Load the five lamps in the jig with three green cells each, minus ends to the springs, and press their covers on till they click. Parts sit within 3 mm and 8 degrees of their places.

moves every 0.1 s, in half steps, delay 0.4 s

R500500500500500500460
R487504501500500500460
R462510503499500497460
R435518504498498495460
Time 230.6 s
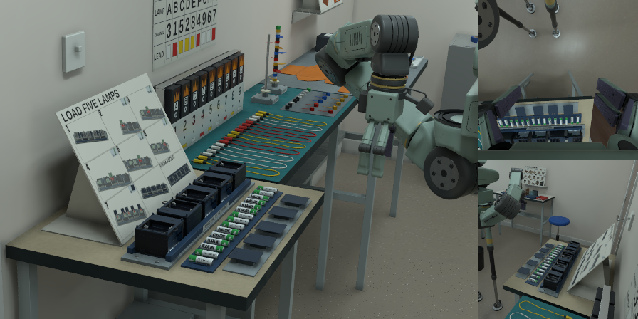C518 R571616602500600500461500408120e562584687

R412524506498498495460
R400528508498498495460e494524508
R398530507498498495460e503508508
R396530506496498494460e491518500
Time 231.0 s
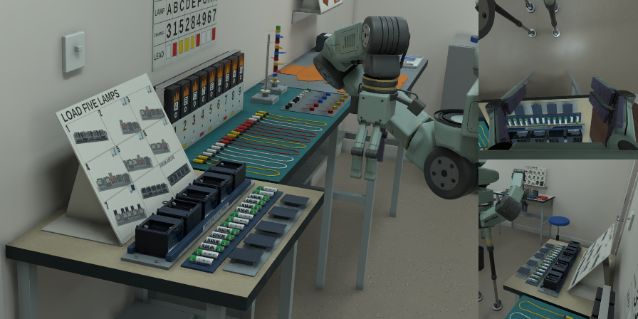C518 R566617603502600499461500408103e561585688

R396530508496498494460e481526494
R396528508498498495460e489502491
R396528506497498497466e487498485
R396528506497498497500
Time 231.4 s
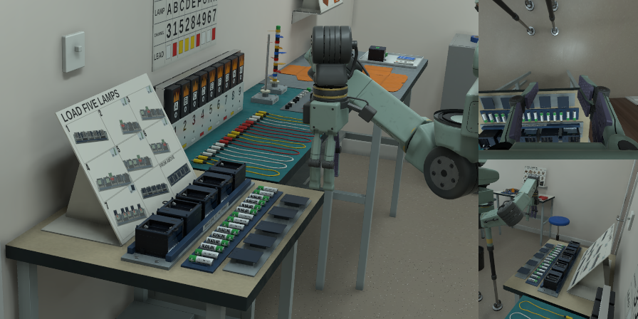C518 R546623604507600498462501407066e558591689

R396530506498498495500
R396528506498498495500e473506468
R396528506495498496500e475494463
R398536507495498496500e470508460
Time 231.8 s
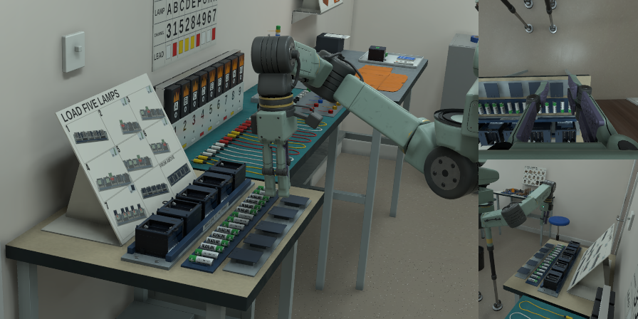C518 R524629606513599496464501407030e555594687

R405550506497498497500
R421568504498498495500
R444584503498498495500e475540478
R464586502e487524490
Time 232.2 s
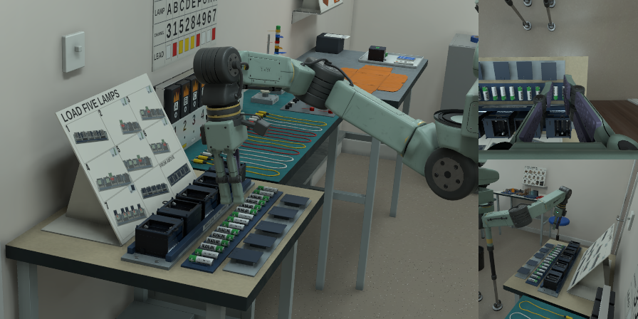C518 R502636607518598493465500406019e548596680

R482570501e496510498
R494546499499500502500e502508505
R498524499
R500510500
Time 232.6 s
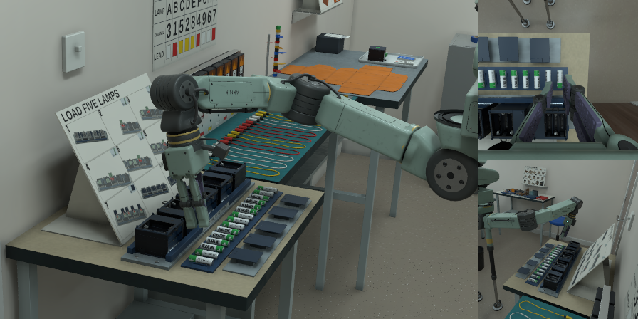C518 R488651608524597492467501406019e541604672

hold
hold
R500502500
R498514499
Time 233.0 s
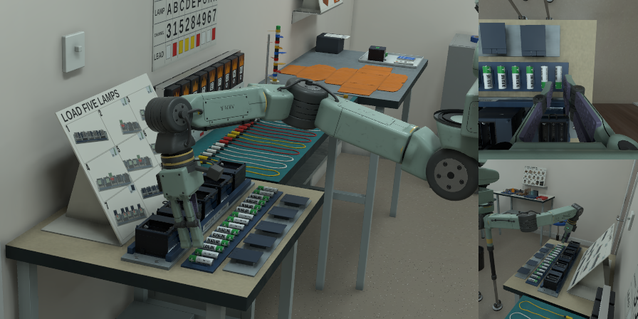C518 R486660608523597492467500406019e540606672

R498526499
R500528500
R501524498
R501522498
R500520500
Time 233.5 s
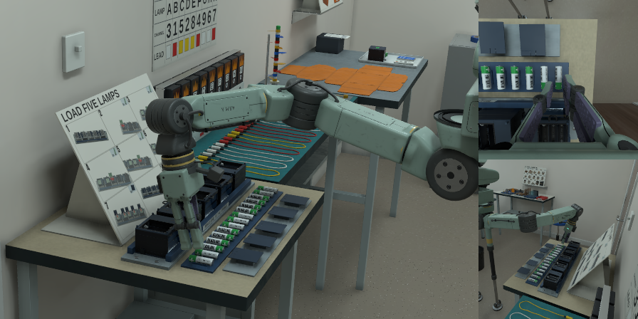C518 R486661608523597492467500406019e540607672

R499516502
R500508500
R500506500
R500506500500500500500
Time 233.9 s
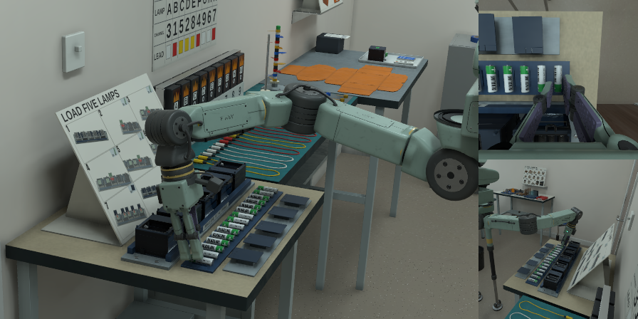C518 R486666608523597492467500406019e540609673

hold
hold
hold
R499504502500500500482
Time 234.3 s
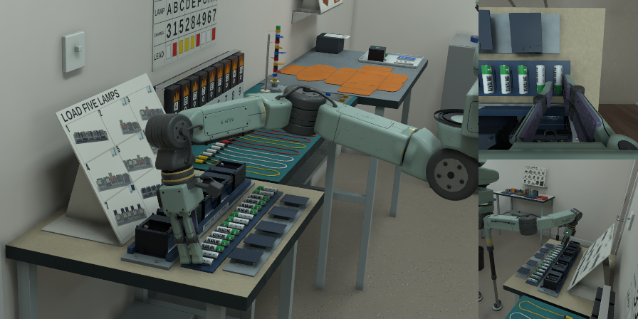C518 R486668608523597492467500406018e540610673

hold
hold
hold
hold
hold
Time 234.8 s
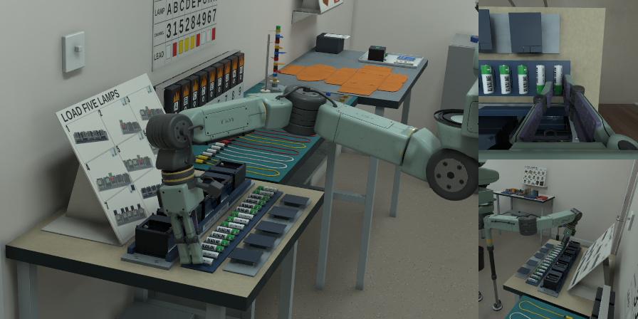C518 R486668608522597492467499406017e540610673

R499498502
R497480501
R495456502501500503500
R490432502504500511500
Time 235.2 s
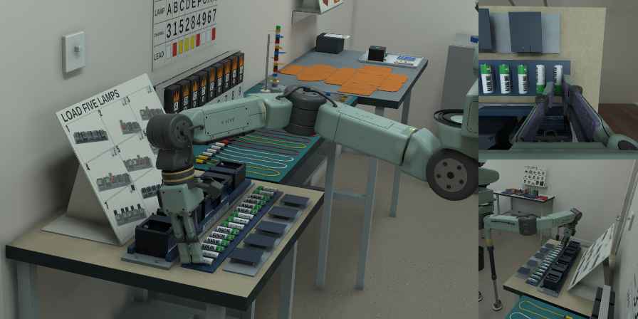C518 R486668608522597492467499406013e540610673

R482420505507500519500
R462430511510500522500
R437448518509500524500
R420472521507500523500
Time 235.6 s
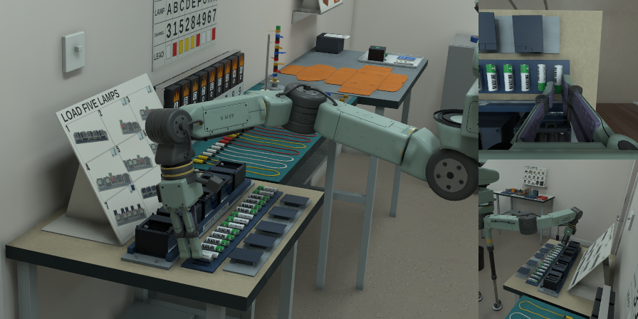C518 R486664608522597492467499406013e540608673

R416492521507500523500
R428500518507500519500
R446500513506500516500
R470500508504500511500
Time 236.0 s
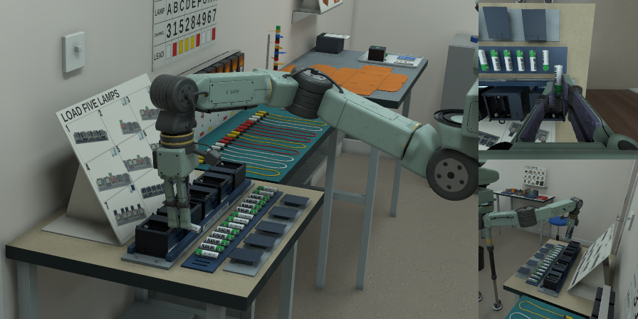C518 R478649611507600498467500406013e542599671

R483500503
R493502501
hold
hold
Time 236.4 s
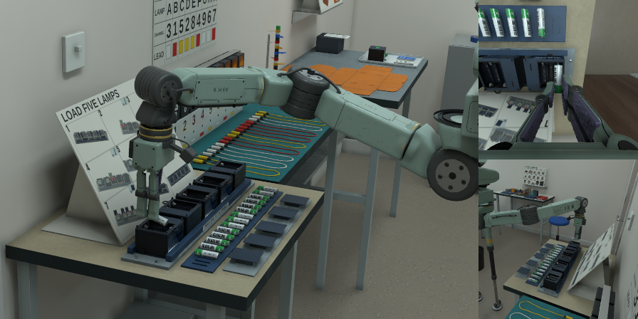C518 R463648615494600502467500406013e539598666

hold
R503512499499500502500
R507522499
R508522497
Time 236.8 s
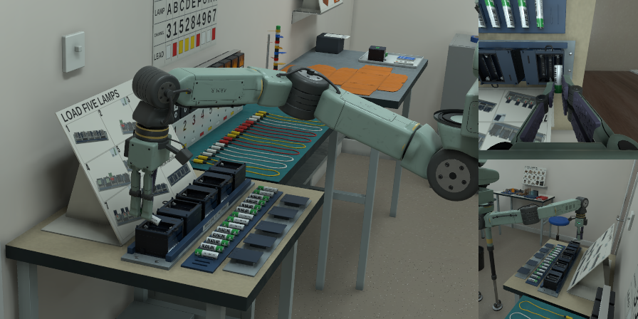C518 R461648615492600503467500406013e539598665

R508518497499500497500
R508514497497500492500
R508510497497500488500
R505506498497500488500
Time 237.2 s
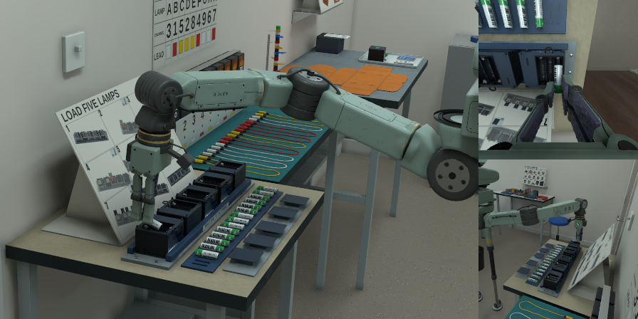C518 R462651615491600503467500406013e540599667

R501504498497500492500
R497502501498500495500
R497502501
R497502501
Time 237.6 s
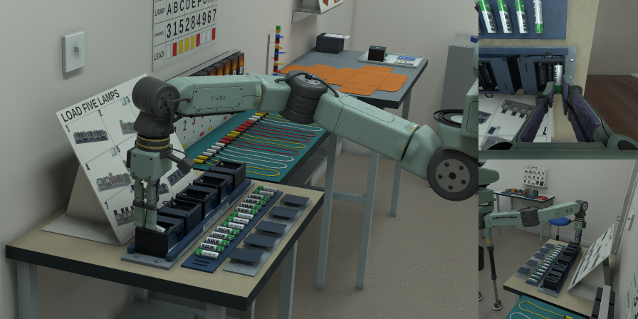C518 R463653615497600501467500406013e539601666

R500502500500500500515
R500502500500500500505
hold
hold
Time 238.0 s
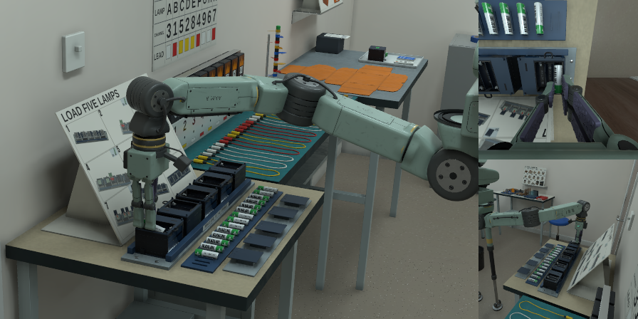C518 R463653615500600500467500406013e538602665

R500500500
R500484500
R499470502
R502474514505500498500
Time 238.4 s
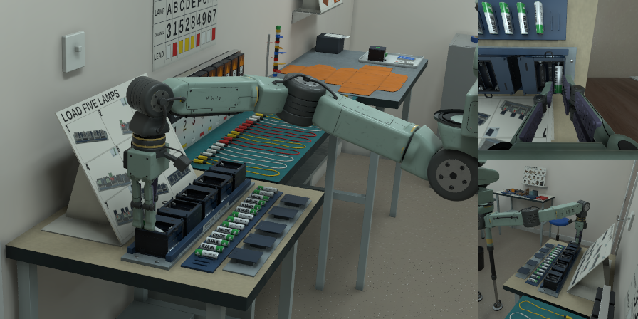C518 R463653615500600500467500406018e538602665

R506490525511500496500
R507506519
R506512505
R508514497
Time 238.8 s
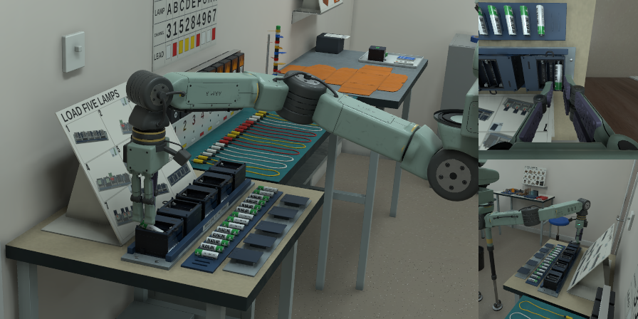C518 R463650615500600500467500406018e538601664

R509512495
R510512498
R510516498
R510514498
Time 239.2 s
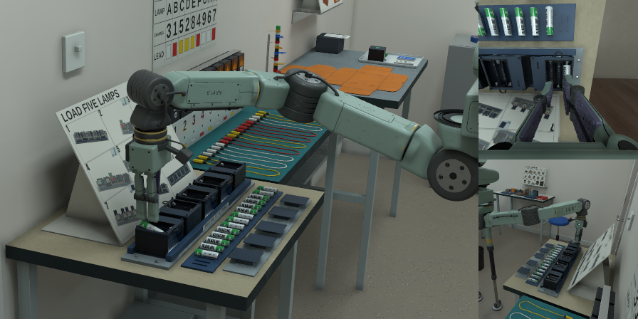C518 R464651618502600505467505406018e538600664

R509514495
R509514495
R508516497
R503510499
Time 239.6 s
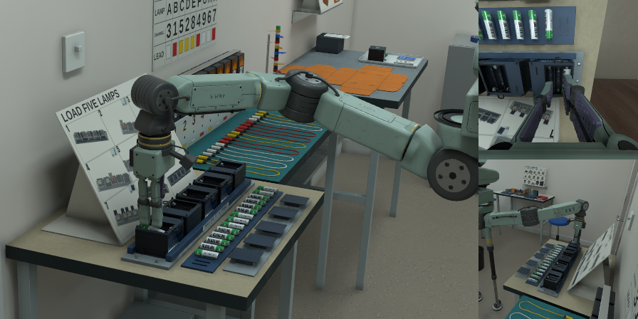C518 R466653617501600505466505406018e539600666

R502506501
hold
hold
R510490502501498503500
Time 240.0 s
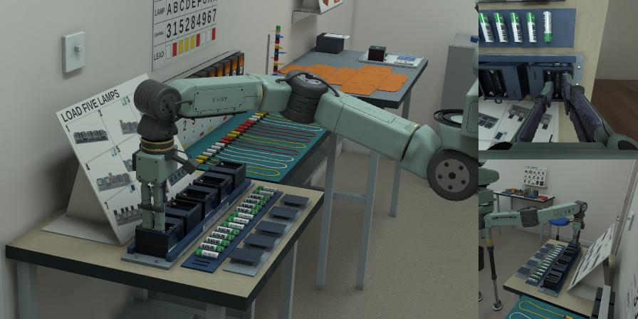C518 R467654617501600504466505406018e539601667

R524474504502498505500
R551474508503500512500
R579490509503500517500
R595500514503500519500
R596504515502500516500e560492575
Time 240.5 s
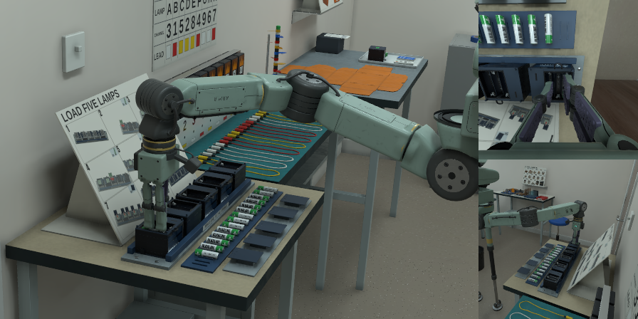C518 R469653617500600504467504406018e540601668

R589518511502500516500e551514567
R576536506502500516500e540522553
R552548501501500512500
R525544498499500506500
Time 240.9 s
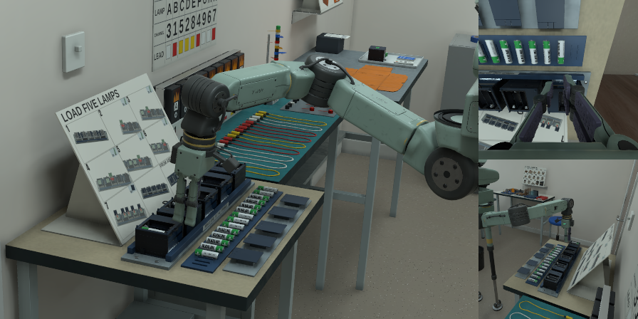C518 R485651619488599507466502406018e550595681

R510534498
R503518499
hold
hold
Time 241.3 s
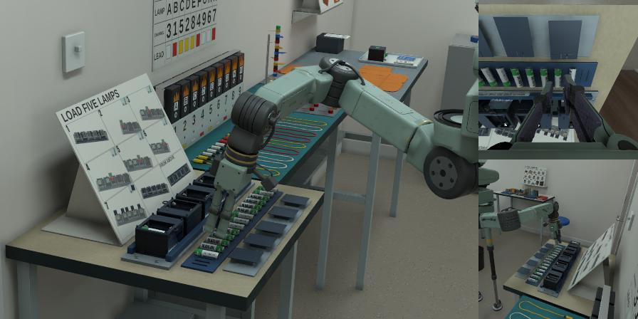C518 R499659620477597508466500406018e559598693

hold
R500514500
R502528501
R500532500
R500524500
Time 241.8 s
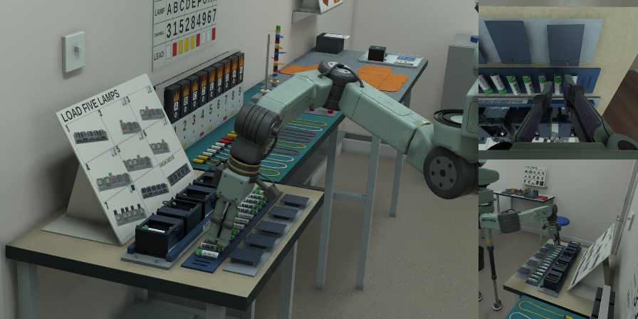C518 R500662620477597508466499406018e559600694

hold
hold
R500504500503498499482
hold
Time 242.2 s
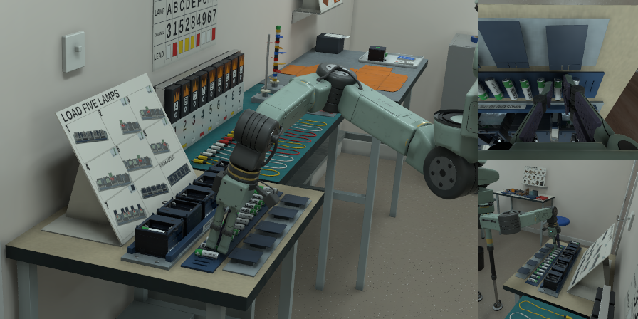C518 R500666620477597508466499406018e558602694

hold
R501504503500500500500
hold
hold
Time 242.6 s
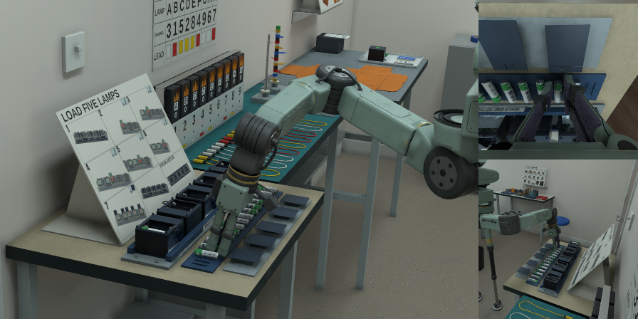C518 R500668620477597508467500406017e558602694

R499500502
R499480502501500498500
R495454502499500497500
R490428502496500489500
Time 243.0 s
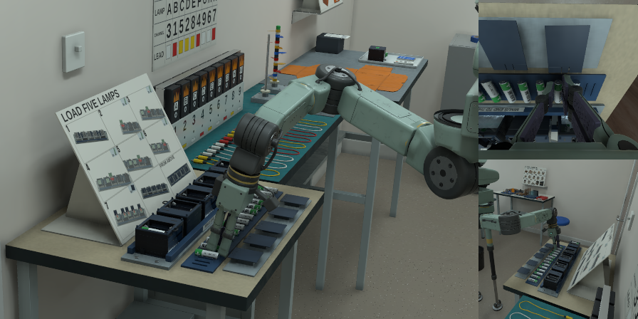C518 R500668620477597508467500406013e558602694

R480416500493500481500
R457428494493500477500
R431452487494500475500
R412478480494500475500
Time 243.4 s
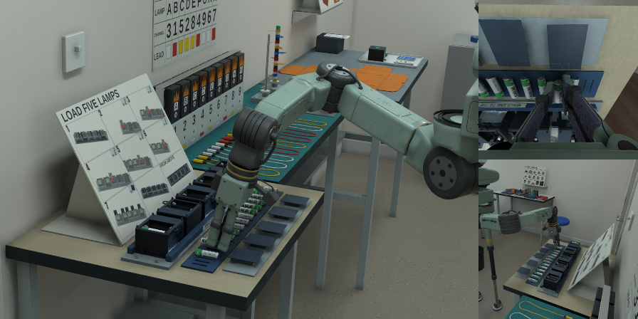C518 R499663620478597508467500406013e559601693

R411494480492500479500
R428502485494500484500
R446502489496500489500
R466502493
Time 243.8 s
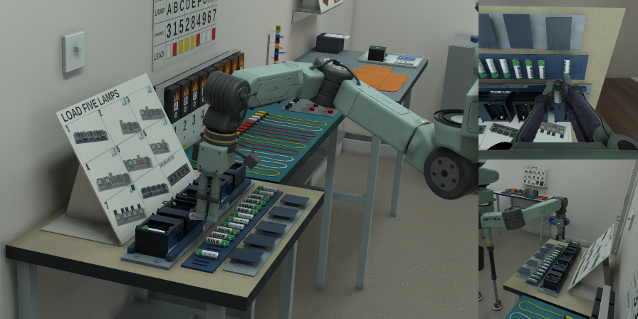C518 R491649619493600502467500406013e553597686

R482502496500500500500
R494500499500500500500
hold
hold
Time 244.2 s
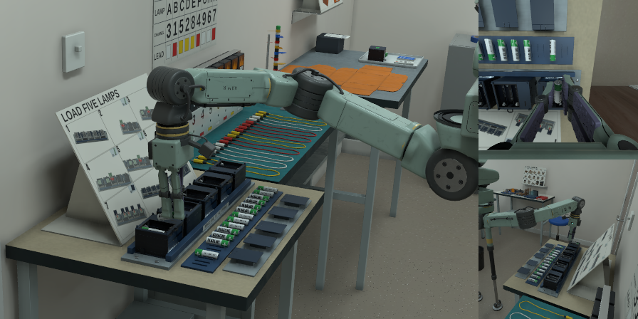C518 R475648616508600497467500406013e542601672

hold
R497512501
R495524502
R492524503
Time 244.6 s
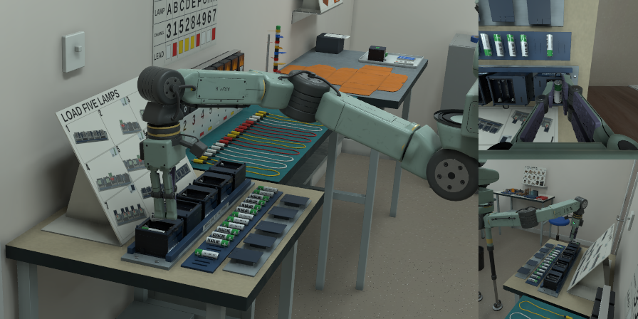C518 R473648615508600497467500406013e540601669

R492518503
R493512501503500508500
R493512501505500513500
R497508501505500513500
R499506502503500508500
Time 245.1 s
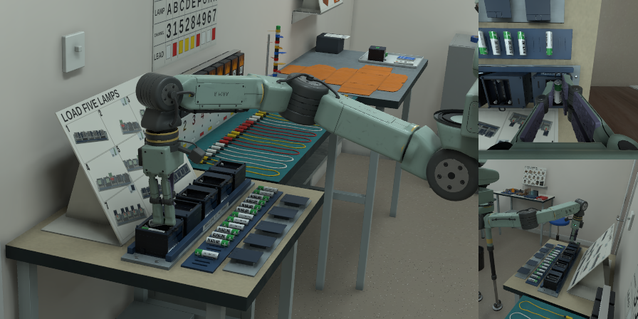C518 R472652616508600497467500406013e540603670

R500506500
R502504501
R503502499
R502502501500500500514
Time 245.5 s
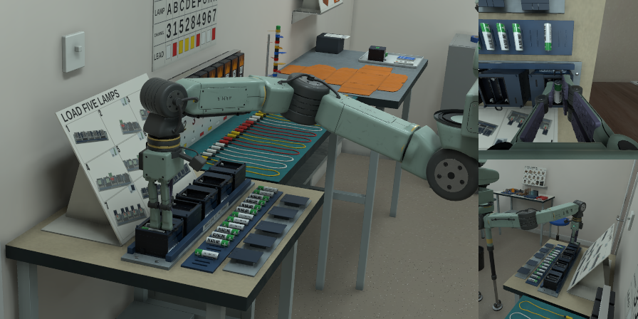C518 R471654616502600500467500406013e541603671

R502502501500500500505
hold
hold
R501500498
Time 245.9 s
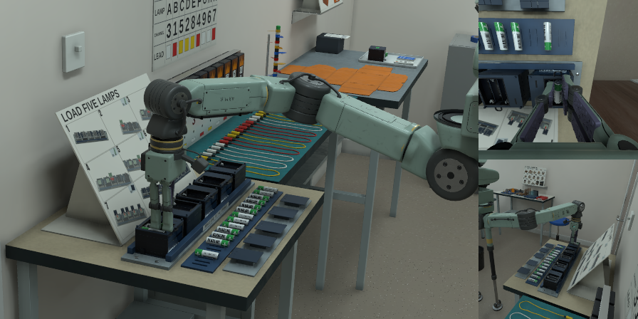C518 R471654616500600500467500406013e541603672

R501484498
R502470501
R508470512505500498500
R512484523511500496500
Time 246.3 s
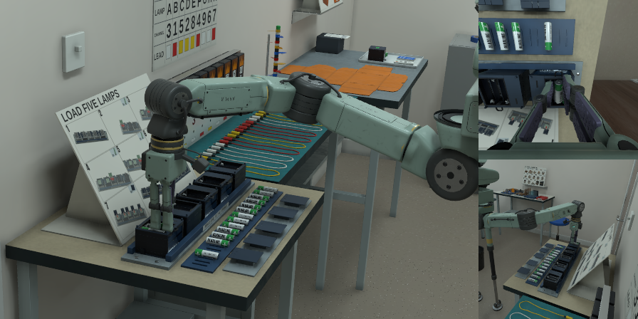C518 R471654616500600500467500406018e541603672

R506500520
R496512509
R492516503
R489512500
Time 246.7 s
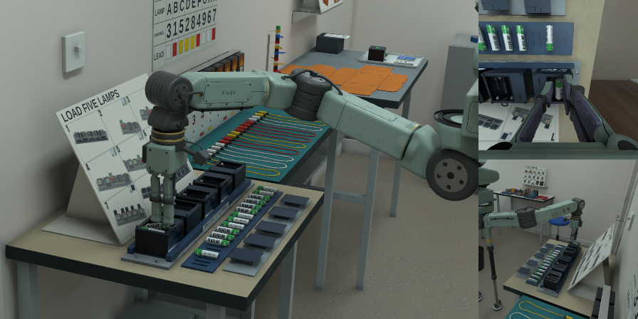C518 R472650617500600501467501406018e542601672

R488510501
R490512502
R491516505
R490514502
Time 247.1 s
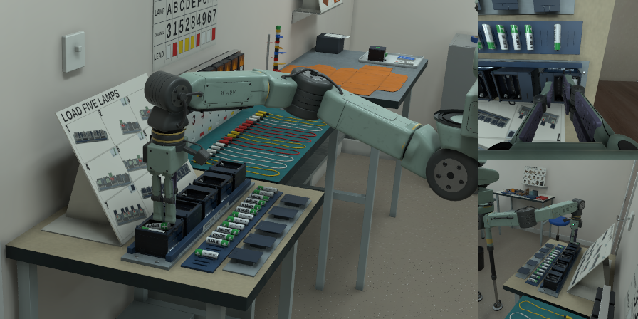C518 R472651620502600505467505406018e542601672

R489516504
R493514501
hold
hold
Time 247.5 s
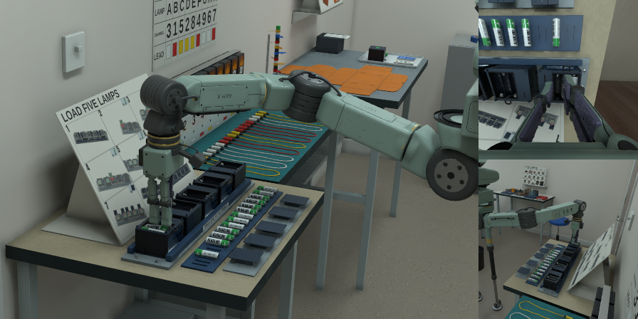C518 R470653620502600504467505406018e541602671

R509490500499500497500
R526476496495500491500
R560480488489502484500
R587502482487502479500
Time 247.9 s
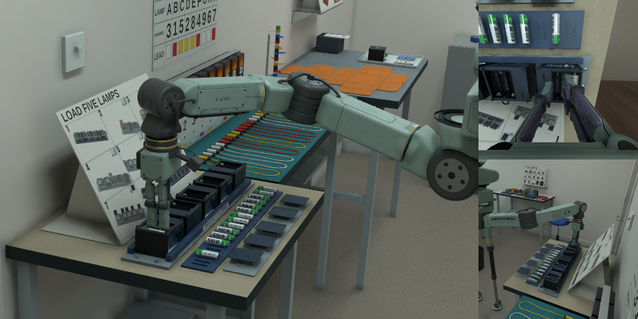C518 R469655620502600505467505406018e540603670

R585540481486500476500
R564564485486500476500
R544566489492500479500
R518540495496500489500
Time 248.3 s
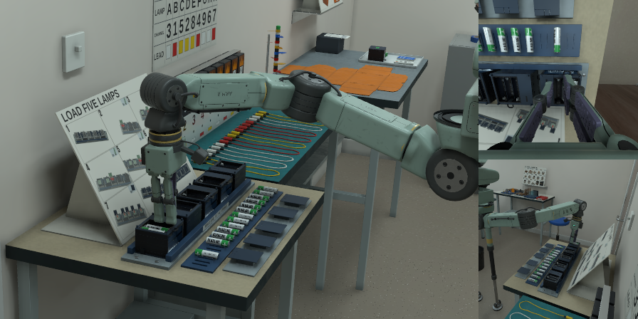C518 R475651619508600501467503406018e542602673

R503506497
hold
hold
hold
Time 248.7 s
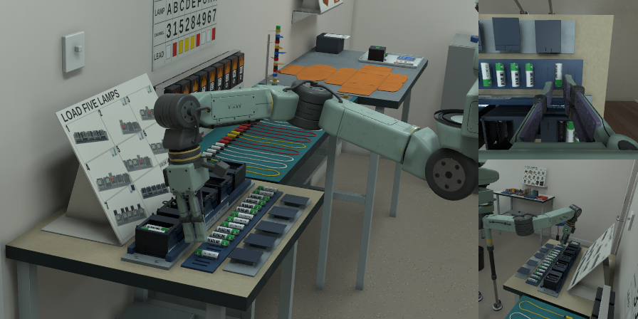C518 R488661616521597493466500406018e544609679

R502514501
R500528500
R499532502
R500524500
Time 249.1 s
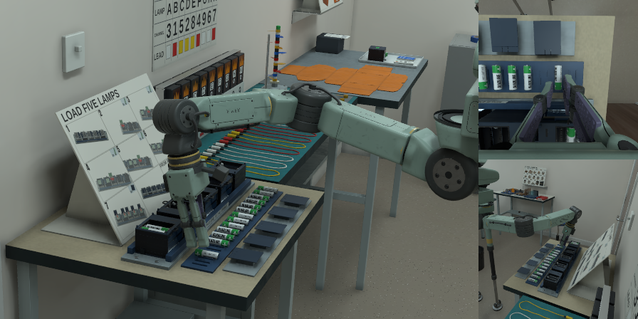C518 R489662616523597492467500406018e544610679

R500512500
hold
hold
R500504500500500500482
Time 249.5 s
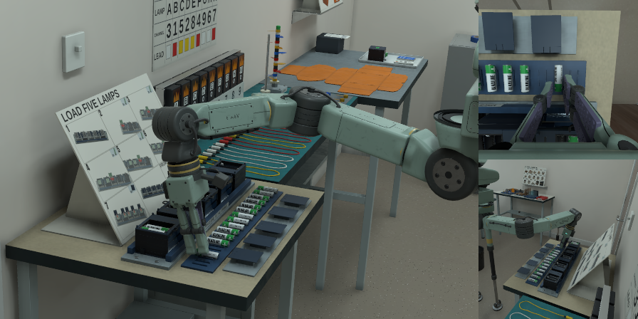C518 R489667616523597492467500406018e543612679

hold
hold
hold
hold
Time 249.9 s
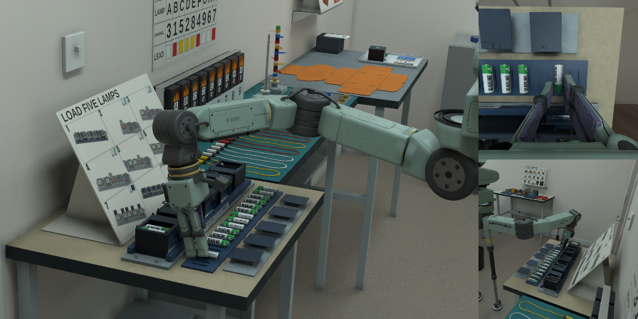C518 R489668616522597492467500406018e543613679

hold
R499492502
R497470501
R493442501502500505500
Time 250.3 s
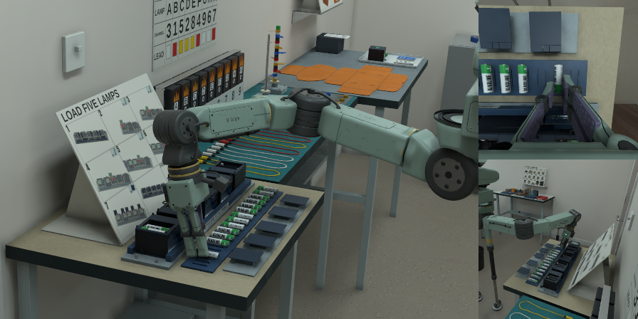C518 R489668616522597492467500406013e543613680

R489424504506500516500
R474422510508500521500
R450436515509500524500
R426460519507500523500
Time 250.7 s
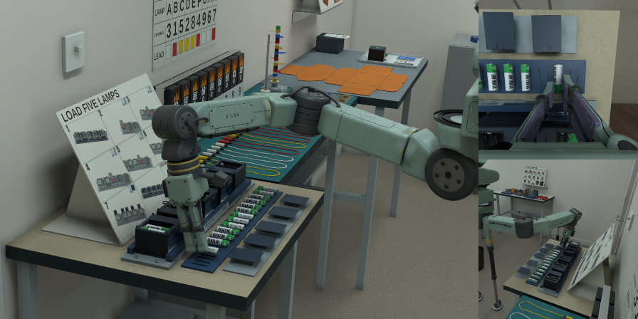C518 R488664616522597492467500406013e543612679

R416484521507500523500
R420496523508500521500
R437502518507500519500
R458502512505500513500
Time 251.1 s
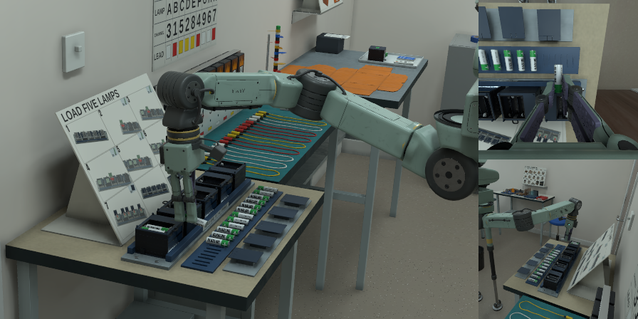C518 R481649618507600498467500406013e545602678

R477500507503500508500
R489500504
hold
hold
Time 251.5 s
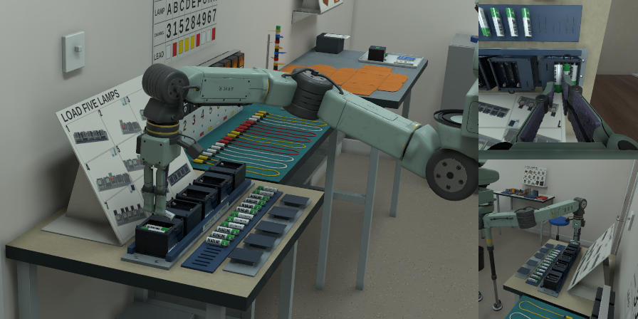C518 R466648622494600502467500406013e542601673

hold
R503512499
R505522498
R508524497
R508518497
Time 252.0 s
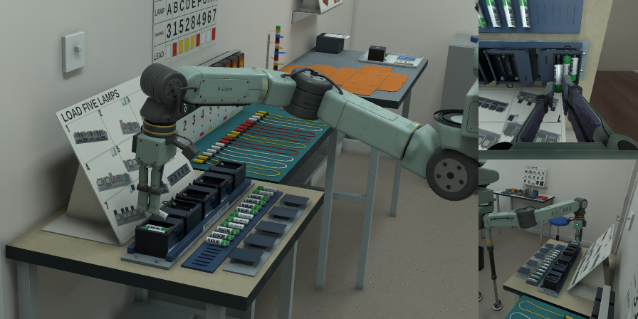C518 R464648623492600503467500406013e542600672

R509514495496500494500
R508512497494500489500
R503510497495500487500
R501508498498500490500
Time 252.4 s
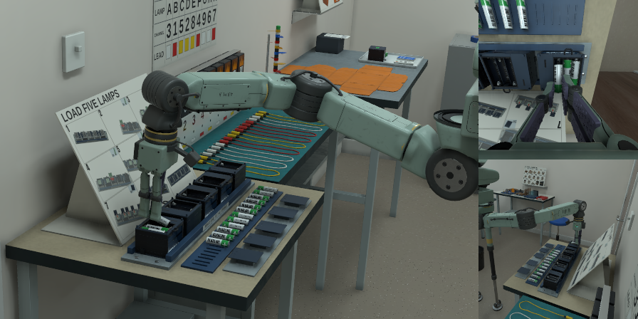C518 R465652622492600503467500406013e542602673

R498506499
R497502501
R498502499
R500502500500500500514
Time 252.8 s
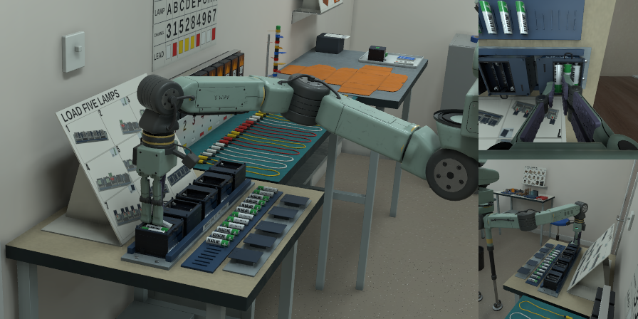C518 R466654622499600500467500406013e541604673

R501502498500500500505
R500502500
hold
R499500502
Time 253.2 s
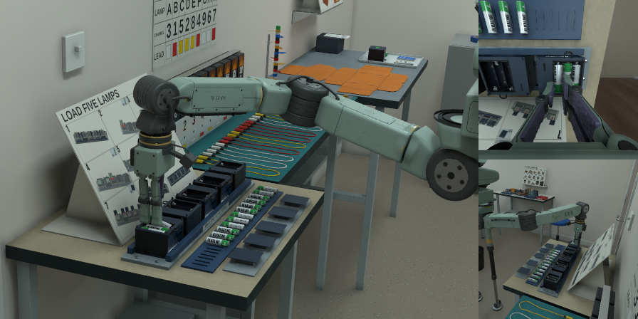C518 R465654622500600500467500406013e540604671

R499486502
R501470503
R503470512505500498500
R505484524511500496500
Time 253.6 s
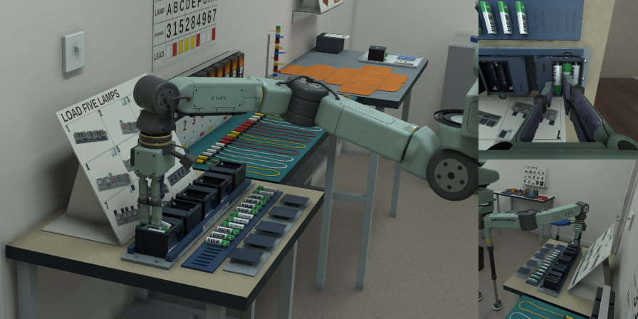C518 R465654622500600500467500406018e540604671

R505502518
R506512505
R508512497
R509510495
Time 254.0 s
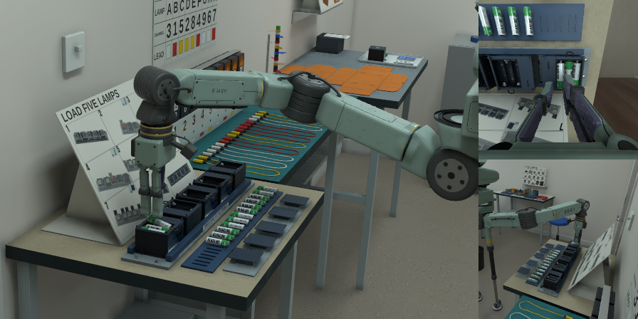C518 R466650624501600502467503406018e541602671

R509510495
R511514496
R511516496
R508514497
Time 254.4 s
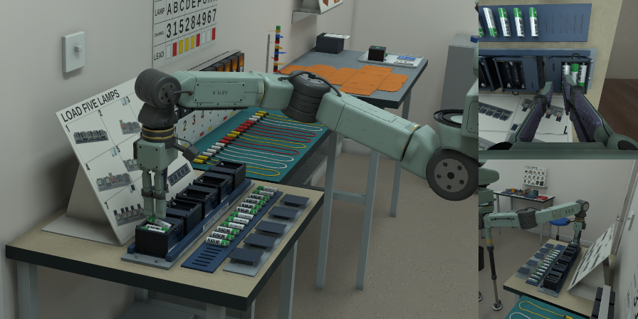C518 R467651625502600505466505406018e541602671

R508516497
R504510500
R504508500
hold
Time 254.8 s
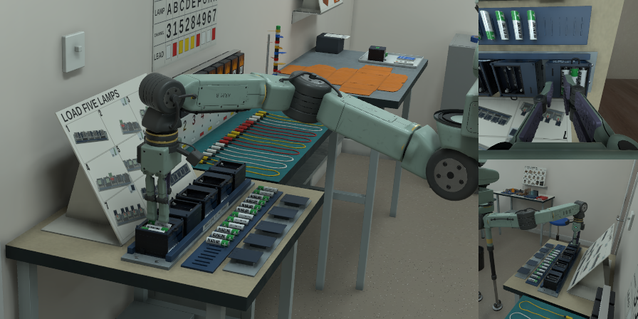C518 R469653624501600505466505406018e542603673

hold
R512490499502498501500
R526476501502498505500
R554476507501500512500
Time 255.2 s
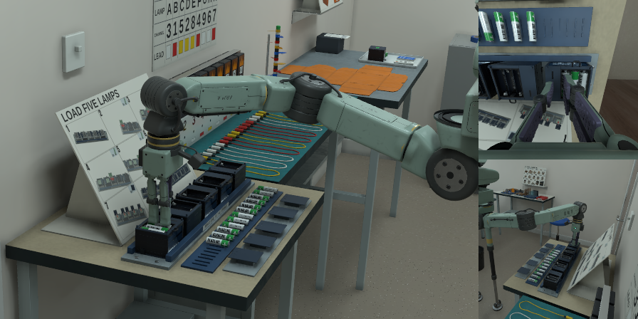C518 R470655624501600505466505406018e542603674

R581488514502500516500
R594500516501500518500
R595504514501500518500
R587520511502500516500
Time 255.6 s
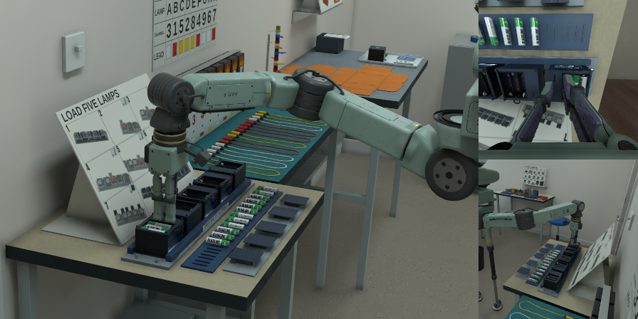C518 R473652624498600506467505406018e544602675

R576536508502500514500
R551546503501500512500
R527546499
R511532496499500502500
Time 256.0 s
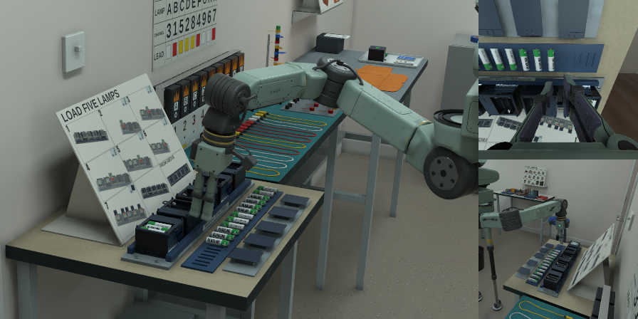C518 R493652627484599507467501406018e557598691

R503518499
hold
hold
hold
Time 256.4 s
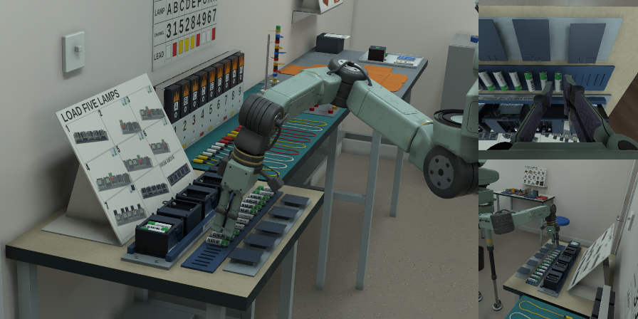C518 R502661627477597508467500406018e565600699

R500514500
R500528500
R501530498
R501522498
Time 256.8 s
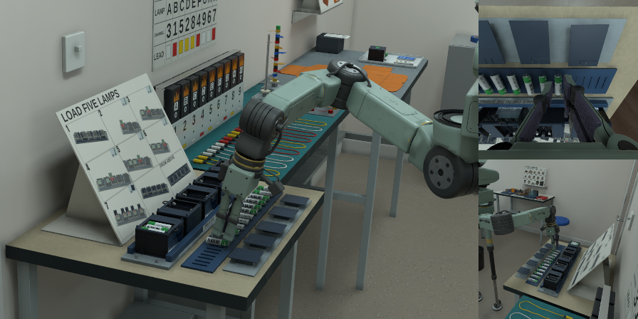C518 R502662627477597508467500406018e565601699

R500512500
hold
hold
R500504500501500498482
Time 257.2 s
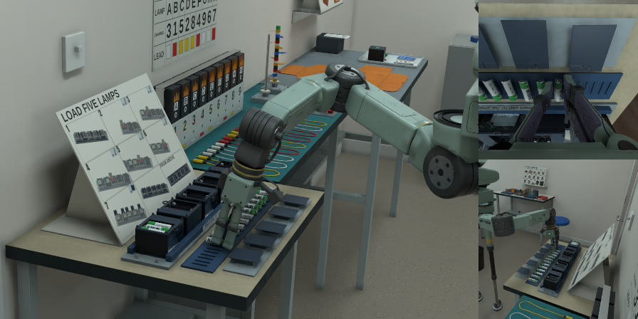C518 R502667627477597508467500406018e564602699

hold
hold
R499504502
hold
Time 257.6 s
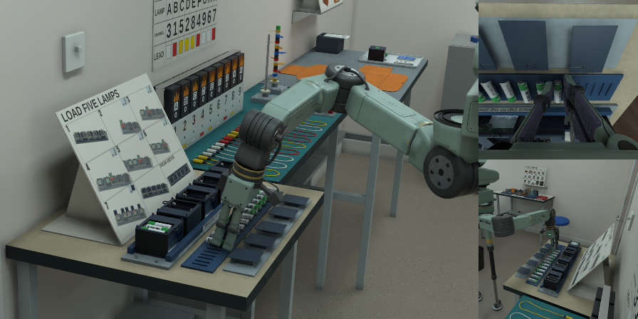C518 R502668627477597507467499406018e564603699

hold
R499500502
R497482501
R495458502501500498500
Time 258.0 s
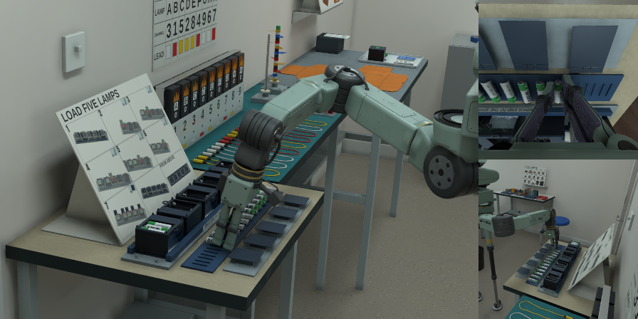C518 R502668627478597508467500406013e564603699

R494432504498500490500
R486420507493500481500
R468430518491500476500
R449448532491500476500
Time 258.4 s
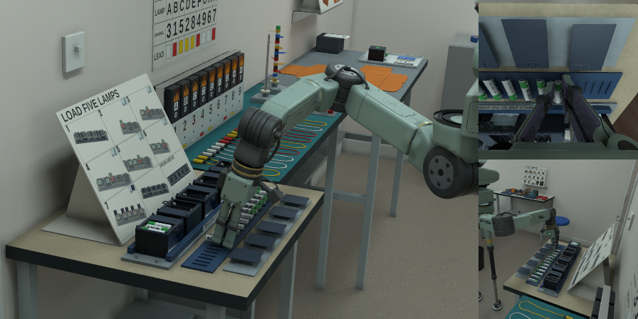C518 R502665627478597508467500406013e564602699

R435474541493500477500
R429492545495500478500
R439500538495500482500
R456502529497500488500
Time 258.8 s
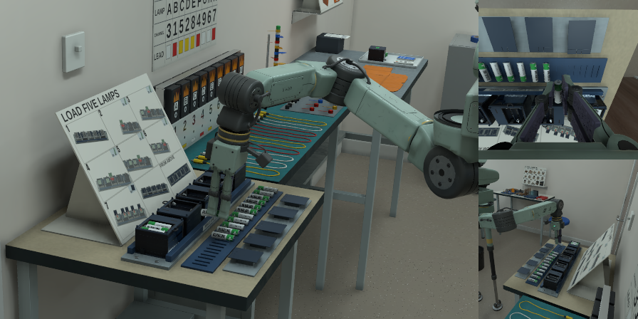C518 R497650630491600503467500406013e563598696

R475500517
R488500508501500498500
R497500503500500500500
R499500502
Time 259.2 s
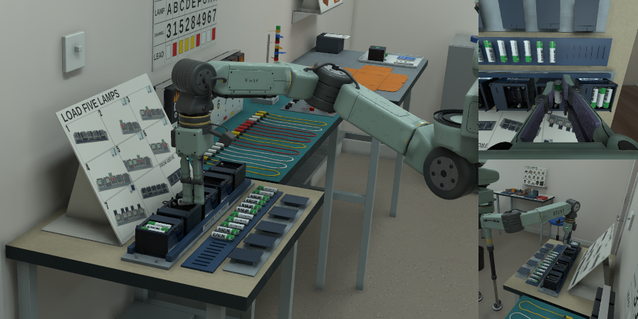C518 R484648639506600497467500406013e555600690

hold
hold
R497512501
R495522502
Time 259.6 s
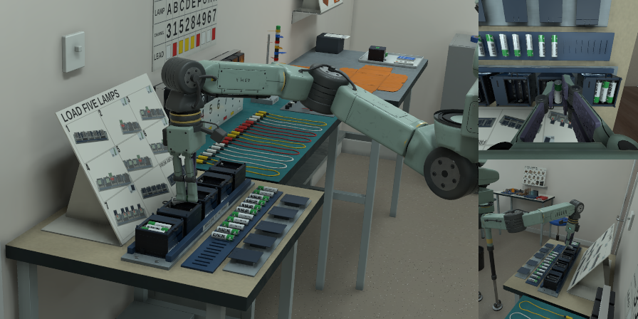C518 R482648640508600497467500406013e553601688

R492524503
R490518502
R490514502502500505500
R492512503505500513500
R497508501505500513500
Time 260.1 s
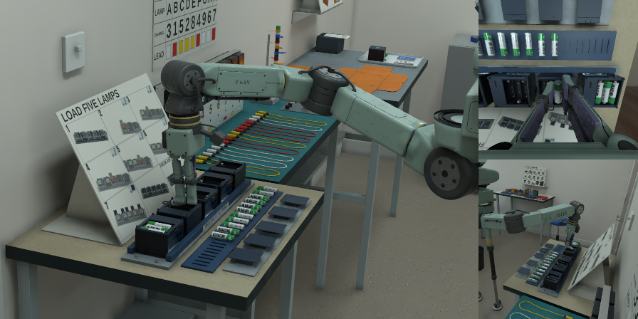C518 R481651641508600497467500406013e553602688

R500506500502500510500
R500504500
R503504499
R503502499
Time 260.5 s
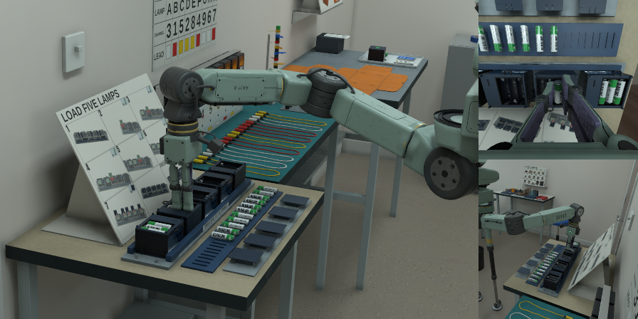C518 R480654641504600499467500406013e553603689

R500502500500500500514
R500502500500500500505
hold
hold
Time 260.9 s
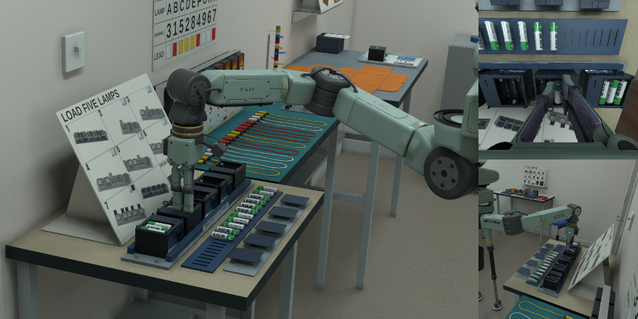C518 R480654641500600500467500406013e555603691

R500500500
R500486500
R502470501503500499500
R508470512507500499500
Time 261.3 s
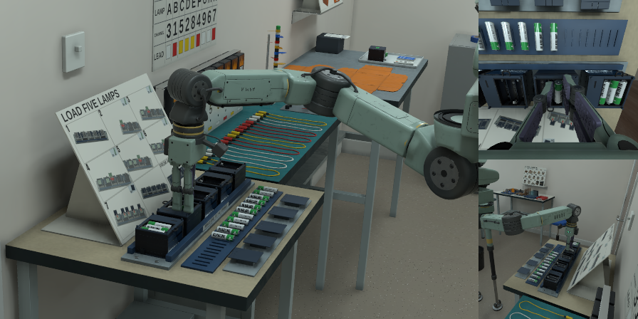C518 R480654641500600500467500406018e555603691

R512484523510500498500
R506502520508500497500
R498512510
R490514502
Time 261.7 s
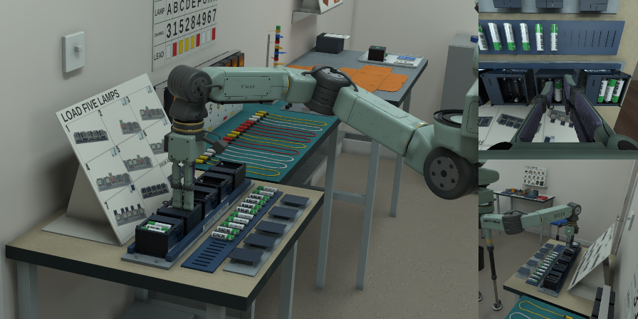C518 R480652641500600500467500406018e555602690

R488512501
R490510502
R490514502
R489518504
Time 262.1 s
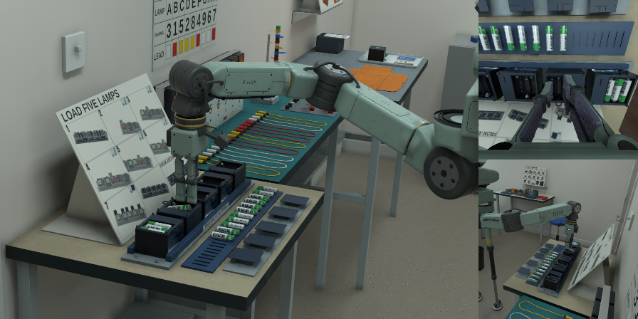C518 R481651645502600505467505406018e556600690

R490514502
R491518505
R493514501
R497508503
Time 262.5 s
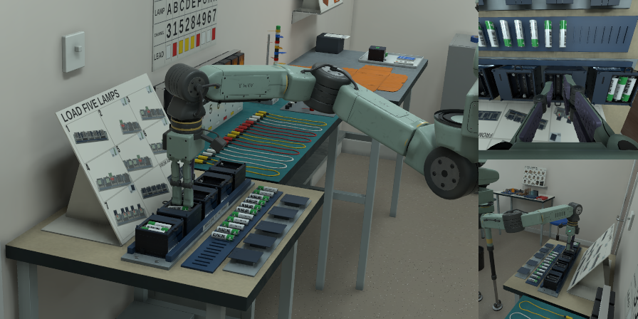C518 R479653645502600505467506406018e554601689

hold
hold
R508490506499500497500
R524476511496500494500
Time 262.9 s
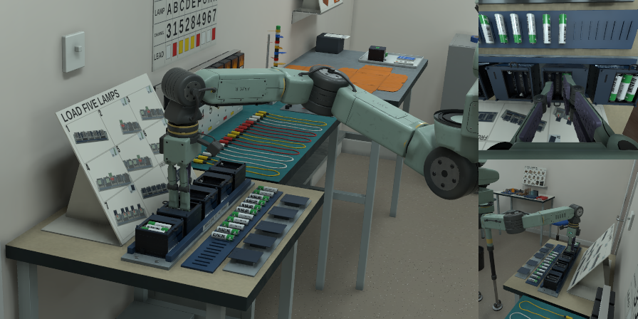C518 R478654645502600505467505406018e553602689

R556476521492502488500
R584492529488502482500
R594518531488500477500
R585536525488500477500e547512543
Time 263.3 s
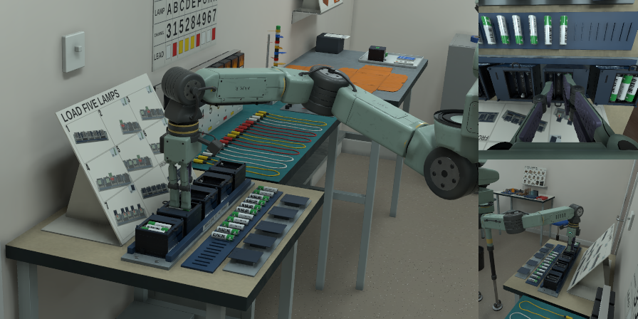C518 R479653646503600504467505406018e554602689

R560546514490500483500e531500525
R531550503492500488500e514508513
R512534497e499508502
R505520498e499508502
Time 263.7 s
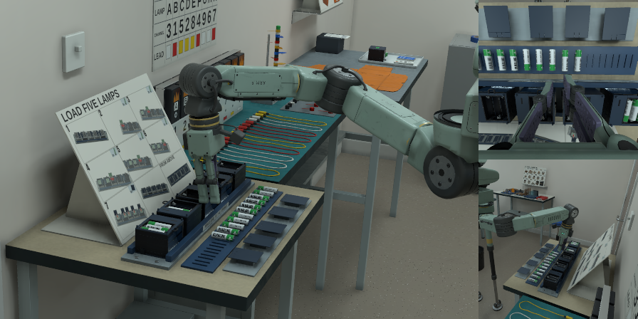C518 R495653651515599496467501406018e562603698

hold
hold
hold
R500514500
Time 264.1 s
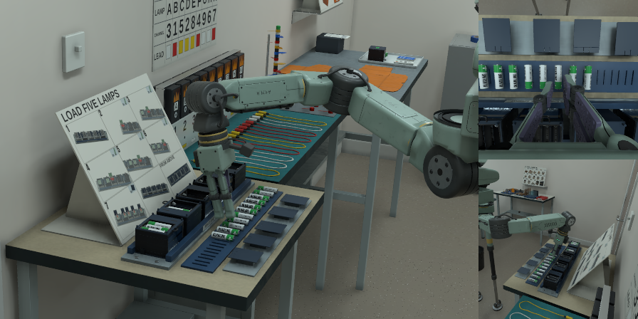C518 R502662652522597492467500406018e567604701

R500528500
R500532500
R500522500501500498500
R500512500
R500506500500500500500
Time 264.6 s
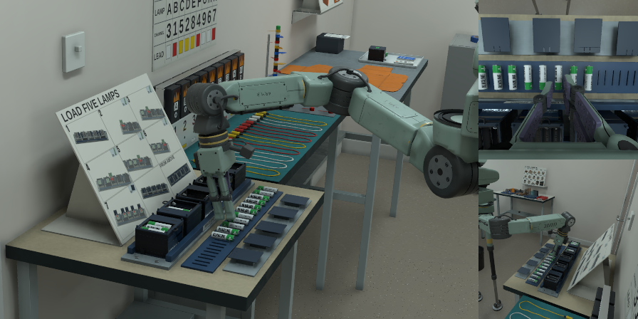C518 R502663652522597492467500406018e567605702

hold
R500506500500500500482
hold
hold
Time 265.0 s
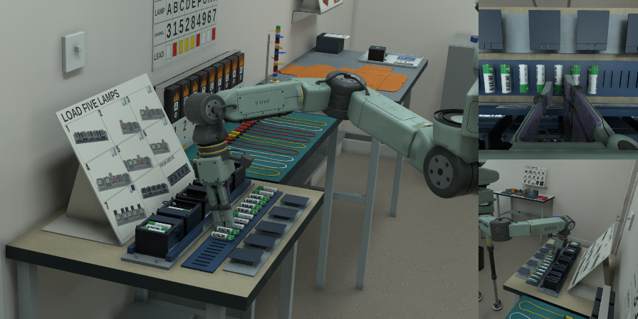C518 R502668652523597492467500406018e566608702

hold
hold
R501504503
R501492503
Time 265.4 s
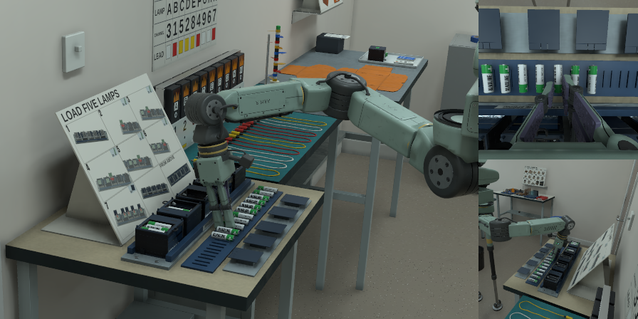C518 R502668652522597492467500406014e566608702

R498468504
R490440502502500505500
R484416502506500516500
R464418497508500521500
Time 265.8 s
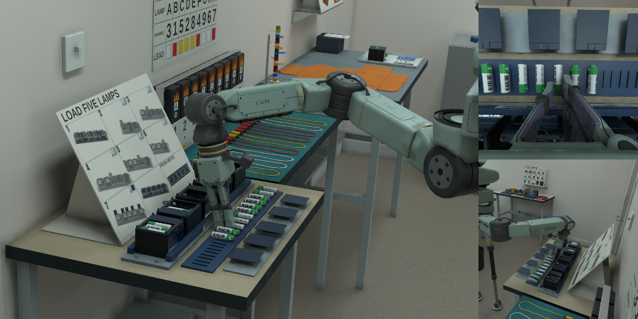C518 R502668652522597492467500406013e566608702

R438442492507500523500
R413470485507500523500
R403490481509500524500
R410498481508500521500
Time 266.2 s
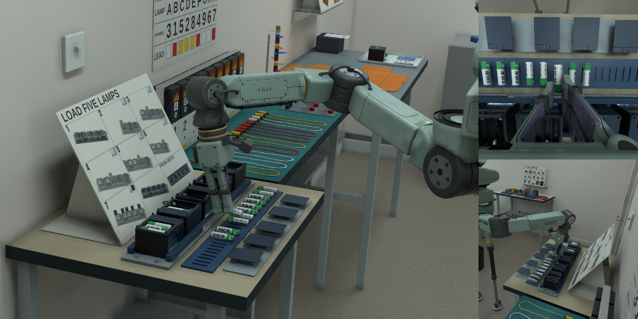C518 R500657653518598494467500406013e567602701

R431500487505500518500
R453500492505500513500
R474500495502500510500
R488502497
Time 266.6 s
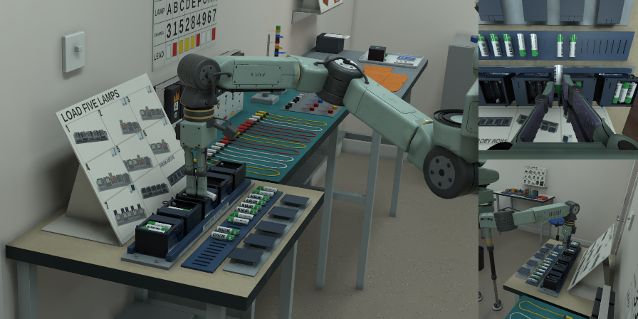C518 R484648650502600500467500406013e561597694

hold
hold
hold
R503512499
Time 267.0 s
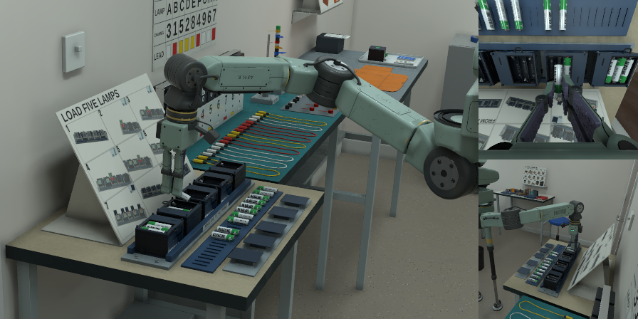C518 R473648648493600503467500406013e556597690

R505522498
R508522497
R508516497
R508514497499500493500
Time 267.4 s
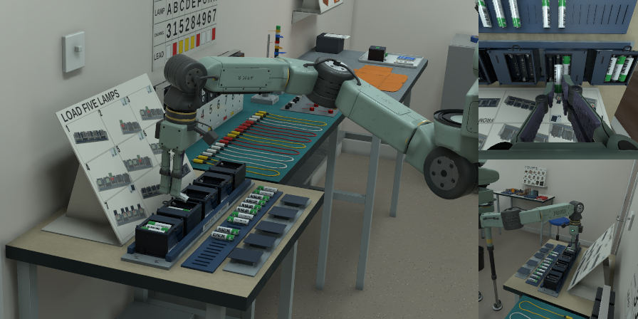C518 R473648648492600503467500406013e556598690

R508512497497500488500
R503510497495500487500
R501508498497500492500
R498506499498500495500
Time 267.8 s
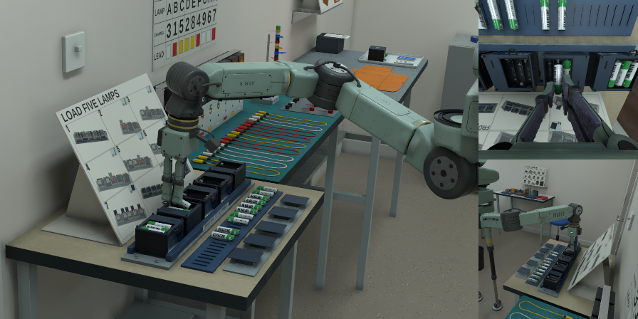C518 R474652647492600503467500406013e557599691

R497504501
hold
R500502500500500500514
R500502500500500500505
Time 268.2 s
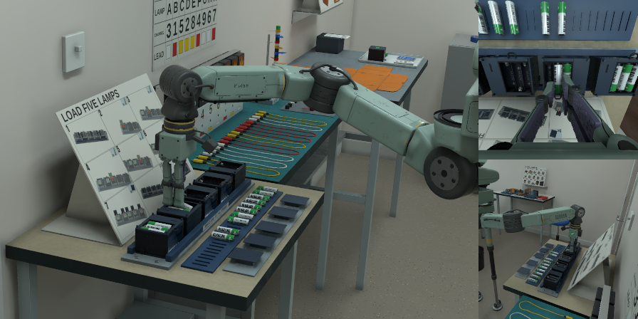C518 R474654647499600500467500406013e554601689

hold
hold
R501500498
R501486498
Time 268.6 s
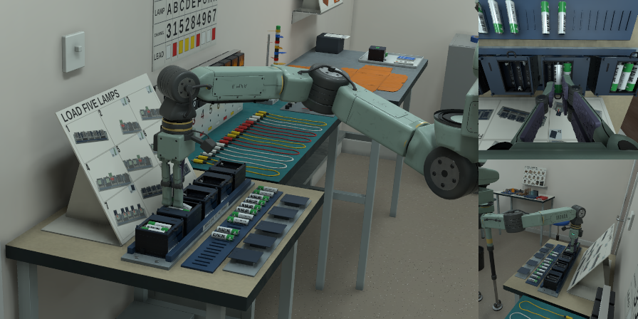C518 R474654647500600500467500406013e554601689

R502470501
R502470514505500498500
R504482526511500496500
R507502519
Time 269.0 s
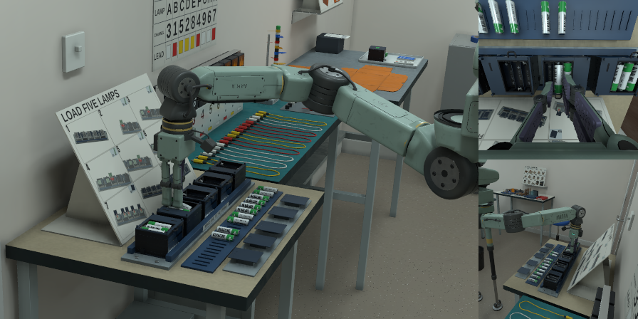C518 R474654647500600500467500406018e554601689

R506512505
R507514499
R509512495
R511512496
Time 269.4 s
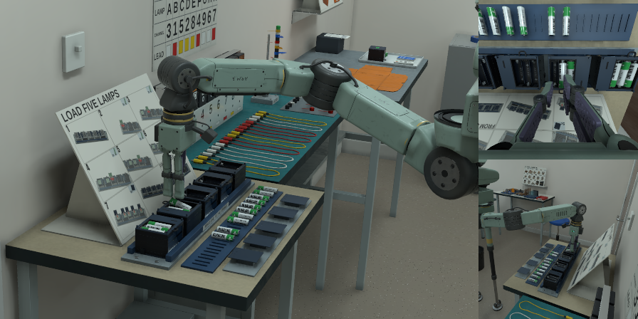C518 R475649650501600503467504406018e554598688

R511512496
R510516498501500498500
R508516497
R508516497
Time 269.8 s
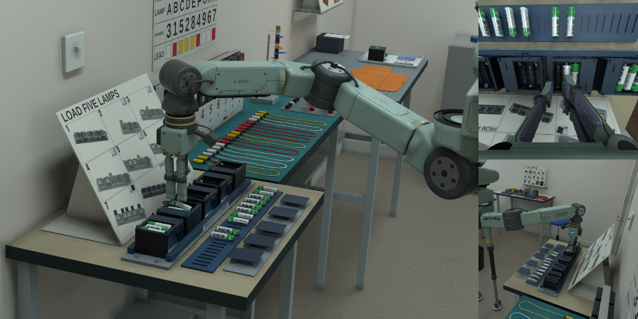C518 R476652650502600504467505406018e555599689

R505514498
hold
hold
R511492496502500501500
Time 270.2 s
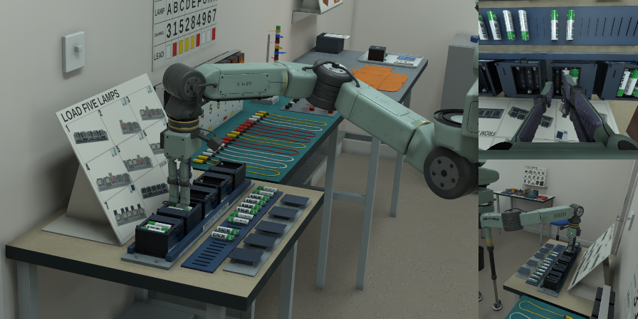C518 R478654649502600505467505406018e556599690

R520476489502500505500
R542476475501498512500e538472523
R565488463502498516500
R577500456501500518500
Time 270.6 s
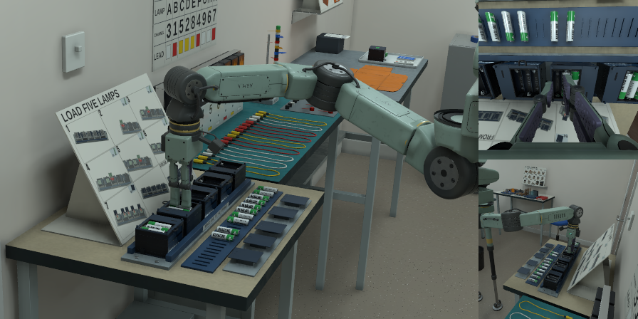C518 R479654649502600505466505406018e556600691

R579504456501500518500e544500535
R573520460501500518500e531526534
R561538466502500516500e523530528
R538548478501500512500
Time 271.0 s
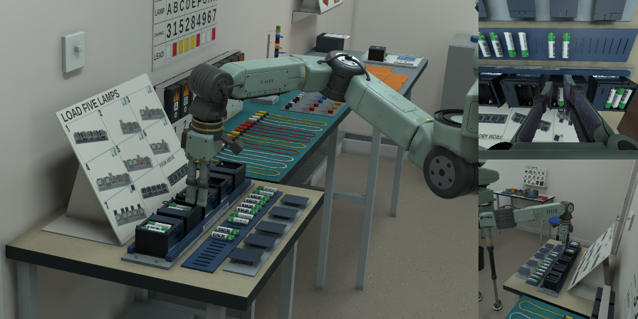C518 R489651643492599507467504406018e563595695

R520544489501500507500
R508530497
R503516499
R500506500
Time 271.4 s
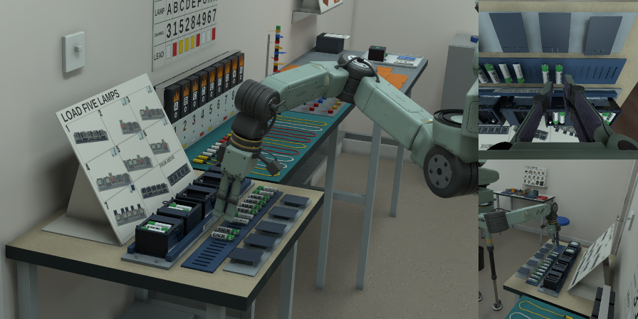C518 R503657635479598508467501406018e570597702

R500502500
hold
hold
R500514500
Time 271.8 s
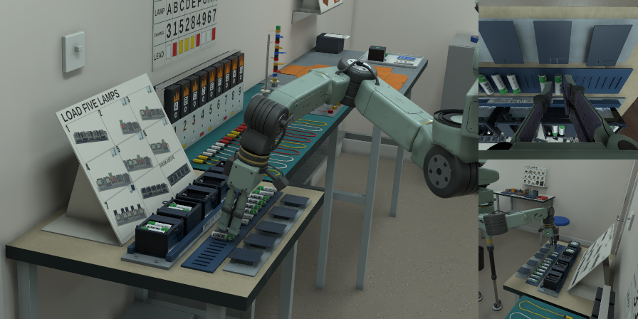C518 R505662635477597509466500406018e571600703

R500526500
R500530500
R500524500
hold
R502506501
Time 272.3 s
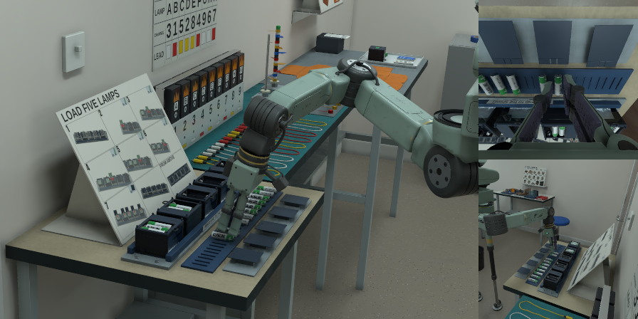C518 R505663635477597508466500406018e571600703

R500506500500500500482
hold
hold
hold
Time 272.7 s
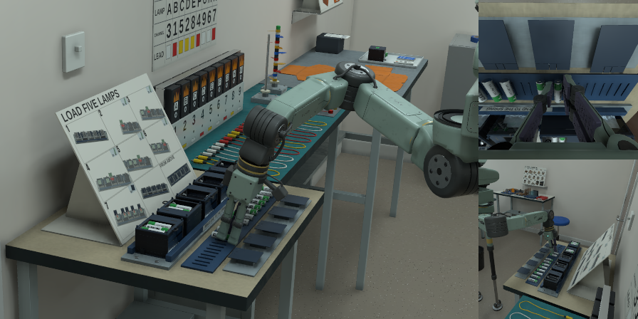C518 R505667635477597508466500406018e570602703

hold
hold
R502502501
R499484502
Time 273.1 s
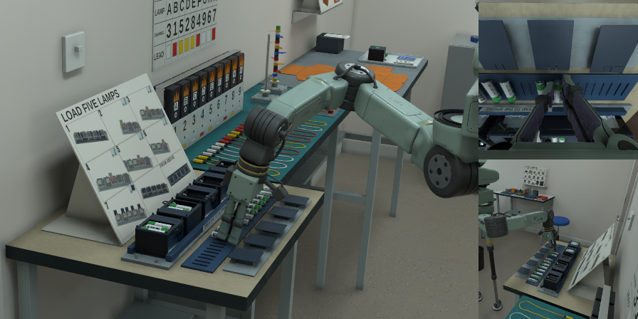C518 R505668635477597508466500406014e570602703

R497458503500500496500
R492432503496500489500
R486420507493500481500
R468430518491500476500
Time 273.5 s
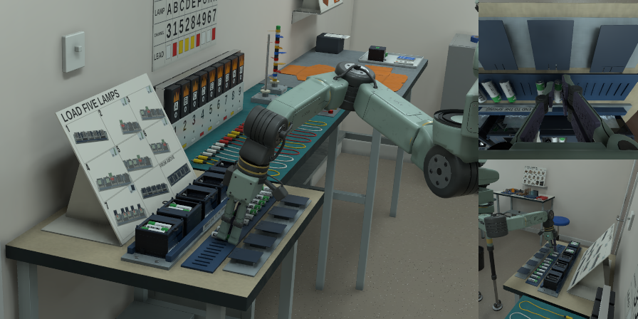C518 R505668635477597508466500406013e571602703

R449448532491500476500
R435474543493500477500
R434492545495500478500
R443500538495500482500
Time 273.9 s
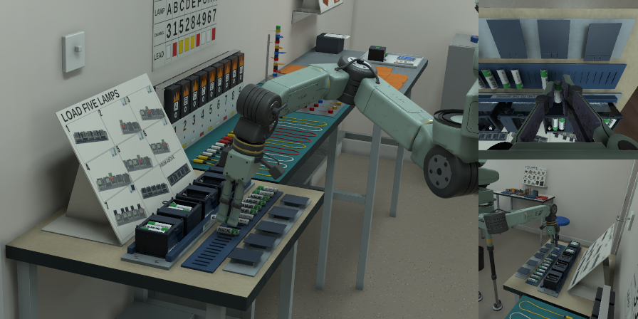C518 R503655635484599506466500406013e570598702

R456502529497500488500
R475502517
R487500510501500498500
R494500504
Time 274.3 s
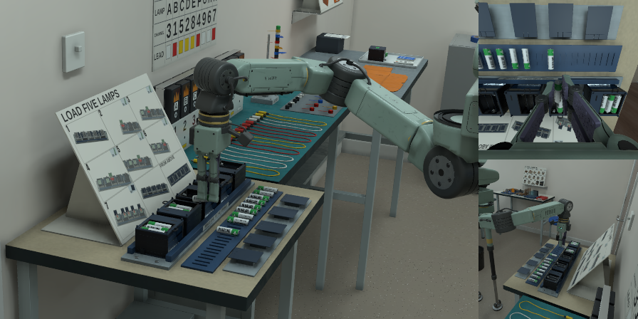C518 R491648643502600499467500406013e563599696

hold
hold
hold
R497510501
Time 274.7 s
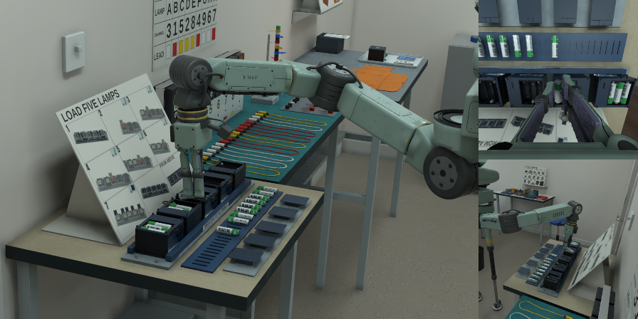C518 R485648648508600497467500406013e558600693

R495522502
R492524503
R491518505
R491514505501500507500
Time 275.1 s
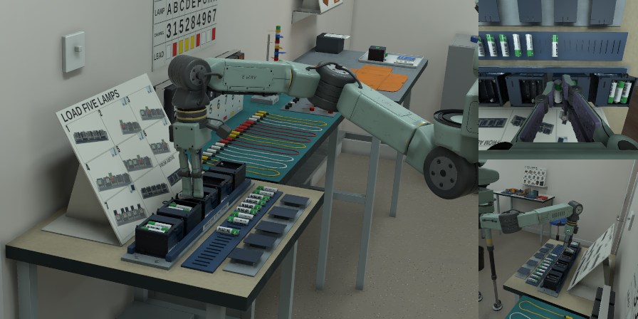C518 R484649648508600497467500406013e558600693

R492512503503500512500
R497508501503500512500
R500506500505500509500
R501504498502500505500
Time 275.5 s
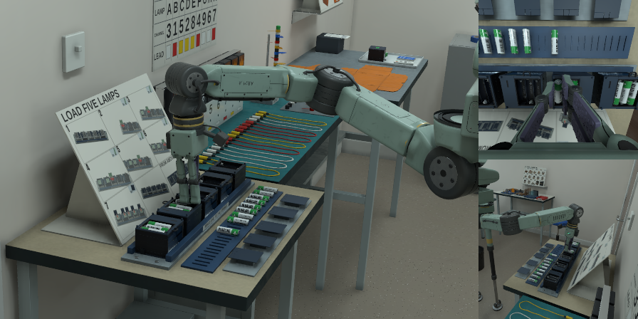C518 R483653649508600497467500406013e557603693

R503502499
hold
R502502501500500500514
R502502501501500498505
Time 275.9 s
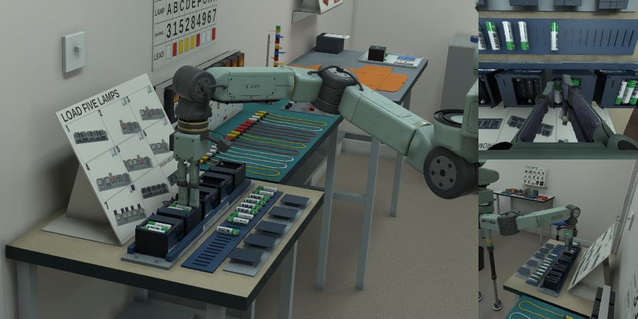C518 R482654649500600500467500406013e559603695

hold
hold
R501500498
R501486498
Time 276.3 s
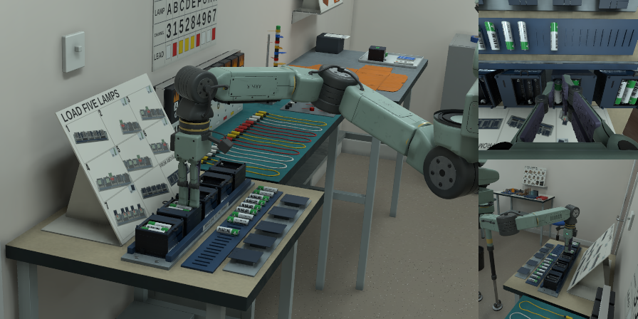C518 R483654649500600500467500406015e560603695

R500470500
R506470511505500498500
R511484520510500498500
R507502519
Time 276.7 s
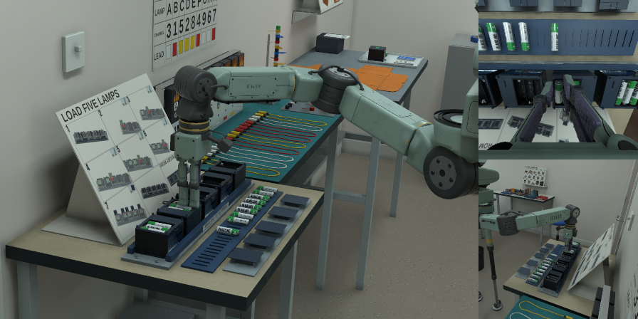C518 R483654649501600500467500406018e559603695

R499512508503500499500
R492514503
R488512501
R488510501
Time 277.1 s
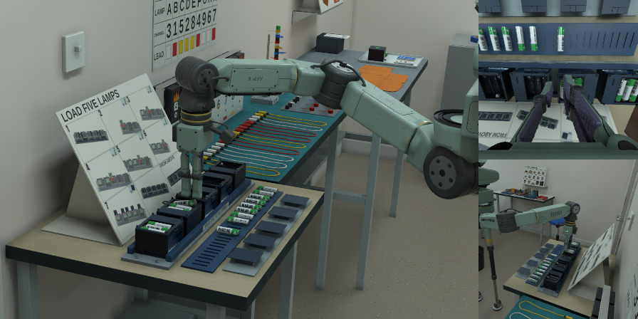C518 R484649651501600504467505406018e560599694

R490512502
R490516507
R491516505
R491516505
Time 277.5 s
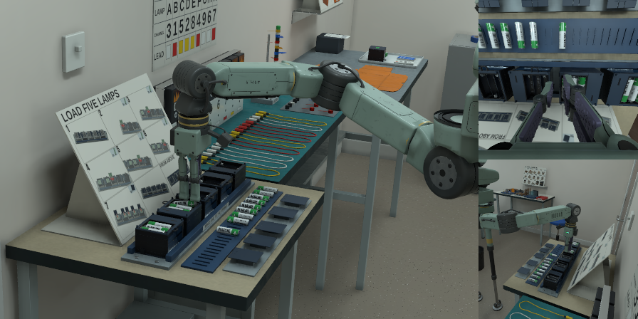C518 R483652652502600504467505406018e559600694

R493514501
hold
hold
hold
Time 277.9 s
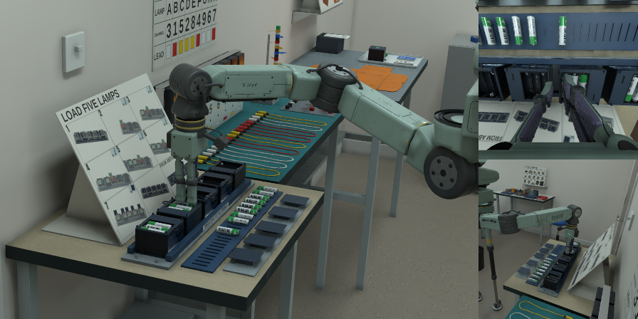C518 R481654653502600504467505406018e558601694

R508490506499500497500
R524476511497500492500
R556476521492500488500
R584492529488502482500
R594518531486502478500
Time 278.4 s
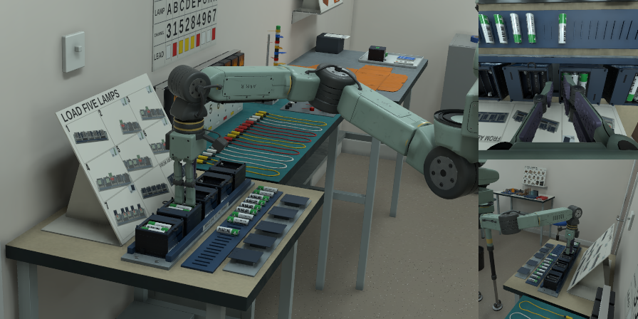C518 R480655653502600505467505406018e558602693

R587536526486500476500e550512540
R558546513490500483500e532498521
R530546502494500489500
R512534497
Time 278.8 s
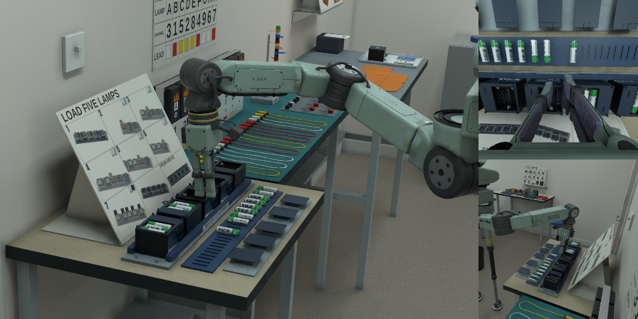C518 R494652657512599499467503406018e564601698

R505518498499500497500
hold
R502502501
hold
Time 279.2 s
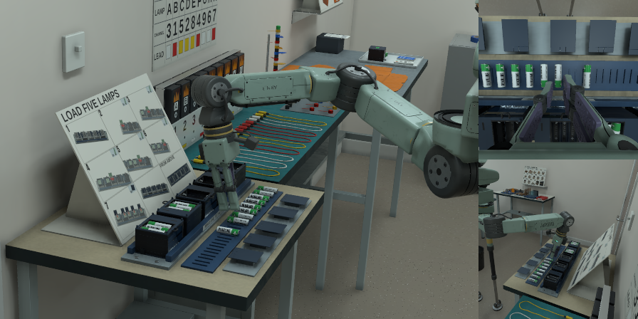C518 R504661659522597492467500406018e571603704

hold
R500514500
R498528499
R498532499
R500522500
R500512500
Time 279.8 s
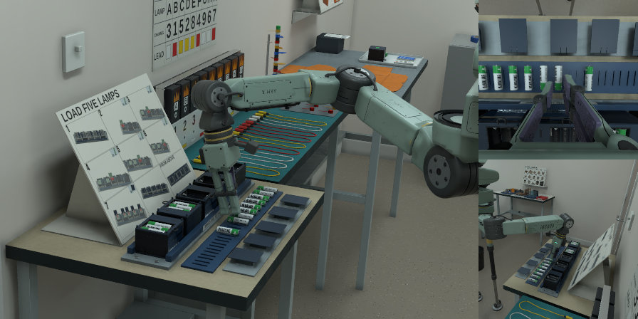C518 R505662660523597492467500406018e571604705

hold
hold
R500506500500500500482
hold
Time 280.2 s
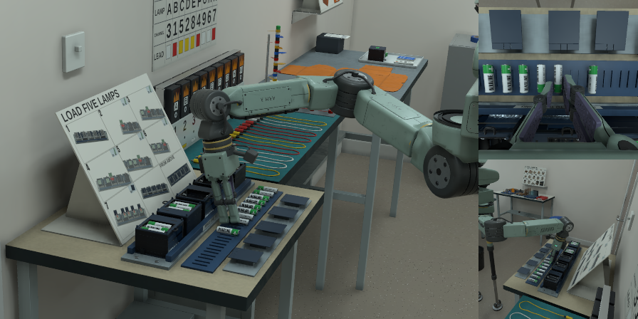C518 R504668659523597492467500406018e571607705

hold
R501504503
hold
hold
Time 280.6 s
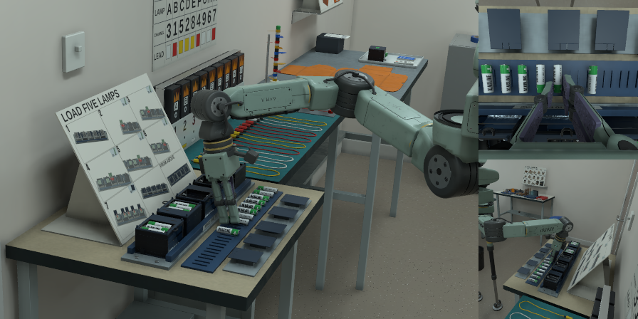C518 R504668659522597492467500406015e571607705

R501500503
R498482504
R497456503502502501500
R490428502504500511500
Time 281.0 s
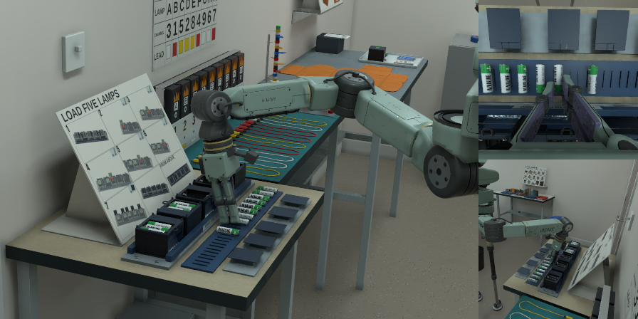C518 R504668659522597492467499406013e571607705

R481418503507500519500
R456428505507500523500
R430450504507500523500
R415476504507500523500
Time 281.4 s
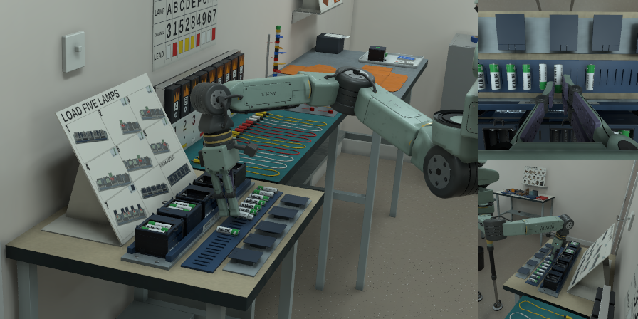C518 R504662660521597492466500406013e571605705

R411492504509500524500
R423500505509500519500
R442500502506500516500
R466500502
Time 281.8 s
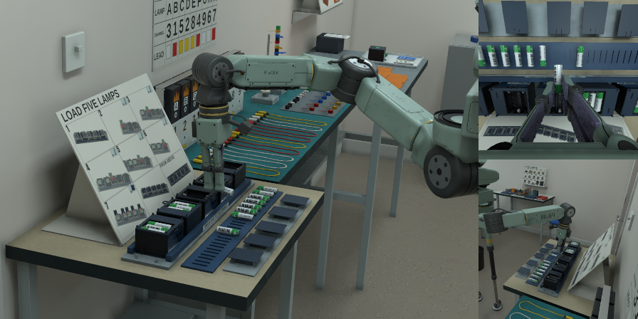C518 R493649661506600498467500406013e571598702

R484500502502500505500
R493502501
hold
hold
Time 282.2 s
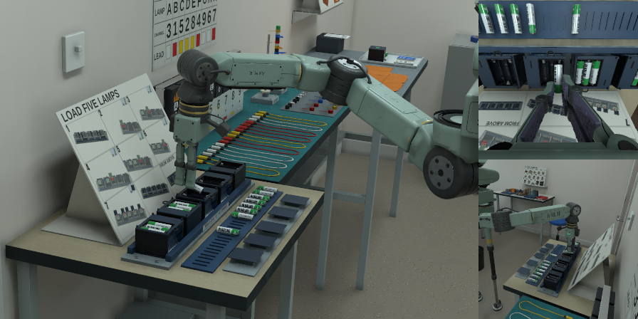C518 R479648661494600502466500406013e565598697

hold
R503512499
R506522496
R508522497
R510516498498500499500
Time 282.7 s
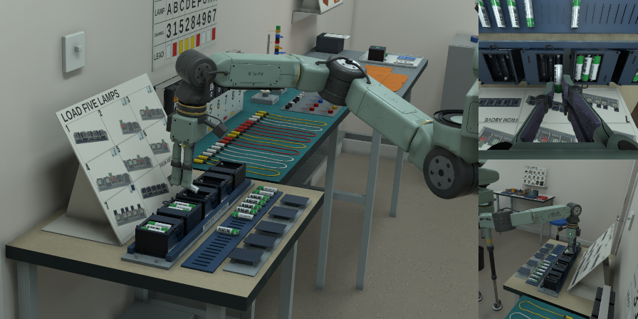C518 R477648662492600503466500406013e564598697

R508512497496500494500
R506510496494498489500
R503508497497498488500
R502506501498500490500
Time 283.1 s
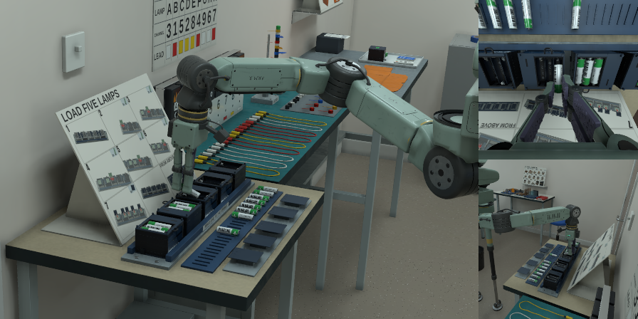C518 R478652661492600503466500406013e564599698

R499504502
R497504501
R497504501
R497504501500500500514
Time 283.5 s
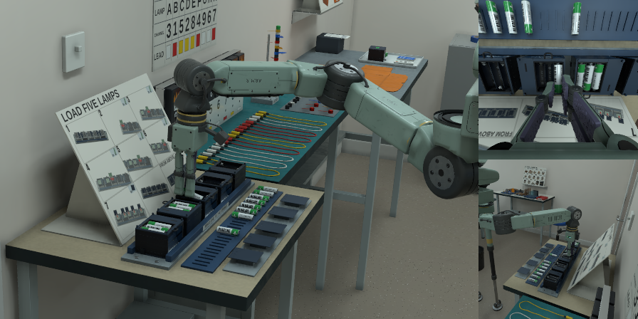C518 R479654661498600500467500406013e563601697

R500504500500500500505
R500504500
hold
R501502498
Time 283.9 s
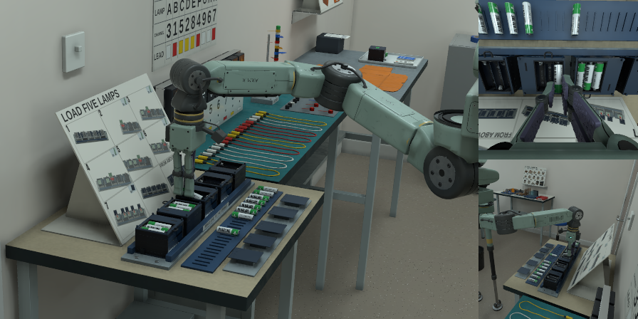C518 R479653661500600500467500406013e562601696

R500486500
R501472503501500498500
R502472514505500498500
R506488525511500496500
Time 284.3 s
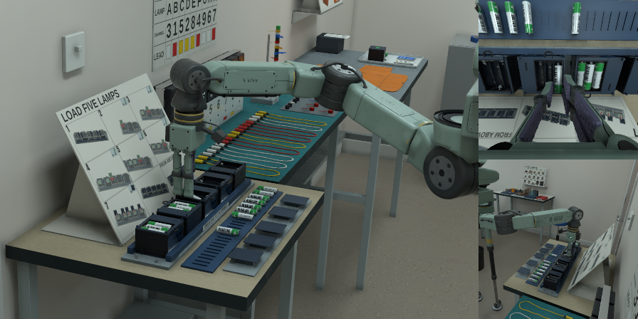C518 R479653661500600500467499406018e562601697

R506506520e504488500
R508514506
R508514497
R509512495
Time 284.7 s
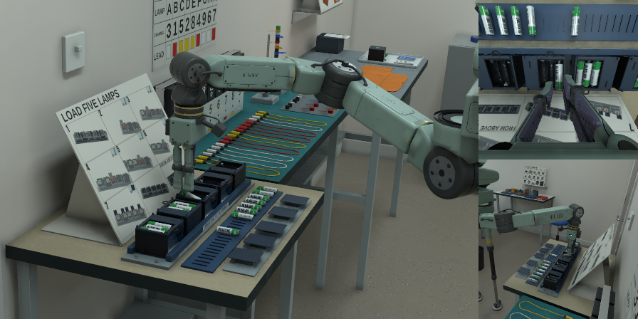C518 R479649662500600501467501406018e562599696

R509514495
R511516496
R510516498
R510516498
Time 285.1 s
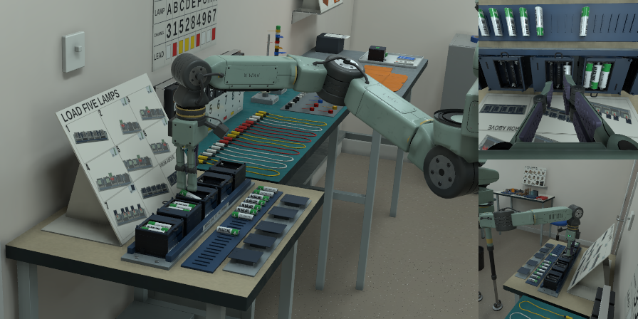C518 R481651664501600504467505406018e563598696

R510516498501500498500
R507516499
hold
hold
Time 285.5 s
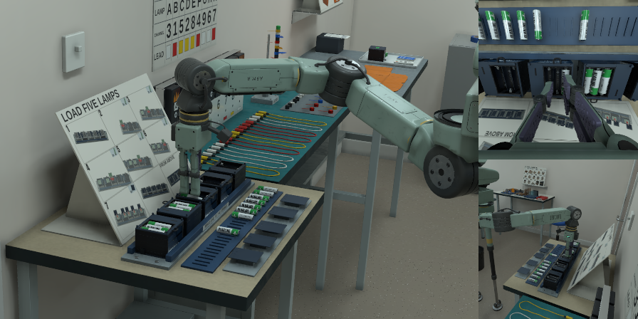C518 R482653663501600504467504406018e564598697

hold
hold
hold
hold
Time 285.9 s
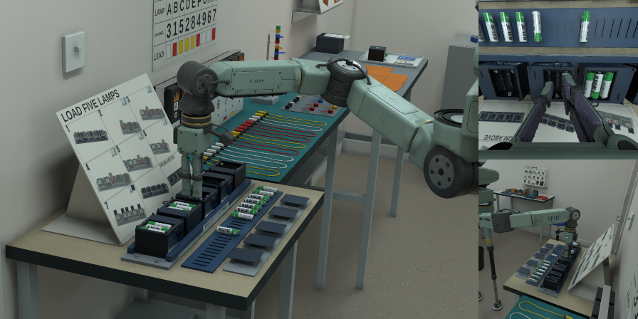C518 R484655663501600504467505406018e565599698

hold
hold
hold
hold
hold
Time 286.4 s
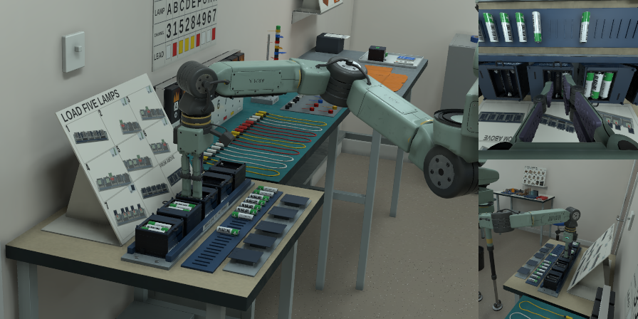C518 R484655663501600504467504406018e565599698

R507490494502500501500
R517476486502500505500
R538478464503500512500
R557488447503500517500
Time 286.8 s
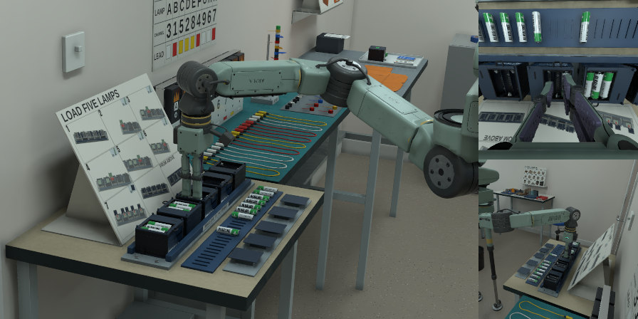C518 R484655663501600504467504406018e565599698

R569500434503498519500
R568504436501498518500e536502523
R563520443501500518500e525530527
R556538453502500516500
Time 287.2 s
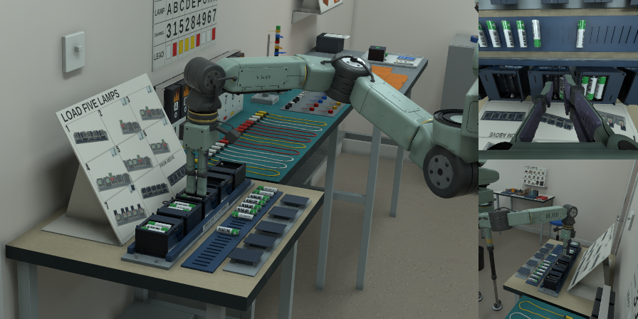C518 R487651660497600506466504406018e568596700

R538546469500500511500
R523544484499500506500
R509532495
R503518499
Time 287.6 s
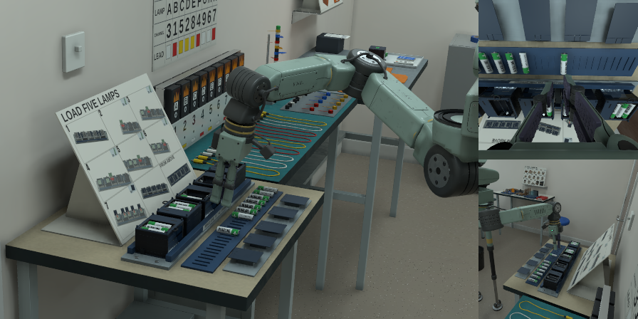C518 R502653646483598508467502406018e576596705

hold
hold
R500500500
hold
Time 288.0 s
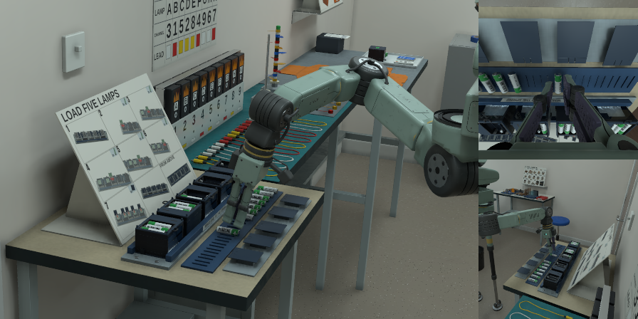C518 R507661642477597508467500406018e578600707

R500502500
R500514500
R500528500
R500530500
R500522500
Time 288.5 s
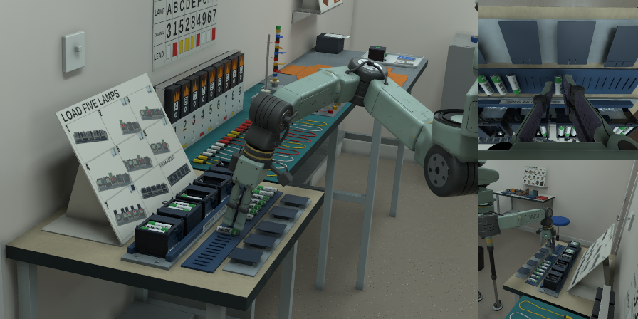C518 R507662642477597508467500406018e578600707

R500512500
hold
hold
R500506500500500500482
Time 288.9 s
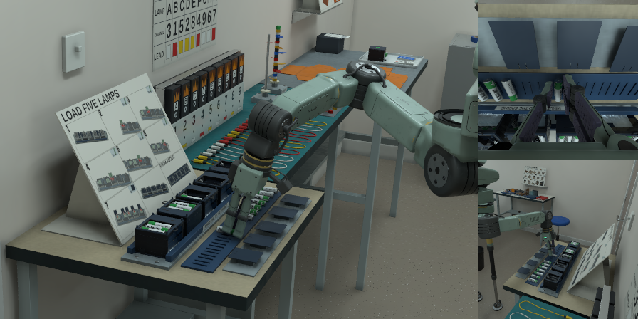C518 R507667642478597508467500406018e577602708

hold
hold
hold
hold
hold
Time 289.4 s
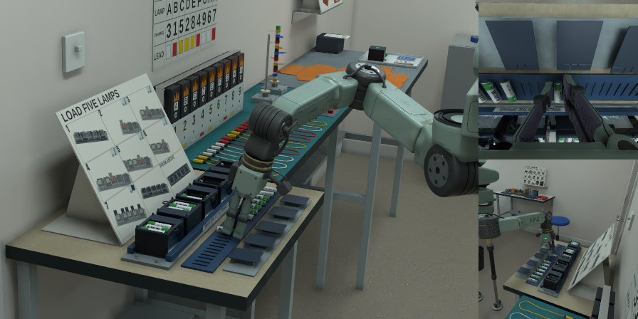C518 R507668642477597508467500406017e577603708

R499502502
R499482502
R497456503500500496500
R491428505496500489500
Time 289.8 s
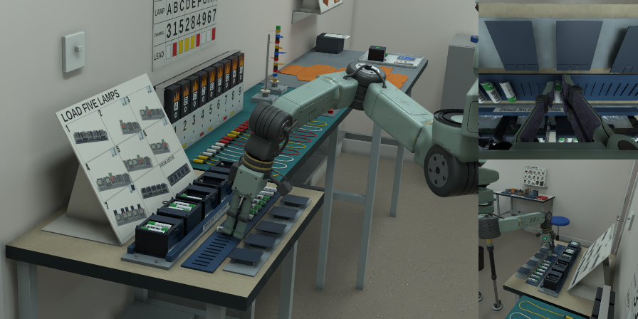C518 R507668642477597508466499406013e578603708

R484416511493500481500
R469430530493500477500
R454454549493500477500
R443478564493500477500
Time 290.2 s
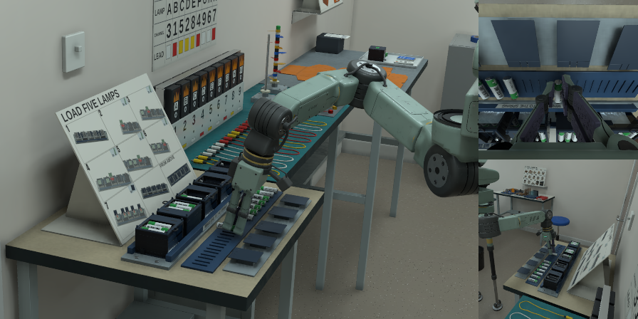C518 R507664642478597508467500406013e578601707

R440492570493500477500
R450500557495500482500
R461502542497500488500
R479500523499500493500
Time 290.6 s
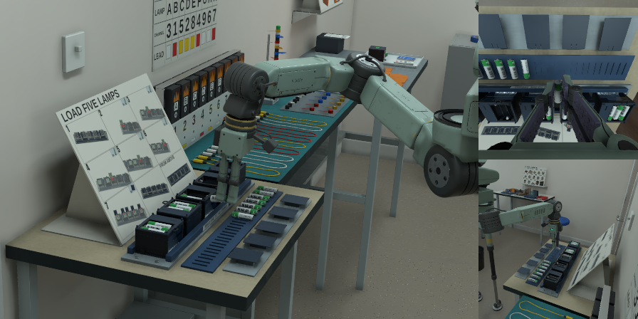C518 R501649648493600502467500406013e575597704

R490500513
hold
hold
hold
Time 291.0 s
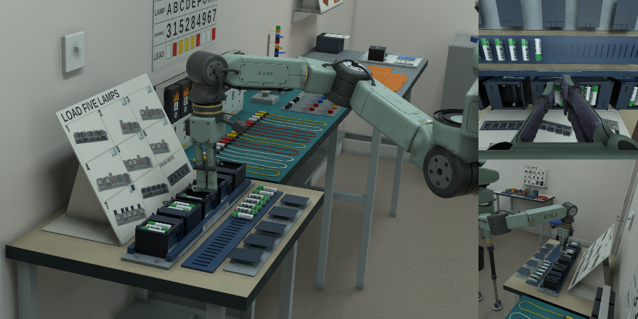C518 R491648660507600497467499406013e567600700

R496512500
R493522501
R492524503
R492518503
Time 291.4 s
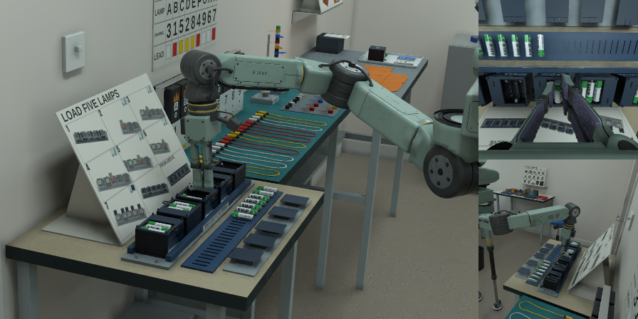C518 R489648662508600497467500406013e566600700

R492514503504500506500
R492512503505500513500
R497508503505500513500
R500506500502500510500
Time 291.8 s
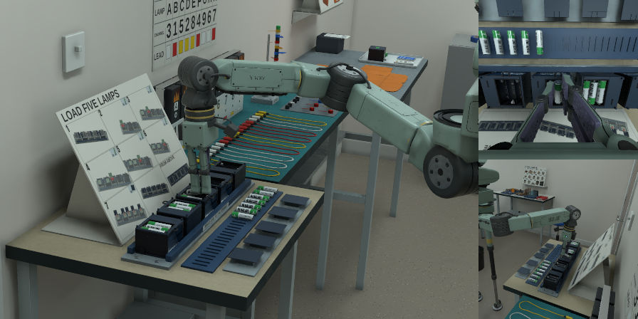C518 R488652662508600497467500406013e565602700

R503504499
hold
R502502501
R500502500500500500514
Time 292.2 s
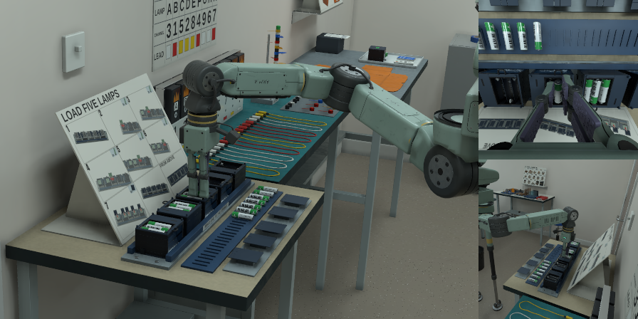C518 R487654662501600500467500406013e567603701

R500502500500500500505
hold
R501504498
R501500498
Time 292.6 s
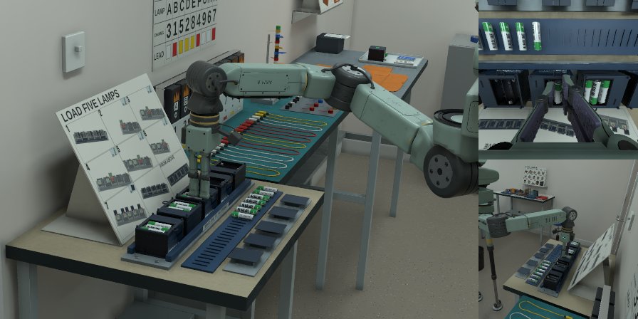C518 R487654662500600500466500406013e568603702

R501486498
R502470501
R508470512505500498500
R512484523511500496500
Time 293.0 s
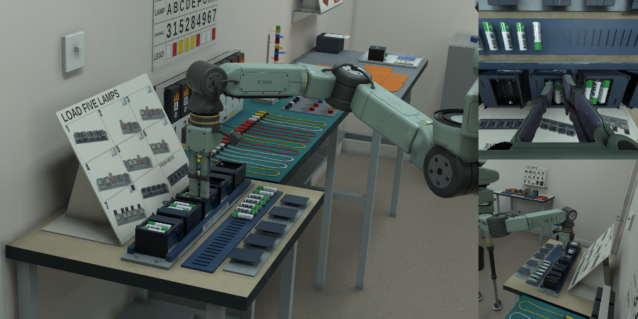C518 R488654662500600500466500406018e568603702

R504502520
R498512510
R492514503
R491512500
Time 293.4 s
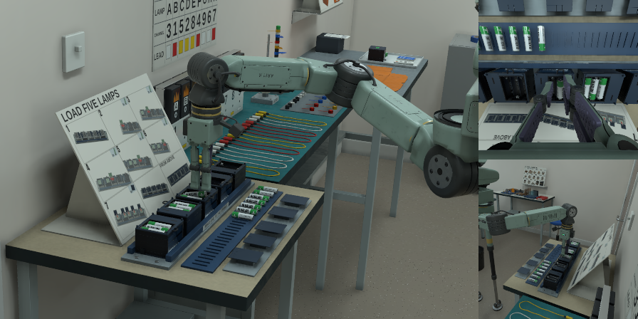C518 R489650664501600502466502406018e569600702

R488510501
R490514502
R489516504
R491514505
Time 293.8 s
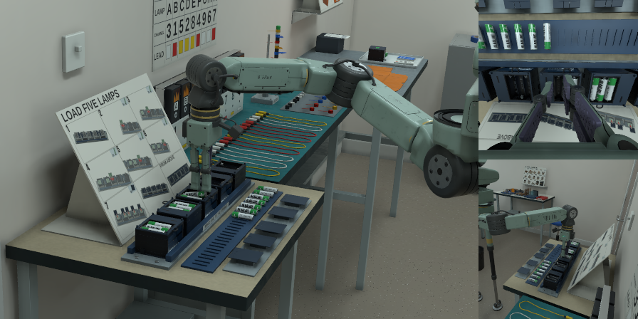C518 R488652666502600504467505406018e569600701

R491518505
R495512502
R496508500502500501500
hold
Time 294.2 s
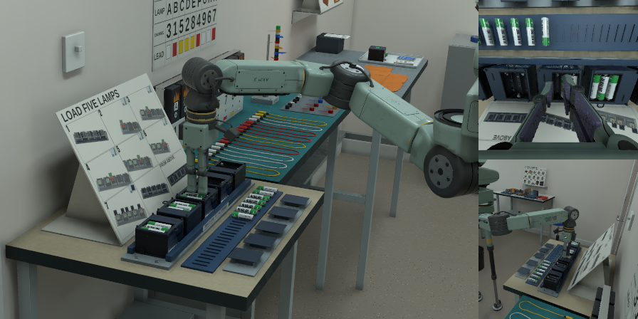C518 R486653666502600504467504406018e567601701

hold
hold
R508490501497500497500
R527476503495500491500
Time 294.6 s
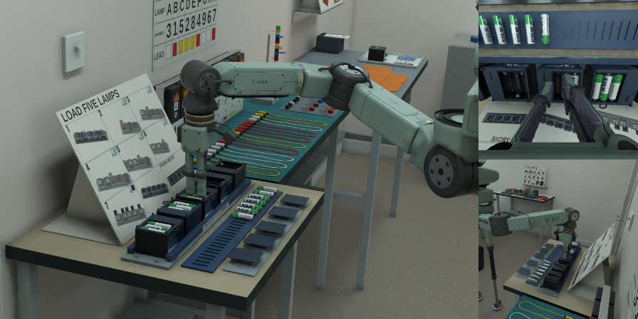C518 R486655666502600505467505406018e566602700

R564480504489500484500
R592500504487500479500
R589540503485500476500
R571566499486500476500e530516522
R541556496491502485500e516502509
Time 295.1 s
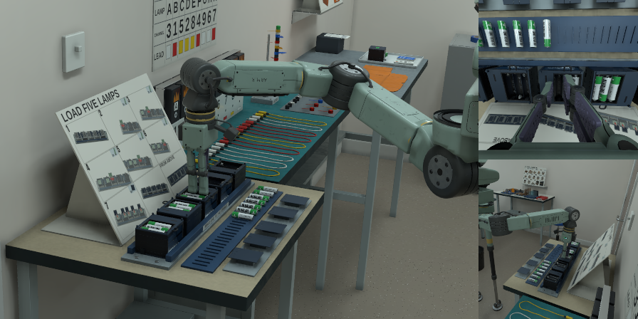C518 R488652667505600503467505406018e567601701

R516524498496502494500e505498502
R503506499
hold
hold
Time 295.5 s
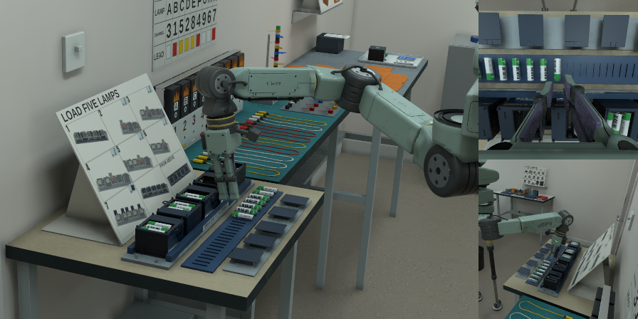C518 R505659667520598494467501406018e575604707

hold
R500516500
R500528500500498500500
R500530500
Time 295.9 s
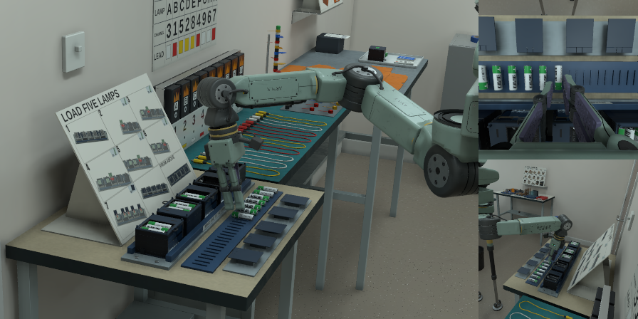C518 R507662667523597492466500406018e576604707

R500524500
R500514500
hold
R500506500500500500482
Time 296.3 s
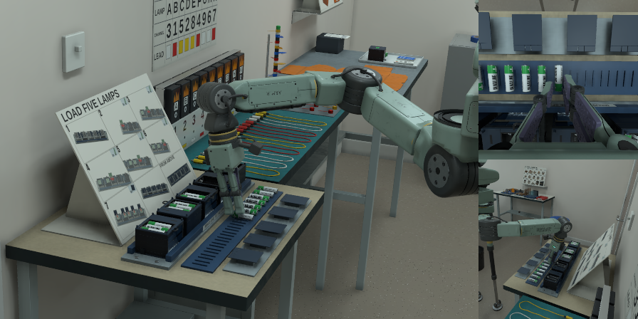C518 R507666667523597492467500406018e576605708

hold
hold
hold
R501504503501502498500
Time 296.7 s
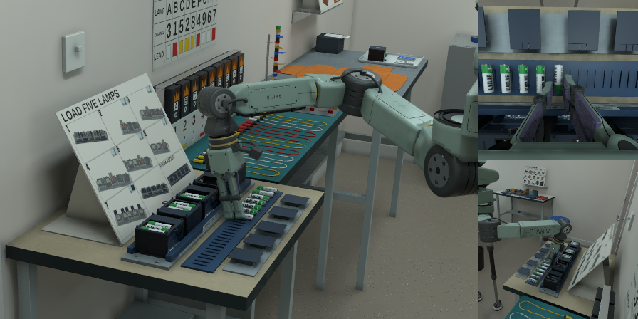C518 R507668667522597492467500406018e576607708

hold
R501492503
R498472504502500501500
R492442503504500506500
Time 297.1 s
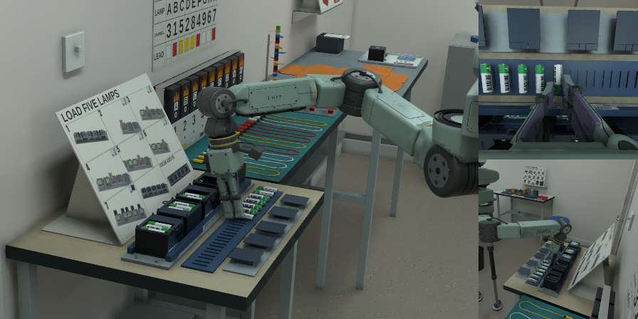C518 R507668666522597492467499405014e576607708

R486420502507500514500
R470422504506500520500
R446440504507500523500
R423464505507500523500
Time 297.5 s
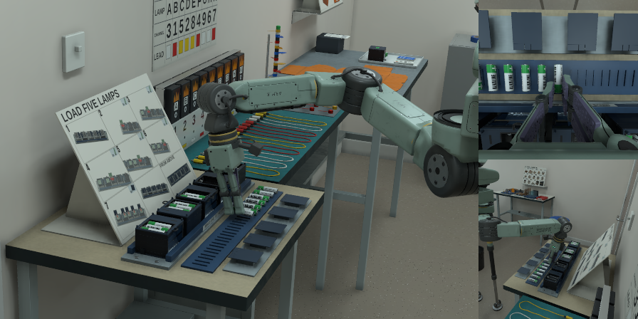C518 R507664667522597492467500406013e576606708

R408484505509500524500
R414496505508500521500
R430500504507500519500
R455502502505500513500
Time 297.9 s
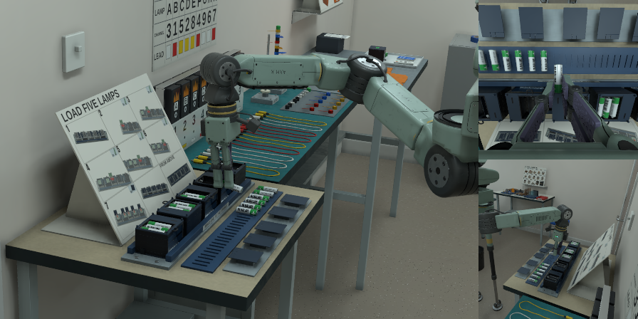C518 R498649668508600497467500406013e577598706

R475502502503500508500
R489502500
R496500500
hold
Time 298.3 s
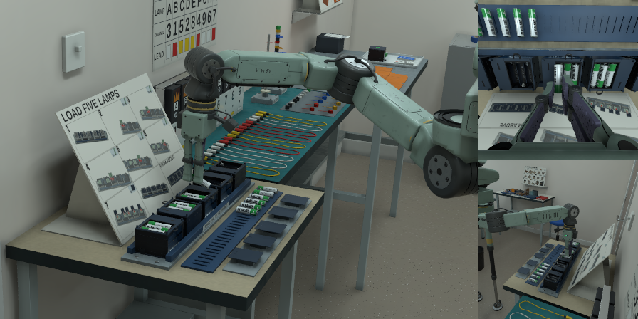C518 R482648669494600502467500406013e569597701

hold
hold
R503512499
R505522498499500502500
R508524497
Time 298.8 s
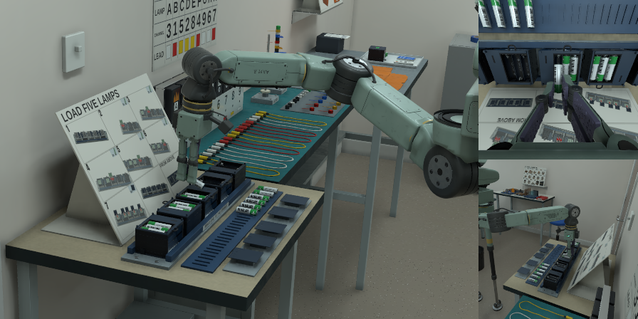C518 R480648669492600503467500406013e568598700

R510518498498500499500
R510514498497500492500
R508512497497500488500
R503510497497500488500
R501508498498500490500
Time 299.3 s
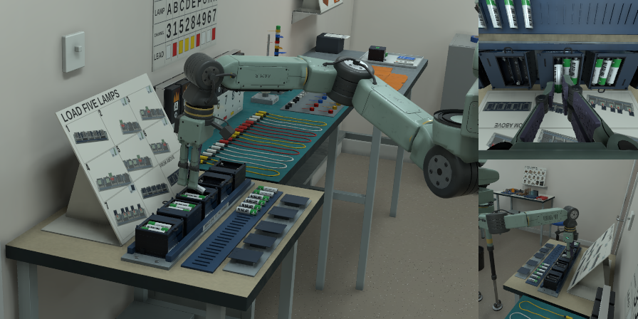C518 R481652669491600503467500406013e569599702

R497506501
R497504501
hold
R500502500500498500514
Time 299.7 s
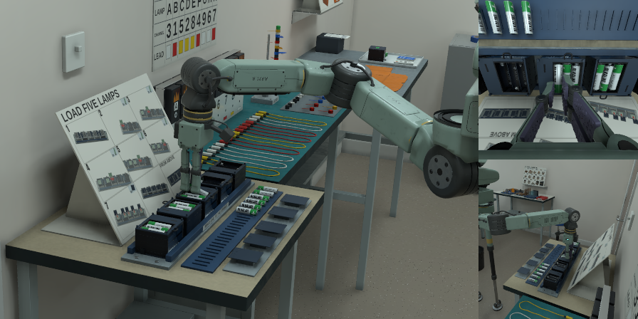C518 R482654668498600501467500406013e567600701

R500502500500498500505
hold
hold
R500500500
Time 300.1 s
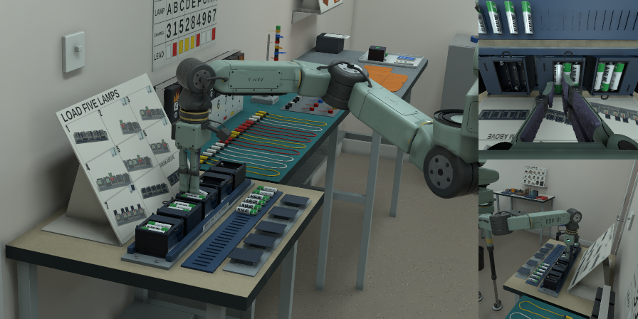C518 R482654669500600500466500406013e566601700

R500486500
R501470503
R503470512505500498500
R505484524511502496500
R505502518
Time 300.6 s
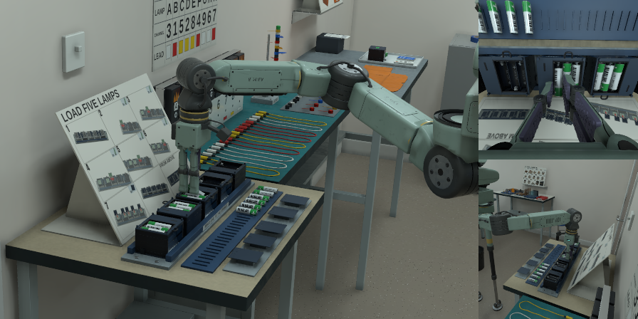C518 R482654668500600500467500406018e566601700

R506512505503500499500
R508514497
R509512495e507496503
R509516495
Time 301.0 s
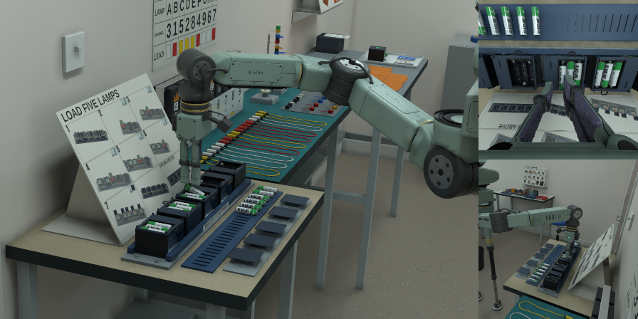C518 R482650671501600504467504406018e566598699

R511520496
R510520498
R509522500
R510526498
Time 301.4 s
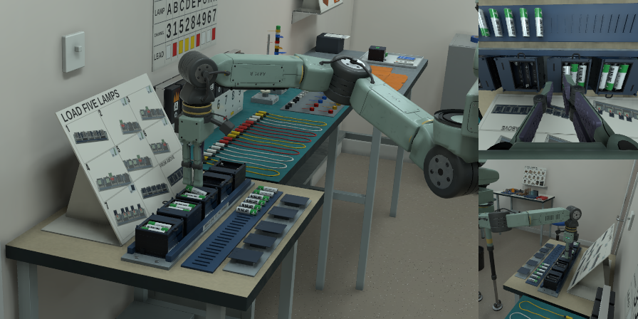C518 R484651671501600505467505406018e567598700

R505518498
hold
hold
hold
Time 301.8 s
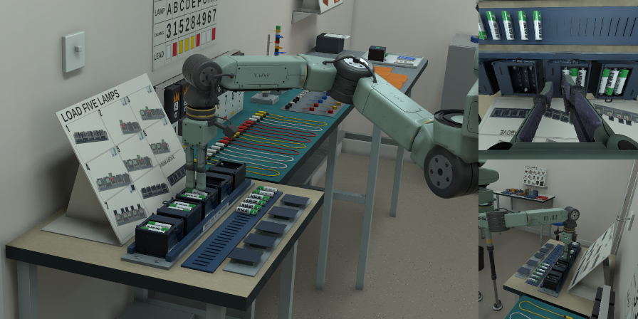C518 R486653670501600505467505406018e569598701

R505498502
R503482503
R488474508
R474478510
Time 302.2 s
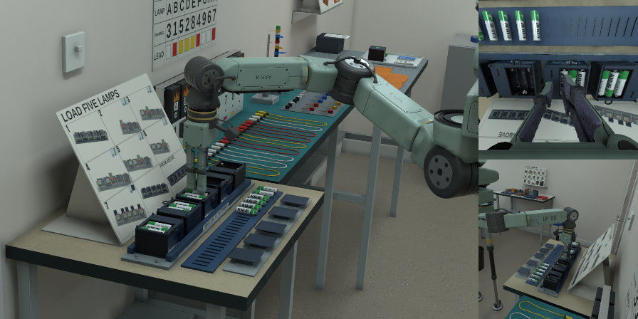C518 R486653670499600505467504406018e569598701

R481498507
R497512503
R508514497
R509512495
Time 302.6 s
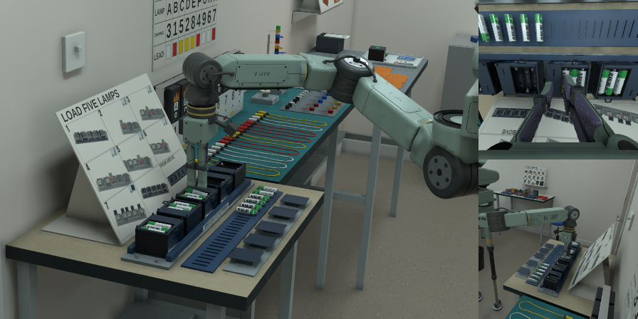C518 R485650671501600505467505406018e569597700

R509512495
R508512497
R508512497
R510514498
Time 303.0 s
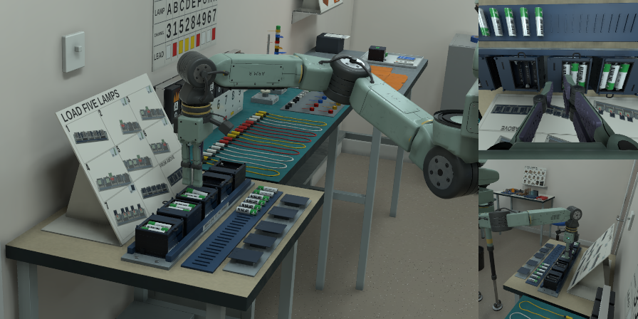C518 R483651672502600505467505406018e567597699

R510516498
R505514498
R503508497
hold
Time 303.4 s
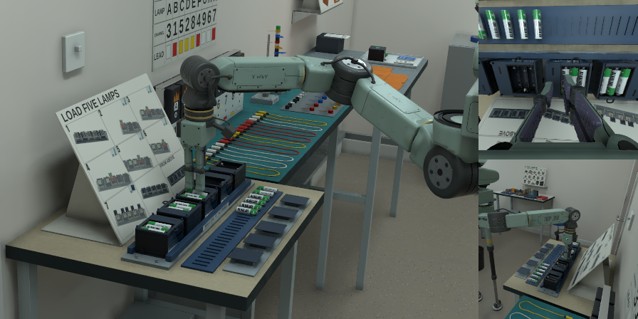C518 R485653671501600505467505406018e568598700

hold
hold
hold
hold
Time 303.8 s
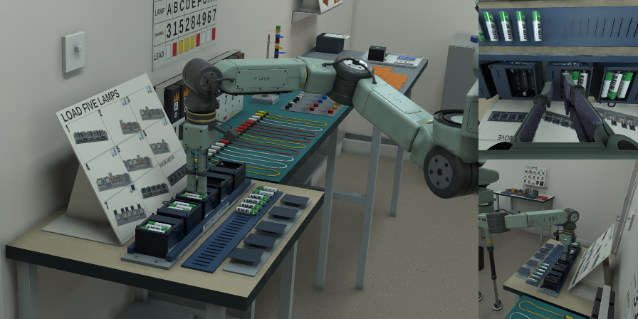C518 R486655670501600505467505406018e569599701

hold
hold
hold
hold
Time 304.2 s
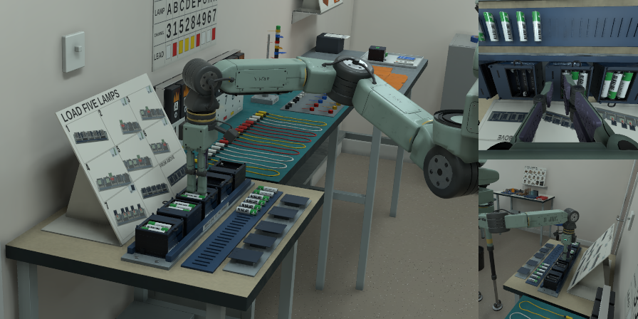C518 R486655670501600505467505406018e569599701

hold
hold
R511490505499500497500
R522476519496500494500
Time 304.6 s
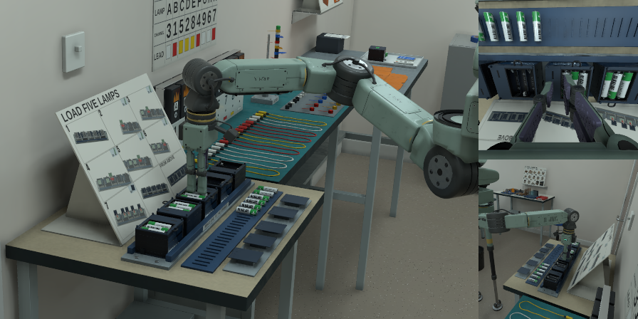C518 R486655670501600505467505406019e569599701

R541476545495500491500
R562490567494500489500
R571500580492500488500
R573502581490500487500
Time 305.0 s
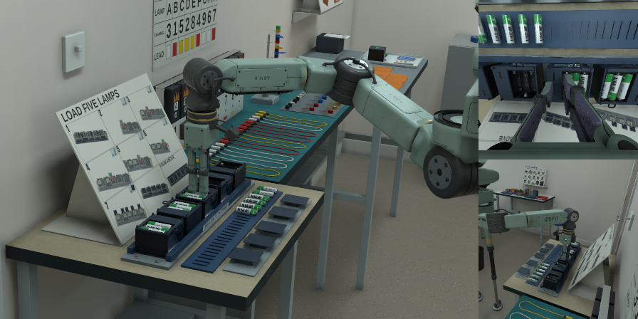C518 R487653671502600505467505406018e569598701

R572500578491500485500
R572504578493500486500
R569518570493502486500
R563534559493502486500
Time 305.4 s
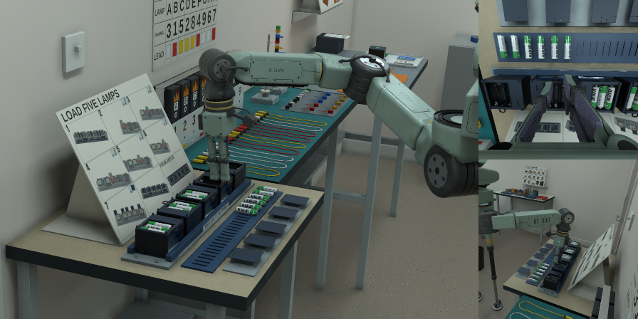C518 R500651685510600500467503406018e579598707

R545546536496500489500
R525548513498500495500
R509534500
R503518499
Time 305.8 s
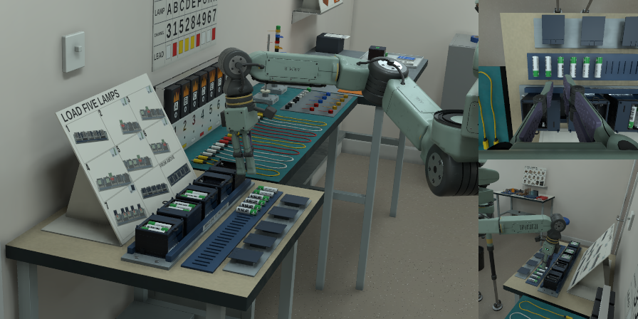C518 R515654700519598494467500406018e592601713

hold
R500502500
hold
hold
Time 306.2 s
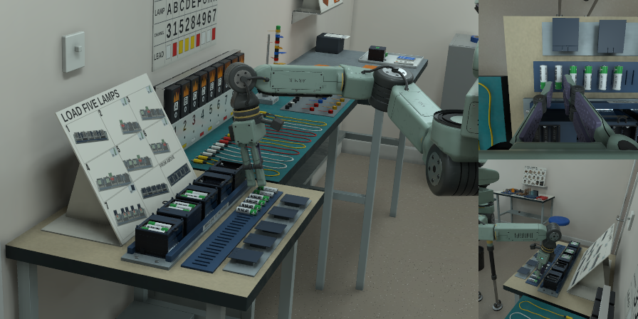C518 R520662703523597492466500406018e596605715

R500514500
R500528500e499506502
R500532500
R500522500
R501512498
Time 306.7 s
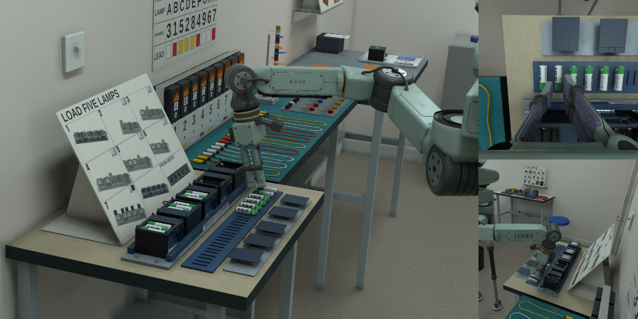C518 R520662703522597492466500406018e596606716

hold
hold
R502506501498498499482
hold
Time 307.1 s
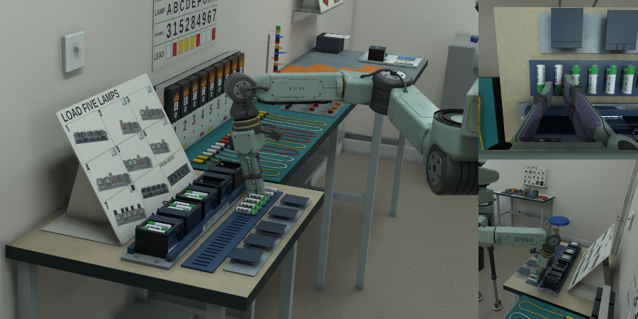C518 R520668703522597492466500406018e596607716

R500506500501500498500
R502504501
hold
hold
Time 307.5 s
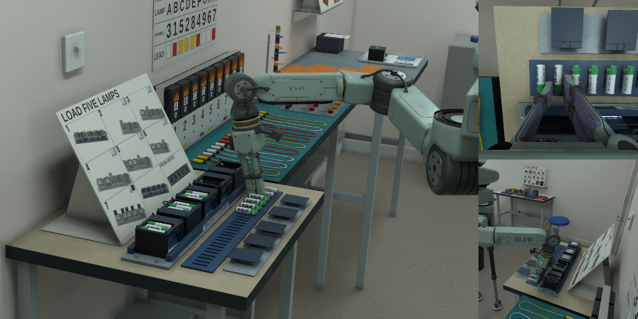C518 R520668703522597492467499406017e596608716

R502500501
R499480502
R497454503501500503500
R489428500502500510500
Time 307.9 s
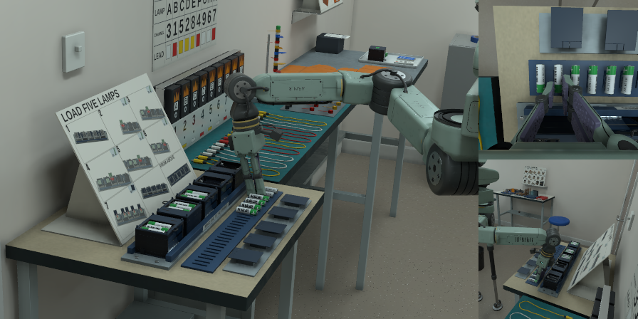C518 R520668703522597492467500406013e596607716

R479416497504500515500
R456430480506500516500
R435456464506500516500
R420480453507500519500
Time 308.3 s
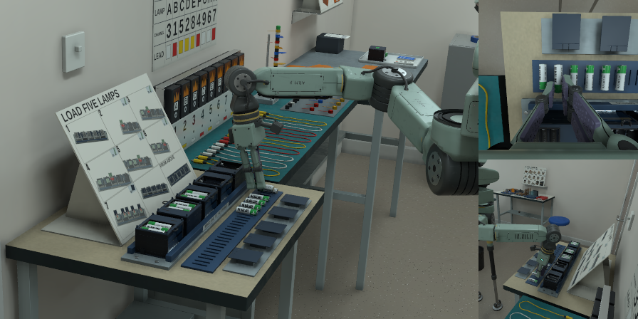C518 R519662703521597493467500406013e596605716

R414492448506500520500
R414498448506500520500
R417500450507500519500
R431502458506500516500
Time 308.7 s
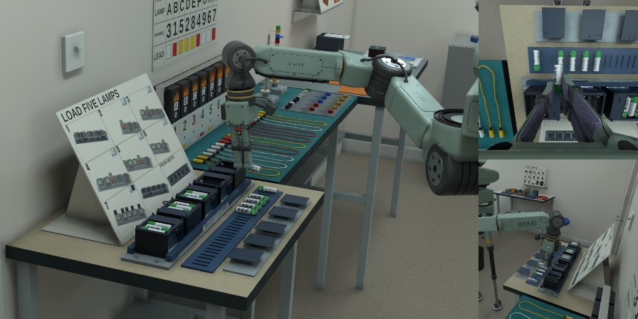C518 R509649699510599497467500406013e593599713

R450502469503500512500
R471502482500500509500
R484500493
R493500497
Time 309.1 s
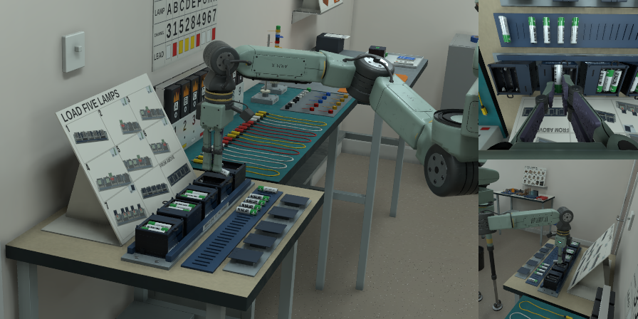C518 R492648688497600502467501406013e582598709

hold
R502502501502500501500
R502500501
hold
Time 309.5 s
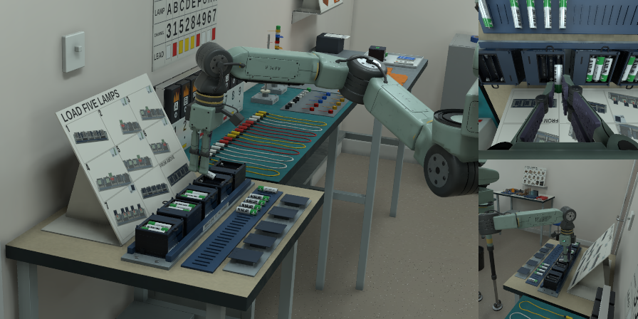C518 R486648685492600502467500406013e577599706

R500502500
R503512499
R505522498
R508522497
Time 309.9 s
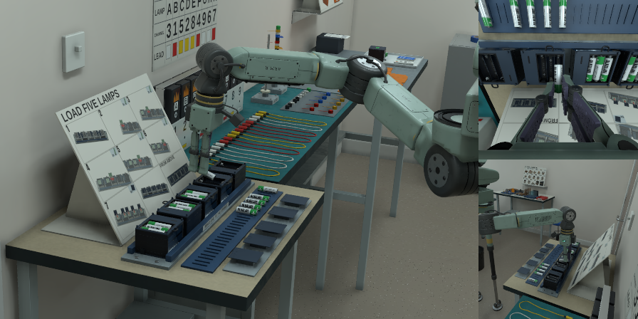C518 R486648685491600503467500406013e577599706

R508516497498500499500
R508510497496500494500
R507508499495500487500
R503506499497500488500
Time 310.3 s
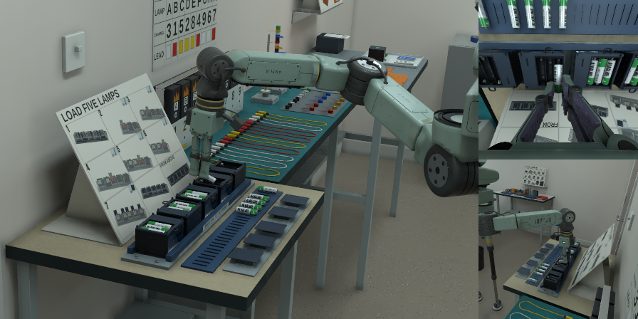C518 R486651684492600503467500406013e578600707

R501506498498500490500
R500504500
R497504501
hold
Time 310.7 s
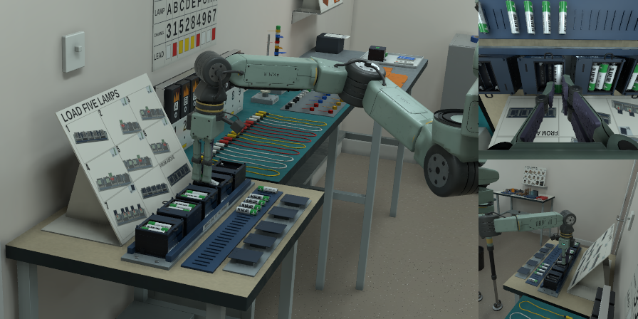C518 R488653684497600501467500406013e577601707

R500504500500500500514
R500504500500500500505
hold
hold
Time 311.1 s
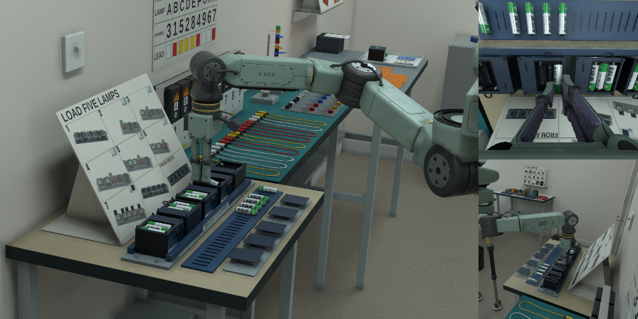C518 R487653684500600500467500406013e575601706

R500502500
R500486500
R499472502501500498500
R502474514505500498500
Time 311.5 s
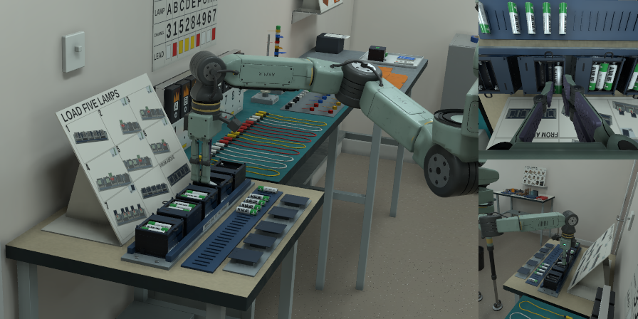C518 R487653684500600500467500406018e575601706

R506488525511500496500
R508506521
R508514506
R508514497
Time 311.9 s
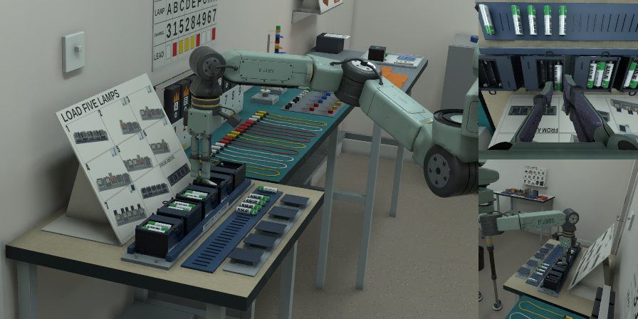C518 R487650684500600500467501406018e574600705

R509512495
R509516495
R509514495
R509516495
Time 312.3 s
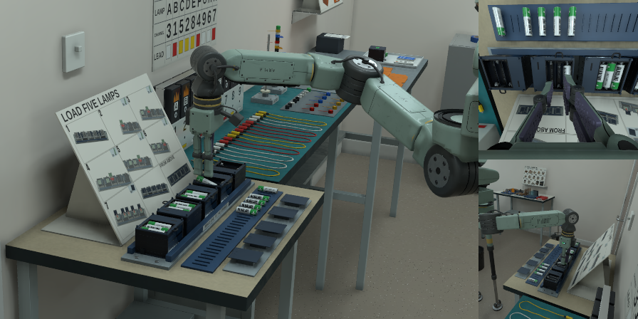C518 R489651688502600505467505406018e575599705

R510514498
R512516499
R504512500
R503508499
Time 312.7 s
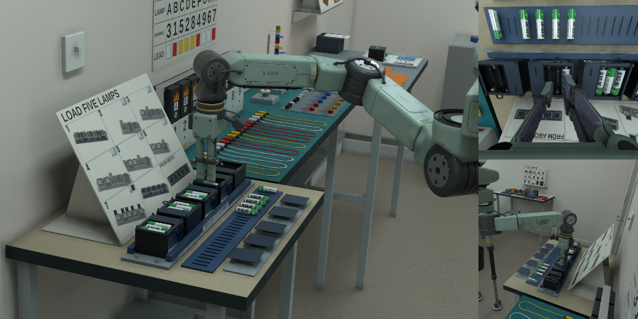C518 R490653686501600505467505406018e577600706

hold
hold
hold
R510492498502498501500
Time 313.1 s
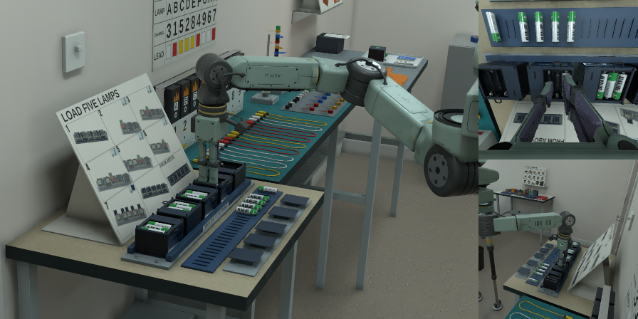C518 R492655686501600504467505406018e578600707

R519476491502498505500
R542476475503500512500e554472516
R566488461502500516500e574480525
R578498454503500519500
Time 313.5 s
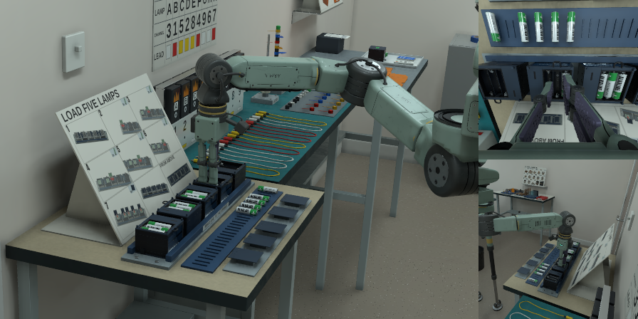C518 R492655686501600504467504406018e578600707

R578504454501500518500
R572522458501500518500
R559540465502500516500
R540548479501498512500
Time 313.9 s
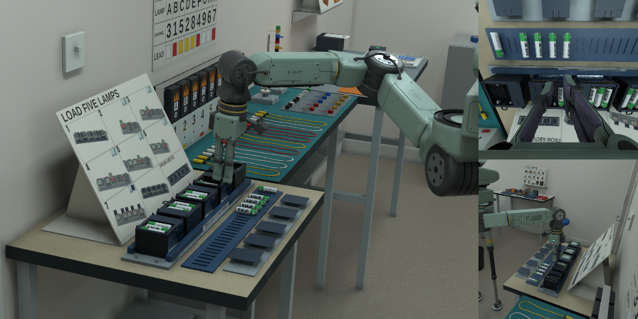C518 R502651680492599506467503406018e588596710

R522544490499498506500
R508530497
R503516497
R501504498
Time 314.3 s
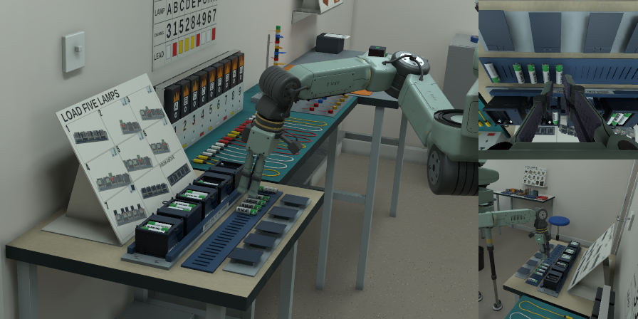C518 R516657672479597509466501406018e604597715

hold
hold
R499514502
R499528502
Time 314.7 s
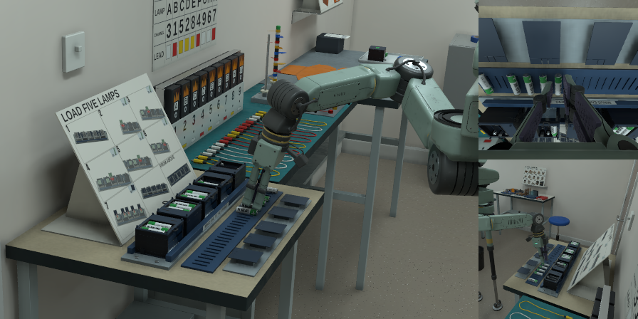C518 R518662671477597508467500406018e607600716

R500530500499502502500
R500524500
R500512500500500500500
R500506500
R500506500500500500482
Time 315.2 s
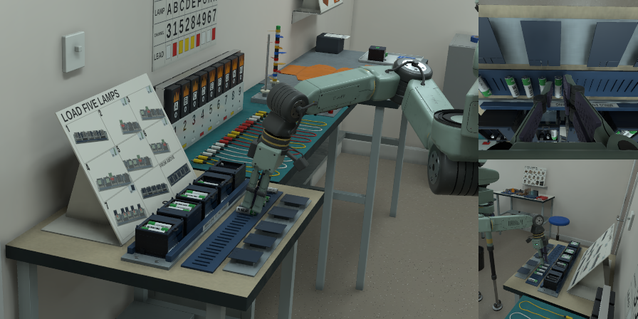C518 R518665671478597508467500406018e607602717

hold
hold
hold
hold
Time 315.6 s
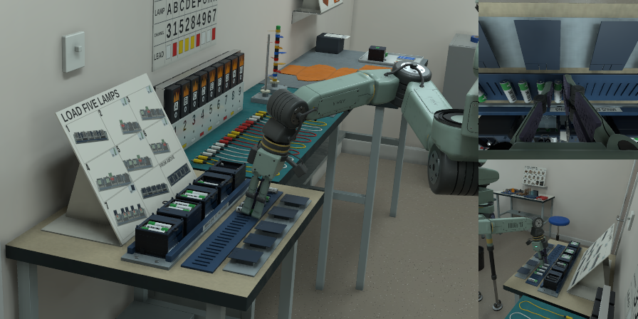C518 R518668671477597508467500406018e606603717

hold
R501494503
R498472504501500498500
R495444502499500493500
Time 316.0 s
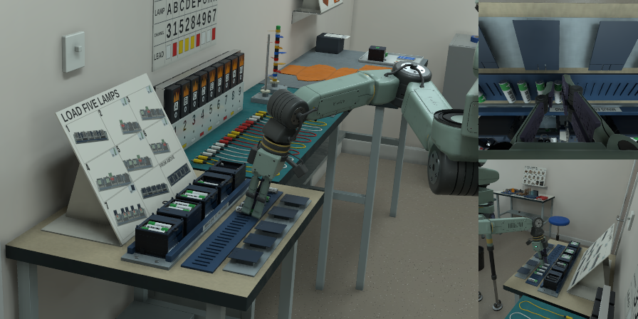C518 R518668671477597507466499406014e607603717

R490422502496500485500
R477424512493500477500
R459438528492500474500
R441462539491500476500
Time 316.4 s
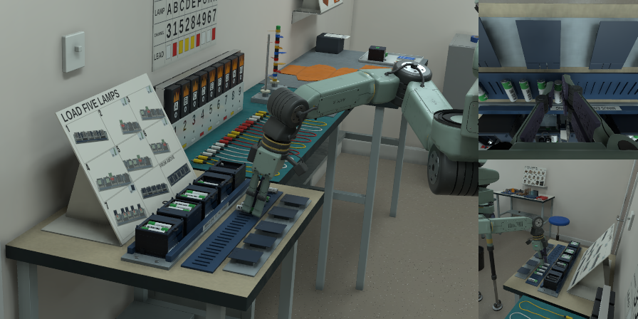C518 R518665671477597508466499406013e607602717

R431484546493500477500
R435496543496500480500
R447500535496500485500
R465502524498500490500
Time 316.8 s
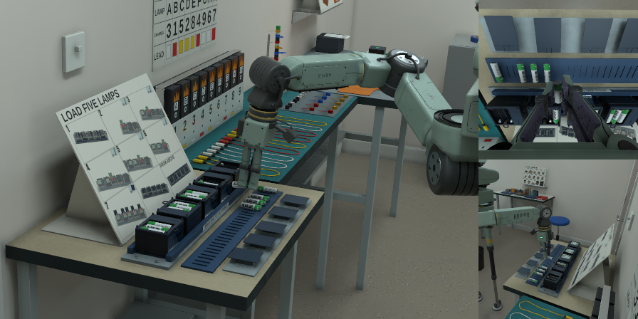C518 R513651674491600503466500406013e599596713

R483502514
R492500507
hold
R500500500500500500500
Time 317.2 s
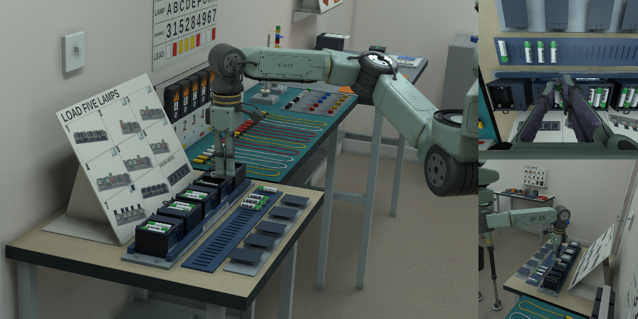C518 R500648683506600497467499406013e583597708

hold
hold
R497512501
R493522501
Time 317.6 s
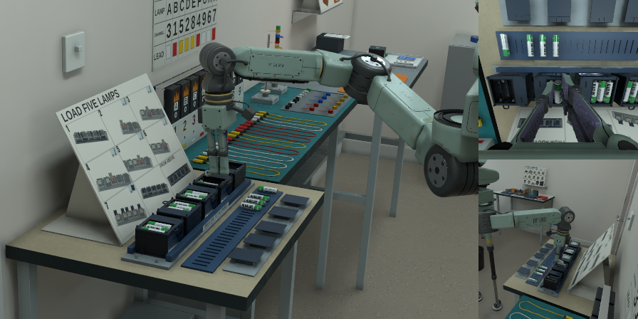C518 R497648685508600497467500406013e580597707

R490524502
R492518503
R492514503502500505500
R492512503505500513500
R497508501505500513500
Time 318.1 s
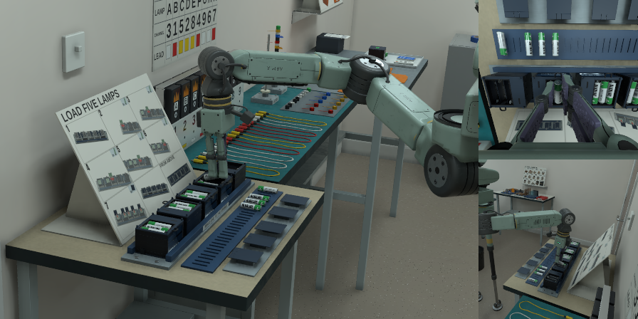C518 R497651685508600497467500406013e579599707

R500506500502500510500
R502504501
R503504499501500503500
hold
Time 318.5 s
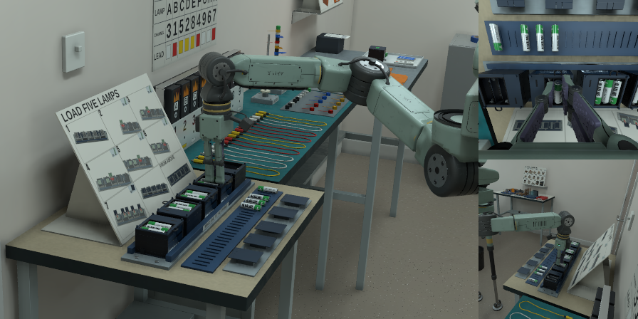C518 R495654685503600499467500406013e580600708

R502504501500500500515
R500504500501500498505
hold
R501504498500500500500
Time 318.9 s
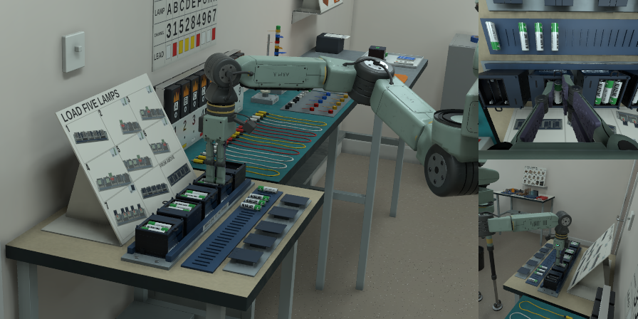C518 R496654685500600500467500406013e583600709

R500500500
R500486500
R502470501
R508470512505500498500
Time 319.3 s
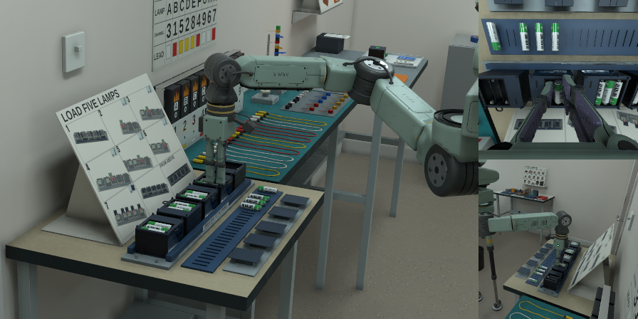C518 R496654685500600500466500406018e582600709

R512484523511500496500
R504502520
R499512508
R492516503
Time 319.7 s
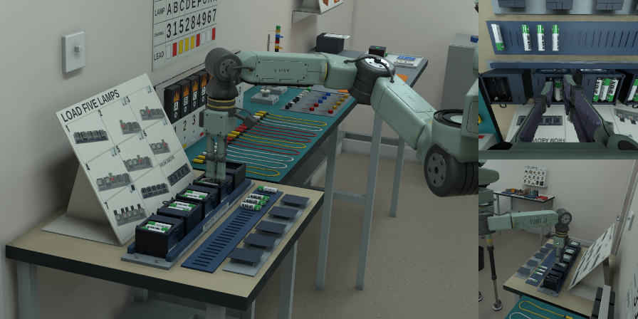C518 R496650686500600500466500406018e583599709

R490512502
R488510501
R490512502
R489518504
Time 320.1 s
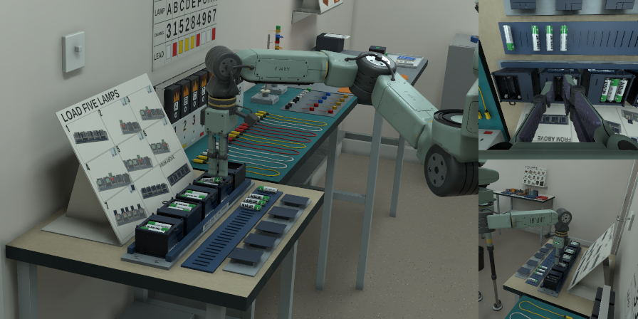C518 R497651689502600504467505406018e583597709

R491514505
R491518505
R492516503
R497508501
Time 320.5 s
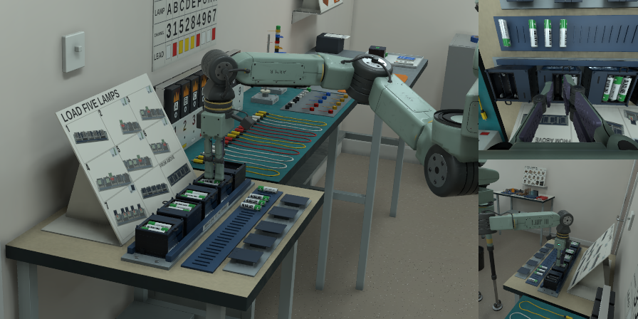C518 R495653689502600504467505406018e581598708

hold
hold
R506492507499500497500
R519476517498500495500
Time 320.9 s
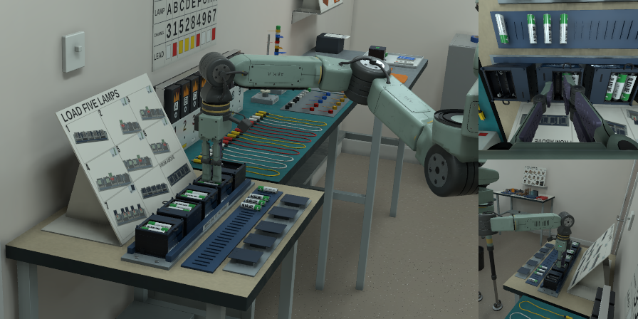C518 R494655690502600504466505406019e580600708

R546476538495500491500
R571488556492500488500
R582500567489500484500
R583504568490500483500
R579518559490500483500
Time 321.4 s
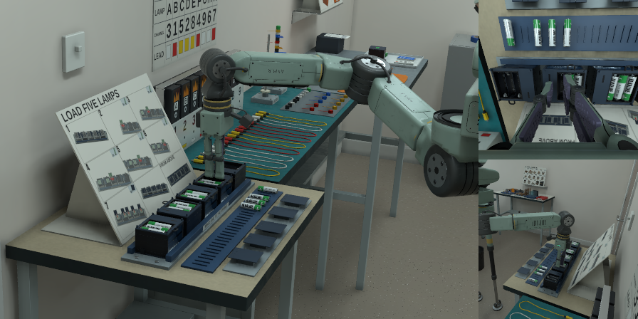C518 R496652692505600503467504406018e581599708

R574534551490502483500
R550548531493502486500
R526548510497500492500e512518508
R510534498e505506502
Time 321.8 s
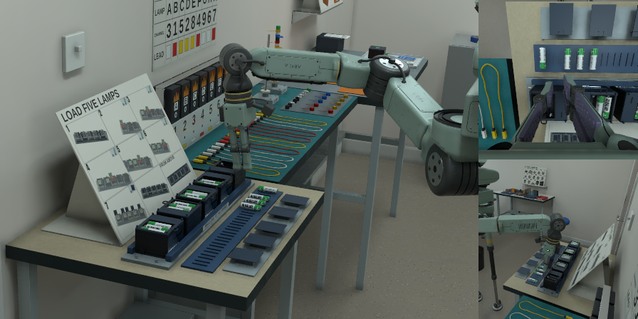C518 R513652705515599496467502406018e592599713

R505518498e504504502
Re502502501
hold
hold
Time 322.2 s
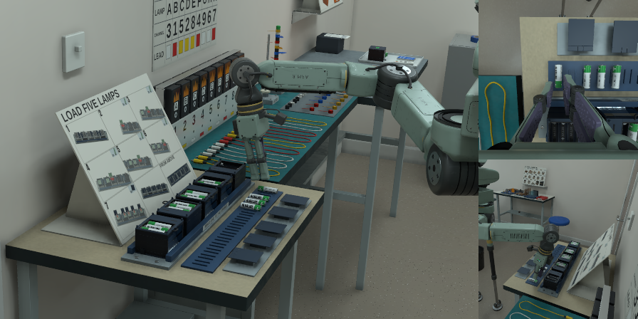C518 R522661711523597492466500406018e599604716

R500514500
R499528502
R499530502
R498524499
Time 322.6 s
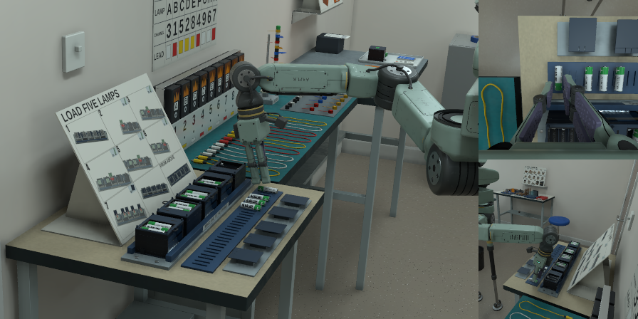C518 R523662710523597492467500406018e599604716

hold
R500506500
R500506500
R500506500500500500482
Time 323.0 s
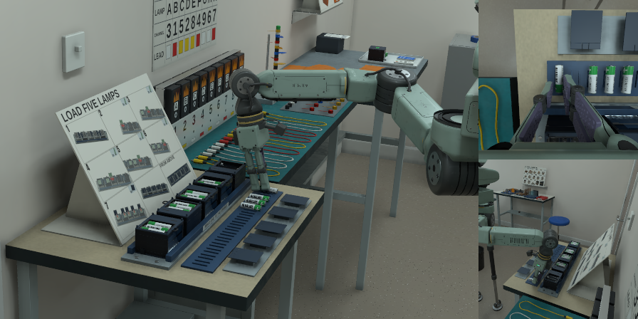C518 R523667711523597492467500406018e599606716

hold
hold
hold
hold
hold
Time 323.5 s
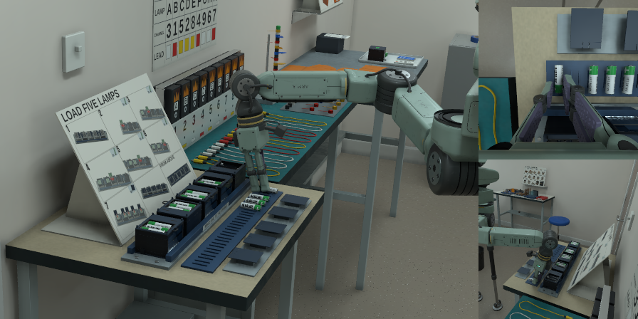C518 R523668711522597492467500406017e599607717

R499492502
R498470504
R493440501502500505500
R486416498503500512500
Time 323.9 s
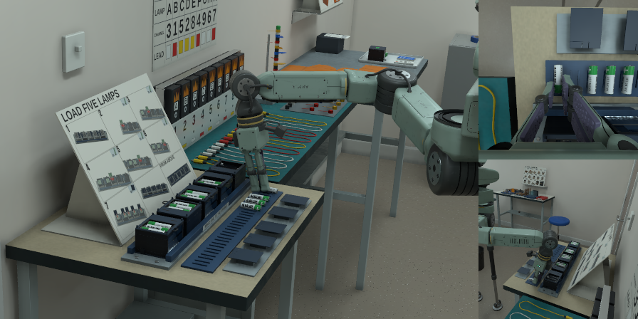C518 R522668710522597492467500406013e599607717

R470420489506500516500
R446444474506500516500
R424468459505500518500
R415486451507500519500
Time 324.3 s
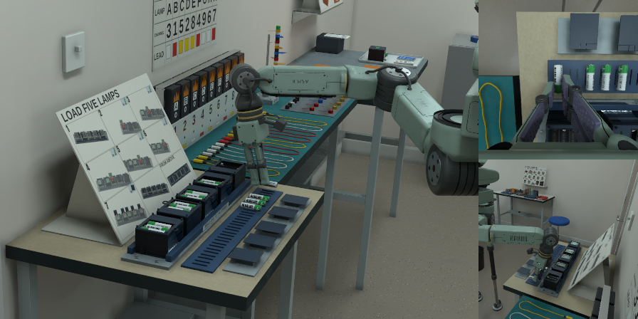C518 R522662711521597492467500406013e599604716

R414498448507500519500
R415502449506500520500
R424502455505500518500
R440500462504500515500
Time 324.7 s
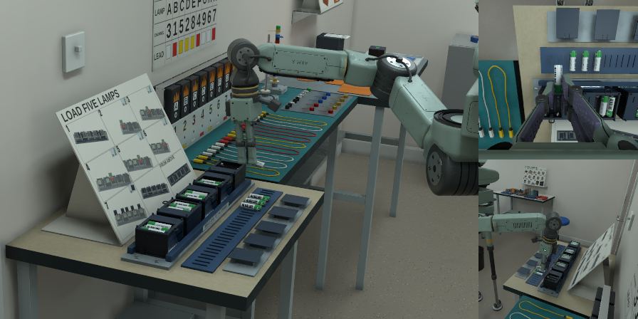C518 R511649706510599496467500406013e595599713

R460500476504500511500
R479500488
R491502496
R496502498499500502500
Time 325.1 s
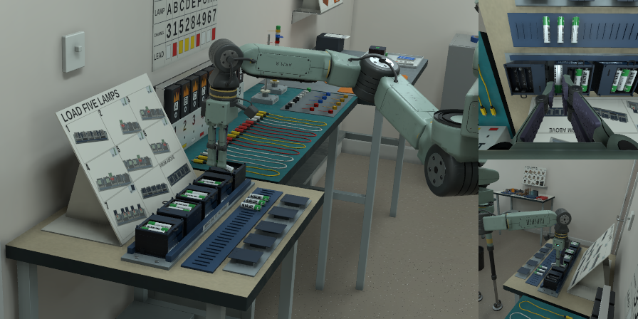C518 R494648696497600501466500406013e584598710

hold
hold
R503510499
R505522498
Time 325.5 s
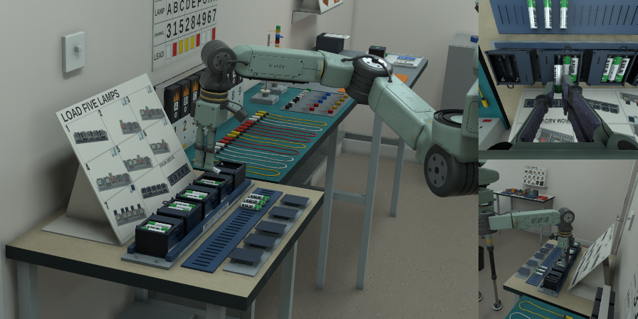C518 R488648692493600503466500406013e581598708

R510524498
R510518498
R508512497498500495500
R506512496497500488500
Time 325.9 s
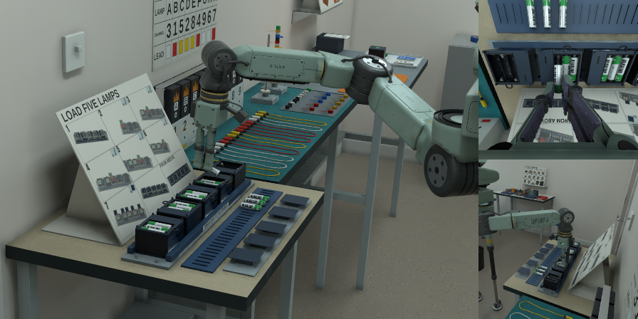C518 R488649692492600503466500406013e581599708

R503510497495500487500
R502508501496500489500
R499506502
R497504501
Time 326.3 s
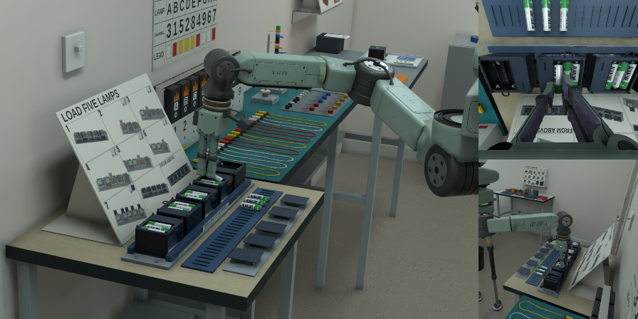C518 R490653692493600502466500406013e582601709

hold
R500502500500500500514
R500502500500500500505
hold
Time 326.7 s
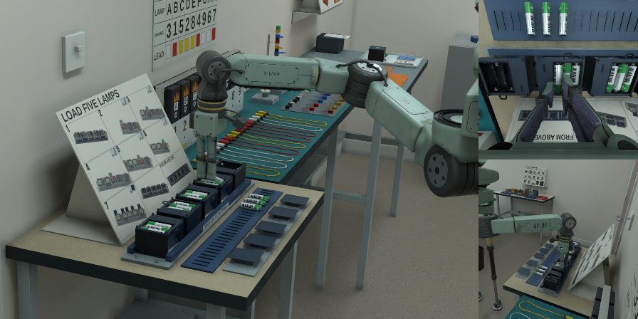C518 R490654691500600500467500406013e579602708

hold
R499500502
R499486502
R501470503
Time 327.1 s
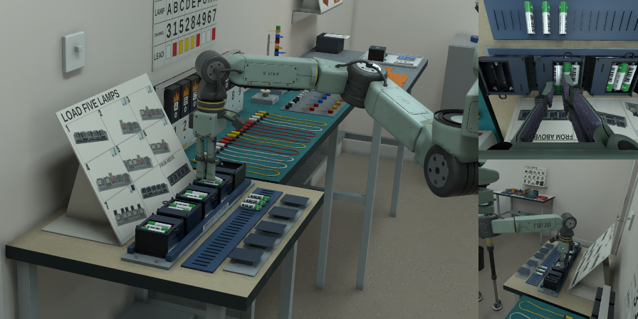C518 R490654691500600500467500406017e578601708

R503470512505500498500
R507484523511500496500
R505502518
R506512505
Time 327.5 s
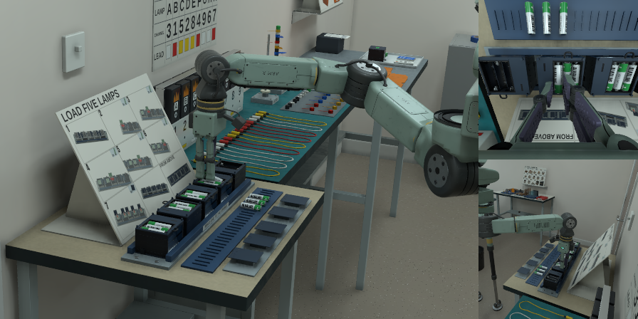C518 R490654692500600500466500406018e578601708

R508514497
R509512495
R509512495
R510514498
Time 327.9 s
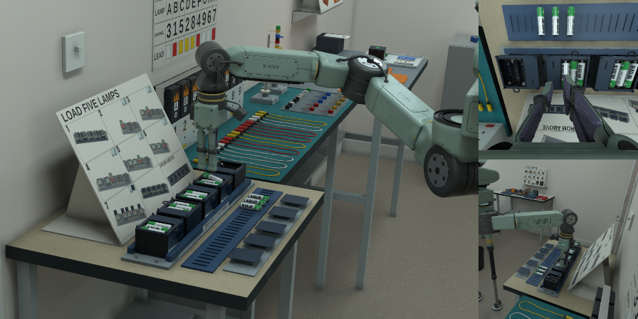C518 R491650695502600504467505406018e578598707

R510516498
R510514498
R510516498501500498500
R505512498e506494501
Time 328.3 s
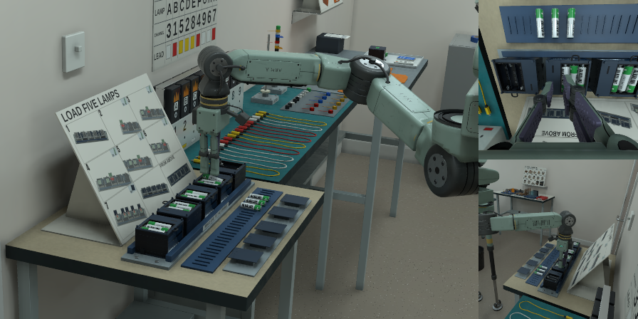C518 R492652694501600504467505406018e580599708

Re503494499
hold
hold
R503508499
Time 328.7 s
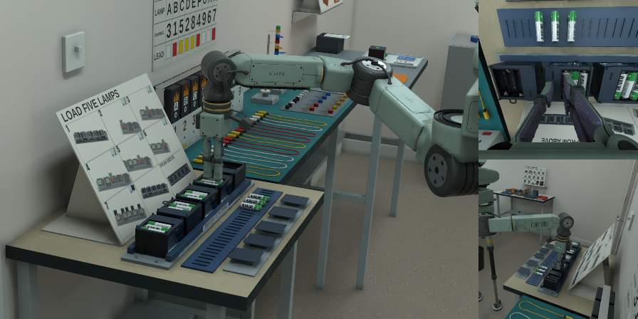C518 R494655693501600505466505406018e582600709

hold
hold
hold
hold
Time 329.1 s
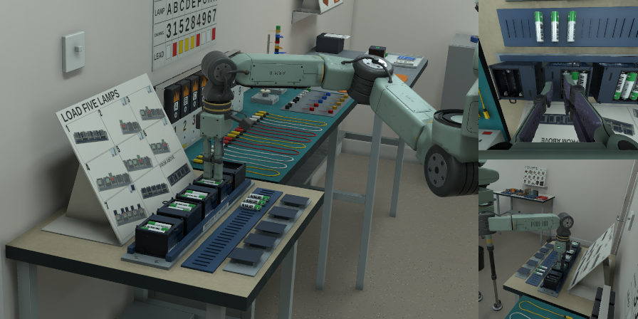C518 R494655693501600505467505406018e582599709

hold
hold
hold
hold
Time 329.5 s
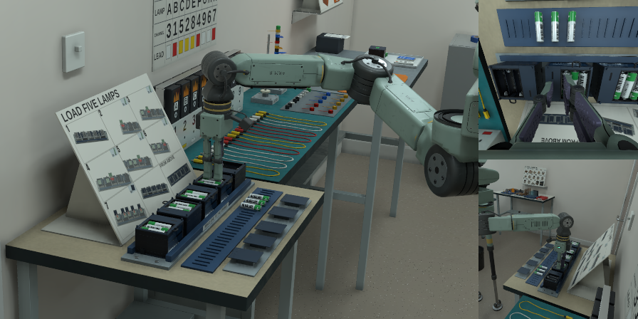C518 R494655693501600505466505406018e582599709

R511492496499500502500
R520478489500500504500
R541476477501500512500
R564488461502498516500
R577500456503498519500
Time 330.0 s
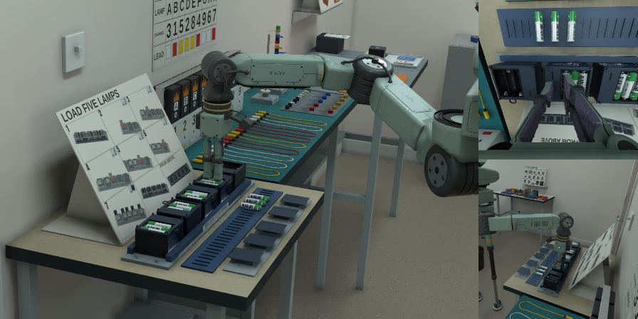C518 R494655693501600505466505406018e582599709

R577504456501500518500
R571520459501500518500
R562540464501500518500
R541548477501500513500
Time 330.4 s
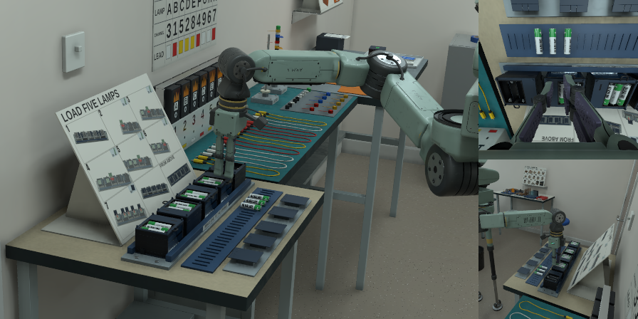C518 R503651688494600506467504406018e592596712

R523544488499500506500
R508530497
R503518499
hold
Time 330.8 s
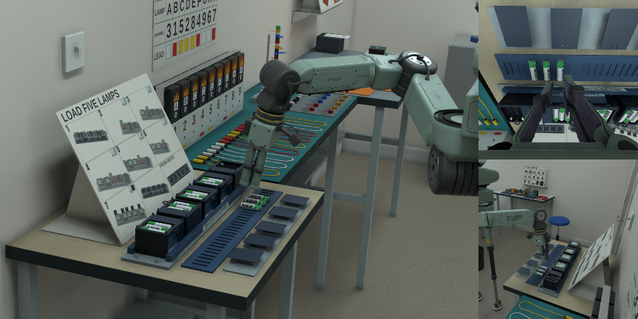C518 R517655680480598508467501406018e610597716

hold
hold
R502514501
R502528501
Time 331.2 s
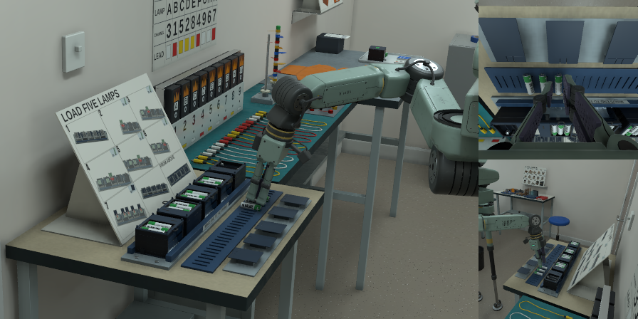C518 R520662678477597508466500406018e613601717

R500530500
R500522500
R500514500
hold
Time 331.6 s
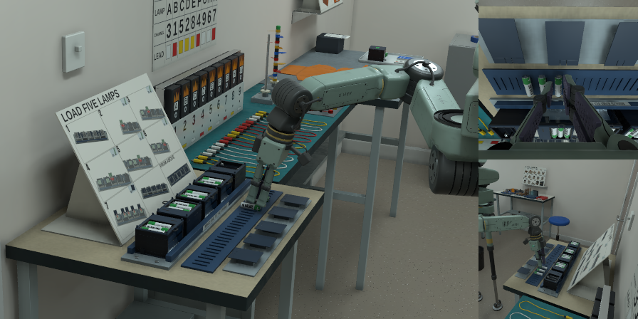C518 R520664678477597508467500406018e613601717

R500506500500500500482
hold
hold
hold
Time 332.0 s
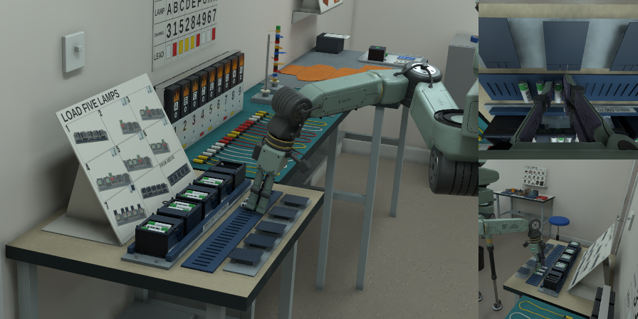C518 R520668678477597508467500406018e613603718

hold
hold
R500494504
R498472505501500498500
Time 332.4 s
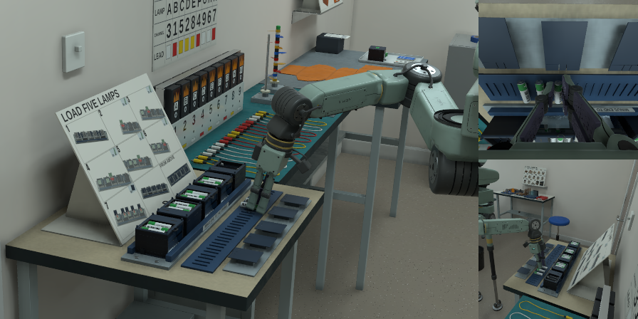C518 R520668678477597507467499406014e613603718

R494444504498500495500
R491422505497500488500
R487422520495500482500
R476438544493500481500
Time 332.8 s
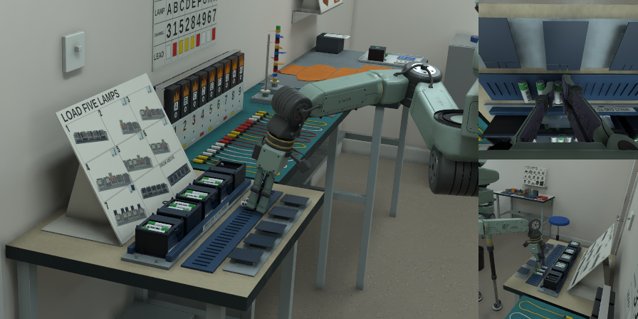C518 R520667679477597508467500406013e613603718

R471464566493500481500
R467484577495500482500
R465496583495500482500
R464500585495500482500
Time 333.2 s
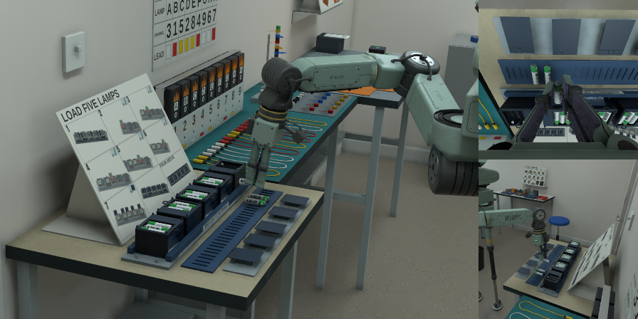C518 R518652682486599505467500406013e610597715

R468502576497500483500
R476502559499500488500
R485500539501500494500
R492500523500500496500
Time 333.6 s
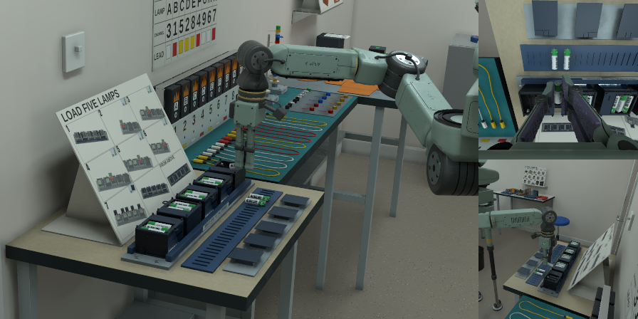C518 R511648698500600499467499406013e601597714

R495500511
hold
hold
hold
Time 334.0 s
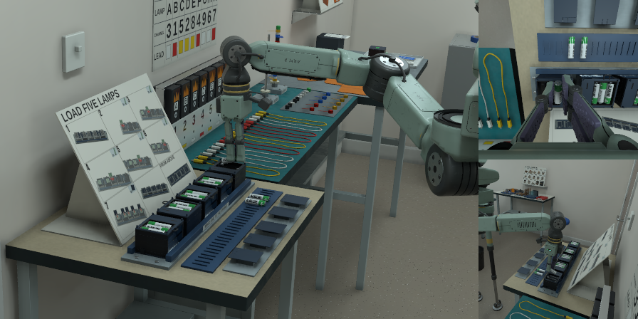C518 R507648709507600497467499406013e592598712

R498512499
R496522500
R493524501
R490518502502500501500
R489514504504500506500
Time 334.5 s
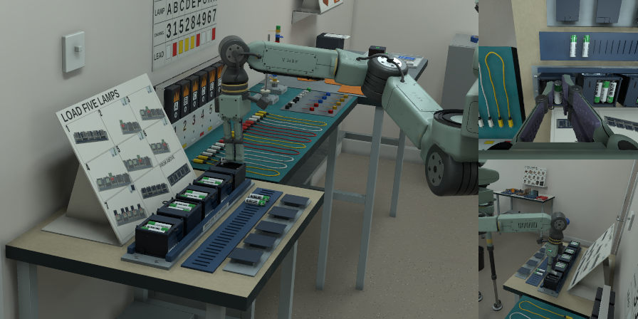C518 R506649710508600497467499406013e591599712

R492510503506500511500
R497508501505500513500
R500506500502500510500
R503506499
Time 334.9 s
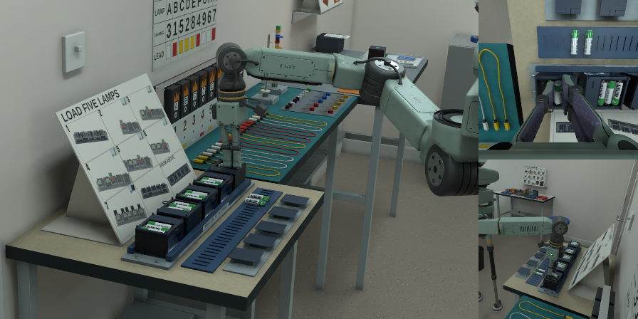C518 R505653710508600497467500406013e590601712

R503504499
hold
R500502500500500500514
R500502500500500500505
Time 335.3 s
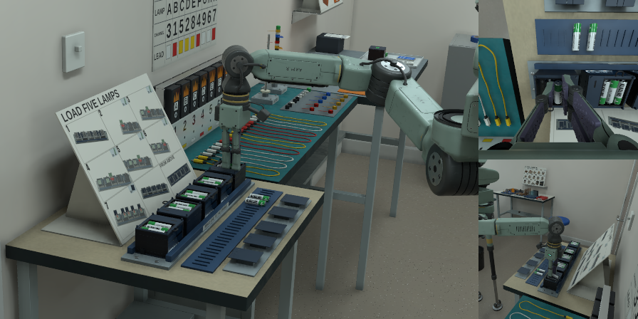C518 R504654710500600500467500406013e594601714

hold
hold
R501500498
R501486498
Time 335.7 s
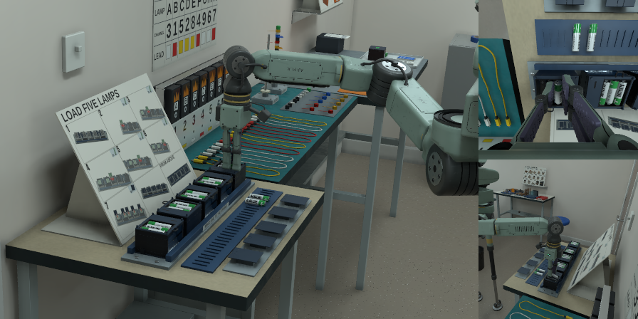C518 R505654710500600500467500406017e594601714

R501472503
R507470514505500498500
R511484525511500496500
R506500520
R498512510503500499500
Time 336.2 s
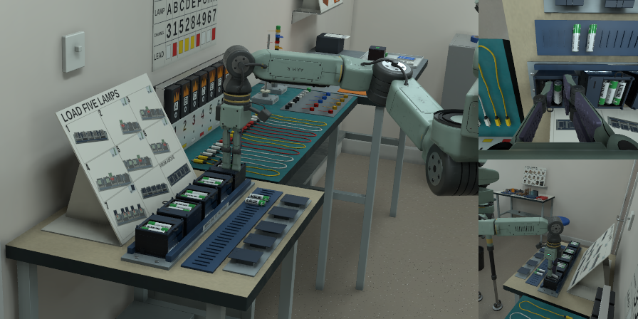C518 R505654710500600500467500406018e595601714

R492514503
R488512501
R488512501
R490514502
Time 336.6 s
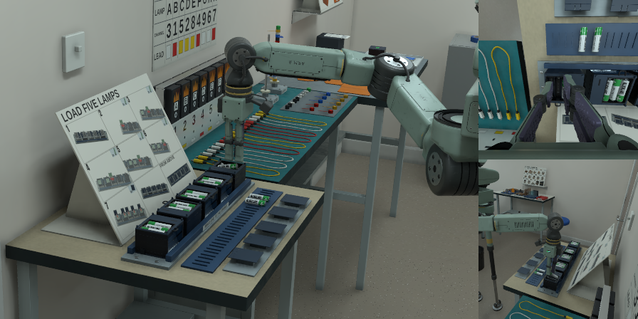C518 R506650714502600504467505406018e595598713

R490518502
R492514503
R492514503
R495508502
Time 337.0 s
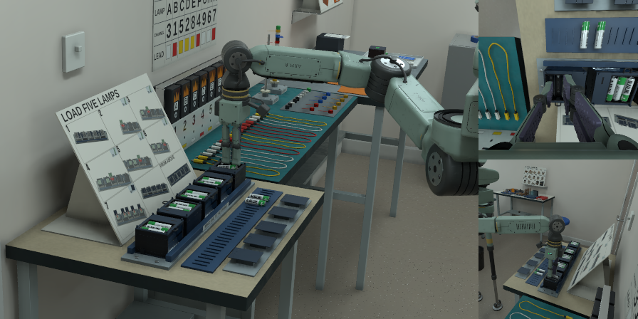C518 R504652714502600505467505406018e593599713

hold
hold
hold
hold
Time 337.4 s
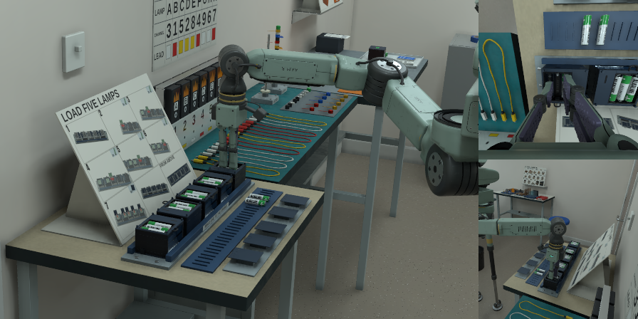C518 R503654715502600505467505406018e591601713

hold
hold
hold
hold
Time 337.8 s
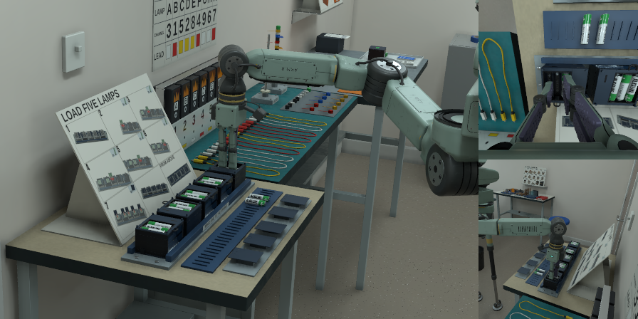C518 R502655714502600504467505406018e591601713

hold
hold
hold
R504492495501500503500
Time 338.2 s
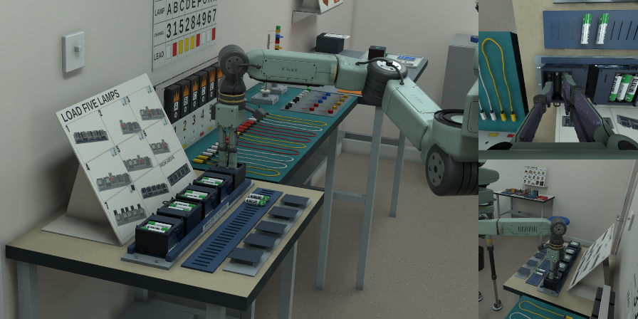C518 R502655714502600504467505406018e591601713

R513476482501500507500
R531476450503500512500
R549488425503500517500
R559500412503500519500
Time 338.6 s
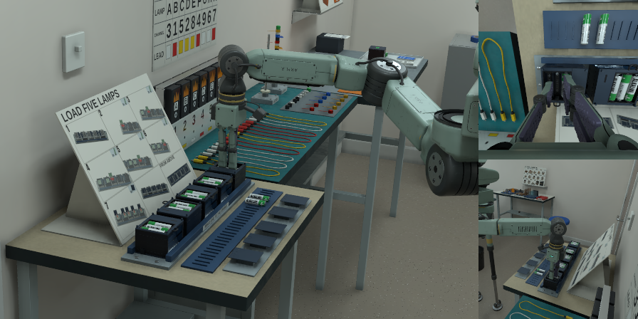C518 R502655714502600504467505406018e591601713

R559504412501500518500
R557518418501500518500
R553536430501500518500
R538546455499500513500
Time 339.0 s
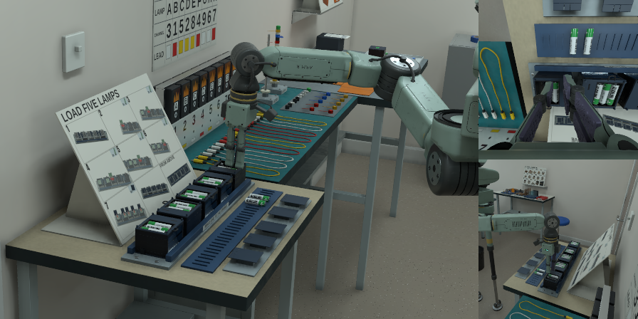C518 R508651705494600506467504406018e601598715

R521546479
R510534493499498502500
R504520500
hold
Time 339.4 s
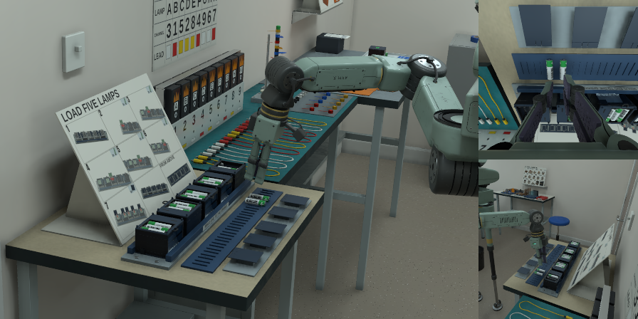C518 R520655689480598509466502406018e616599717

R500502500
hold
hold
R500514500
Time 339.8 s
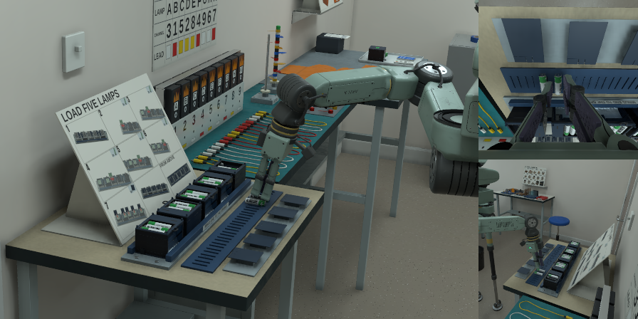C518 R523662686477597508467500406018e620603718

R500526500
R500530500
R500524500
hold
R500506500500500500482
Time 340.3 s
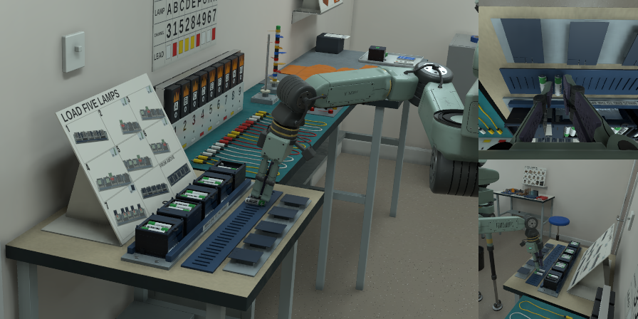C518 R523663686477597508467500406018e620603718

hold
hold
hold
hold
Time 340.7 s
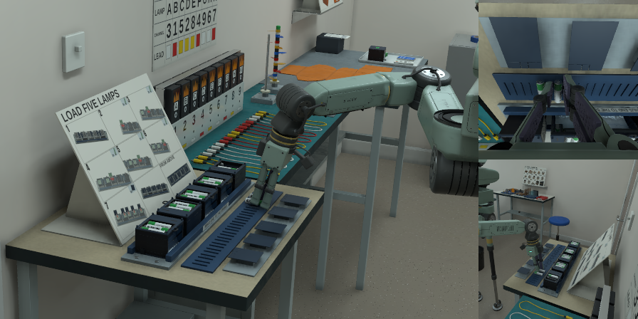C518 R523667686477597508467500406018e619605718

hold
R501504503
R501492503
R499478502501502498500
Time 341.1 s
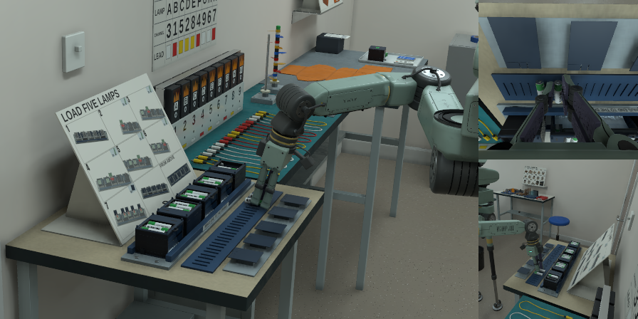C518 R523668686477597508467500406014e619605718

R497462501498514499500
R497454501495530502500
R499452502492552503500
R497452503489572504500
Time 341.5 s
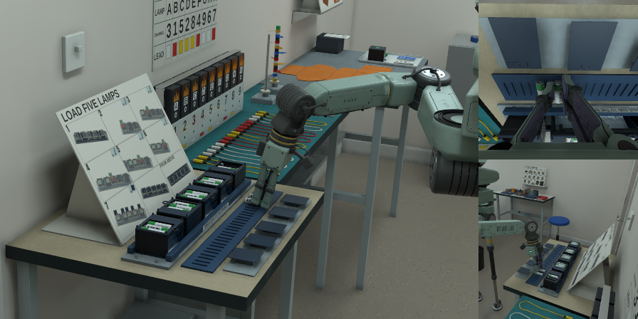C518 R523667686477597508467500406013e619605718

R493454506487582505500
R488456512487586505500e480486495
R482466520487584505500e475496497
R476476529487584505500
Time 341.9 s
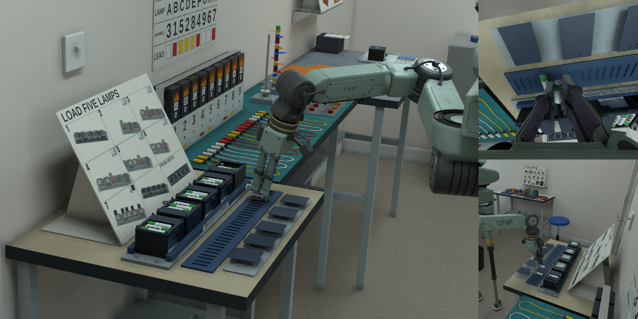C518 R523658686478597510447496415013e619599717

R471486535487586505500e473494497
R470494537487586505500e468516503
R470502537487584505500e468516503
R469502539487586505500e470502498
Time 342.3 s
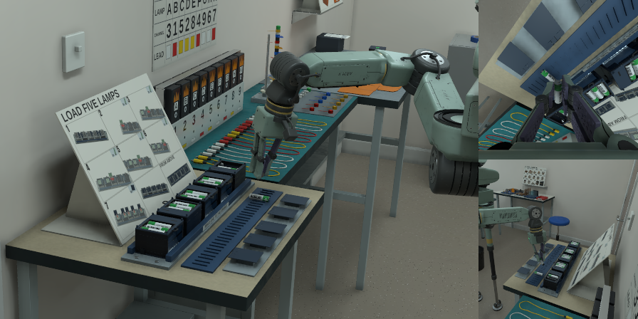C518 R520649689482597513409488461013e615595715

R470500537489586506500
R470502537489584506500
R470502537489584506500
R468500536489584506500
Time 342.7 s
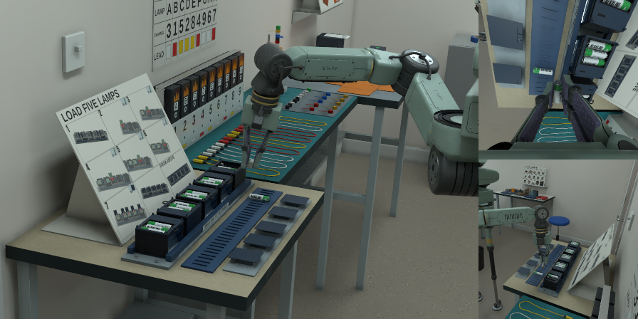C518 R514648696487598512404484523013e608596715

R470500537489584506500
R470500537486584507500
R470502537486586507500
R469502534489582506500
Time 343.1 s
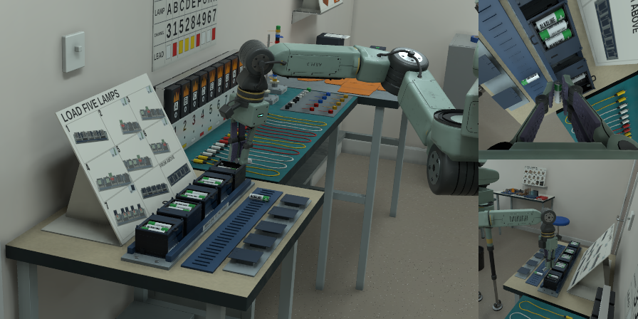C518 R508648704491599510436486576013e602595714

R474500530491568505500
R481500522494550504500
R490500513495530502500
R495500506497514501500
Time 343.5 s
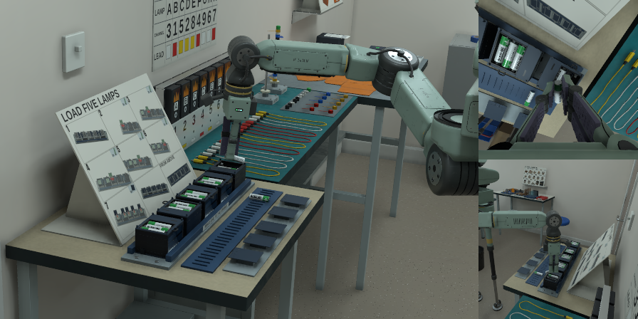C518 R502648712492600505492494600013e596595712

R499500502500506500500
hold
R500500500
hold
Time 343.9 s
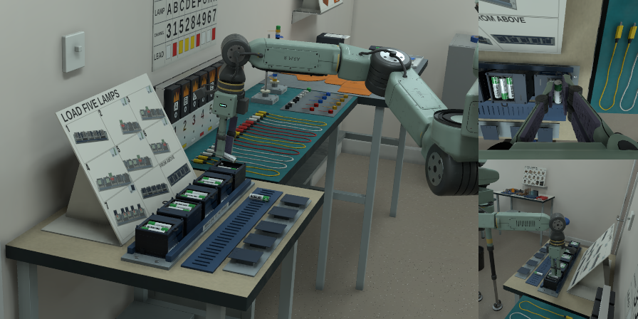C518 R497648717492600503531500595013e592595711

R500502500
R503512499
R507522499
R510522498
R508516497
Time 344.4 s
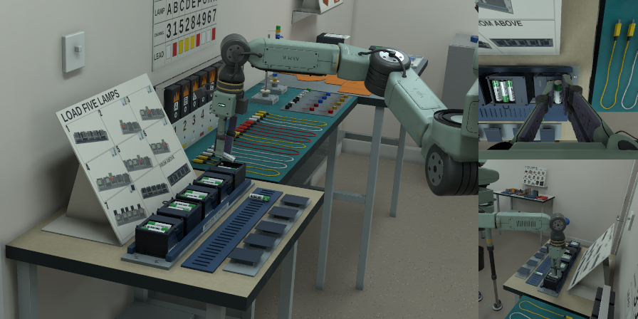C518 R497648717492600503533500594013e592595711

R506512496496500494500
R506512496494500489500
R503510497495500487500
R502508501498500490500
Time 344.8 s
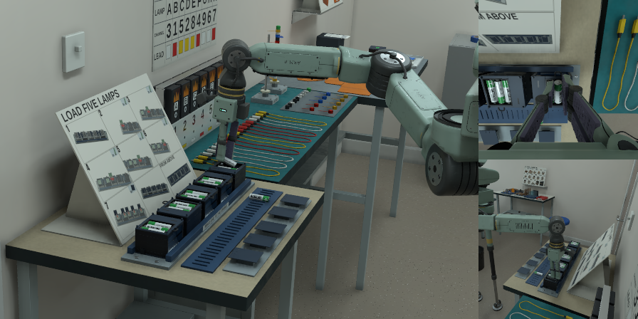C518 R498652717492600503533500594013e593596712

R500506500
R497504501
hold
R500504500498500499514
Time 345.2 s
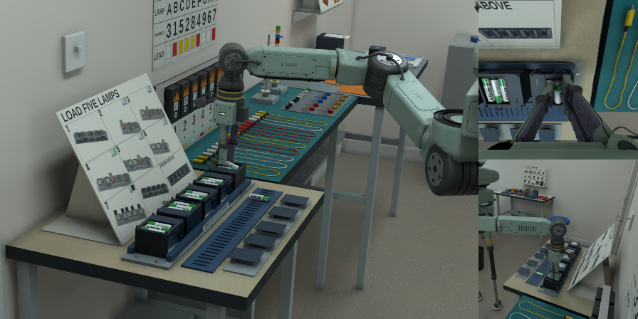C518 R499654716498600500533500594013e591597712

R500504500498500499505
hold
hold
R500500500
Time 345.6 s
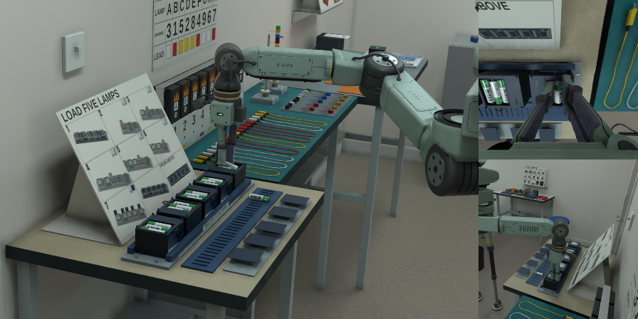C518 R499654717500600500533500594013e589597711

R500486500
R501470498
R495470487495500502500
R488484477492500503500
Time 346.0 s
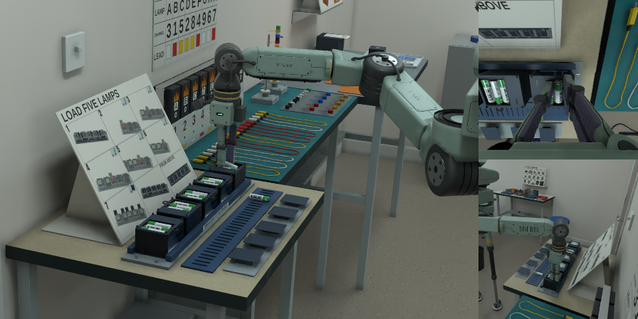C518 R499654716500600500533500594018e589598711

R491502481492500503500
R500512491
R509514500
R512512499
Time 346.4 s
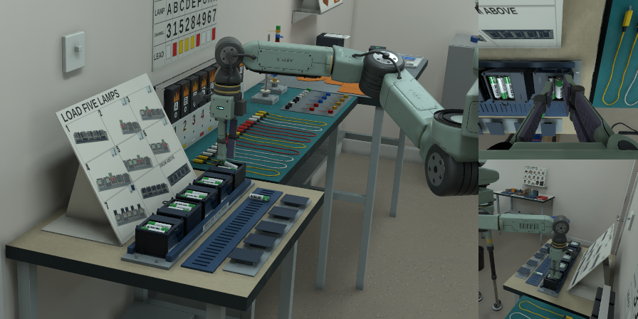C518 R498650715499600498533502594018e589596710

R512512499
R510512498
R510516498
R508514497
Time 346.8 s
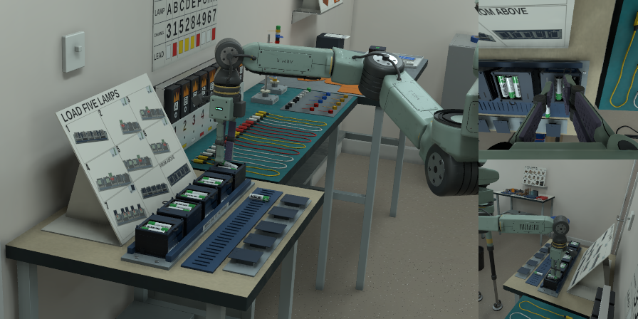C518 R498651713498600495533506594018e589597711

R508518497
R508520497
hold
hold
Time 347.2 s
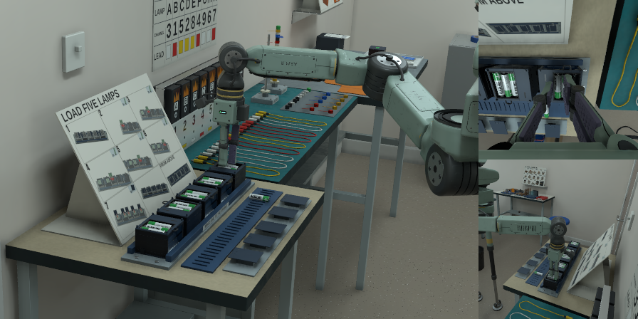C518 R500653713497600495533505594018e591597712

hold
R503508499
hold
hold
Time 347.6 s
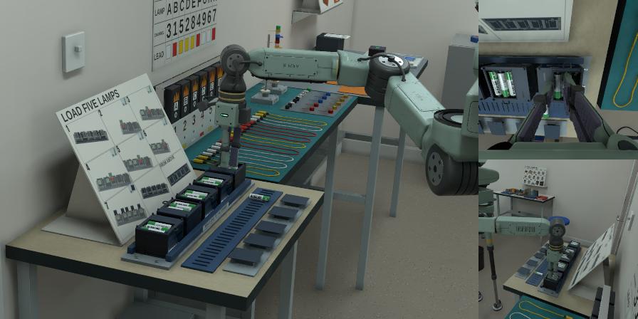C518 R501654712498600495533505594018e592598712

hold
hold
hold
hold
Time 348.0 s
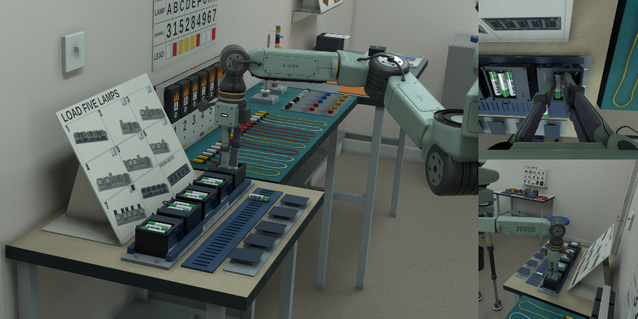C518 R501654712498600495533505594018e592598712

hold
R510492493501500503500
R519478487502500505500
R538476469505500509500
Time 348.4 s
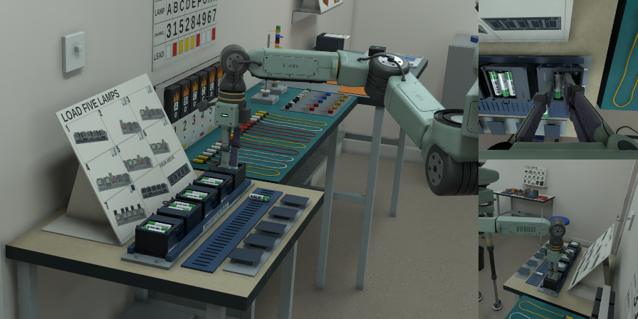C518 R501654712498600495533505594018e592598712

R559488452508502512500
R573500441511500516500e596498515
R573504441508500517500e593522518
R568520447508500517500e586528514
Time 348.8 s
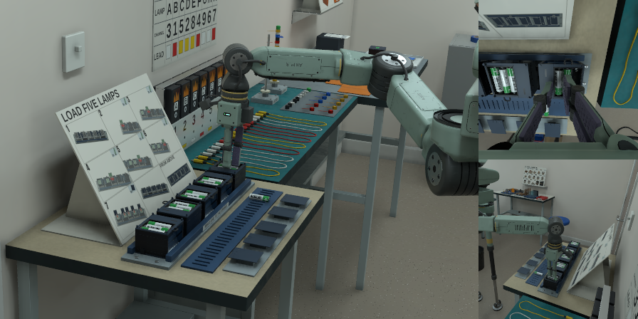C518 R503653711496600496533505594018e595596713

R558538458509502515500e574518507
R541548472506500511500
R519544487502500505500
R509532495
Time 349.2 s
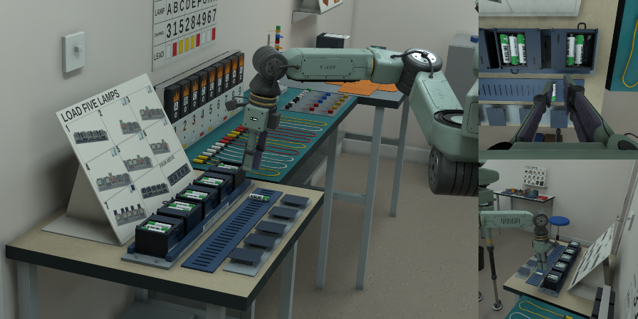C518 R516652700486599503533502594018e614596715

R503516497
R502506501
hold
hold
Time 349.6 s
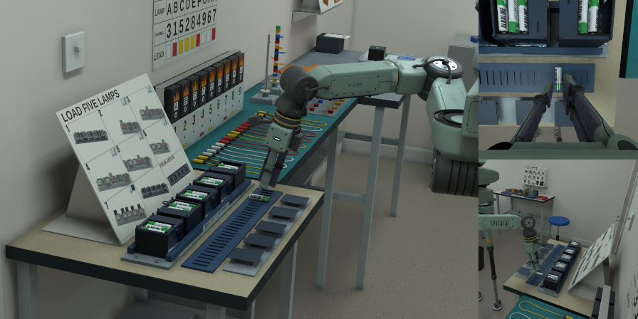C518 R525660693477597508533500594018e625599716

hold
R500514500
R500528500
R500530500
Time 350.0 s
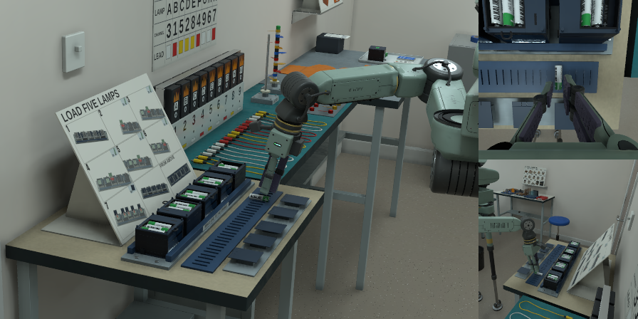C518 R525662693477597508533500594018e625600717

R500522500
R500512500
hold
hold
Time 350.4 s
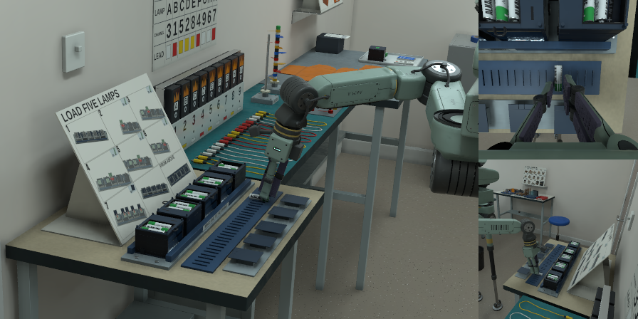C518 R525666693478597508534500594018e625602717

R501506498500500500482
hold
hold
hold
hold
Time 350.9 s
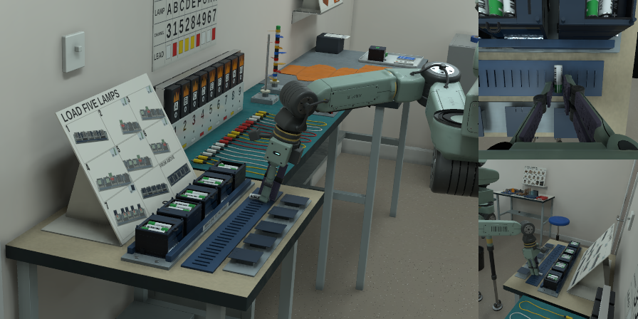C518 R525668693477597508534500594018e625603717

hold
R498500499
R498480499
R495454502497500497500
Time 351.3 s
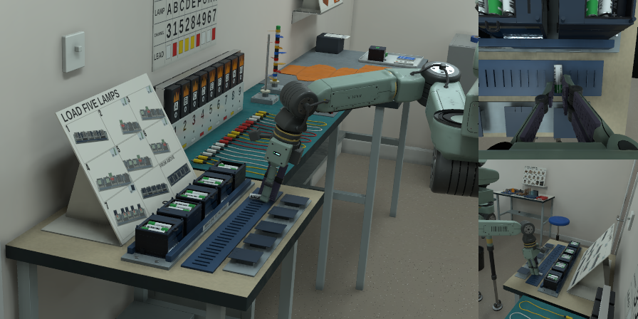C518 R526668693477597509533499594014e625602717

R492424507496500489500
R484414517493500481500
R469430539493500477500
R454456563491500476500
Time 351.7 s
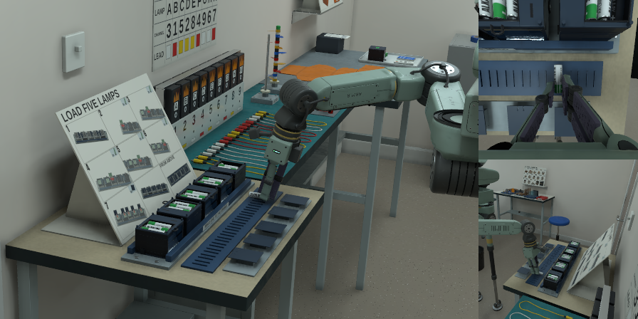C518 R525665693478597508533500594013e625602717

R447482579493500477500
R446494581495500478500
R457500566497500483500
R470502548497500488500
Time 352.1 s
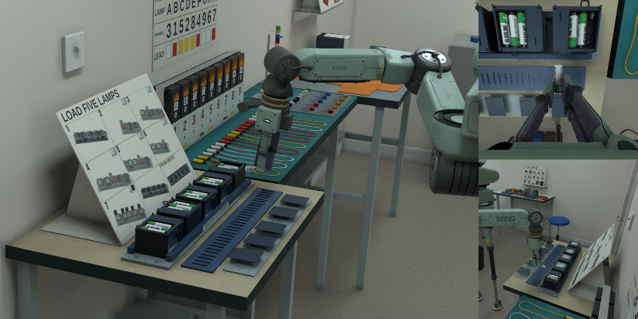C518 R521650699491600503533500594013e617595715

R482502529499500493500
R490500517502500496500
hold
R499500502
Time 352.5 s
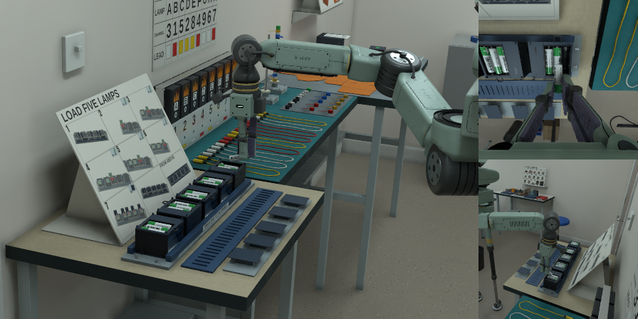C518 R511648714505600497533501594013e599596713

hold
hold
R497512501
R495522502
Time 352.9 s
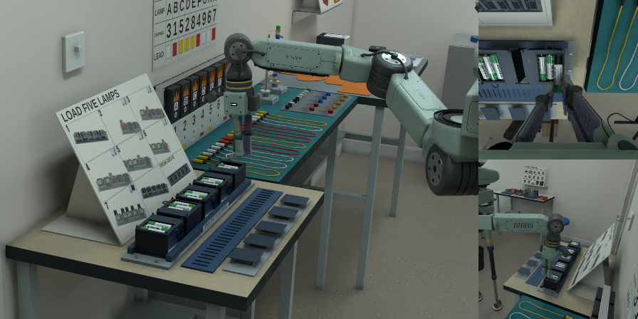C518 R509648717508600497533500594013e594596712

R492524503
R490518502
R490512502502500505500
R492508503503500512500
R497506501505500513500
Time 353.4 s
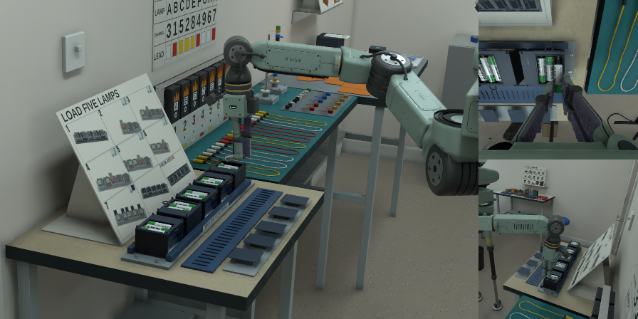C518 R508651717508600497533500594013e593597712

R500504500502500510500
R502504501502500505500
R504504500
hold
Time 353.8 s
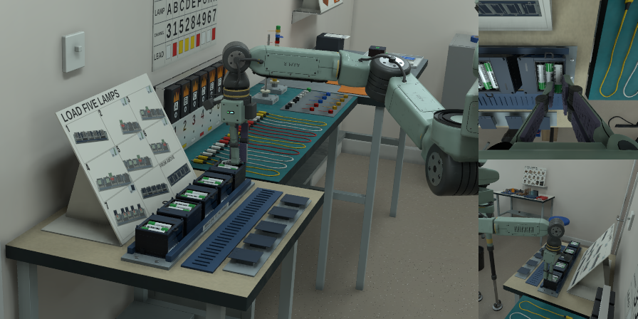C518 R507653718504600498533500594013e594599713

R502506501500500500515
R500506500498500499505
hold
R502506501500500500500
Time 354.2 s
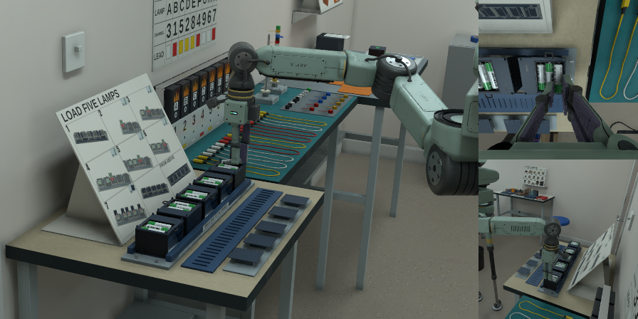C518 R507653718500600500533500594013e597598714

R501502503
R501484503
R501470498
R498474486495500502500
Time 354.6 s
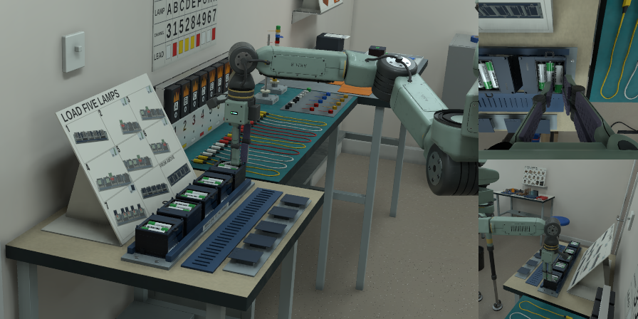C518 R507654717500600500533500594023e597599714

R494490475489500504500
R491506481
R493512492
R493514501
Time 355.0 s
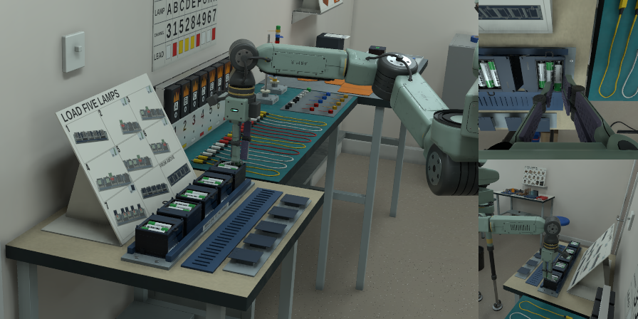C518 R507651718500600500533500594018e597597714

R490512507
R490516507
R489516504
R490516502
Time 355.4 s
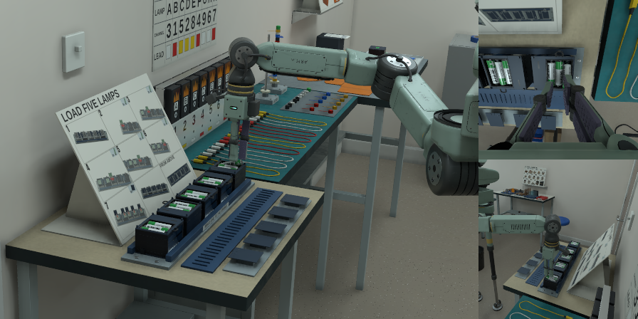C518 R506651714498600495533505594018e597598714

R490514502
R489518504
R494512504
hold
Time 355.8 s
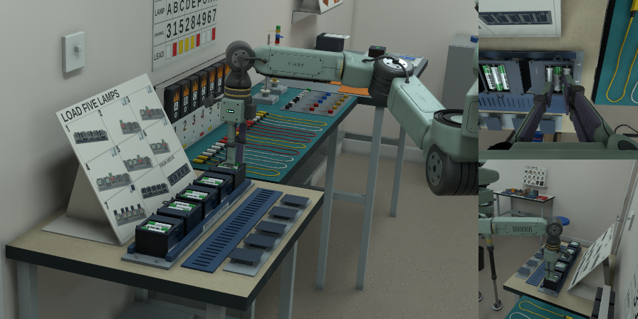C518 R504653715498600496533505594018e595600714

hold
R497490492
R499474478500500500540
R503472444500500500540
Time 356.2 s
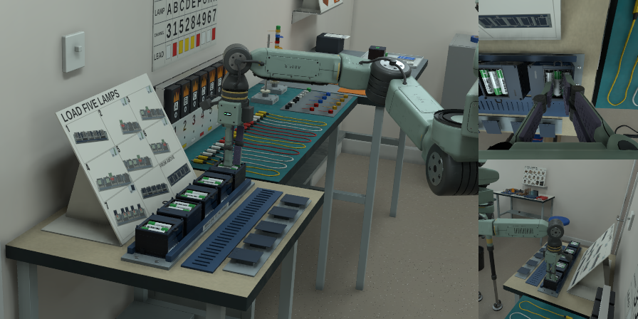C518 R503654716498600495533505594018e593601714

R510486415500500500540
R510498399502500501537
R511500397
R513500394
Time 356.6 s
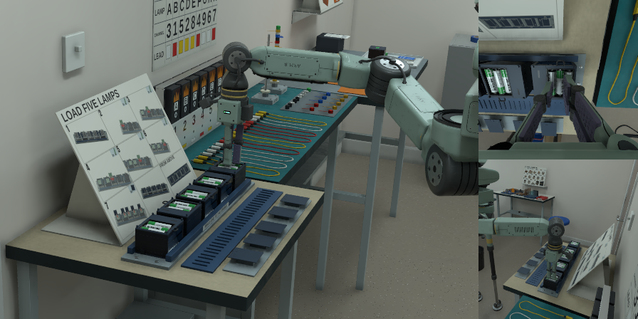C518 R502652714499600496533505594019e593599713

R510500395501498498500
R510500395
R510502395e472496490
R512504396e463520494
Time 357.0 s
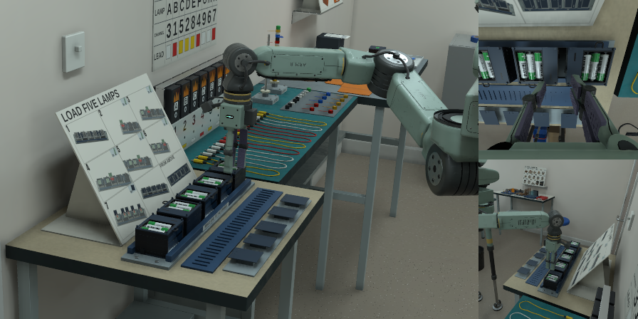C518 R504651694498600497533504594048e594595712

R509506397500500500500e456522491
R509506397
R510506395501500498500
R512506396
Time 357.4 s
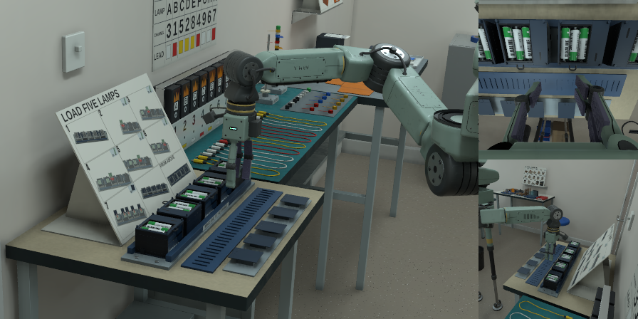C518 R507651672499600498533502594060e590592710

R511508397e441508469
R511508397500498500500e435524469
R510508395e434516462
R510510395e436498452
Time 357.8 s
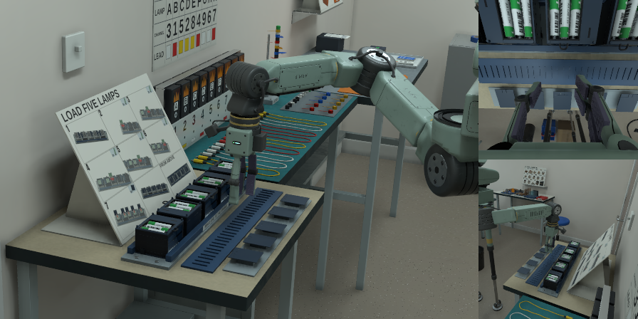C518 R509652650499600499533501594060e580594706

R509516401500500500500e440494447
R506528433
R504536462
R502530486
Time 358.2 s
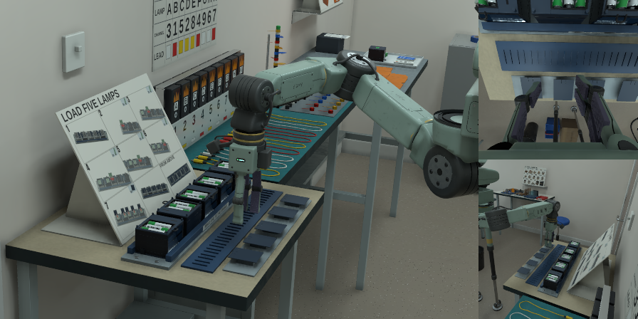C518 R511654628500600500532501595060e568595699

R500518496
hold
hold
hold
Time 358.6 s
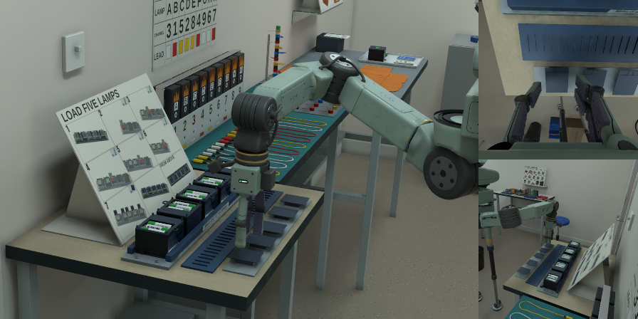C518 R512659613500600500532500595060e558596691

R501514503
R501526503
R502528501
R500520500
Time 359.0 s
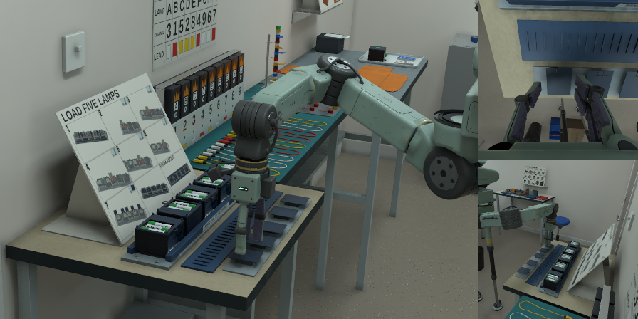C518 R512661612500600500532500595060e558597691

R500510500
R500504500
hold
R500500500501500498484
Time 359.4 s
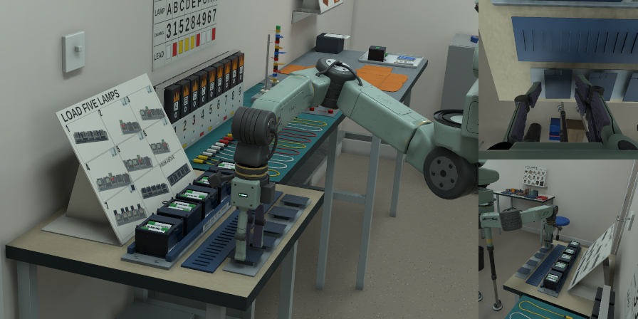C518 R512665613500600500532500595060e557598691

hold
hold
hold
hold
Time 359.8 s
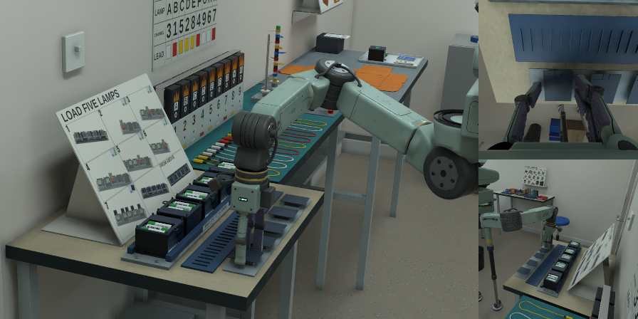C518 R512667613500600500532500595060e557599691

hold
R498488499500500500493
R496468500
R479450502
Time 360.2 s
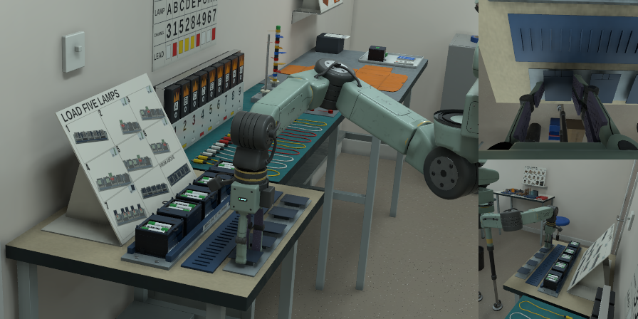C518 R512667613501600500532500595050e557599691

R452442505
R430446506500500500504
R415458508
R408470509
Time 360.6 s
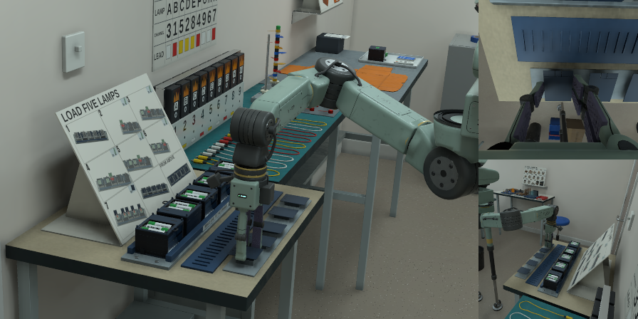C518 R512664613500600500532500595049e557598691

R406482510
R402492509501502503500
R402500509
R413504509
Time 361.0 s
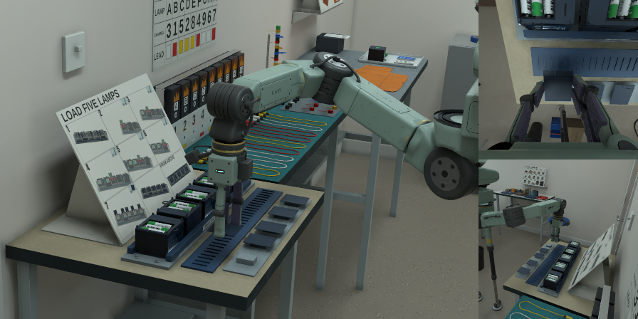C518 R499653614501600500532500595049e554595686

R433506507
R454506506
R474504504
R488502501
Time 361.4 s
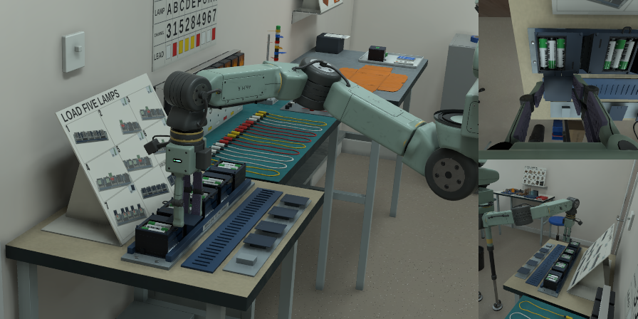C518 R478650616501600500533500594049e545596676

R496500500
hold
hold
hold
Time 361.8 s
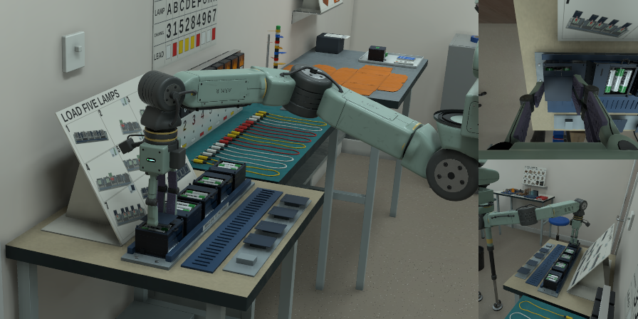C518 R468651617500600500533500594049e541598669

R500508500
R500516500
R500520500
R500514500
R500508500
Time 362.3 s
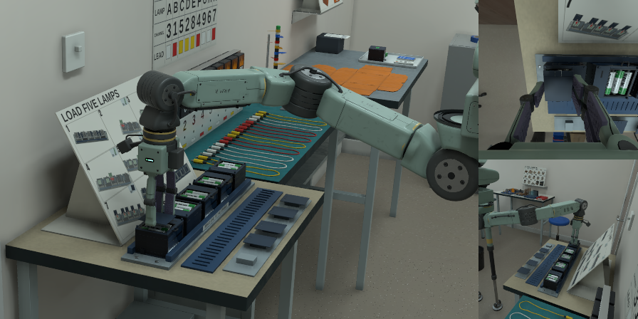C518 R467651617500600500533500594049e541598669

R500502500500502500515
R500502500500502500505
R500502500500500500500
hold
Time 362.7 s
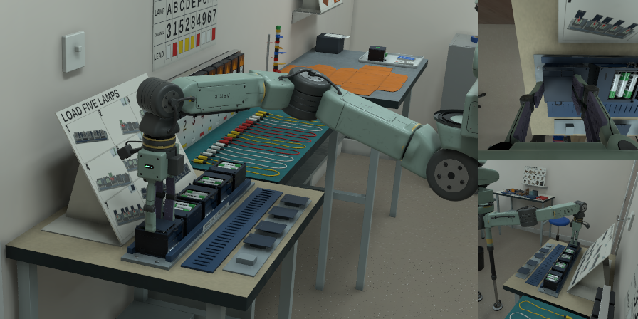C518 R467654617500600500533500594049e541600670

R500500500
R500494500
R500488500
R500488500
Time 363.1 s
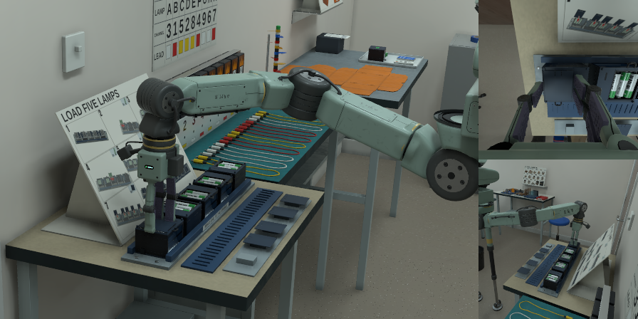C518 R467654617500600500533500594055e541600670

hold
R500498500
R500498500500500500474
hold
hold
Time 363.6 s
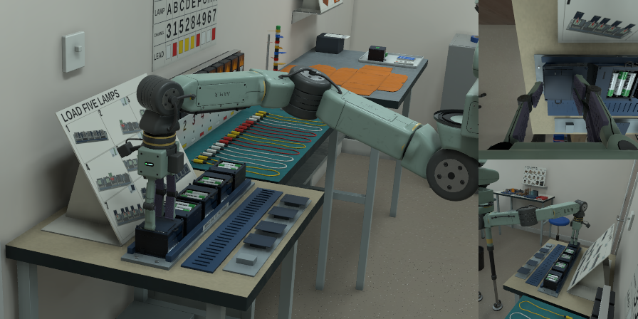C518 R467653617500600500533500594055e541599669

hold
hold
hold
R500502500
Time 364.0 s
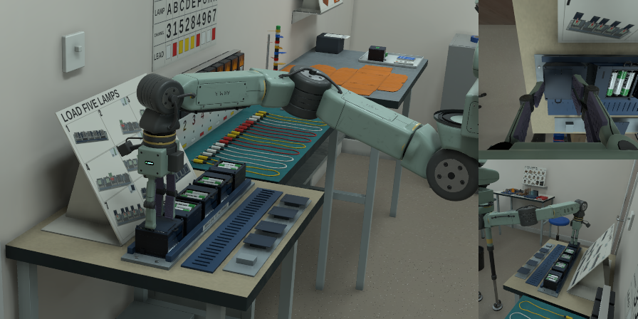C518 R467652617500600500533500594047e541599669

R500506500
R500512500
R500514500
R500514500
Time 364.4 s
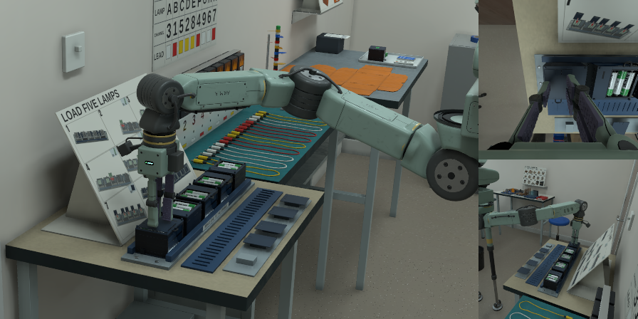C518 R467652617500600500533500594029e541599669

R500514500
hold
hold
R508494501
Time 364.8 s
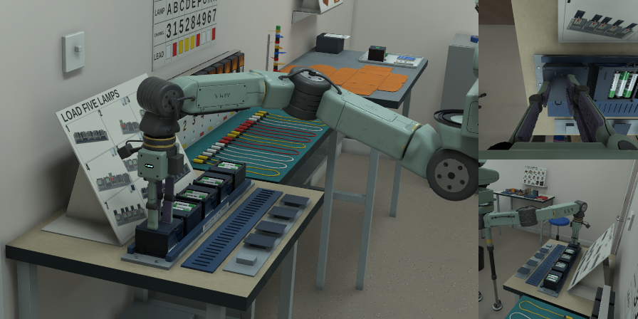C518 R467654617500600500533500594029e541600670

R520478505500500500532
R549476513500500500500
R578486522
R589500527e552494574
R592504526
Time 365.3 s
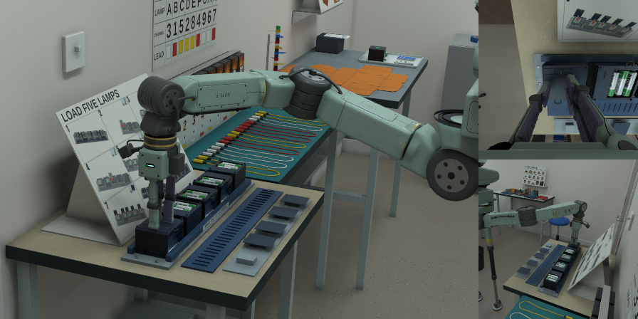C518 R468653617500600500533500594029e541599670

R596506525
R596508525
R594510525
R592512524
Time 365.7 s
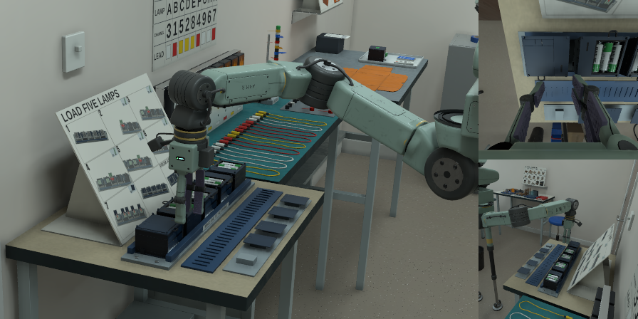C518 R484651622499600500534500594054e549596681

R594516525
R586522523
R561532516
R533538508
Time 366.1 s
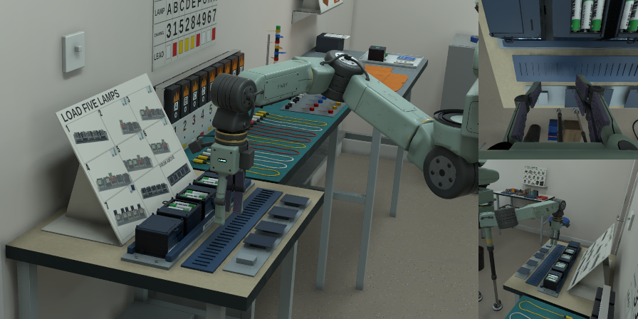C518 R504653627499600500534500594061e562595694

R512530503
R502516501
R500506500
hold
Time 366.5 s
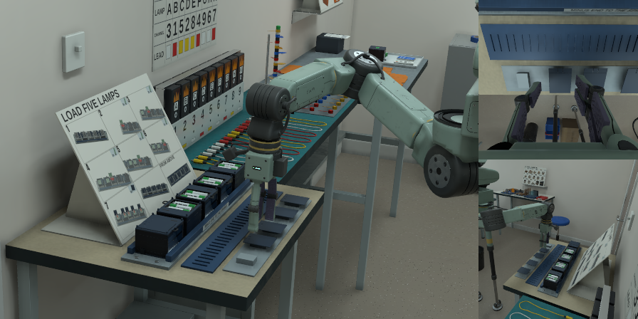C518 R519658631499600500534500594061e573595703

hold
hold
R499512502
R500526504
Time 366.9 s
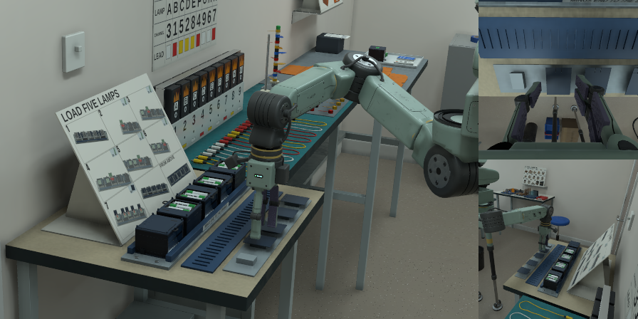C518 R520661631500600500533500594061e574597704

R501528503
R500520500
hold
R500504500
hold
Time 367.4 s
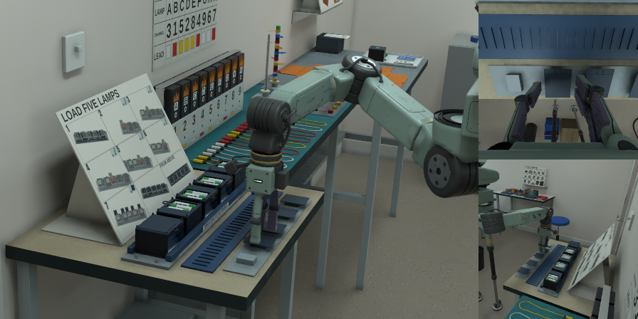C518 R520665632500600500533500594061e574598704

R500500500500500500484
hold
hold
hold
hold
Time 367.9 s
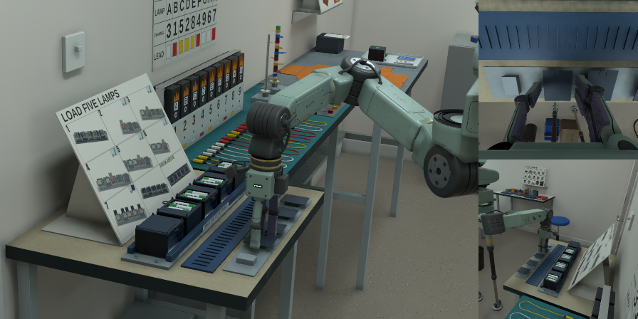C518 R520667632500600500533500594061e573599704

hold
R497490501500500500492
R495468502
R480450506
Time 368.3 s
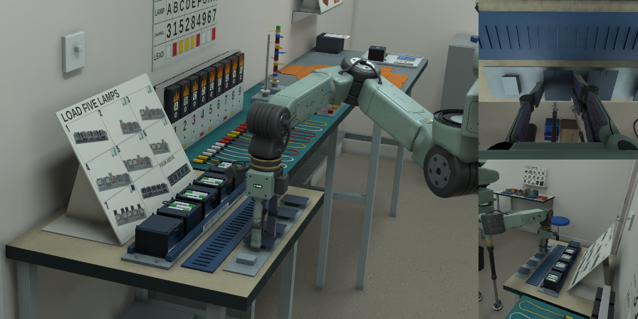C518 R520666632500600500534500594050e573599704

R456442515
R433446523e479492484
R420456528
R413470529
R409482532
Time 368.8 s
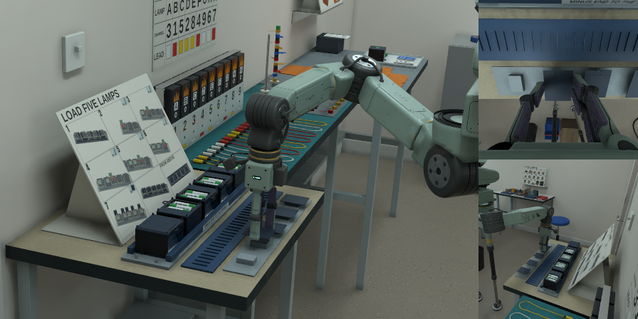C518 R518661632500600500534500594049e574597704

R409492532
R407500531
R418504527
R435506523
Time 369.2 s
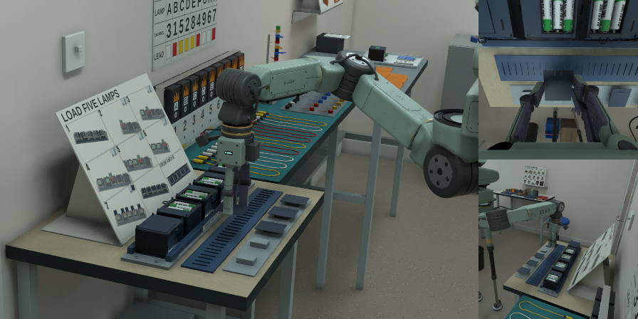C518 R503651638501600500533500594049e568596699

R459504514
R476502509
R488502503
hold
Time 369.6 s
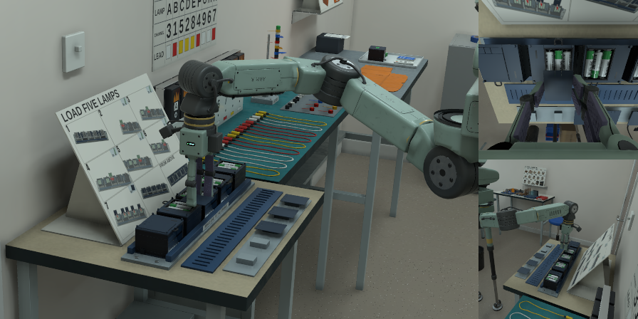C518 R484650644501600500533500594049e559598693

R500500500
hold
hold
R500508500
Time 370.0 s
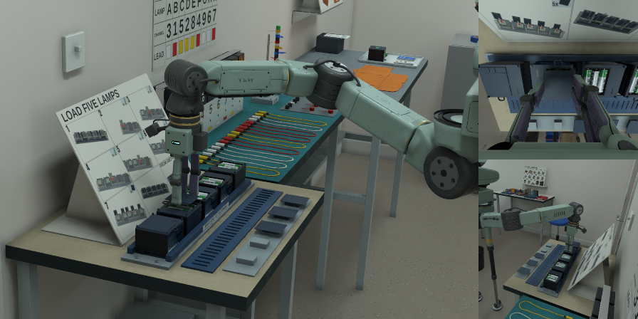C518 R478651646500600500534500594049e556598690

R500516500
R500518500
R500514500
R500508500
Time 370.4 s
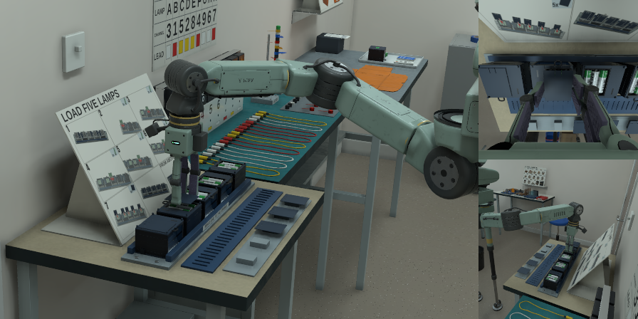C518 R478651646500600500533500594049e556598690

R500504500500500500515
R500500500500500500505
hold
hold
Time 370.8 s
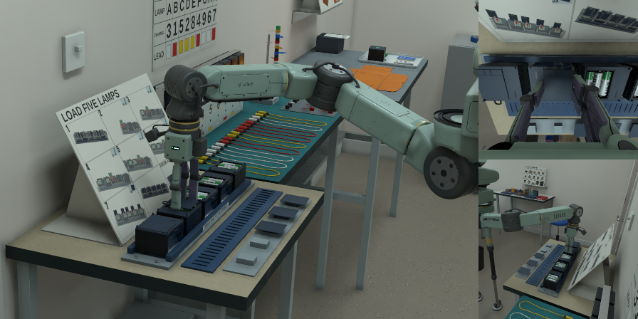C518 R478654646500600500533500594049e556600691

hold
R500494500
R500488500
R500488500
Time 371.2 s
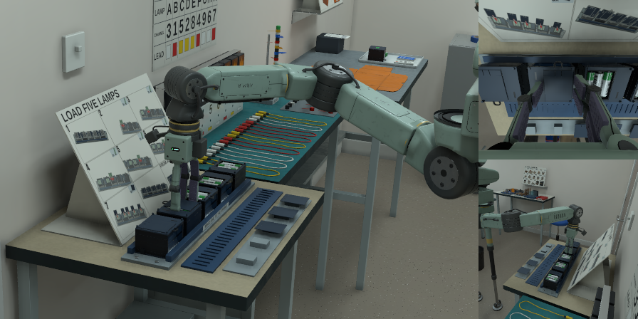C518 R478654646500600500533500594055e556600691

hold
R500498500
R500498500500500500474
hold
hold
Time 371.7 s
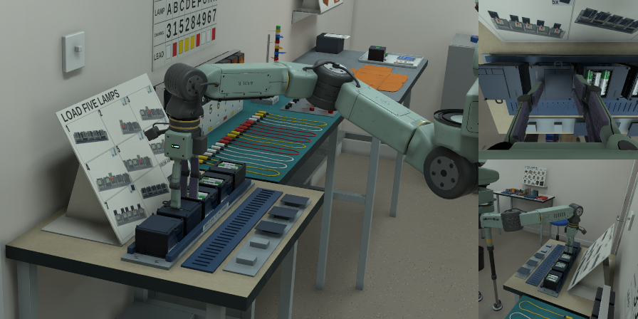C518 R478653646500600500533500594055e556599690

hold
hold
hold
R500502500
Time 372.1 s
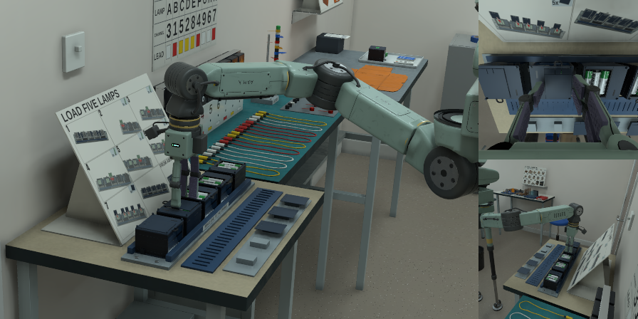C518 R478652646500600500533500594049e556599690

R500506500
R500512500
R500516500
R500516500
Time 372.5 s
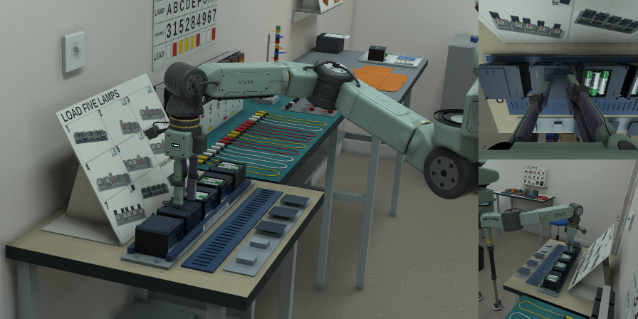C518 R478652646500600500533500594029e556599690

hold
hold
R509494500
R523478502498500499532
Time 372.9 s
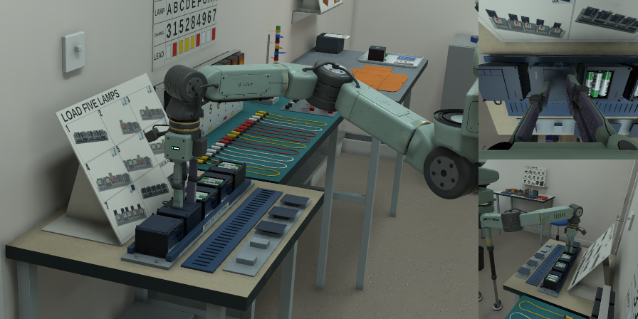C518 R478654646500600500533500594029e556600691

R555476505
R588486509500500500500
R606500508
R604506507e571502552
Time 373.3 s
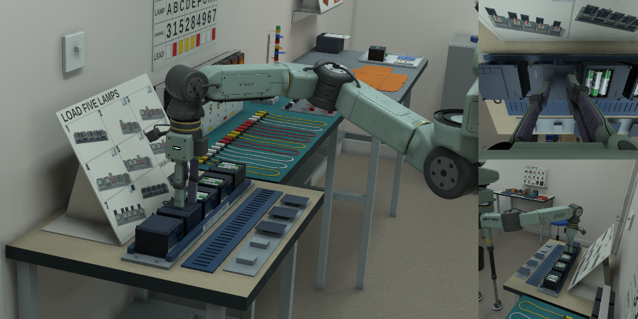C518 R479653646500600500533500594029e556599691

R604510507e571506547
R609514507e575502542
R604516507
R596522506
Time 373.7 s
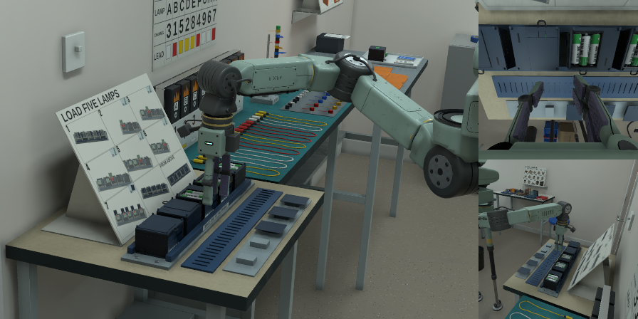C518 R497651647499600500533500594058e568596700

R568532504
R539540502
R514532502
R504518502
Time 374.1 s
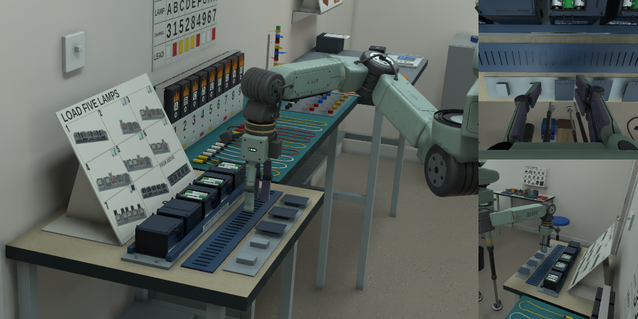C518 R519654649499600500533500594061e584597709

hold
R500502500
hold
hold
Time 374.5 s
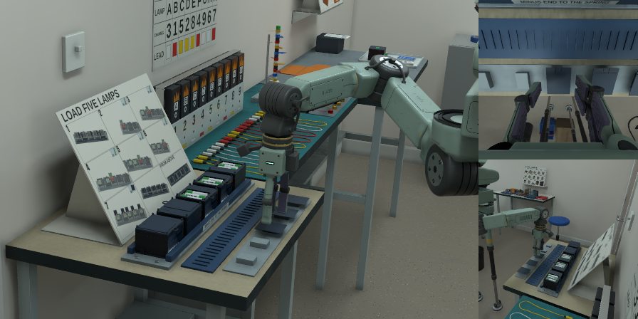C518 R526661649500600500533500594061e591599712

R502514501
R502526501
R499528502
R500520500
R500510500
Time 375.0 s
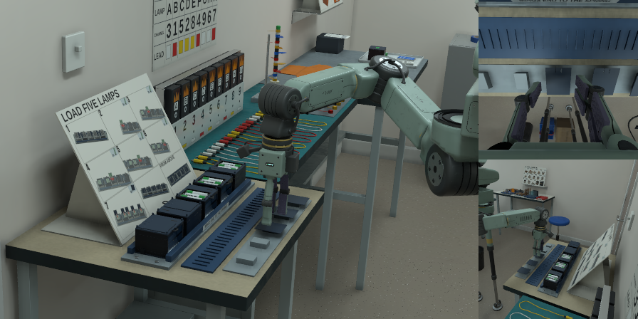C518 R526661649500600500533500594061e591600712

R500504500
hold
R500500500500500500484
hold
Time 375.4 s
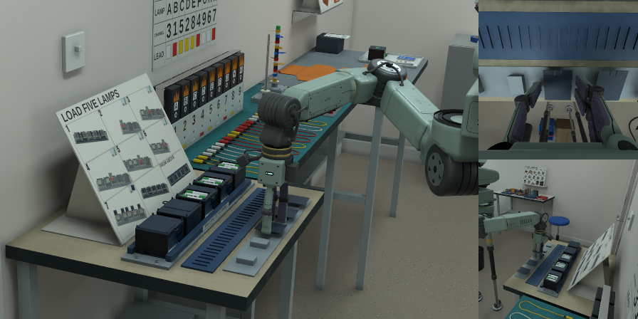C518 R527666649500600500533500594061e591602713

hold
hold
hold
hold
R500496500500500500492
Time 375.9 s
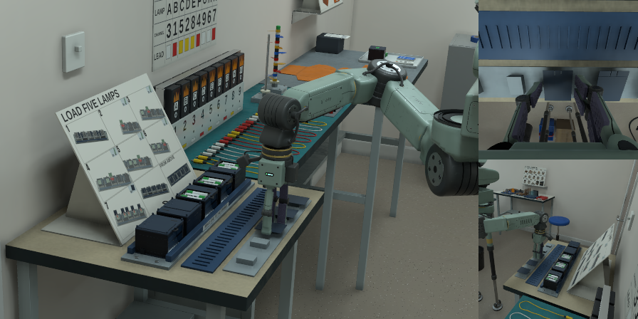C518 R526667649500600500533500594056e591602713

R497478501
R489458504
R466446511
R443444519
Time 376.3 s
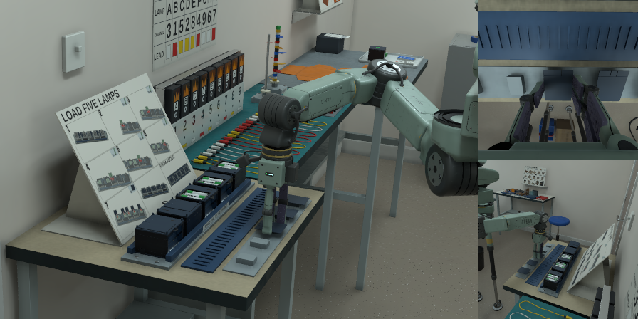C518 R526667650500600500533500594050e591602713

R424452523
R416464526
R413476529
R410486530
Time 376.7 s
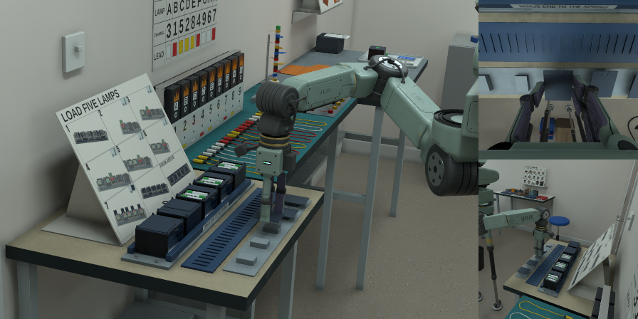C518 R523659651500600500533500594049e590599712

R407496531e442510472
R408502529e442516472
R426506524
R446506517
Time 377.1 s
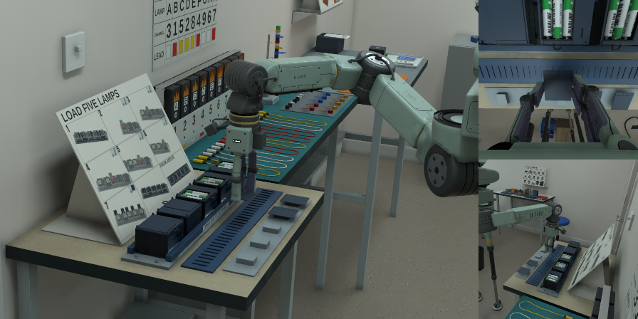C518 R507651656501600499533500594049e580597707

R468504512
R484502506
R495500502
hold
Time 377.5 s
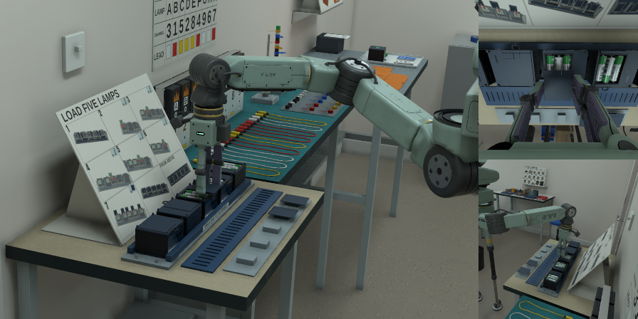C518 R488650662501600499533500594049e569599701

hold
R500510500
R500518500
R500520500
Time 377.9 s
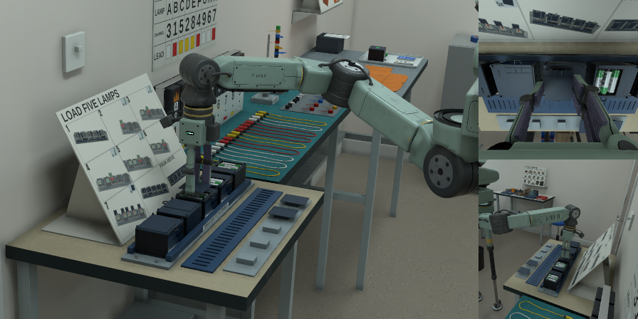C518 R484651663500600500533500594049e566600700

R500514500
hold
R500502500500500500515
R500500500500500500505
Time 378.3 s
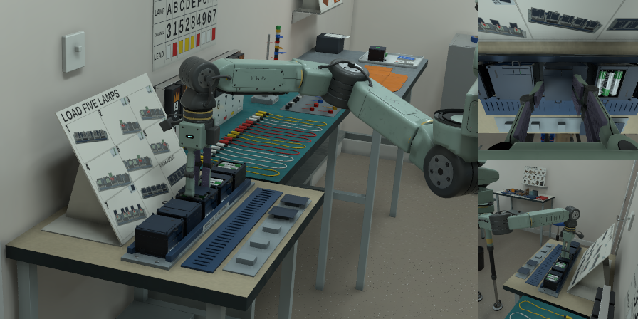C518 R484653663500600500533500594049e566600700

hold
hold
hold
R500494500
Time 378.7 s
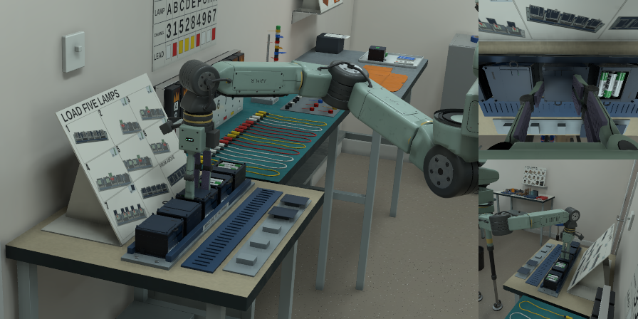C518 R484654663500600500533500594052e566601700

R500488500
R500488500
R500494500
hold
R500500500500500500474
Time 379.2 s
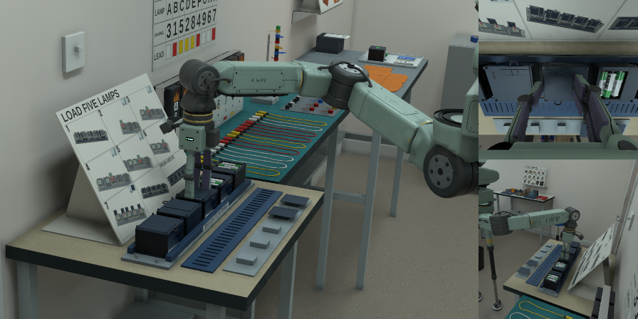C518 R484654664500600500533500594055e566601700

hold
hold
hold
hold
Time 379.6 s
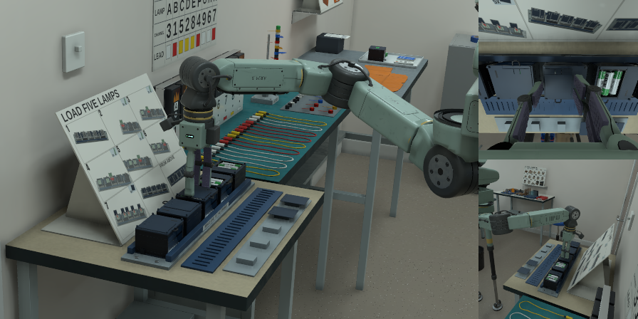C518 R484652664500600500533500594054e566600700

hold
hold
R500504500
R500510500
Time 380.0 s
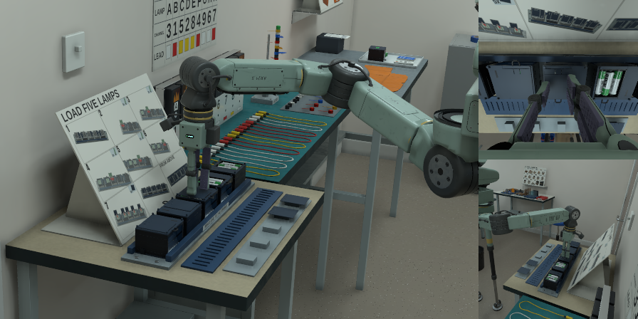C518 R484652663500600500533500594029e566600700

R500516500
R500516500
hold
hold
R508494501
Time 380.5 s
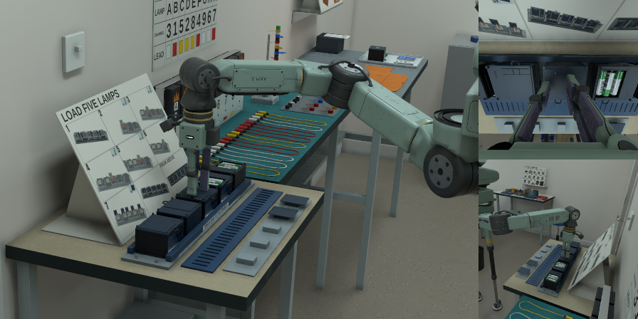C518 R484653663500600500533500594029e566601700

R524478504500500500532
R559476509
R592486515
R606502517
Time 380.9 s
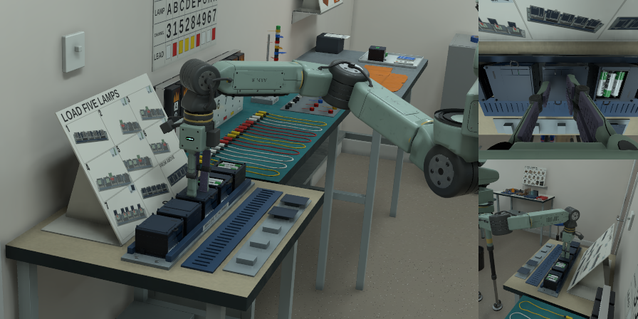C518 R484654663500600500533500594029e566601700

R608508518
R608510518
R608512518
R609516516e597516528
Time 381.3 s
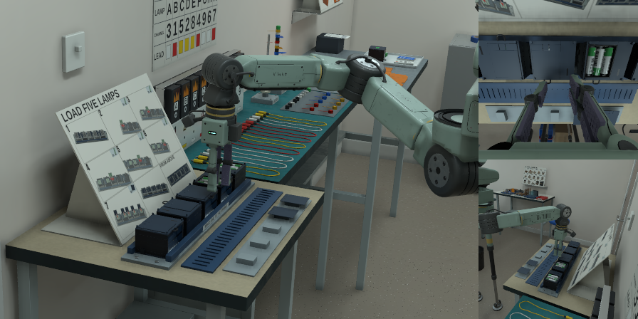C518 R498650666499600500533500594044e576598705

R601522515
R574534511
R541540507
R516534503
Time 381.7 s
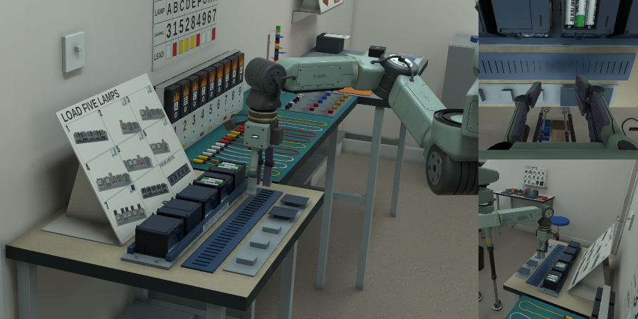C518 R521653669499600500533500594061e597598714

R505518502
hold
hold
hold
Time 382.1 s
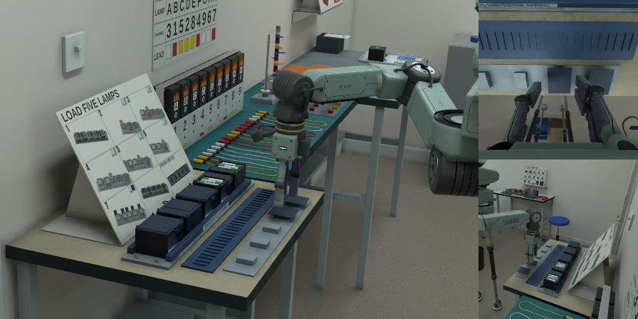C518 R534660671499600500533500594061e612603717

R500514500
R499526502
R499528502
R499520502
R500512500
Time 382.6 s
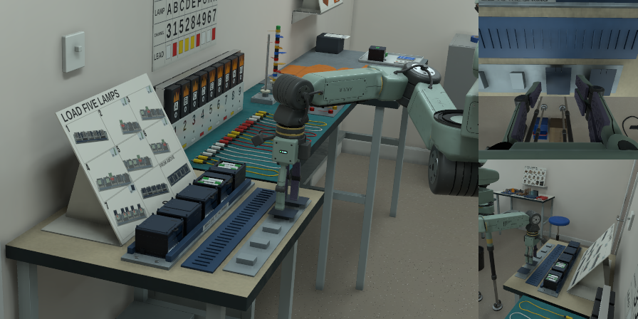C518 R534661671500600500533500594061e612603718

R500504500
hold
R500500500500500500484
hold
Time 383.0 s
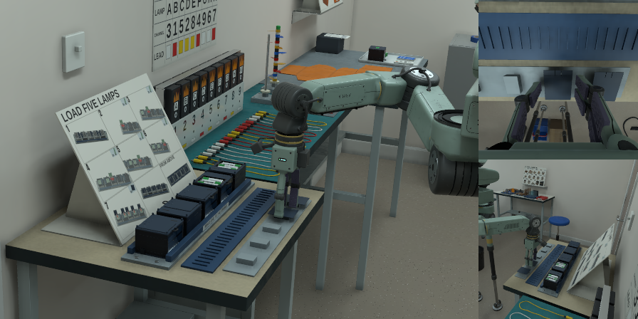C518 R534666672500600500533500594061e612606718

hold
hold
hold
hold
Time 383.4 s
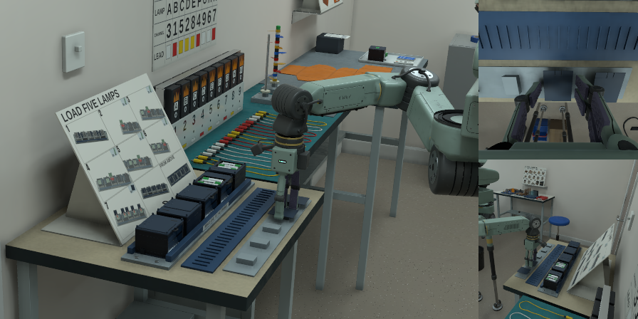C518 R534667671500600500533500594060e612606718

R500496500500500500493
R497478501
R489458504
R468446512
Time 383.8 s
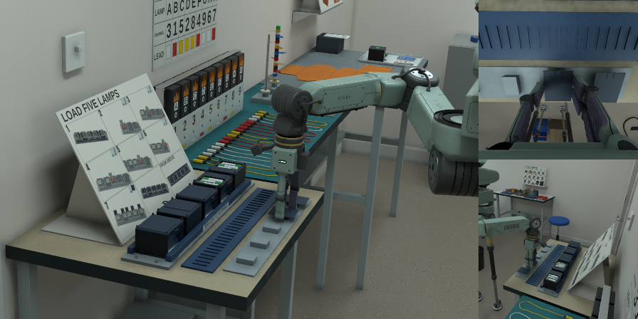C518 R534667671500600500533500594050e612606718

R443442520
R427452526
R417462529
R412478531
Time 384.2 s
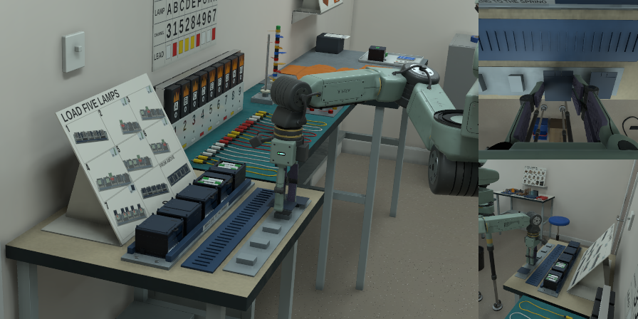C518 R533661672500600500533500594049e611604718

R406486533
R406496533
R412502531
R429506525
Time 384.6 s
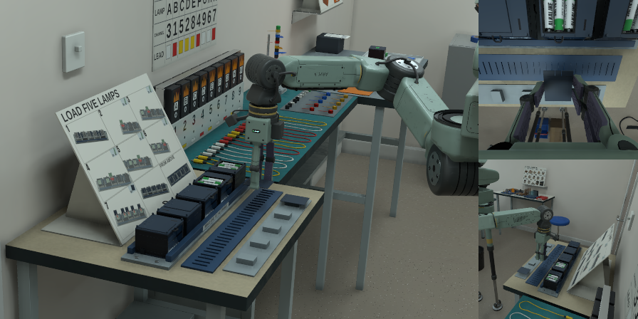C518 R517651678501600499533500594049e601600715

R445504519
R468504512
R483502508
hold
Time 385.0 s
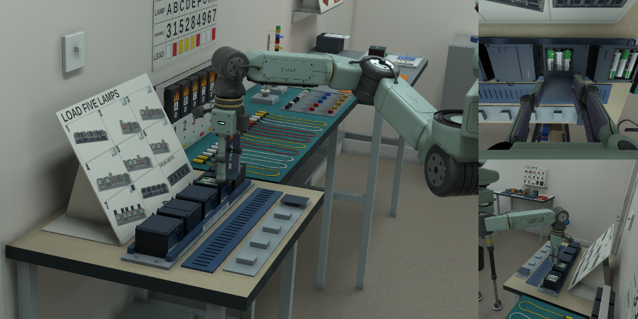C518 R498650684501600499533500594049e585600710

hold
hold
R500510500
R500518500
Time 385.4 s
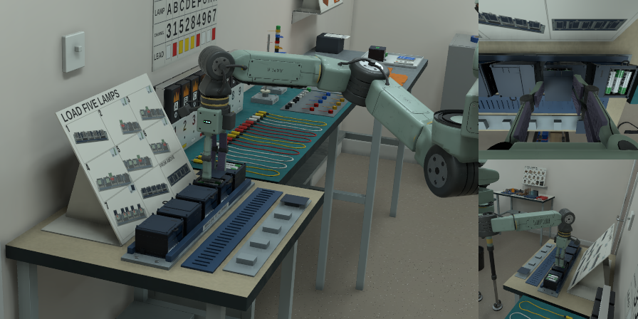C518 R492651687500600500533500594049e579600708

R500520500
R500514500
hold
R500502500500500500515
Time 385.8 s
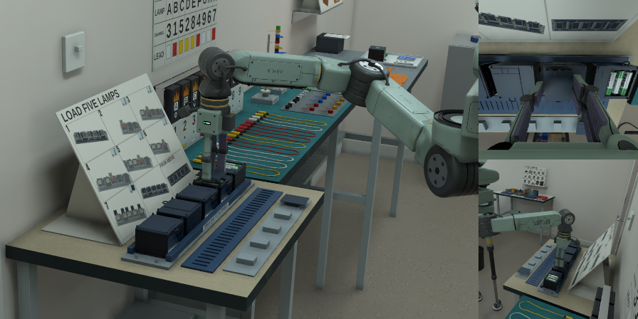C518 R492652687500600500533500594049e579601708

R500502500500500500505
hold
R500500500
hold
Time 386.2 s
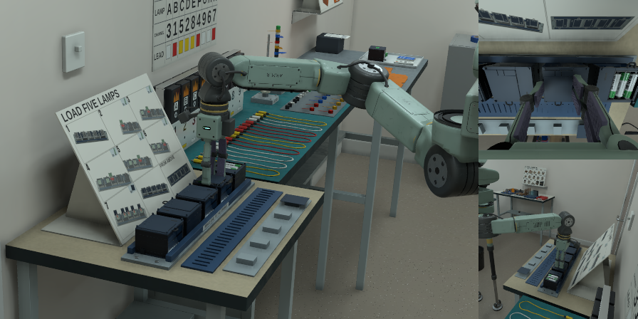C518 R492654687500600500533500594049e579602708

R500494500
R500488500
R500488500
R500492500
hold
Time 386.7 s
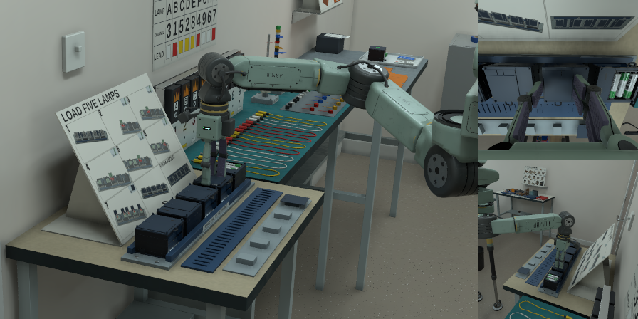C518 R492654687500600500533500594055e579602708

hold
R500500500500500500474
hold
hold
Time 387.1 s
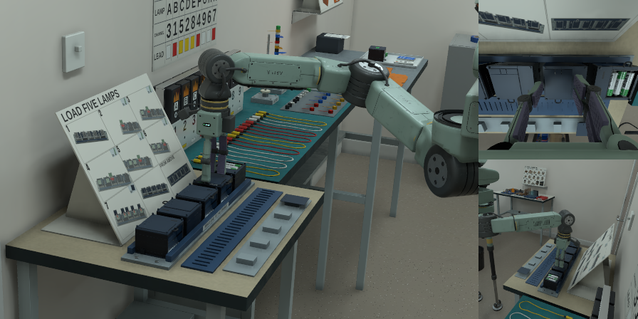C518 R492652687500600500533500594054e579601708

hold
hold
hold
R500502500
R500506500
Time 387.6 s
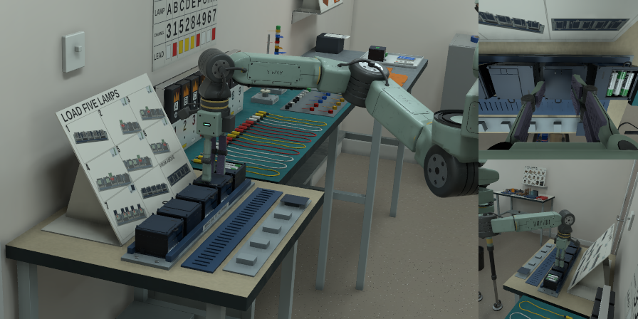C518 R492652687500600500533500594043e579601708

R500512500
R500516500
R500514500
R500514500
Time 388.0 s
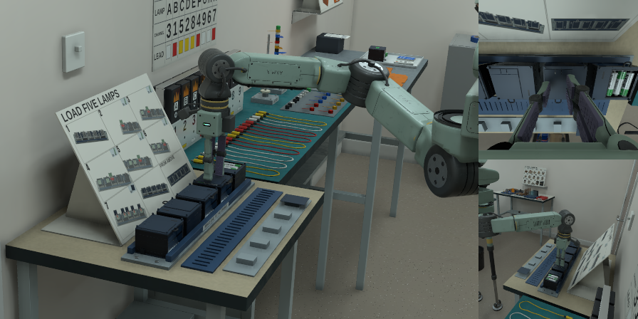C518 R492652687500600500533500594029e579601708

hold
hold
R508494501
R525478503498500499532e520494509
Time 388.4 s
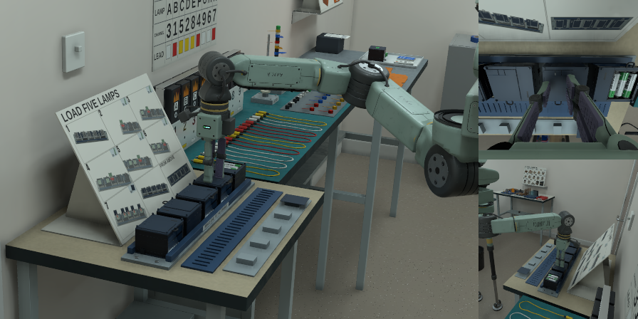C518 R492654687500600500533500594029e579602708

R558476506500502500500e552492521
R593488509e583492531
R607502511e599500533
R608506513
R608510513
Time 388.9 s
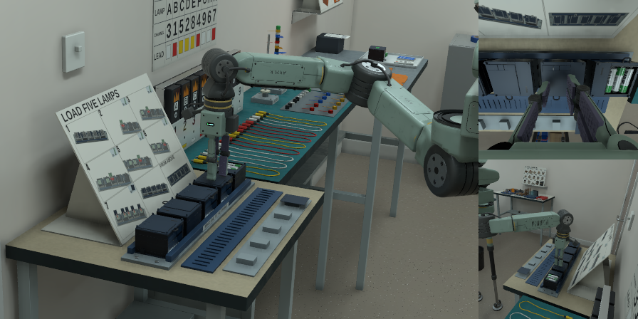C518 R496651687500600500533500594033e581601709

R611512512
R609516512
R601522510
R571532508
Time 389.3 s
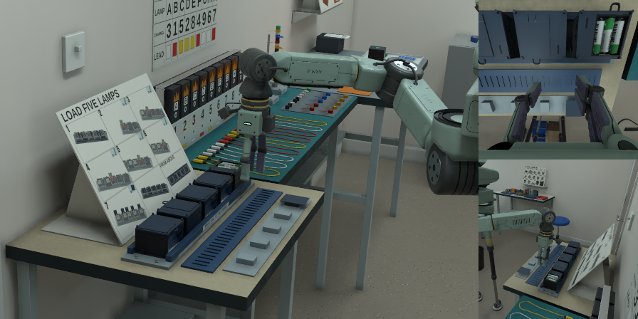C518 R517651689499600501534500594061e601601715

R540540505
R517534501
R504518500
R500506500
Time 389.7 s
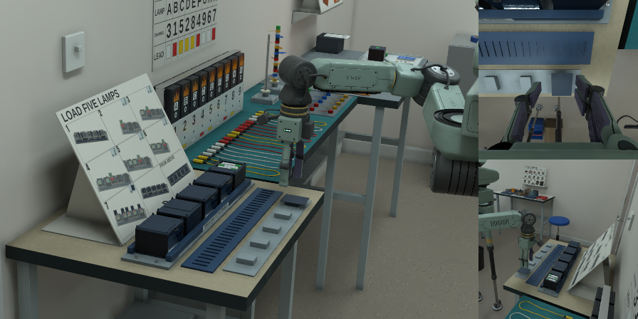C518 R539655691499600501534500594061e623603718

hold
hold
hold
R500514500
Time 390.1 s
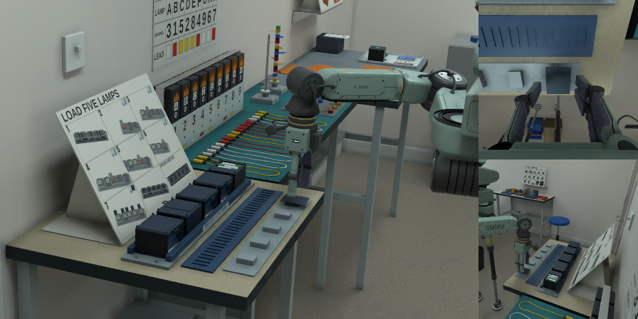C518 R542661692500600500534500594061e629606718

R499526502
R500528500
R498520499
R500510500
R500504500
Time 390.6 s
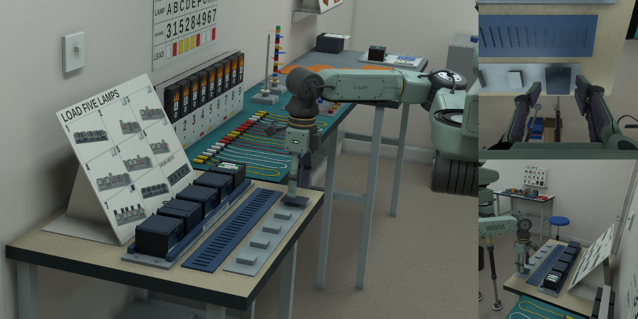C518 R542662692500600500534500594061e629607718

hold
R500500500500500500484
hold
hold
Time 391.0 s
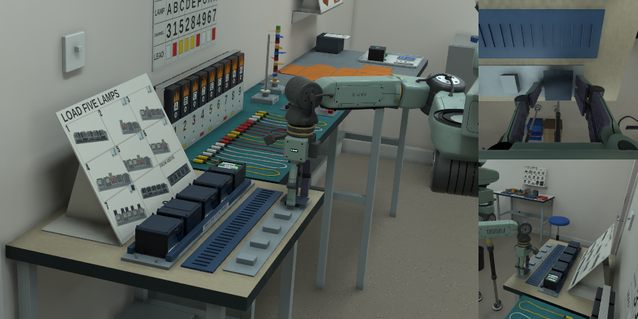C518 R542667692500600500534500594061e628609718

hold
hold
hold
R500496500500500500493
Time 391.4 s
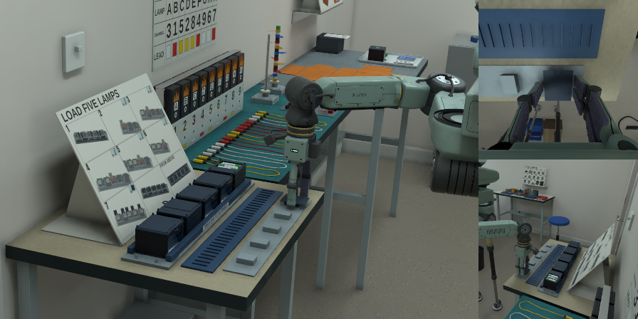C518 R542667692500600500534500594051e629609718

R497478501
R490458507
R468446518
R444444532
R429452541
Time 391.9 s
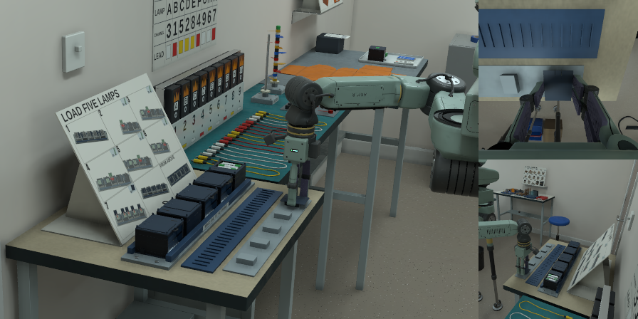C518 R542666692500600500534500594049e629609718

R420462545
R418476546
R414488549
R414498551
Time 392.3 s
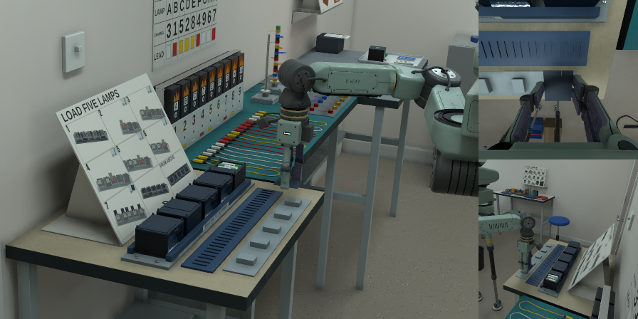C518 R536656696500600500534500594049e623604718

R416502550
R431504541
R450504528
R470504517
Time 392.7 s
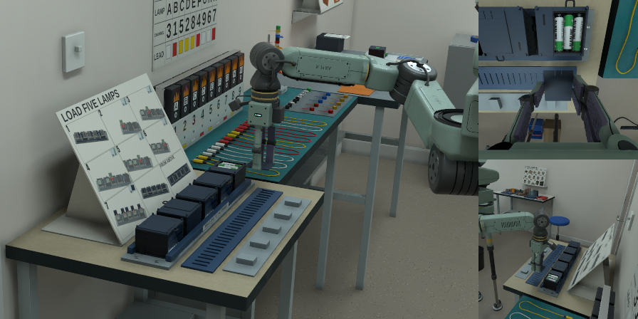C518 R519650706501600499534501594049e607602717

R484502511
R494502504
hold
hold
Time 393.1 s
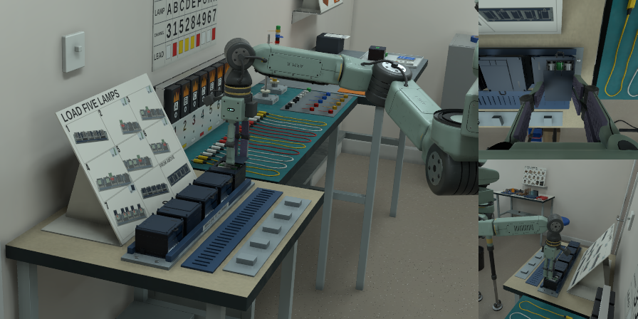C518 R504651714501600499534500594049e593602714

hold
R502508501500498500500
R502518501
R500520500
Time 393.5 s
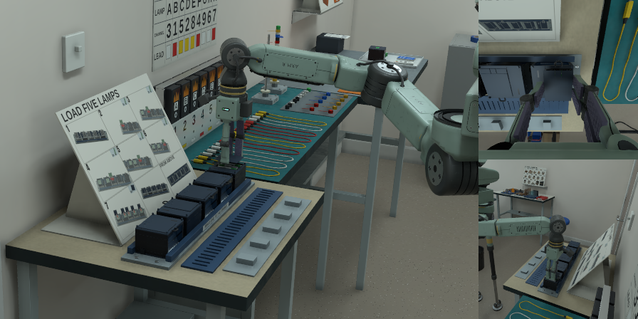C518 R502651715500600500534500594049e591603714

R499514502
hold
R500502500500500500514
R500502500500500500505
hold
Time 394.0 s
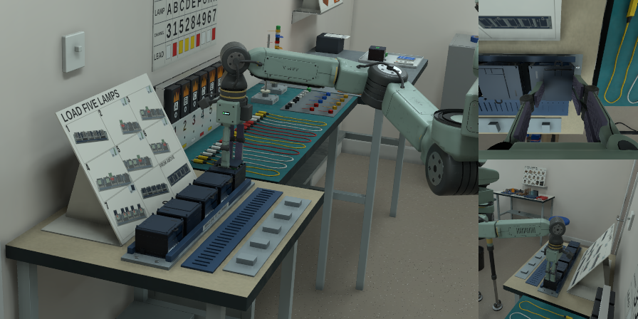C518 R502654715500600500533500594049e592604714

hold
R500500500
R500494500e500504500
R500488500
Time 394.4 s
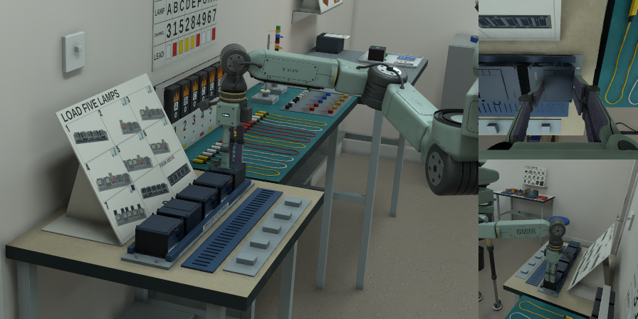C518 R502654715500600500533500594054e592604714

R500488500
hold
hold
R500500500500500500474
hold
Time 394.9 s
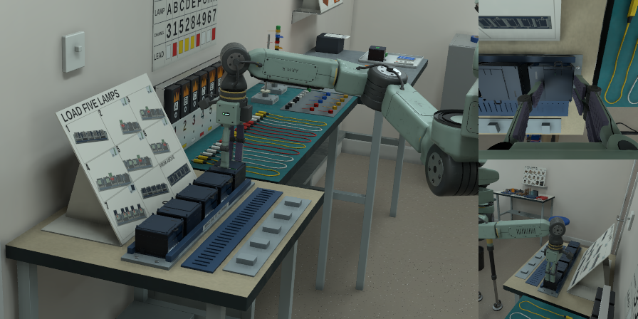C518 R502653715500600500533500594055e592605714

hold
hold
hold
hold
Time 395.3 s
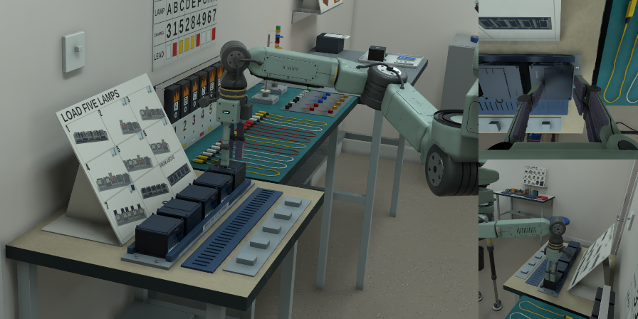C518 R502652715500600500533500594054e592604714

hold
R500506500
R500512500
R500516500
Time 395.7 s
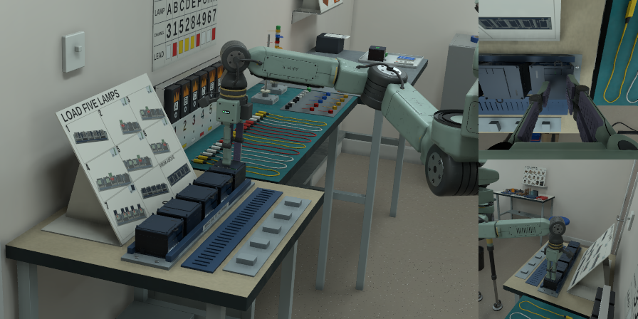C518 R502652715500600500533500594029e592604714

R500514500
hold
R500514500
hold
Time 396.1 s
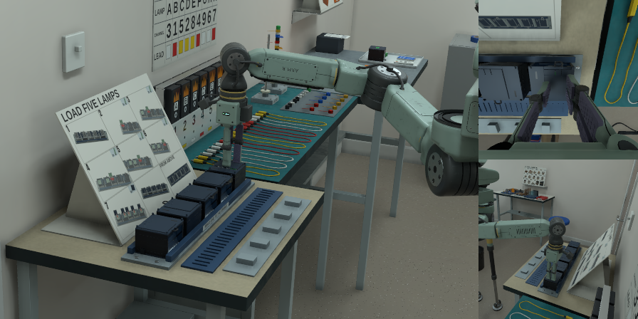C518 R502654715500600500533500594029e592605714

hold
R500492500
R503470499498500499540
R513440495500500500540
R526422490500500500540
R544422485500500500540
R554432483500500500540
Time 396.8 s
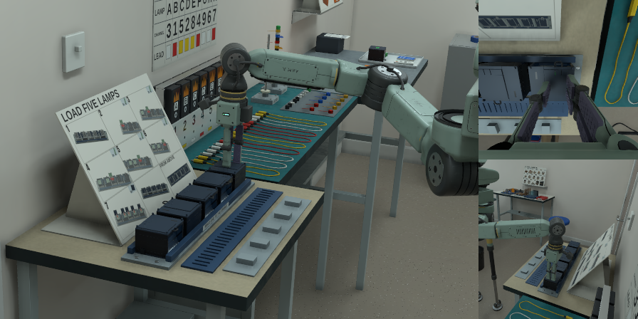C518 R502654715500600500533500594029e592605714

R556444483500500500540
R547454484498500499540
R534466487499500497540
R524478491499500497540
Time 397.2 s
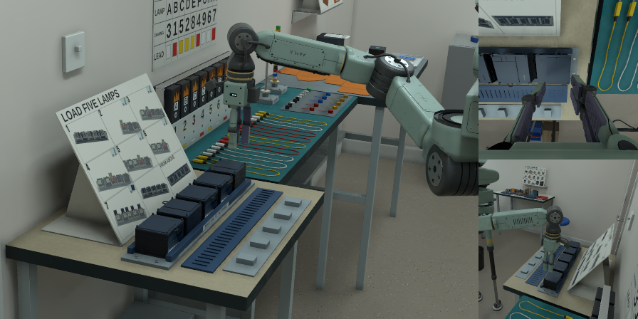C518 R507640713500600500533500594050e596598713

R511490494498500499535
hold
hold
R500500500501500498500
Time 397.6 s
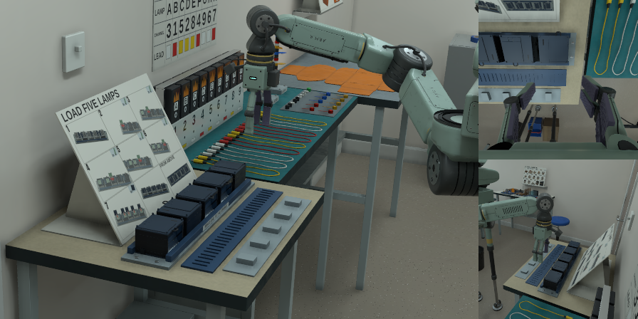C518 R517629710500600500533500594085e604592713

hold
hold
hold
hold
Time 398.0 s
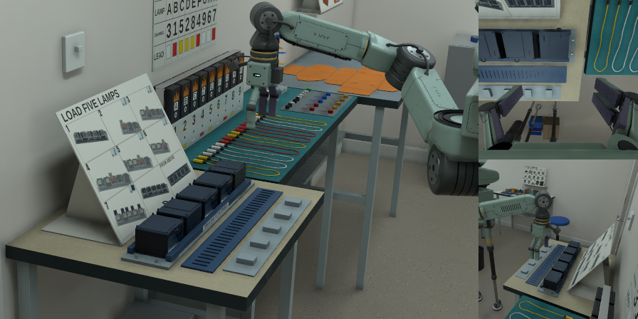C518 R519628709500600500533501594119e606592713

hold
hold
hold
hold
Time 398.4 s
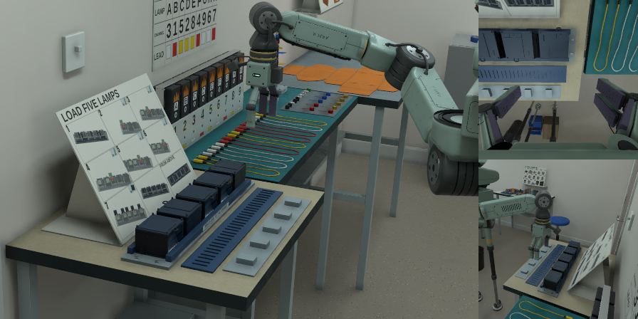C518 R519628709500600500533500594120e605592713

hold
hold
hold
hold
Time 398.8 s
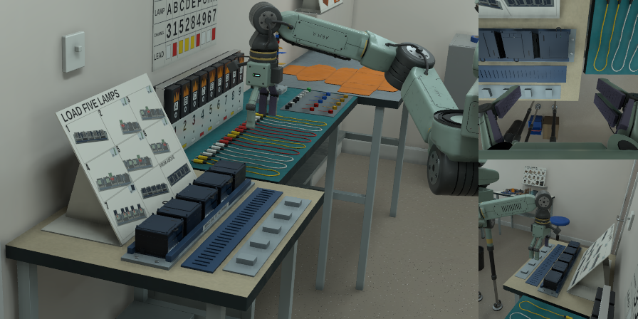C518 R519628709500600500533500594120e605592713

hold
hold
hold
hold
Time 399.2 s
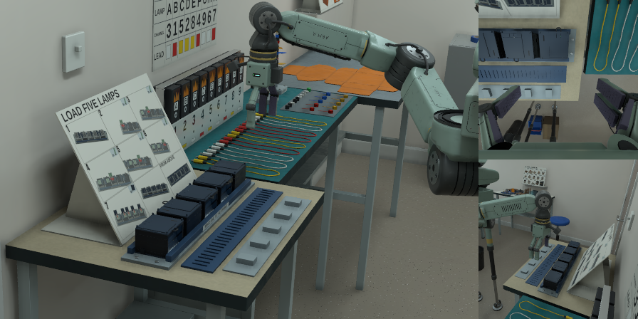C518 R519628709500600500533500594120e605592713

done
